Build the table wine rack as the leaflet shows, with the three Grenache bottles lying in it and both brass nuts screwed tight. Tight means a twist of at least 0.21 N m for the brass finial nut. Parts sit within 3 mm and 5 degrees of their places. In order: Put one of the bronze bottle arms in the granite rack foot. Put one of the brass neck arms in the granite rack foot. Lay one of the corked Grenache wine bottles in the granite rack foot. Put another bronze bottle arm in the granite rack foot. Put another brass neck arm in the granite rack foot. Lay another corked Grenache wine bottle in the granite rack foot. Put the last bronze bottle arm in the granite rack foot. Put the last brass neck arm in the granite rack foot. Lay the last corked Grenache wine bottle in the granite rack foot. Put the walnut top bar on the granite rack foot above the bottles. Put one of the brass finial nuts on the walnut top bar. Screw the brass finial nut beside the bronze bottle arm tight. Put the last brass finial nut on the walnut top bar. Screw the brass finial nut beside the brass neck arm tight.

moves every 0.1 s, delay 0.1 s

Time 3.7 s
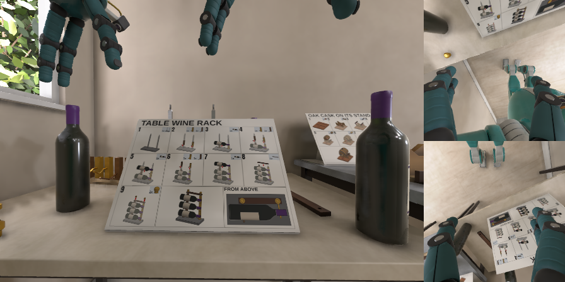C501 R516467295500600500408500539126t500425646i512574647m488574647e579442274 L451474308500600500592500461126t500575645i512426647m488426647e386452299 E523501

hold
R500497500 L500497500
R500491499e499490498 L500491499e500491499
R499482498501500500500e499481495 L500483499501500500500e498482496
R499475498e497476494 L499476499e499478497
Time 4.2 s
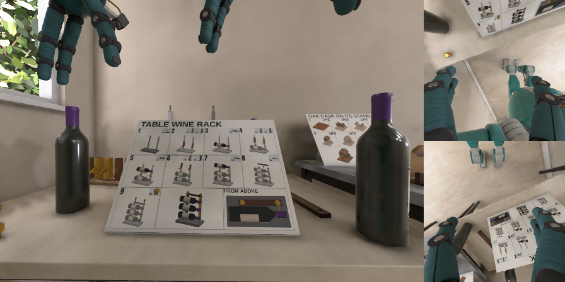C501 R516466294500600501408500539126t500425646i512574647m488574647e579441272 L450473307500600501592500461126t500575645i512426647m488426647e386451298 E523501

R500473499501500499500e496476494 L499473498501500499500e501478499
R499473499e496475493 L500473499e500476497
R499477499e497477492 L500477499e500476496
R500480499e498480493 L500479499501500500500e500478496
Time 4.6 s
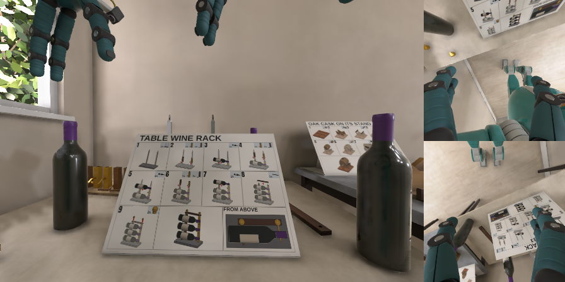C501 R515465293501600502408500539126t500425646i512574647m488574647e577442268 L449473305501600502592500461126t500575645i512426647m488426647e385452295 E523501

R500481499501500500500e498481492 L500481499e500481497
R500480499e497479490 L500480500e499480496
R499479500e496478488 L500479500e500478495
R500480500e494480487 L500481500e500478493
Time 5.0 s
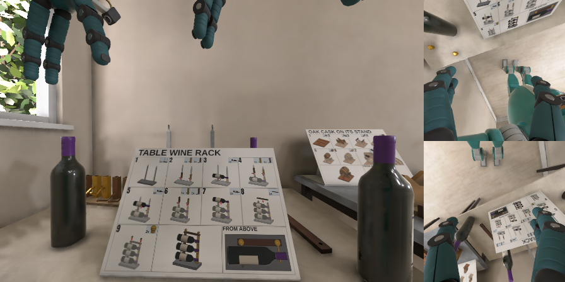C501 R514467291501600503408500539126t500425646i512574647m488574647e574444263 L449475304501600503592500461126t500575645i512426647m488426647e385455292 E523501

R501485501499500500500e494483486 L500485501499500500500e500480492
R501490503499500501500e494484483 L501489502499500501500e500481490
R502500505498500501500e497494490 L502498504498500501500e501489495
R502504504 L502503503
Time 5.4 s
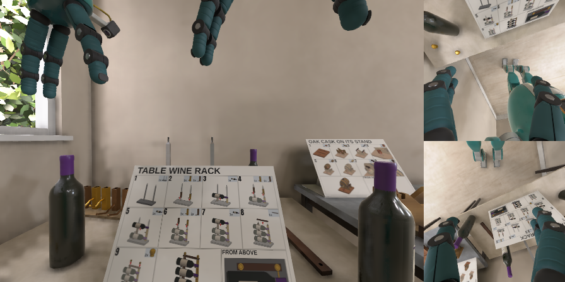C501 R515474291500600502408500539126t500425646i512574647m488574647e572450256 L449482304501600501592500461126t500575645i512426647m488426647e385459289 E523501

hold
hold
R499496498
R499499498500500500500
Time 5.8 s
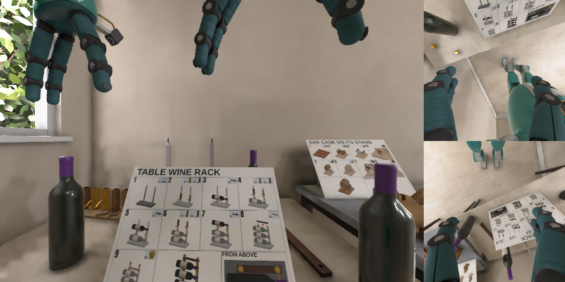C501 R515475292500600500408500539126t500425646i512574647m488574647e572450257 L449483305500600500592500461126t500575645i512426647m488426647e385459289 E523501

L500500501500499500500
L502502503499497499500t500499500i500501500m500501500
L503504504497493497500t500497501i500502501m500502501e498496496
L505506505496490495500t500493503i500505502m500505502e494494492
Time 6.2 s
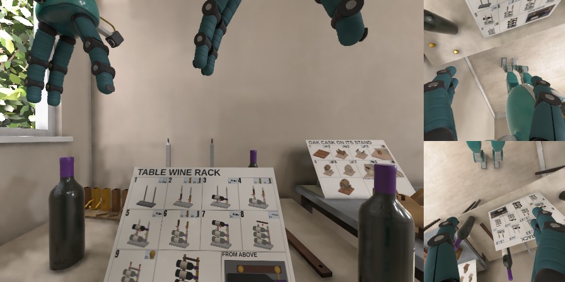C501 R515476292500600500408500539126t500425646i512574647m488574647e572450257 L450484305502600498594497466126t500574646i512427647m488427647e384459289 E523501

L506508506496487494500t500497501i500502501m500502501e494497493
L508510508495485494500t500492502i500507502m500507502e495501496
L508511510495484494500t500501499i500499499m500499499
L509511511495484493500t500492502i500506502m500506502
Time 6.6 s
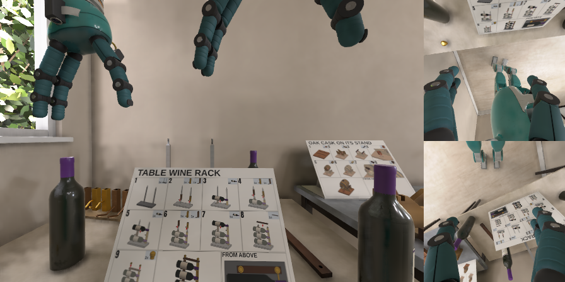C501 R515476292500600500408500539126t500425646i512574647m488574647e572451257 L453488309512599492598488487118t500567648i512432648m488432648e383459287 E523501

L508512510495484493500t500502498i500499498m500499498
L508511509495484493500t500497500i500502500m500502500
L508511508495484493500t500489502i500509502m500509502
R500499500 L507511509495484493500t500501499i500499499m500499499
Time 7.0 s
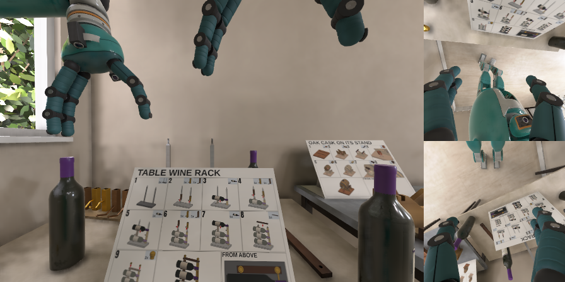C501 R515476292500600500408500539126t500425646i512574647m488574647e572450257 L457493313524596488597477512112t500564648i512434648m488434648e381461286 E523501

L506511509495484493500t500494501i500505501m500505501
L506511509495484493500t500504497i500497498m500497498
L504511509495484494500t500501497i500500498m500500498
L502511511495483496500t500501498i500500498m500500498
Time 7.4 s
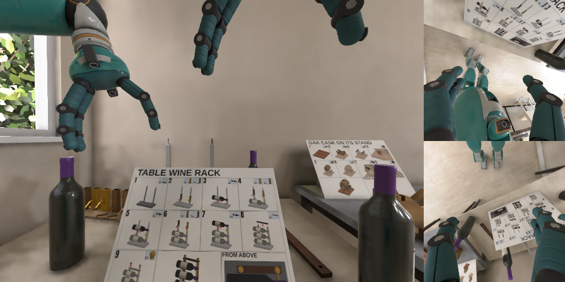C501 R515475292500600500408500539126t500425646i512574647m488574647e572450257 L460498317536593488588471537109t500562647i512436648m488436648e379462284 E523501

L500511513495483497500t500497499i500502499m500502499
L498510514495483498500t500496500i500504500m500504500
L496510514496483499500i500504500m500504500
L495510514496482499500t500497500i500505500m500505500
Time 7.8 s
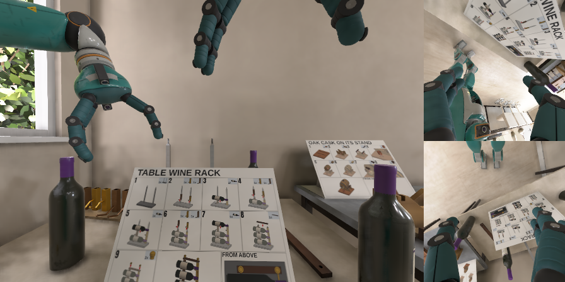C501 R515475292500600500408500539126t500425646i512574647m488574647e572450257 L460503323541591491575472560103t500559646i512440647m488440647e377463283 E523501

L493510514495482499500t500494500i500502500m500502500
L493511515495483500500t500491501i500508501m500508501
L493511515496483500500t500501500i500503500m500503500
L494511515496482500500t500495500i500510500m500510500
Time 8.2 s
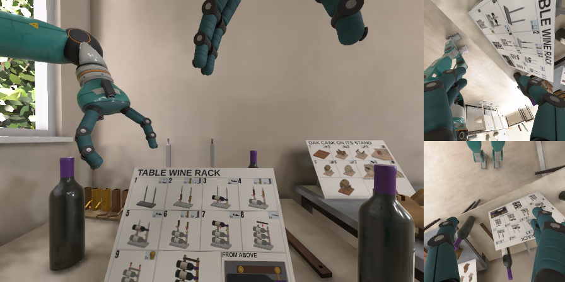C501 R515475292500600500408500539126t500425646i512574647m488574647e572450257 L457508329544590496556476579090t500553646i512446647m488446647e376464282 E523501

L495510514496483499500t500494499i500510499m500510499
L496509513496485499500t500492499
L496507511497488500500t500494500
L498504508498492500500t500499500i500504500m500504500
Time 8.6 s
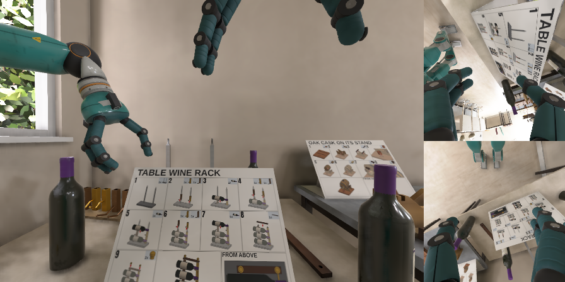C501 R515475292500600500408500539126t500425646i512574647m488574647e572450257 L455511335545589501537481591075t500547645i512455646m488455646e376465282 E523501

L499502504499496500500t500488499i500513499m500513499
Lt500499500i500501500m500501500
Lt500494500i500503500m500503500
Lt500504501i500494501m500494501
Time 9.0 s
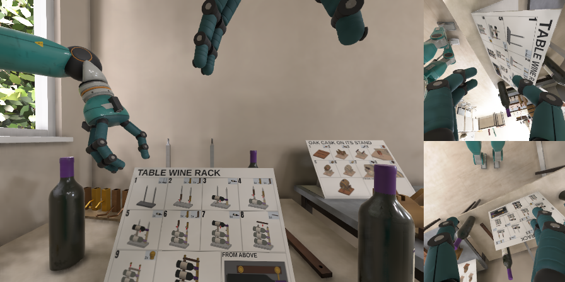C501 R515475292500600500408500539126t500425646i512574647m488574647e572450257 L455512336545589501533482593064t500541645i512460646m488460646e376465282 E523501

Lt500503500
B501500501
B508502507
B520506516
B533510526
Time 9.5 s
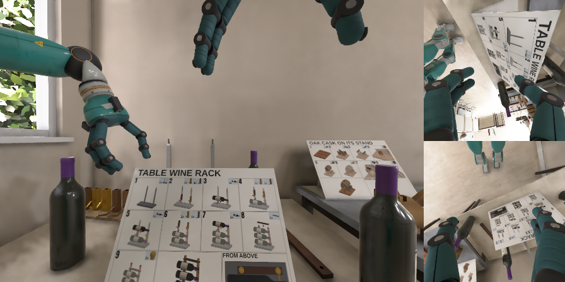C501 R515475292500600501408500539126t500425646i512574647m488574647e572450260 L455512336545589502533481592071t500545645i512457647m488457647e376465284 E523501

B544514534
B552517541
B557519546
B560520549
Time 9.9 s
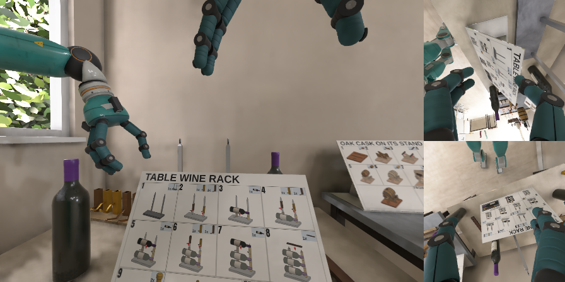C501 R515475292500600500408500539126t500425646i512574647m488574647e571450262 L455512336545589501533482592071t500545645i512456647m488457647e375465283 E523501

B560520549
B558519547
B553517543
B545514536
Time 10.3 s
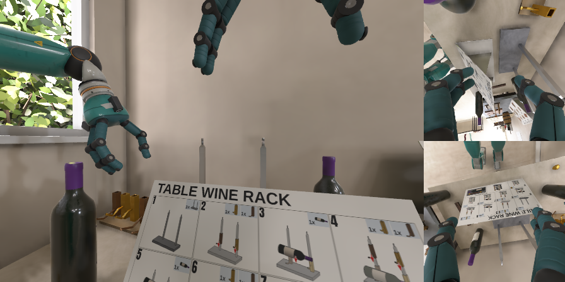C501 R515476292500600500408500539126t500425646i512574647m488574647e571450260 L455512336545589501533482593071t500545645i512456647m488457647e375465283 E523501

B535511528
B524508520
B511504510
hold
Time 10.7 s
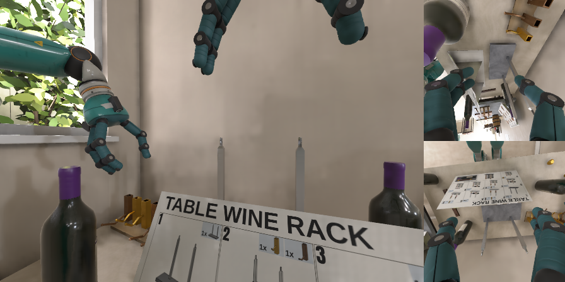C501 R515475292500600500408500539126t500425646i512574647m488574647e572450256 L455512336545589501533482593071t500545645i512456647m488457647e376465281 E523501

hold
hold
hold
hold
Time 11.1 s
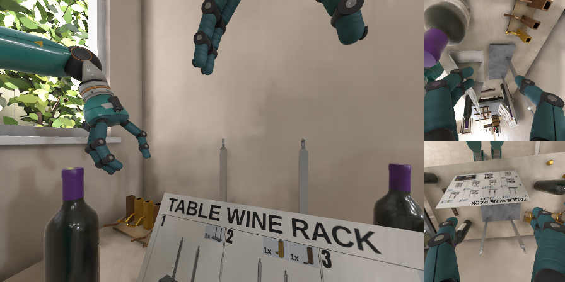C501 R515475292500600500408500539126t500425646i512574647m488574647e572450257 L455512336545589501533482592071t500545645i512456647m488457647e376465282 E523501

hold
hold
hold
hold
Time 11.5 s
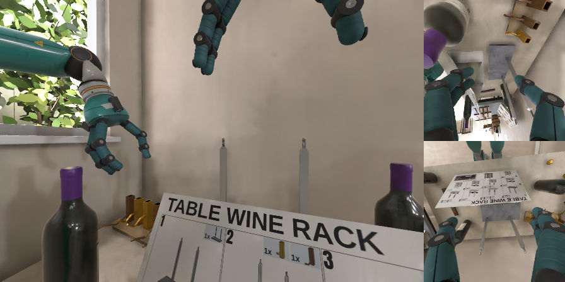C501 R515475292500600500408500539126t500425646i512574647m488574647e572450257 L455512336545589501533482592071t500545645i512456647m488457647e376465282 E523501

hold
E488509
E464528
E438548
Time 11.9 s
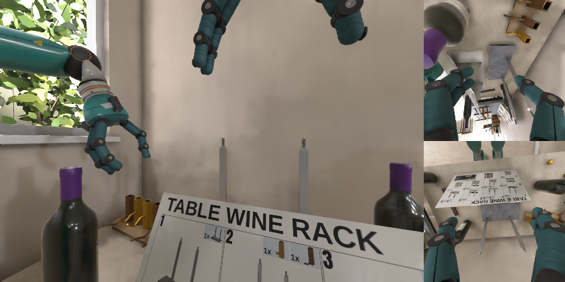C502 R513475292500600500407500537126t500425646i512574647m488574647e571450258 L452512335545589502531482593071t500545645i512456647m488457647e375464279 E521502

E426557
E438547
hold
hold
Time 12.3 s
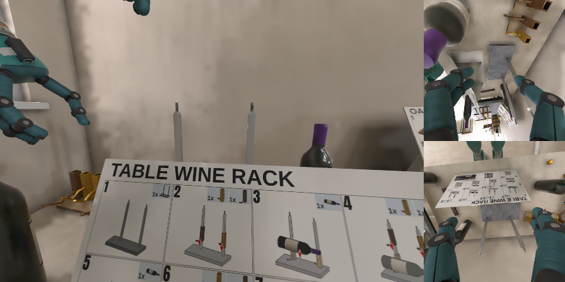C514 R495470292500600500400500510126t500425646i512574647m488574647e560445276 L424507317542589515505482598071t500545645i512456647m488457647e365460242 E505514

hold
hold
hold
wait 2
L499501502499498499500t500497500i500502500m500502500
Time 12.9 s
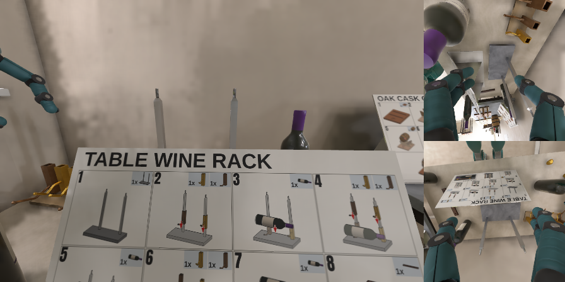C516 R493469292500600500400500506126t500425646i512574647m488574647e558444278 L421506314542589516501482598071t500545645i512456647m488457647e365459237 E504515

L497502505499495499500t500493499i500505499m500505499
L494505508498491498500t500497500i500502500m500502500
L491507510497487496500t500489499i500509499m500508499
L490510513496485495500t500497500i500503500m500503500
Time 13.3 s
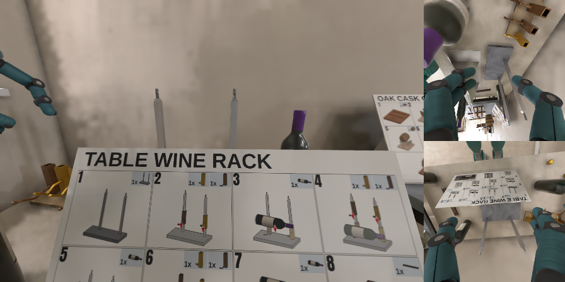C516 R493469292500600500400500506126t500425646i512574647m488574647e558444278 L419508317543588518488485598061t500539645i512461647m488460647e365460237 E504515

L489511514495483496500t500494500i500505500m500505500
L489512515495482496500t500485497i500512498m500512498
L489513514495482495500t500496500i500505500m500505500
L489512514496482495500t500498501i500505501m500504501
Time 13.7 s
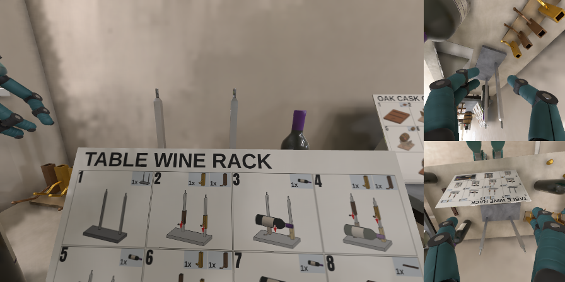C516 R493469292500600500400500506126t500425646i512574647m488574647e558444278 L414513323544587523463494593039t500527644i512471645m488470645e365462239 E504515

L489511514496483495500t500498500i500502500m500502500
L489511514496483496500t500486497i500511498m500511498
L490513514496482496500t500496501i500505500m500505500
L491514515497482497500i500503501m500503501
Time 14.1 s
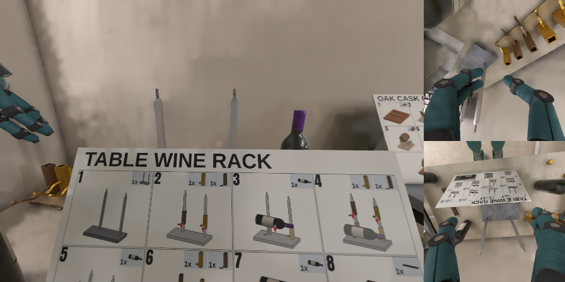C516 R493469292500600500400500506126t500425646i512574647m488574647e558444278 L410518330543586529440503580027t500520643i512477645m488476645e365464240 E504515

L491515516499482498500t500499500i500502500m500502500
L491518518501482499500t500502501i500500501m500501501
L491521518502481500500t500502500
L491522518502481501500t500503501
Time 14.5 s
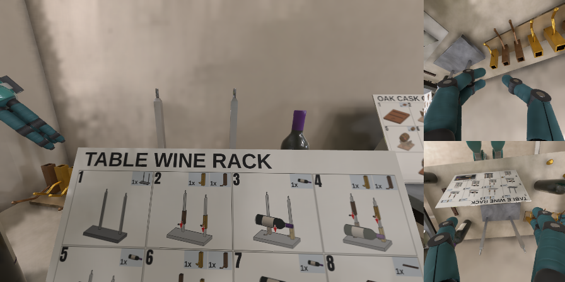C516 R493469292500600500400500506126t500425646i512574647m488574647e558444278 L406526337535585540420505560030t500523645i512476647m488476647e366467243 E504515

L492522517502481501500
L493522517503481501500
L492521517503482501500
L493520519502483501500
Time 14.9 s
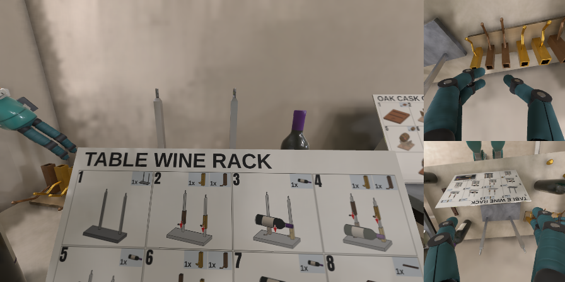C516 R493469292500600500400500506126t500425646i512574647m488574647e558444278 L402535345522584550407502537031t500525646i512476647m488476647e367471246 E504515

L494519519502484501500
L496518517501487501500
L498516514501492501500
L499512510501496501500
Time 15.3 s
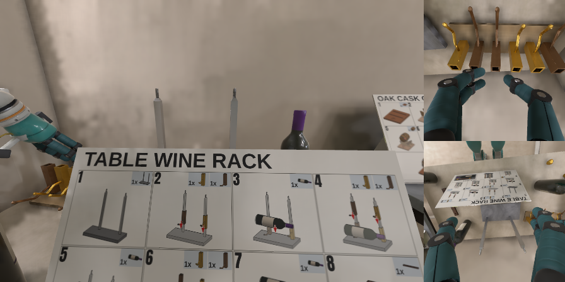C516 R493469292500600500400500506126t500425646i512574647m488574647e558444278 L400543353511583555402501519031t500525646i512476647m488476647e370476252 E504515

L500509505
L500504502
hold
hold
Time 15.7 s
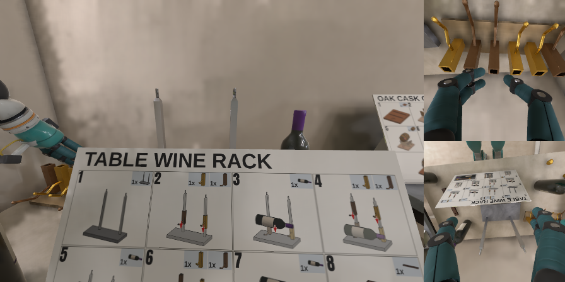C516 R493469292500600500400500506126t500425646i512574647m488574647e558444278 L400545354510583555402500518031t500525646i512476647m488476647e371477253 E504515

L500505502500501500500e502499503
L501510504500502500500
L502516507500503500500
L503519509
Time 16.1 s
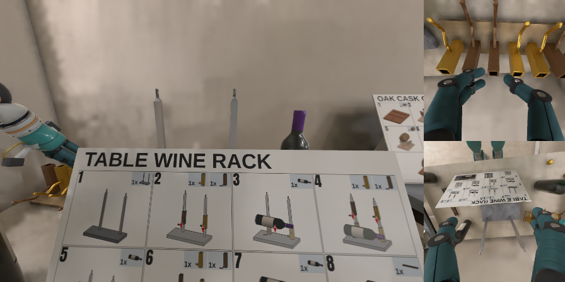C516 R493469292500600500400500506126t500425646i512574647m488574647e558444278 L400549356511583555402500520031t500525646i512476647m488476647e373479255 E504515

L502518510499501500500
L502515509500501500500
L501511507
L500507504500500500500
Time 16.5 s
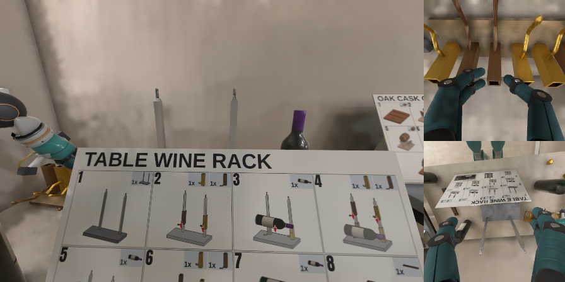C516 R493469292500600500400500506126t500425646i512574647m488574647e558444278 L401556359512583555402500522031t500525646i512476647m488477647e376484259 E504515

L500503502
hold
hold
Lt500496500i500505500m500505500
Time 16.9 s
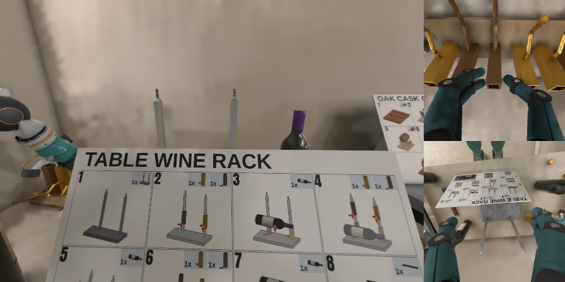C516 R493470292500600500400500506126t500425646i512574647m488574647e558444278 L401557360512583554402500522031t500525646i512476647m488477647e376485259 E504515

Lt500495500i500506500m500506500
Lt500495500i500506500m500506500
Lt500495500i500506500m500506500
Lt500497499i500503499m500503499
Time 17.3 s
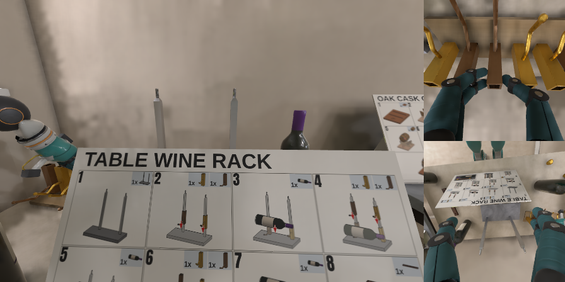C516 R493469292500600500400500506126t500425646i512574647m488574647e558444278 L401557360512583554402500522022t500521646i512481648m488482647e376485260 E504515

Lt500490496i500508497m500508497
Lt500484493i500512495m500512495
Lt500482493i500514495m500513495
Li500514495m500514495
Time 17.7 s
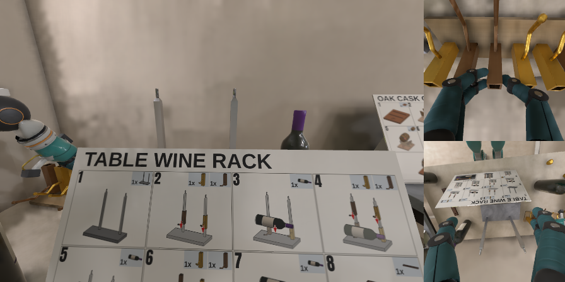C516 R493469292500600500400500506126t500425646i512574647m488574647e558444278 L401557360512583554402500522020t500519645i512482647m488483647e376485259 E504515

hold
L500497500t500483493
L500492500
L500485501
L501479501
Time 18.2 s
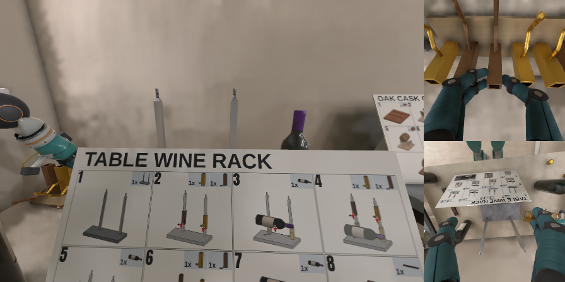C516 R493469292500600500400500506126t500425646i512574647m488574647e558444278 L401554360512583554402500522020t500519645i512482647m488483647e376483259 E504515

L502472500
L504465500499500500500
L505457501498500501500
L507452502498500501500
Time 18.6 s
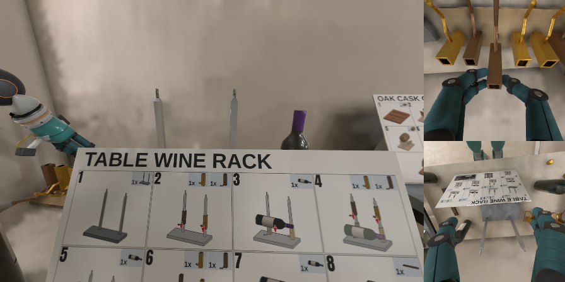C516 R493469292500600500400500506126t500425646i512574647m488574647e558444278 L403539360512584553402500521020t500519645i512482647m488483647e375477259 E504515

L510449502498500501500
L512449502498499501500
L513448501497499501500
L512450499
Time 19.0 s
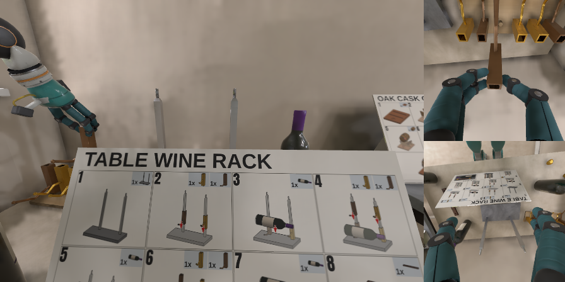C516 R493469292500600500400500506126t500425646i512574647m488574647e558444278 L407517361510586551402499521020t500519645i512482647m488483647e377468261 E504515

L512451498498500501500e508478506
L513453497498499501500
L520457495498498501500
L528463492
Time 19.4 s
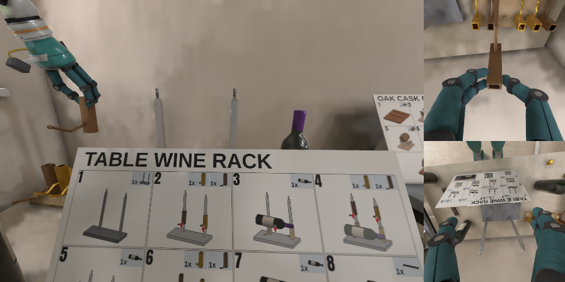C516 R493469292500600500400500506126t500425646i512574647m488574647e558444278 L414497359508587549402499519020t500519645i512482647m488483647e381460263 E504515

L537469490499498501500
L542474489500497500500
L545475489500497500500
L546473489500497500500
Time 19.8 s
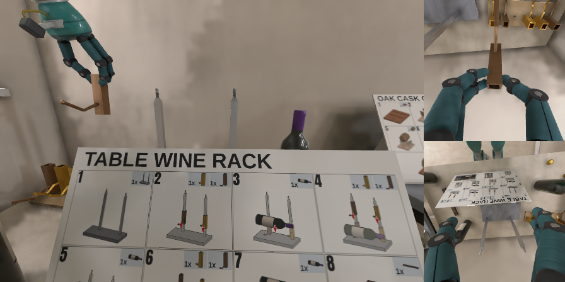C516 R493469292500600500400500506126t500425646i512574647m488574647e558444278 L431485355506587548401498516019t500519645i512482647m488483647e386454267 E504515

L546473488501497500500
L545474489501497500500
L545475490502496499500
L544475492503496498500e524484510
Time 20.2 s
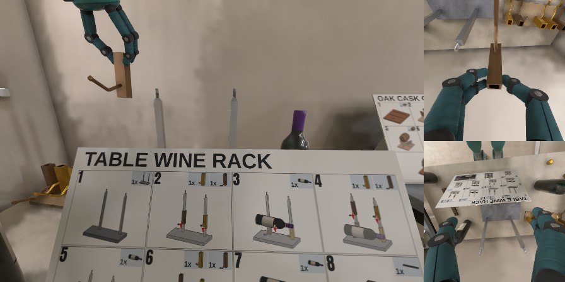C516 R493469292500600500400500506126t500425646i512574647m488574647e558444278 L450474350504586550401498510019t500519645i512482647m488483647e396448273 E504515

L540479493504497498500
L534485493504497499500
L524493495503497499500
L516498497
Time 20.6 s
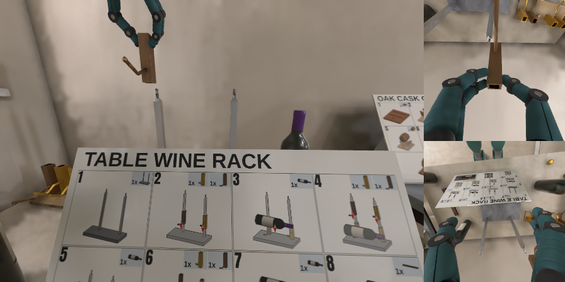C516 R493469292500600500400500506126t500425646i512574647m488574647e558444278 L465467347503583555400500505019t500519645i512482647m488483647e405444276 E504515

L507502498
L502503499
hold
hold
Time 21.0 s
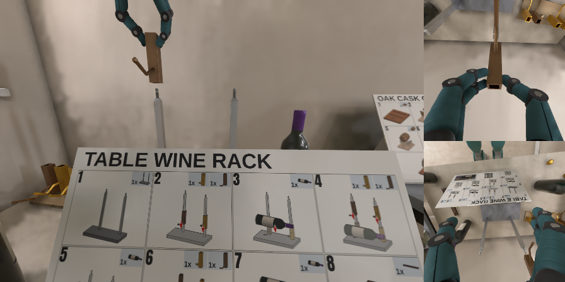C516 R493469292500600500400500506126t500425646i512574647m488574647e558444278 L467468347503583555400500505019t500519645i512482647m488483647e406444277 E504515

hold
L500501499
L500503498500501499500
L500507498499502499500
L499512498499502499500
L500518498
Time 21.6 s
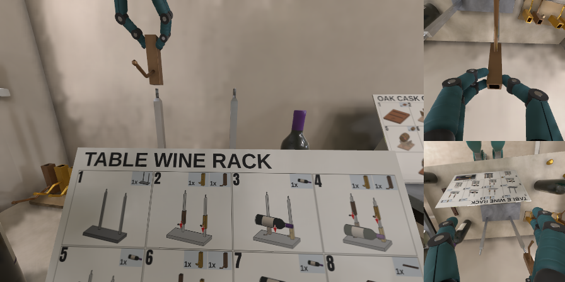C516 R493469292500600500400500506126t500425646i512574647m488574647e558444278 L467470346505584555400501507019t500519645i512482647m488483647e404446277 E504515

L501523499
L501529500
L500533501
L499539500
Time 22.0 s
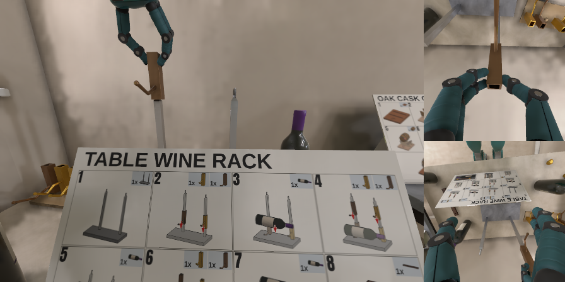C516 R493469292500600500400500506126t500425646i512574647m488574647e558444278 L467481346505584555400501507019t500519645i512482647m488483647e401451277 E504515

L499545500
L500549500e493519501
L501549500e495519501
L501549499e496521502
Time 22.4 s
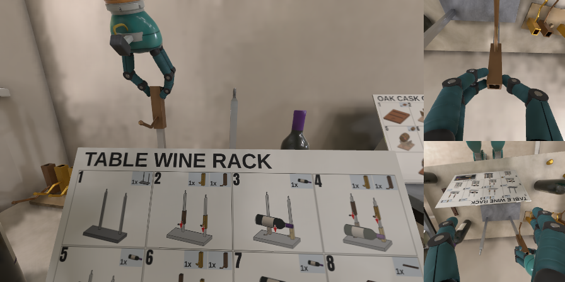C516 R493469292500600500400500506126t500425646i512574647m488574647e558444278 L467501346505584555400501507019t500519645i512482647m488483647e399460278 E504515

L501549499e498523502
L501551499e499525502
L500551501500501499500e499525502
L500554501e501527503
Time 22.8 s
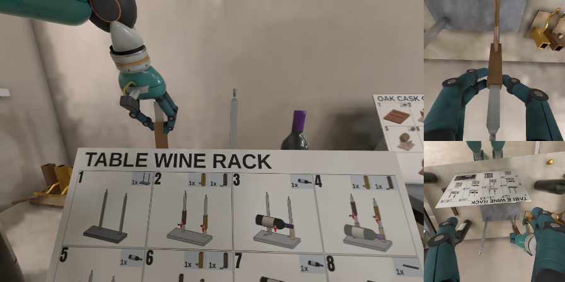C516 R493469292500600500400500506126t500425646i512574647m488574647e558444278 L467523346505584555400501507019t500519645i512482647m488483647e398470279 E504515

L501553502
L500547501
L500544499
L500535499
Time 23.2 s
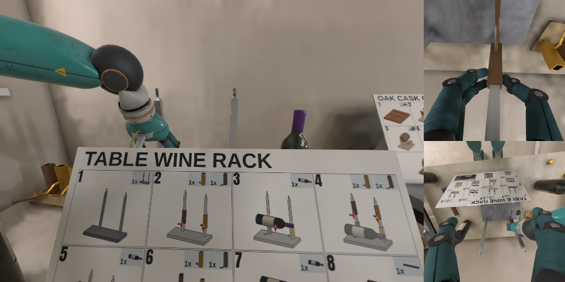C516 R493469292500600500400500506126t500425646i512574647m488574647e558444278 L467544346506584554400502508019t500519645i512482647m488483647e399482280 E504515

L500525499
L501514499e503505501
L500508499
hold
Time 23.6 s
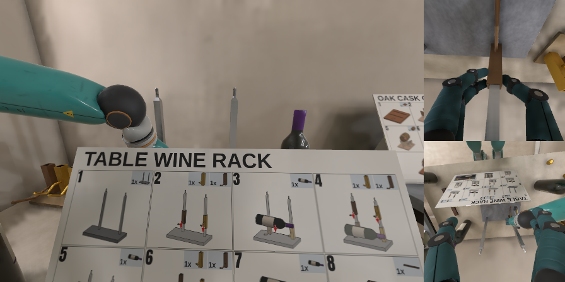C516 R493469292500600500400500506126t500425646i512574647m488574647e558444278 L467554346506584555400502508019t500519645i512483647m488483647e400485280 E504515

hold
hold
Lt500487495i500510496m500511496
L500499500500500501500t500496499i500504499m500504499
Lt500501500i500499500m500499500
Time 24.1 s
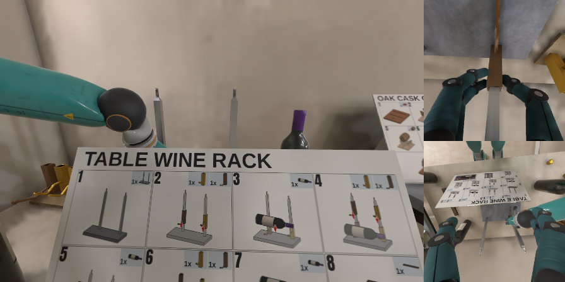C516 R493469292500600500400500506126t500425646i512574647m488574647e558444278 L467554346506584554400502508020t500519645i512482647m488483647e400486280 E504515

Lt500502500i500498500m500498500
Lt500503500i500497500m500497500
Lt500504500i500496500m500496500
Lt500508500i500491500m500490500
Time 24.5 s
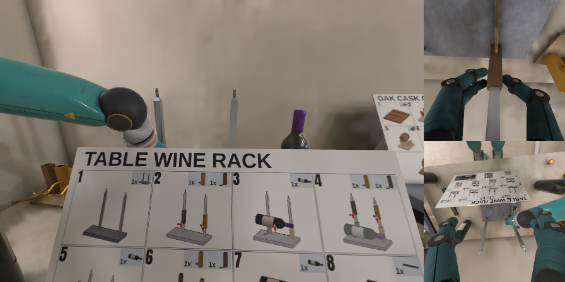C516 R493469292500600500400500506126t500425646i512574647m488574647e558444278 L467554346506584555400501508026t500523646i512480647m488480647e400486280 E504515

Lt500506500m500492500
hold
hold
R507501499501501502500e513497498 L500496498
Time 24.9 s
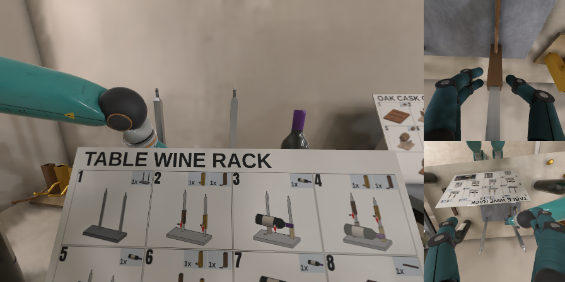C516 R493469292500600500400500506126t500425646i512574647m488574647e558444278 L467554346506584554400501508040t500529646i512472647m488472647e400486280 E504515

R515503498502502504500e529493495 L500491495
R530504497504504507500e550490490 L499484490
R542506498506506510500e567491483 L496482486499500499500
R551509497507508512500e576501477 L488479486496501498500
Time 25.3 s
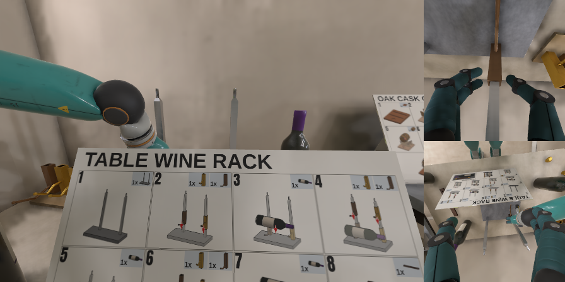C516 R502471291492600505401492511126t500425646i512574647m488574647e578441274 L466550343506584554400502508041t500529646i512471647m488472647e397482278 E504515

R554511496507508513500e576513472 L478478488493502498500i500501500
R553508497507508511500 L466482492489504497500
R552503499506509509500 L456487495487505497500t500499499i500502499m500502499
R552499499506509506500 L451491499487505496500t500499500i500501500
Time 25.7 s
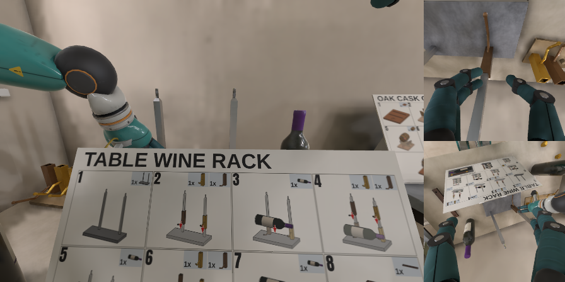C516 R524474290477596518406473521126t500425646i512574647m488574647e607447260 L455542338511589544401506512040t500529646i512472647m488472647e386474271 E504515

R554496499506509505500 L450494502489505496500i500501500m500501500
R555493499505509504500 L451497507493504498500t500496499i500503499m500503499
R555492498505509503500 L452500511497504499500t500497500i500503500m500503500
R556493496505509502500 L452505515500504499500t500496499i500504499
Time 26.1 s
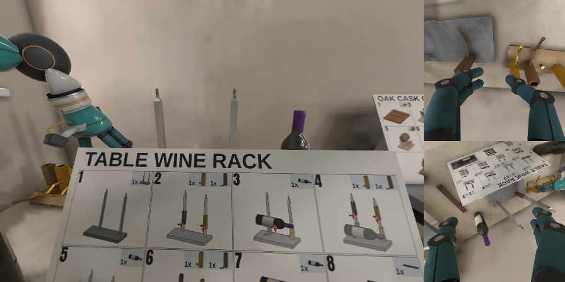C516 R547472290473591530412464530126t500425646i512574647m488574647e626450239 L434540340517594530402512517036t500527645i512474646m488474646e378472263 E504515

R556495494505508501500e524496438 L451506516503503500500t500491498i500507499m500507499
R555496493504506498500 L451504515506501502500t500498500i500501500m500501500
R553497492503505494500 L452501515508500503500t500494499i500505499m500505499
R548498492502505492500 L451500514510500503500t500504502i500498501m500498501e490497486
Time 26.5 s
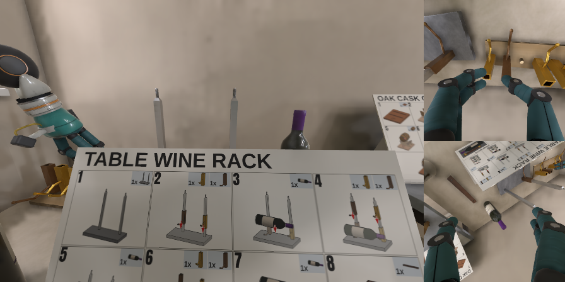C516 R571470288477589539415462537126t500425646i512574647m488574647e633448214 L413541346518592535403511521026t500521644i512478646m488478646e374473258 E504515

R542499493501504492500 L451501513511499503500
R531499495501503494500 L454502512511499503500
R519500498501502496500 L460504512510499503500t500502500
R509499500500501497500 L470505512508499502500
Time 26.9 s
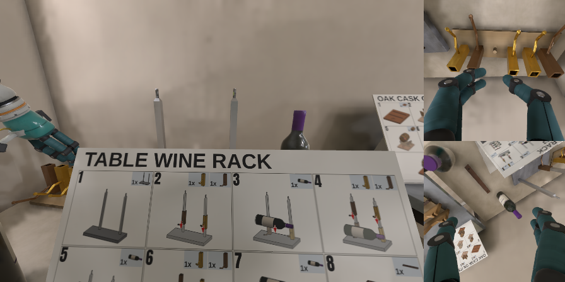C516 R587470285487590542414469540126t500425646i512574647m488574647e634446203 L393542352514586549402504521030t500524646i512477647m488477647e371474252 E504515

L480507510505499502500
R500500501 L491507507503499501500
L498506503
L501503501
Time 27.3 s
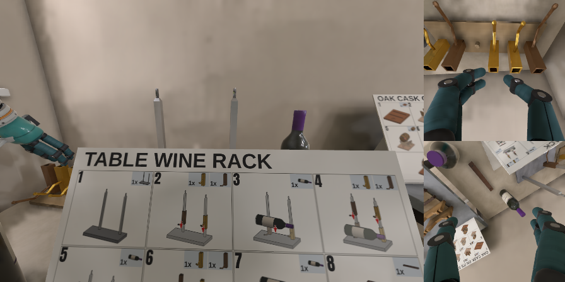C516 R589470285489590542414471541126t500425646i512574647m488574647e634446204 L386544356512583555402500520031t500525645i512477647m488477647e371476253 E504515

hold
hold
L501505502500499500500
L503510504500498500500
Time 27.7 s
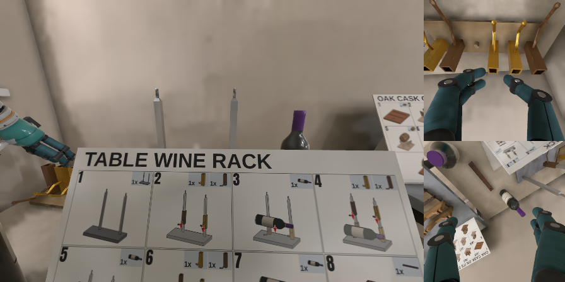C516 R589470285489590542414471541126t500425646i512574647m488574647e634446204 L386545356511583555402500520031t500525645i512477647m488477647e371477253 E504515

L504517507500498500500
L504520510500497501500
L504520510
L503516509500499500500
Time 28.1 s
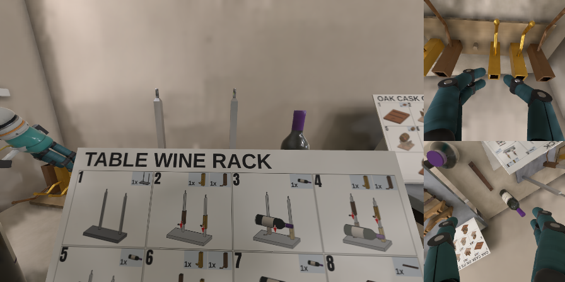C516 R589470285489590542414471541126t500425646i512574647m488574647e634446204 L388552360509583555401500516031t500525645i512477647m488477647e374481257 E504515

L501513506
L500508504
L500504502
L500501501
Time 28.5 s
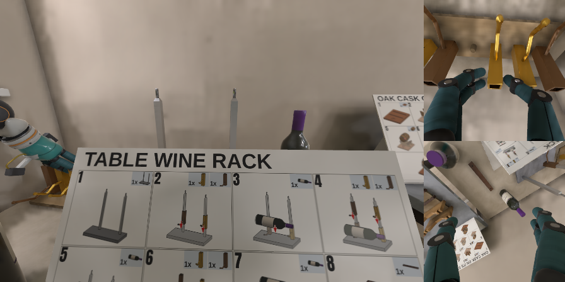C516 R589470285489590542414471541126t500425646i512574647m488574647e634446204 L388557362509583555401500516031t500525645i512477647m488477647e376484260 E504515

hold
Lt500496500i500504500m500504500
Lt500495500i500505500m500505500
Li500505500m500505500
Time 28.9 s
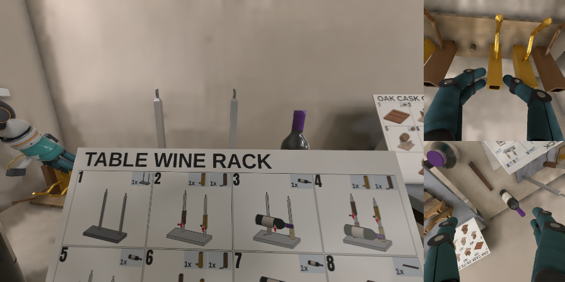C516 R589470285489590542414471541126t500425646i512574647m488574647e634446204 L388557362509583555401500516025t500522645i512480647m488480647e376484260 E504515

Lt500495500i500505500m500505500
Lt500499500i500501500m500501500
Lt500494498i500505498m500505498
Lt500487495i500510496m500510496
Lt500482493i500513495m500514495
Lt500483493m500513495
Lt500483493i500513495
L500496500m500513495
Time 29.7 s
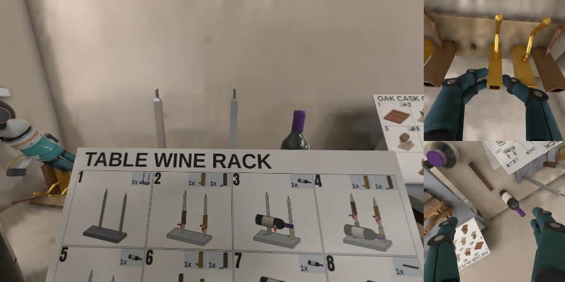C516 R589470285489590542414471541126t500425646i512574647m488574647e634446204 L388557362509583555401500516020t500519645i512482646m488482646e376484260 E504515

L500492500
L500485500
L502479500501500501500
L507471500503500503500
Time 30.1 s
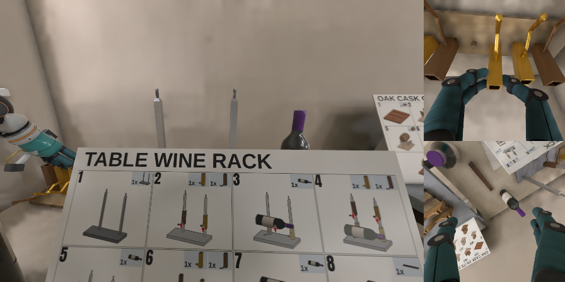C516 R589470285489590542414471541126t500425646i512574647m488574647e634446204 L388551362508583556401499516020t500519645i512482646m488482646e375481259 E504515

L515466499506500505500
L523463498509501507500
L530462497511501510500
L533461499513501511500
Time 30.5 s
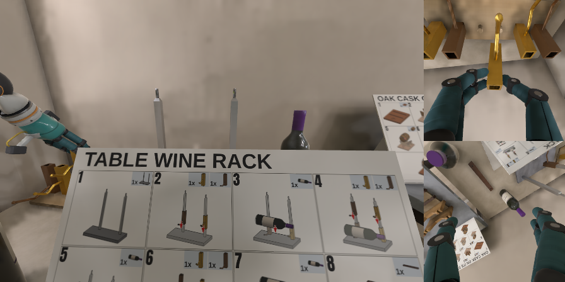C516 R589470285489590542414471541126t500425646i512574647m488574647e634446204 L397536362500576565402487516020t500519645i512482646m488482646e373473255 E504515

L535462501514501512500
L535462501513501511500e504492505
L537460500512501509500e507492509
L539461497509500507500e509494512
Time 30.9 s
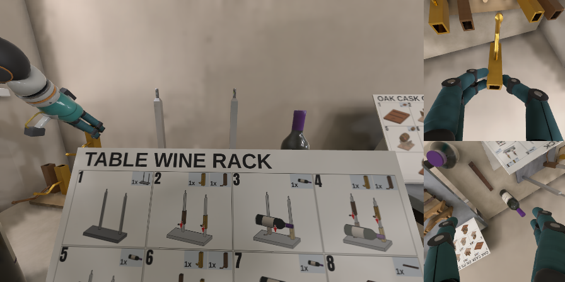C516 R589470285489590542414471541126t500425646i512574647m488574647e634446204 L412519362491561579406469513020t500519645i512482646m488482646e374469257 E504515

L542465495506499505500e512495515
L544468492503499502500e515493517
L544467490e516491517
L544469489500499500500e519491520
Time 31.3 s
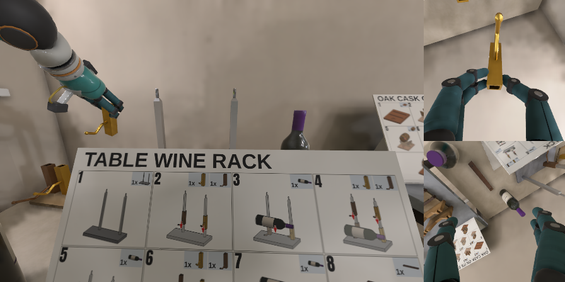C516 R589470285489590542414471541126t500425646i512574647m488574647e634446204 L431504359487556582407464510019t500519645i512482646m488482646e380467264 E504515

L544468491e523490521
L542465491500499500500e524487520
L540464489501499499500e525485518
L540468488500499499500e528486519
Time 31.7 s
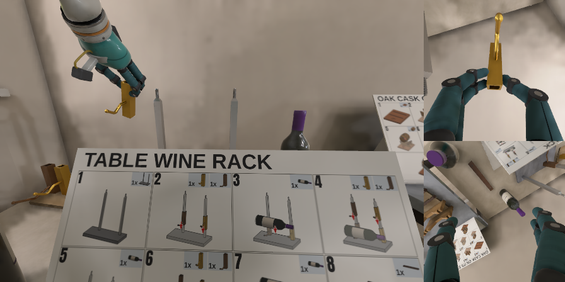C516 R589470285489590542414471541126t500425646i512574647m488574647e634446204 L449490354487556582407465509019t500519645i512482646m488482646e390461273 E504515

L542465489e532484519
L543469490499498499500e535484518
L543473491498498498500e538485517
L546476492496498495500e540485516
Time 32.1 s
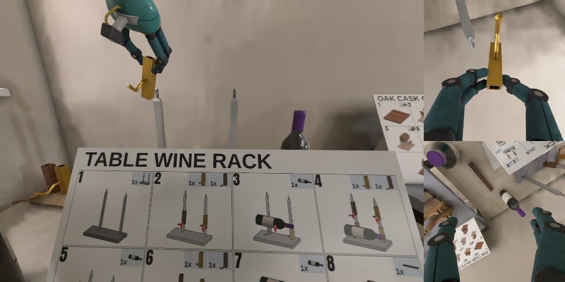C516 R589470285489590542414471541126t500425646i512574647m488574647e634446204 L467476350486557581406467507019t500519645i512482646m488482646e405455280 E504515

L549481493493498493500
L551484493490498491500
L552485493489498490500
L552489492488498489500
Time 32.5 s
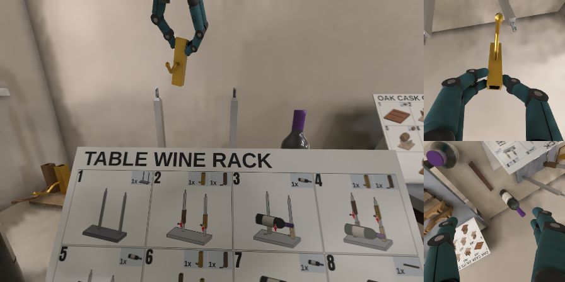C516 R589469285489590542414471541126t500425646i512574647m488574647e634446204 L489469347491569572402480507019t500519645i512482646m488482646e425450286 E504515

L552492492488498489500
L548493493489498490500
L542494495491498491500
L530498497493498493500
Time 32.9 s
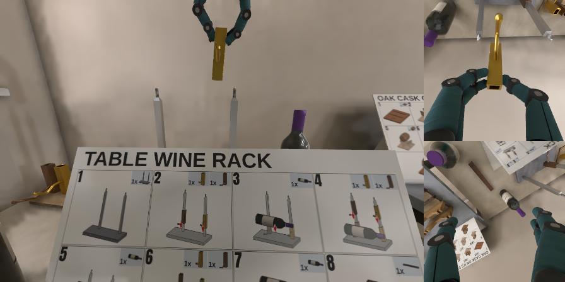C516 R589469285489590542414471541126t500425646i512574647m488574647e634446204 L510467343500581559400496506019t500519645i512482646m488482646e444447286 E504515

L518501499496499496500
L507504500498500498500
L501504500
L499503501
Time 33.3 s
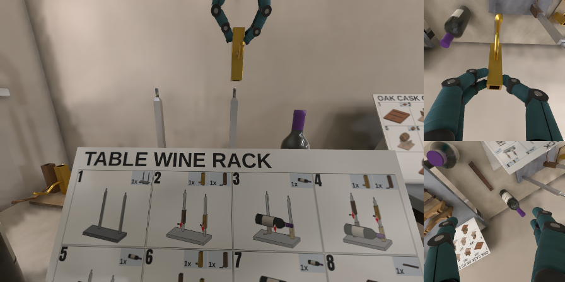C516 R589469285489590542414471541126t500425646i512574647m488574647e634446204 L515468343503583555400500505019t500519645i512482646m488482646e448448286 E504515

hold
L500500500
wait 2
L499501500
L499503501500499500500
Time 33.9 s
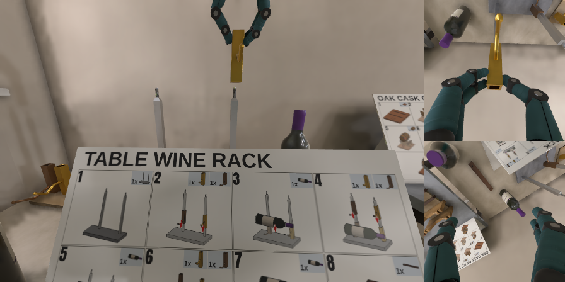C516 R589469285489590542414471541126t500425646i512574647m488574647e634446204 L515468343503583556400500505019t500519645i512482646m488482646e448448286 E504515

L499508502
L500512502500499499500
L499517501500499499500
L499521500
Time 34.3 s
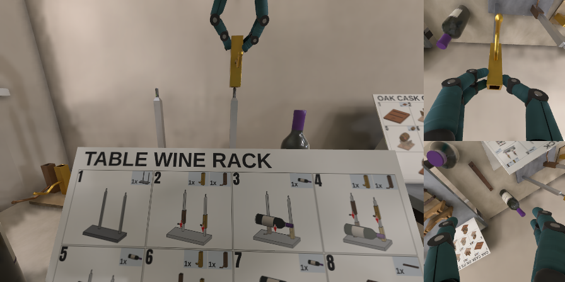C516 R589469285489590542414471541126t500425646i512574647m488574647e634446204 L514472344503583556400501504019t500519645i512482646m488482646e447451287 E504515

L500529501
L501534501
L501541500
L501546499
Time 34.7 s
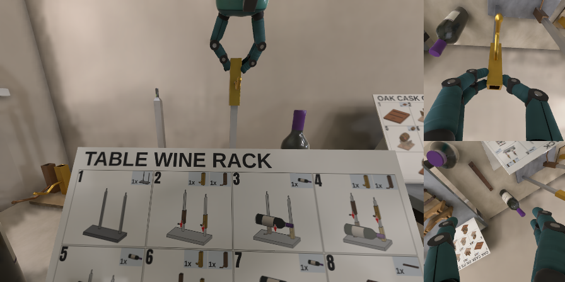C516 R589469285489590542414471541126t500425646i512574647m488574647e634446204 L514486344503583556400501504019t500519645i512483646m488482646e444459289 E504515

L500549499
L500549500
L501549501
L502550501
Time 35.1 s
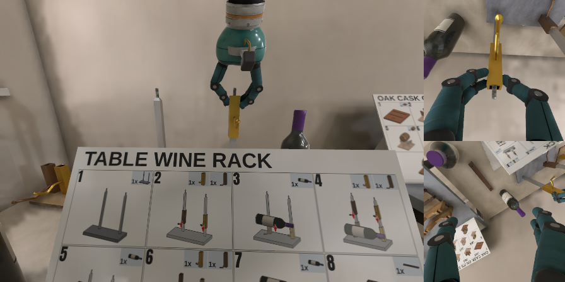C516 R589469285489590542414471541126t500425646i512574647m488574647e634446204 L514507344502583556400501503019t500519645i512483646m488482646e442471291 E504515

L501551500e499525499
L500552499e498525498
L500552500e499527498
L499553501e500528497
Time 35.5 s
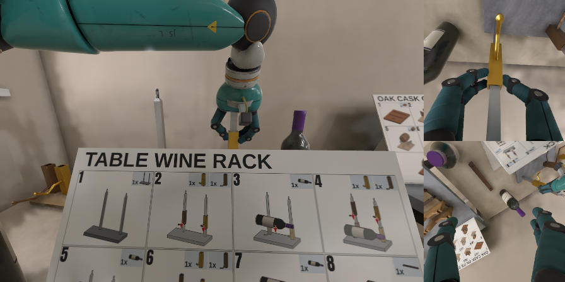C516 R589470285489590542414471541126t500425646i512574647m488574647e634447204 L514529344502583556400501504019t500519645i512483646m488483646e441483290 E504515

L499547501
L499540501
L499533500
L499525500
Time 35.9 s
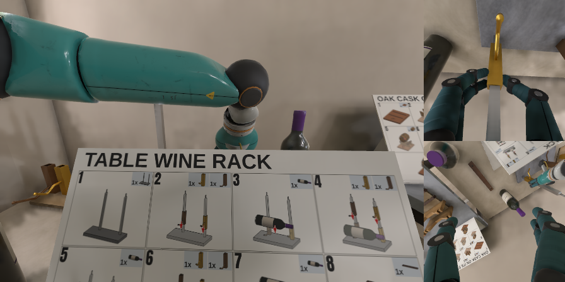C516 R589470285489590542414471541126t500425646i512574647m488574647e634447204 L514549344503583556400501504019t500519645i512483646m488483646e442493288 E504515

L500514500
L500508500
hold
hold
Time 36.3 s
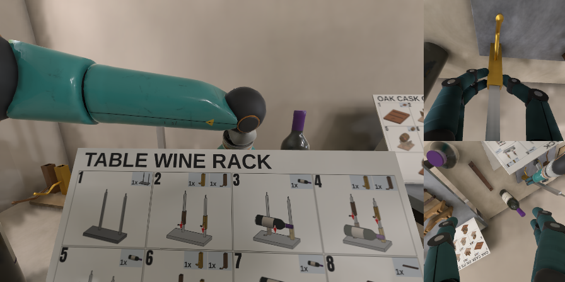C516 R589470285489590542414471541126t500425646i512574647m488574647e634446204 L514554344503583556400501504019t500519645i512483646m488483646e443495288 E504515

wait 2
Lt500487495i500509497m500509497
Lt500495498i500503499m500503499
Lt500501500i500499500m500499500
L499501501t500502500i500498500m500498500
Lt500503500i500497500m500497500
Lt500504500i500496500m500496500
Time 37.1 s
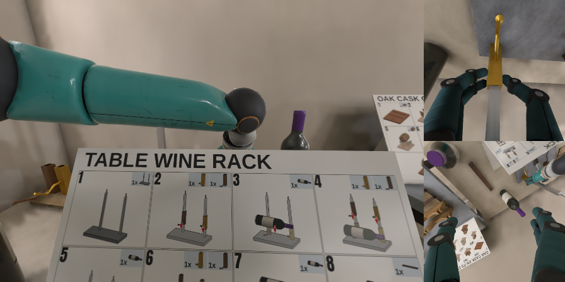C516 R589470285489590542414471541126t500425646i512574647m488574647e634447204 L514555344503583556400501504024t500521645i512480646m488480646e442495288 E504515

L500500500t500508500i500492500m500492500
hold
hold
hold
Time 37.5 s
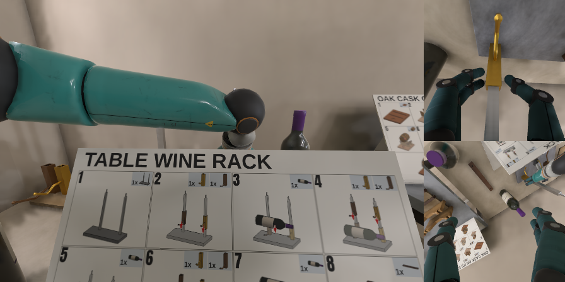C516 R589470285489590542414471541126t500425646i512574647m488574647e634446204 L514555344503583556400501504038t500529645i512473646m488473646e442495288 E504515

R499503503501498501500 L500496497
R497508506503495502500t500501500i500499500m500499500 L499491494
R495514510504492504500 L498483491
R494519513506489506500 L496477488499501500500
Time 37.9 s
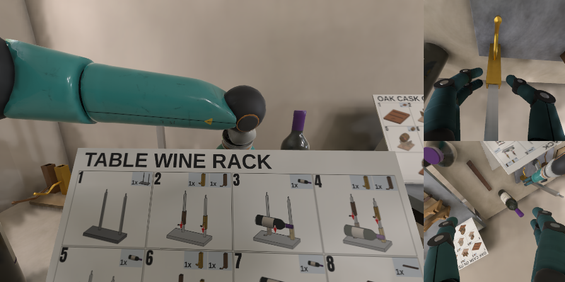C516 R588472287485589544412468536126t500426646i512573647m488573647e634446202 L514552342503583556400501504040t500529645i512472646m488472646e441494288 E504515

R493524517508487507500 L487471487496504500500
R493528520509486507500 L478468488494507500500
R494532522509486506500t500504501i500497501m500497501 L468466490491510500500
R496536524510486505500t500503500i500497500m500497500 L460466492489513500500
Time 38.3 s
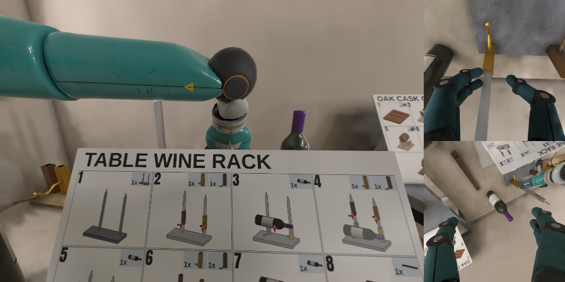C516 R584483295468581549411456514126t500426646i512573647m488573647e634447200 L507540337507586550401501511040t500529645i512472646m488472646e428487289 E504515

R499539525512486502500t500507503i500495502m500495502 L455465494488514500500
R502540526513486499500t500501499i500499499m500499499 L454466493488514500500
R504543529514487498500t500504501i500498501m500498501 L455467491489513500500
R506546531514488497500t500512502i500491502m500491502 L456468488491512500500
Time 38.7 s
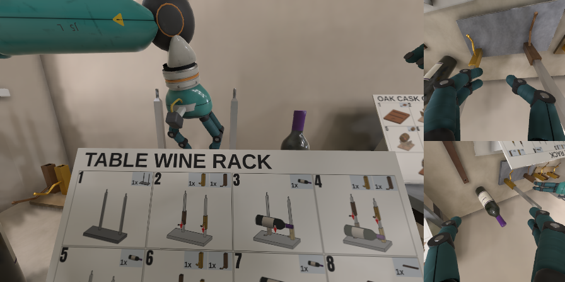C516 R584499306455572554412454488120t500431647i512568648m488568648e636452206 L488525333515593533405505530040t500529645i512472646m488472646e409478284 E504515

R505548530514488497500t500502499i500499499m500499499 L457470483493510501500
R504548528515488496500t500506501i500495501m500495501 L457471479496509501500e463480479
R501548526515489494500t500495497i500503498m500503498e501530526 L458471477497508501500
R497546524514491493500t500499500i500500499m500500499 L459470476497507500500
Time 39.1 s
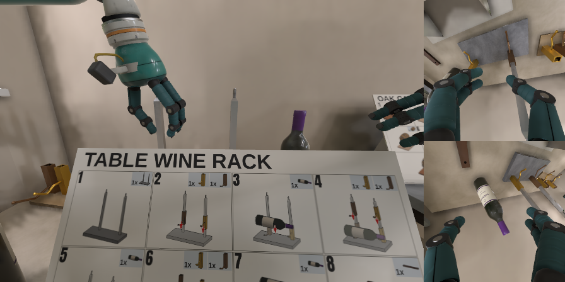C516 R586520319448562559414464463109t500438648i512564648m488564648e637465217 L470512325518595523410507543040t500529645i512472646m488472646e393470275 E504515

R490543525513492491500t500509501i500493501m500493501 L459471476497507501500
R485541525512492488500t500501500i500501500m500501500 L458472476498507501500
R482538523511493487500t500509500i500495501m500495501 L457472477498507500500
R482533521510495488500t500494497i500503498m500503498e489514529 L456472478498507500500
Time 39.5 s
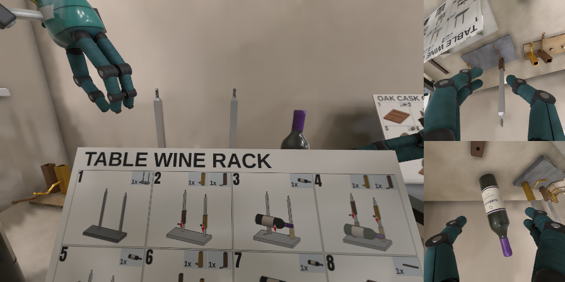C516 R581538330449558563416485447104t500441647i512562648m488562648e634478229 L452499315520596519415507552040t500529645i512472646m488472646e379463262 E504515

R484525519507497491500t500494498e488507527 L457470477499505501500
R487518516505498494500e489504523 L459469475501503502500
R492511511e492502516 L461466476505501502500
R496507506 L463465478508499503500
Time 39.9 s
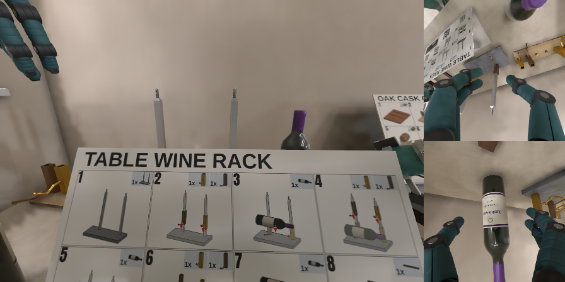C516 R575548337453558567418500442111t500436645i512564646m488564646e630481238 L434486305520596519419506558040t500529645i512472646m488472646e369455245 E504515

L466466481509498503500
R500500501 L470471484509497503500
L477479489507497502500
L485486494504498501500
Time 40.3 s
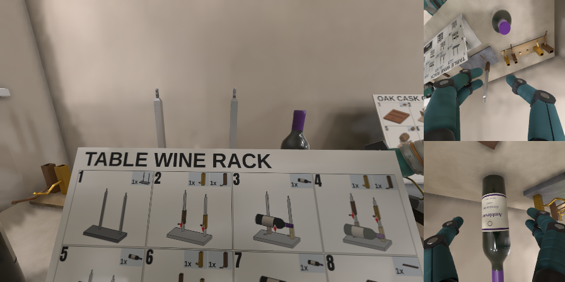C516 R574549339453558567418500443112t500435645i512564646m488564646e630481240 L420473297515593532417494555040t500529645i512472646m488472646e365448227 E504515

L492494498
hold
hold
hold
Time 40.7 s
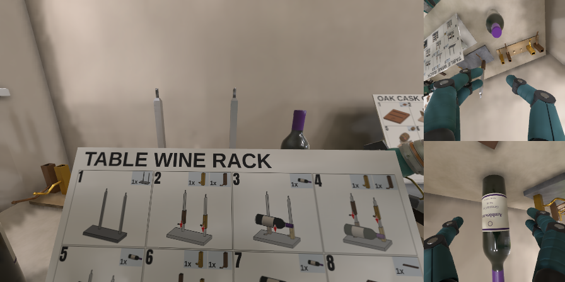C516 R574549339453558567418500443112t500435645i512564646m488564646e630481240 L417470296514593534416493554040t500529645i512472646m488472646e365448225 E504515

R497502504
R493505510
R489508516
R486509520499500499500
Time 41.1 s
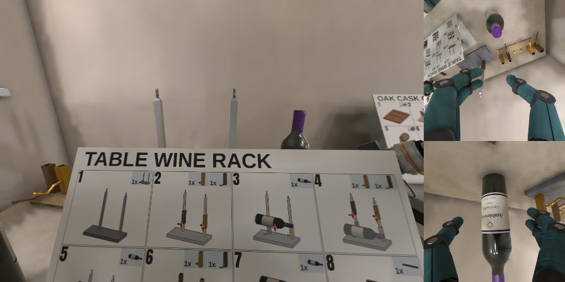C516 R571551343453558567418500443112t500435645i512564646m488564646e627483243 L417470296514593534416493554040t500529645i512472646m488472646e365448225 E504515

R484508521
R485506520 L500500500501500500500
R487506517
R488505516
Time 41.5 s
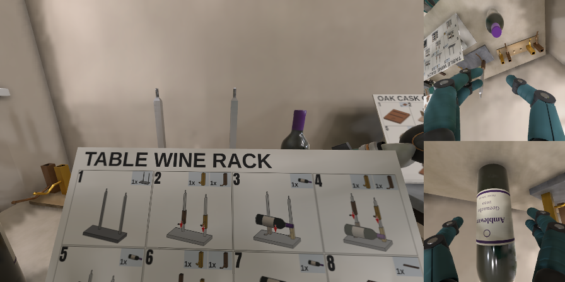C516 R565554351453559566418500442112t500435645i512564646m488564646e621487252 L417470296514593535416493554040t500529645i512472646m488472646e365448224 E504515

R490504513
R493503509
hold
R500500501
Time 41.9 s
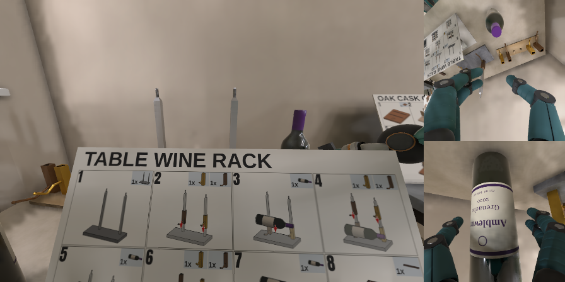C516 R562555355453559566418500442112t500435645i512564646m488564646e618489255 L417470296514593535416493554040t500529645i512472646m488472646e365448224 E504515

hold
Rt500506500i500495500m500495500
Rt500514500i500487500m500487500
Ri500487500m500487500
Ri500487500m500487500
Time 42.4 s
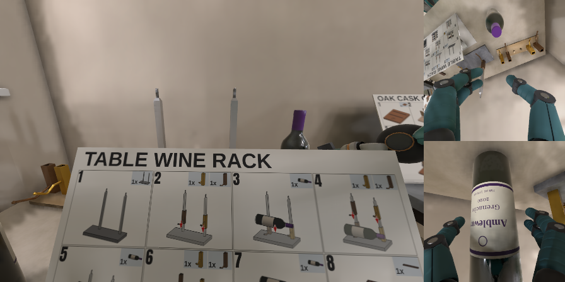C516 R562555355454559566418500443095t500444645i512556646m488556646e618489255 L417470296514593535416493554040t500529645i512472646m488472646e365448224 E504515

Ri500487500m500487500
Rt500503500i500487500m500487500
Rt500505500i500488500m500487500
Rt500508500i500498500m500488500
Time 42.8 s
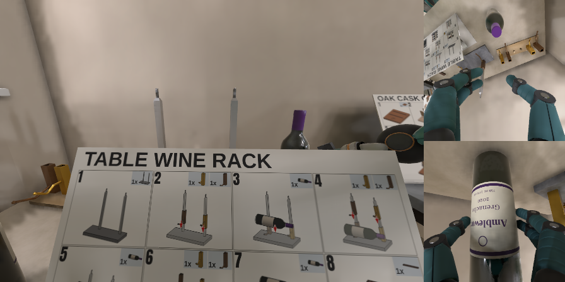C516 R562555355453559566418500443075t500450645i512542646m488542646e618489255 L417470296514593535416493554040t500529645i512472646m488472646e365448224 E504515

Rt500509500i500501500m500501500
Rt500504500i500495500m500496500
Rt500516499i500483498m500485498
Rt500527495i500473495m500473494
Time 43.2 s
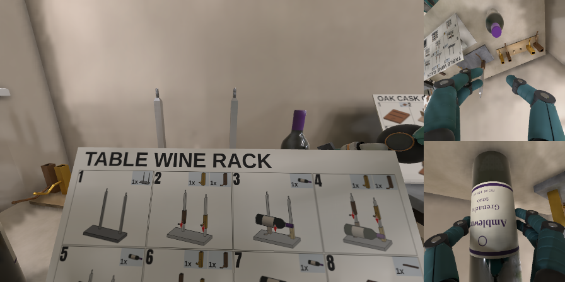C516 R562555355453559566418500443071t500454646i512542647m488541647e618489255 L417470296514593535416493554040t500529645i512472646m488472646e365448224 E504515

Rt500531494i500471494m500471494
Rt500534492i500470493m500470493
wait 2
R501497501
R501493501
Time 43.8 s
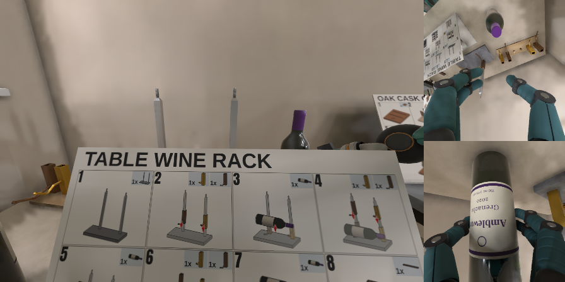C516 R562555355454559566418500443067t500455645i512540646m488539646e618489255 L417470296514593535416493554040t500529645i512472646m488472646e365448224 E504515

R500485500e502487500
R498475499500501501500e502477501
R493464497498503503500e501465502
R491459492494505503500
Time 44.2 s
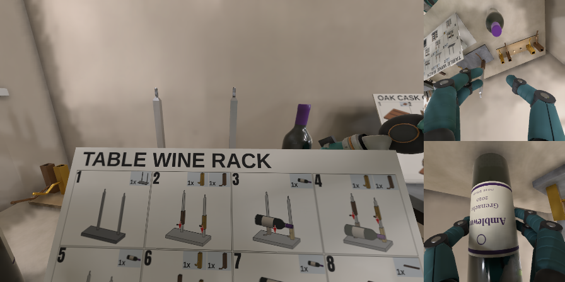C516 R561547354454560566417497444067t500454645i512539646m488538647e618480255 L417470296514593535416492554040t500529645i512472646m488472646e365448224 E504515

R489458487490507504500
R487456485488509505500
R485457483487510506500
R484456484486510506500
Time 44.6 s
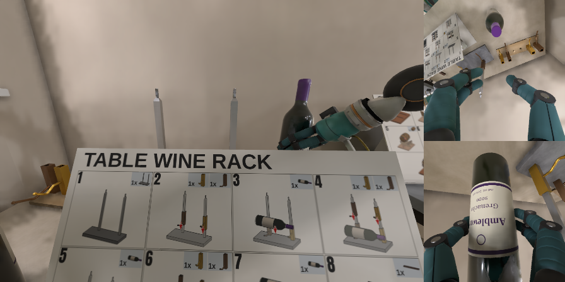C516 R556531348458567561411483457067t500454645i512539646m488538647e619465254 L417470296514593535416493554040t500529645i512472646m488472646e365448224 E504515

R483456484486510506500
R482456483486510506500e495473499
R483457482486511506500e494474498
R484459482487511506500e494478498
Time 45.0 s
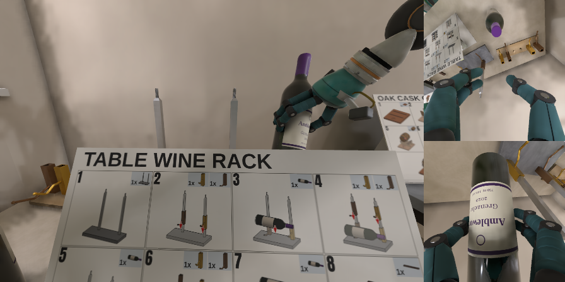C516 R549514341460576552408468477067t500453645i512538646m488537647e617454253 L417470296514593535416493554040t500529645i512472646m488472646e365448224 E504515

R484464484488511507500e493481500
R484476486487511507500i500473494m500473494e492486503
R482486489488511507500e491491506
R481490491490512508500e491492506
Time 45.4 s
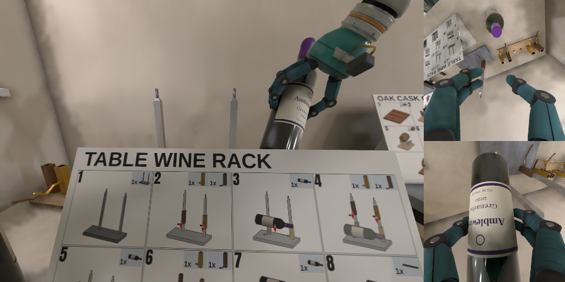C516 R542504335460581544410456499067t500453645i512538647m488537647e614448254 L417470296514593535416493554040t500529645i512472646m488472646e365448224 E504515

R482497490489513508500e491495507
R482498489489513507500e492496506
R482494489490512507500e492494505
R481495488490512508500e492494505
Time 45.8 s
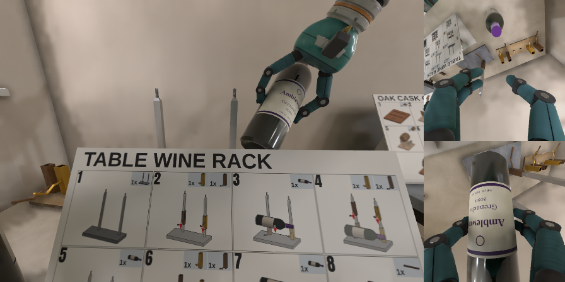C516 R534503331459583539418448524067t500453645i512538647m488537647e611446257 L417470296514593535416493554040t500529645i512472646m488472646e365448224 E504515

R481497489489513507500e491495506
R482496490489513507500e490494506
R483497490489513507500e491494505
R485499490489513506500e491495505
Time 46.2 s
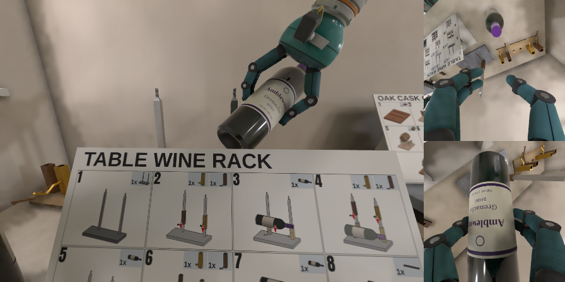C516 R526504327457584533431446548067t500452645i512537647m488537647e607444259 L417470296514593535416493554040t500529645i512472646m488472646e365447224 E504515

R483497489489513505500e490495505
R483496489489513505500e489494505
R483497490489513505500e489495506
R483498491489513505500e490496506
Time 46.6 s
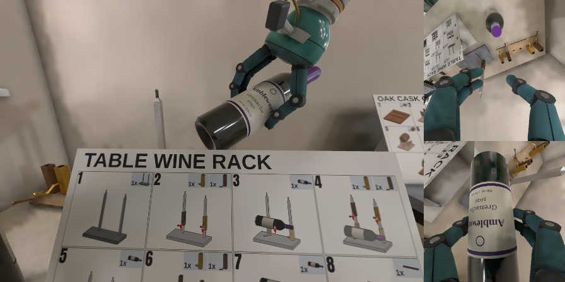C516 R518504323456586527447451569067t500452645i512537647m488537647e603443262 L417470296514593535416493554040t500529645i512472646m488472646e365448224 E504515

R482501492489513505500e488497507
R480504494490512506500e486499509
R477513499491511506500e483504513
R475523504492510505500e480510517
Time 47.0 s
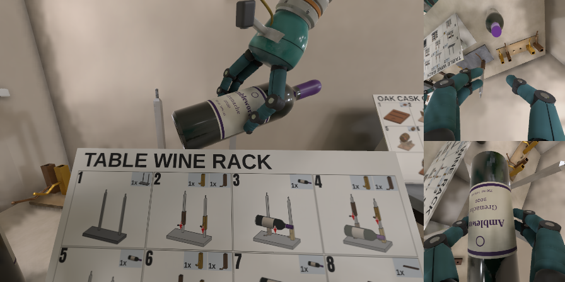C516 R509508321453585522465459584067t500453645i512537647m488537647e597443266 L417470296514593535416493554040t500529645i512472646m488472646e365448224 E504515

R474533507493510505500e477516519
R473538509494509505500e475520519
R471540508494509505500e473523519
R470540508494509506500e471524518
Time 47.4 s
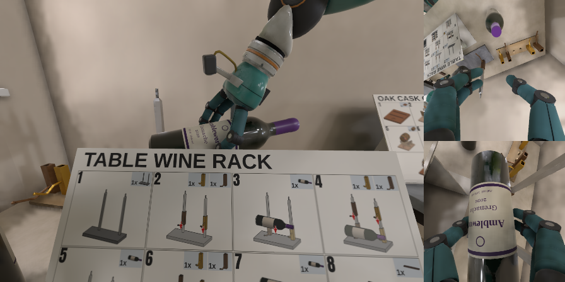C516 R497525324450584520480466592067t500453645i512537647m488537647e586452274 L417470296514593535416493554040t500529645i512472646m488472646e365448224 E504515

R469540508494509506500e470526517
R470539509494509505500e470529514
R471538508495509505500e470531512
R474535508495509505500e472531509 L500499499
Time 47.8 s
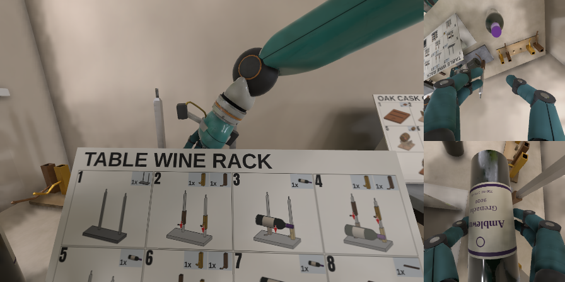C516 R483543328445581519496474596067t500453645i512537647m488537647e573465281 L417470296514593535416493554040t500529645i512472646m488472646e365448224 E504515

R480532507496507504500e477530506
R486527508497505503500e482527503
R493520506e488521501
R497515504e492516501
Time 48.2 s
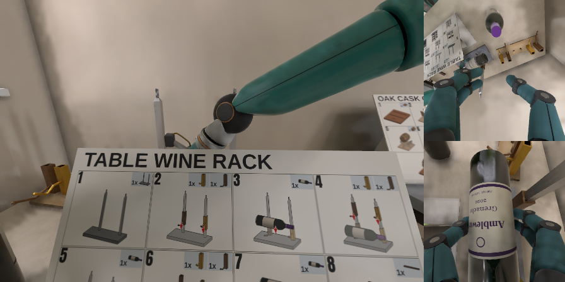C516 R476557332443580519504479598067t500453645i512537647m488537647e565478282 L417470296514593535416493554040t500529645i512472646m488472646e365448224 E504515

R500509502e496509501
R500503501e497504501
Re499500501
hold
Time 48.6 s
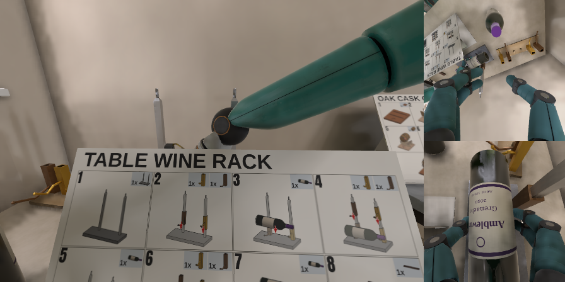C516 R476560333443580520504479598067t500453645i512537647m488537647e564481282 L417470296514593535416493554040t500529645i512472646m488472646e365448224 E504515

R501497499
hold
hold
R500496501500501499500
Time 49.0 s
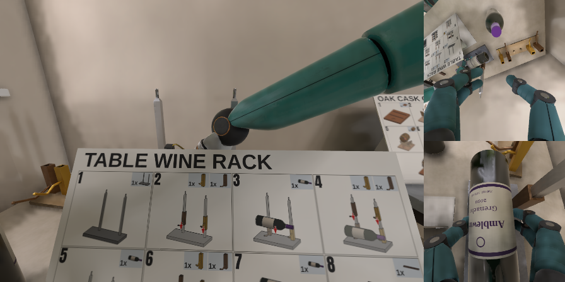C516 R476561333443580520504479598067t500453645i512537647m488537647e564481282 L417470296514593535416493554040t500529645i512472646m488472646e365448224 E504515

R500497502
R499498502499501498500
R499500502499501498500
R500500502500501498500
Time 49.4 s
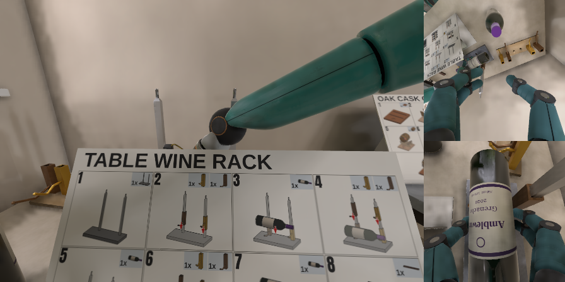C516 R475561334445581520505480598067t500453645i512537647m488537647e562481282 L417470296514593535416493554040t500529645i512472646m488472646e365448224 E504515

R502500501
hold
hold
R500501499t500519498i500487498m500486497
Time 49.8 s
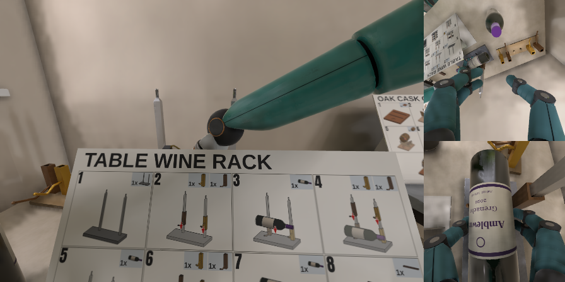C516 R475562334446582520506479598067t500453645i512537647m488537647e561481282 L417470296514593535416493554040t500529645i512472646m488472646e365448224 E504515

Rt500499500i500499500m500499500
R501500499500500500500t500499500i500501500m500502500
R501500500t500498500i500503500m500503500
Rt500498500i500504500m500504500
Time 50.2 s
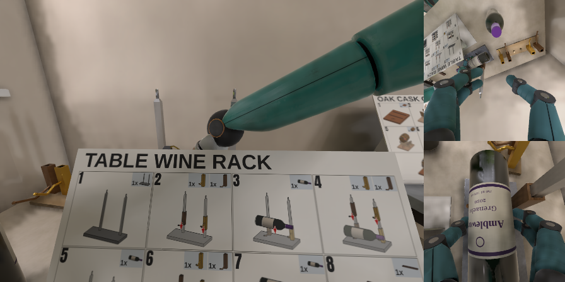C516 R475562334446581521506479598072t500449645i512539647m488539647e561482282 L417471296514593535416493554040t500529645i512472646m488472646e365448224 E504515

Rt500494500i500512500m500512500
R500501499t500489500i500514500m500514499
Rt500494500m500511499
R500500500t500500501
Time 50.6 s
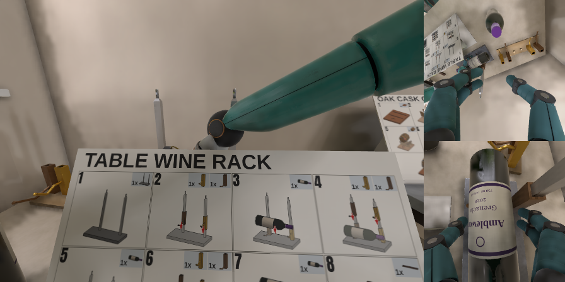C516 R475563334446582521506479598094t500441645i512552647m488552647e561482282 L417471296514593535416493554040t500529645i512472646m488472646e365448224 E504515

Rt500504501
R501499500 L500500500
R503495499e503491501 L500507502501501498500
R507490498 L500516505502501496500t500499500
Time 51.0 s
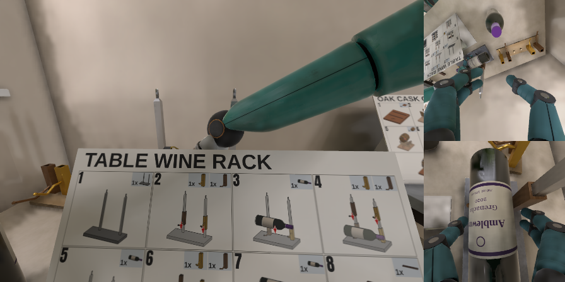C516 R476562334446582521506479598092t500445646i512554647m488554647e561480282 L417472297515592535416493554040t500529645i512472646m488472646e365448223 E504515

R511484495 L500528507503502492500
R515478493 L500539510505502488500
R519473492 L498546512506502485500m500501500
R521469491 L497549514506502484500m500501500
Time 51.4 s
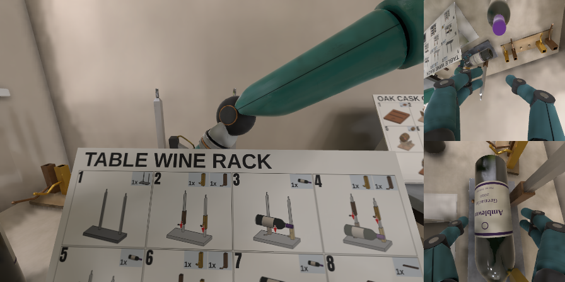C516 R482553331446581521506479598092t500445646i512554647m488554647e569471282 L417487301531587540417503556040t500529645i512472646m488472646e365444212 E504515

R523463490499499499500 L495548519506500486500t500496500i500503500m500503500
R524459489498498498500e526467491 L492544524505498489500t500498500i500502500m500502500
R526457489498498497500 L487539530504496491500t500496499i500503499m500503499
R528457488498498497500 L483535535503494494500t500499500i500502500m500502500
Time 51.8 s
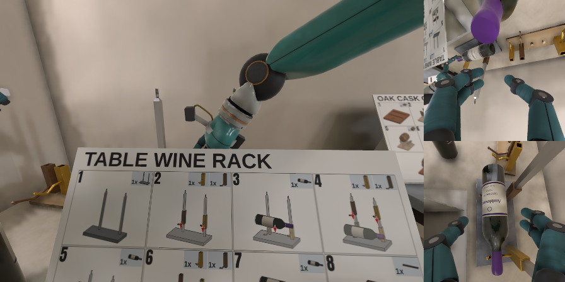C516 R493536327448583519504480598092t500445646i512554647m488554647e580457278 L414506312544577546418514555035t500526645i512474646m488474646e364447215 E504515

R529455488498497497500 L482532536502493495500t500497500m500502500
R530455489498497497500 L483532536501493496500t500500501i500502501
R531456487498498497500e526476480 L486532535501492499500t500497500i500502500m500502500
R532457485497498497500e525477478 L492533535500491503500t500501500i500501500m500501500
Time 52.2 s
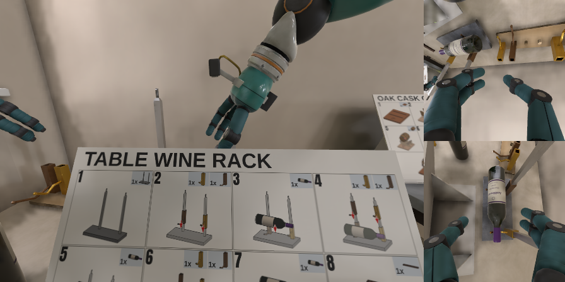C516 R506517321451586515500482598092t500445646i512554647m488554647e593447270 L407520327543574552414518547031t500524645i512476646m488476646e362457227 E504515

R533460484498498497500e526481476 L502534535498489507500e506522536
R536465485498498497500e527485475 L510534534497488510500
R542470484498498498500e530489472 L514532533498488511500
R547474483499498498500e532493469 L513530531498489511500
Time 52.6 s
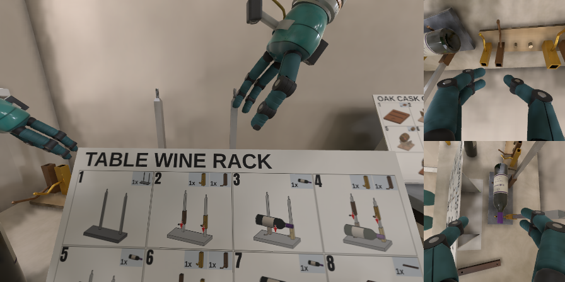C516 R522502314454588512497485599092t500445646i512554647m488554646e605440259 L409535342526580554406509532031t500525645i512476646m488477646e366467244 E504515

R548476483500498498500e531495467 L510525526498491509500
R548477483499499497500e527496467 L507521519499494506500
R547477483499499497500e524498468 L504515512500497503500
R547475484499498498500e522498467 L502507508
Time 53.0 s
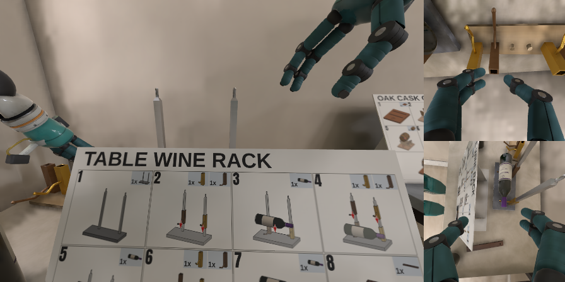C516 R542492306456589511494485599092t500445646i512554647m488554646e617438244 L412545350514583555403501524031t500525645i512476646m488477646e372474255 E504515

R548479483499498498500
R548478482499499498500 L500500501500500501500
R547479481500500498500
R547480481500500498500
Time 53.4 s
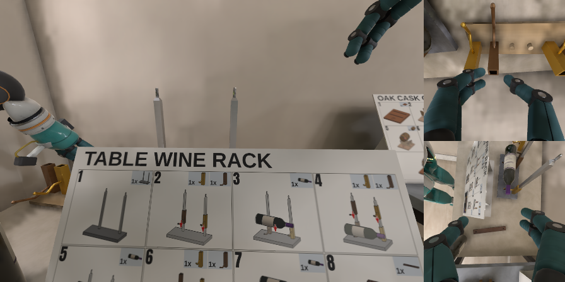C516 R563482299458590510493485599092t500445646i512554647m488554646e626440229 L412545351513583554403500524031t500525645i512476646m488477646e373474256 E504515

R546481480501500499500
R544481481
R541484481501501500500
R536486483501501500500
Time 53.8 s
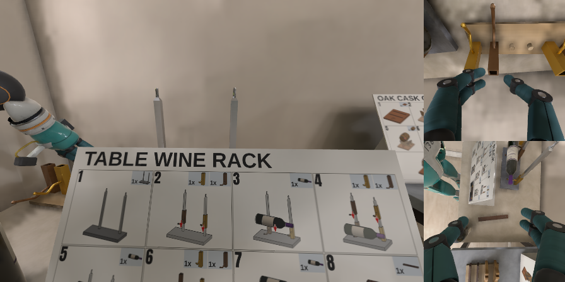C516 R582475290459590512493484598092t500445646i512554647m488554646e631443216 L412546351513583554403500524031t500525645i512476646m488477646e373474256 E504515

R526489487
R516492492
R507496496500500499500
R502499499
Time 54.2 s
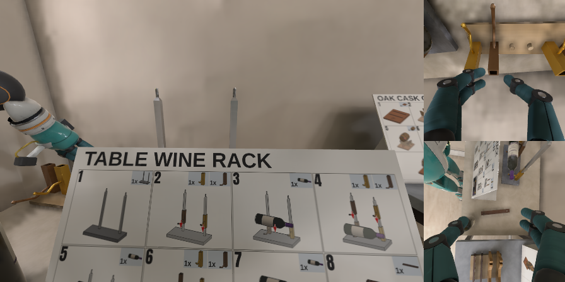C516 R590471286459590513494483598092t500445646i512554647m488554646e633444211 L412546351513583554403500524031t500525645i512476646m488477646e373474256 E504515

hold
R500500500500500500500
L501500501
L501504503
L502509505
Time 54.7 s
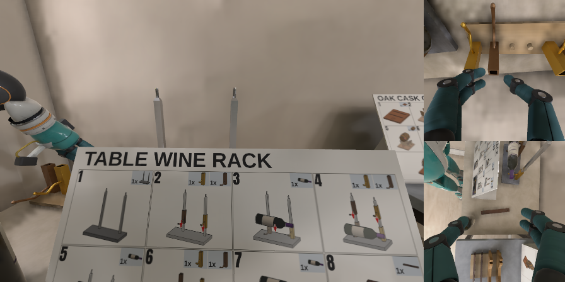C516 R590471286459590513494483598092t500445646i512554647m488554646e633444211 L413546352513583554403500524031t500525645i512476646m488477646e373475256 E504515

L503514508500500499500
L504517510
L504518511
L504515510
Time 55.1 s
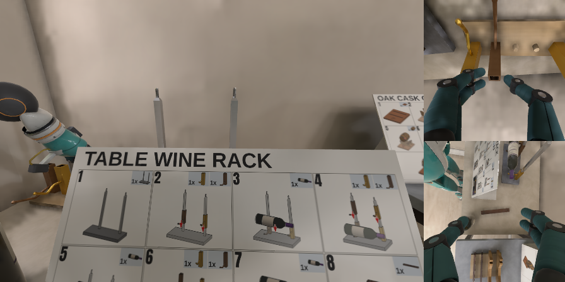C516 R590471286459590513494483598092t500445646i512554647m488554646e633444211 L414553356514583554403501524031t500525645i512476646m488477646e376480260 E504515

L503510507
L501507504
L500504502
hold
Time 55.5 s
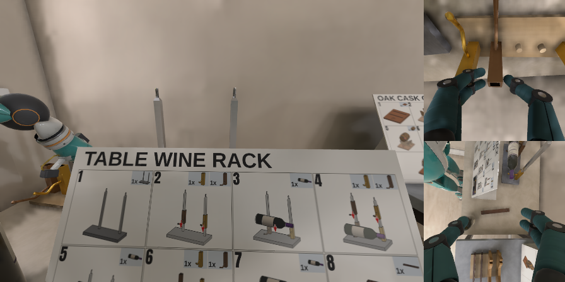C516 R590471286459590513494483598092t500445646i512554647m488554646e633444211 L415556358514583555403501524031t500525645i512476646m488477646e378482262 E504515

Lm500499501
Lt500496500i500504500m500503501
hold
Lt500496500i500504500m500505500
L500502500t500496500i500504500m500505500
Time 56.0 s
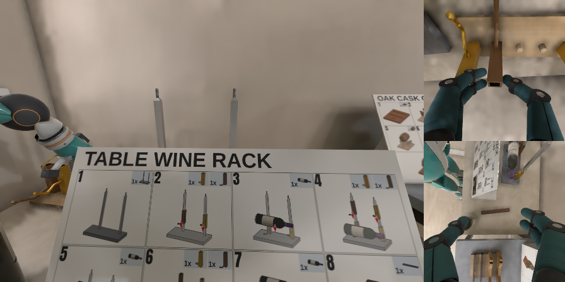C516 R590471286459590513494483598092t500445646i512554647m488554646e633444211 L415556358514583555403501524024t500522645i512480646m488481647e378482262 E504515

Lt500496500i500504500m500505500
R500500500 Lt500501500i500505500m500500499
Lt500494498i500504499m500504498
Lt500487495i500508497m500509497
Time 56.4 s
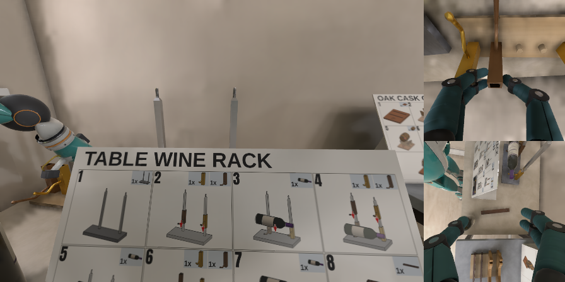C516 R590471286459590513494483598092t500445646i512554647m488554646e633444211 L415556358514583554403500524022t500522646i512482647m488483646e378482262 E504515

Lt500481493i500511496m500512496
Li500511496m500512496
Li500512495m500513495
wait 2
L500496500
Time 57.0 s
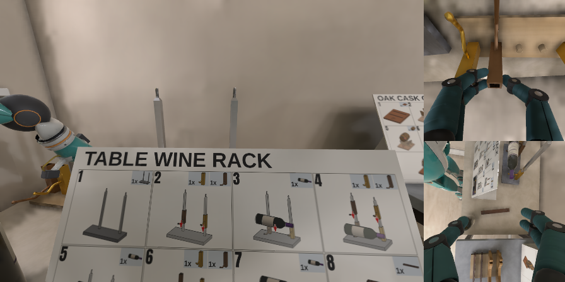C516 R590471286459590513494483598092t500445646i512554647m488554646e633444211 L415556358514583554403500524020t500520645i512483646m488483646e378482262 E504515

L500492500
L501484500
L502478500
L503468499500499502500
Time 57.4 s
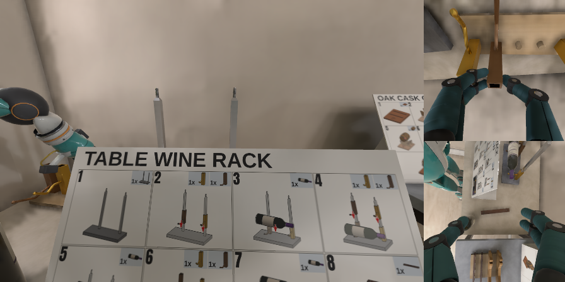C516 R590471286459590513494483598092t500445646i512554647m488554646e633444211 L416550358514583555403500524020t500520645i512483646m488483646e377479261 E504515

L505461498500499503500e499478499
L510453499500499504500
L512449499500498505500
L515447498500498506500
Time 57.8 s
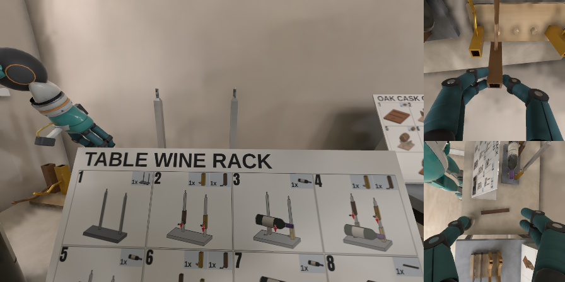C516 R590471286459590513494483598092t500445646i512554647m488554646e633444211 L419531357508583555402495521020t500520645i512483646m488483646e378470261 E504515

L515446498500498507500
L516445498500498506500
L516446497500498506500e513476509
L520449497500498505500e516476511
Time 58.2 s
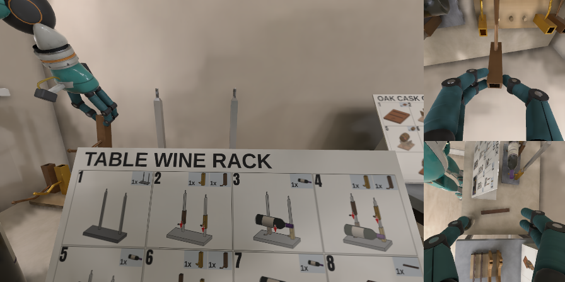C516 R590471286459590513494483598092t500445646i512554647m488554646e633444211 L425508356498583555403485518020t500520645i512483646m488483646e381461264 E504515

L524452497500497505500
L530457496500495503500
L535459495501495501500
L539462493501495499500
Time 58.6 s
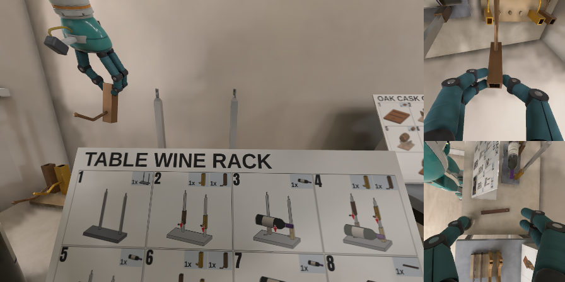C516 R590471286459590513494483598092t500445646i512554647m488554646e633444210 L438489354491583556403481513020t500520645i512483646m488483646e390453270 E504515

L540463491501495497500
L540465490500496494500
L540468489500498492500
L539471490500498491500
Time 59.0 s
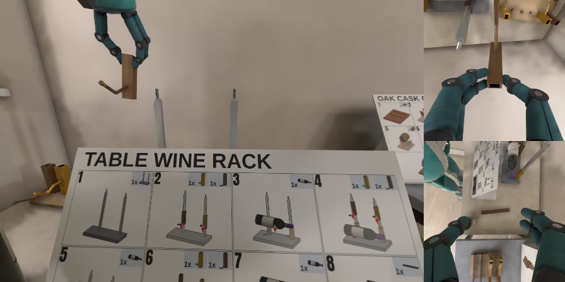C516 R590471286459590513494483598092t500445646i512554647m488554646e633444210 L455474350495583556401489507020t500520645i512483646m488483646e400446275 E504515

L535475491500498491500e517487504
L526485493500499492500
L515494495501500495500
L507501498
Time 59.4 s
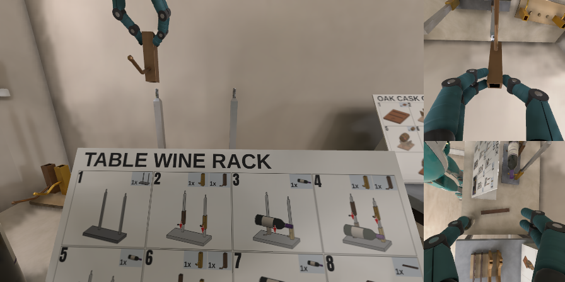C516 R590471286459590513494483598092t500445646i512554647m488554646e632444211 L467467347502583556400500505020t500520645i512483646m488483646e405443276 E504515

L502502500500500499500
L500502500
hold
hold
L499501499500501500500
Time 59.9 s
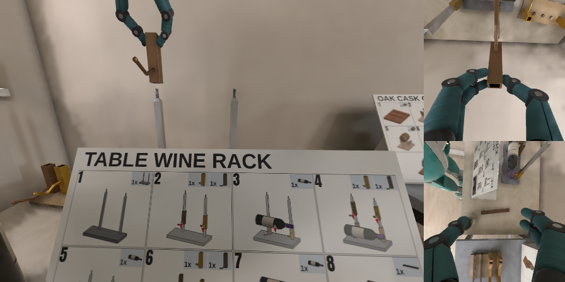C516 R590471286459590513494483598092t500445646i512554647m488554646e633444210 L467468347503583556400500505020t500520645i512483646m488483646e405443276 E504515

L498504499
L499508498500502499500
L499512498499502499500
L499517499499502499500
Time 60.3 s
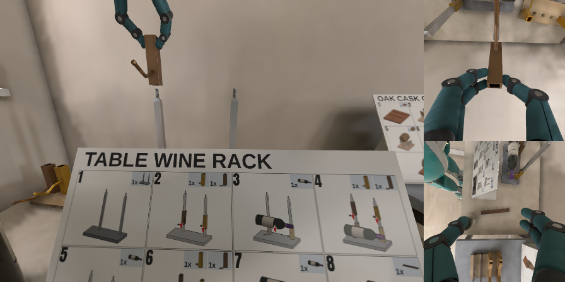C516 R590471286459590513494483598092t500445646i512554647m488554646e633444210 L467470346505583556400501507020t500520645i512483646m488483646e403445276 E504515

L500521500
L499526500
L500529500
L500537501
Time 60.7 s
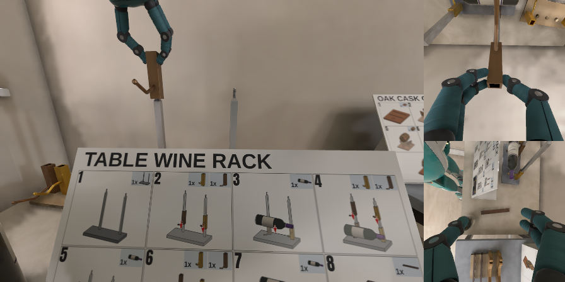C516 R590471286459590513494483598092t500445646i512554647m488554646e633444210 L466480346506583555400502508020t500520645i512483646m488483646e401450276 E504515

L501544501
L501548500
L501548499e495519502
L499548498e495518501
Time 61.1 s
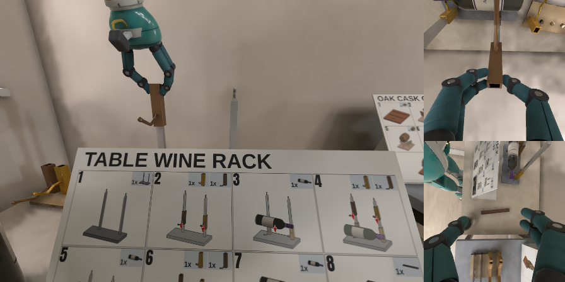C516 R590471286459590513494483598092t500445646i512554647m488554646e633444210 L467499347506583555400502508020t500520645i512483646m488483646e398459278 E504515

L498546499t500483493m500512496
L499543499
L500540500
L500531499
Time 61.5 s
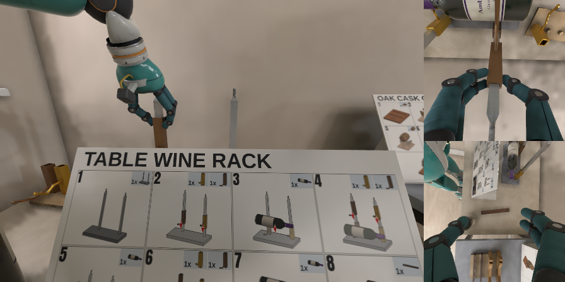C516 R590471286459590513494483598092t500445646i512554647m488554646e633444210 L467518346506583555400502509020t500520645i512483646m488483646e397468278 E504515

L501522499
L501513499
L500508499
L500503500
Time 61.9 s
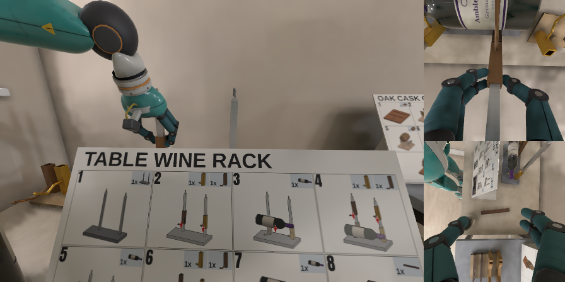C516 R590471286459590513494483598092t500445646i512554647m488554646e633444210 L467527346506583555400502508020t500520645i512483646m488483646e398472279 E504515

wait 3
L500500499t500491497i500506498m500506498
Lt500500501i500501500m500501500
Lt500502500i500499500m500499500
L499501500t500503500i500497500m500497500
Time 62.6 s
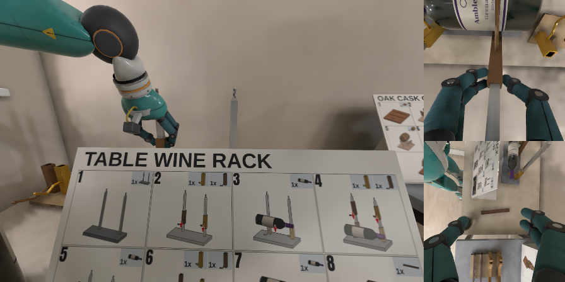C516 R590471286459590513494483598092t500445646i512554647m488554646e633444211 L467528346506583555400502508023t500522646i512482646m488482647e398472279 E504515

L499501500t500503499i500496500m500496500
Lt500507500i500492500m500491500
Li500492500m500491500
hold
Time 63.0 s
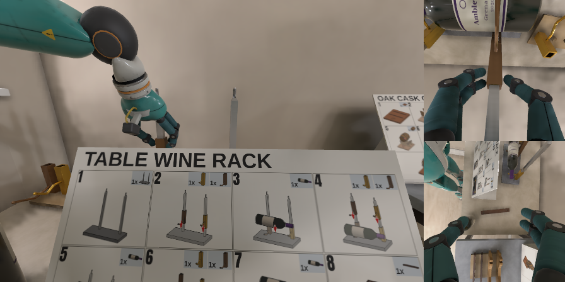C516 R590471286459590513494483598092t500445646i512554647m488554646e633444211 L467528346506583555400502508036t500527646i512475646m488475647e398472279 E504515

Lm500497500
hold
L500499500
L500496498
L499491495
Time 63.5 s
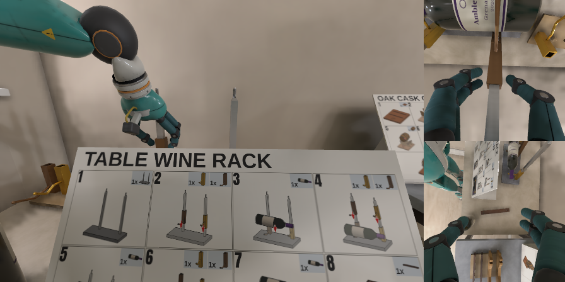C516 R590471286459590513494483598092t500445646i512554647m488554646e633444211 L467528346506583555400502508040t500529646i512472646m488472647e397472279 E504515

L498485490501501500500e494488495
L497481486502501500500
L494483485504502500500
L490488488507504499500
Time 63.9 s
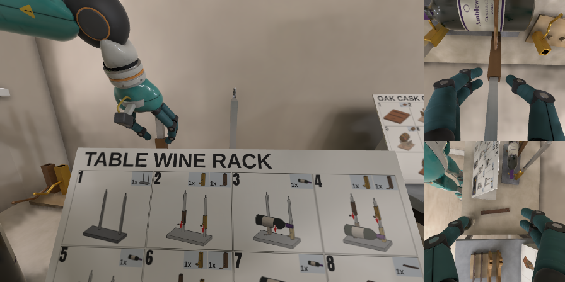C516 R590471286459590513494483598092t500445646i512554647m488554646e633444210 L466521342507582557400502510040t500529646i512472646m488472647e393467276 E504515

L484494493511507499500
L480499497515509499500i500501500
L479503498516509499500
L480504499516509499500t500499500i500500501e471516471
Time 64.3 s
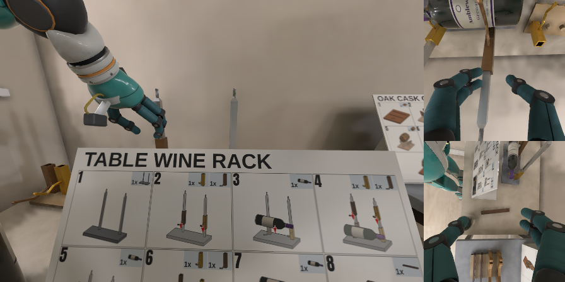C516 R590471286459590513494483598092t500445646i512554647m488554646e633444210 L459519339515570570402500520040t500529646i512472646m488472647e381469266 E504515

L478506503514510499500t500496499i500502500m500503500e473522470
L475509507511509500500t500497500i500503500e477523471
L471515513507506501500t500495499i500504499m500504499e483521476
L468518517502504502500t500490497i500508498m500507498e489518482
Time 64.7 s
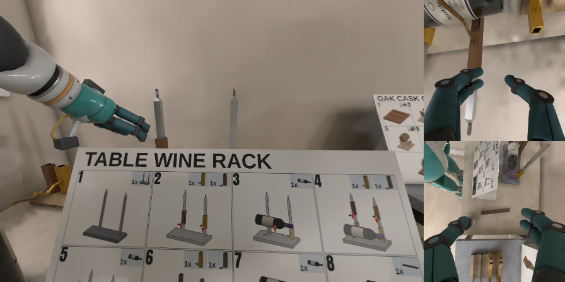C516 R590471286459590513494483598092t500445646i512554647m488554646e633444210 L449522341525556579406496533035t500526645i512474647m488474647e372478254 E504515

L468523515496501502500t500499500i500502500m500501500
L470524511491498502500t500495499i500504499m500504499
L473523505486496502500t500504502i500498501m500499501
L476522501483494503500m500499501
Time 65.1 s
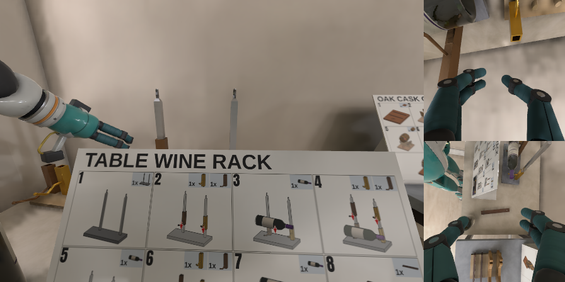C516 R590472286459590513494483598092t500445646i512554647m488554646e633444210 L436532347523563574406496533025t500521644i512478646m488478645e371479252 E504515

L480521500483493503500
L483522501485494502500
L487520503488495502500
L491517504492496501500
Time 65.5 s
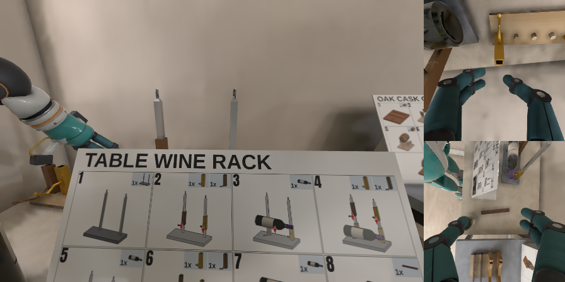C516 R590472286459590513494483598092t500445646i512554647m488554646e633444210 L427541347515580559403500525030t500524646i512477646m488477647e373479256 E504515

L496512504
L499508504
L501503503499500501500
hold
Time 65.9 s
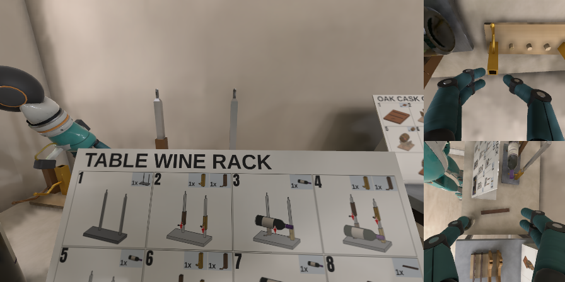C516 R590472286459590513494483598092t500445646i512554647m488554646e633444210 L426546349513583555403500523030t500524646i512477646m488476647e375481258 E504515

L500500500500500500500
hold
hold
L501503503
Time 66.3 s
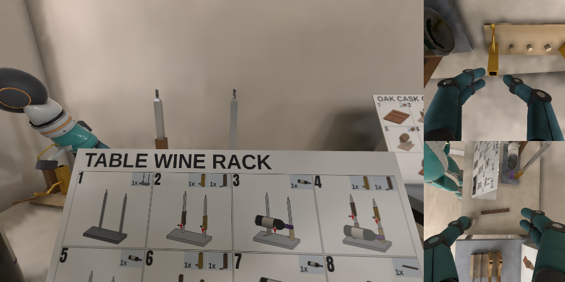C516 R590472286459590513494483598092t500445646i512554647m488554646e633444210 L426546349513583554403500523030t500524646i512477646m488476647e375481258 E504515

L503507506500499500500
L504513510500498500500
L505516512e509509511
L504517512e509508511
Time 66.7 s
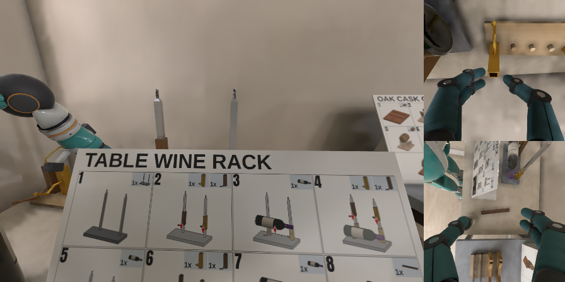C516 R590472286459590513494483598092t500445646i512554647m488554646e633444211 L427550352512583555402500521030t500524646i512477646m488476647e378485261 E504515

L502514511
L502509509
L501507505
L501505502
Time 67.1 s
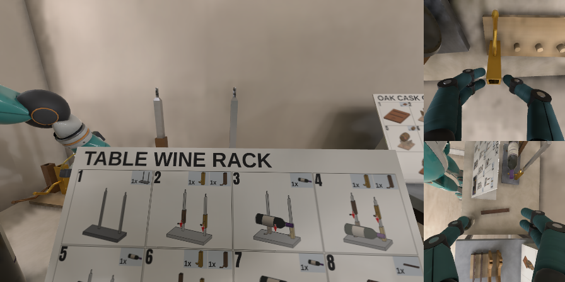C516 R590471286459590513494483598092t500445646i512554647m488554646e633444211 L428555356512583555402500521030t500524646i512477646m488476647e381487264 E504515

hold
hold
Lt500496500i500504500m500504500
Lt500495500i500505500m500505500
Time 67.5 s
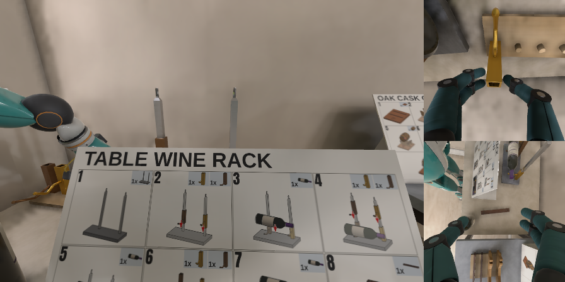C516 R590471286459590513494483598092t500445646i512554647m488554646e633444211 L428556356512583555402500521029t500523646i512477647m488477647e381487265 E504515

Lt500495500m500505500
Lt500495500i500505500m500505500
Lt500500499i500499500m500502500
Lt500493497i500505498m500505498
Lt500487495i500510497m500509497
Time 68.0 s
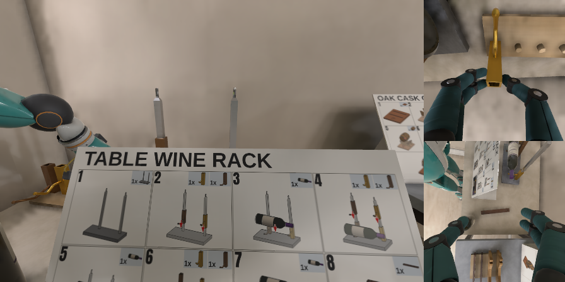C516 R590471286459590513494483598092t500445646i512554647m488554646e633444211 L428556356512583555402500521023t500520646i512480647m488481647e381487265 E504515

Lt500482493i500514495m500513495
hold
L500499500
L500496500
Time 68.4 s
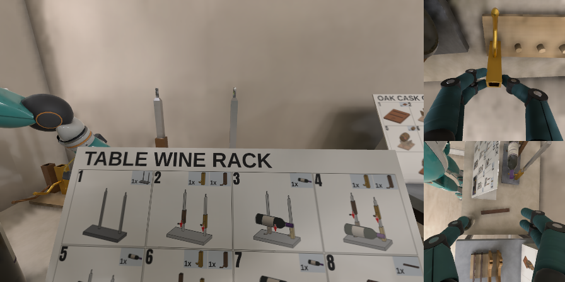C516 R590471286459590513494483598092t500445646i512554647m488554646e633444211 L428556356512583555402500521020t500518645i512481646m488482646e381487264 E504515

L500491500
L501485500
L502481499500499501500
L508476495501499503500
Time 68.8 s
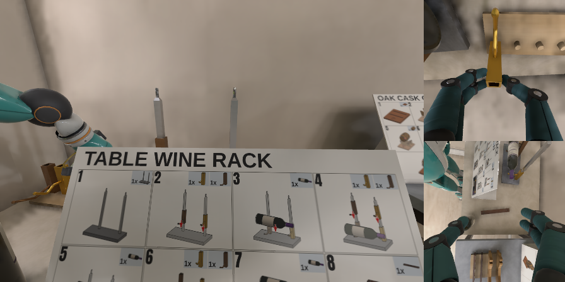C516 R590471286459590513494483598092t500445646i512554647m488554646e633444211 L428551356512583555402500521020t500518645i512481646m488482646e380485264 E504515

L514471491501499505500
L521467485501498508500
L527466481501497510500
L532464478501496512500e516483516
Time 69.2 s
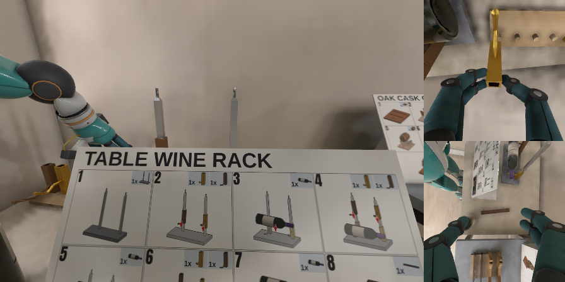C516 R590471286459590513494483598092t500445646i512554647m488554646e633444211 L435539351503583556402490519020t500518645i512481646m488482646e382479266 E504515

L534463477502496513500e522482520
L534465477502496513500e527484522
L534469477501496513500e531487524
L536468482501496511500e536486525
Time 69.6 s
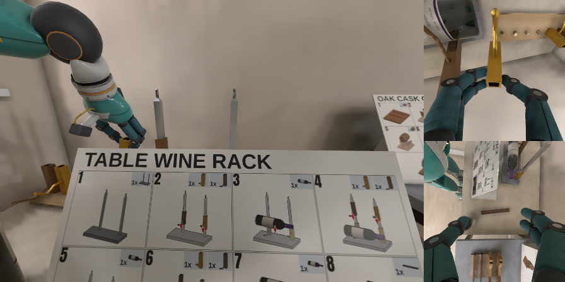C516 R590472286459590513494483598092t500445646i512554647m488554646e633444210 L448524342484580559405472512020t500518645i512481646m488482646e393473275 E504515

L538467486501497508500e540485524
L541468489501497505500e542485522
L543471489500497503500
L545472491500498501500
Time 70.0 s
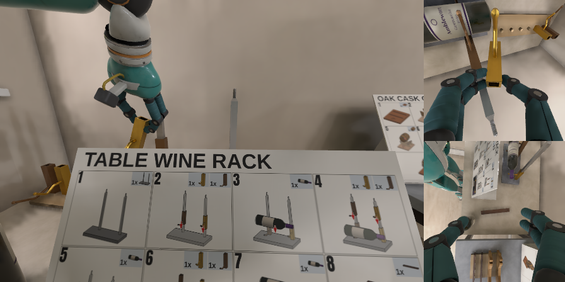C516 R590471286459590513494483598092t500445646i512554647m488554646e633444211 L465510336473576559408462507020t500518645i512481646m488482646e410467285 E504515

L547471492501498500500
L547472494501498500500e548477508
L547472496501498500500e548469503
L545470497501498499500e545464498
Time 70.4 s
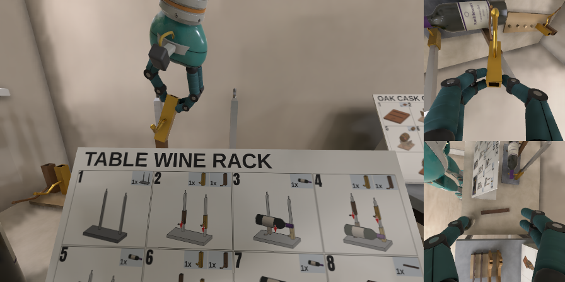C516 R590471286459590513494483598092t500445646i512554647m488554646e633444210 L485498333471575559408462504020t500518645i512481646m488482646e430457288 E504515

L542471497500498497500e540471496
L537467503500499493500
L531464510499501489500
L525462517499502486500
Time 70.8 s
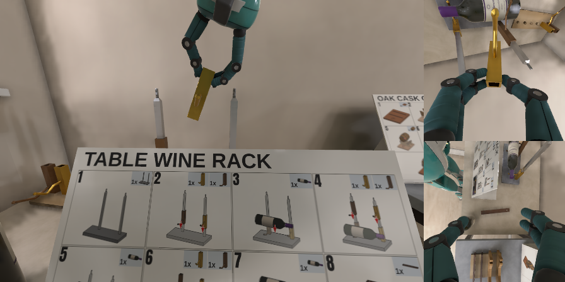C516 R590471286459590513494483598092t500445646i512554647m488554646e632444211 L502484333475577558405468502020t500518645i512481646m488482646e444447286 E504515

L522463520499502483500
L519466520499501483500
L517472517499501485500
L512483513500501490500
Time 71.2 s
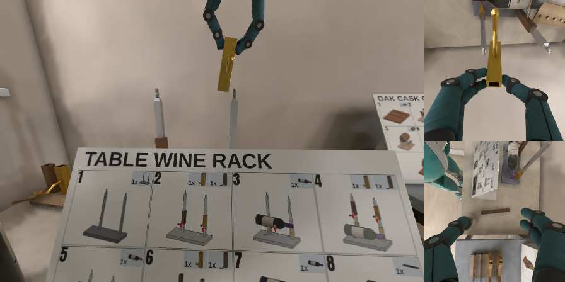C516 R590471286459590513494483598092t500445646i512554647m488554646e633444211 L512470341495583556400491504020t500518645i512481646m488482646e448444285 E504515

L507492509500501494500
L502500504500501496500
L500502501
L499502500
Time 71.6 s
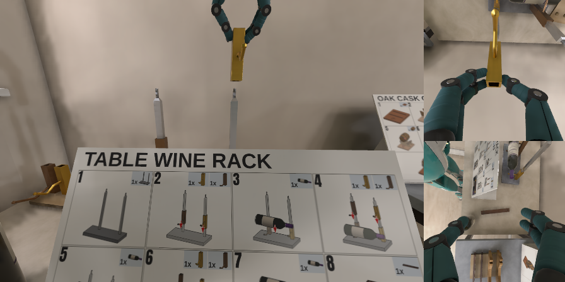C516 R590471286459590513494483598092t500445646i512554647m488554646e633444211 L515467344503583556400500505020t500518645i512481646m488482646e448444285 E504515

hold
hold
L500501500
L499503501499500500500
L498507502499501500500
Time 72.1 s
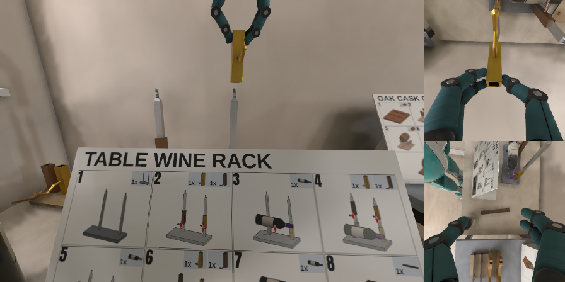C516 R590471286459590513494483598092t500445646i512554647m488554646e633444211 L515468344503583556400500505020t500518645i512481646m488482646e447445285 E504515

L498511502498501500500
L499516501
L501521500
L501526500
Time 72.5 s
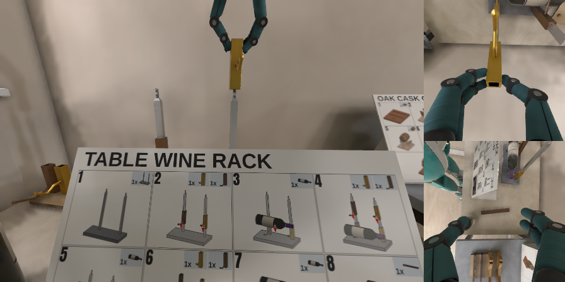C516 R590471286459590513494483598092t500445646i512554647m488554646e633444210 L514473345504584554400500506020t500518645i512481646m488482646e446448287 E504515

L500530500
L500537500
L501543500500501499500
L501547500
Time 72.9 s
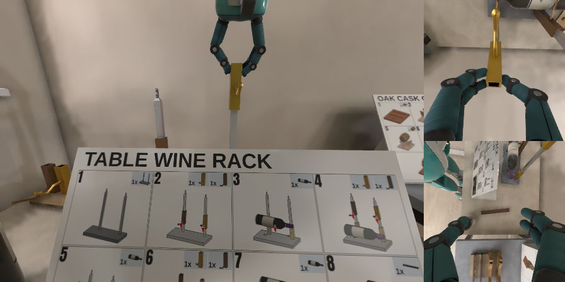C516 R590471286459590513494483598092t500445646i512554647m488554646e633444211 L514488345504584554400500506020t500518645i512481646m488482646e443457289 E504515

L501549500
L500549499
L499548499
L499544499
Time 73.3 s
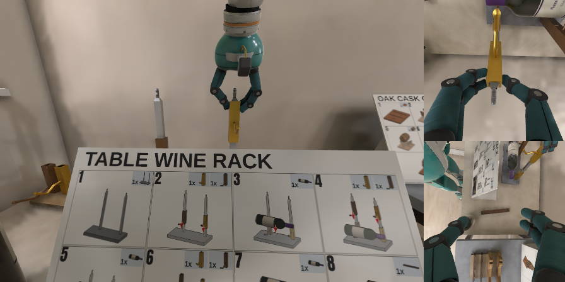C516 R590471286459590513494483598092t500445646i512554647m488554646e633444211 L514509345505584554400501507019t500518645i512482646m488482646e440468291 E504515

L499541500
L500532500
L500523500
L500513500e501504500
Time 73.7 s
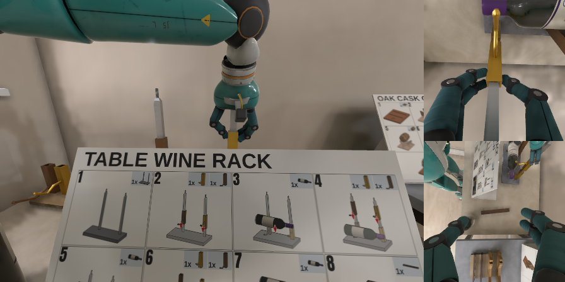C516 R590471286459590513494483598092t500445646i512554647m488554646e633444210 L514525345505584554400501507019t500518645i512482646m488482646e440477291 E504515

L500507500
L500502500
hold
hold
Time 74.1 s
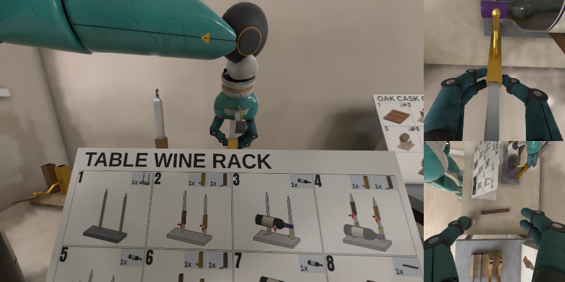C516 R590471286459590513494483598092t500445646i512554647m488554646e633444211 L514528345505584554400501507019t500518645i512482646m488482646e440477291 E504515

hold
L500502500t500492497i500507498m500507498
Lt500501500i500501500m500501500
L500501501t500501500i500499500m500498500
L499501501t500502500i500497500m500497500
L499501501t500503500i500496500m500496500
Lt500508500i500492500m500492500
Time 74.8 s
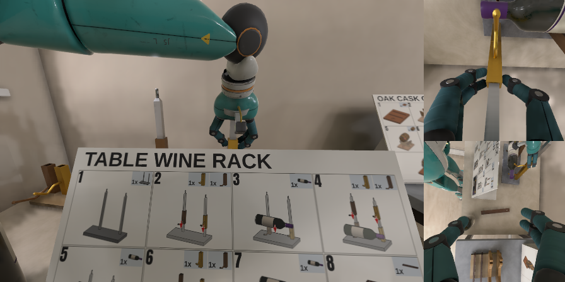C516 R590471286459590513494483598092t500445646i512554647m488554646e633444211 L514528345505584554400501507025t500521645i512479646m488479647e440477291 E504515

Lt500508500
hold
hold
hold
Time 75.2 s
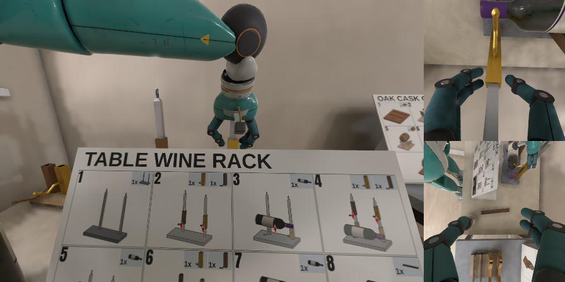C516 R590471286459590513494483598092t500445646i512554647m488554646e633444211 L514528345505584554400501507040t500529645i512472647m488472647e440477291 E504515

L500496498m500499500
L500491494
L498483490
L494477486500501499500t500501500i500499500m500499500
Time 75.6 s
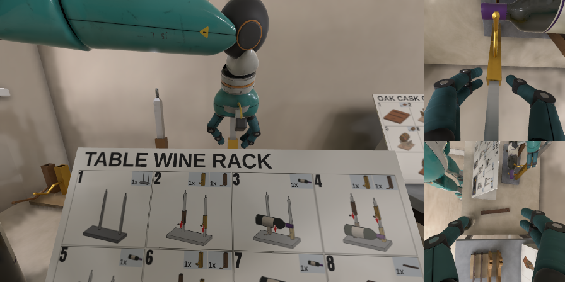C516 R590471286459590513494483598092t500445646i512554647m488554646e633444210 L514524343505584554400501507040t500529645i512472647m488472647e439475291 E504515

L488470483499504497500
L481466481499506494500t500502500i500498500m500498500
L475463482499509491500t500502500i500498500
L472463482498512489500t500503500i500497500m500497500
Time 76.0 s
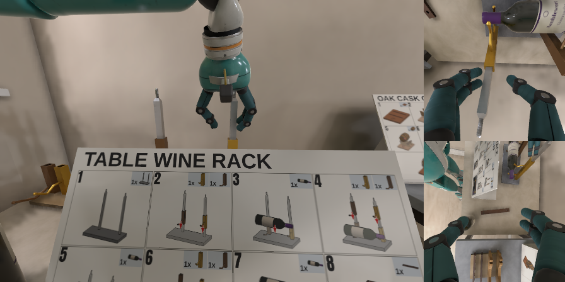C516 R590471286459590513494483598092t500445646i512554647m488554646e633444210 L506510335517583553402510516044t500531645i512470647m488470647e424470289 E504515

L467463483498514488500e441491481
L464463483498515488500t500503500i500497500m500497500e440492475
L462463483498515487500e442495471
L462464482498515487500t500504500i500496500m500496500
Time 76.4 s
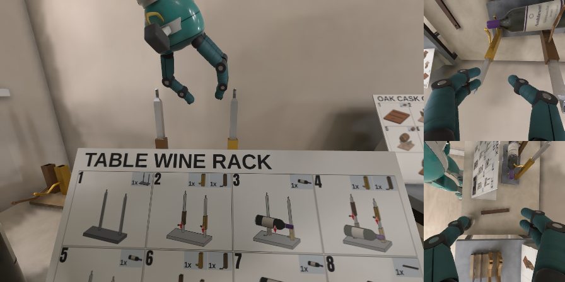C516 R590471286459590513494483598092t500445646i512554647m488554646e633444210 L492494327542579545411527535049t500534645i512467647m488467647e399467279 E504515

L461467482499514487500t500503500
L460468483500514487500t500504500i500496500m500496500
L456479484502512487500t500505500i500495500m500495500
L453490485505510487500
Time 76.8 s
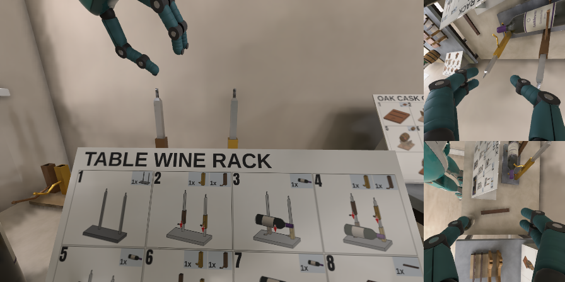C516 R590471286459590513494483598092t500445646i512554647m488554646e633444210 L475481319564569535426542552058t500538645i512463647m488463647e378468262 E504515

L451502485508508488500t500508500i500491500m500491500e457502437
L451509484509506488500t500504500i500496500m500496500e463486428
L456510486508504489500t500510500i500490500m500490500e475476434
L462510490508503491500t500509500i500491500m500491500e487473448
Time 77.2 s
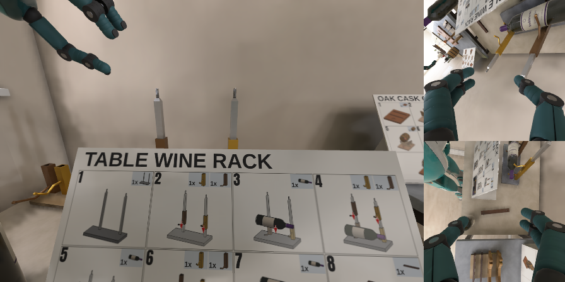C516 R590471286459590513494483598092t500445646i512554647m488554646e633444210 L455483313577552536439547563072t500545645i512456647m488456647e363463234 E504515

L466510492507503492500t500502500i500498500m500498500e496472458
L468509492507502493500t500506500i500494500m500494500
L472511492506502493500t500508500i500492500m500492500
L473504492507502493500
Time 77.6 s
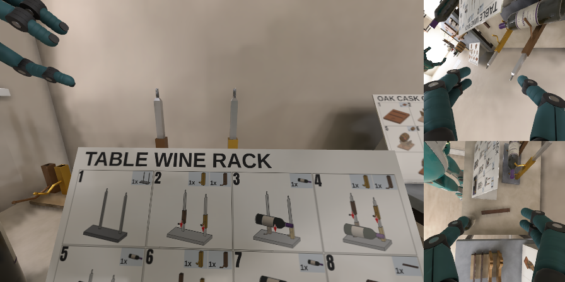C516 R590471286459590513494483598092t500445646i512554647m488554646e633444210 L441486309583540538446547570089t500554646i512448647m488448647e364448219 E504515

L471508491506502493500t500501500i500498500m500498500
L464512488509502492500t500506500i500493500m500493500
L458517485511502491500t500502500i500498500m500498500
L459524481512500493500t500508500i500493500m500493500
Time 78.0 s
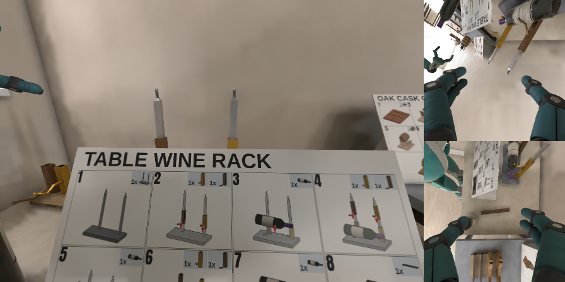C516 R590471286459590513494483598092t500445646i512554647m488554646e633444210 L426491304588525540453544577102t500560646i512441647m488441647e366442215 E504515

L465532479512498496500
L471538478512496499500
L475542477511495501500
L477545478511495502500
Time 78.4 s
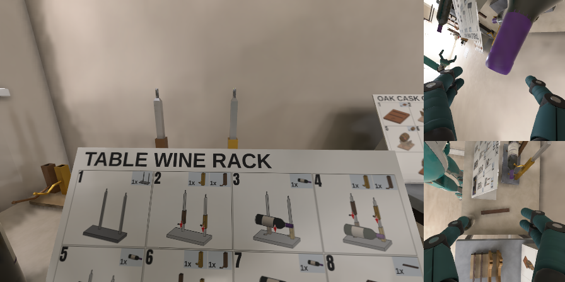C516 R590471286459590513494483598092t500445646i512554647m488554646e633444211 L413507295586515548450532580111t500565646i512437647m488437647e365445214 E504515

L477546479511495503500
L477546479510494503500
L478545479510494502500
L477545479511494502500
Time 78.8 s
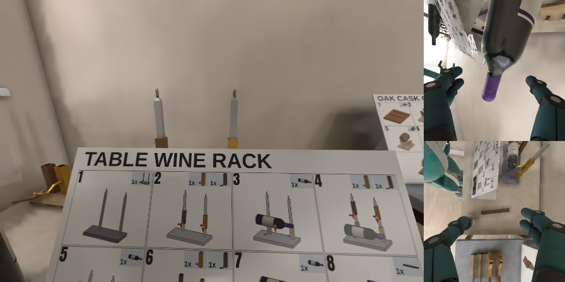C516 R590471286459590513494483598092t500445646i512554647m488554646e633444211 L403526286581509557442517580111t500565646i512437647m488437647e361456216 E504515

L476545479511495502500
L478543481510495502500
L482538484509495502500
L490530490506496502500
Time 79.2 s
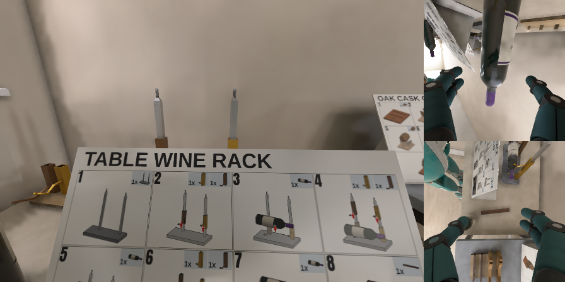C516 R590471286459590513494483598092t500445646i512554647m488554646e633444211 L393544278577502564436503577111t500565646i512437647m488437647e358473217 E504515

L497521496504497501500
L502512501
L504506503
hold
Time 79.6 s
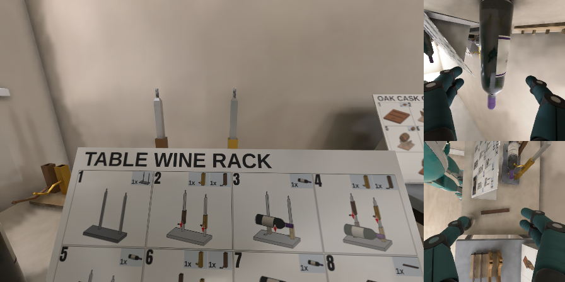C516 R590471286459590513494483598092t500445646i512554647m488554646e633444211 L393550278575500566434500575111t500565646i512437647m488437647e358479217 E504515

hold
hold
L504501504
L510503508
L517506512501500500500e501507506
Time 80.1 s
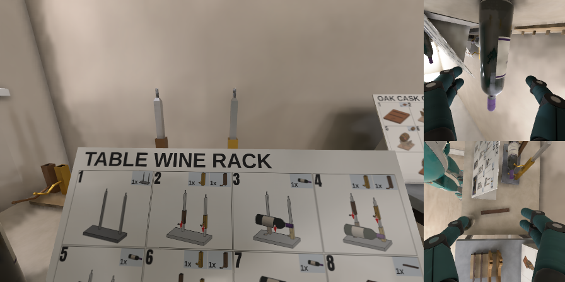C516 R590471286459590513494483598092t500445646i512554647m488554646e633444211 L394551279575500566434500575111t500565646i512437647m488437647e358480217 E504515

Re500498499 L520508515e501510509
L521508516
L520506517
L519507515
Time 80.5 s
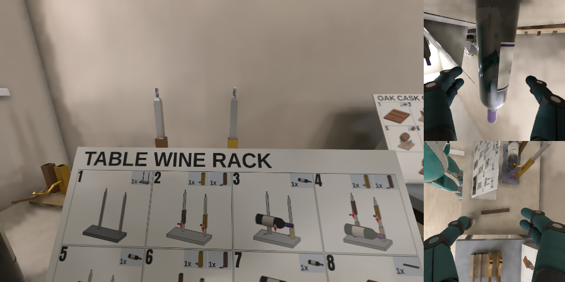C516 R590471286459590513494482598092t500445646i512554647m488554646e632444210 L403554285575500566434499575111t500565646i512437647m488437647e359485220 E504515

L516504514
L512502510
L507502507
L503501503
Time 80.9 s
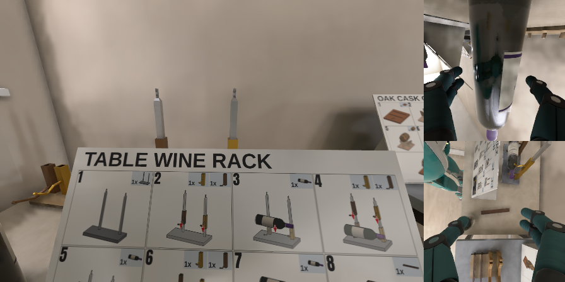C516 R590471286459590513494483598092t500445646i512554647m488554646e632444210 L409556290575500566434500575111t500565646i512437647m488437647e359488222 E504515

L501501501
L500500500
Lt500494500i500503500m500503500
Lt500487500i500511500m500511500
Lt500488500
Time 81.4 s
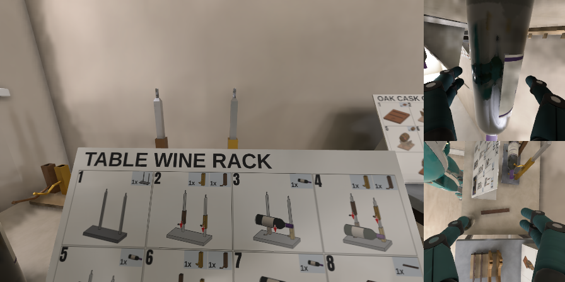C516 R590471286459590513494483598092t500445646i512554647m488554646e632444210 L409556291575500566434500575107t500562646i512438647m488438647e359488222 E504515

Lt500492500i500511500m500510500
Lt500496500i500511500m500511500
Lt500496500i500511500m500511500
Lt500495500i500511500m500511500
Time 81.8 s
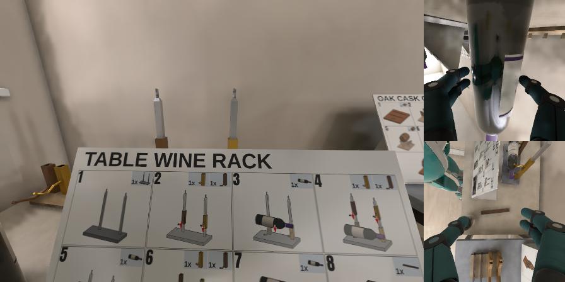C516 R590471286459590513494483598092t500445646i512554647m488554646e632444210 L409556291575500566434500575082t500552646i512453647m488452647e359488222 E504515

Lt500493500i500511500m500511500
Lt500492500i500499500m500499500
Lt500491500
Lt500491500i500509499m500509499
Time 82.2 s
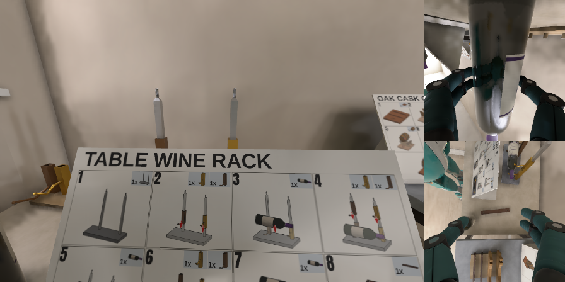C516 R590471286459590513494483598092t500445646i512554647m488554646e632444210 L409556291575500566434500575072t500546646i512457647m488457647e359488222 E504515

Lt500480497i500522496m500522496
Lt500470493i500531493m500531493
Li500529494m500528494
Lt500466492i500530494m500530494
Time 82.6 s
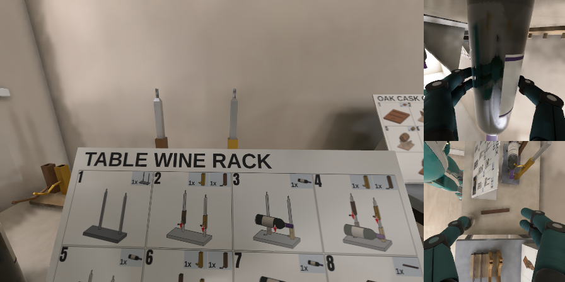C516 R590471286459590513494483598092t500445646i512554647m488554646e632444210 L410556291575500566434500575068t500544645i512459646m488459646e359488222 E504515

hold
Lt500467492
hold
L499497500
L499492500
L499484502500500500500
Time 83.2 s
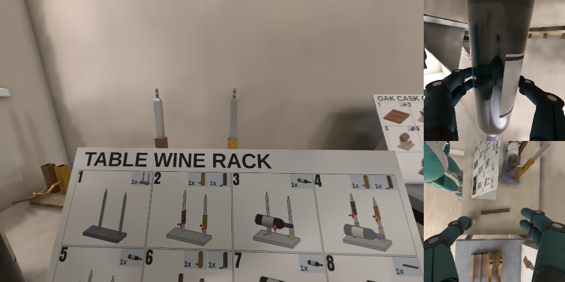C516 R590471286459590513494483598092t500445646i512554647m488554646e633444210 L409555291575501566434500575068t500545645i512460646m488460646e359487222 E504515

L500475505500501501500
L504468511498502504500
L507464517496503507500
L511461525495504510500
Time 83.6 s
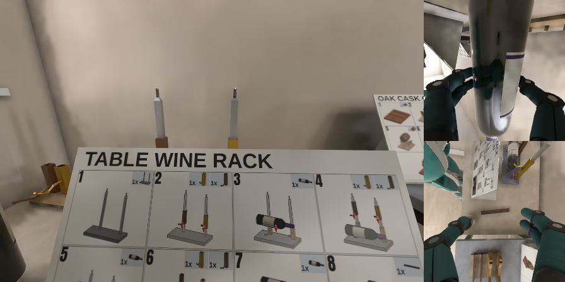C516 R590471286459590513494483598092t500445646i512554647m488554646e633444210 L410544295576507564435499576068t500545645i512460646m488460646e359474222 E504515

L513462530493505513500
L514464531492505514500
L513467529493505515500
L515473524496504516500
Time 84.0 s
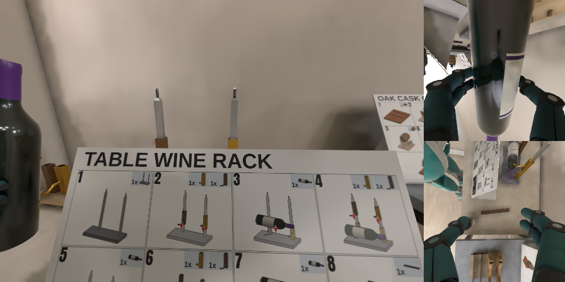C516 R590471286459590513494483598092t500445646i512554647m488554646e633444210 L416530308577530556442495581068t500545645i512460647m488460647e361461222 E504515

L516478519498503517500
L517482512500502517500
L517484509501502517500
L515487506501502515500
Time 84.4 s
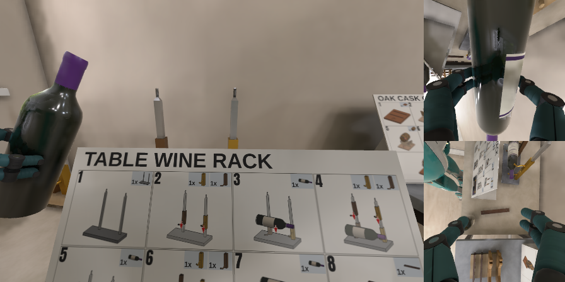C516 R590471286459590513494483598092t500445646i512554647m488554646e633444210 L424524314569550553449481584068t500545645i512460647m488460647e362457222 E504515

L513488505501502513500
L512489505501501511500
L514489505501502511500
L515489505500503512500
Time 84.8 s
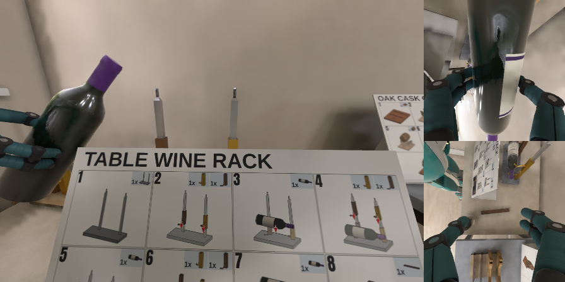C516 R590471286459590513494483598092t500445646i512554647m488554646e633444210 L429520316560561552456471585068t500545645i512460647m488460647e362456225 E504515

L516489506500503514500
L517488508500504516500
L519488508500504517500e508503527
L523489509500504517500e510502532
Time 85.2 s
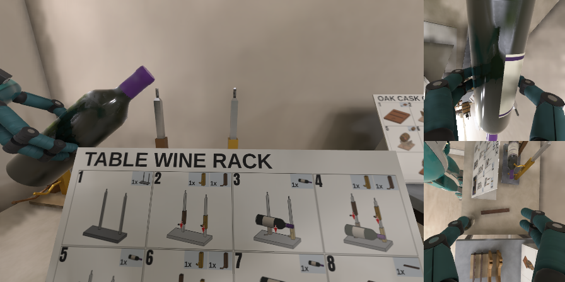C516 R590471286459590513494483598092t500445646i512554647m488554646e633444210 L437517320547574548469463588068t500545645i512460647m488460647e364458234 E504515

L528493508500504517500
L535500508499504517500
L540503509501503517500
L545508511501503518500
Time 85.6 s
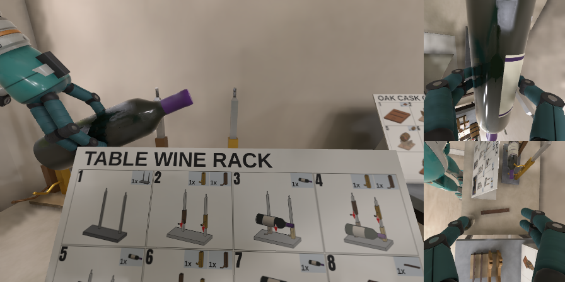C516 R590471286459590513494483598092t500445646i512554647m488554646e633444210 L450518324529584545484458589068t500544645i512459647m488459647e373462253 E504515

L546513512501503518500
L546513512501503517500e553507553
L542514511501503515500e553505543
L534514509501502512500e546506532
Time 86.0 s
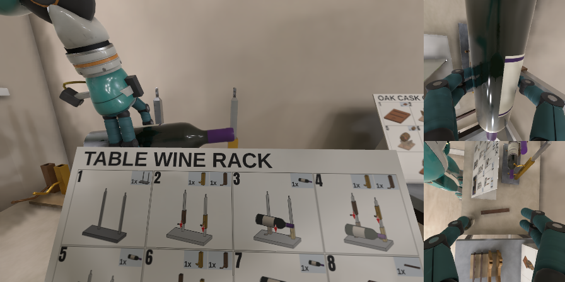C516 R590471286459590513494483598092t500445646i512554647m488554646e632443210 L469525329509589545500455589068t500544645i512459647m488459647e394466276 E504515

L523515506500501508500e534507521
L511515504500501504500e519508511
L503512503e507507504
L500508502e502505501
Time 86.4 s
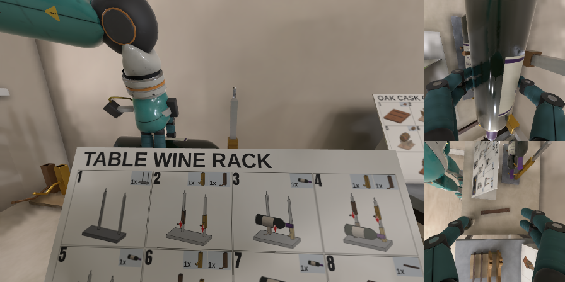C516 R590471286459590513494483598092t500445646i512554647m488554646e632444210 L475532332502589545504455589068t500544645i512459647m488459647e404470282 E504515

L501503500e502503501
Le501500500
L500497499
hold
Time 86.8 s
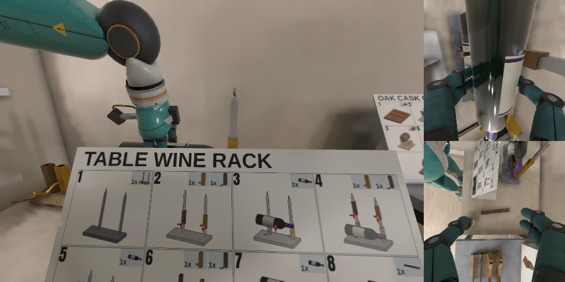C516 R590471286459590513494483598092t500445646i512554647m488554646e632444210 L475534332502589545504455589068t500544645i512459647m488459647e404471282 E504515

L499497499500500500500
hold
L500497498500500499500
L500497497500501498500
L499499497500502497500
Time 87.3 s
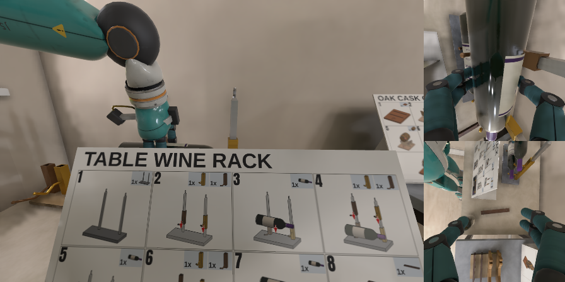C516 R590471286459590513494483598092t500445646i512554647m488554646e632444210 L475534332503589545504455589068t500544645i512459647m488459647e403471282 E504515

L498501498
L498502499500501498500
L499500499
L500498499
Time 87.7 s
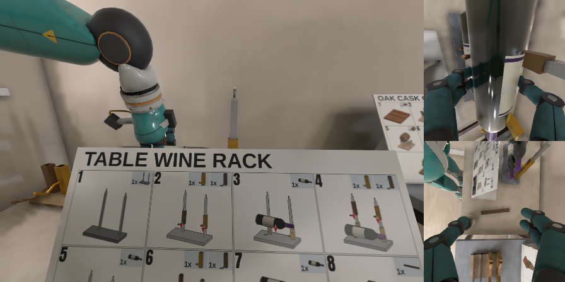C516 R590471286459590513494483598092t500445646i512554647m488554646e633444210 L475536332507589545505455589068t500544645i512459647m488459647e401472281 E504515

hold
hold
L500497498
L500500499t500472495i500526495m500526495
Lt500488499i500511499m500511499
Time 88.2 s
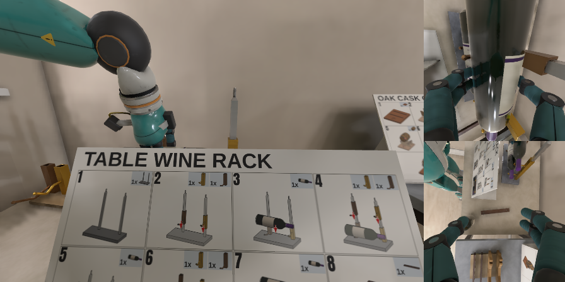C516 R590471286459590513494483598092t500445646i512554647m488554646e632444210 L475537332507589545505455589068t500544645i512459647m488459647e401473281 E504515

L500499499500500501500t500501500i500499500m500499500
Lt500502500i500498500m500498500
L500499499500500500500t500503500i500497500m500497500
Lt500503500i500497500m500497500
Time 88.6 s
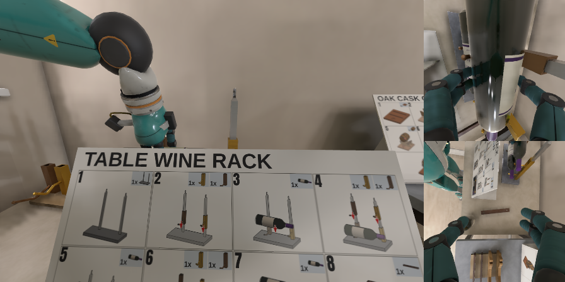C516 R590472286459590513494483598092t500445646i512554647m488554646e632444210 L475537332506589545505455589074t500547645i512456647m488457647e402473281 E504515

Lt500509500i500489500m500489500
Lt500507500
L499500500
L499500500m500497499
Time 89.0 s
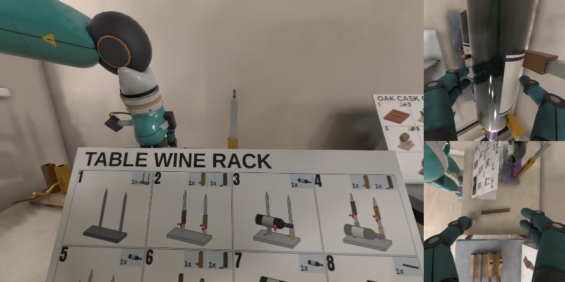C516 R590472286459590513494483598092t500445646i512554647m488554646e632444210 L475537332506589545505455589091t500555645i512447647m488447647e401473281 E504515

hold
hold
L500496498
L499492496
L499485493
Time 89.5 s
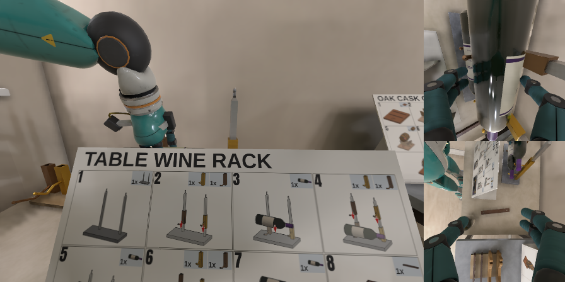C516 R590471286459590513494483598092t500445646i512554647m488554646e632444210 L474536332506589545505455589092t500555645i512446647m488446646e401472281 E504515

L498478490i500501500m500501500
L496473489501501501500e493481494
L492473488501502501500t500498500i500502500m500502500
L482478491501505502500t500496500i500501500m500502500
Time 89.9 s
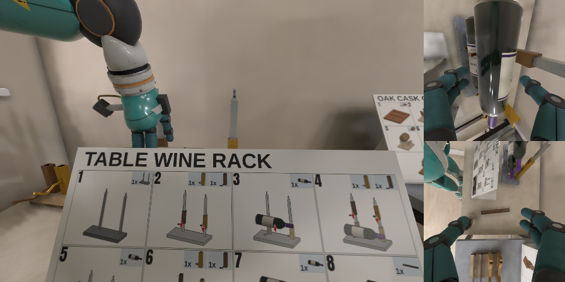C516 R590471286459590513494483598092t500445646i512554647m488554646e632444210 L473527327506589546506454589091t500555645i512446647m488446646e398465278 E504515

L471485496502508504500t500499500m500502500
L461490502504512506500t500498500i500502500m500503500
L454495506504514507500t500490500i500509500m500509500
L452500508505515508500t500497500i500504500m500505500
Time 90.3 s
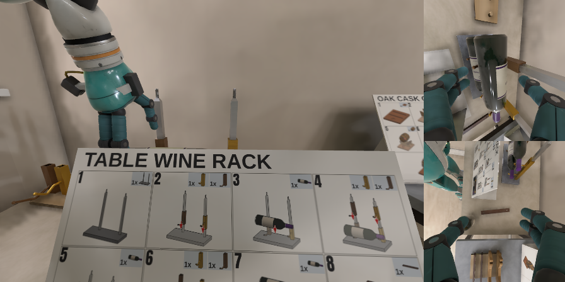C516 R590472286459590513494483598092t500445646i512554647m488554646e632444210 L459521327507587548521451585086t500552645i512448647m488449646e385462268 E504515

L454502508505515509500t500498500i500504500m500505500e472493469
L456506510506515509500t500501500i500504500m500503500
L459508514507514509500t500497500m500505500
L460511514507514510500t500497500i500505500m500505500
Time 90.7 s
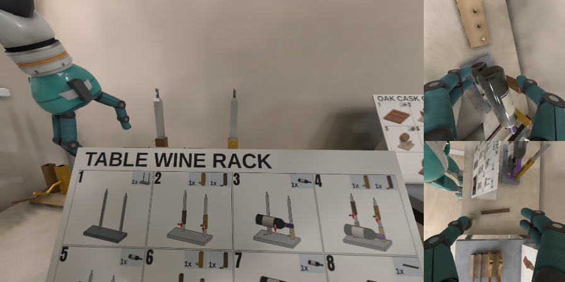C516 R590471286459590513494483598092t500445646i512554647m488554646e632444210 L440522331507584554545449573076t500548645i512454647m488455646e374461256 E504515

L461511512507514510500t500494500i500505500m500505500
L462511511507514509500t500491500i500505500m500505500
L463511512507514509500t500493500i500507500m500505500
L463512513508513510500i500505500m500505500
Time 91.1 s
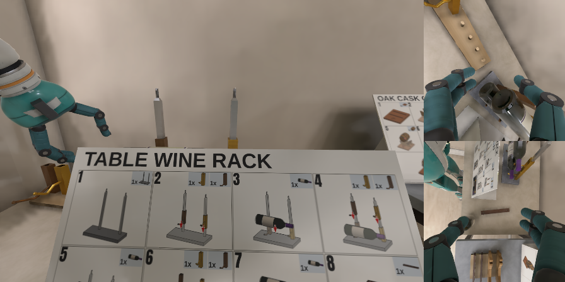C516 R590471286459590513494483598092t500445646i512554647m488554646e632444210 L423527337508579561566450556063t500540645i512460647m488461646e369461247 E504515

L462514512508513511500t500493500i500507500m500505500
L462515511507513511500t500495500m500505500e495500489
L463513511507512511500t500493500i500507500m500507500e496500491
L463513511508512512500t500495500m500505500e497502494
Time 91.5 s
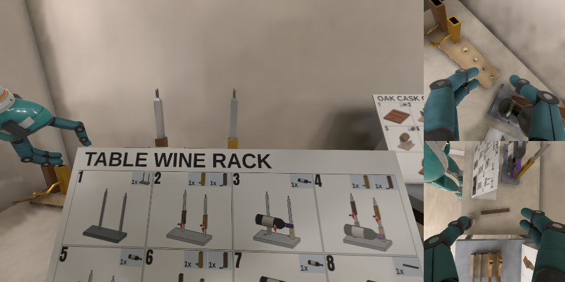C516 R590471286459590513494483598092t500445646i512554647m488554646e632444210 L407533342508573567583457536050t500534645i512467647m488467646e367462242 E504515

L463516510508512512500t500495500i500506500m500505500
L462515511508512511500t500495500i500506500m500505500
L461514510508511511500t500495500i500506500m500505500
L461514508509511511500t500498500i500502500m500501500
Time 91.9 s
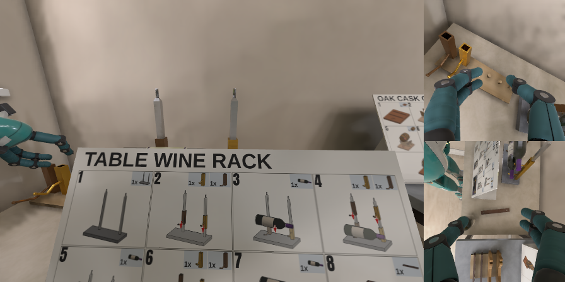C516 R590471286459590513494483598092t500445646i512554647m488554646e632444210 L391539347509567574594469516037t500528646i512474647m488473646e366465241 E504515

L461513505509511511500t500491498i500507498m500506499
L460512505509511511500t500498500i500502500m500501500
L459511507509511511500t500494498i500506499m500505499
L461512508509511510500t500503501i500498501m500500501
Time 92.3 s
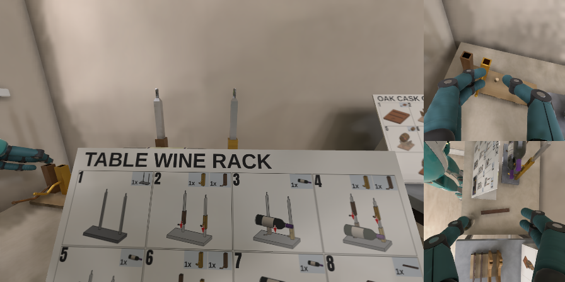C516 R590471286459590513494483598092t500445646i512554647m488554646e632444210 L374545350512558581599485496027t500522645i512478646m488477646e365470241 E504515

L465513508508510510500
L473512508506507508500
L483509509505504505500
L491506508503502502500i500499500
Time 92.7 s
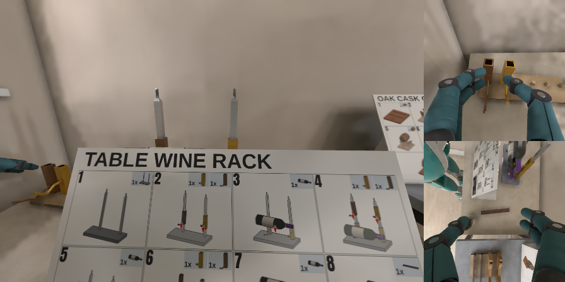C516 R590471286459590513494483598092t500445646i512554647m488554646e633444210 L361550353516551584598499482030t500524645i512477647m488477647e366478245 E504515

L497504506
L499502504
L500501502
hold
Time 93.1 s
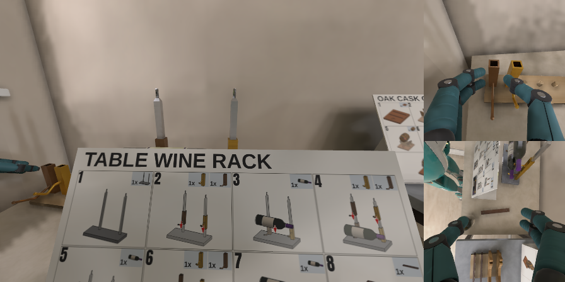C516 R590471286459590513494483598092t500445646i512554647m488554646e632444210 L359551355517550585598500481031t500524646i512476647m488477647e367480246 E504515

hold
L501503504
L501506509
L503508515499500501500
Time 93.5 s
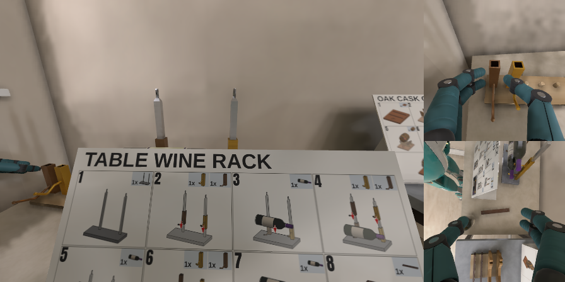C516 R590471286459590513494483598092t500445646i512554647m488554646e632444210 L360553357517550585598500481031t500525646i512476647m488477647e369481249 E504515

L503508518
L504508517
L502507515500500500500e514509519
L501505512
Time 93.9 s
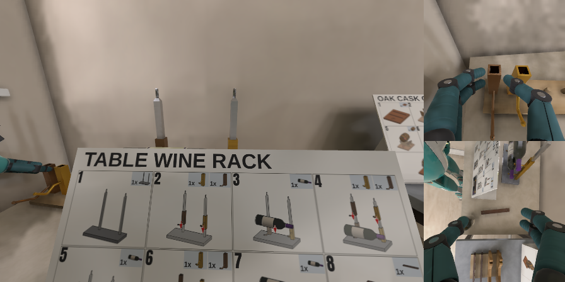C516 R590471286459590513494483598092t500445646i512554647m488554646e632444210 L361556364516551585598500481031t500525646i512476647m488477647e374486256 E504515

L502503509
hold
L500501501
hold
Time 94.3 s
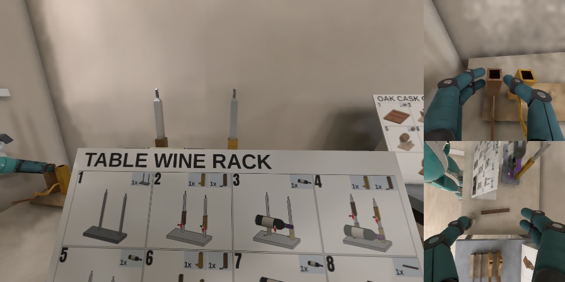C516 R590472286459590513494483598092t500445646i512554647m488554646e632444210 L361557367516551585598500481031t500525646i512476647m488477647e376487259 E504515

Lt500496500i500505500m500505500
Lt500495500i500506500m500506500
Lt500495500m500506500
Lt500495500i500506500m500506500
Lt500497499i500503499m500503499
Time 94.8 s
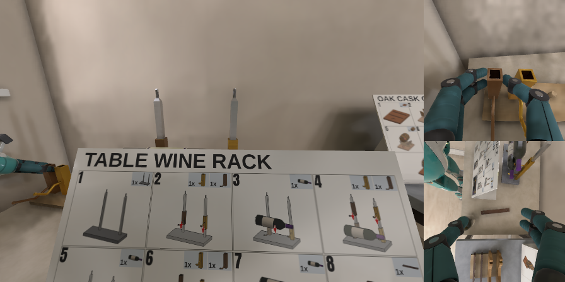C516 R590472286459590513494483598092t500445646i512554647m488554646e632444210 L361557367516551585598500481022t500521646i512481647m488482648e376487259 E504515

Lt500490496i500508497m500508497
Lt500484493i500512495m500512495
Lt500482493i500513495m500513495
Li500513495m500514495
L500499500
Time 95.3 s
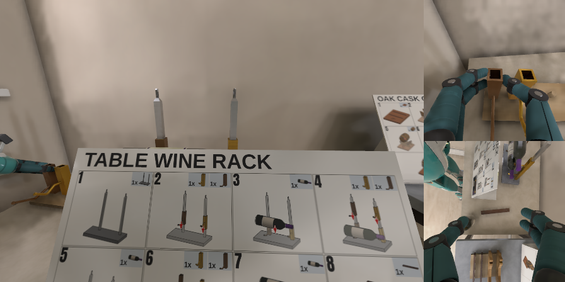C516 R590472286459590513494483598092t500445646i512554647m488554646e632444210 L361557366516551585598500481020t500519645i512482647m488483647e376487259 E504515

L500496500t500483493
L500492500
L501485500
L501478500500499501500
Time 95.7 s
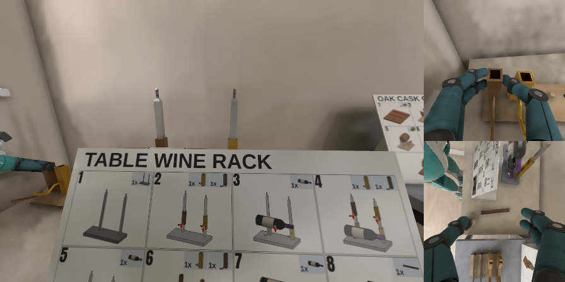C516 R590471286459590513494483598092t500445646i512554647m488554646e632444210 L362554367516551585598500481020t500519645i512482647m488483647e375484258 E504515

L503469499500498504500
L507462498500497507500
L512457497500495509500
L518456497500494510500
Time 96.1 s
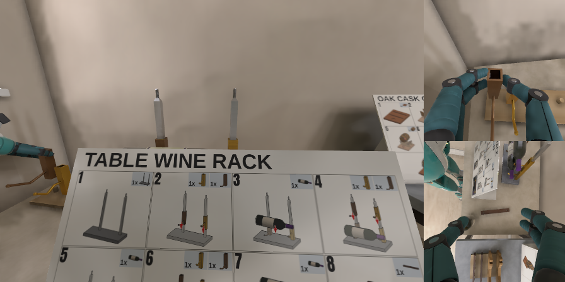C516 R590471286459590513494483598092t500445646i512554647m488554646e632444210 L364539366507552585599509486019t500519645i512482647m488483647e371471252 E504515

L526457496501495509500
L534460495500496506500e495480486
L540463494500497503500e497484489
L545465493e499485493
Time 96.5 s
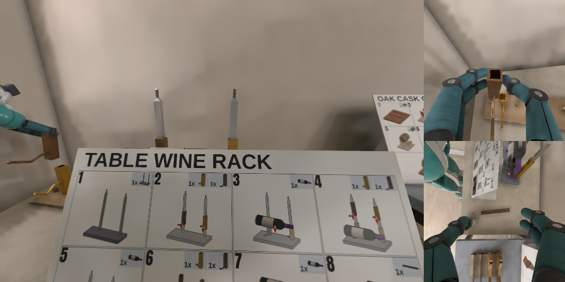C516 R590472286459590513494483598092t500445646i512554647m488554646e632444210 L378521364496551586598519493019t500519645i512482647m488483647e369461246 E504515

L547467493500499500500e501487497
L547467494500498499500e503489501
L546464494e505487503
L547466493500499500500
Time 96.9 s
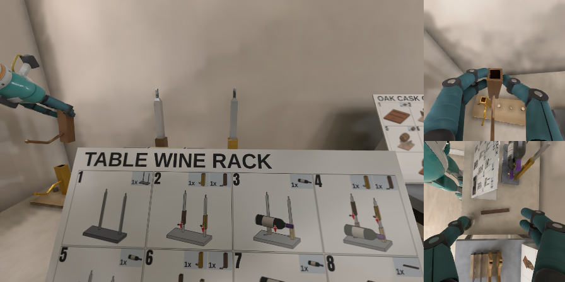C516 R590471286459590513494483598092t500445646i512554647m488554646e632444210 L397506361494551586598519495019t500519645i512482647m488483647e370456246 E504515

L547466493500499500500
L547467493501499499500
L547469493501499498500
L548471492500499498500
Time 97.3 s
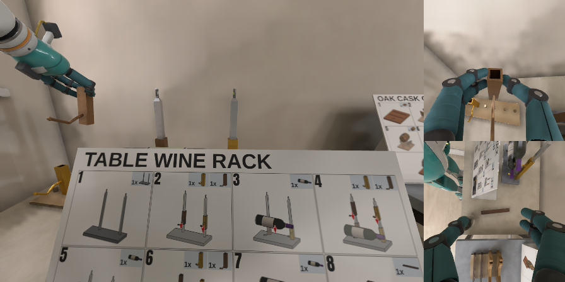C516 R590471286459590513494483598092t500445646i512554647m488554646e632444210 L418492357494550586598517497019t500519645i512482647m488483647e374452251 E504515

L548473491500500497500e516487517
L547474491500501495500
L546473490500501495500
L547472489500501495500
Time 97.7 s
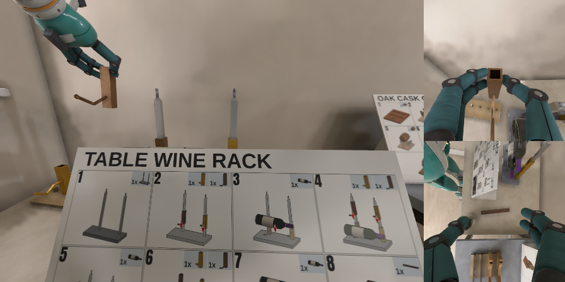C516 R590471286459590513494483598092t500445646i512554647m488554646e632444210 L438481353497551586599512497019t500519645i512482647m488483647e380447258 E504515

L548473489500501495500
L547475489500501495500e524485517
L544478489500501495500
L539482489500501495500
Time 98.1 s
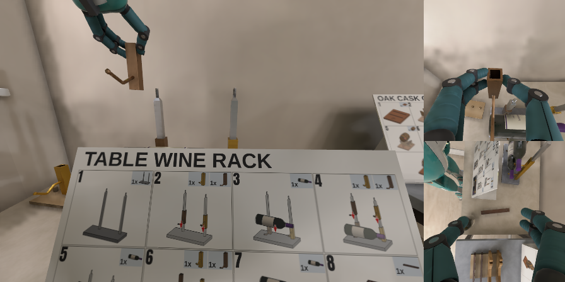C516 R590471286459590513494483598092t500445646i512554647m488554646e632444210 L458470348502551586600504495019t500519645i512482647m488483647e390441265 E504515

L528489492
L517497496500500498500
L508502499
L502503500
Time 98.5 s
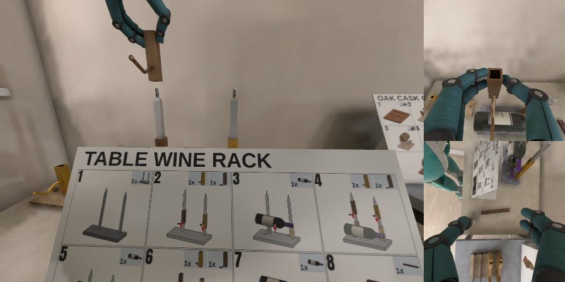C516 R590471286459590513494483598092t500445646i512554647m488554646e632444210 L467467346504550586600501495019t500519645i512482647m488483647e395439268 E504515

L500503500
hold
hold
hold
L500501500499501500500
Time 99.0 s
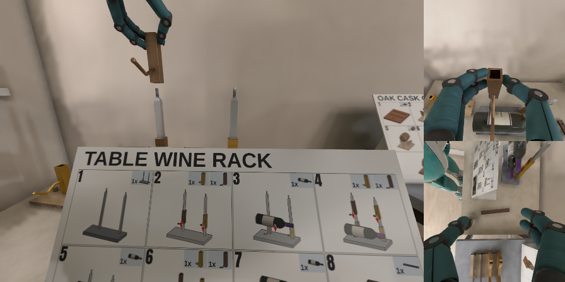C516 R590471286459590513494483598092t500445646i512554647m488554646e633444210 L467468346504550586600501495019t500519645i512482647m488483647e395440268 E504515

L499503500
L498506500499501500500
L498510499498501500500
L498515500
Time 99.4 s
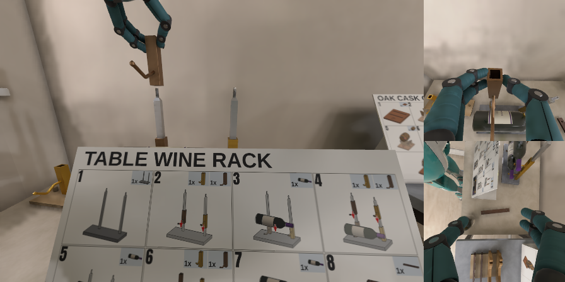C516 R590471286459590513494483598092t500445646i512554647m488554646e633444210 L466471346505552585600501493019t500519645i512482646m488483647e394441268 E504515

L499519500
L500524500
L501527500e500509504
L500533499e499511504
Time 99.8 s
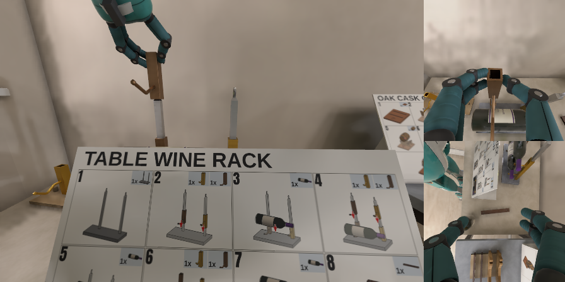C516 R590471286459590513494483598092t500445646i512554647m488554646e633444210 L466481346505553585600500493019t500519645i512482647m488483647e393445270 E504515

L499536499e499514505
L499538500
L499535501
L499528501
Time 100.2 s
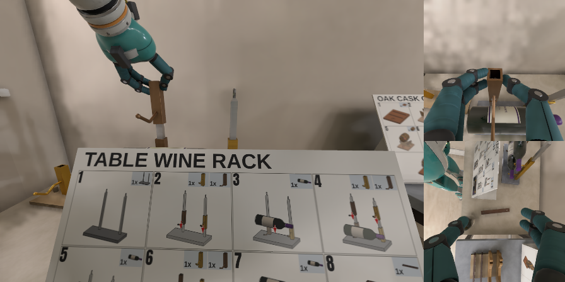C516 R590472286459590513494483598092t500445646i512554647m488554646e632444210 L466497346506553585600500493019t500519645i512482646m488483647e393452272 E504515

L500519500
L500511500
L499506501
L499503501
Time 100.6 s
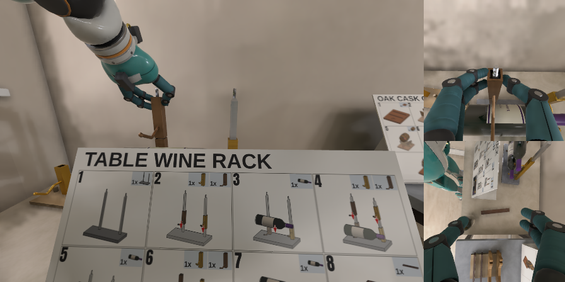C516 R590471286459590513494483598092t500445646i512554647m488554646e632444210 L466502346506553585600500493019t500519645i512483646m488483647e394455274 E504515

hold
hold
hold
L499501500500501501500t500491497i500506498m500507498
Lt500500501i500500501m500501500
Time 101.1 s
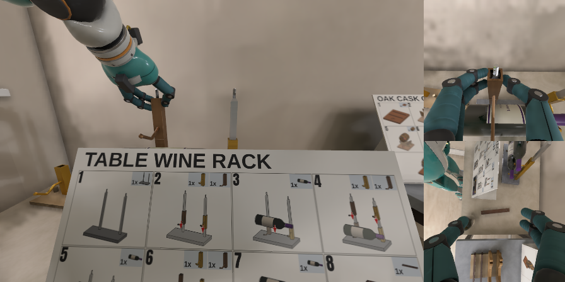C516 R590472286459590513494483598092t500445646i512554647m488554646e632444210 L466503346506552585600501493020t500520645i512482646m488483647e394455274 E504515

L500501500500500500500t500501500i500499500m500498500
Lt500502500i500497500m500497500
Lt500503499i500496500m500496500
Lt500508500i500492500m500491500
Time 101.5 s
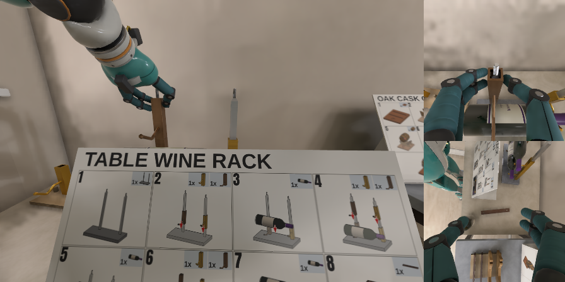C516 R590471286459590513494483598092t500445646i512554647m488554646e632444210 L466503346506553585600501493026t500523646i512480647m488480647e394455274 E504515

Lt500509500i500492500m500491500
Lt500505500
hold
hold
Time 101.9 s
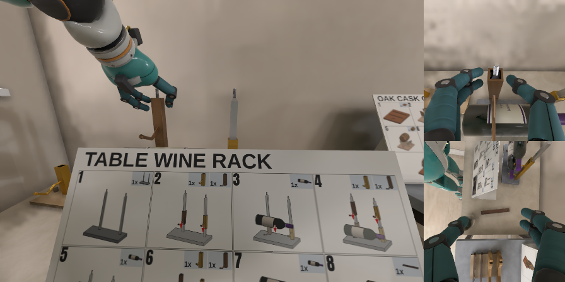C516 R590471286459590513494483598092t500445646i512554647m488554646e632444210 L466503346506552585600501493041t500530646i512472647m488471647e394455274 E504515

L500497496
L500494491
L498491485
L495490481
L488493482499501500500
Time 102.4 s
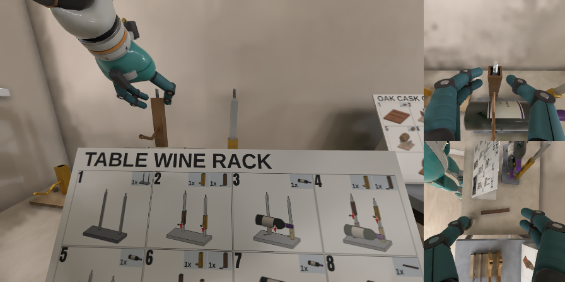C516 R590471286459590513494483598092t500445646i512554647m488554646e632444210 L466500341506552585600501493041t500530646i512472647m488471647e391453271 E504515

L479499487498501500500t500499500m500501500e481493481
L468508495497502500500
L459515501496502500500i500501500m500502500
L454520505496503501500m500501500
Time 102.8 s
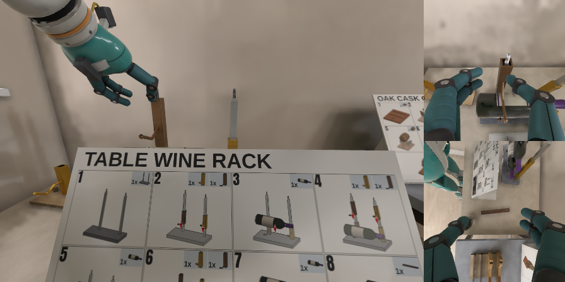C516 R590471286459590513494483598092t500445646i512554647m488554646e632444210 L455501337508555583600501490040t500529646i512472647m488472647e381453261 E504515

L454523507496503501500t500499500m500501500
L456524509497503500500i500501500
L457525510497503500500m500501500
L456526510498503500500t500496499i500503499m500504499e488502480
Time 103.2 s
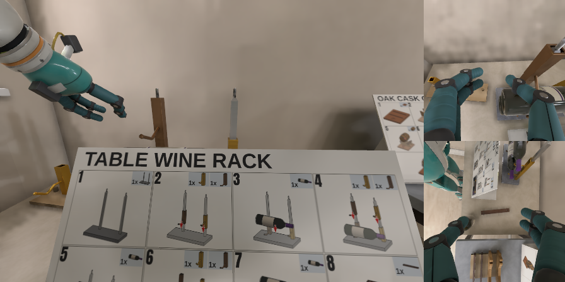C516 R590471286459590513494483598092t500445646i512554647m488554646e633444210 L436511340511559580599501486038t500528646i512473647m488473647e372456249 E504515

L455526510498503500500t500497500i500503500m500503500
L455525511499503500500t500495499i500504499m500504499
L455527511499503500500t500499500i500502500m500501500
L453527510t500497499i500502499m500503499
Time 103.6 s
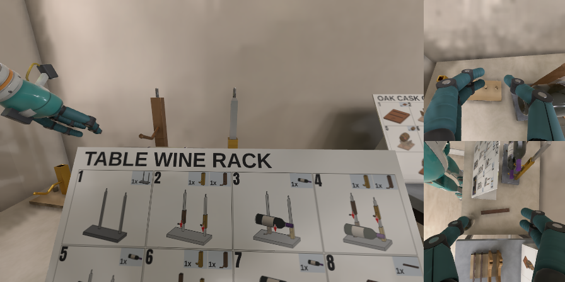C516 R590471286459590513494483598092t500445646i512554647m488554646e633444210 L417522345514561578598501482031t500524645i512476646m488476646e368457243 E504515

L452526508500502500500t500501500i500500501m500500501
L453526505m500499500
L453525503501501499500t500501501
L454525503502501499500
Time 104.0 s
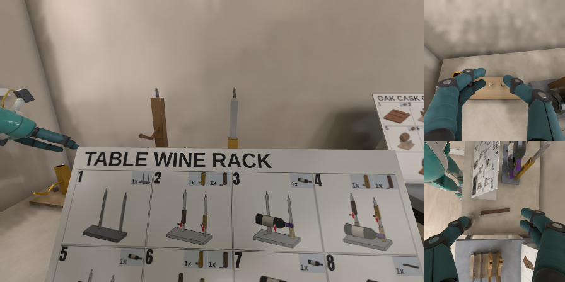C516 R590471286459590513494483598092t500445646i512554647m488554646e633444210 L396534348517561577598500479031t500524645i512476647m488477647e366460241 E504515

L455525504502500500500
L459524505502500500500
L464522506
L474519508501500500500e503516510
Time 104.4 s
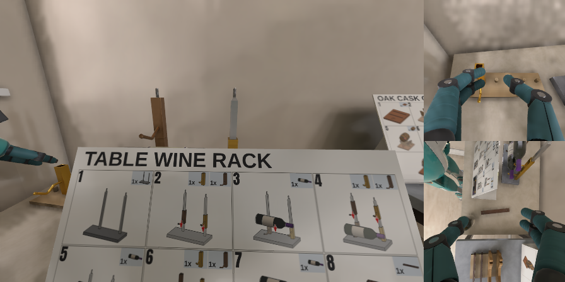C516 R590471286459590513494483598092t500445646i512554647m488554646e633444210 L378544350518559579598500478031t500525646i512476647m488476646e367465245 E504515

L483514509501500500500
L492509507
L499504506
L501501504
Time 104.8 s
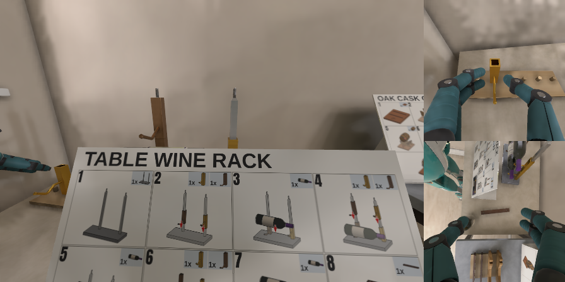C516 R590471286459590513494483598092t500445646i512554647m488554646e633444210 L372550353518558579597500478031t500524646i512476647m488476646e368470248 E504515

hold
hold
L500500500
hold
L502503504500499500500
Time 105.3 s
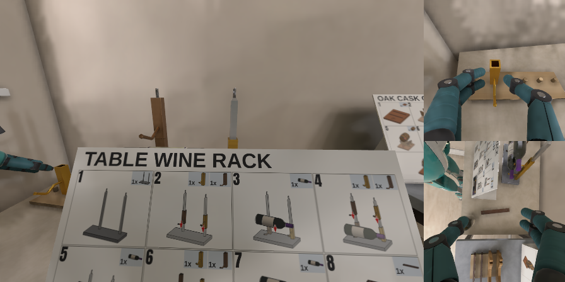C516 R590471286459590513494483598092t500445646i512554647m488554646e633444210 L372550354518558579598500478031t500524646i512476647m488476646e369470249 E504515

L504506509
L505509514500498500500
L505511517
L505511517500498500500
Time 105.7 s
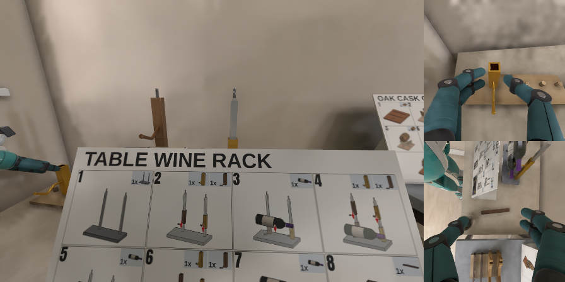C516 R590471286459590513494483598092t500445646i512554647m488554646e632444210 L374553359516558580598500480031t500524646i512476647m488476646e371474253 E504515

L503510515
L501508511
L501506507
L500503504
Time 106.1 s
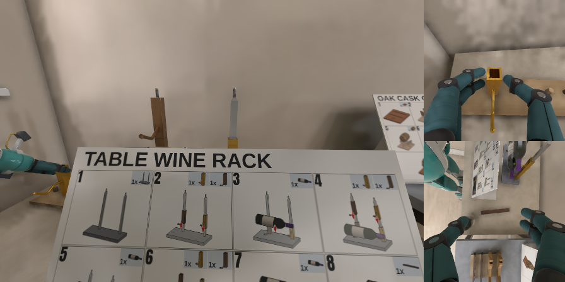C516 R590471286459590513494483598092t500445646i512554647m488554646e632444210 L375557364516558580598500481031t500524646i512476647m488476646e375478258 E504515

hold
hold
Lt500496500i500505500m500504500
Lt500495500i500506500
Lt500495500i500506499m500504500
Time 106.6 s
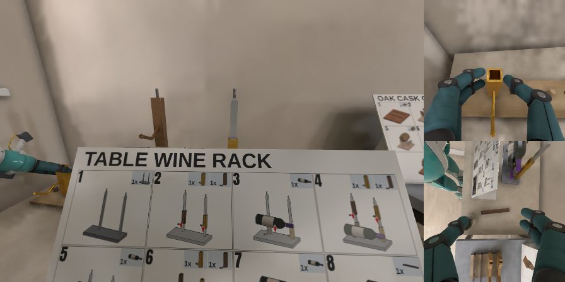C516 R590471286459590513494483598092t500445646i512554647m488554646e632444210 L375557365515558580598500481028t500523646i512478647m488477646e375478259 E504515

Lt500495500i500506499m500504500
Lt500500499i500501500m500504501
Lt500500499m500505500
Lt500495498i500504498m500502499
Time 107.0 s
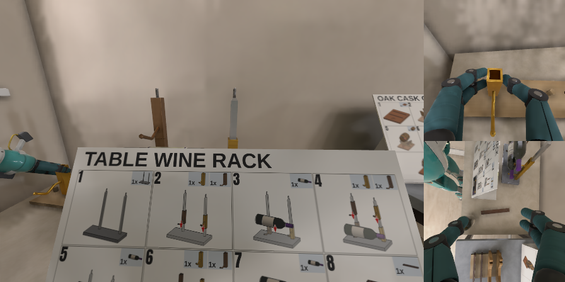C516 R590471286459590513494483598092t500445646i512554647m488554646e632444210 L375557365515558580598500481023t500521645i512481647m488481647e375478259 E504515

Lt500487496i500509497m500506497
Lt500481493i500513495m500510495
L501499500t500481493i500514495m500512495
L500496500t500483493
L500492500m500513496
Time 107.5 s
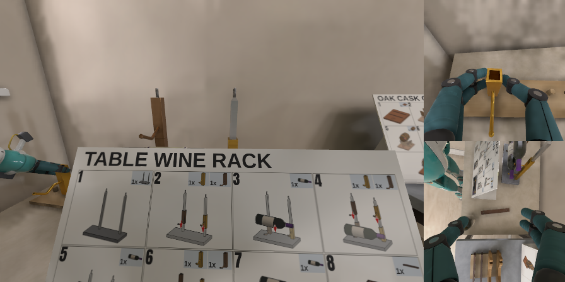C516 R590471286459590513494483598092t500445646i512554647m488554646e633444210 L375557365515558580598500481020t500518645i512482647m488481646e375478259 E504515

L501486500
L503480499
L509474500
L517471500
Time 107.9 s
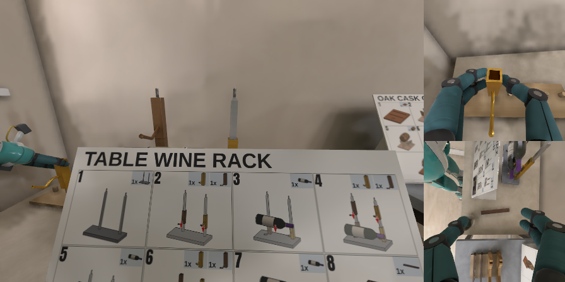C516 R590471286459590513494483598092t500445646i512554647m488554646e633444210 L377549365515558580598500481019t500518645i512482647m488481646e374471257 E504515

L527469500
L536468500500499500500
L542470499
L543471498500499500500
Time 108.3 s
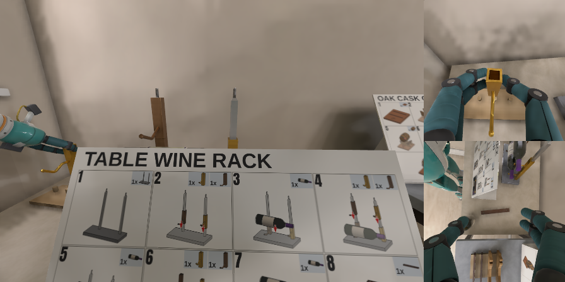C516 R590471286459590513494483598092t500445646i512554647m488554646e632444210 L391535364514558580598500482019t500518645i512482647m488481646e374462255 E504515

L543470499500499500500
L543468501500499500500
L544465501500499500500
L544464500500499500500
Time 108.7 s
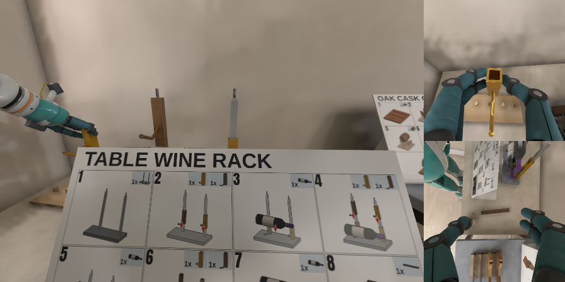C516 R590471286459590513494483598092t500445646i512554647m488554646e633444210 L409522364513558580599500484019t500518645i512482647m488481646e375455255 E504515

L543464498500499500500e511481506
L543465496500499500500e512481507
L541463493500498500500e511482505
L539464491e511483505
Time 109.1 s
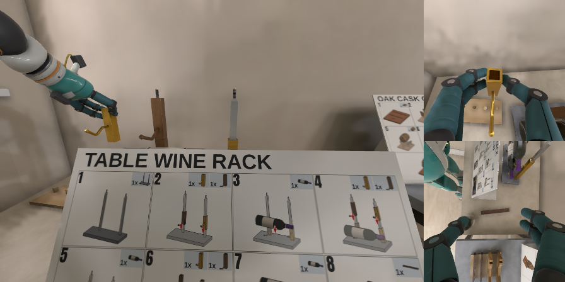C516 R590472286459590513494483598092t500445646i512554647m488554646e632444210 L427507362511558581599500487019t500518645i512482647m488481646e380448258 E504515

L539461493500499499500e514481506
L540465495500498500500
L542464497500498500500
L543466497
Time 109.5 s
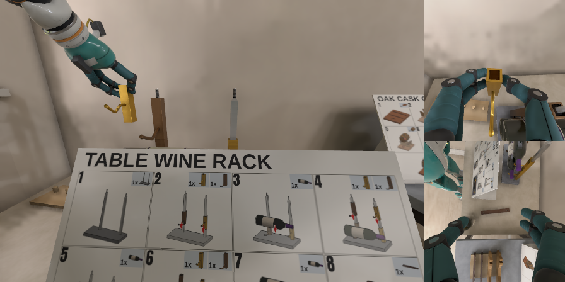C516 R590472286459590513494483598092t500445646i512554647m488554646e632444210 L445491360509558581599500489019t500518645i512482647m488481646e387441262 E504515

L544467496500499500500
L545469495500498500500e530480513
L546473493500498500500e532480512
L547478490e533484512
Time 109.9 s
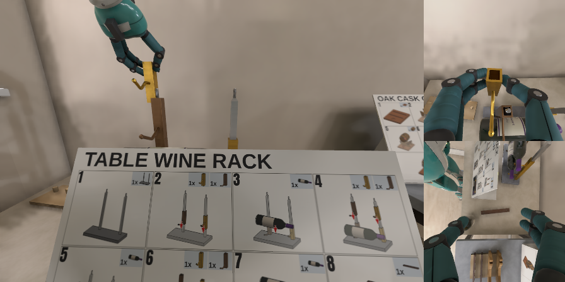C516 R590471286459590513494483598092t500445646i512554647m488554646e632444210 L464478358507558581600500491019t500518645i512482647m488481646e400433267 E504515

L548482487500499500500e533486511
L549485485e536486510
L549488483500499500500
L550486483501499500500
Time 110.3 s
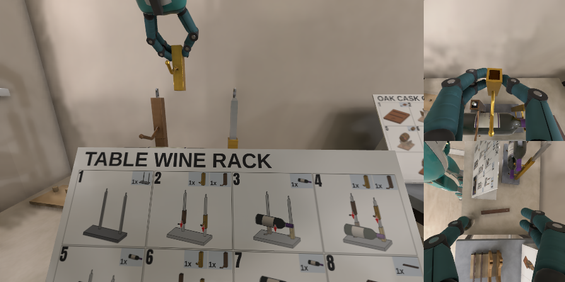C516 R590471286459590513494483598092t500445646i512554647m488554646e632444210 L485471351506558581600500493019t500518645i512482647m488481646e415427271 E504515

L550489484500499500500
L549491486500499500500t500484494m500514495
L546492489500499500500e543492502
L541495491
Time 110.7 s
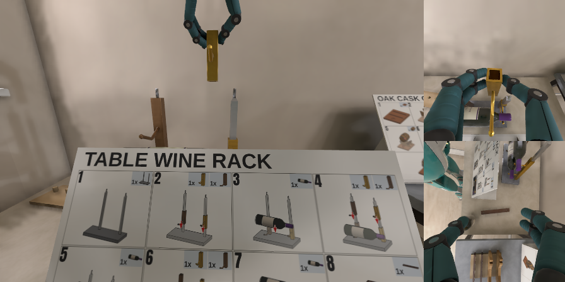C516 R590471286459590513494483598092t500445646i512554647m488554646e632444210 L506467345504558581600500494020t500518645i512482647m488482646e433423274 E504515

L530498493
L518503496
L508504499
L502504500
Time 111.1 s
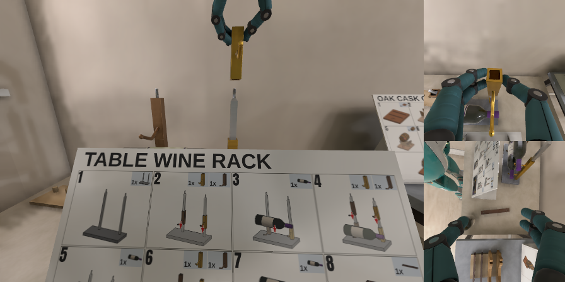C516 R590471286459590513494483598092t500445646i512554647m488554646e632444210 L515467343504558581600500494020t500518645i512482647m488482646e442423274 E504515

hold
L500501500
hold
L500500500500499500500
hold
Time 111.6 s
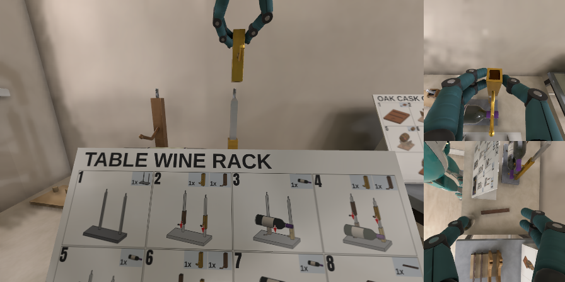C516 R590471286459590513494483598092t500445646i512554647m488554646e632444210 L515468343504558581600500494020t500518645i512482647m488482646e442424274 E504515

hold
L499501500
L499503501
L498506501499499500500
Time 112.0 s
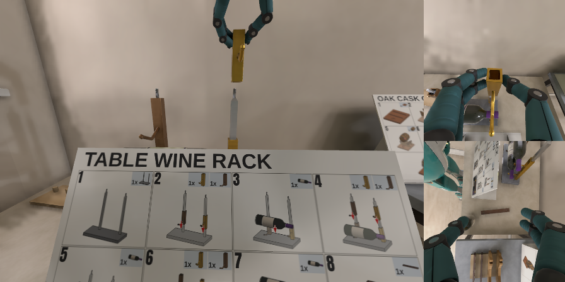C516 R590471286459590513494483598092t500445646i512554647m488554646e632444210 L515469344504558581600500495020t500518645i512482647m488482646e442424275 E504515

L498509501
L498514501499499500500
L499519501
L500524500
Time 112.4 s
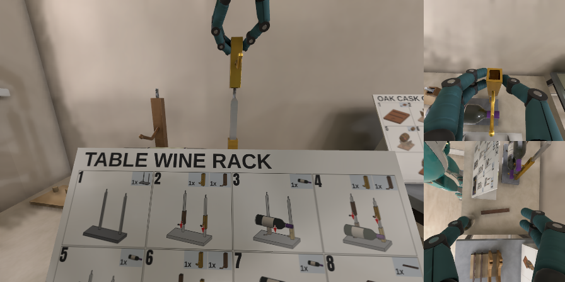C516 R590471286459590513494483598092t500445646i512554647m488554646e632444210 L514474344503559581600500497020t500518645i512482647m488482646e442426276 E504515

L500529501
L499534500
L499539499
L500540499e506515508
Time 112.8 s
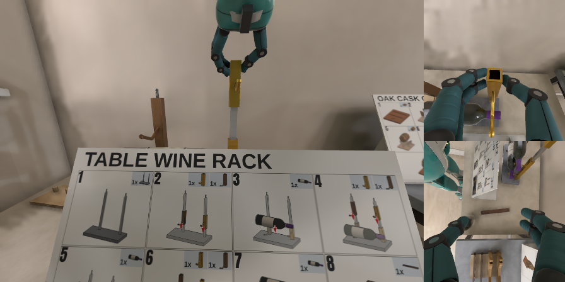C516 R590471286459590513494483598092t500445646i512554647m488554646e632444210 L514487344503559581600500497020t500518645i512482647m488482646e443433280 E504515

L500538500
L499529501
L498520500
L498511500
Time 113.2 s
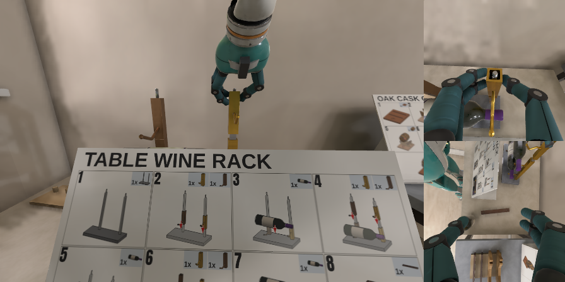C516 R590471286459590513494483598092t500445646i512554647m488554646e632444210 L514501344503559581600500496019t500518645i512482647m488482646e445438283 E504515

L499507501
hold
hold
hold
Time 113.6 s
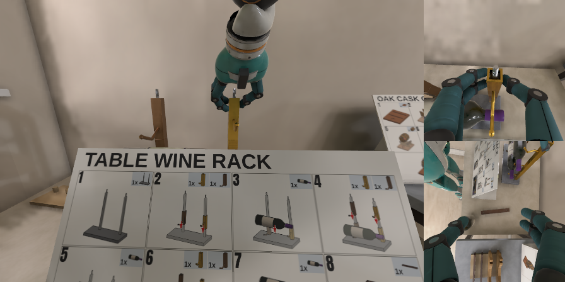C516 R590472286459590513494483598092t500445646i512554647m488554646e632444210 L514503344503559581600500496019t500519645i512482646m488482646e445439283 E504515

hold
L499503500t500492497i500507498m500507497
Lt500500499i500501500m500501500
Lt500501500i500498500m500498500
Lt500502500i500497500m500497500
Lt500503500i500496500m500496500
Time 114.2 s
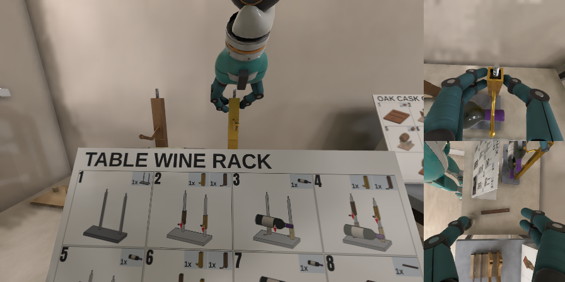C516 R590472286459590513494483598092t500445646i512554647m488554646e632444210 L514504344503559581600500497024t500521646i512480647m488480646e445439283 E504515

L500499499t500508500i500492500m500492500
Lt500509500i500492500
Lt500506500m500494500
Lt500502500
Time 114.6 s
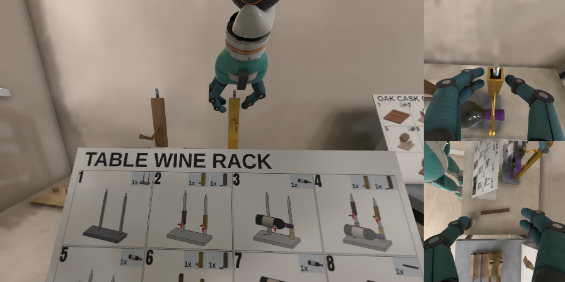C516 R590471286459590513494483598092t500445646i512554647m488554646e632444210 L514504344503559581600500497040t500530646i512473647m488473646e445439283 E504515

hold
R499500500m500501500
R497500500499501498500 L500498496
R493500500498502495500t500499500i500501500m500502500 L500494492
R488501501497503491500 L500489486
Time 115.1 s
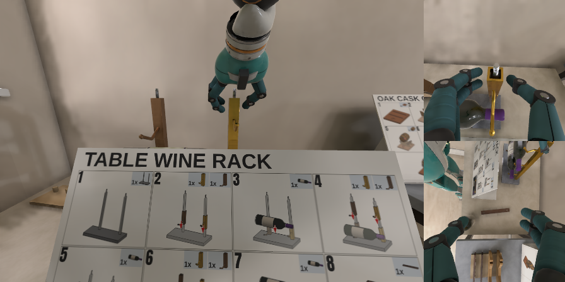C516 R589471286461591513494484599092t500445646i512554647m488554647e632443212 L514503343503559581600500497041t500530646i512471647m488471646e445438283 E504515

R485504501496504488500t500497500i500503500m500502500 L497485481499500500500
R483509499496505485500 L487482479497500501500
R484515496496504483500t500497500i500503500m500503500 L476481478494499501500
R488521494497503482500 L464481478491499501500e464479486
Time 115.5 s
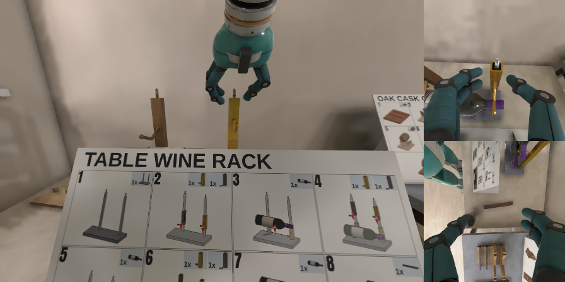C516 R583474286480598509498490599097t500442646i512556647m488556647e629439219 L510496335502561579600501497041t500530646i512471647m488471646e438431279 E504515

R491525492498502482500t500497500i500503500m500503500 L457482479490499502500e457481483
R493527490498501481500 L452484480489499502500e452486481
R493528489498501481500t500497500i500503500m500503500 L449485481488499502500e450489478
R493529489497501481500 L448487482488499502500
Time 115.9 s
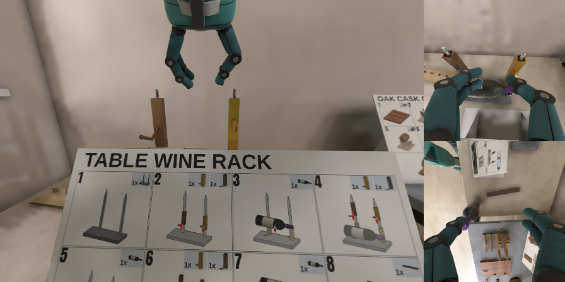C516 R580486282508599506498494600102t500439646i512559647m488559647e626437226 L491489325500572569600502498041t500530646i512471647m488471646e418425271 E504515

R494529489497501482500t500497500i500503500m500503500 L449486484489500502500
R494530490498501482500 L452485486489500502500
R493531490498501481500t500498500i500503500m500503500 L454485487489500502500
R494531489498501481500 L454486486489500501500
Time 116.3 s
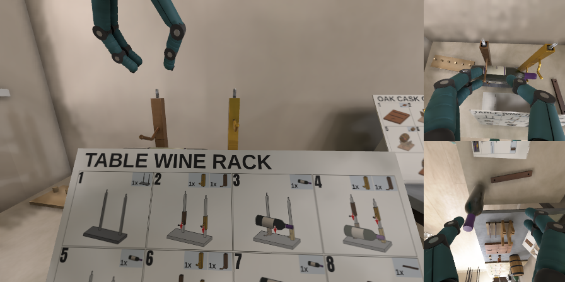C516 R578498277535594502499498600109t500436646i512562647m488562647e619435238 L470483318498582557600505497041t500530646i512471647m488471646e399425261 E504515

R495532487498501481500e473499538 L452486485490499501500e465505471
R494535485499500481500e467503542 L451485485491500501500e467506469
R492540484500500482500e458505546 L450485485493500501500e468510469
R492545482500500482500e448512550 L450486484495500500500e469513468
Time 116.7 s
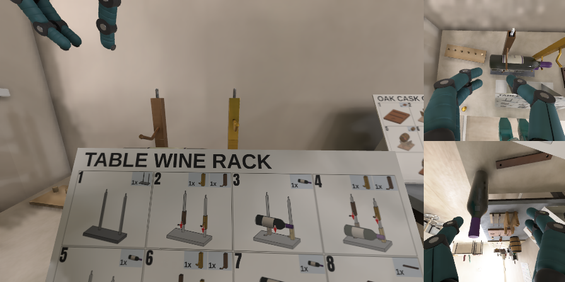C516 R576513271560580500500500600111t500435646i512563647m488564647e605436257 L449477312497589545600505496041t500530646i512471647m488471646e383429247 E504515

R493548482500500481500e438519550 L452487482496500500500e471515467
R494548481500500481500e433530547 L456488483497501500500e475515469
R496547482501500482500e437543539 L461489485498501500500
R498546483500499483500 L471494489498500500500
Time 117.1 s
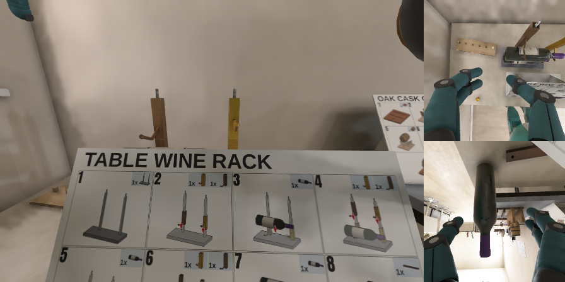C516 R574532264581559500500500600111t500435646i512563647m488564647e577450277 L429472304498591540600504495041t500530646i512471647m488471646e372435234 E504515

R501540486500499485500 L482494492
R504531489500500489500 L492497496
R506522492501500493500 L498499499
R507512496
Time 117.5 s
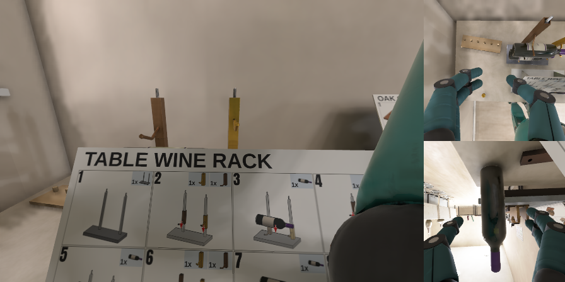C516 R575547258591542501499500600111t500435646i512563647m488564647e565469283 L422470301498592539600504495041t500530646i512471647m488471646e370437230 E504515

R506505498
R504501499
R501500499499500500500
R500500500
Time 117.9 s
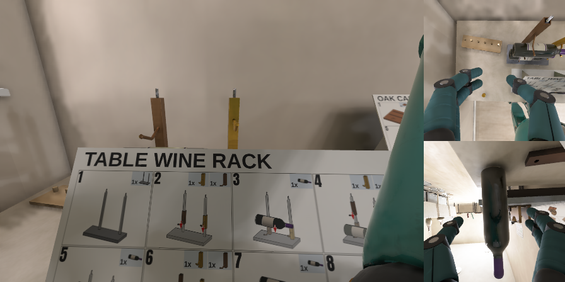C516 R577550257591540501499499600111t500435646i512563647m488564647e566470283 L422470301498592539600504495041t500530646i512471647m488471646e370437230 E504515

hold
R501500500
R505501500
R511503500
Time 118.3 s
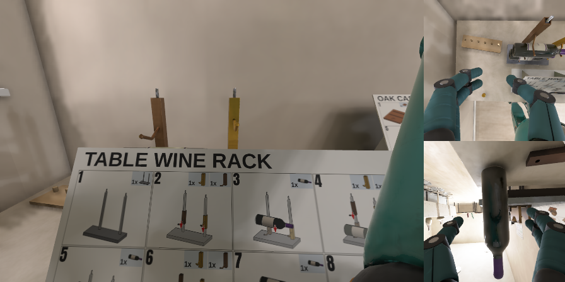C516 R578550257592540501499500600111t500435646i512563647m488564647e566470282 L422470301498592539600504495041t500530646i512471647m488471646e370437230 E504515

R519506501
R525508502
R528509502
R527508501
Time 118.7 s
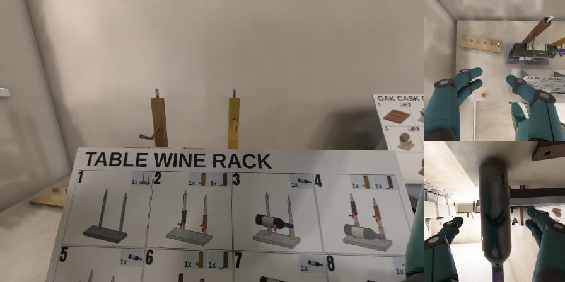C516 R588553258592540501499500600111t500435646i512563647m488564647e573470281 L422470301498592539600504495041t500530646i512471647m488471646e370437230 E504515

R524506501
R521505501
R517504501
R512502500
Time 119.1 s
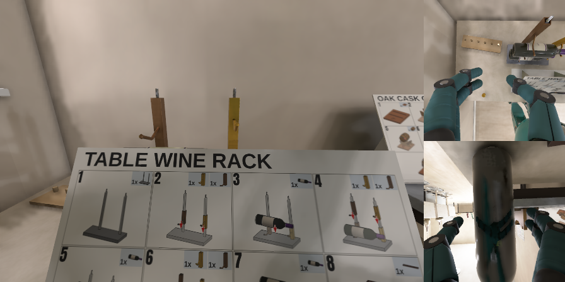C516 R597555258592540501499500600111t500435646i512563647m488564647e580470280 L422470301498592539600504495041t500530646i512471647m488471646e370437230 E504515

R506501500
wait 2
Rt500505500i500497500m500496500
Rt500513500i500489500m500489500
Ri500489500m500489500
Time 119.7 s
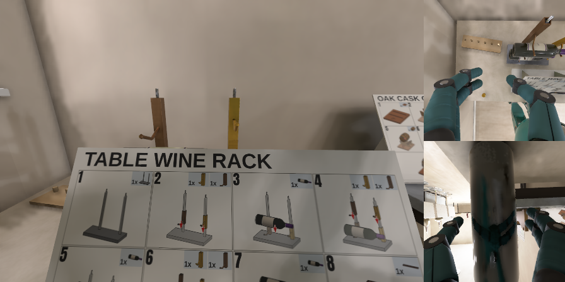C516 R599556258592540501499500600107t500438646i512562647m488562647e581470280 L422470301498592539600504495041t500530646i512471647m488471646e370437230 E504515

Ri500489500m500489500
Rt500504500i500489500m500489500
Rt500503500i500489500m500488500
Rt500505500i500489500m500488500
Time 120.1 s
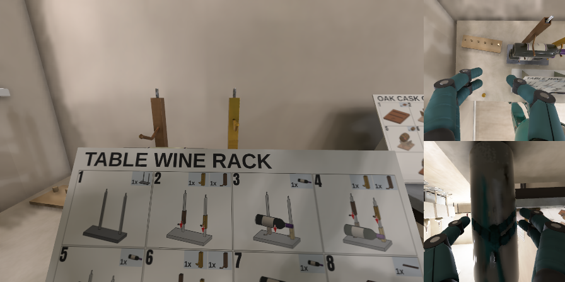C516 R599556258592540501499500600082t500448646i512548647m488547647e581470280 L422470301498592539600504495041t500530646i512471647m488471646e370437230 E504515

Rt500507500i500488500m500488500
Rt500508500i500501500m500501500
Rt500504500
Rt500509499i500491499m500490499
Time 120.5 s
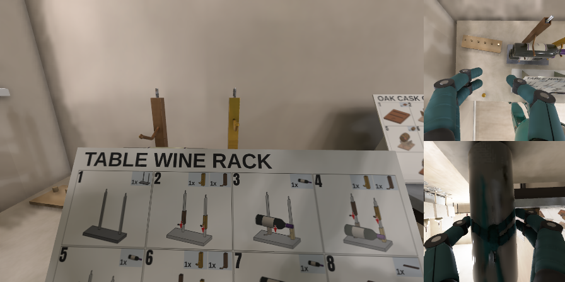C516 R599556258592540501499500600072t500454646i512543647m488542647e581470279 L422470301498592539600504495041t500530646i512471647m488471646e370437230 E504515

Rt500521497i500478497m500478497
Rt500531494i500470494m500470494
Rt500530493
Rt500533492i500470493m500470493
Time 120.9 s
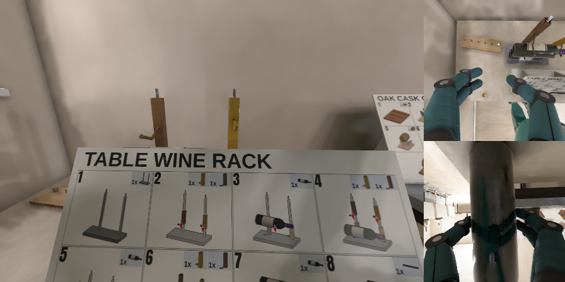C516 R599556258592540501499500600068t500456646i512541647m488540647e581470280 L422470301498592539600504495041t500530646i512471647m488471646e370437230 E504515

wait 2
R499495499
R499490499
R499481501
R497474503500500501500
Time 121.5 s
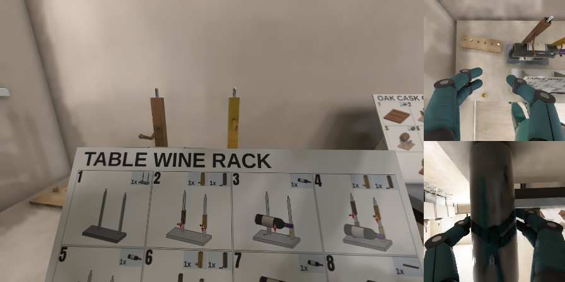C516 R598553258591541501499500600068t500456646i512541647m488540647e581467279 L422470301498592539600504495041t500530646i512471647m488471646e370437230 E504515

R492465505498500504500
R487460508496500508500e509452486
R481457512495499512500e513444479
R476455515494499515500e518445471
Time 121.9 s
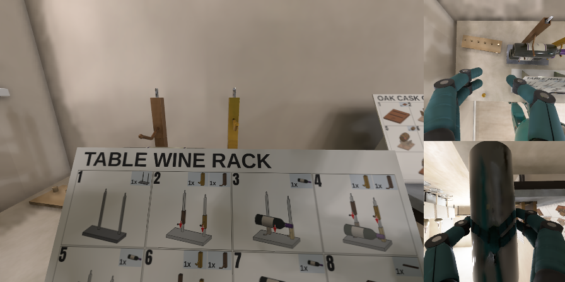C516 R595539261587549499499504600068t500456645i512541647m488540647e586447273 L422469301498592539600504495041t500530646i512471647m488471646e370437230 E504515

R474451517493499516500e522449464
R474450519493499516500e521456462
R474452520493499516500e519466465
R474453521493499517500e515475469
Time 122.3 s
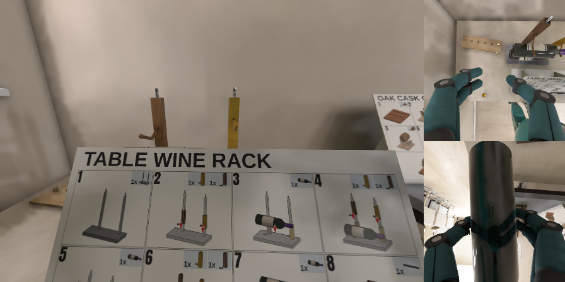C516 R584520268573568495495513599068t500456646i512541647m488540647e596428258 L422470301498592539600504495041t500530646i512471647m488471646e370437230 E504515

R473454520493499517500e512482475
R472455520493500516500e507486482
R470460521495500516500e502491490
R467465523497501517500e496494497
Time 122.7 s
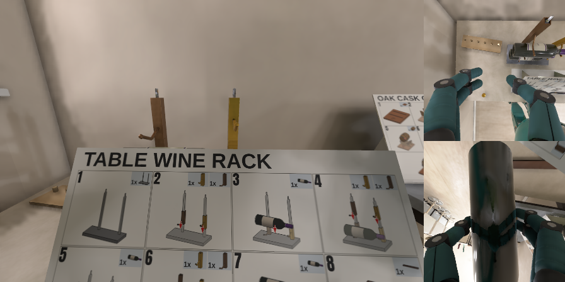C516 R572502276554583487490521597068t500456646i512541647m488540647e600423250 L422470301498592539600504495041t500530646i512471647m488471646e370437230 E504515

R463472525499503517500e492496503
R461476528500504517500e488498508
R459480530501504518500e487501511
R457483530502505518500e486502512
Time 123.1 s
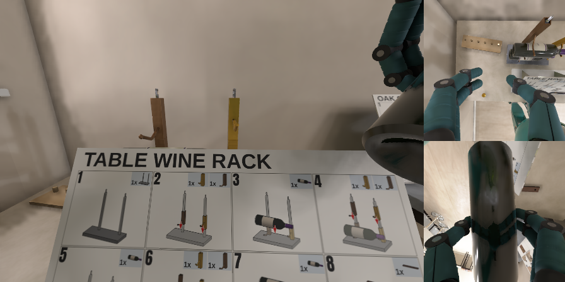C516 R556492288529594484488520597068t500456646i512541647m488540647e596422253 L422470301498592539600504495041t500530646i512471647m488471646e370437230 E504515

R457484528503505518500e485503513
R458486528502505518500e487506514
R458484530502505518500e485506514
R458483531502506518500e483507515
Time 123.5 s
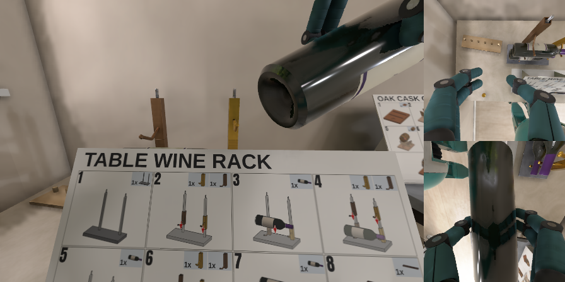C516 R537487300502599485491515598068t500456646i512541646m488540647e590425259 L422470301498592539600504495041t500530646i512471647m488471646e370437230 E504515

R458484529502505517500e484508514
R458489526503505516500e483509515
R457497523505504513500e483508513
R456501520508504510500e482504510
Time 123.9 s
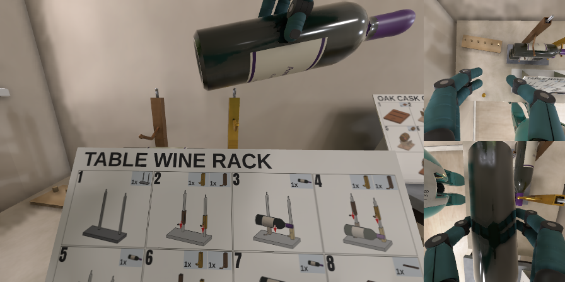C516 R518482312477597489495510599068t500456646i512541646m488540647e582428265 L422470301498592539600504495041t500530646i512471647m488471646e370437230 E504515

R456512518510503507500e481505510
R455518517512503505500e479505509
R454521516513503504500e475504509
R454521516513503504500e472503508
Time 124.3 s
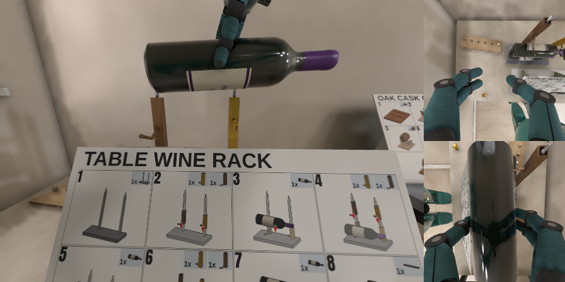C516 R498489321467594504499495600068t500455645i512540646m488540647e573431270 L422470301498592539600504495041t500530646i512471647m488471646e370437230 E504515

R455522517512503504500e470506509
R458519517512502504500e470506507
R468518515510502503500e475507506
R478516512508502502500e481507504
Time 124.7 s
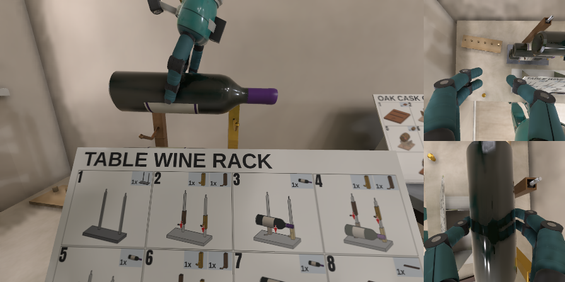C516 R480500329463590521503479598068t500455645i512540646m488539647e560435273 L422470301498592539600504495041t500530646i512471647m488471646e370437230 E504515

R490513509505501502500t500535492i500472494e489506504
R497510506503500501500
R502507504
R502503502
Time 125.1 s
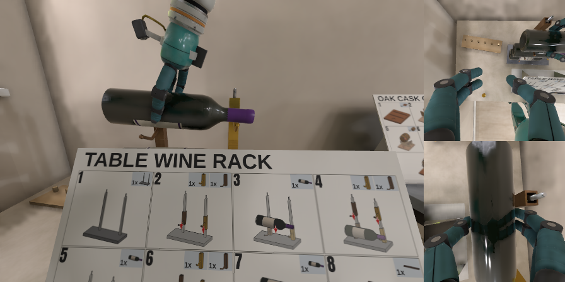C516 R475507332461588526505474596068t500454645i512539646m488539647e557438275 L422470301498592539600504495041t500530646i512471647m488471646e370437230 E504515

R501498501
hold
hold
hold
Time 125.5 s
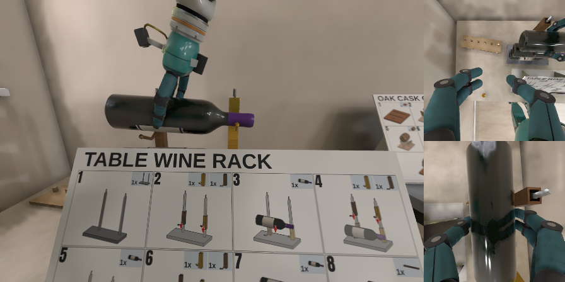C516 R475508333461588527505473596068t500454645i512539646m488539647e557438275 L422470301498592539600504495041t500530646i512471647m488471646e370437230 E504515

hold
hold
hold
R501495498
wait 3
R501497500500501499500
R500498500500501497500
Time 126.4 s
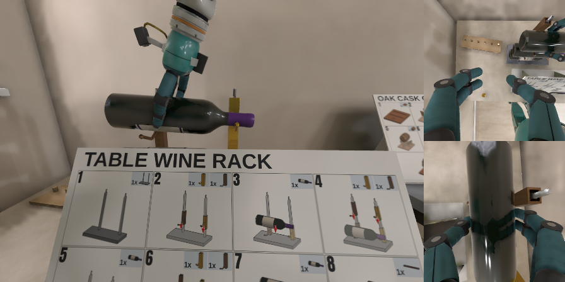C516 R475508333461588527505473596068t500454645i512539646m488539647e557438275 L422470301498592539600504495041t500530646i512471647m488471646e370437230 E504515

R499499500500501496500
R499499500500501495500
R500500499
R500501499500500498500
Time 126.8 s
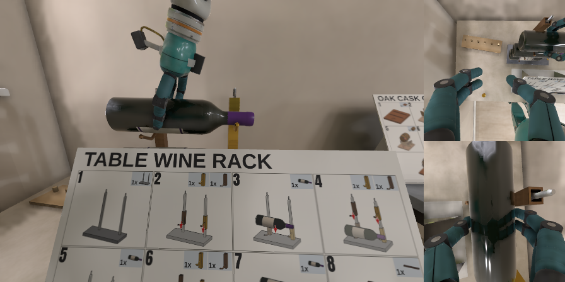C516 R475509334467590527505473596068t500454645i512539646m488539647e553438275 L422470301498592539600504495041t500530646i512471647m488471646e370437230 E504515

R500501499
R501500499500500499500
R501498499
hold
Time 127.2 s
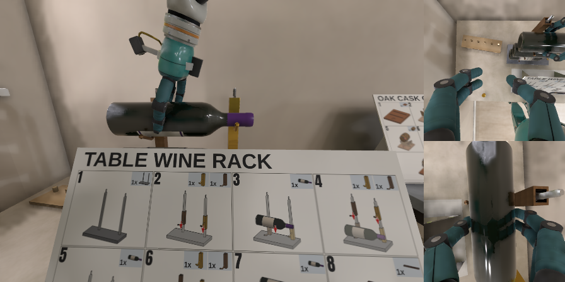C516 R475511334468591527505473596068t500454645i512539646m488539647e553439275 L422470301498592539600504495041t500530646i512471647m488471646e370437230 E504515

hold
R500500499t500518498i500486498m500485497
Rt500501500i500500501m500500501
Rt500499500i500502500m500502500
Rt500498500i500503500m500503500
Rt500497500i500503500m500503500
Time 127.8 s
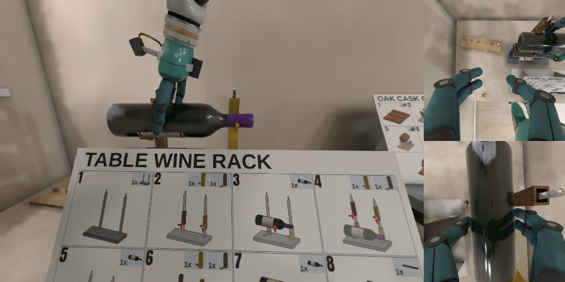C516 R475511334468591527505473596073t500451645i512542647m488541647e553439275 L422470301498592539600504495041t500530646i512471647m488471646e370437230 E504515

Rt500493500i500509500m500510500
Rt500490500i500511500m500512499
Rt500495500m500510499
Rt500499500i500505500
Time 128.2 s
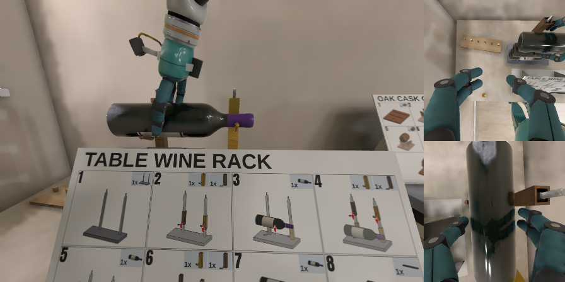C516 R475511334468591527505473596092t500443645i512552647m488552647e553439275 L422470301498592539600504495041t500530646i512471647m488471646e370437230 E504515

hold
hold
R501496499t500501500
R503491497
R506484495
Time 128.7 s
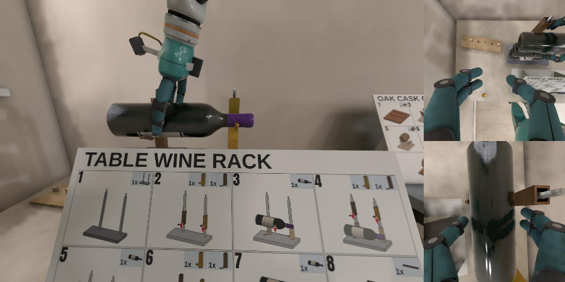C516 R476509333468591527505473596092t500445645i512553647m488554647e553438275 L422470301498592539600504495041t500530646i512471647m488471646e370437230 E504515

R509478492
R514472491500499500500e516480490
R518471489500497500500t500501500m500499500
R525475488501494499500t500505500i500497500m500496500
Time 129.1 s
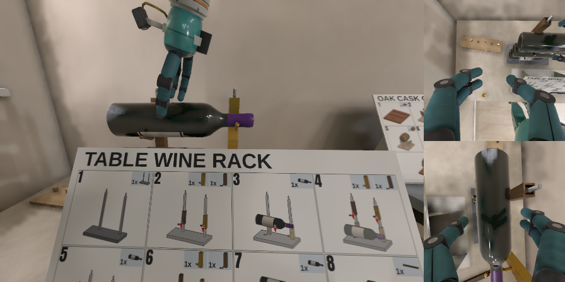C516 R481498329468591527503473596091t500445645i512553647m488554647e560430271 L422470301498592539600504495041t500530646i512471647m488471646e370437230 E504515

R532480487502491499500t500503500
R541486486502487498500t500506500i500495500m500495500
R548491484502485498500t500501500i500497500e548498486
R549497484502484497500t500503500i500496500m500496500e548501484
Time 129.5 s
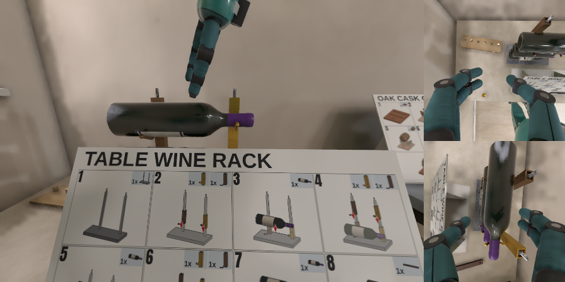C516 R498492323465591524485469594082t500450645i512549647m488549646e579428266 L422470301498592539600504495041t500530646i512471647m488471646e370437230 E504515

R549502484502483496500t500511500i500490500m500489500e544505484
R549509487502483494500t500503500i500497500m500497500e539510487
R550509492502483494500t500501500i500498500m500497500e537512486
R551514494502483494500t500509499i500491499m500491499e534513486
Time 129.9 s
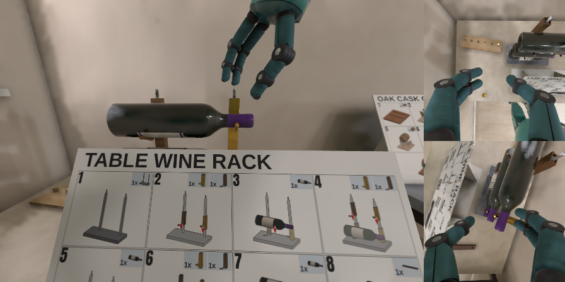C516 R519495317466592519460468586071t500455645i512544647m488543646e597431260 L422470301498592539600504495041t500530646i512471647m488471646e370437230 E504515

R551514494502483494500t500502500i500496500m500497500
R550515492502483493500t500501500i500498500m500498500
R549517491502483494500t500505500i500495500m500495500
R550518491501483494500t500503500i500498500m500499500e526512481
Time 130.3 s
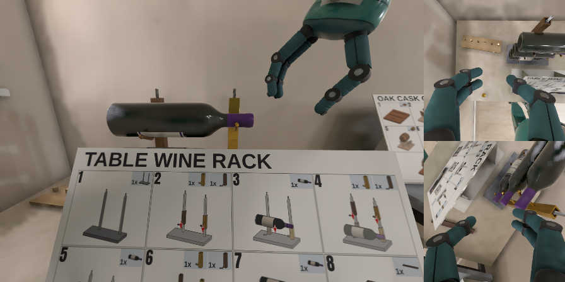C516 R541501314470594514437470572062t500459645i512539647m488538646e610437252 L422470301498592539600504495041t500530646i512471647m488471646e370437230 E504515

R551517492501483495500t500506500i500495500m500496500e523511481
R550516492501483495500t500502500i500498500m500499500e522511480
R548516491501483495500t500507499i500495499m500495499e519510481
R542519491501483494500t500502500i500498500m500498500
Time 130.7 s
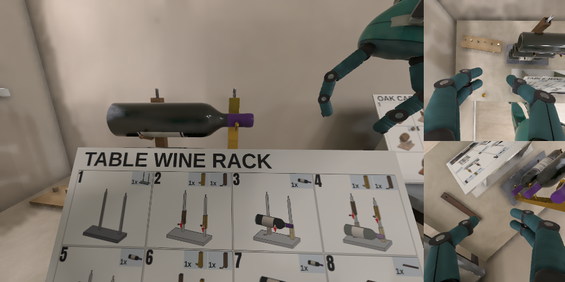C516 R563509310474596509419474553052t500465645i512535646m488535646e620442244 L422470301498592539600504495041t500530646i512471647m488471646e370437230 E504515

R535525493501483494500t500505500i500496500m500496500
R528535496501483493500t500499501i500500501m500501501
R522542498501483493500m500500501
R515547499500483493500
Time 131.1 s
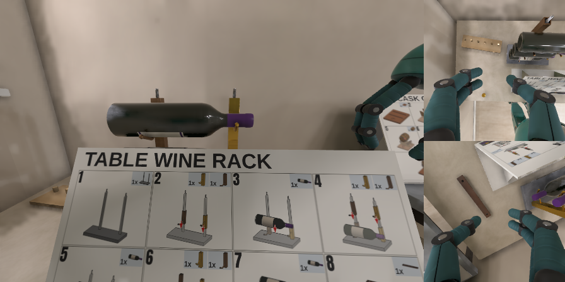C516 R576523307482598504407481530049t500467646i512533647m488533647e623448242 L422470301498592539600504495041t500530646i512471647m488471646e370437230 E504515

R510549499500483492500e495514515
R508550499500484492500i500499500e493514517
R508548500500484492500e493516517
R508547499500485493500e493518516
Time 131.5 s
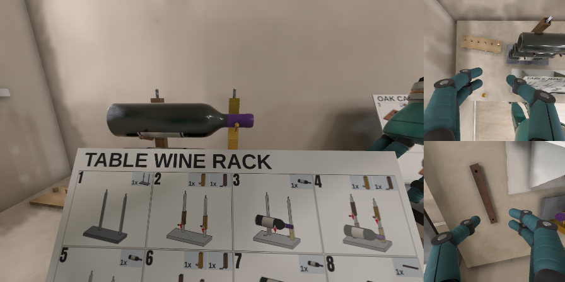C516 R580545307492600500400492506049t500466646i512533647m488533647e621455249 L422470301498592539600504495041t500530646i512471647m488471646e370437230 E504515

R507543500501486494500e493517514
R505537499501489495500
R503530497500493497500
R502519499
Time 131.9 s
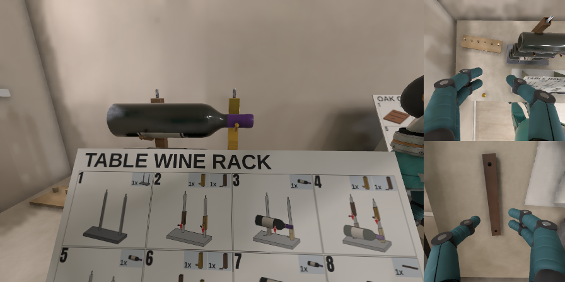C516 R583561306499600500401499490049t500466646i512532647m488533647e618462254 L422470301498592539600504495041t500530646i512471647m488471646e370437230 E504515

R500511500
hold
R500501500
hold
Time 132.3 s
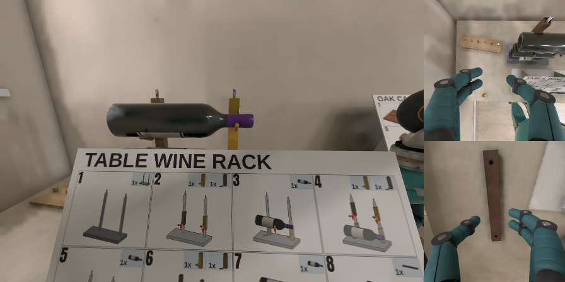C516 R583564306499600500401499489049t500466646i512532647m488533647e618464255 L422470301498592539600504495041t500530646i512471647m488471646e370437230 E504515

R500500500500500499500
hold
hold
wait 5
R500505500
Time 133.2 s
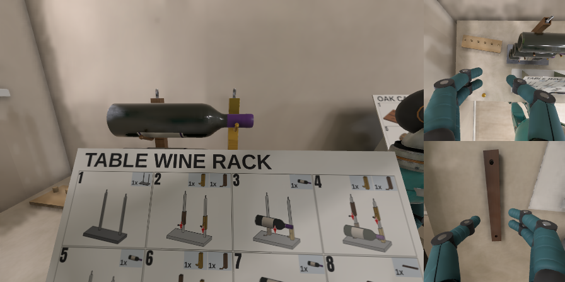C516 R583564306500600500401500489049t500466646i512532647m488533647e618464255 L422470301498592539600504495041t500530646i512471647m488471646e370437230 E504515

R500511500
R500517500500499501500
R500520500
R500520500
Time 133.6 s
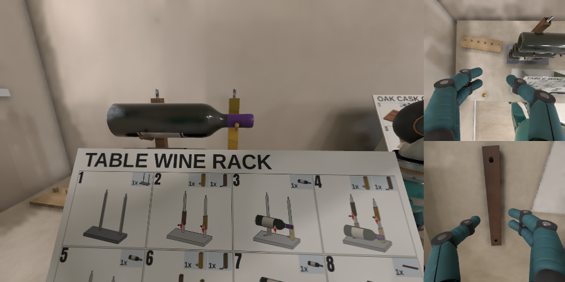C516 R583570306499600500401499488049t500466646i512532647m488533647e617468257 L422470301498592539600504495041t500530646i512471647m488471646e370437230 E504515

R500518500
R500516500e496507505
R501515500e496505505
R500511500
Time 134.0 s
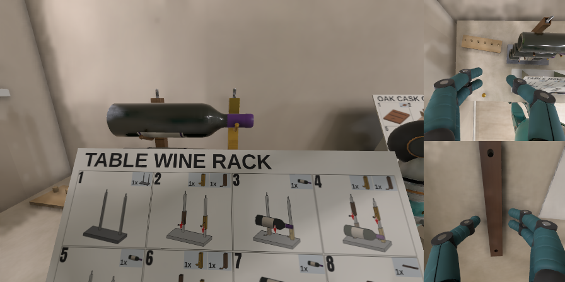C516 R583578306499600500401499488049t500466646i512532647m488533647e615471259 L422470301498592539600504495041t500530646i512471647m488471646e370437230 E504515

R500507500
R500503500
hold
hold
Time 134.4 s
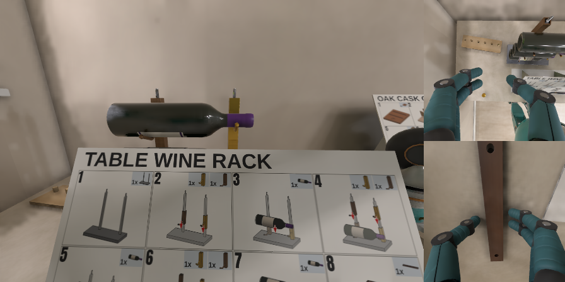C516 R583579307499600500401499488049t500466646i512532647m488533647e615472259 L422470301498592539600504495041t500530646i512471647m488471646e370437230 E504515

Rt500505500i500495500m500495500
hold
Rt500506500i500495500m500494500
Rt500506500i500494500m500494500
Rt500506500i500494500m500494500
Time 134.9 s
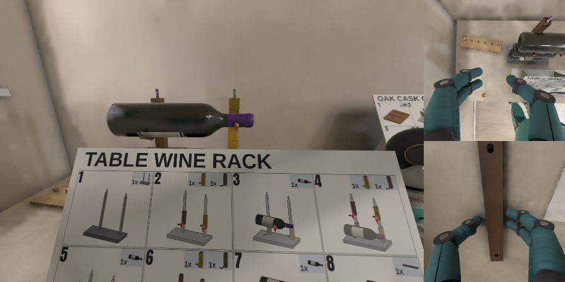C516 R583579307500600500401500488039t500471646i512527647m488528647e615472259 L422470301498592539600504495041t500530646i512471647m488471646e370437230 E504515

Rt500506500i500494500m500494500
R500502500500500500500t500506500i500494500m500494500
Rt500506500i500494500m500494500
R499500500t500507500i500494500m500494500
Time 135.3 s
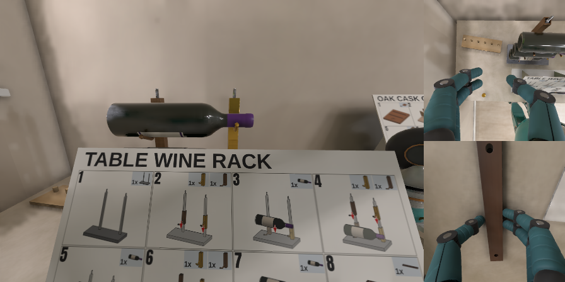C516 R583579307500600500401500488028t500475646i512521647m488521647e615472259 L422470301498592539600504495041t500530646i512471647m488471646e370437230 E504515

Rt500502499i500499499m500497499
R500500499t500508497i500495498m500496498
Rt500513495i500491497m500491497
R500499500t500518494i500488496m500488496
Rt500516494
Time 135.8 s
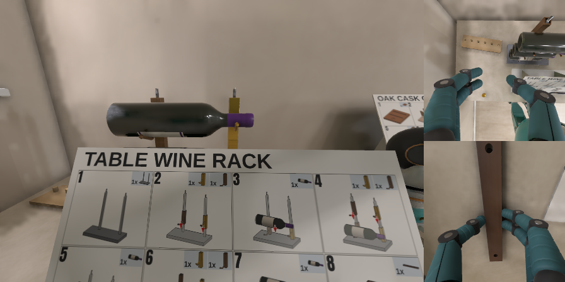C516 R583579306500600500401500488025t500477646i512520647m488520647e615472259 L422470301498592539600504495041t500530646i512471647m488471646e370437230 E504515

Ri500487496
hold
hold
R500497500
R499493500
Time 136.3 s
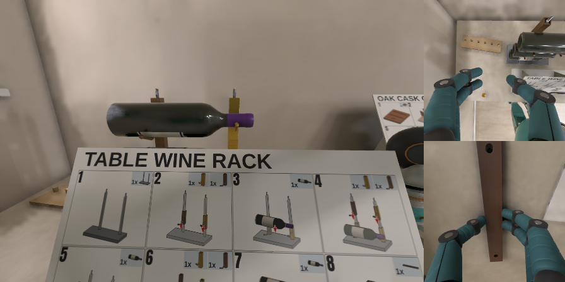C516 R583578306500600500401500488025t500478645i512520647m488520647e615472259 L422470301498592539600504495041t500530646i512471647m488471646e370437230 E504515

R499486501
R500479500500501500500
R500470500500504500500
R500463501499508500500
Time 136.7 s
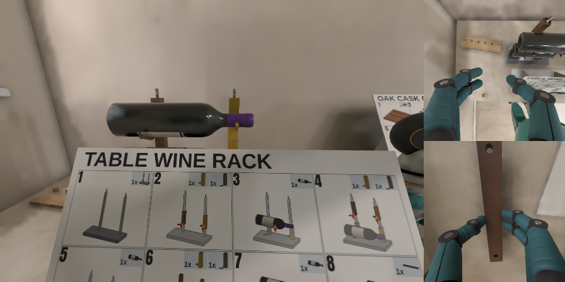C516 R583570306500600500400500491025t500478645i512520647m488520647e617467257 L422470301498592539600504495041t500530646i512471647m488471646e370437230 E504515

R500456503498512501500
R500453503498516501500e503475491
R501451503497517501500e501475491
R500450504497518501500e501478491
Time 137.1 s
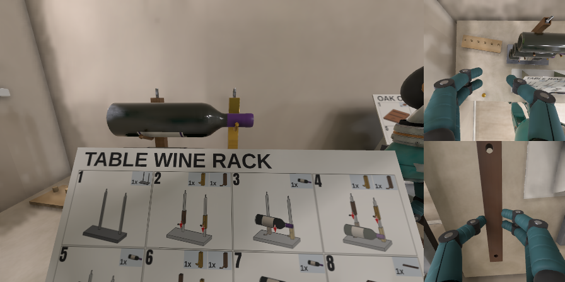C516 R583550308498600498401499512025t500478645i512520647m488520647e619457252 L422470301498592539600504495041t500530646i512471647m488471646e370437230 E504515

R499448504497518501500e500479492
R499450502497518501500e500480492
R498447503498518501500e499480492
R497447504498518501500e497481494
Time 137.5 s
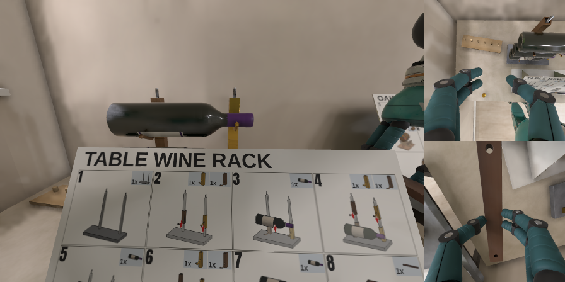C516 R582527309496600495408498539024t500478645i512520647m488520647e619448248 L422470301498592539600504495041t500530646i512471647m488471646e370437230 E504515

R492451506498518501500e493483499
R486456507497518500500e489484504
R475465509498518499500e483485511
R466474511498518499500e478487517
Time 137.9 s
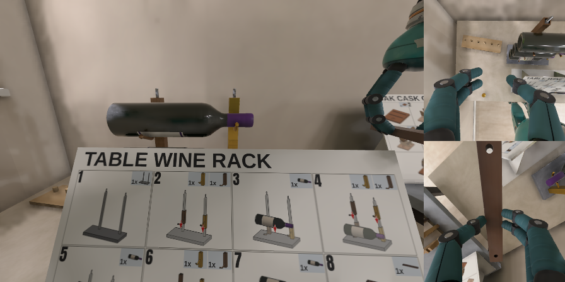C516 R576508312494600494422499562024t500478645i512520647m488520647e614441250 L422470301498592539600504495041t500530646i512471647m488471646e370437230 E504515

R461475515499518499500e473487520
R460477516499518499500e470488521
R463479514499517499500e471489518
R468482510499514499500e474490514
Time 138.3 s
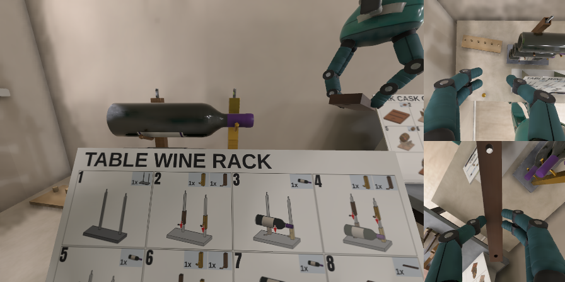C516 R560498318494600494441501580024t500478645i512520647m488520647e602436258 L422470301498592539600504495041t500530646i512471647m488471646e370437230 E504515

R476487508499510500500
R484491506500507500500
R492496503500504500500
hold
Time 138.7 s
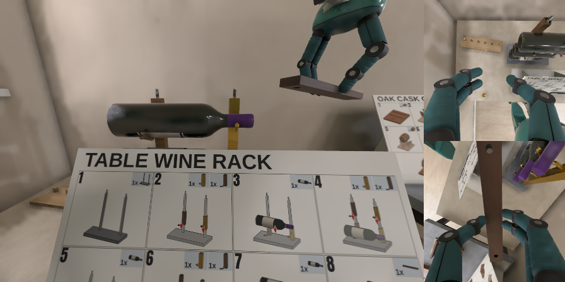C516 R552494321494600494450502587024t500478645i512520647m488520647e596434261 L422470301498592539600504495041t500530646i512471647m488471646e370437230 E504515

R500500500
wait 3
B502499505
B509495519
B517491535
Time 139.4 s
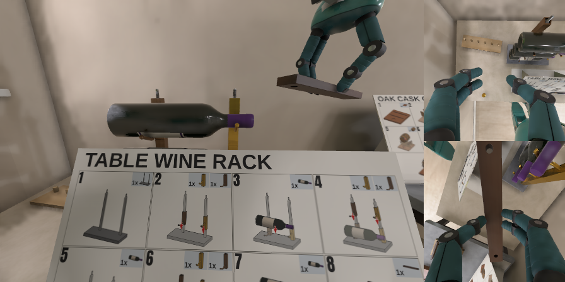C516 R552494321493600494450502587024t500478645i512520647m488520647e596434264 L422470301498592539600504495041t500530646i512471647m488471646e371437230 E504515

B521489544
B519490540
B512493525
hold
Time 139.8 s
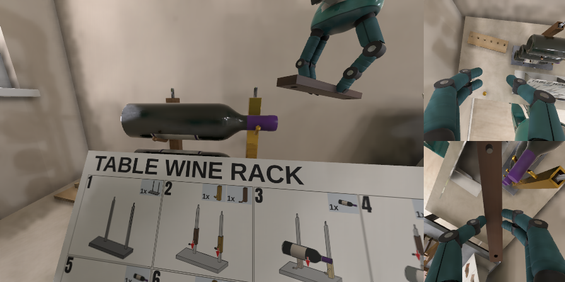C516 R552495321493600493450503587024t500478645i512520647m488520647e596434262 L422470301498592539600504495041t500530646i512471647m488471646e370437229 E504515

Rt500515495i500487495m500487495
hold
hold
hold
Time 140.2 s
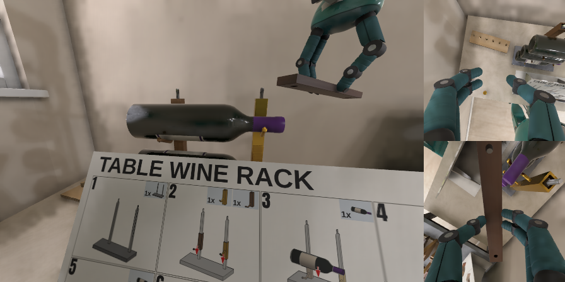C516 R552494321494600494450502587024t500478646i512519646m488519646e596434262 L422470301498592539600504495041t500530646i512471647m488471646e370437230 E504515

hold
hold
hold
hold
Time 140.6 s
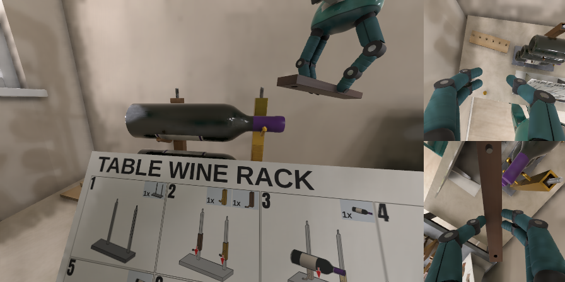C516 R552494321493600494450502587024t500478646i512519646m488519646e596434261 L422470301498592539600504495041t500530646i512471647m488471646e370437230 E504515

hold
R495497502500502500500
R487493505500505500500
R477488507499510499500
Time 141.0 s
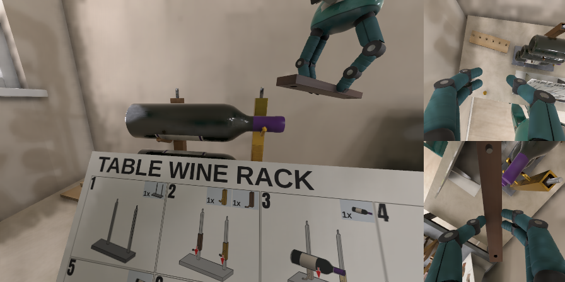C516 R550494321493600494452502588024t500478646i512519646m488519646e594433262 L422470301498592539600504495041t500530646i512471647m488471646e370437230 E504515

R469485510499513499500
R462481513499516499500
R458479515499518499500e454493514
R455479516499518498500e448495512
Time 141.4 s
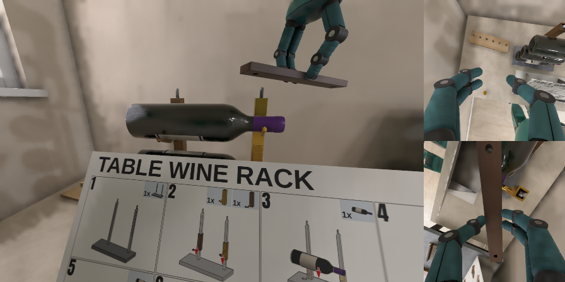C516 R536487326493600493471505596024t500478646i512519646m488519646e578431268 L422470301498592539600504495041t500530646i512471647m488471646e370437230 E504515

R455481516500518498500e446499511
R457491516501518497500
R459500516502518497500
R462510515503516497500
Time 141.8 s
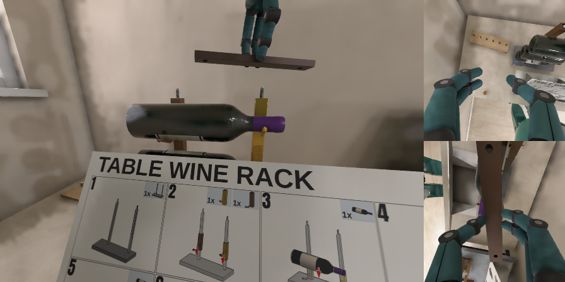C516 R518481333496600495498505600024t500478646i512519646m488519646e555434273 L422470301498592539600504495041t500530646i512471647m488471646e370437230 E504515

R467514513504514496500
R477515510503510497500
R485513506502506498500
R494510503
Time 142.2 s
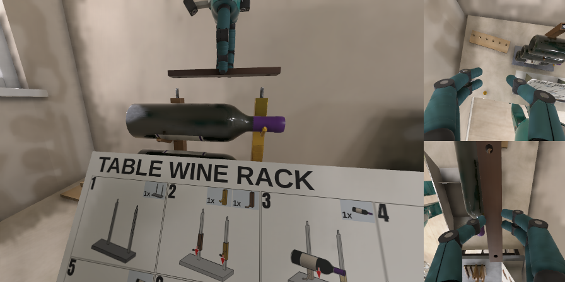C516 R505486338500600499517501599024t500477646i512519646m488519646e542441274 L422470301498592539600504495041t500530646i512471647m488471646e370437230 E504515

R499507501501501500500
hold
hold
hold
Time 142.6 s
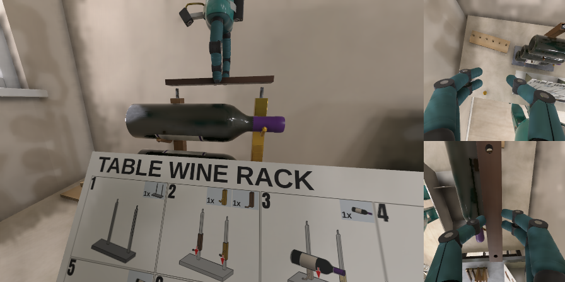C516 R504489338500600500519500598024t500477646i512519646m488519646e542441275 L422470301498592539600504495041t500530646i512471647m488471646e370437230 E504515

R500501499
R501502499
R502502500
R502503500499499501500
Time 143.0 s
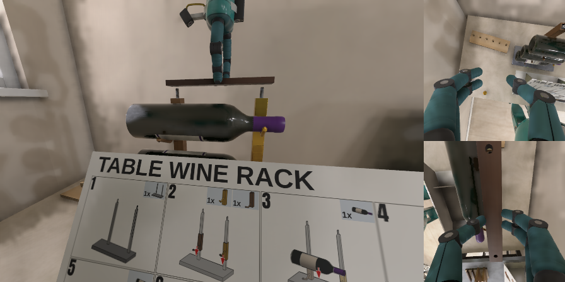C516 R505489338500600500518500598024t500477646i512519646m488519646e543440275 L422470301498592539600504495041t500530646i512471647m488471646e370437230 E504515

R501504499
R500504499
R500502499
R500502500
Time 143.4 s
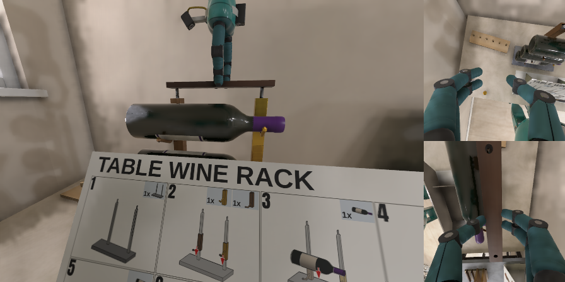C516 R505491338499600499517501598024t500478646i512519646m488519646e545441275 L422470301498592539600504495041t500530646i512471647m488471646e370437230 E504515

hold
R500502500
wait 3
R500501501
R499499501
R499498501
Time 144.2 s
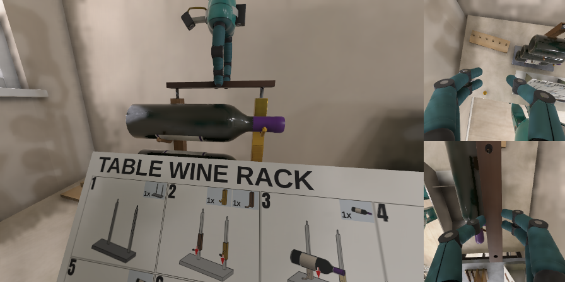C516 R505491338499600499518501598024t500477646i512519646m488519646e544441275 L422470301498592539600504495041t500530646i512471647m488471646e370437230 E504515

R499498501
R499498500
hold
R500499500
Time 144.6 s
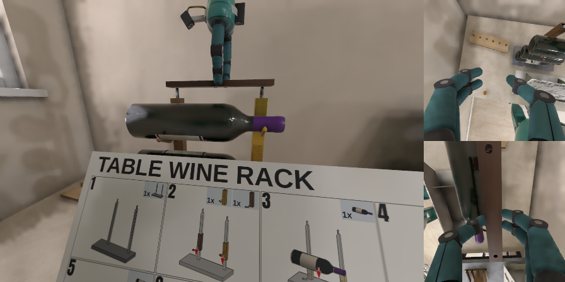C516 R505490338499600499518501598024t500477646i512519646m488519646e543441275 L422470301498592539600504495041t500530646i512471647m488471646e370437230 E504515

hold
R500500500499501500500
L500500500
R500500500500500500500
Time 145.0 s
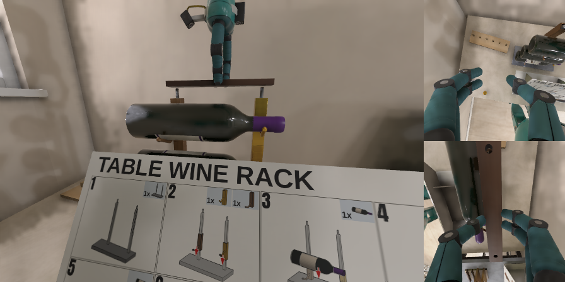C516 R505490338499600499518502598024t500477646i512519646m488519646e542442275 L422470301498592539600504495041t500530646i512471647m488471646e370437230 E504515

hold
hold
hold
R500501501
R500502501
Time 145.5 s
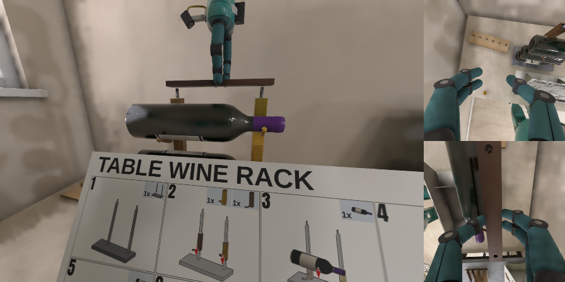C516 R505490338499600499518501598024t500477646i512519646m488519646e543442275 L422470301498592539600504495041t500530646i512471647m488471646e370437230 E504515

R500503500
R500503500
R501503500
hold
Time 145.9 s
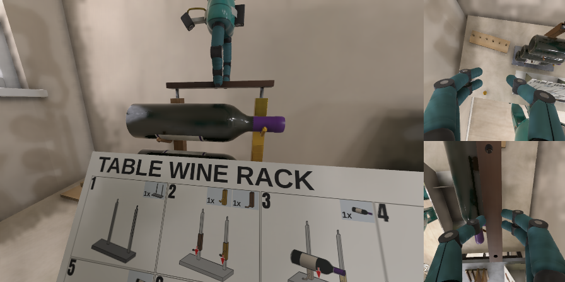C516 R505491339499600499518501598024t500477646i512519646m488519646e543442275 L422470301498592539600504495041t500530646i512471647m488471646e370437230 E504515

Ri500488496m500489497
hold
hold
R500502501
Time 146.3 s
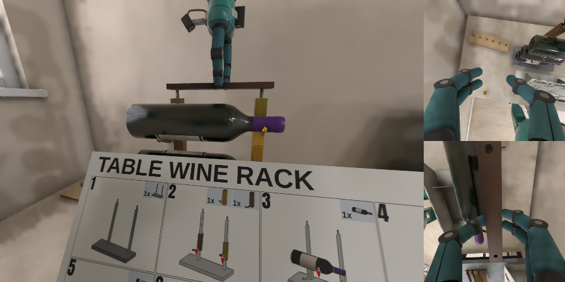C516 R505491339499600499518501598025t500477646i512519646m488519646e543442275 L422470301498592539600504495041t500530646i512471647m488471646e370437230 E504515

R499505501
R499509501e500500500
R499510500
R499509500
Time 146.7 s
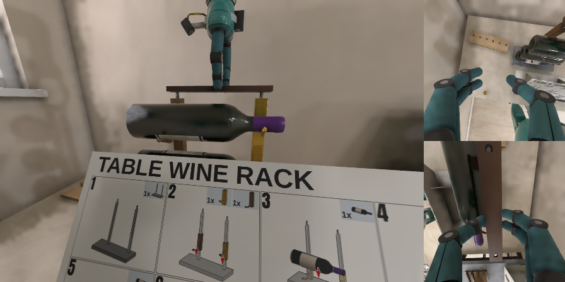C516 R505494339499600499518501598025t500477646i512519646m488519646e543442276 L422470301498592539600504495041t500530646i512471647m488471646e370437230 E504515

R500506500
R500504500
hold
hold
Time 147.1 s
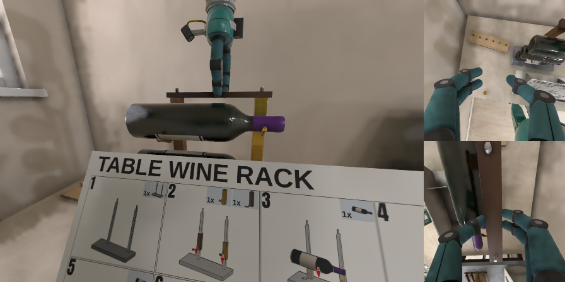C516 R505496339499600499518501598025t500477646i512519646m488519646e544442276 L422470301498592539600504495041t500530646i512471647m488471646e370437230 E504515

R500501500
Rt500512496i500491497m500491497
Rt500504499i500497499m500497499
Rt500499500i500501500m500501500
Rt500498500i500502500m500502500
Rt500497500i500503500m500503500
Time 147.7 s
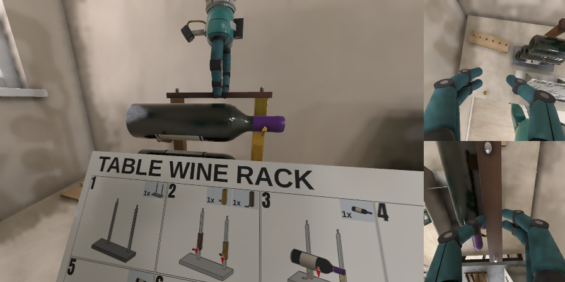C516 R504496339499600499518501598028t500475646i512521646m488521647e544442276 L422470301498592539600504495041t500530646i512471647m488471646e370437230 E504515

Rt500496500i500504500m500504500
Rt500492500i500509500m500509500
Rt500495500
hold
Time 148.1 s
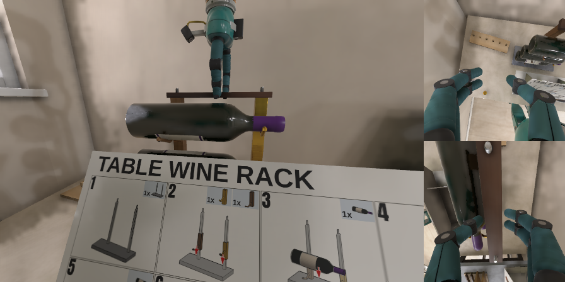C516 R504496339499600499518501598042t500469646i512528647m488528647e544442276 L422470301498592539600504495041t500530646i512471647m488471646e370437230 E504515

hold
hold
R500495500 L497506500499498500500
R501490500 L494513500497496499500
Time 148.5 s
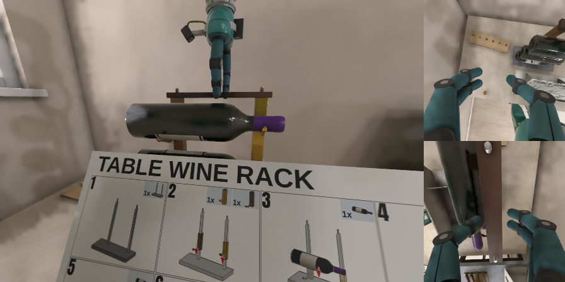C516 R505496339499600499518501598045t500469646i512530647m488530647e544442276 L422471301498592539600504496041t500530646i512471647m488471646e370438230 E504515

R503483498 L489524501494494498500
R508479496500499500500 L484534501492491497500t500501500i500499500
R517477492 L480540501491488497500
R527480486499499501500 L478542500490487497500m500499500
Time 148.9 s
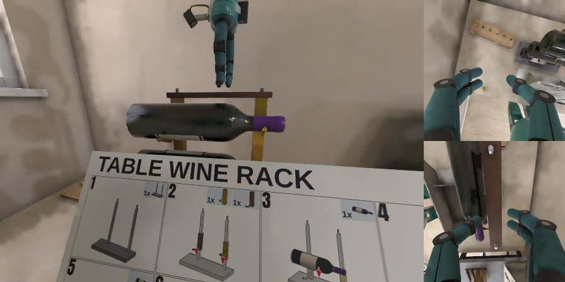C516 R508487337499600499517501598045t500469646i512530647m488530647e548437274 L415484301497596528600501509042t500530646i512471647m488471646e369441230 E504515

R537483480498499502500e546473488 L477543498491486496500
R542486477498499502500 L477544497492485497500t500501500i500499500m500498500
R545488476499499502500 L476544495493485497500
R545492476499500503500 L475545493494484498500t500502500i500498500m500498500
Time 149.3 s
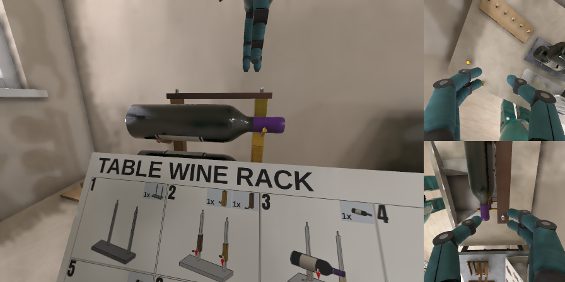C516 R525482328496600498516503599045t500469646i512530647m488530647e570428268 L405504300497599515595498530044t500531646i512470647m488470646e366446228 E504515

R546491474499500504500e554488475 L474543492495483498500
R545490471500500505500e553489469 L475543491495484498500i500498500
R543490470501500505500 L476542491494484499500m500499500
R542489471501500505500 L477540492495484499500t500501500m500499500
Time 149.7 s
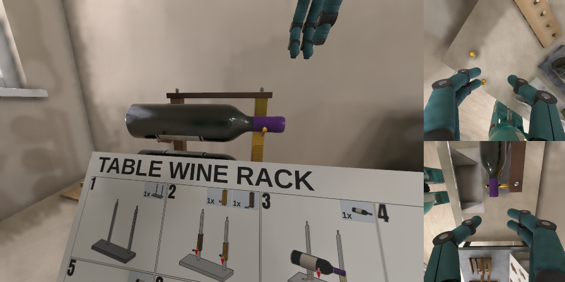C516 R544477315489599499516503599045t500469646i512530647m488530647e593423255 L394522296497600506585499553047t500532646i512468647m488469646e365449226 E504515

R543490472501500506500 L476542493496483499500
R545490473501500506500 L473543494496483500500
R546490473501500506500e539508461 L472542494498483500500
R546491473502500506500e536511459 L472540494500484499500
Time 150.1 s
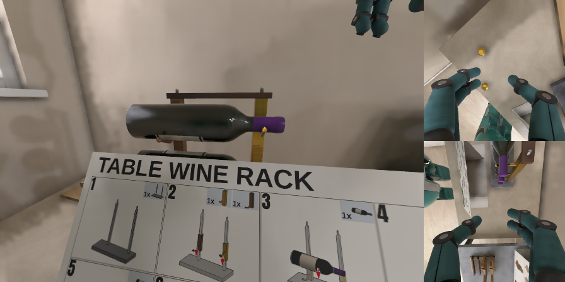C516 R563473304480598501516502599045t500469646i512530647m488530647e612426239 L383540293498600500569502572048t500533646i512468647m488468646e364452228 E504515

R545493471503500507500e536517457 L474539492500485499500e501504504
R544495471503501508500e533521456 L477537492501486499500e500504505
R542497473504501508500 L483531494501490499500e499506504
R538498477503501507500 L489527494500494500500
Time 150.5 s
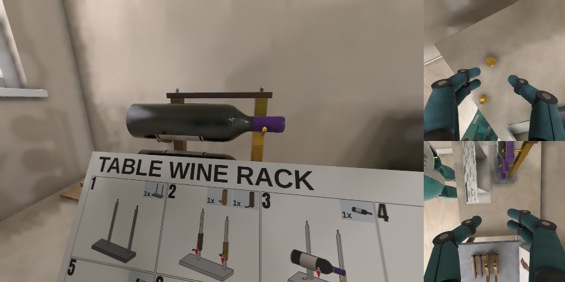C516 R582470291469595507517498599045t500469646i512530647m488530647e626434220 L373556290500600499554500584048t500533646i512468647m488468646e364454230 E504515

R527497483503500505500 L495517497501497500500
R517498489502500504500 L498509499
R507499495
R502500499
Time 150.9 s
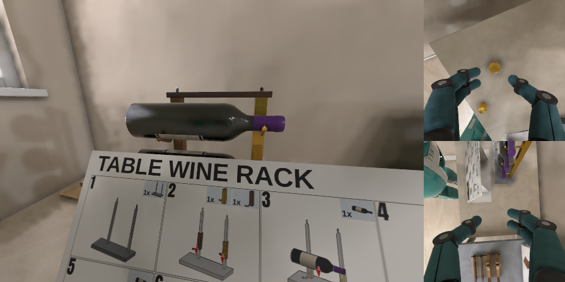C516 R590469286463592511517495598045t500469646i512530647m488530647e631440212 L372561289500600500551500586048t500533646i512468647m488468646e364455232 E504515

hold
hold
L501505500
L501511500
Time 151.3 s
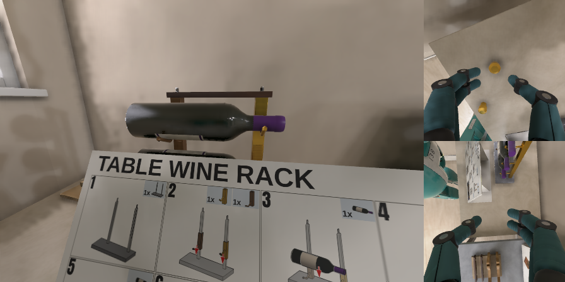C516 R590469286463593510517496598045t500469646i512530647m488530647e631440212 L372562289500600500551500586048t500533646i512468647m488468646e364456232 E504515

L502517500499500500500
L502520501
L501520500
L501519499
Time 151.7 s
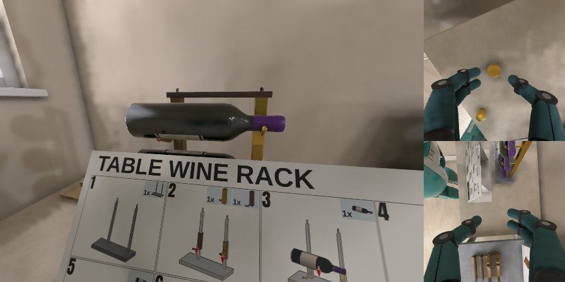C516 R590469286464593510517496598045t500469646i512530647m488530647e631440212 L373570289500600499551501586048t500533646i512468647m488468646e365458237 E504515

L500517500
L499515500
L500511500
L500507500
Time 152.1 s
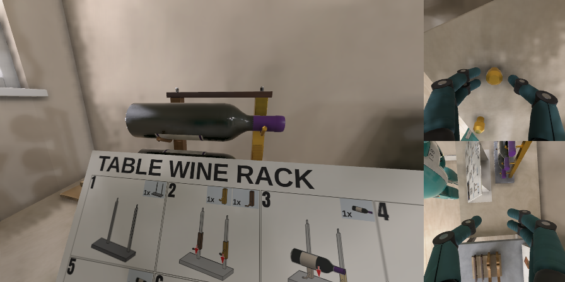C516 R590469286464593510517496598045t500469646i512530647m488530647e631440212 L373576289500600499551500586048t500533646i512468647m488468646e366461241 E504515

L500504500
hold
L500500500
Lt500496500i500504500m500504500
Lt500495500i500505500m500505500
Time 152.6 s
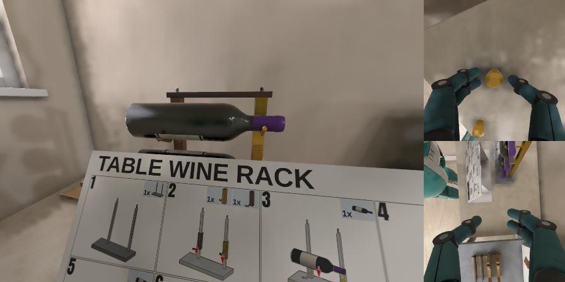C516 R590469286464593510517496598045t500469646i512530647m488530647e631440212 L373577289500600500551500586047t500533646i512469647m488469646e366462241 E504515

Lt500495500i500505500
Lt500495500i500505500m500505500
Lt500495500i500505500m500505500
Lt500495500i500505500
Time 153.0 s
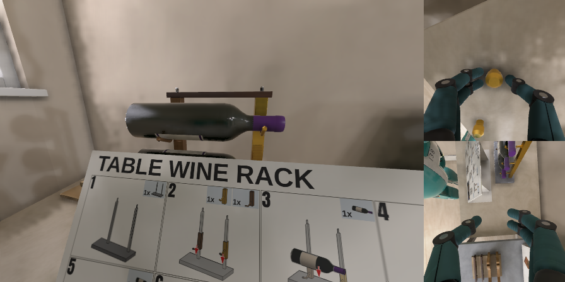C516 R590469286464593510517496598045t500469646i512530647m488530647e631440212 L373577289500600500551500586034t500526646i512475647m488475646e366462241 E504515

Lt500495500i500505500m500505500
Lt500495500i500505500m500505500
Lt500495500i500505500
Lt500501500i500505500m500505500
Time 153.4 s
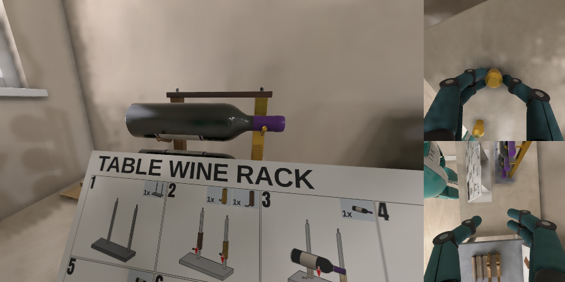C516 R590469286464593510517496598045t500469646i512530647m488530647e631440212 L373577289500600500551500586024t500521646i512480647m488480646e366462241 E504515

Lt500501500i500500499
Lt500498499i500502499m500499500
Lt500491497i500505498m500502499
Lt500486495i500509497m500506497
Lm500508497
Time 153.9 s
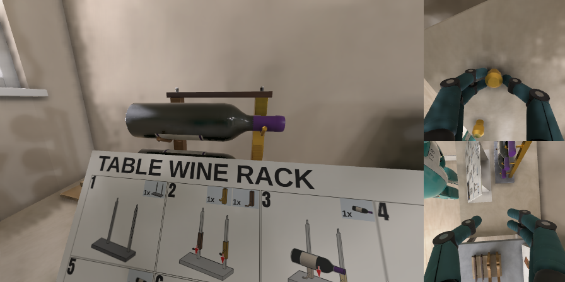C516 R590469286464593510517496598045t500469646i512530647m488530647e631440212 L373577289500600500551500586022t500520645i512480646m488481646e366462241 E504515

L500499500t500489497i500510498
L500496500i500510497
L500492501
L501486502500499500500
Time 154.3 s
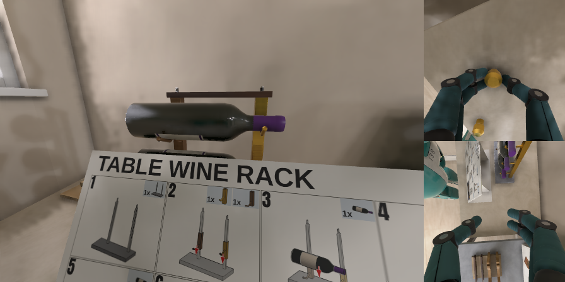C516 R590469286464593510517496598045t500469646i512530647m488530647e631440212 L373575289500600499551500586022t500520645i512481647m488482646e366461240 E504515

L503480503
L508475506500496500500t500489496i500510497m500508498
L514472511499492500500t500487495i500512496m500509497
L522470517498488500500t500486495i500513496m500510497
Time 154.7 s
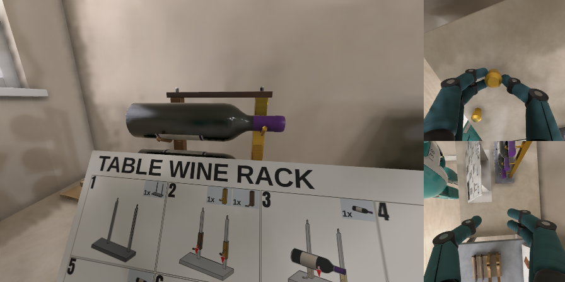C516 R590469286464593510517496598045t500469646i512530647m488530647e631440212 L376565292500600499546501589021t500520645i512481647m488482646e366457237 E504515

L529468522498484500500t500485494m500511496e508489513
L533466524498482501500
L534463524499481501500
L534465523498481500500
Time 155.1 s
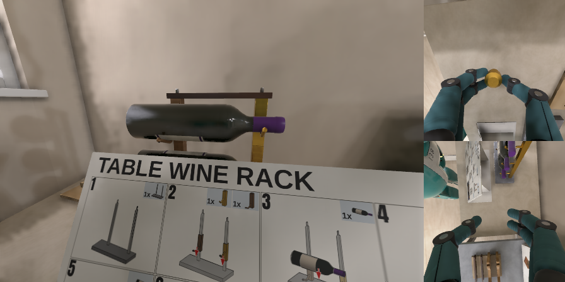C516 R590470286464593510517496598045t500469646i512530647m488530647e631440212 L389551302500600497522503598021t500519645i512481647m488482646e369453243 E504515

L534464523498481500500
L535464521499481501500
L536463519499481501500
L538463518500481500500
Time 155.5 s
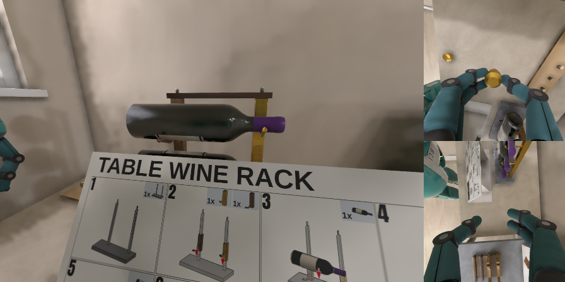C516 R590470286464593510517496598045t500469646i512530647m488530647e631440212 L405535311500600495493505600021t500519645i512481647m488482646e375449251 E504515

L539464517500481500500e520483519
L539464516500481501500
L539464516500481501500
L538463517500481501500
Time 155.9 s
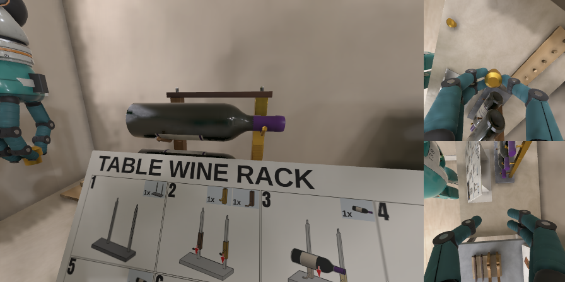C516 R590469286464593510517496598045t500469646i512530647m488530647e631440212 L421519318500600496465504594021t500519645i512481647m488482646e384441259 E504515

L538463517499481501500
L539464516500481501500
L541464516500481501500
L541465516500481500500
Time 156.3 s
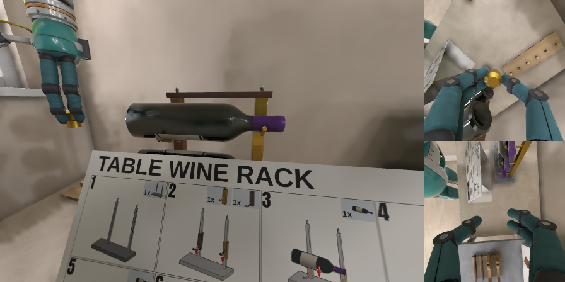C516 R590469286464593510517496598045t500469646i512530647m488530647e631440212 L438504325500600495440504580021t500519645i512481647m488482646e397435266 E504515

L542465516500481500500e539484515
L542468516501481501500
L542472517501481501500
L543480518501481501500
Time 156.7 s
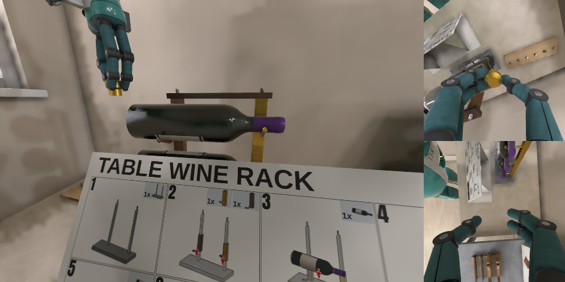C516 R590470286464593510517496598045t500469646i512530647m488530647e630440212 L456491332500600496420503560021t500519645i512481647m488482646e414430273 E504515

L544483520502482501500
L543487520503483501500
L538492518502485500500
L529497513501489500500
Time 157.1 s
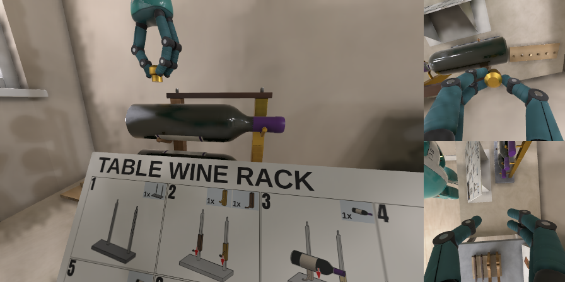C516 R590470286464593510517496598045t500469646i512530647m488530647e630440212 L475485340500600498407501538021t500519645i512481647m488482646e434431278 E504515

L519502508501493500500
L509504504
L503504501501499500500
hold
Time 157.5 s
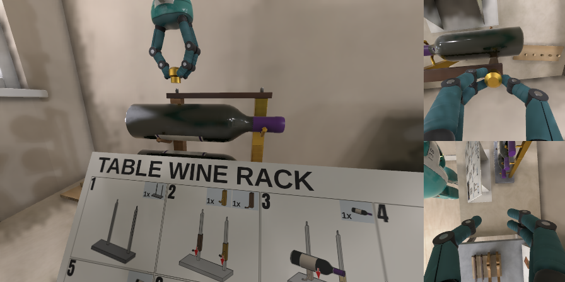C516 R590470286464593510517496598045t500469646i512530647m488530647e631440212 L480486342500600499405500531021t500519645i512481647m488482646e440433280 E504515

hold
L500500500
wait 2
L500501501
L500503502499500499500
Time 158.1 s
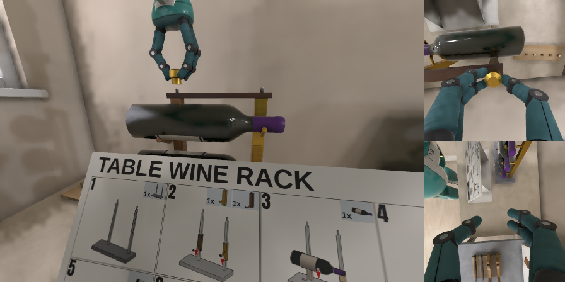C516 R590470286464593510517496598045t500469646i512530647m488530647e631440212 L480487342500600500405500531021t500519645i512481647m488482646e440433280 E504515

L500504502498500499500
L500504502498500499500
L501502502498500499500
L500502501
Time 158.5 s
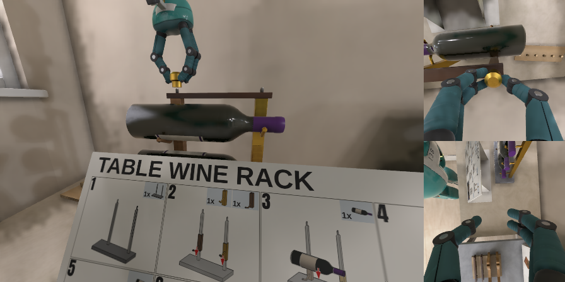C516 R590470286464593510517496598045t500469646i512530647m488530647e631440212 L480488343502600497405502531021t500519645i512481647m488482646e441436281 E504515

L500501500
hold
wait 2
L500500499
L500502499
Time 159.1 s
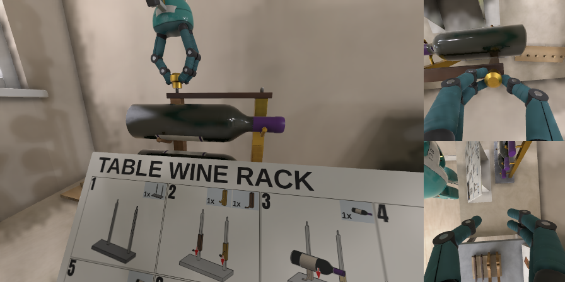C516 R590470286464593510517496598045t500469646i512530647m488530647e631440212 L480489343502600496405503531021t500519645i512481647m488482646e441436281 E504515

L500503500
L500503500499500500500
L501503500
Lt500486495i500514495
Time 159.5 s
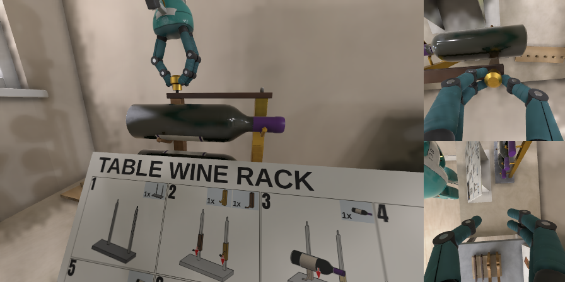C516 R590470286464593510517496598045t500469646i512530647m488530647e631440212 L480490343501600495405503531021t500519645i512481647m488482646e441437282 E504515

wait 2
Lt500482493i500516494m500513496
L500501500499500499500t500473487i500523490m500520492
Lt500470485i500525489m500522491
Lt500470484i500526488
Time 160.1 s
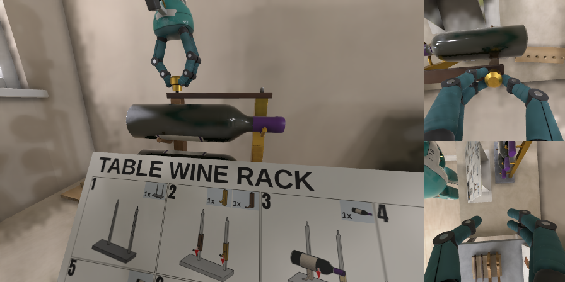C516 R590470286464593510517496598045t500469646i512530647m488530647e631440212 L480490343502600495405504531020t500519645i512481647m488483646e441437282 E504515

hold
L501500500500504500500
L500500500501522499500
L500500500501541498500
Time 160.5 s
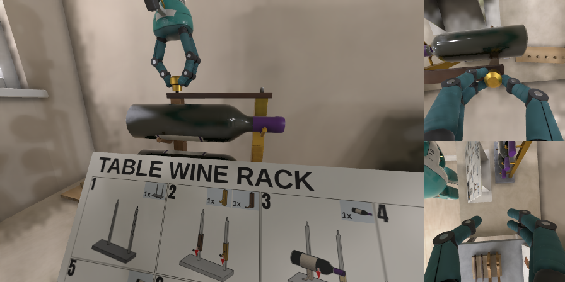C516 R590470286464593510517496598045t500469646i512530647m488530647e631440212 L480490343502600495407504537020t500519645i512481647m488483646e441437282 E504515

L500500500501550497500
L500500500501551497500
L500500499501552498500
L500500500501552498500t500471485m500523490
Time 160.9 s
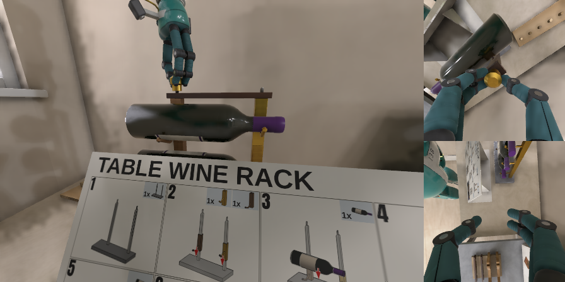C516 R590470286464593510517496598045t500469646i512530647m488530647e631440212 L480490343502600495456505589019t500518645i512481647m488483646e439439283 E504515

L500500500501552497500
L499500500501552497500e498501501
L499500500501552497500
L498500500501552498500
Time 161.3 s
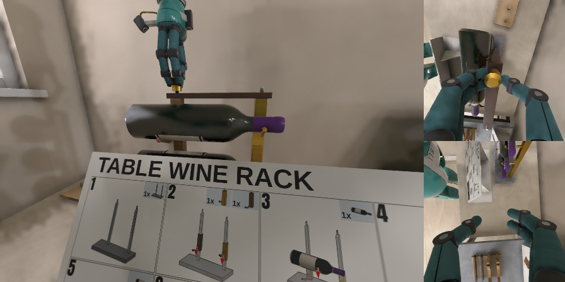C516 R590470286463593510517496598045t500469646i512530647m488530647e631440212 L481490343502600495531504595019t500518645i512481646m488483646e439440284 E504515

L498500501501552497500
L498501501501551497500
L498501501502551497500
L498501501501552497500
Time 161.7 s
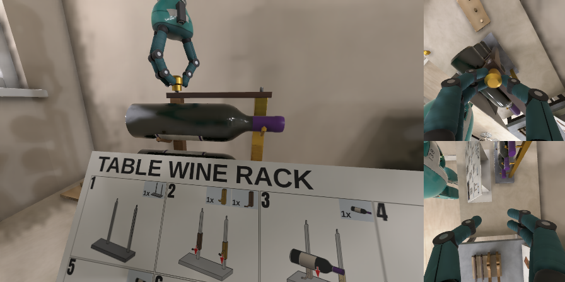C516 R590469286463592511517496598045t500469646i512530647m488530647e631440212 L481490343502600495588501547019t500519645i512482646m488483646e438442285 E504515

L498501502501552497500
L498501502501552497500
L498501502501552497500
L498501503501552497500
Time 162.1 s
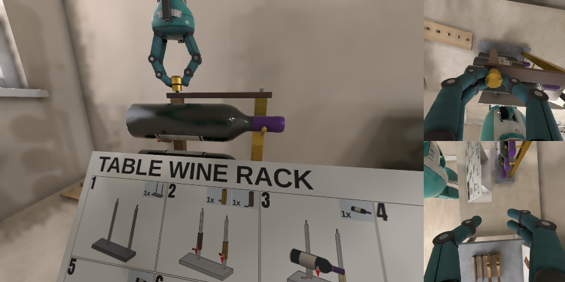C516 R590470286463593510517496598045t500469646i512530647m488530647e631440212 L480490343501600495596497472019t500519645i512482646m488484646e437444285 E504515

L499501502501551497500i500524490
L499501502501551496500e499501500
L499501503501552497500
L499501503501552497500
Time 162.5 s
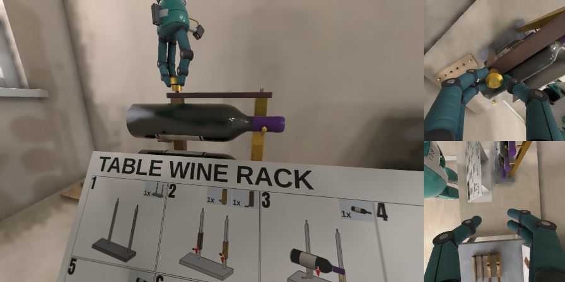C516 R590470286464593510517496598045t500469646i512530647m488530647e631440212 L480490343502600495549495413020t500520645i512483646m488484645e437445285 E504515

L500501502501552497500m500520491
L500501502500549497500
L500501502500535498500
L500501502500521499500
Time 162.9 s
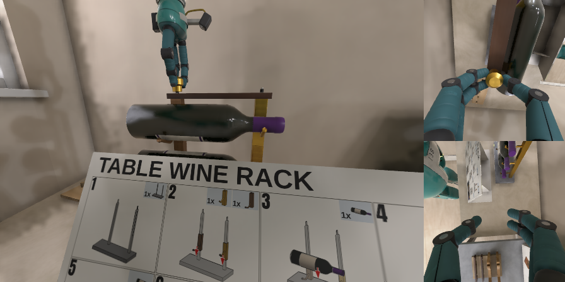C516 R590470286464593510517496598045t500469646i512530647m488530647e631440212 L480490343502600495479495402019t500520645i512483646m488485645e437447286 E504515

L500501501500514499500
L500501501500512499500
L500501502500511499500
L500501501500511499500
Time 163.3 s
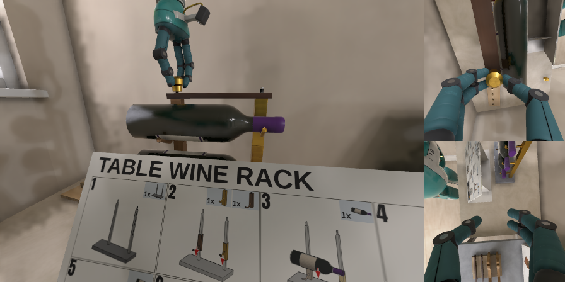C516 R590470286464593510517496598045t500469646i512530647m488530647e631440212 L480490343502600495458496409019t500520645i512483646m488484645e437447286 E504515

L500501501500511500500
L501501501500511500500e500511504
L500501501500508499500e499520506
hold
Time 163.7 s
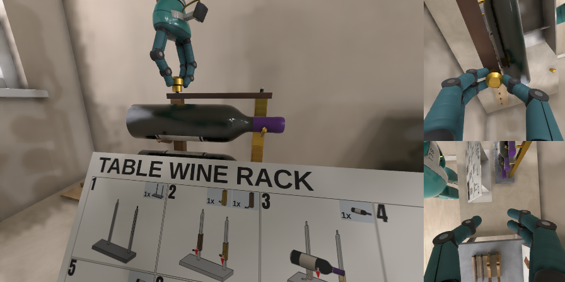C516 R590470286463593510517496598045t500469646i512530647m488530647e631440212 L480490343502600495444497417019t500520645i512483646m488484645e436451288 E504515

hold
hold
hold
L500501501500500500500t500480492i500515495m500512496
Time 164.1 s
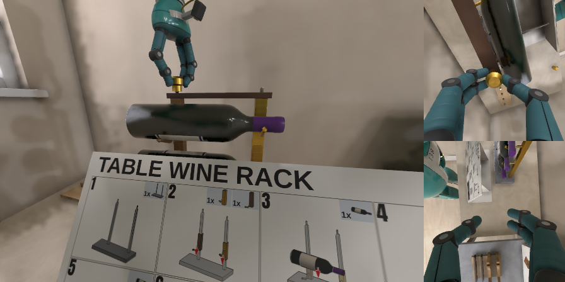C516 R590470286464593510517496598045t500469646i512530647m488530647e631440212 L480490343502600495443497418020t500520646i512482646m488484645e436452288 E504515

Lt500496499i500503499m500502499
Lt500501500i500499500m500499500
L500501501500496500500t500502500i500498500m500498500
L500501501499477501500t500503500i500497500m500497500
L500501500499457502500t500504499i500494500m500494500
L500500500499447503500t500504499m500493501
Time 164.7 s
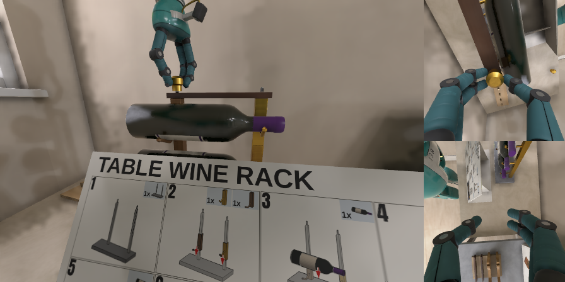C516 R590470286464593510517496598045t500469646i512530647m488530647e631440212 L480491343502600495463496407027t500524646i512479646m488481645e436452287 E504515

L500499500499445503500i500496500
L501499500499445503500t500501500
L501500500499445503500m500498500
L500500500498445502500i500499500
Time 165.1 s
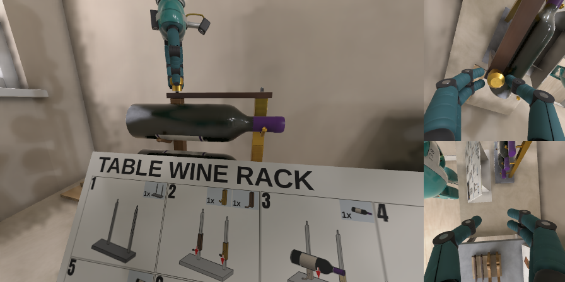C516 R590470286464593510517496598045t500469646i512530647m488530647e631440212 L480490343502600495542495409035t500527645i512475646m488475646e437451287 E504515

L500500501499445502500m500499500
L500500501499445503500
L500500500499445503500
L500501499499445503500
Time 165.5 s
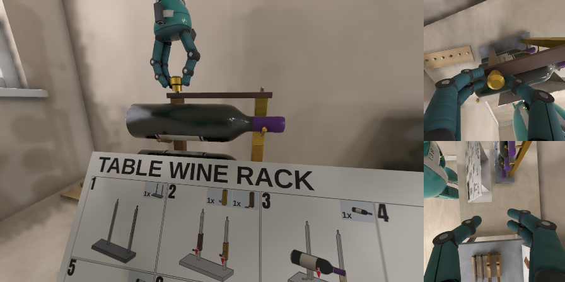C516 R590470286464593510517496598045t500469646i512530647m488530647e631440212 L480490343502600495595497469036t500527645i512474646m488474646e437451287 E504515

L500501499499445503500
L500500500499445502500
L500499500499445502500e500502501
L500500500498445503500
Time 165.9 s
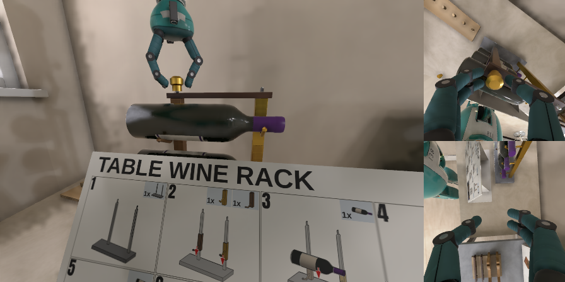C516 R590470286464593510517496598045t500469646i512530647m488530647e631440212 L480490343502600495588500547036t500527645i512474646m488474646e436450287 E504515

L500501500498445503500
L500501500499445503500
L500500500499445503500
L500499500499445503500
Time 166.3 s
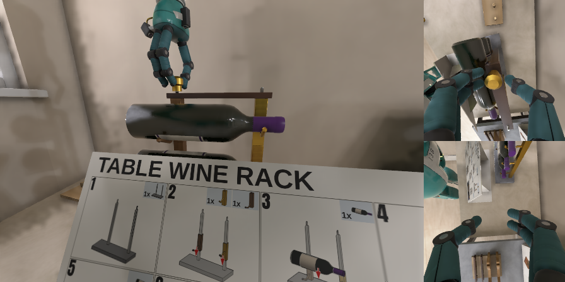C516 R590470286464593510517496598045t500469646i512530647m488530647e631440212 L480491343502600495526504597036t500527645i512474646m488474646e437450287 E504515

L501499500499445503500
L500500500499445503500
L500500500499445502500
L499500500499445502500
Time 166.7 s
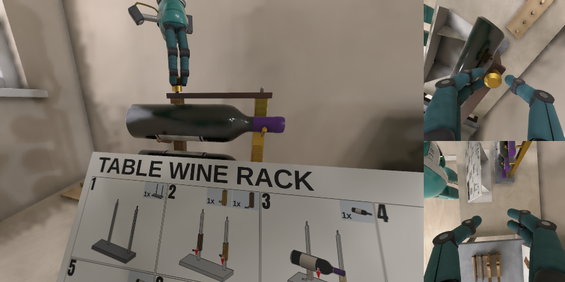C516 R590470286464593510517496598045t500469646i512530647m488530647e631440212 L480490343502600495447505585036t500527645i512474646m488474646e437449287 E504515

L499500500499445503500
L499500500498444503500
L500500500499444502500
L500500500499445503500
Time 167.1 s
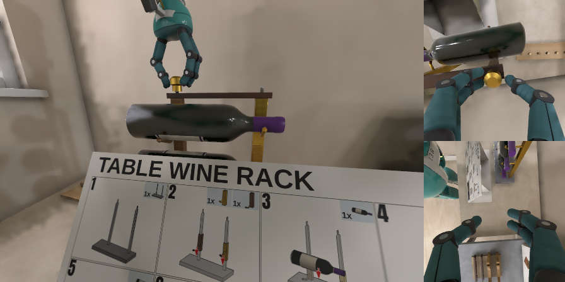C516 R590470286464593510517496598045t500469646i512530647m488530647e631440212 L480490343502600495402503519036t500527645i512474646m488474646e437448286 E504515

L499499499499448503500t500496500i500504500m500503500
L500499499499464502500t500489500i500511500m500511500
L500500500499481500500t500489500i500511500
L500501500500489500500
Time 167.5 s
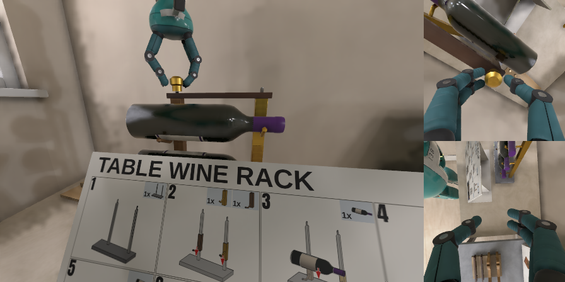C516 R590470286464593510517496598045t500469646i512530647m488530647e631440212 L480490343502600495410500457025t500521645i512479647m488480646e437447286 E504515

L500501500500491500500t500490496i500507497m500504498
L500501500500491501500t500479490i500516493m500513494
L500501501499491501500t500471483i500523489m500520490
L500500501500491500500t500472485
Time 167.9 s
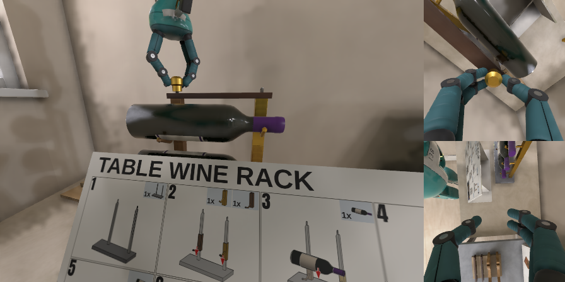C516 R590470286464593510517496598045t500469646i512530647m488530647e631440212 L480490343502600495417499445020t500519645i512481646m488483646e437447286 E504515

L501500501500491500500t500470484i500525489m500521491
L501500501500491500500m500520492e501492498
L501500500500492501500e504485495
L503501499500492501500e508478492
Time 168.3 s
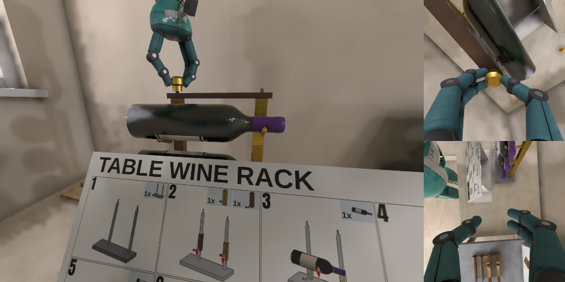C516 R590470286464593510517496598045t500469646i512530647m488530647e631440212 L480490343502600495425498434019t500519645i512481646m488484645e437444285 E504515

L501500501500492501500e512473489
L500500501500494500500
hold
L501500501
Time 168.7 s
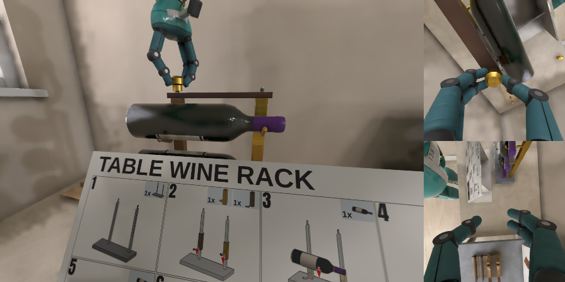C516 R590470286463593510517496598045t500469646i512530647m488530647e631440212 L480490343502600495431498427019t500519645i512481646m488484645e439437283 E504515

L501500501500504500500
L501500501501522499500
L502500501501542498500e501502500
L501500501501552497500
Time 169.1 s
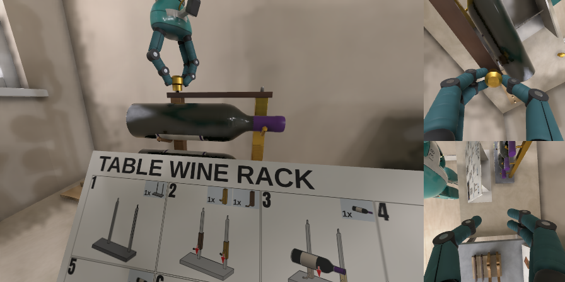C516 R590469286464593510517496598045t500469646i512530647m488530647e631440212 L480490343502600495418499443019t500519645i512481646m488484645e439437283 E504515

L501500501501555497500
L501501500501555497500
L501501500501555497500
L501500500501555497500
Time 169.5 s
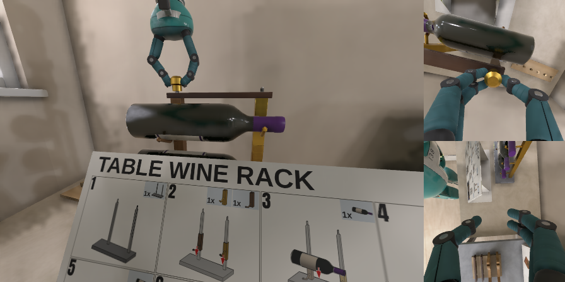C516 R590470286464593510517496598045t500469646i512530647m488530647e631440212 L480490343502600495402503520019t500518644i512481646m488483646e439440283 E504515

L500500499501554498500
L500500499501554497500
L500500499501554497500
L499500499501554497500
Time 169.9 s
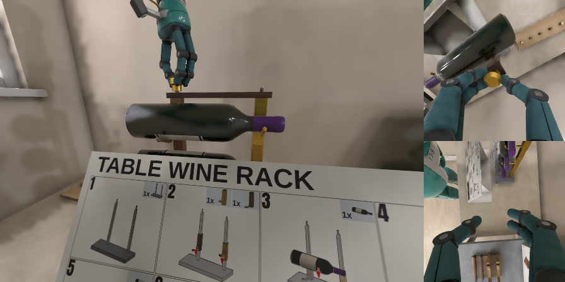C516 R590470286463593510517496598045t500469646i512530647m488530647e630440212 L480490343502600495446505584019t500518644i512480646m488483646e438442284 E504515

L499500499501554497500
L498500499501554497500
L498500499501554497500
L497500499501554498500
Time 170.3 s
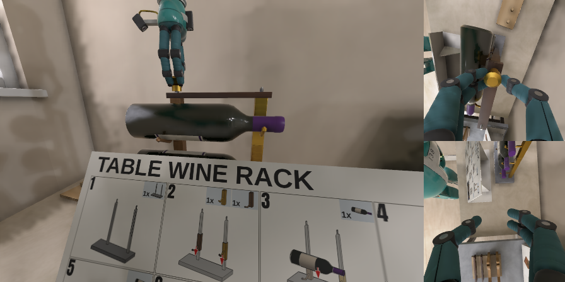C516 R590470286463592510517496598045t500469646i512530647m488530647e630440212 L481490343502600495523504597019t500518644i512480646m488483646e438444285 E504515

L497500500501554498500
L497500501501554497500
L497500501501554497500
L496500502501554497500e498500500
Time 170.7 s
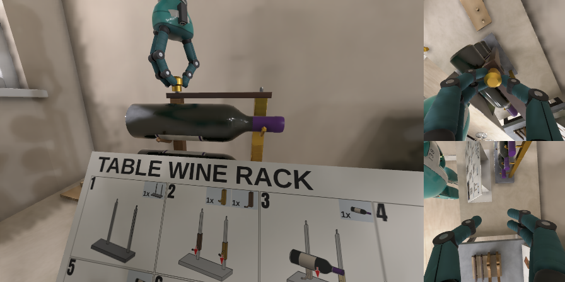C516 R590470286463592510517496598045t500469646i512530647m488530647e630440212 L481490343502600495586501550019t500518644i512481646m488483646e437446286 E504515

L496500502501553497500
L497500503501553497500
L497500503501554497500
L498500504501554496500
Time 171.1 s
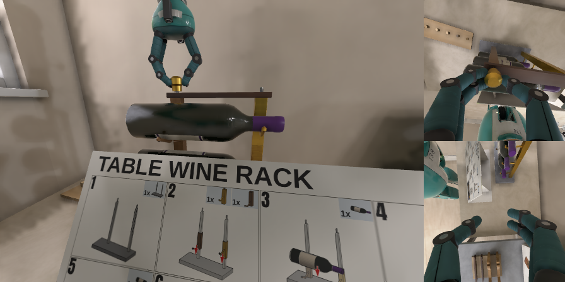C516 R590469286463593511517496598045t500469646i512530647m488530647e631440212 L481490342501600495596497473019t500519645i512481646m488484646e437446286 E504515

L498500504501554496500
L499500504501554497500
L499500504501554497500
L500500503501553496500
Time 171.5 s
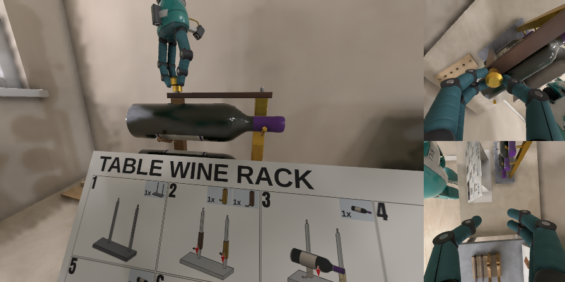C516 R590469286464593511517496598045t500469646i512530647m488530647e631440212 L480490343501600495547495412019t500519645i512482645m488484645e437448287 E504515

L500500503501553496500
L501500503501554497500
L501500502501551497500
L501500502501532498500
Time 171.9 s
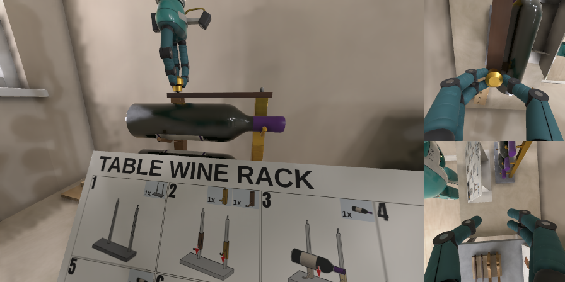C516 R590469286464593510517496598045t500469646i512530647m488530647e631440212 L480490343502600495470496405019t500519645i512482645m488484645e436449287 E504515

hold
L502500501500502500500
hold
hold
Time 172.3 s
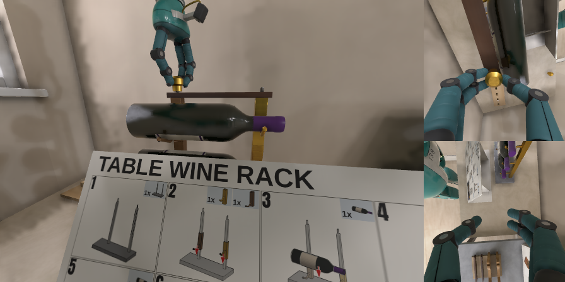C516 R590469286464593510517496598045t500469646i512530647m488530647e631440212 L480490343502600495452497412019t500519645i512482646m488484645e436449287 E504515

Lt500476489i500519493m500514495
Lt500492497i500507498m500505498
Lt500501500i500499500m500499500
L501500501500495500500t500502500i500498500m500498500
L501500501499477501500t500502500i500497500m500496500
L501500501499457502500t500503500i500496500m500496500
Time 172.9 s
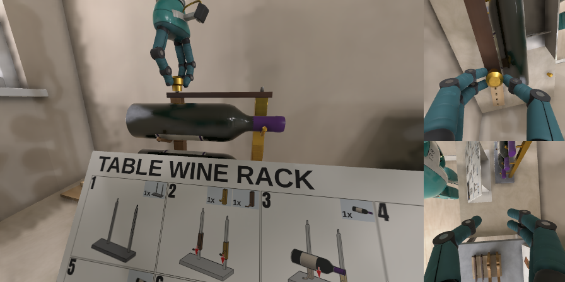C516 R590469286464593510517496598045t500469646i512530647m488530647e631440212 L480490343502600495465496406025t500523646i512479646m488482645e437449287 E504515

L501500500499448503500t500504500i500495501m500493501
L500500500499446503500t500504500m500494501
L500499500499446502500t500502500m500495501e500494498
L500499500499446502500
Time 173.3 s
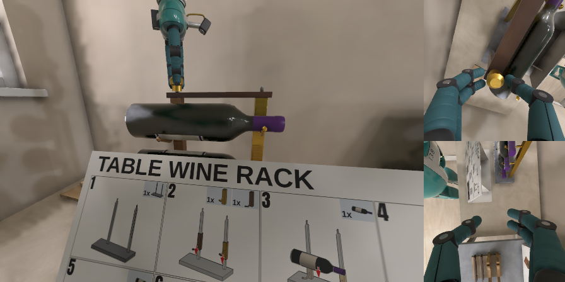C516 R590470286464593510517496598045t500469646i512530647m488530647e631440212 L480490343502600495542494409035t500528646i512475647m488476646e437448286 E504515

L500499500499446503500i500499500
L500502500499446503500
L500501500499446503500
L499500500499446503500
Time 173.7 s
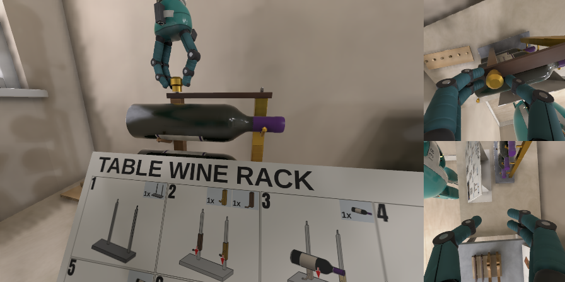C516 R590470286464593510517496598045t500469646i512530647m488530647e631440212 L480491343502600495594496467036t500528646i512474647m488475647e437447286 E504515

L500499499499446503500
L500500499499446503500
L500500500499445502500
L500500501499445502500
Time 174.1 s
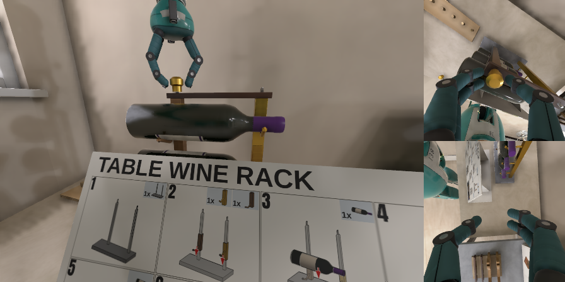C516 R590470286464593510517496598045t500469646i512530647m488530647e631440212 L480490343502600495589500545036t500528646i512474647m488475647e437445285 E504515

L500500501499446503500
L501500500499447503500
L501500500499446503500e502493498
L500499500499446502500
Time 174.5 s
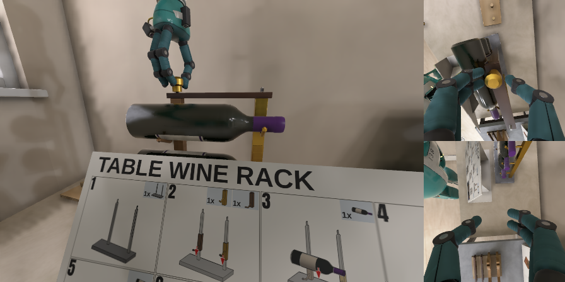C516 R590470286463593510517496598045t500469646i512530647m488530647e631440212 L480490343502600495530504595036t500528646i512474647m488475647e437443285 E504515

L500500500499446502500
L500499500498446503500
L500500500498446503500
L500501500499446503500
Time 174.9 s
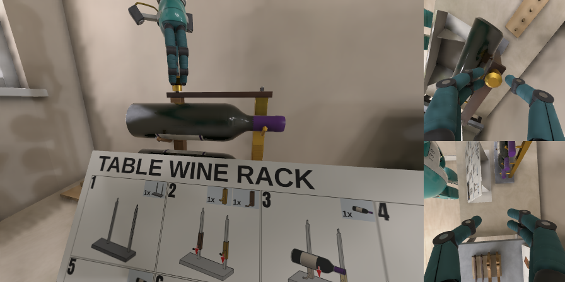C516 R590469286464593510517496598045t500469646i512530647m488530647e631440212 L480490343502600495452506588036t500528646i512474647m488475647e438441284 E504515

L500500500499446502500
L500500500499446502500
L500500500499446503500
L500500500499446503500
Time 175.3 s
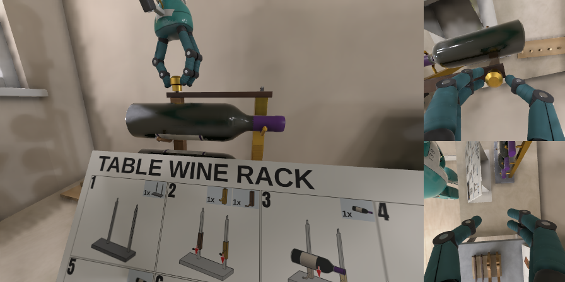C516 R590469286464593510517496598045t500469646i512530647m488530647e631440212 L480490343502600495404503526036t500528646i512474647m488475647e439440284 E504515

L500500500499446503500
L499499500499446502500t500495500i500505500m500504500
L500499500499446502500t500488500i500512500m500512500e505493497
L500500501499449502500t500488500i500512500m500512500
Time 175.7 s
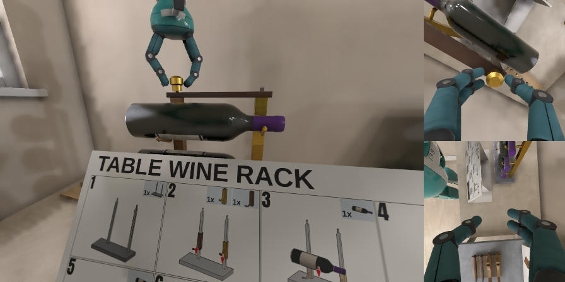C516 R590469286464593510517496598045t500469646i512530647m488530647e631440212 L480490343502600495414499449028t500523646i512478647m488478647e440438282 E504515

L501500500499468502500t500497499i500502499m500502499
L501501500t500488494i500507496m500505497
L501501500t500476488i500516492m500513493
L501500500500503499500t500470484i500522490m500519491
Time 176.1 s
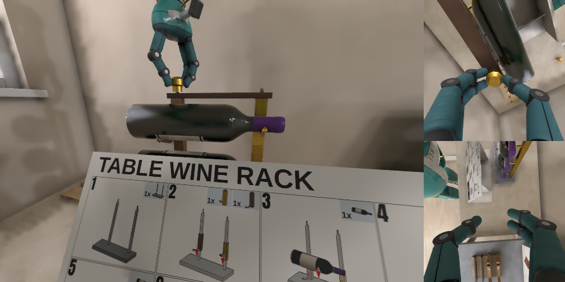C516 R590470286464593510517496598045t500469646i512530647m488530647e631440212 L480490343502600495432497427021t500521645i512482646m488484645e441437282 E504515

L501499500501522498500i500521491m500517493
L502499501501543498500t500470485i500523491m500519493
L502499501501553497500
L502499500501555497500i500523490
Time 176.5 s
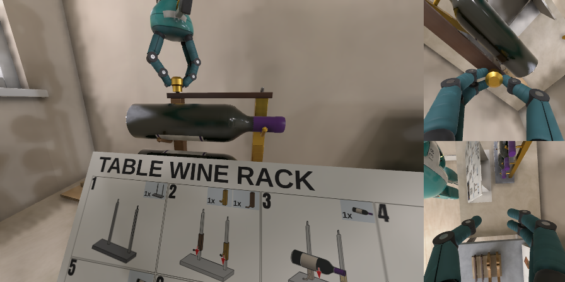C516 R590470286464593510517496598045t500469646i512530647m488530647e631440212 L480491343502600495405500469019t500520645i512482646m488484645e440439283 E504515

L501499500502555497500
L501499500502556497500
L501499500501555497500
L501499499501554497500
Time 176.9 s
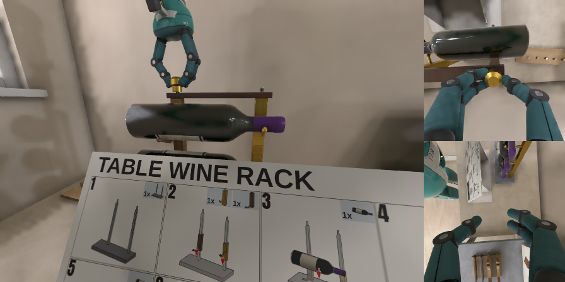C516 R590470286464593510517496598045t500469646i512530647m488530647e631440212 L480491343502600495412504547019t500519644i512481646m488484646e439441284 E504515

L501500499501554497500
L500500500501555497500
L500500500501554497500
L499499500501554498500t500472486i500525489m500520491
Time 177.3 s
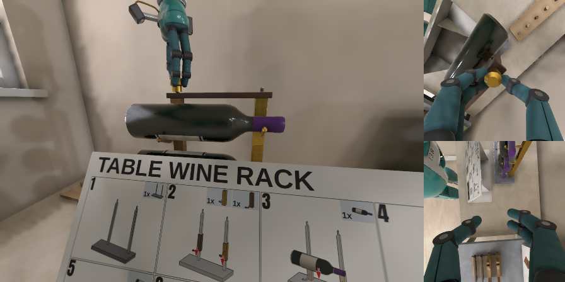C516 R590470286463593510517496598045t500469646i512530647m488530647e631440212 L481491343502600495473505596019t500518644i512481646m488483646e438443285 E504515

L499500500501554498500
L499500500501554497500
L499500500501554497500e498500500
L498500500501554497500
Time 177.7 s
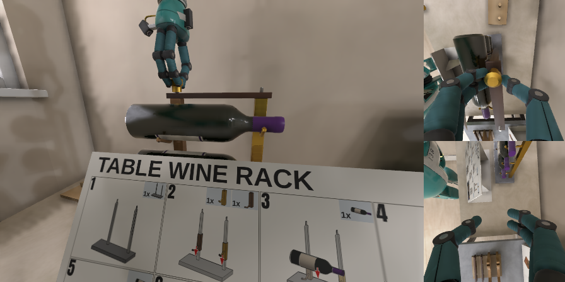C516 R590470286463593510517496598045t500469646i512530647m488530647e631440212 L481491343502600495551503586019t500518644i512481646m488483646e438444285 E504515

L498499501501554497500
L498499502501554497500
L498500502501554497500
L498500502502554496500
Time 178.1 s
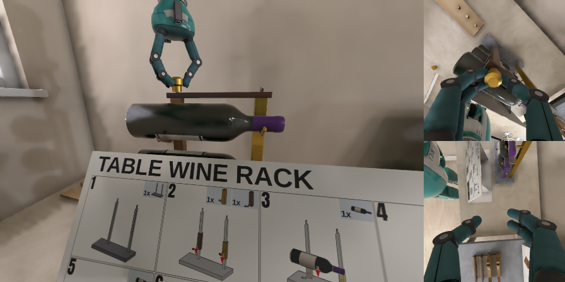C516 R590469286464593511517496598045t500469646i512530647m488530647e631440212 L481490343501600494597500523019t500519645i512481646m488484646e438445286 E504515

L499500503502554496500
L499500503501554497500
L500499504501554497500
L500499504501554497500
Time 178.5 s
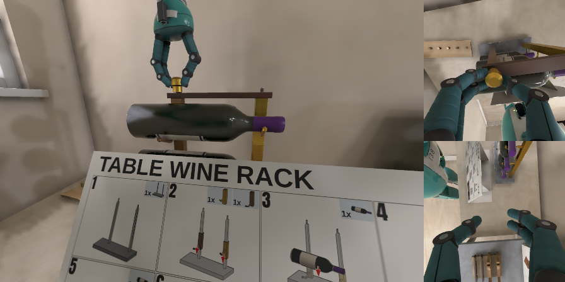C516 R590469286464593511517496598045t500469646i512530647m488530647e631440212 L480491343501600495584496446019t500520645i512482646m488484646e437447286 E504515

L500499504501554496500
L501499504501554496500
L501499503501554496500i500523491
L502500503501554497500
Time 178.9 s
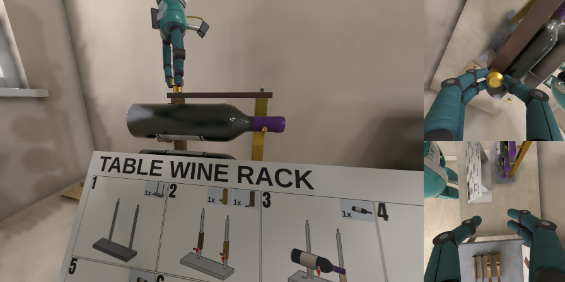C516 R590469286464593510517496598045t500469646i512530647m488530647e631440212 L480491343502600495520495402019t500520645i512482645m488485645e436448287 E504515

L502500503501554497500
L502500502501550497500
L502500502501532498500
L502500502500512499500
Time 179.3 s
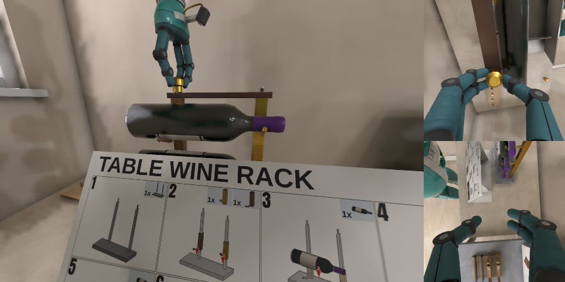C516 R590469286464593510517496598045t500469646i512530647m488530647e631440212 L480491343502600495455496411019t500520645i512482646m488485645e437449287 E504515

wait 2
Lt500477489i500517493m500513494
L501499502t500492497i500506498m500505498
Lt500501500i500499500m500499500
L501499501500496500500t500502500i500498500m500498500
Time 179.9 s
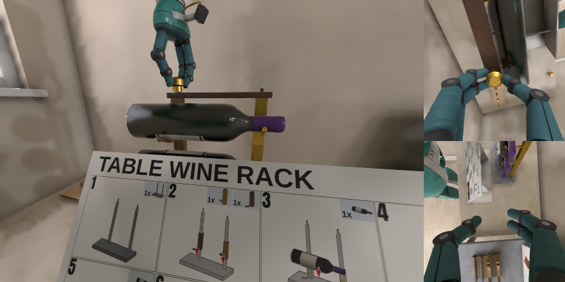C516 R590470286464593510517496598045t500469646i512530647m488530647e631440212 L480490343502600495453496412021t500522645i512482646m488485645e437450287 E504515

L501500501500477501500t500502500i500496500m500496500
L501500500499457502500t500502499i500495500m500495500
L501500499499448503500t500503499i500495500m500493501e500494498
L501500500499446503500t500503499i500496500m500493501
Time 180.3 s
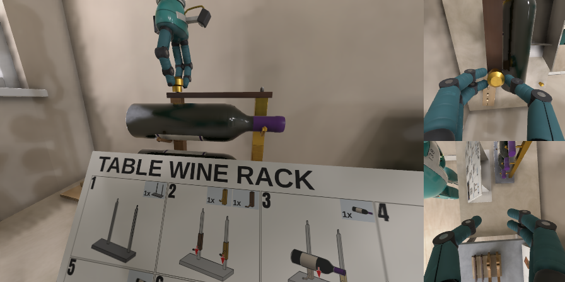C516 R590469286464593510517496598045t500469646i512530647m488530647e631440212 L480490343502600495493495400029t500526645i512478646m488481645e437448287 E504515

L500500500499446503500t500502500m500495501
L499500500499446502500t500500501i500498501m500497501
L499500500499446502500
L500500500499446503500
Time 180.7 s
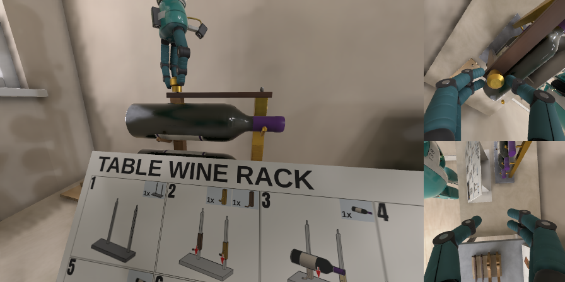C516 R590470286464593510517496598045t500469646i512530647m488530647e631440212 L480490343502600495567495426036t500528645i512474646m488475646e437447286 E504515

L501500500499445503500m500499500
L501499500499446503500
L500499500499446503500
L500500500499446503500
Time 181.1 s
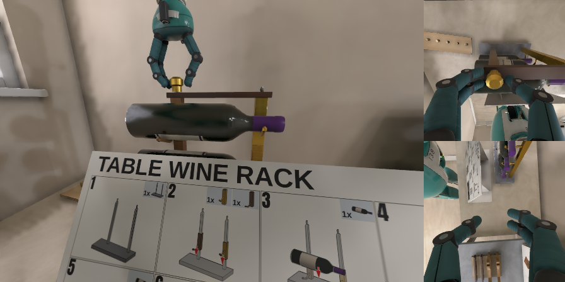C516 R590470286464593510517496598045t500469646i512530647m488530647e631440212 L480490343502600495600498497036t500527646i512474647m488474647e437446286 E504515

L500500499499446502500
L500500499499446502500
L500500500499446503500e502494498
L501500500499446503500
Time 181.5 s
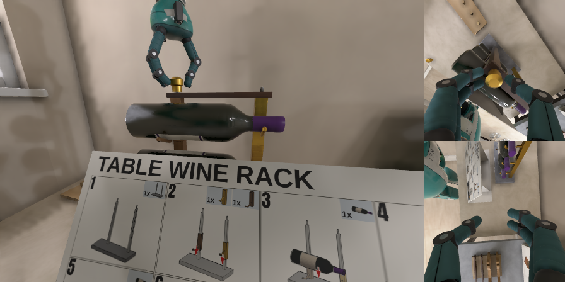C516 R590469286464593510517496598045t500469646i512530647m488530647e631440212 L480490343502600495572502570036t500527646i512474647m488474647e437444285 E504515

L501500500499446503500
L500500500499446502500
L500500501499446502500
L500500500498446502500
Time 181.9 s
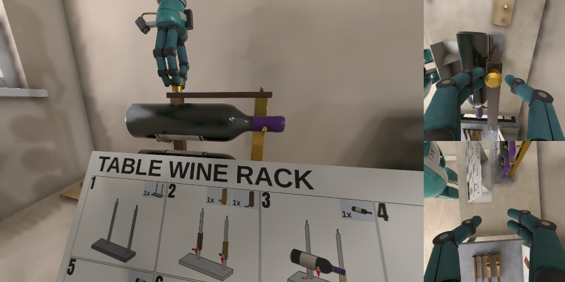C516 R590470286464593510517496598045t500469646i512530647m488530647e631440212 L480490343502600495500505600036t500527646i512474647m488474647e438443285 E504515

L501500500498446503500
L501499500499446503500
L500499499499446503500
L499500499499446503500
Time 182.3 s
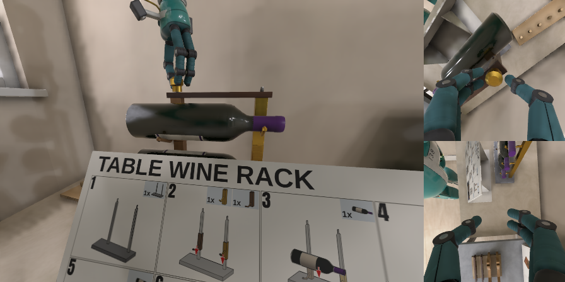C516 R590469286464593510517496598045t500469646i512530647m488530647e631440212 L481490343502600495428505569036t500527646i512474647m488474647e438441284 E504515

L499500500499446503500e503493497
L500500500499446502500
L501500500499446502500
L500500500499446503500t500495500i500505500m500504500
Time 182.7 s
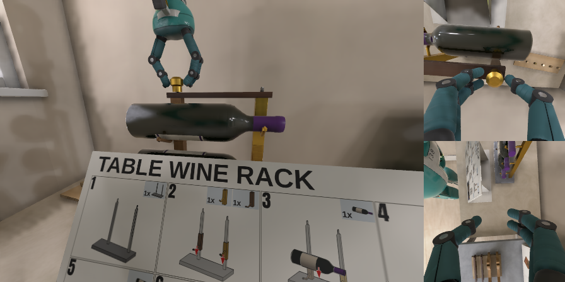C516 R590470286464593510517496598045t500469646i512530647m488530647e631440212 L480490343502600495400502496036t500527646i512474647m488474647e439439283 E504515

L500499500499446503500t500487500i500513500m500512500
L501499500499449502500t500487500i500513500m500512500e505493496
L501500500499468501500t500498499i500501499m500502500
Lt500491495i500504497m500502498
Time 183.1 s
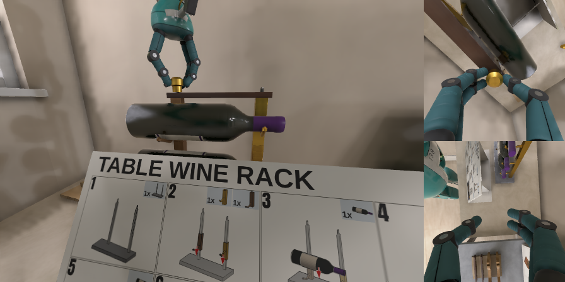C516 R590470286464593510517496598045t500469646i512530647m488530647e631440212 L480490343502600495429498429023t500522647i512482648m488482647e441436282 E504515

L502500500500498500500t500479489i500513493m500510494
L502499500500503500500t500469484i500520491m500518492
L502499501501523498500t500470484i500520491m500518492
L502498501501543497500t500469484i500521491m500519492
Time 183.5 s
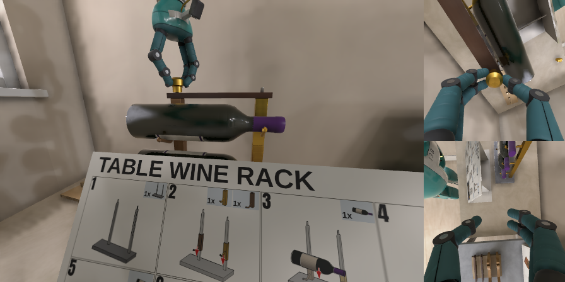C516 R590470286464593510517496598045t500469646i512530647m488530647e631440212 L480491343502600495429497430020t500520645i512483645m488484645e441437282 E504515

L502498501501553497500
L502498501501555497500i500522491
L502498501502555497500
L503499500502556497500
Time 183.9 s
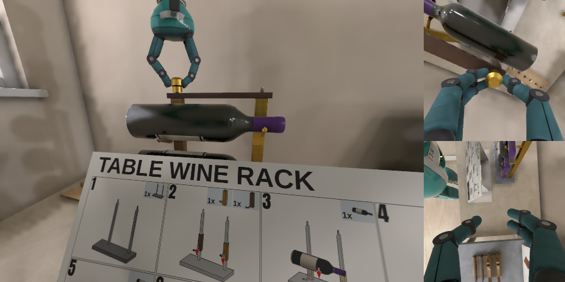C516 R590470286464593510517496598045t500469646i512530647m488530647e631440212 L480491343502600494400502497020t500520645i512482646m488483645e440439283 E504515

L503499500501556497500
L502499501501556497500
L502499500501556496500
L502499500501555496500
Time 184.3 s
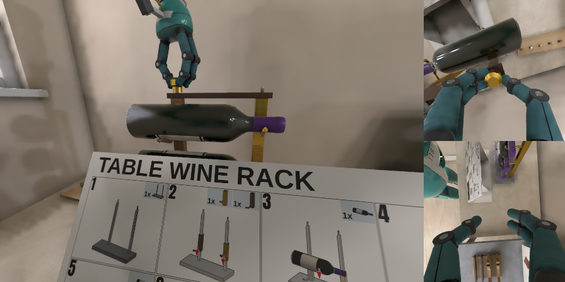C516 R590470286464593510517496598045t500469646i512530647m488530647e631440212 L480491343501600495429505570019t500519644i512482646m488483645e439441284 E504515

L502499500501555497500
L501499499501556497500
L501499499501556497500t500472486i500524490m500521491e498500500
L501499499501555497500
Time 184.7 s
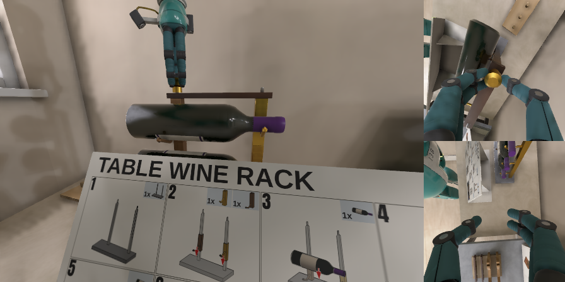C516 R590470286464593510517496598045t500469646i512530647m488530647e631440212 L480491343502600495502505600019t500519644i512482646m488483646e438443284 E504515

L501499499501555497500t500474488i500522491m500519492
L500499500501554497500t500479491i500518493m500515494
L500499500501554497500t500477490i500519492m500516493
L500499500501554497500
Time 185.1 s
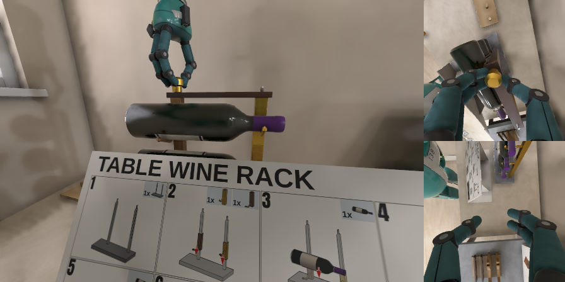C516 R590469286464593510517496598045t500469646i512530647m488530647e631440212 L481491343501600495573502568020t500519645i512482646m488482646e438444285 E504515

L500499500501554496500t500480492i500517494m500514495
L500499500501554496500i500516494m500514494
L500500500501554497500t500476489i500519493m500517493
L500500501501554497500t500473487i500521492m500519492
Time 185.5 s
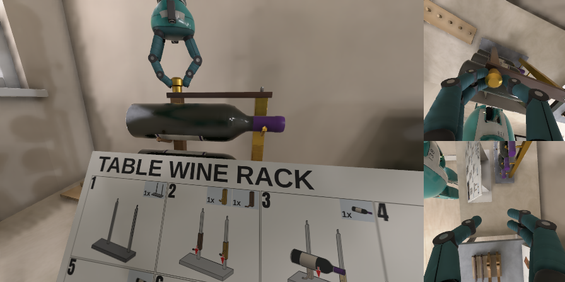C516 R590469286464593510517496598045t500469646i512530647m488530647e631440212 L481491343502600495600498495020t500520645i512482646m488483646e437446286 E504515

L500499501501555497500t500470485i500523491m500521491
L500499501501555497500
L500499501501554497500
L501500501501554497500i500522491m500520491
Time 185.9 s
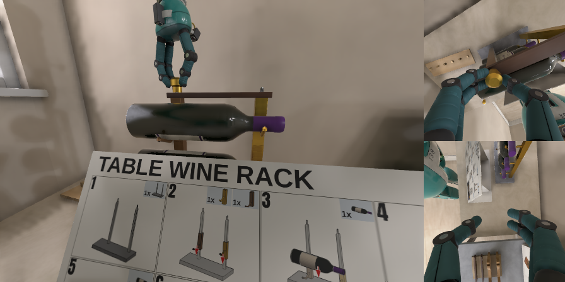C516 R590470286464593510517496598045t500469646i512530647m488530647e631440212 L480491343502600495565495424020t500520645i512483646m488483646e436447286 E504515

L501500501501554497500
L501499501501554497500
L501499501500554497500
L501499501500551497500
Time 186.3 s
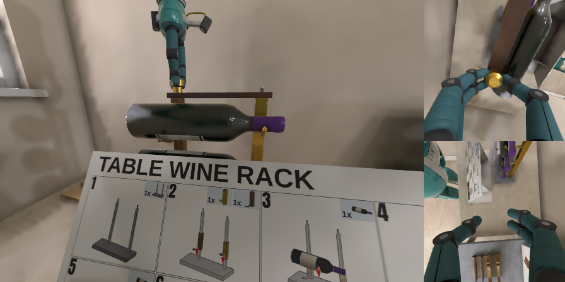C516 R590469286464593510517496598045t500469646i512530647m488530647e631440212 L480491343502600496491496401020t500520645i512483646m488484645e436449287 E504515

L501499501500532498500
L502499501500512499500
L502499501500502500500
hold
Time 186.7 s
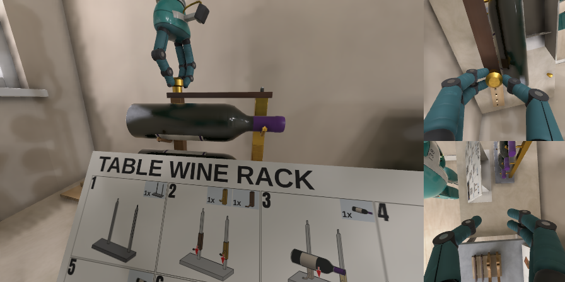C516 R590469286464593510517496598045t500469646i512530647m488530647e631440212 L480491343502600495454496412019t500520645i512483646m488484645e436449287 E504515

Lt500477489i500517493m500515494
Lt500492497i500506498m500505498
Lt500501500i500499500m500499500
Lt500502500i500498500m500498500
L501500500500496500500t500502500i500496500m500496500
L501501500500477501500t500502499i500496500m500496500e500495498
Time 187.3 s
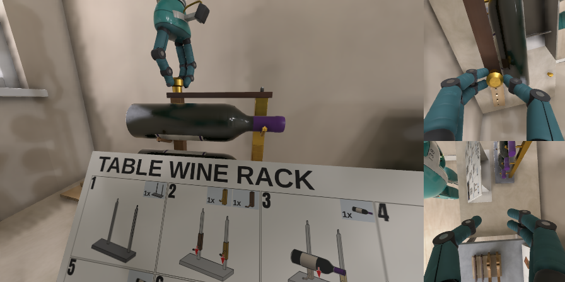C516 R590470286464593510517496598045t500469646i512530647m488530647e631440212 L480490343502600495454497411025t500524646i512481646m488482645e437449287 E504515

L500501500499457502500t500503500i500494501m500494501
L500499500499448503500t500504500m500495501
L500501500498446503500t500502500i500496501m500496501
L500500500499446503500i500498500
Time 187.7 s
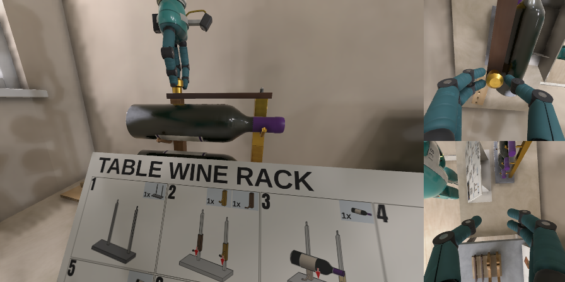C516 R590470286464593510517496598045t500469646i512530647m488530647e631440212 L481491343502600495514495401034t500527646i512476647m488476646e437448286 E504515

L500500500499446503500
L500499500499446502500m500499500
L500499500499446502500
L500500500499446503500
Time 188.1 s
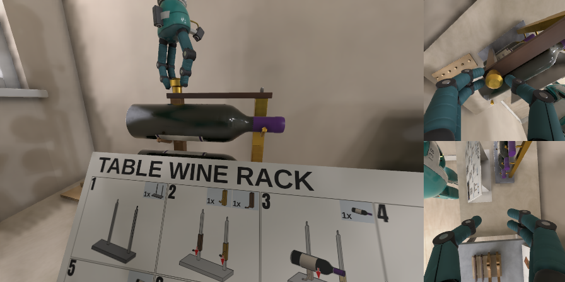C516 R590470286464593510517496598045t500469646i512530647m488530647e631440212 L481491343502600495581495441036t500527645i512475646m488475646e437447286 E504515

L500500500499446503500
L500500500499446503500
L499499500499446503500
L500499500499446503500
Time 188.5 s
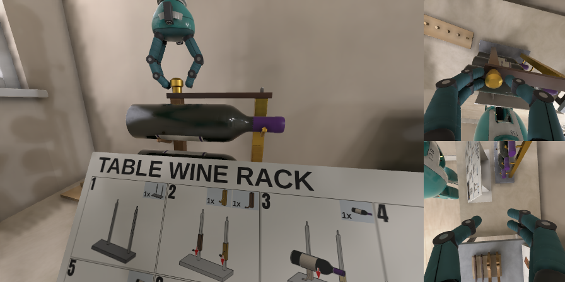C516 R590470286464593510517496598045t500469646i512530647m488530647e631440212 L480491343502600495598499517036t500527645i512474646m488474646e437446285 E504515

L500500500499446502500
L500500500499446502500e500493498
L499499500499445503500
L500498500499445503500
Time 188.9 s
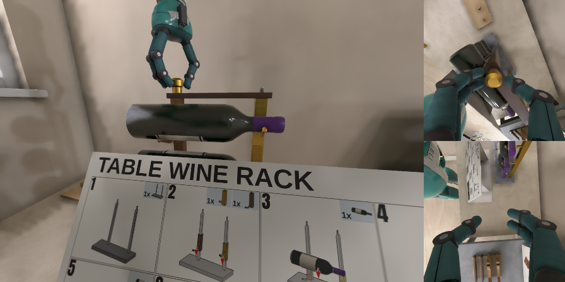C516 R590470286464593510517496598045t500469646i512530647m488530647e631440212 L480491343502600495556503583036t500527645i512474646m488474646e438443285 E504515

L501499499499446503500
L500500500499446503500
L500500500499446502500
L500500500499446502500
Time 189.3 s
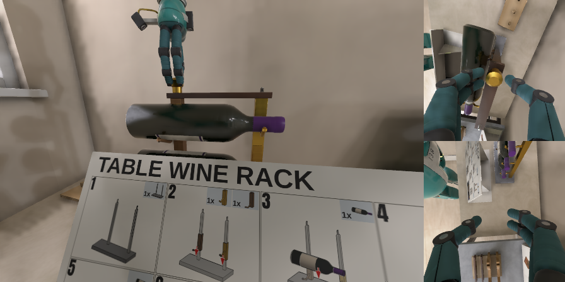C516 R590470286464593510517496598045t500469646i512530647m488530647e631440212 L480490343502600495479505598036t500527645i512474646m488474646e438442284 E504515

L500500500498446503500
L500501500498446503500
L500501500499450502500
L500500500500469501500
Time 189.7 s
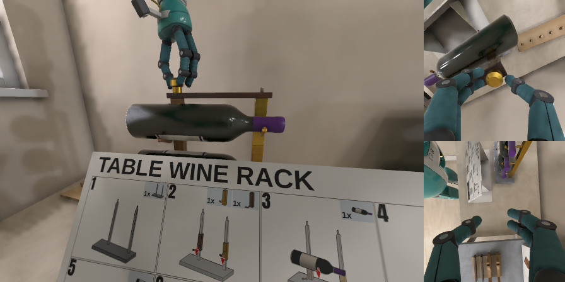C516 R590470286464593510517496598045t500469646i512530647m488530647e631440212 L480491343502600495415504553036t500527645i512474646m488474646e439440283 E504515

L500499500500488501500
L500500500
hold
L500501500500498500500
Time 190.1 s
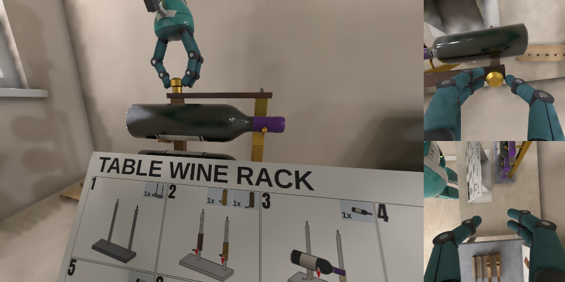C516 R590470286464593510517496598045t500469646i512530647m488530647e631440212 L481491343502600495407503536036t500527645i512474646m488474646e439440283 E504515

L499500500500486500500
L499500500499472501500
L499500500499465502500e503494498
L499500500499464502500t500496500i500504500m500504500
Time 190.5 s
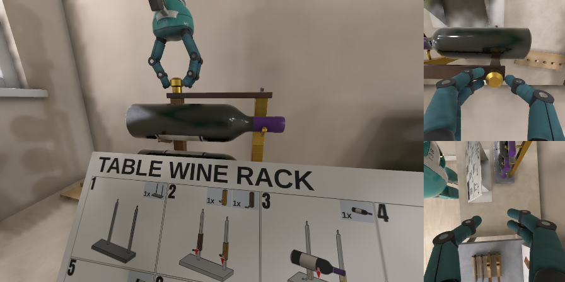C516 R590470286464593510517496598045t500469646i512530647m488530647e631440212 L480491343502600495400503509036t500527645i512474646m488474646e439439283 E504515

L499499500499465502500t500495500i500505500m500505500
L499499500500467502500
L500500500500479501500t500495500i500505500m500505500
Lt500495500i500505500m500505500
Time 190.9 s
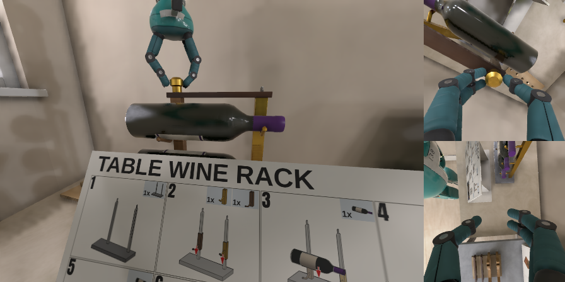C516 R590469286464593510517496598045t500469646i512530647m488530647e631440212 L480490343502600495408500461027t500523645i512479646m488479646e440437282 E504515

L500500500t500500501i500501500m500505500
Lt500499500m500501500
Lt500487495i500509497m500508497
L499500499500500500500t500476489i500518493m500516493
L499500500
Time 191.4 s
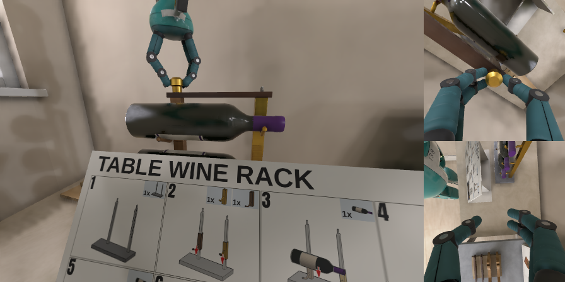C516 R590469286464593510517496598045t500469646i512530647m488530647e631440212 L480490343502600495409500458022t500520645i512481646m488482646e439437282 E504515

L500500500i500518494m500516494
hold
L500499500500503500500
L500499500500520499500
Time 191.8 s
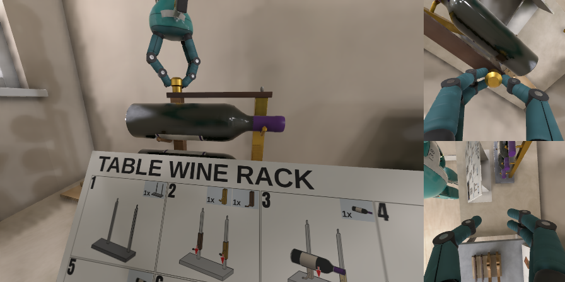C516 R590469286464593510517496598045t500469646i512530647m488530647e631440212 L480490343502600495408500460020t500519645i512481646m488483646e439437282 E504515

L500500500501538498500
L500500500501546498500
L500500500501547498500
L500500499501548498500
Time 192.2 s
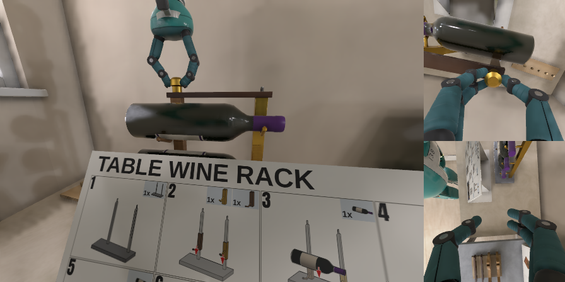C516 R590469286464593510517496598045t500469646i512530647m488530647e631440212 L480491343502600495402503520020t500519645i512481647m488482646e439439283 E504515

L500500499501548497500
L500500499501548498500t500478490i500519492m500518493
L499500499501548498500t500475488i500522491m500520491
L499500498501549498500t500473486i500524490m500523490
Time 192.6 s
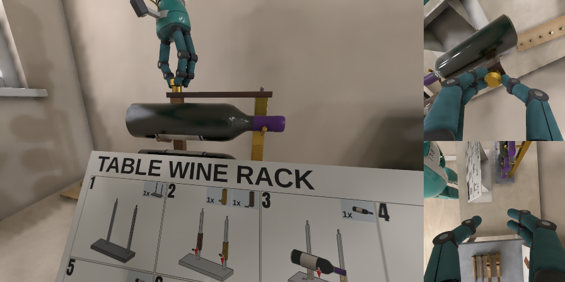C516 R590469286463593510517496598045t500469646i512530647m488530647e631440212 L480491343502600495439505579020t500519645i512481646m488482646e437441284 E504515

L499500498500548498500t500471485i500525489m500524489
L499500498500548498500
L499500498501545497500
L498500498500528498500
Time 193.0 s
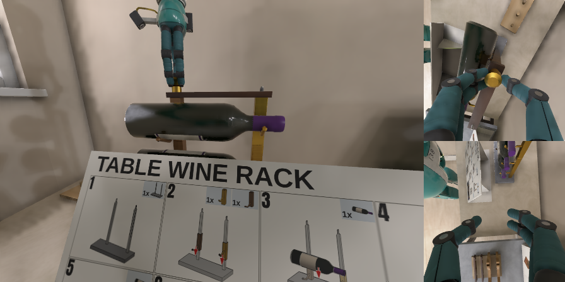C516 R590469286463593510517496598045t500469646i512530647m488530647e630440212 L480491343502600495505505600019t500519645i512482646m488483646e437443284 E504515

L498500499500510500500
L498499499500502500500
hold
hold
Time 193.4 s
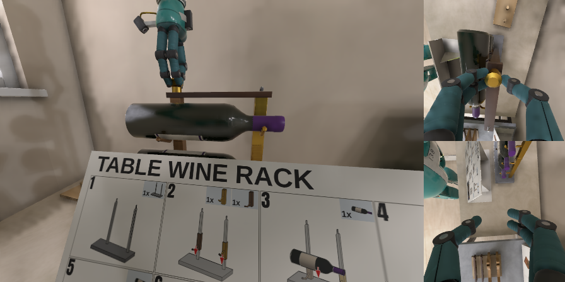C516 R590469286463593510517496598045t500469646i512530647m488530647e631440212 L480491343502600496515504599019t500519645i512482646m488483646e437443285 E504515

L498500499500519499500
L498500499500540498500
L497500499500548498500e501501500
L497500500501546498500
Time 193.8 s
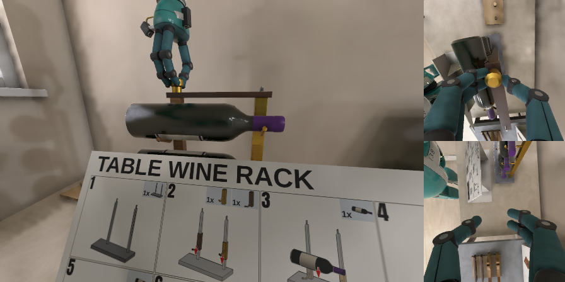C516 R590470286463593510517496598045t500469646i512530647m488530647e630440212 L480491343502600495557503582019t500519645i512482646m488483646e437444285 E504515

L497500500501529499500
L497500500500510499500
hold
hold
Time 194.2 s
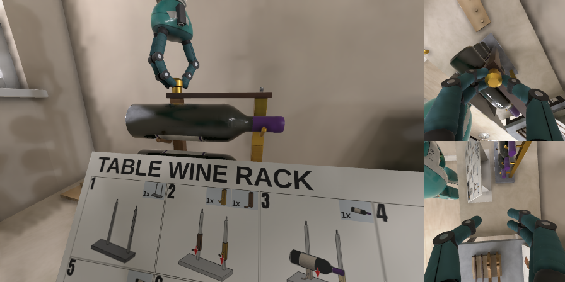C516 R590470286463593510517496598045t500469646i512530647m488530647e630440212 L480491343502600495577502564019t500519645i512482646m488483646e437444285 E504515

L497500500500520499500
L497500501501540498500
L497500501501548498500
L497500501501546498500
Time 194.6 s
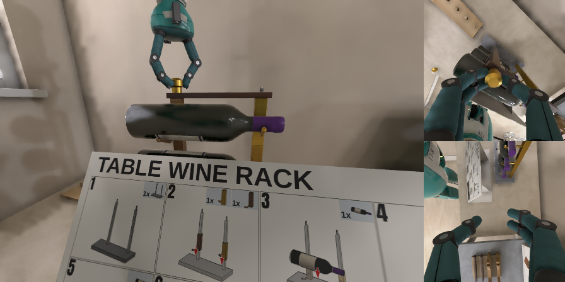C516 R590470286463593510517496598045t500469646i512530647m488530647e630440212 L480491343502600495597499523019t500519645i512482646m488483646e437445286 E504515

L497500501500529498500
L497500502500511499500i500523491
hold
hold
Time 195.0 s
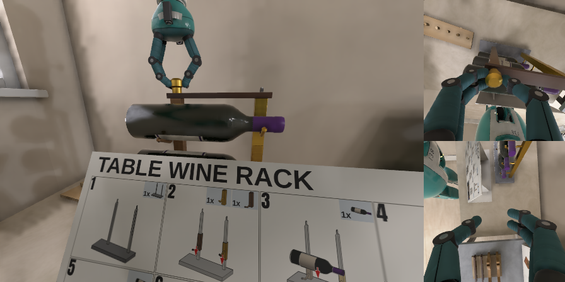C516 R590470286463592510517496598045t500469646i512530647m488530647e630440212 L480491343501600495600498496019t500520645i512483646m488484646e437446286 E504515

L498500502500519498500
L498500501501540497500
L498500501501548497500
L498500502501546498500
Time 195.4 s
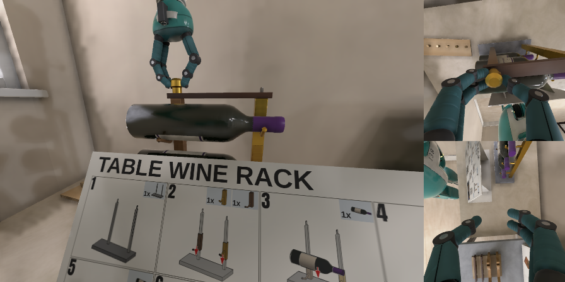C516 R590470286463593510517496598045t500469646i512530647m488530647e631440212 L480491343502600495588496452019t500520645i512483646m488484646e436447286 E504515

L498500502500529498500
L498500502500511499500
hold
hold
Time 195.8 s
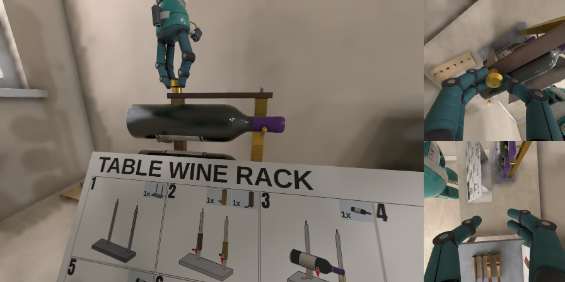C516 R590470286463593510517496598045t500469646i512530647m488530647e631440212 L480491343502600495572495431019t500520645i512483646m488484646e436447286 E504515

L498499502500511499500i500522491m500521490
L498499502500523498500
L499500502500528498500
L499500501501527499500
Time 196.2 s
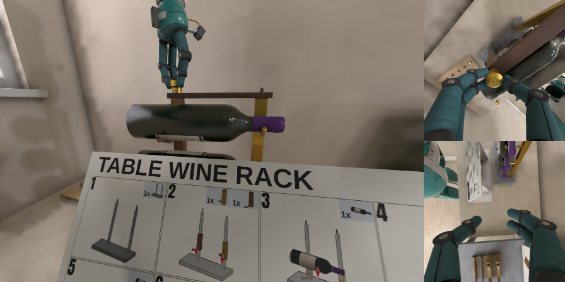C516 R590470286463593510517496598045t500469646i512530647m488530647e631440212 L480491343502600495551495414019t500520645i512483646m488484645e436448286 E504515

L499499501501517499500
hold
hold
L499500501500515499500
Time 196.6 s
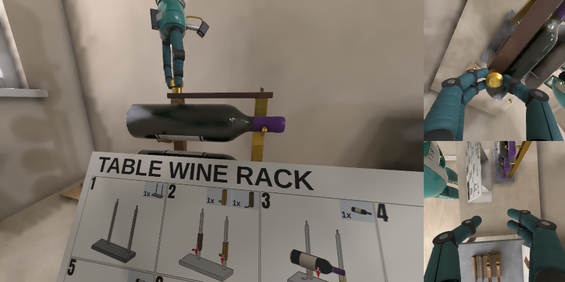C516 R590470286463593510517496598045t500469646i512530647m488530647e631440212 L480491343502600496538495408019t500520645i512483646m488484645e435448286 E504515

L499500501500529499500
L499500501500535498500
L499500501500534498500
L499500501500522499500
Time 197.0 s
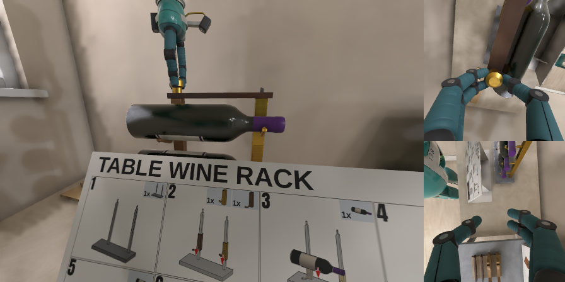C516 R590470286463593510517496598045t500469646i512530647m488530647e631440212 L480491343502600495494495400019t500520645i512482646m488484645e435449287 E504515

hold
L500500501500502500500t500469484m500519492
hold
hold
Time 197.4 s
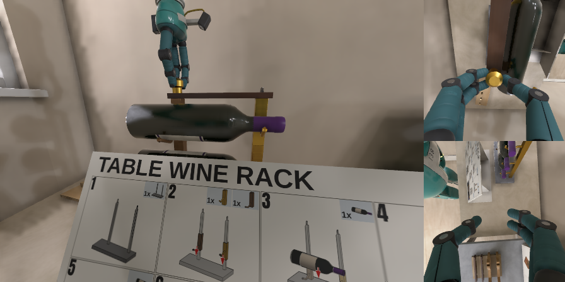C516 R590470286464593510517496598045t500469646i512530647m488530647e631440212 L480491343502600495487496401019t500520645i512482646m488485645e436449287 E504515

L500500501500513500500
L501500501501531499500
L501500501501531498500
L501500500500517499500
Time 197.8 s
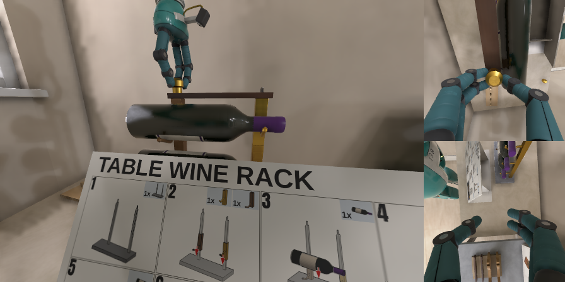C516 R590470286464593510517496598045t500469646i512530647m488530647e631440212 L480491343502600495458497409019t500520645i512481646m488486645e436450287 E504515

hold
Li500525490
hold
Lt500479491i500516494m500512495
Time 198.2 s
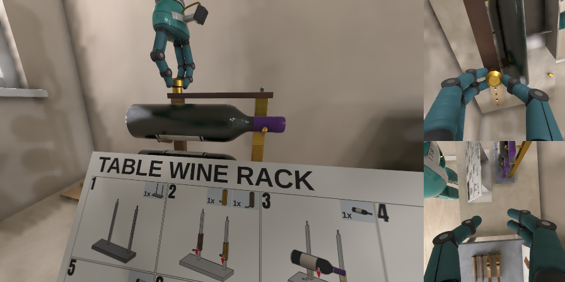C516 R590470286464593510517496598045t500469646i512530647m488530647e631440212 L480491343502600495454497411019t500520645i512481646m488486645e436450287 E504515

Lt500495498i500504499m500503499
Lt500501500i500499500m500499500
Lt500502500i500498500m500498500
Lt500503500i500497500m500497500
L502499499t500505500i500495500m500493500
L501499500500496500500t500505500m500491501
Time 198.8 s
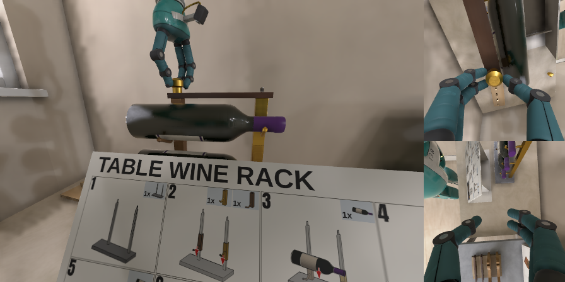C516 R590470286464593510517496598045t500469646i512530647m488530647e631440212 L480491343502600495453497412026t500523645i512478647m488482646e436450287 E504515

L500499500500482501500t500503500m500492501
L499500499499468501500m500496501
L499500499499463502500i500499500
L499501500499463502500e500495498
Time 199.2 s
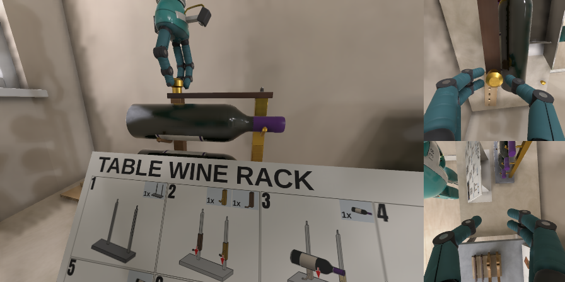C516 R590470286464593510517496598045t500469646i512530647m488530647e631440212 L480491342502600495484495401036t500527645i512475647m488474647e436449287 E504515

L500501501499463502500
L499500501499467502500
L500501500500481501500
hold
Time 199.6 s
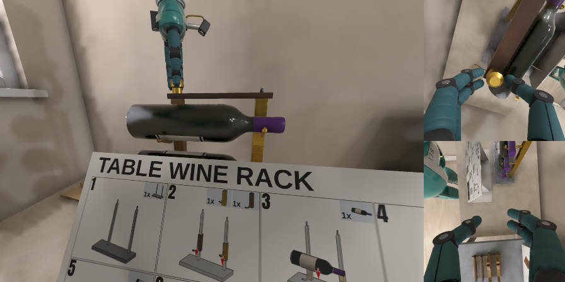C516 R590470286463593510517496598045t500469646i512530647m488530647e631440212 L480491343502600495533494406036t500527645i512474647m488474647e436448286 E504515

hold
L500500500500500500500
hold
L501500500500497500500
L501499500499487500500
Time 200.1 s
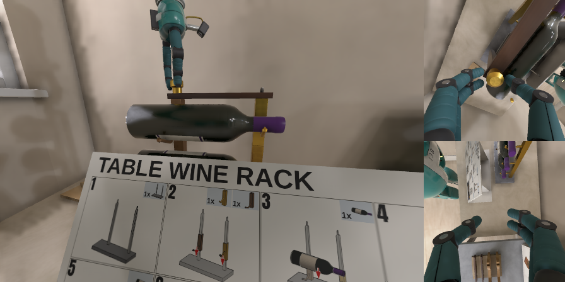C516 R590470286464593510517496598045t500469646i512530647m488530647e631440212 L480491343502600495535495406036t500527645i512474647m488474647e436448286 E504515

L501499500499478501500
L501500501500474502500
L501500501500473502500
L501499500499473501500
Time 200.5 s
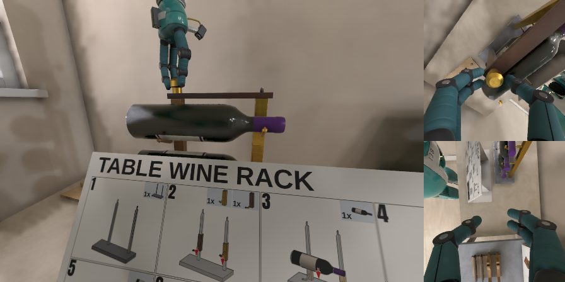C516 R590470286464593510517496598045t500469646i512530647m488530647e631440212 L480491343502600495563495422036t500527645i512474647m488474647e437447286 E504515

L500499500499473501500t500495500i500505500m500505500
L500500500500473501500
L500501499500477501500t500495500i500505500m500505500
L500500499500487501500t500495500i500505500m500505500
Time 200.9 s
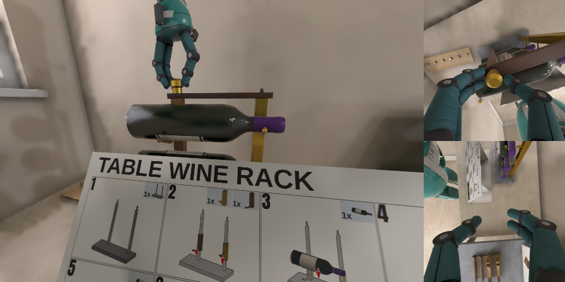C516 R590470286464593510517496598045t500469646i512530647m488530647e631440212 L481491343502600495588496453028t500523645i512478647m488478647e437447286 E504515

Lt500495500i500505500m500505500
Lt500501500i500505500m500505500
Lt500492497i500506498m500506498
Lt500480491i500514494m500515494
Lt500469484i500522490m500522490
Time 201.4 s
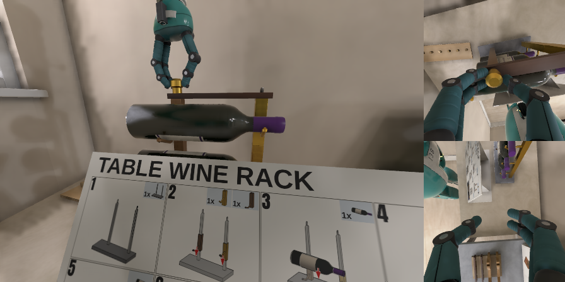C516 R590470286464593510517496598045t500469646i512530647m488530647e631440212 L480491343502600495591496459023t500521646i512482647m488482647e437447286 E504515

L500500501t500469484i500522490m500523490
Li500522490
L500499500m500523490
L500499500500504499500
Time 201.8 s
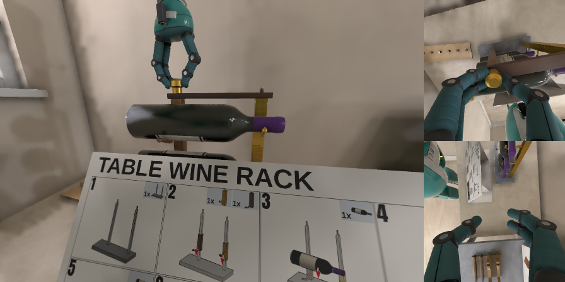C516 R590470286464593510517496598045t500469646i512530647m488530647e631440212 L481491343502600495591497459020t500520645i512483646m488482646e437447286 E504515

L500499500500517499500
L500499501500529498500
L500499501500534498500
L500499501501532498500
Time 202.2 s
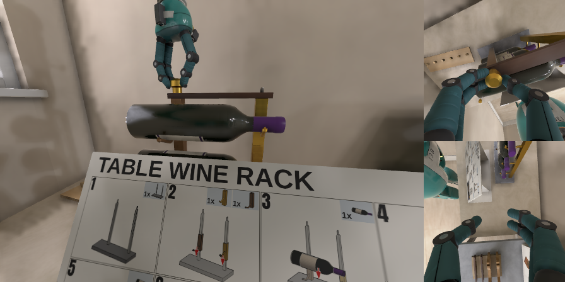C516 R590470286464593510517496598045t500469646i512530647m488530647e631440212 L480491343502600495576495435019t500519645i512483646m488483646e437448286 E504515

L501499501501519499500
L501499501500507499500
hold
hold
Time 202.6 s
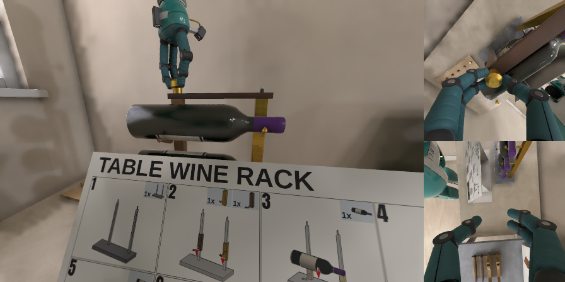C516 R590470286464593510517496598045t500469646i512530647m488530647e631440212 L480491343502600495560495420019t500520645i512483646m488483646e437448286 E504515

L501499501501514499500
L501499501501525498500
L501499501501530498500
L501499501501528498500
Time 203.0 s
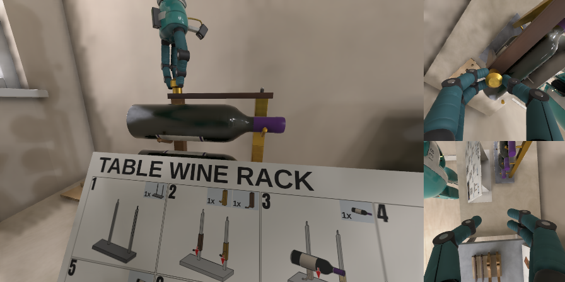C516 R590470286464593510517496598045t500469646i512530647m488530647e631440212 L480491343502600495542495409019t500520645i512483646m488484646e437448286 E504515

L502499502500519498500
L503499502500509499500i500524490m500519492
hold
hold
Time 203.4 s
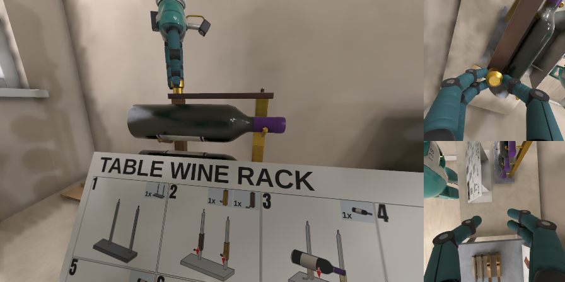C516 R590470286464593510517496598045t500469646i512530647m488530647e631440212 L480491343502600495522494403019t500520645i512481646m488486646e437449287 E504515

Lt500477490i500519493m500513494
Lt500492497i500507498m500505498
L504499501t500501500i500499500m500499500
Lt500502500i500498500m500498500
Lt500502500i500497500m500497500
L503500500t500503500i500496500m500497500
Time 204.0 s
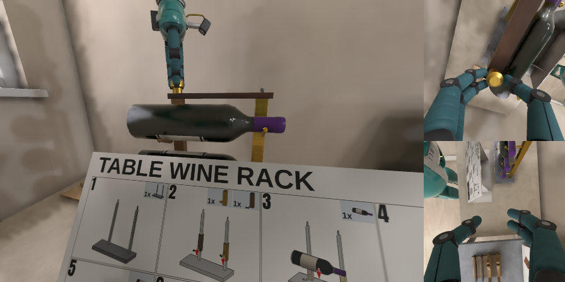C516 R590470286464593510517496598045t500469646i512530647m488530647e631440212 L480491343502600495521495402026t500524645i512479646m488482646e437448286 E504515

Lt500509500i500491500m500487500
Lm500486500
Lt500505500
Lt500501500m500496500
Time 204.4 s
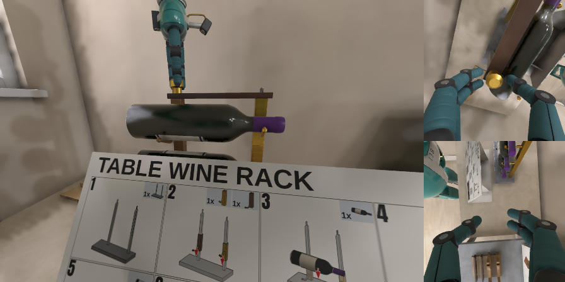C516 R590470286464593510517496598045t500469646i512530647m488530647e631440212 L481491343502600495521495402044t500532645i512471646m488469646e437448286 E504515

L500499500m500501500
L500495500
L500490499
L499483499500499500500
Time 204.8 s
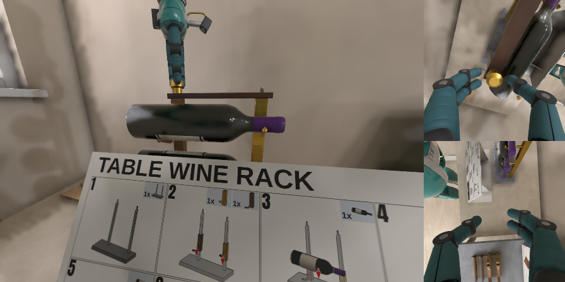C516 R590470286464593510517496598045t500469646i512530647m488530647e631440212 L481489343502600495521495402044t500531645i512471646m488470646e437447286 E504515

L496480498500497500500
L488484490500494501500
L479491481500491501500
L469501472500487500500e445493489
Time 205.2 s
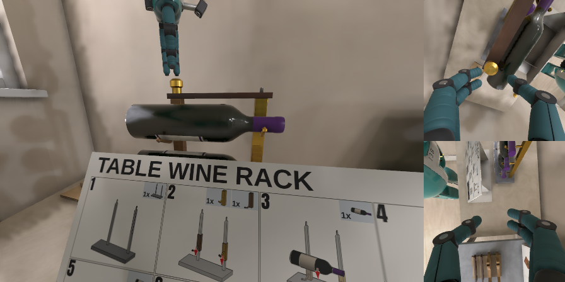C516 R590470286463592510517496598045t500469646i512530647m488530647e630440212 L476482338502600495529495404044t500531645i512471646m488470646e430444284 E504515

L464509465500484500500i500499500m500499500
L462514462499482501500
L463517463499482501500
L465520464499482501500
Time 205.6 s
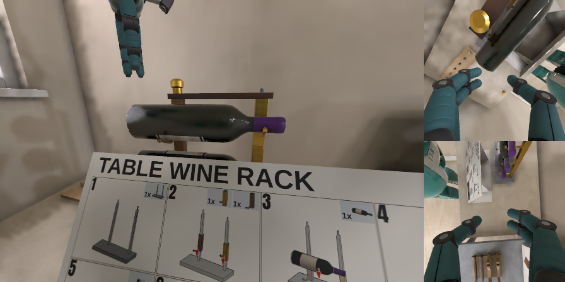C516 R590470286463592510517496598045t500469646i512530647m488530647e631440212 L460487323502600496552496415045t500531645i512470646m488470646e405443276 E504515

L466522464499482501500t500501500i500499500
L467526465499481501500
L468529467500481501500m500499500
L470531468500481501500
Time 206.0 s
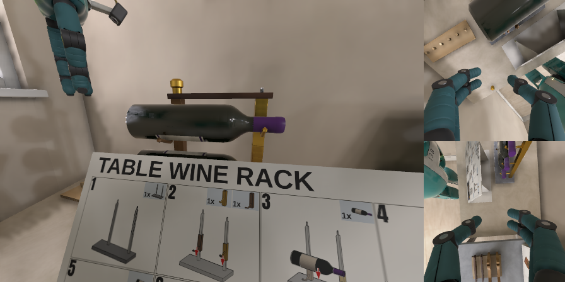C516 R590470286463592510517496598045t500469646i512530647m488530647e631440212 L446499308501600497573497432046t500532645i512469646m488469646e387447264 E504515

L471532468499481500500t500501500i500499500e469505468
L470534470499481500500
L469535471500482501500m500499500
L468535471500482501500
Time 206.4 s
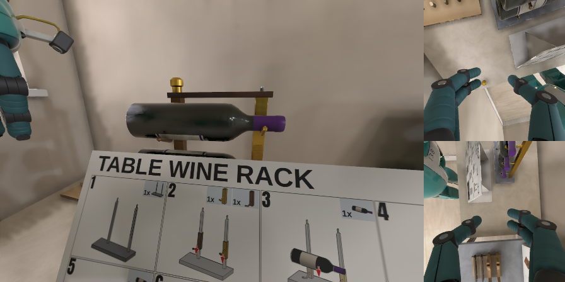C516 R590469286463592510517496598045t500469646i512530647m488530647e631440212 L433513295501600497589498455047t500533645i512469646m488469646e374449250 E504515

L468535470500481501500t500501500i500499500
L469533470500481501500
L470533469500481501500
L471535469501481501500
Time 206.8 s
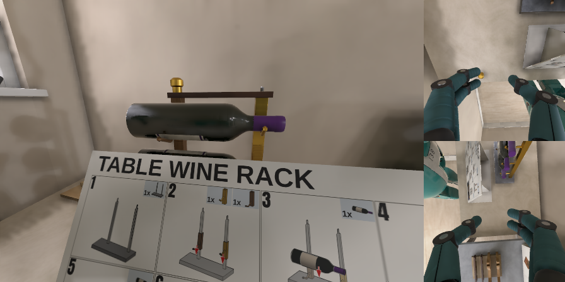C516 R590469286463592510517496598045t500469646i512530647m488530647e631440212 L419528282501600498598499482048t500533645i512468646m488468646e366452234 E504515

L474537470501482501500
L477539471500482500500
L479541471501482500500
L481541473501483501500
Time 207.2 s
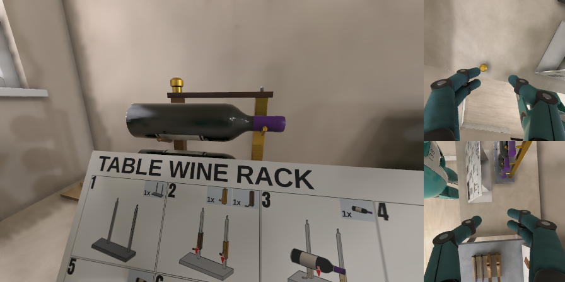C516 R590469286463592510517496598045t500469646i512530647m488530647e631440212 L409544269501600499600500510048t500533645i512468646m488468646e362453221 E504515

L483538477501484501500
L487533483501488500500
L490527488500492500500
L495518494
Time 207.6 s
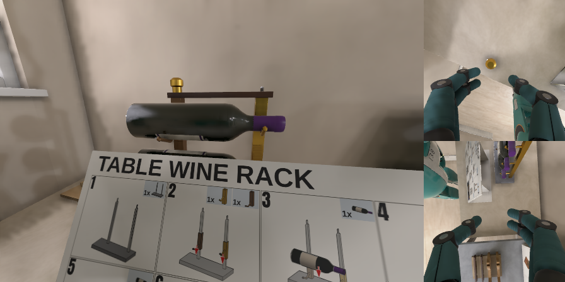C516 R590469286463593510517496598045t500469646i512530647m488530647e631440212 L403559261500600500596500528048t500533645i512468646m488468646e362454219 E504515

L498510499
hold
hold
hold
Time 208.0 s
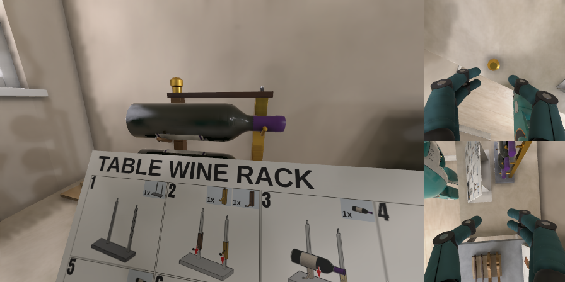C516 R590469286464593510517496598045t500469646i512530647m488530647e631440212 L402562261500600500596500529048t500533645i512468646m488468646e362455221 E504515

L500504501
L500509502
L499515503501500500500
L499519503
L499519502
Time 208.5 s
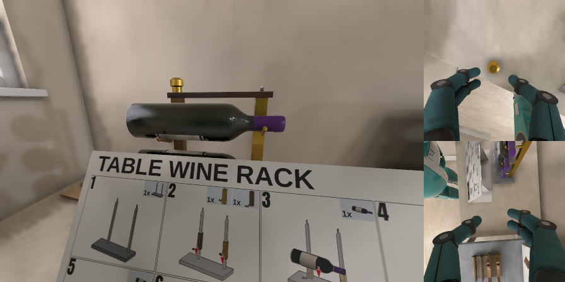C516 R590469286464593510517496598045t500469646i512530647m488530647e631440212 L402566262500600500596500529048t500533645i512468646m488468646e362458225 E504515

L499517501
L500515500
L501513500e502506511
L501510500
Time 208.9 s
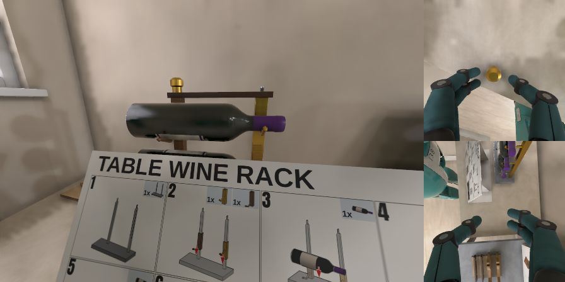C516 R590469286464593510517496598045t500469646i512530647m488530647e631440212 L402574262500600500596500529048t500533645i512468646m488468646e362462229 E504515

L499506501
L499504500
L500501500
hold
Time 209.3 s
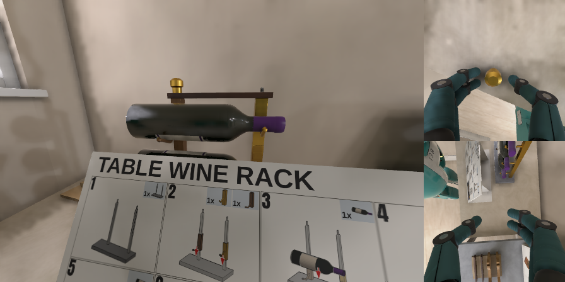C516 R590470286464593510517496598045t500469646i512530647m488530647e631440212 L402576263500600501596500529048t500533645i512468646m488468646e362463231 E504515

Lt500496500i500504500m500504500
Lt500495500i500505500m500505500
Lt500495500
Lt500495500i500505500m500505500
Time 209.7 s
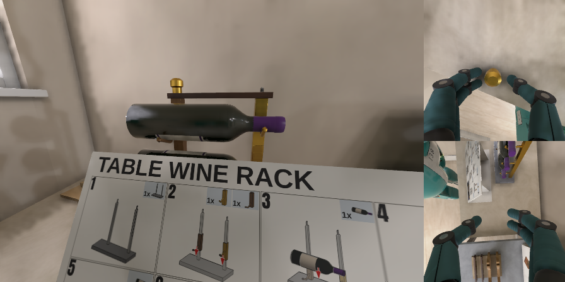C516 R590470286464593510517496598045t500469646i512530647m488530647e631440212 L402576263500600501596500529040t500529645i512472646m488472646e362463231 E504515

Lt500495500i500505500m500505500
Lt500495500
Lt500495500i500504500m500505500
Lt500495500i500504500m500505500
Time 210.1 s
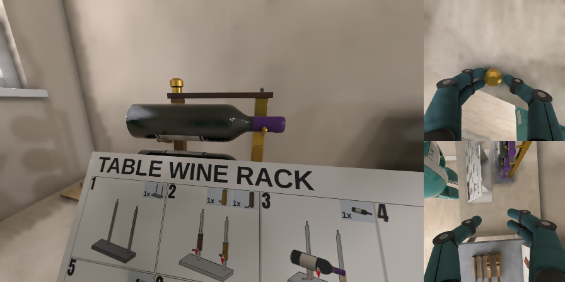C516 R590470286464593510517496598045t500469646i512530647m488530647e631440212 L402576263500600501596500529030t500523645i512477646m488477646e362463231 E504515

Lt500495500i500504500
Lt500495500i500504500m500505500
Lt500499500i500501500m500501500
Lt500494498i500504499m500505499
Lt500488495i500509497m500509497
Lt500485494i500511496m500512496
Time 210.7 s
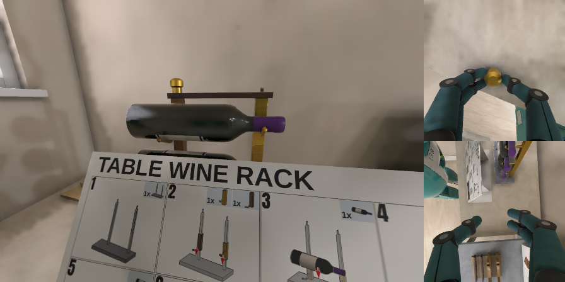C516 R590470286464593510517496598045t500469646i512530647m488530647e631440212 L402576263500600501596500529023t500520646i512479647m488480647e362463231 E504515

Li500511496
Lt500486495i500512497m500512496
L500496500
L500492500
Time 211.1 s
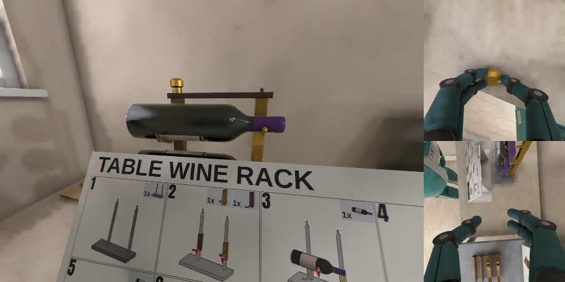C516 R590470286464593510517496598045t500469646i512530647m488530647e631440212 L402576262500600501596500529021t500519645i512480646m488481647e362463230 E504515

L500486501500499500500i500512496
L502480503500498500500
L506472506500496500500
L512467510500493499500
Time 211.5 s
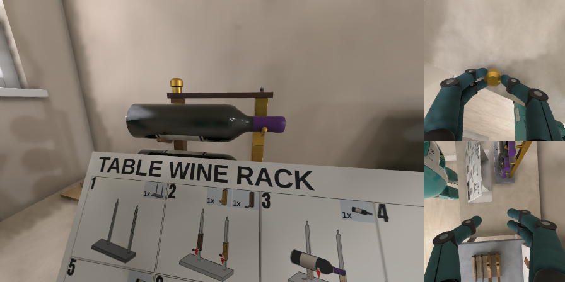C516 R590470286464593510517496598045t500469646i512530647m488530647e631440212 L403569263500600501595500531021t500519645i512480647m488481646e362459226 E504515

L517464516500488498500
L522462521500484498500
L525460525500482498500
L527459527500482498500
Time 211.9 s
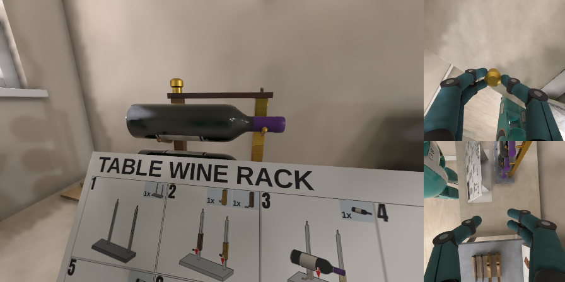C516 R590470286464593510517496598045t500469646i512530647m488530647e631440212 L411553271502600501588498548021t500519645i512480647m488481646e363456227 E504515

L529458527501482498500
L530458524501481498500
L530459524500481498500e510490524
L530460525500482498500e514489528
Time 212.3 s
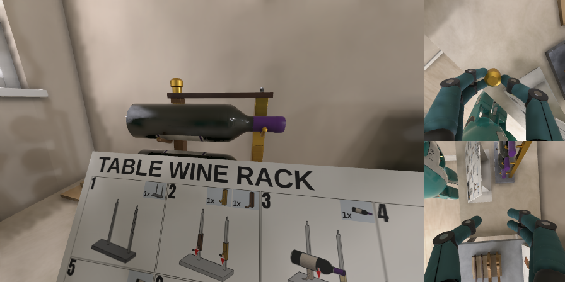C516 R590470286464593510517496598045t500469646i512530647m488530647e631440212 L423535282504600503571495571021t500519645i512480647m488481646e366453236 E504515

L531461527500481499500e517490532
L534463527499481499500e519492535
L537464527499481499500
L539466525499481499500
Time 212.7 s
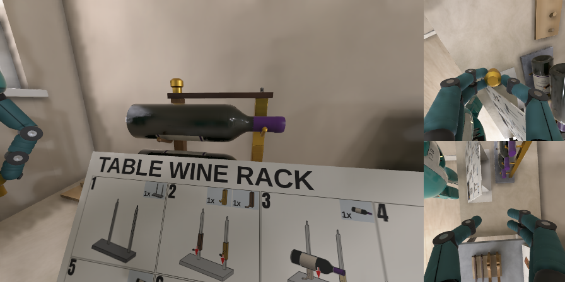C516 R590470286464593510517496598045t500469646i512530647m488530647e631440212 L437518293505600504548494587021t500519645i512480647m488481646e375449251 E504515

L536469522499482499500
L530472520500484499500
L521479515500488500500
L513486510500493500500
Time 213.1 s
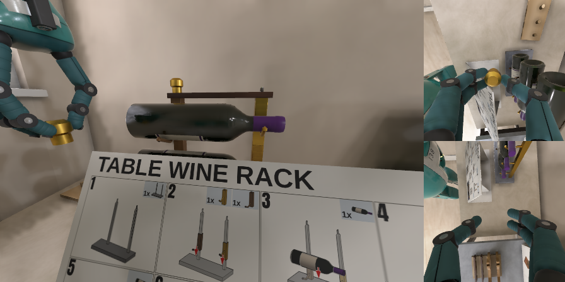C516 R590470286464593510517496598045t500469646i512530647m488530647e631440212 L451506302505600504525495597021t500519645i512480647m488481646e385445262 E504515

L506494505500497499500
hold
L500500500
hold
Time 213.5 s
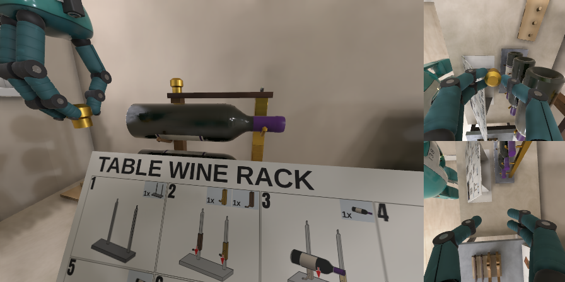C516 R590470286464593510517496598045t500469646i512530647m488530647e631440212 L454503304506600504520495598021t500519645i512480647m488481646e387444263 E504515

B500499499
B500495492
B499487480
B498479469
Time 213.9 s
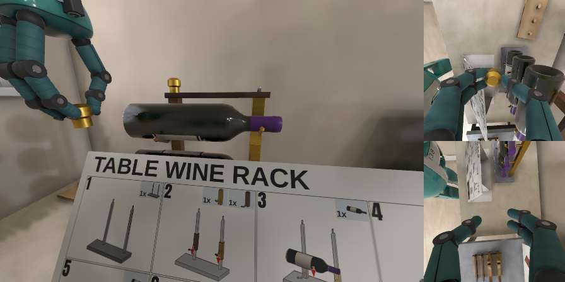C516 R590469286464593510517496598045t500469646i512530647m488530647e631440212 L454503304506600504520495598021t500519645i512480647m488481646e387444263 E504515

L504499499500500501500 B498475463
B498476464
B499481472
B499490485
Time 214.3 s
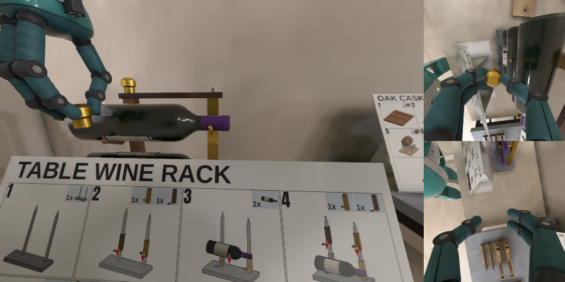C516 R590470286463592511517496598045t500469646i512530647m488530647e630440212 L454503304505600504520495598021t500519645i512480647m488481646e386444263 E503515

hold
hold
hold
hold
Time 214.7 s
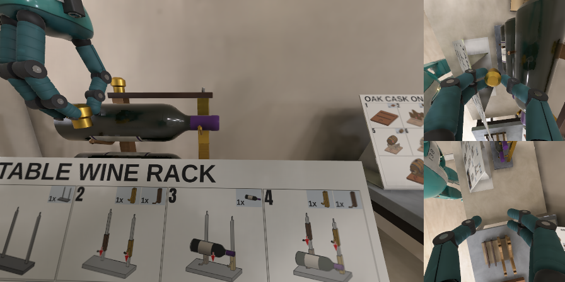C516 R590469286464593510517496598045t500469646i512530647m488530647e631440212 L454503304505600504520495598021t500519645i512480647m488481646e387444263 E504515

hold
hold
hold
L503496504500498500500
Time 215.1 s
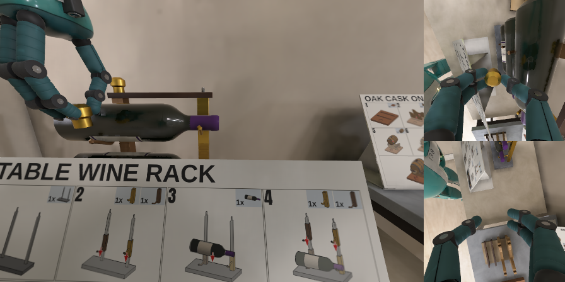C516 R590470286464593510517496598045t500469646i512530647m488530647e631440212 L454503304505600504520495598021t500519645i512480647m488481646e387444263 E504515

L509490508500494500500
L519482513499490500500
L526475516499487499500
L531469519499483499500
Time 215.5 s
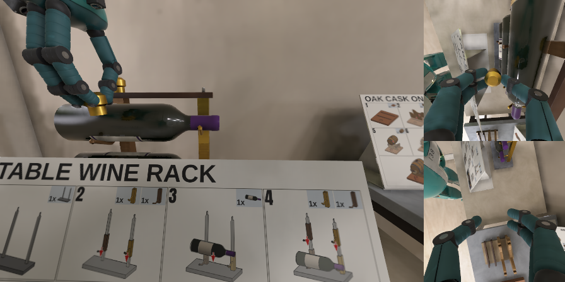C516 R590470286464593510517496598045t500469646i512530647m488530647e631440212 L461496309505600504507496600021t500519645i512480647m488481646e394442268 E504515

L533465522499481499500
L535468526499481500500
L536475530499481500500
L538484532499482501500
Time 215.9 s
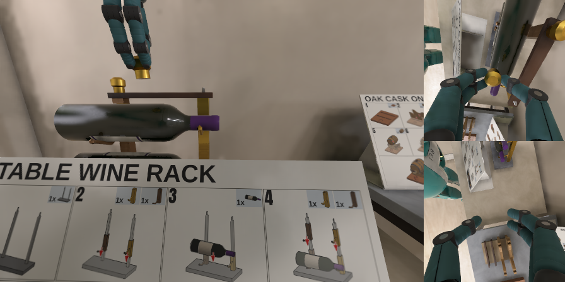C516 R590470286464593510517496598045t500469646i512530647m488530647e631440212 L476483320505600503479498598021t500519645i512480647m488481646e412436276 E504515

L538491533499482502500
L535497532498484502500
L531502530498486502500
L523507524499489502500
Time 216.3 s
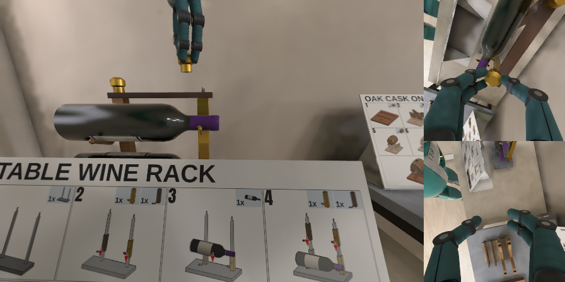C516 R590470286464593510517496598045t500469646i512530647m488530647e631440212 L491481333501600500456501590021t500519645i512480647m488481646e438437282 E504515

L515509516500493501500
L506508508
L501506504501499500500
L499504501
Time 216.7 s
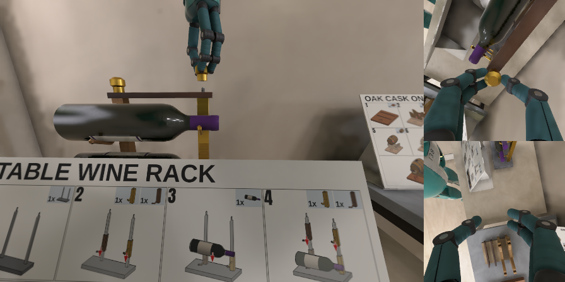C516 R590470286464593510517496598045t500469646i512530647m488530647e631440212 L495485338501600500450501587021t500519645i512480647m488481646e446440283 E504515

hold
hold
hold
L500500501
L500501501
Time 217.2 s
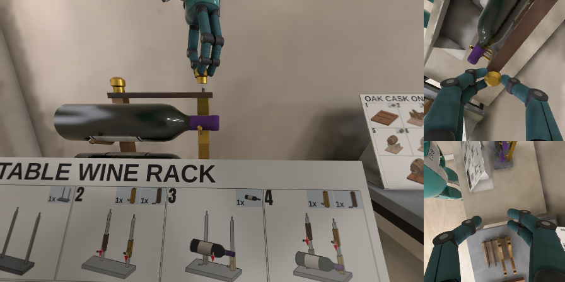C516 R590470286464593510517496598045t500469646i512530647m488530647e631440212 L495485338500600500450500587021t500519645i512480647m488481646e445441284 E504515

L501503501499500501500
L502504501
L502503500499500501500
L501502500499500501500
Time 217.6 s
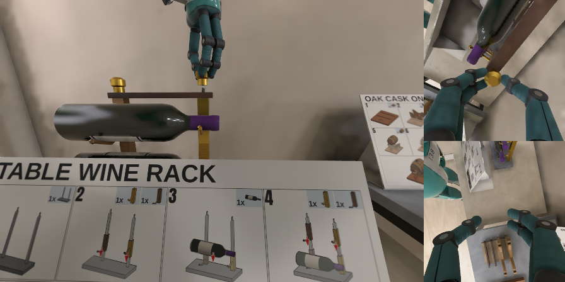C516 R590470286464593510517496598045t500469646i512530647m488530647e631440212 L495487338500600499450501587021t500519645i512480647m488481646e447442284 E504515

hold
hold
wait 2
L500501500
L500502499
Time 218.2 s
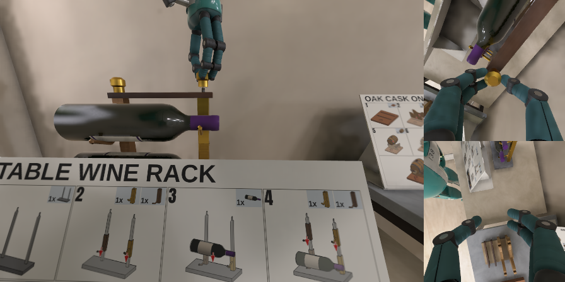C516 R590470286464593510517496598045t500469646i512530647m488530647e631440212 L496487338499600498450501587021t500519645i512480647m488481646e448442284 E504515

L500503499
L500503499
L500502500
hold
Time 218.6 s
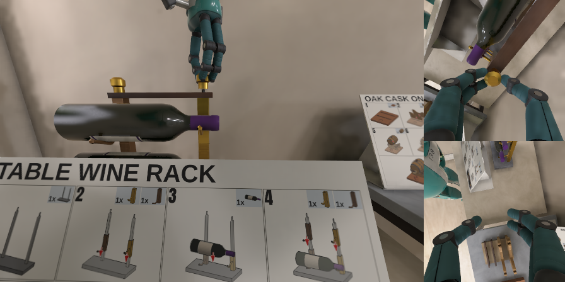C516 R590470286464593510517496598045t500469646i512530647m488530647e631440212 L496488338499600498450501587021t500519645i512480647m488481646e447442284 E504515

L500500500
hold
hold
L500501500499500499500t500483493i500515494m500514495
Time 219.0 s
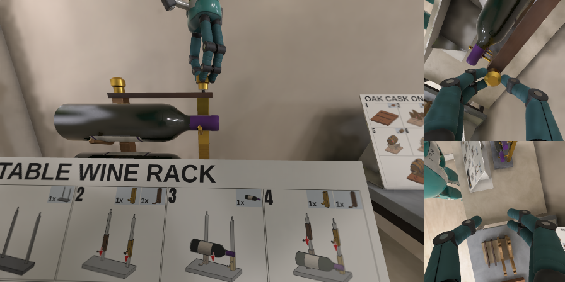C516 R590470286464593510517496598045t500469646i512530647m488530647e631440212 L496489338499600498450501587021t500519645i512480647m488481646e447442284 E504515

Lt500474487i500523490m500521491
Lt500471485i500525489m500524490
L499500500
Li500525489
L500500500500504500500
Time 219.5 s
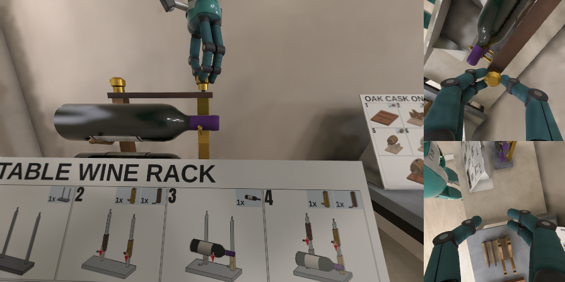C516 R590470286463593510517496598045t500469646i512530647m488530647e631440212 L496489338500600497450502587020t500518645i512481646m488482646e447443284 E504515

L500500500500522500500
L500500500500541499500
L500500500499551499500
L501500500499553499500
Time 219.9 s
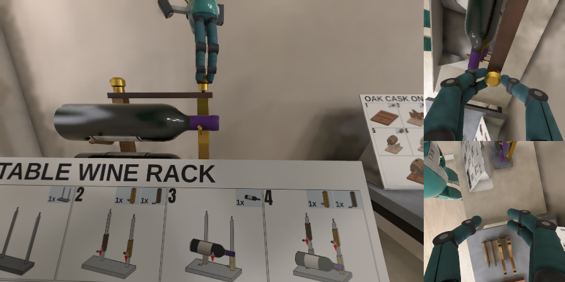C516 R590470286463593510517496598045t500469646i512530647m488530647e631440212 L496489338499600497499503600020t500518645i512481646m488482646e447444285 E504515

L501500500500553498500
L500500500500553498500
L500500500500553499500
L500500499500553499500
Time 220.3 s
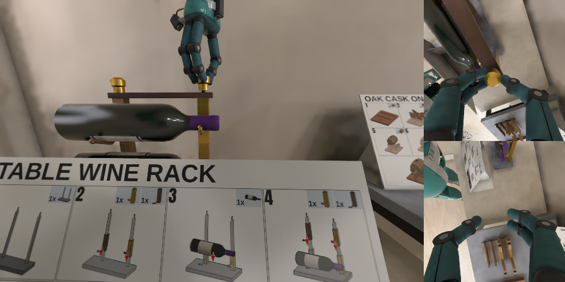C516 R590470286464593510517496598045t500469646i512530647m488530647e631440212 L496489338499600497570503571020t500518645i512481646m488482646e447445285 E504515

L499501499500553498500
L499501500499552498500
L499501500499552499500
L499500500500553499500
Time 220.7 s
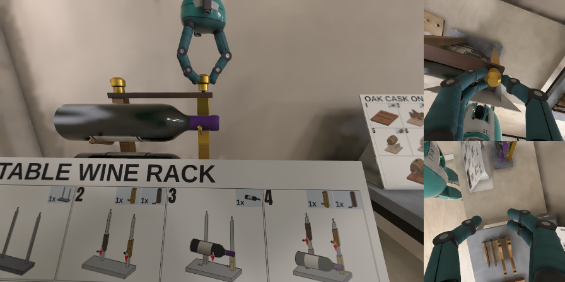C516 R590470286463593510517496598045t500469646i512530647m488530647e631440212 L496489337499600497600501502019t500518645i512481646m488482646e447447286 E504515

L499501501500553498500
L499501501499553498500
L499501501499553498500
L499501501500553498500
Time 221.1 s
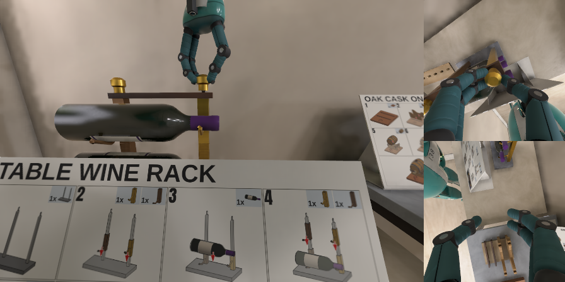C516 R590470286464593510517496598045t500469646i512530647m488530647e631440212 L496489337499600497572498431019t500518645i512481646m488482646e446448286 E504515

L499501502500553498500
L499501502500553499500
L500501502499553499500
L500501502499553499500
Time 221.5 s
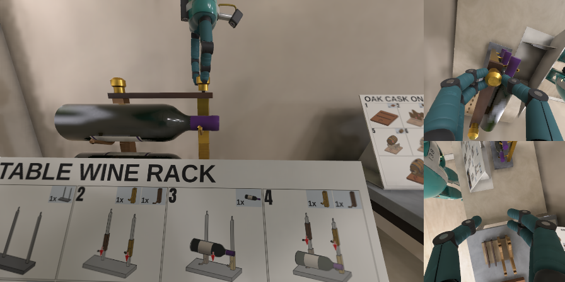C516 R590470286464593510517496598045t500469646i512530647m488530647e631440212 L496489337499600498502498400019t500519645i512482646m488483646e446449287 E504515

L500501502499553498500
L500501501499549498500
L500501501500531499500
L501501501500512500500
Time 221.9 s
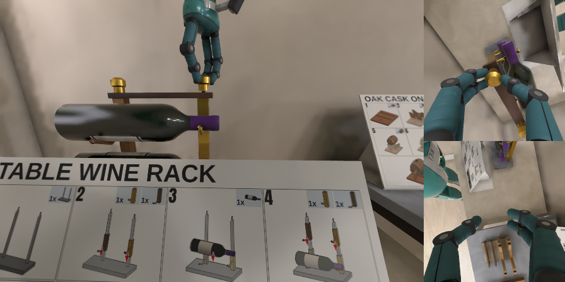C516 R590470286464593510517496598045t500469646i512530647m488530647e631440212 L495489337500600498441498420019t500519645i512482646m488483646e445450287 E504515

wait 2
Lt500477490i500518493m500517493
Lt500492497i500506498m500506498
Lt500501500i500499500m500499500
L500501501500495500500t500502500i500498500m500498500
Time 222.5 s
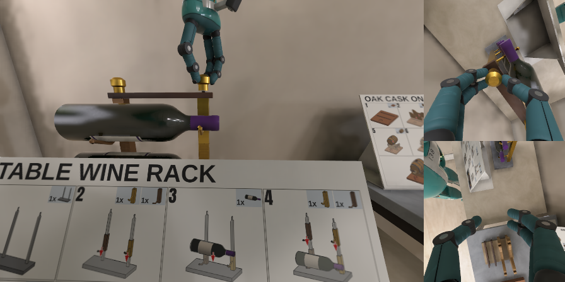C516 R590470286464593510517496598045t500469646i512530647m488530647e631440212 L495489337499600498439498421022t500521645i512481646m488482646e446450287 E504515

L500501501500477501500t500502500i500497500m500497500
L501501501500457501500t500503500i500496500m500496500
L501500500500448501500t500505499i500494500m500494500
L501500500500446501500t500505500i500496501e500494498
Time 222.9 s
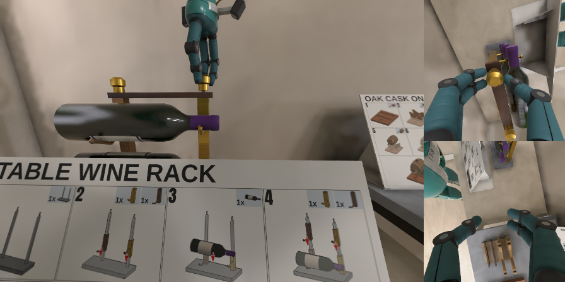C516 R590470286464593510517496598045t500469646i512530647m488530647e631440212 L496489338500600497487497401031t500525645i512477646m488478646e446449287 E504515

L500500500500446502500t500503500m500496501
L500500500500445502500t500501500
L501500500501445501500t500499500
L501500500501446501500
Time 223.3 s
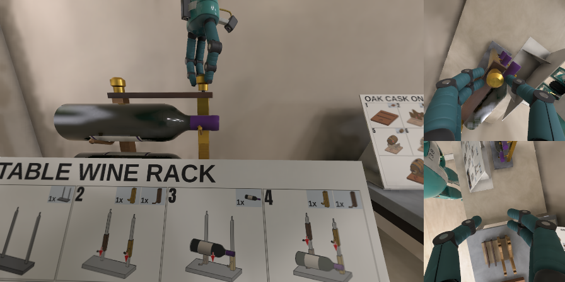C516 R590470286464593510517496598045t500469646i512530647m488530647e631440212 L496490338499600497563498422036t500528645i512474647m488474647e446447286 E504515

L500500499500446501500
L500501499500446502500
L500501500500446502500
L500501500500445501500
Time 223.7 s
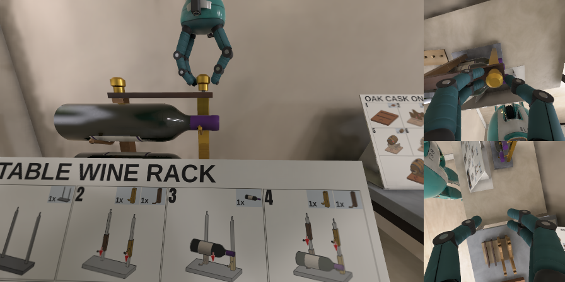C516 R590470286464593510517496598045t500469646i512530647m488530647e631440212 L496490338499600497600501491035t500527645i512474647m488474647e446447286 E504515

L500500500500445501500
L500500500500446502500
L500500500500446502500
L500500500501446502500
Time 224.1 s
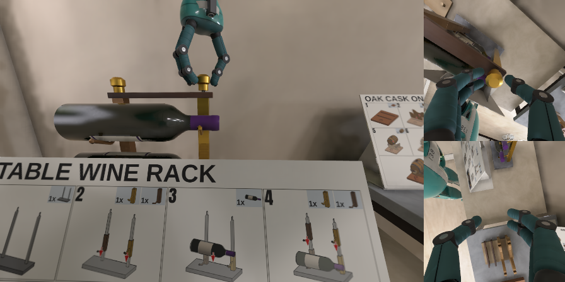C516 R590470286464593510517496598045t500469646i512530647m488530647e631440212 L496490338499600497575502566035t500527645i512474647m488474647e446446285 E504515

L499500500501446502500
L500500500500445501500
L500500500500445501500
L500500500500446502500
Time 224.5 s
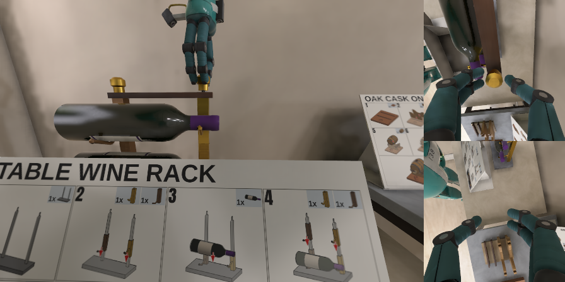C516 R590470286464593510517496598045t500469646i512530647m488530647e631440212 L496490338500600497504503600035t500527645i512474647m488474647e446444285 E504515

L500500500500446502500
L500501501501446501500
L500500500501446501500
L499500500500445501500
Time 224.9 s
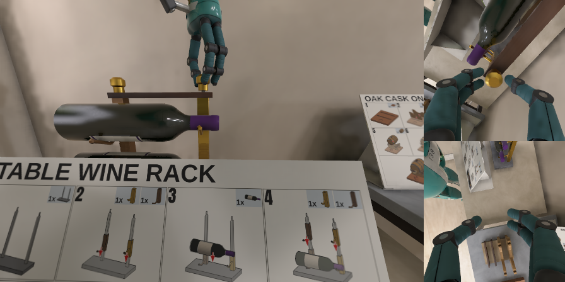C516 R590470286464593510517496598045t500469646i512530647m488530647e631440212 L496490338500600498431501573035t500527645i512474647m488474647e446443284 E504515

L500500500500445501500e503493497
L500501500500446502500
L501500500500446502500
L500502500500448501500t500496500i500505500m500505500
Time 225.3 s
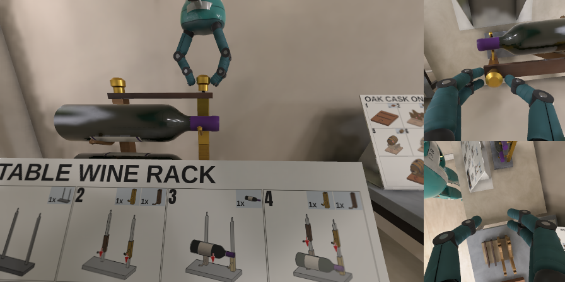C516 R590470286464593510517496598045t500469646i512530647m488530647e631440212 L496490338499600497400499500035t500527645i512474647m488474647e448441283 E504515

L500500500500459501500t500488500i500512500m500513500
L500499500500472501500i500512500m500513500
L501500500500478501500t500498499i500501499m500502499
L501500499500479500500t500488494i500508495m500507495
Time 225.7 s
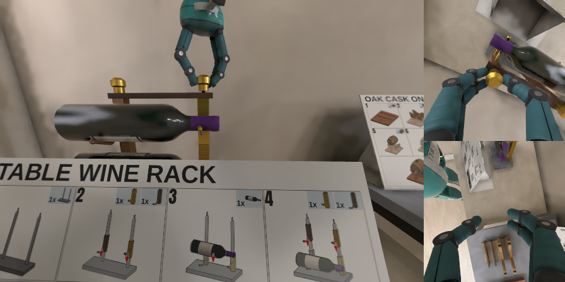C516 R590470286464593510517496598045t500469646i512530647m488530647e631440212 L496490338499600497412498453023t500522646i512481648m488482648e448440283 E504515

L501501499500480500500t500477488i500517492m500515492e503489495
L501499500501487500500t500471485i500521491m500520491e505485493
L501498500501495500500
L501498500500499500500t500471485i500522491m500521491
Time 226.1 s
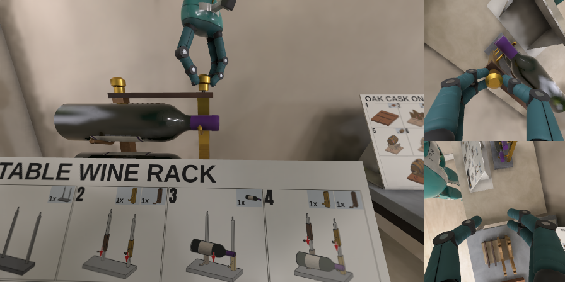C516 R590469286464593510517496598045t500469646i512530647m488530647e631440212 L496490337499600497423498437020t500520644i512482645m488483645e449435281 E504515

L501498501500501500500e504497498
L501498500500518499500
L501498500500540499500
L501498500500552499500
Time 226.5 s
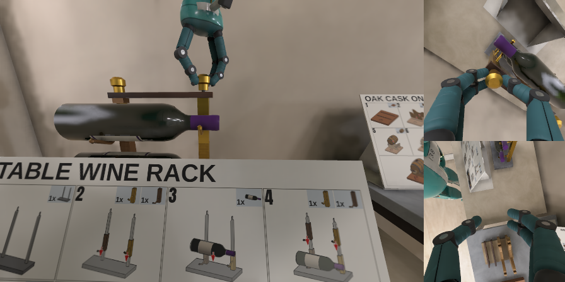C516 R590469286464593510517496598045t500469646i512530647m488530647e631440212 L496490337499600497409498459020t500520644i512482646m488483645e449435281 E504515

L501498500500555498500
L500498500499555498500
L500498501500555499500
L500498500500555499500
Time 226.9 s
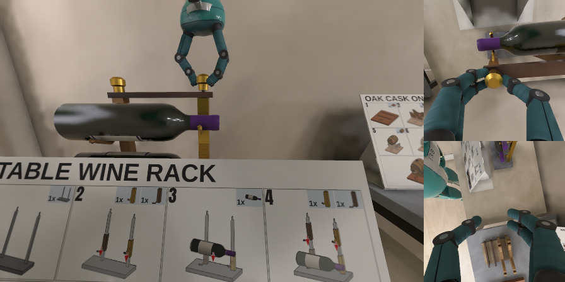C516 R590469286464593510517496598045t500469646i512530647m488530647e631440212 L496490338499600497407500538020t500519644i512482646m488483646e448438282 E504515

L500498500500554498500
L500498500499554498500
L500498500500554499500
L500498499500554499500
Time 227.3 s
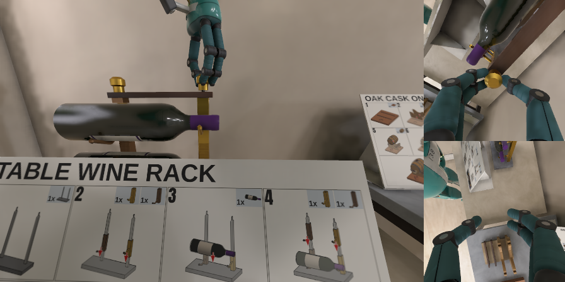C516 R590469286464593510517496598045t500469646i512530647m488530647e631440212 L496490338499600497463502593020t500519644i512482646m488483646e447440283 E504515

L500498499500554498500
L500498499499554498500
L500498499499555499500
L499498499500554499500
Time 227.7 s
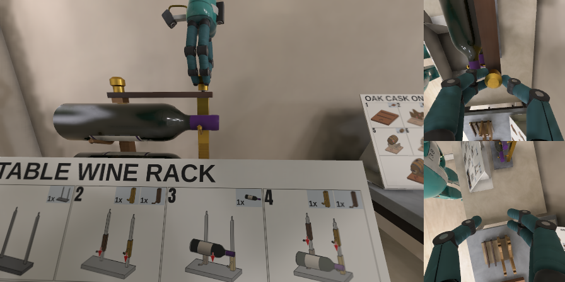C516 R590469286464593510517496598045t500469646i512530647m488530647e631440212 L496490338499600497541503591020t500519644i512482646m488483646e447442284 E504515

L499499499500554498500
L498499499499554498500
L498499500499554499500
L498499500500554499500e500500500
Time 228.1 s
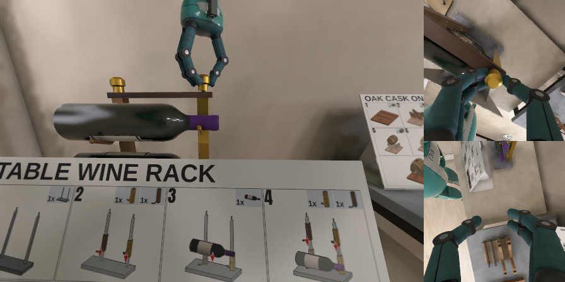C516 R590469286463593510517496598045t500469646i512530647m488530647e631440212 L496490337499600497594502534020t500519644i512482646m488483646e446444285 E504515

L498499500500554498500
L498499500499554498500
L499499501499554498500
L499499501500554499500
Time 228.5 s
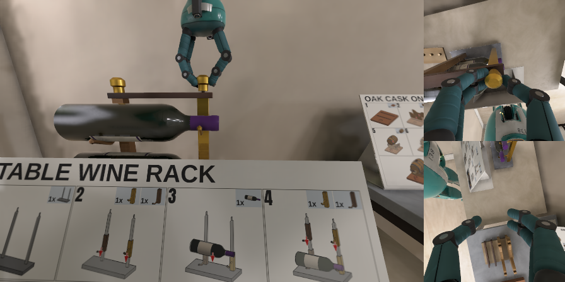C516 R590470286463593510517496598045t500469646i512530647m488530647e631440212 L496491337499600497590499456020t500519644i512482646m488483646e446446285 E504515

L499499501500554498500
L499498501499554498500
L499498501499554498500
L499498501500554498500
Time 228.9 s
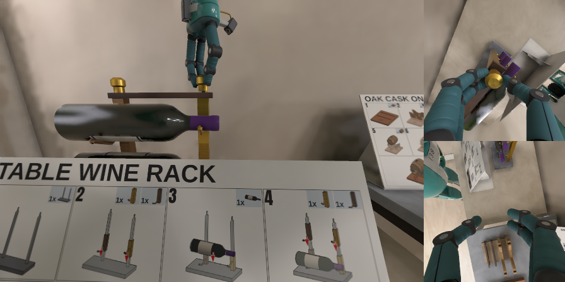C516 R590470286464593510517496598045t500469646i512530647m488530647e631440212 L496491337499600497530498405020t500520644i512482646m488483646e445447286 E504515

L500498501500554498500
L500498501499554499500
L501498501499553499500
L501498501500536499500
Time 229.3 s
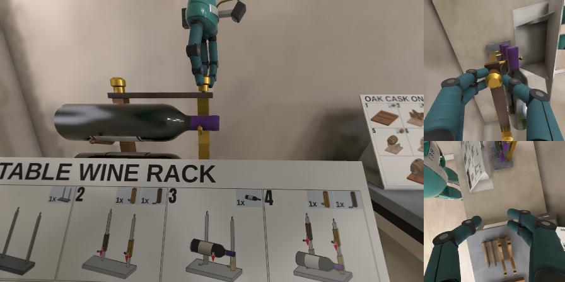C516 R590470286464593510517496598045t500469646i512530647m488530647e631440212 L496491337499600497453497412020t500520644i512482646m488483646e445448286 E504515

L501498501500515499500
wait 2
Lt500475489i500519493m500518493
L501498501500500500500t500489496i500508497m500508497
Lt500501500i500499500m500499500
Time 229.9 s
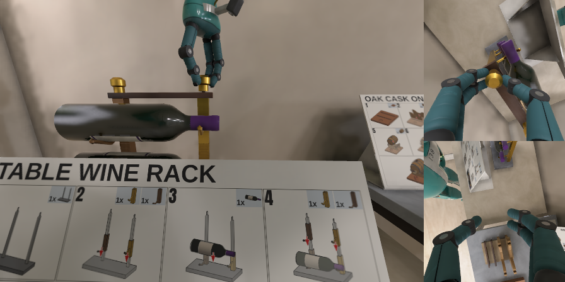C516 R590470286464593510517496598045t500469646i512530647m488530647e631440212 L496491337500600498442498419020t500520645i512482646m488483646e445449287 E504515

L501498500500496500500t500501500i500498500m500498500
L501499500500477501500t500502499i500497500m500497500
L500500499500457502500t500502499i500496500m500496500
L500501499500448502500t500502499
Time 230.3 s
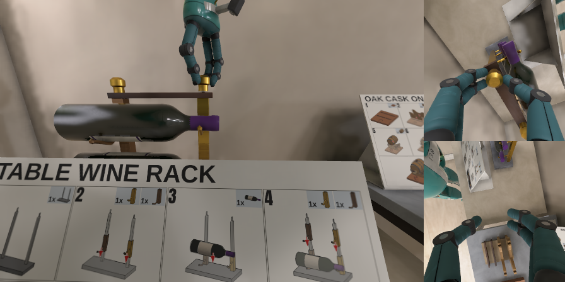C516 R590470286464593510517496598045t500469646i512530647m488530647e631440212 L496490338499600498461498408026t500524645i512480646m488481646e446448286 E504515

L500501500500446501500t500502500i500497500m500496500
L500500500500446501500i500497500m500496500e499494498
L500499500500446501500t500501501
L500499500501446502500t500501501i500498500m500497500
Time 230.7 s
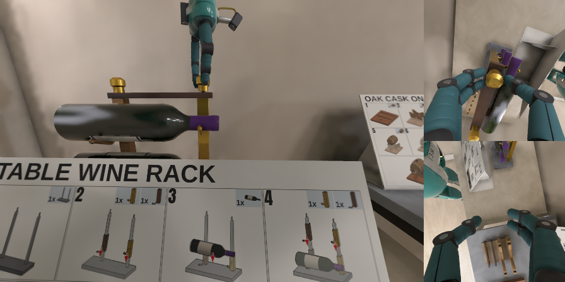C516 R590470286464593510517496598045t500469646i512530647m488530647e631440212 L496490337499600497539498408032t500525644i512476646m488476646e446446286 E504515

L500500500500446502500t500501501
L500500500500446501500
L500500500501446501500t500501500
L500499500501446502500
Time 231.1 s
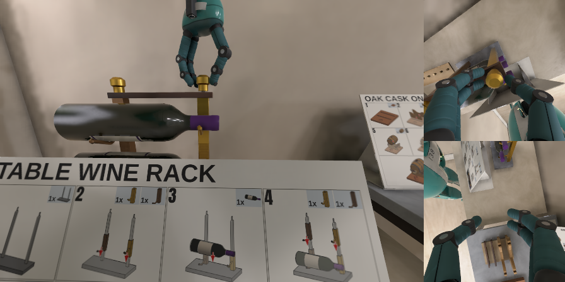C516 R590470286464593510517496598045t500469646i512530647m488530647e631440212 L496490337500600497593499464035t500527645i512475646m488474646e445445285 E504515

L500499501500446502500
L500500501500446501500
L501500500500446501500
L500500499500446502500
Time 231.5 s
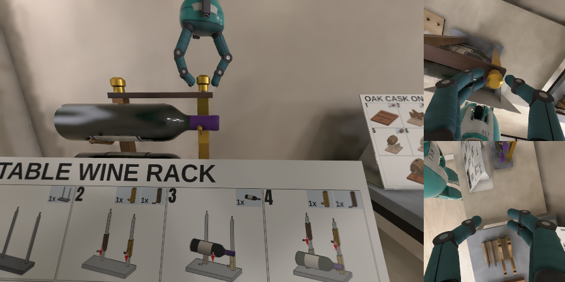C516 R590470286463593510517496598045t500469646i512530647m488530647e631440212 L496490338500600497591501542036t500527645i512475646m488474646e446444285 E504515

L500499499501446502500
L500499500501446502500
L500499500500446501500e502493497
L500500500500446501500
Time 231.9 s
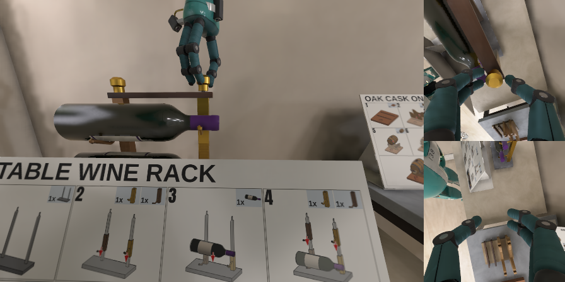C516 R590470286464593510517496598045t500469646i512530647m488530647e631440212 L496490338499600497533503594036t500527645i512475646m488474646e447442284 E504515

L500499500501446502500
L500500500500446502500
L500500500500446501500
L500500500500446501500
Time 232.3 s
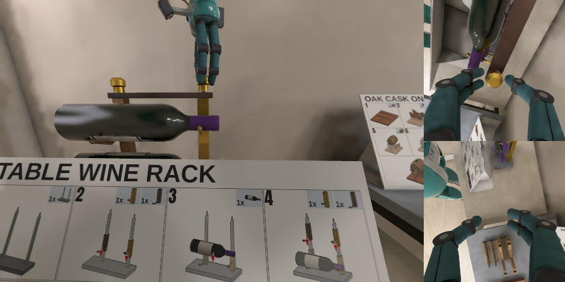C516 R590470286464593510517496598045t500469646i512530647m488530647e631440212 L496490338499600497455502589036t500527645i512475646m488474646e447440283 E504515

L500499500500446501500
L500499500501446502500
L500500500501446502500
L501500499500446501500
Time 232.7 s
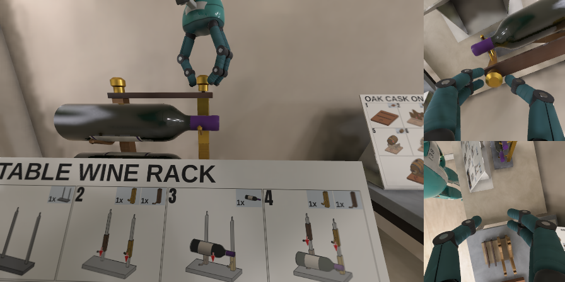C516 R590470286464593510517496598045t500469646i512530647m488530647e631440212 L496490338499600498405500530036t500527645i512475646m488474646e448438282 E504515

L501499499500446501500t500496500i500503500m500503500
L500500500500446501500t500488500i500511500m500511500
L500500500500450501500e505493496
L500500500500469501500t500498500i500510500m500511500
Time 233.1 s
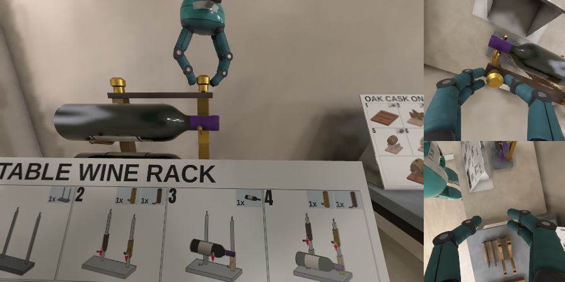C516 R590470286464593510517496598045t500469646i512530647m488530647e631440212 L496490337500600497412498453025t500522646i512480646m488479646e449436281 E504515

Lt500493496i500503498m500502498
L501500501500498500500t500480491i500511495m500510495
L500500500500503500500t500476489i500512494m500512494
L500499500500522499500t500476489i500513494m500513495
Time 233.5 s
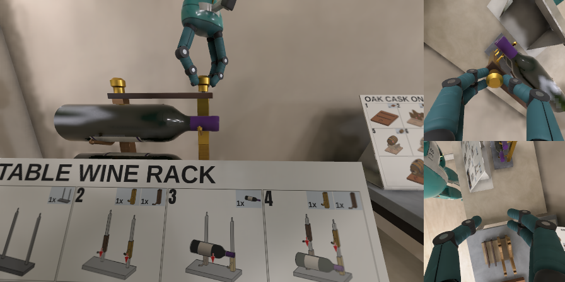C516 R590470286464593510517496598045t500469646i512530647m488530647e631440212 L496491337499600497422498437021t500521645i512483646m488483645e450435281 E504515

L501499501500542499500t500474488i500516493m500515494
L501499501500552499500t500472486i500519492m500518493
L501499501500555498500t500471485i500520491m500519492
L501499501500555498500
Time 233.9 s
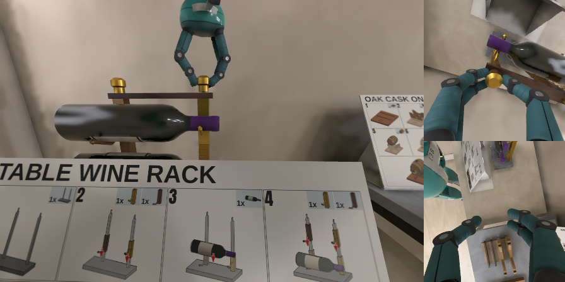C516 R590470286464593510517496598045t500469646i512530647m488530647e631440212 L496491337499600497400499493020t500520645i512483646m488483645e449437282 E504515

L501498500500555498500
L502498500500555498500
L502498500500555499500
L502498500500555499500
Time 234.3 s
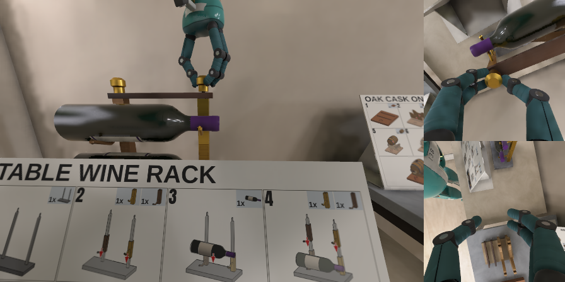C516 R590470286464593510517496598045t500469646i512530647m488530647e631440212 L496491338500600497425501567020t500519644i512482646m488482645e448440283 E504515

L502498500499555498500
L501498499499555498500
L501498499500555498500
L500498499500555498500
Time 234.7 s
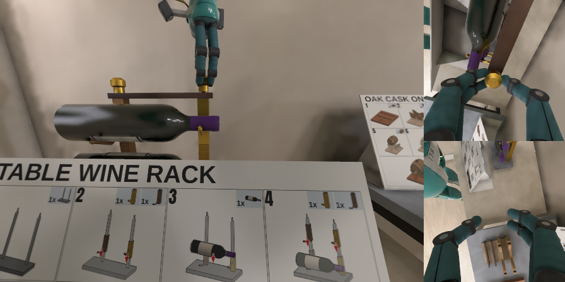C516 R590470286464593510517496598045t500469646i512530647m488530647e631440212 L496491338499600497496503600020t500519644i512482646m488482646e447442284 E504515

L500498499500555498500
L500498499500554499500
L500498499499554499500t500475488i500519492m500518492
L499498499499554499500t500480491i500515494m500514494
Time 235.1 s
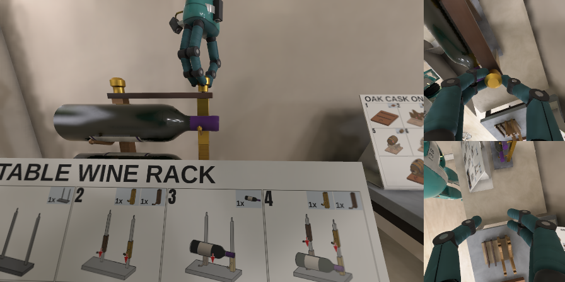C516 R590470286464593510517496598045t500469646i512530647m488530647e631440212 L496491338499600498570502572020t500519644i512482646m488482646e446444285 E504515

L499499499500554498500t500477489i500517493m500516493
L499499499500554498500t500478490
L499499499499554499500t500477489
L499499500500554499500t500474488i500520492m500519492
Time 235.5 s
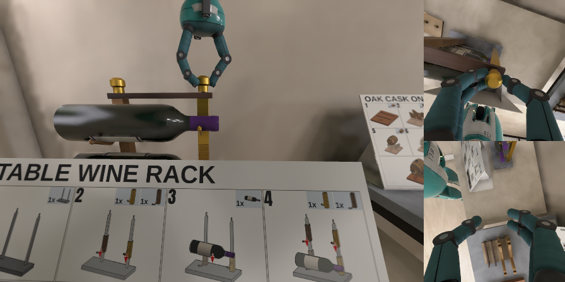C516 R590470286463593510517496598045t500469646i512530647m488530647e631440212 L496491337500600497600500500020t500519644i512482645m488482646e446446285 E504515

L499499500500555498500t500473486i500521491m500520491
L499498500500555498500t500475488i500519492m500518492
L499499501499554499500t500474487m500519492e501499500
L500498501499554499500t500477489i500517493m500516493
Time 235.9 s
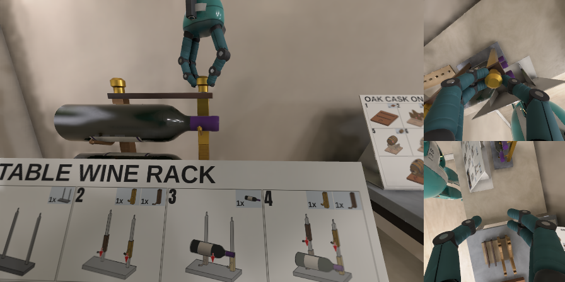C516 R590470286464593510517496598045t500469646i512530647m488530647e631440212 L496491337500600498569499427020t500519644i512482645m488482645e446447286 E504515

L500498501499554498500t500474487i500519492m500518492
L500498501500554498500t500472486i500520491m500520491
L500498501500554498500
L500498501500554498500m500519492
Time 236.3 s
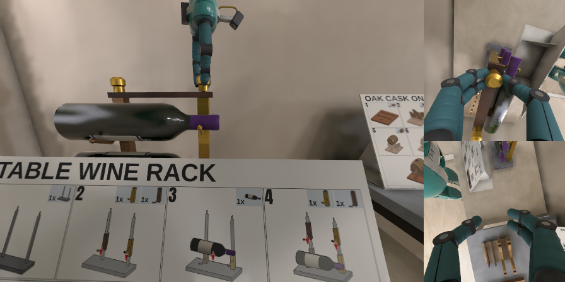C516 R590469286464593511517496598045t500469646i512530647m488530647e631440212 L496490337499600498496498400020t500519644i512483645m488483645e445447286 E504515

L500498501499550499500
L501498501500532499500
L501498501500512499500
hold
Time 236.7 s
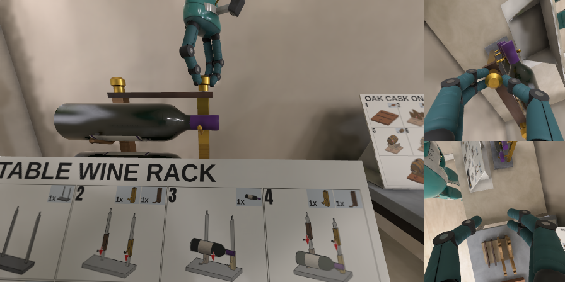C516 R590469286464593510517496598045t500469646i512530647m488530647e631440212 L496490337500600498442498419020t500519644i512483645m488483645e445448287 E504515

hold
Lt500479490i500515494m500515494
Lt500492497i500505498m500505498
Lt500501500i500499500m500499500
L500499501500496500500t500502500i500498500m500498500
L500499501500477501500t500502500i500497500m500497500
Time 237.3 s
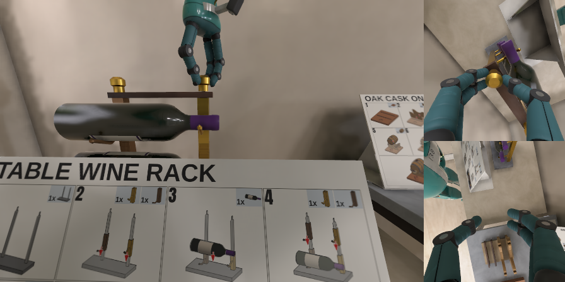C516 R590469286464593510517496598045t500469646i512530647m488530647e631440212 L496490337500600497441498419023t500522645i512482645m488482645e445448287 E504515

L500500501500457502500t500502500i500496500m500496500
L501500500500448502500
L501500500500446501500t500501499
L500500500501446501500t500501499
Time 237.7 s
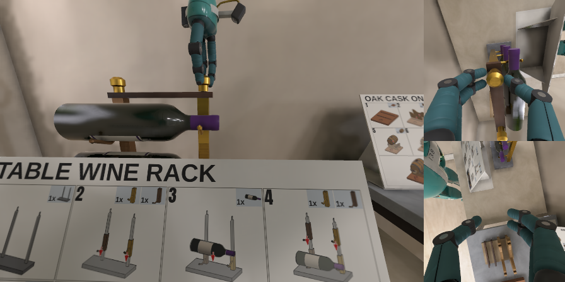C516 R590470286464593510517496598045t500469646i512530647m488530647e631440212 L496490338499600497499497400030t500525645i512478646m488478645e446447286 E504515

L500500499501446502500
L500500499500446501500
L500500500500446501500t500500501i500498501m500498501
L500500501500446502500t500501501
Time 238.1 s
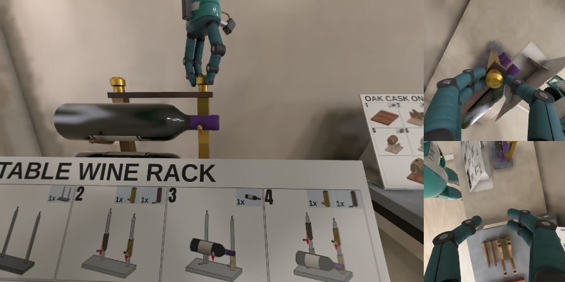C516 R590469286464593510517496598045t500469646i512530647m488530647e631440212 L496490337500600497571498430031t500525644i512477646m488477646e445446286 E504515

L501499500500446502500i500497501m500497501e503493496
L501499500501446501500
L500499500501446501500t500501500
L499501499500446501500
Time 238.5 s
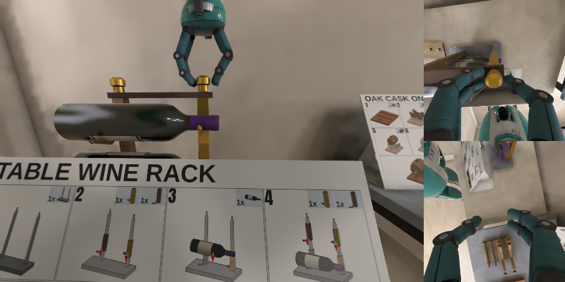C516 R590470286463593510517496598045t500469646i512530647m488530647e631440212 L496490338500600498600501502034t500526645i512475647m488475647e446444285 E504515

L499499500500446502500
L499499500500446502500
L500499500500446501500
L500499500501446501500
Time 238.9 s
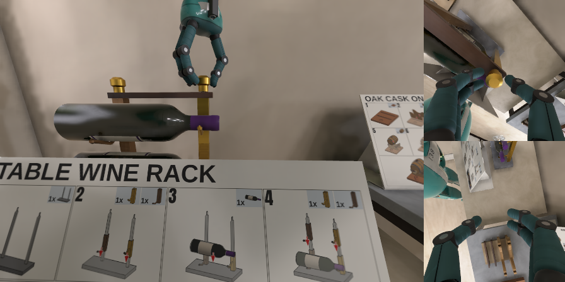C516 R590470286464593510517496598045t500469646i512530647m488530647e631440212 L496490337499600497568503574035t500527645i512474647m488474647e446443284 E504515

L500499500501446502500
L500500500500446502500
L501499500500446501500
L501500500500446501500
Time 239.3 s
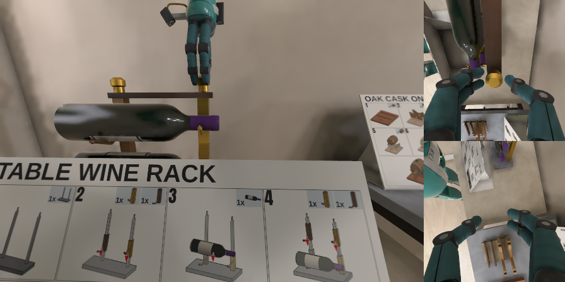C516 R590470286464593510517496598045t500469646i512530647m488530647e631440212 L496490338499600497494503600035t500527645i512474647m488474647e447441284 E504515

L500500500500446502500
L500500500500446502500
L500500500501446501500e502491497
L500500500501446501500
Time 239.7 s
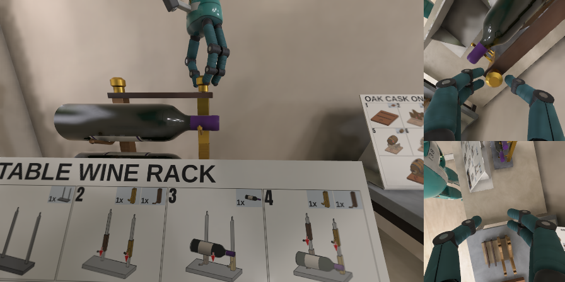C516 R590470286464593510517496598045t500469646i512530647m488530647e631440212 L496490338499600497424501565035t500527645i512474647m488474647e448439283 E504515

L500499500500446501500
L500500500500446501500
L500500500500446502500t500497500i500504500m500504500
L500500500500446502500t500489500i500512500m500512500
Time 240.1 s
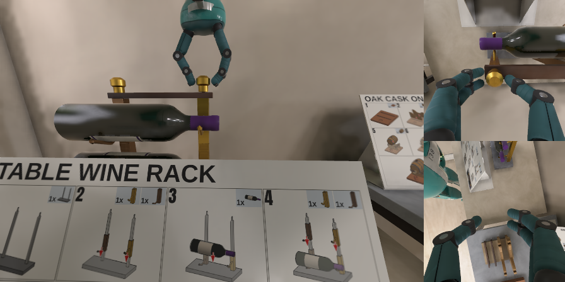C516 R590470286464593510517496598045t500469646i512530647m488530647e631440212 L496490338500600497400499491035t500527645i512474647m488474647e449437281 E504515

L500500499500449501500t500489500i500512500m500512500
L500499499500468500500t500494500i500507500m500507500
L501500499500489500500t500493497i500504498m500503498
Lt500482491i500513493m500512494
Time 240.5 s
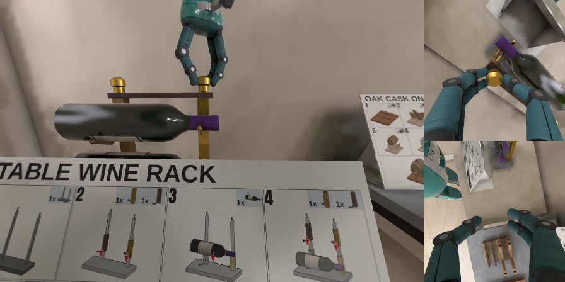C516 R590470286464593510517496598045t500469646i512530647m488530647e631440212 L496490338500600497422498437023t500522646i512481648m488482648e449435281 E504515

L501500500500503500500t500471484i500522489m500520489
L501499500500522499500
L501499500500543499500t500470485i500524490m500521491
L501499500500553499500
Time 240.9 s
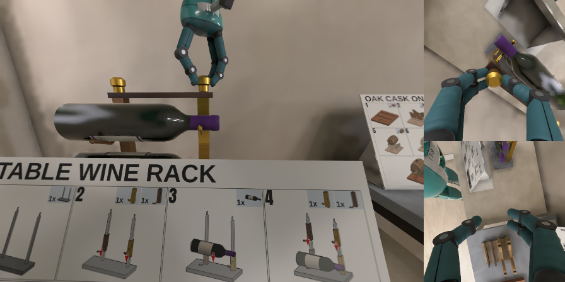C516 R590470286464593510517496598045t500469646i512530647m488530647e631440212 L496490338500600497411498455020t500520644i512482646m488484645e449436281 E504515

L502499500500555498500
L501499500500555498500
L501499499500555498500
L501499499500555499500
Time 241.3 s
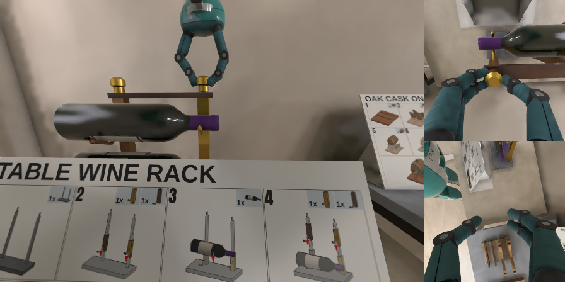C516 R590470286464593510517496598045t500469646i512530647m488530647e631440212 L496490338500600498405500533020t500519644i512482646m488483646e447439283 E504515

L501499499499555499500
L500499499499555499500
L500499499499555498500
L500499499500554498500
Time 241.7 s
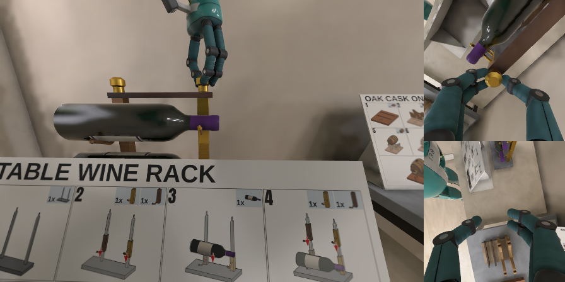C516 R590470286464593510517496598045t500469646i512530647m488530647e631440212 L496490338499600497458502591020t500519644i512482646m488483646e447441284 E504515

L499499499500554498500
L499499499500554499500
L499499499499554499500t500474488i500523491m500520492
L498498500499554499500t500472486i500525489m500522491
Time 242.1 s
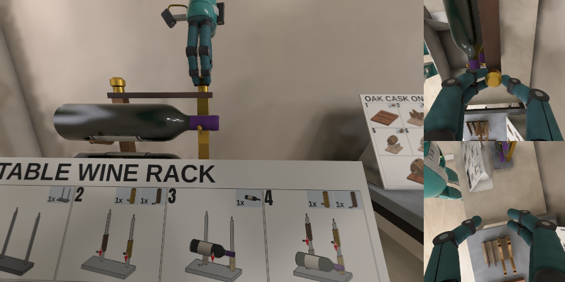C516 R590470286463593510517496598045t500469646i512530647m488530647e631440212 L496490338499600498536502593020t500519644i512482646m488483646e446443284 E504515

L498498500499554498500t500474488i500523490m500520492
L498498500500554498500t500472486i500525489m500522490e499500500
L498498501500554499500
L499498501500554499500
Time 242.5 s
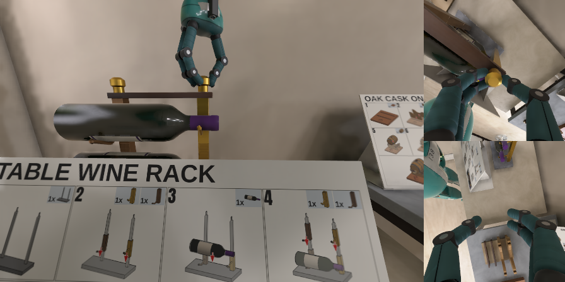C516 R590470286464593510517496598045t500469646i512530647m488530647e630440212 L496491337500600497592501538020t500519644i512482646m488483646e446444285 E504515

L499498501500554498500
L499498502500554498500
L499498502500554498500
L500499502500554498500
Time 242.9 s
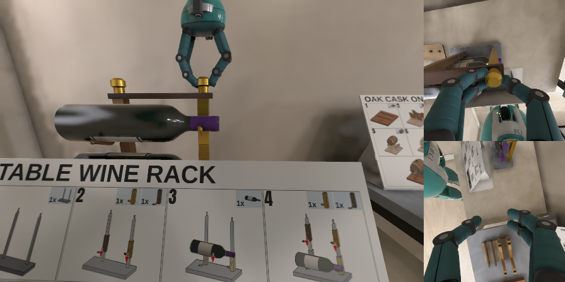C516 R590470286464593510517496598045t500469646i512530647m488530647e631440212 L496491337499600497592500460020t500519645i512482646m488483646e446446285 E504515

L499499502500554498500
L500499502500554498500
L500498502500554499500
L501498502500554499500
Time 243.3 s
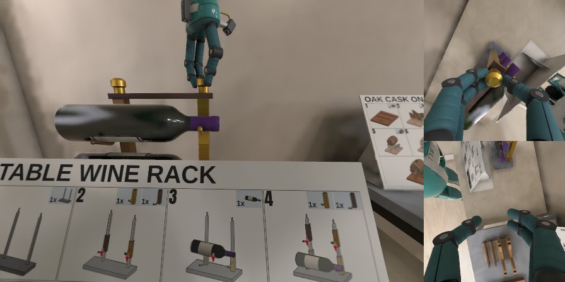C516 R590470286464593510517496598045t500469646i512530647m488530647e631440212 L496491337499600498535498406020t500520645i512482646m488484646e445448286 E504515

L501499502499554498500
L501499501499554498500
L501499501500551499500
L501499501500532499500
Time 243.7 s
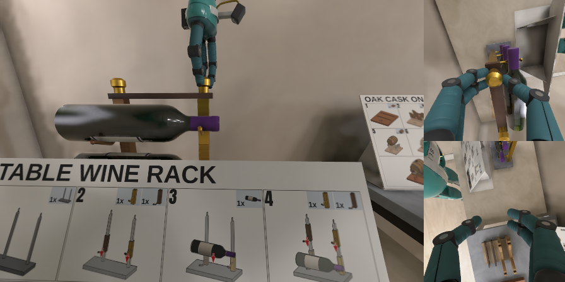C516 R590470286464593510517496598045t500469646i512530647m488530647e631440212 L496491337499600497458497409020t500520645i512482646m488484646e446449286 E504515

hold
L501498500500502500500
hold
hold
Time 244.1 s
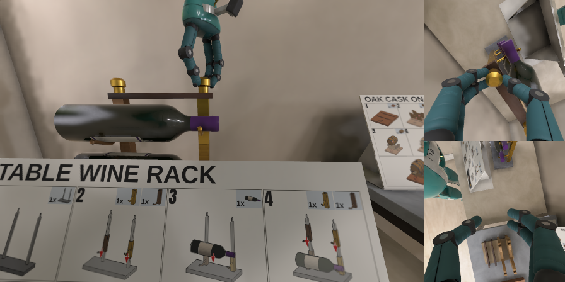C516 R590470286464593510517496598045t500469646i512530647m488530647e631440212 L495491337499600498441498419020t500520645i512482646m488484646e445449286 E504515

Lt500477490i500518493m500516494
Lt500492497i500507498m500506498
Lt500501500i500499500m500499500
L502499500499496500500t500502500i500498500m500498500
L501499500499477501500t500502500i500497500m500497500
L501500499500457501500t500503500i500496500m500496500
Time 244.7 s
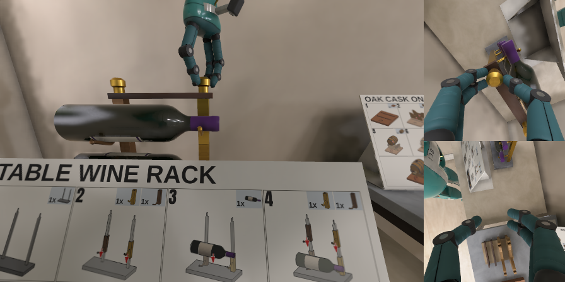C516 R590470286464593510517496598045t500469646i512530647m488530647e631440212 L496490338499600497453497412026t500524645i512480646m488481646e447449286 E504515

L500501500501448501500t500505500i500494500m500492500
L499501500501446502500t500504500m500494500
L500500500500446502500t500501500e501494499
L501500500500446501500
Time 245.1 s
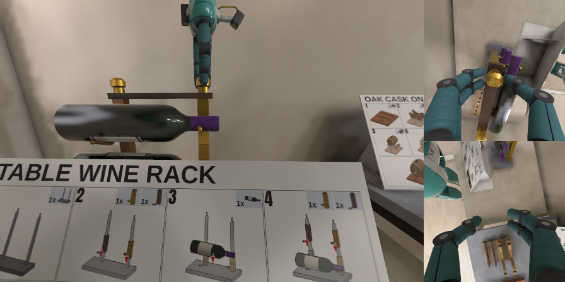C516 R590470286464593510517496598045t500469646i512530647m488530647e631440212 L496491337499600497529498404036t500528645i512475647m488475646e446447286 E504515

L500500500500446501500i500499500
L499499499500446502500
L499500499500446502500
L500500500501446501500
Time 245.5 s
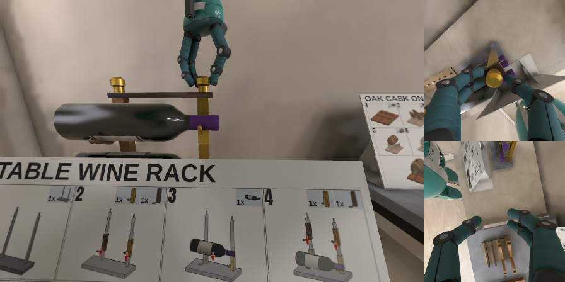C516 R590469286464593510517496598045t500469646i512530647m488530647e631440212 L496490337499600497589499454036t500527645i512474647m488474646e446446286 E504515

L500499500501445501500
L500499500500445502500
L500500500500446502500
L500500500501446502500
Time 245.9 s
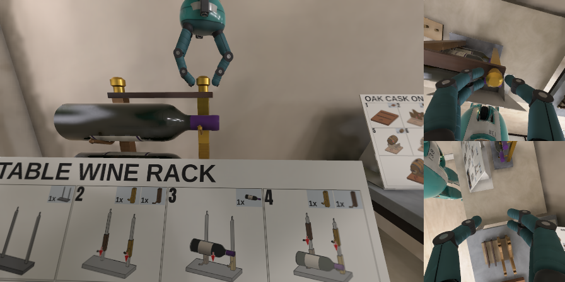C516 R590470286464593510517496598045t500469646i512530647m488530647e631440212 L496490337499600497594502533036t500527645i512474647m488474646e446444285 E504515

L500499500501446501500
L500499500500446501500
L500499500500446501500e502493497
L501500500500446502500
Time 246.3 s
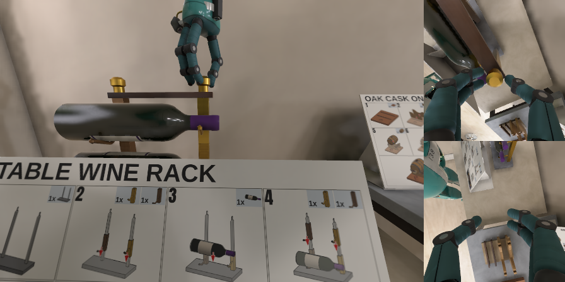C516 R590470286464593510517496598045t500469646i512530647m488530647e631440212 L496490337500600497542503591036t500527645i512474647m488474646e446442284 E504515

L501500500500446502500
L501501500500446501500
L500500500501446501500
L499500499500446502500
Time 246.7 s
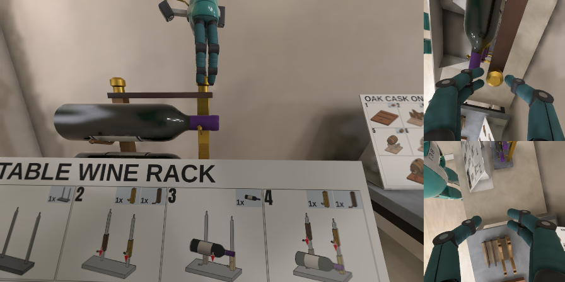C516 R590470286464593510517496598045t500469646i512530647m488530647e631440212 L496490337500600497464502593036t500527645i512474647m488474646e447440283 E504515

L500500500500446502500
L500499500500446501500
L500499500501445501500
L500500500500449502500
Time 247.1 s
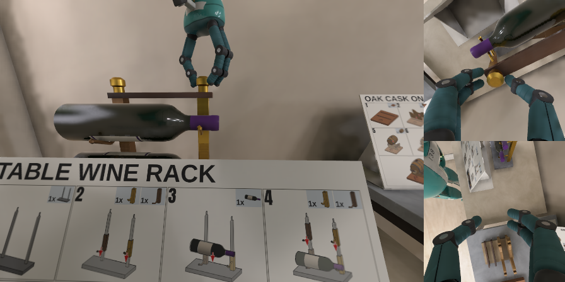C516 R590470286464593510517496598045t500469646i512530647m488530647e631440212 L496490337500600497408501539036t500527645i512474647m488474646e447438282 E504515

L500500500500468501500
L500500500
hold
L500500500500500500500
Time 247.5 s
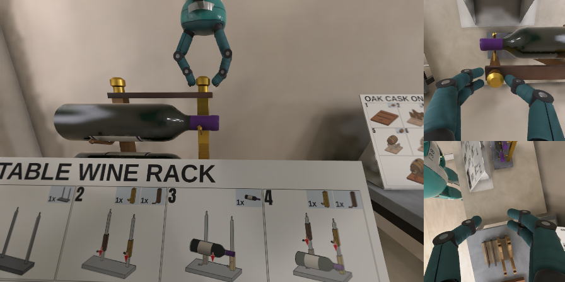C516 R590470286464593510517496598045t500469646i512530647m488530647e631440212 L496490337500600497401500511036t500527645i512474647m488474646e448438282 E504515

hold
L500500500500498500500
L499500501500485501500
L499500501500472501500
L500501500500466501500
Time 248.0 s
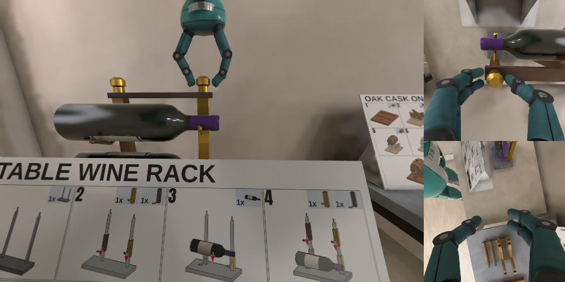C516 R590470286464593510517496598045t500469646i512530647m488530647e631440212 L496490337499600497400499496036t500527645i512474647m488474646e448438282 E504515

L499501499500464501500t500496500i500504500m500504500e501493497
L499501500500464501500t500495500i500505500m500505500
L499500500501467501500t500495500i500505500
L500500500501479500500t500495500i500505500m500505500
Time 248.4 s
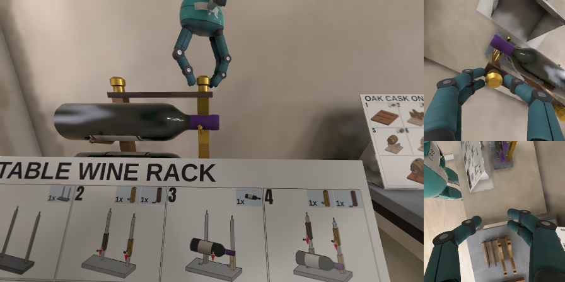C516 R590469286464593510517496598045t500469646i512530647m488530647e631440212 L495490337499600497416498447029t500523645i512477647m488478646e449435281 E504515

L500500500500492500500t500495500i500505500m500505500
Lt500501500i500505500
L500500500t500494498i500504499m500503499
Lt500482492i500512495m500512495
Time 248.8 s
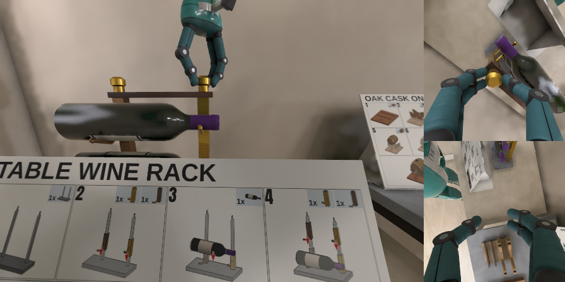C516 R590469286464593510517496598045t500469646i512530647m488530647e631440212 L496490337499600497423498436024t500522646i512481647m488481647e449435281 E504515

Lt500471486i500520491m500520492
Lt500469484i500523490m500522491
Li500523490m500522491
hold
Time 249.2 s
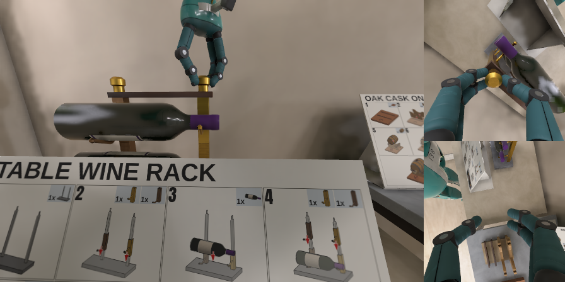C516 R590469286464593510517496598045t500469646i512530647m488530647e631440212 L495491337499600497423498436020t500519645i512482646m488483646e449435281 E504515

L500499500500504500500
L500499500500523499500
L500500500500544499500
L500500500499554499500
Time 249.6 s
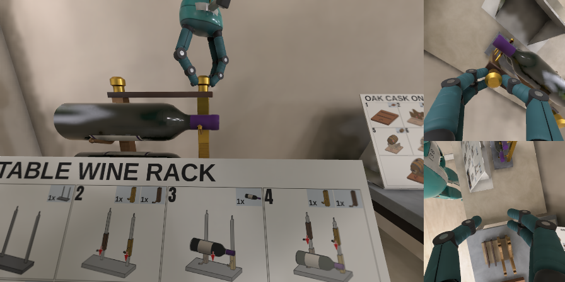C516 R590469286464593510517496598045t500469646i512530647m488530647e631440212 L495491337500600498406499465020t500519645i512482646m488483646e448436281 E504515

L501499500499555499500
L501499499499556498500
L500499499500556498500
L500499499500556499500
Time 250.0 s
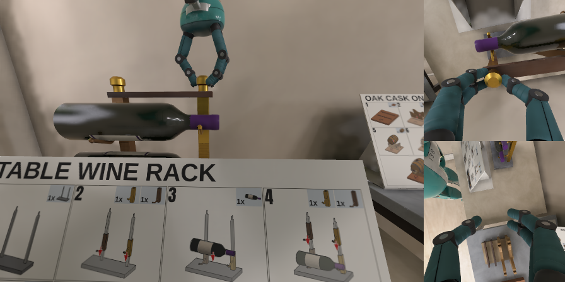C516 R590469286464593510517496598045t500469646i512530647m488530647e631440212 L495491338500600497411501545020t500519645i512482646m488482646e447438283 E504515

L500499498500556499500
L500499498499556499500
L500500499499556499500
L499499499499556498500
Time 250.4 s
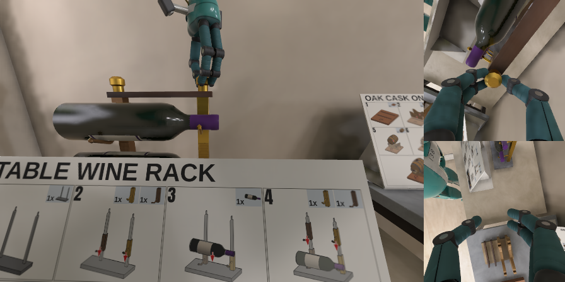C516 R590469286463593510517496598045t500469646i512530647m488530647e631440212 L496491338499600498472502596020t500519644i512482646m488482646e446441284 E504515

L499499498499556498500
L499499498499556499500
L499499498500556499500e500501500
L498499499500555499500
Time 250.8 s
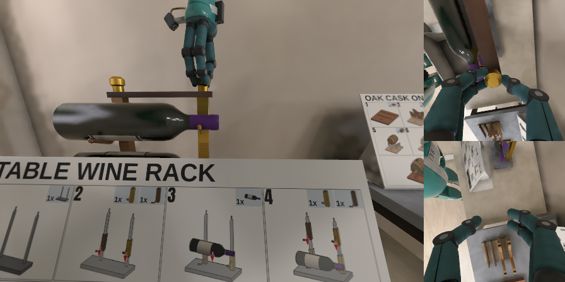C516 R590469286464593510517496598045t500469646i512530647m488530647e631440212 L496491337500600498552502585020t500519644i512482646m488482646e446443284 E504515

L497500499499555499500
L497499500499556499500
L497499500499556499500
L497499500500556498500
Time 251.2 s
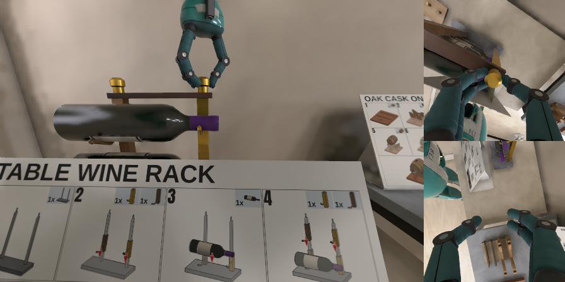C516 R590470286463593510517496598045t500469646i512530647m488530647e630440212 L496491337499600497598501519020t500519645i512482646m488483646e446445285 E504515

L497499500500556498500
L497499501500556499500
L497499501500556499500
L497500501500556499500
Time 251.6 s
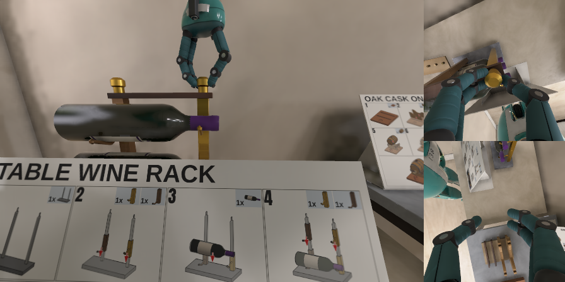C516 R590470286463593510517496598045t500469646i512530647m488530647e630440212 L496491337499600498581499441020t500519645i512482646m488483646e445447286 E504515

L498500502499556499500
L499500502499556499500
L499500501499552498500
L499500501500533498500
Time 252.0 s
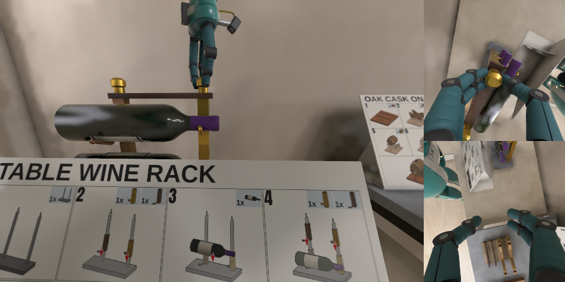C516 R590470286463593510517496598045t500469646i512530647m488530647e631440212 L496491337499600497514497401019t500519645i512481646m488483646e445448286 E504515

L500499501500513499500
hold
hold
L500499501500512500500t500471485i500524489
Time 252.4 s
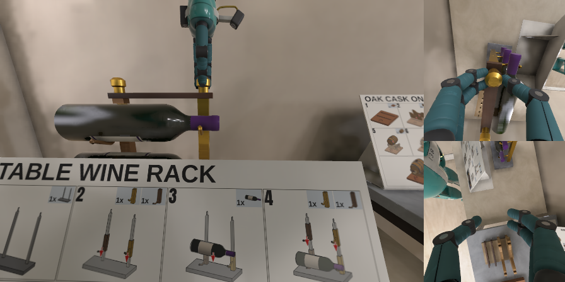C516 R590470286464593510517496598045t500469646i512530647m488530647e631440212 L495491337500600497503497400019t500519645i512481646m488484646e445448286 E504515

L500499501500524499500
L500499501500529499500
L500499501500528499500
L501499501500518500500
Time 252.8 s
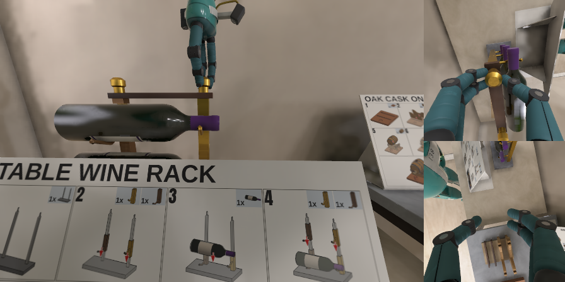C516 R590470286464593510517496598045t500469646i512530647m488530647e631440212 L495491337500600498468498405019t500519645i512481646m488486646e444449287 E504515

L502499500
L502499499500502500500i500526489m500517492
hold
hold
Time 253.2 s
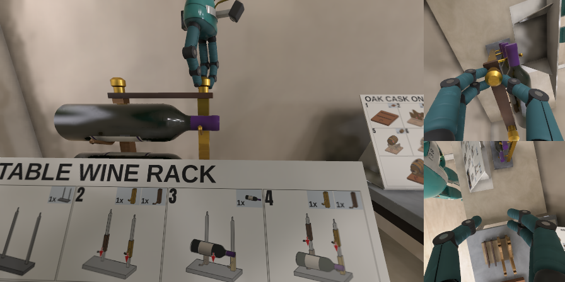C516 R590470286464593510517496598045t500469646i512530647m488530647e631440212 L495491337499600498463498407018t500519645i512480646m488486645e444449287 E504515

L503499500t500478490i500520492m500513494
Lt500492497i500507498m500504498
L503500499t500501500i500499500m500499500
Lt500502500i500498500m500498500
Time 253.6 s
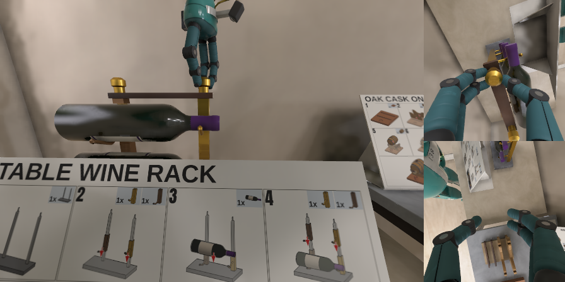C516 R590470286464593510517496598045t500469646i512530647m488530647e631440212 L495491338499600498462498407021t500520645i512479646m488485646e445449287 E504515

Lt500503500i500497500m500497500
Lt500503500i500496500m500496500
L502500499t500510500i500492500m500486500
Lm500485500
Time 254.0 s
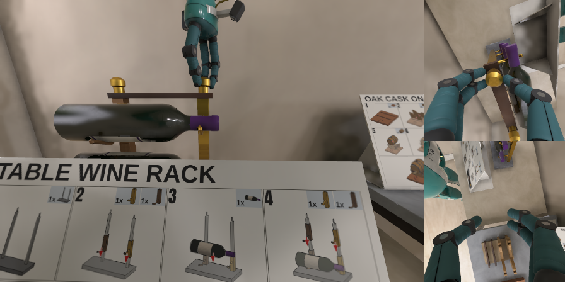C516 R590470286464593510517496598045t500469646i512530647m488530647e631440212 L496491337500600498462498408031t500525645i512475647m488479646e445449287 E504515

Lt500505500m500489500
Lm500496500
Lm500500501
L500496500
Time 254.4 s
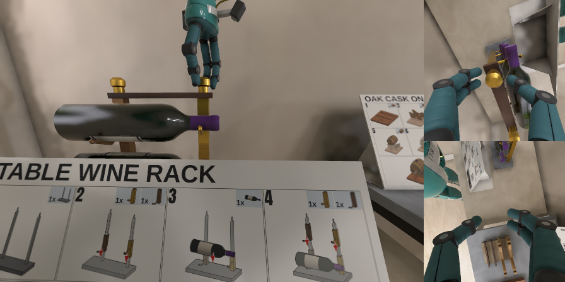C516 R590470286464593510517496598045t500469646i512530647m488530647e631440212 L496491337499600498462498408044t500531645i512470647m488469646e445449287 E504515

L500491500m500501500
L500485500m500501500
L499481500t500504500i500496500m500497500
L494478496
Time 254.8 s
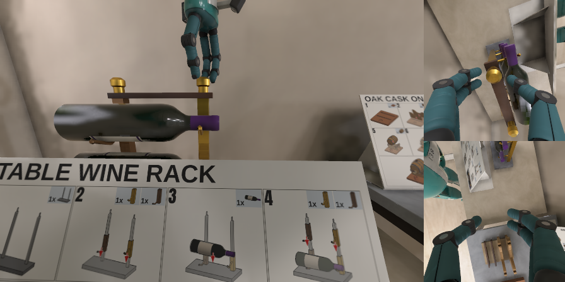C516 R590470286464593510517496598045t500469646i512530647m488530647e631440212 L495485337500600498462498408045t500531645i512469647m488469647e447446286 E504515

L487478492t500504500i500496500m500496500
L479481488t500511500i500489500m500490500
L473485485t500504500i500496500m500496500e465489495
L470489482t500510500i500490500m500490500e461490494
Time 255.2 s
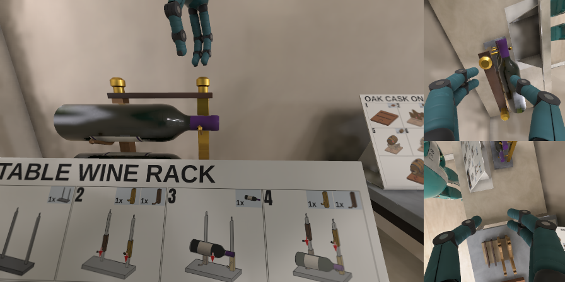C516 R590470286463592510517496598045t500469646i512530647m488530647e631440212 L487477333499600498462498408061t500540645i512461647m488462647e437442284 E504515

L472490481t500503500i500497500m500496500e463490492
L479493485499500500500t500511500i500489500m500489500e474493493
L487495491t500512500i500488500m500488500
L494496496
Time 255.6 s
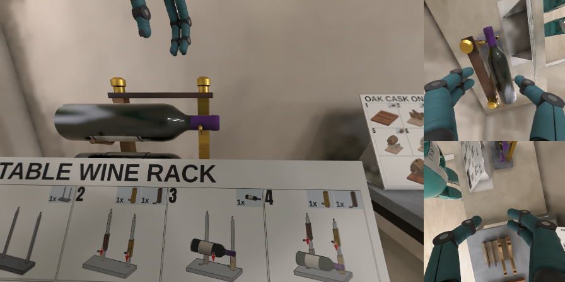C516 R590470286463592511517496598045t500469646i512530647m488530647e631440212 L478474326500600498462498408081t500550645i512452647m488452647e425438281 E504515

hold
hold
hold
L500500500
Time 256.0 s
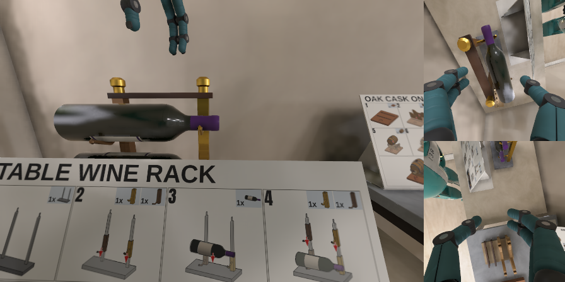C516 R590470286464593510517496598045t500469646i512530647m488530647e631440212 L477474326499600497462497408091t500555645i512446647m488446647e424438281 E504515

hold
hold
hold
hold
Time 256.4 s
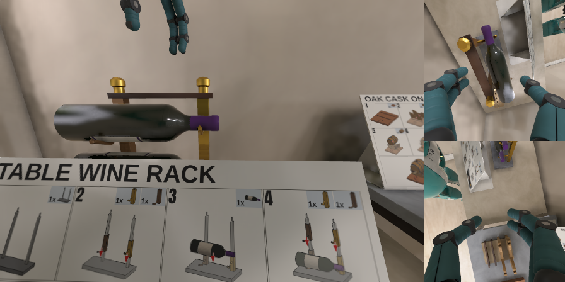C516 R590470286464593510517496598045t500469646i512530647m488530647e631440212 L477474326499600497462497408091t500555645i512446647m488446647e424438281 E504515

hold
hold
hold
hold
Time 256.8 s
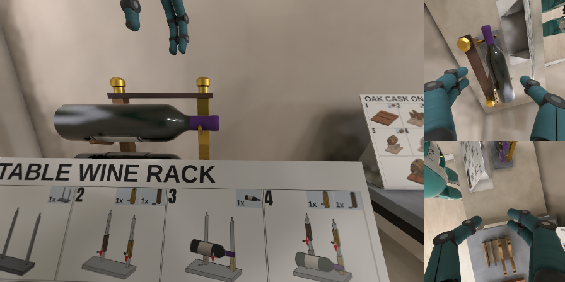C516 R590470286464593510517496598045t500469646i512530647m488530647e631440212 L477474326499600497462497408091t500555645i512446647m488446647e424438281 E504515

done
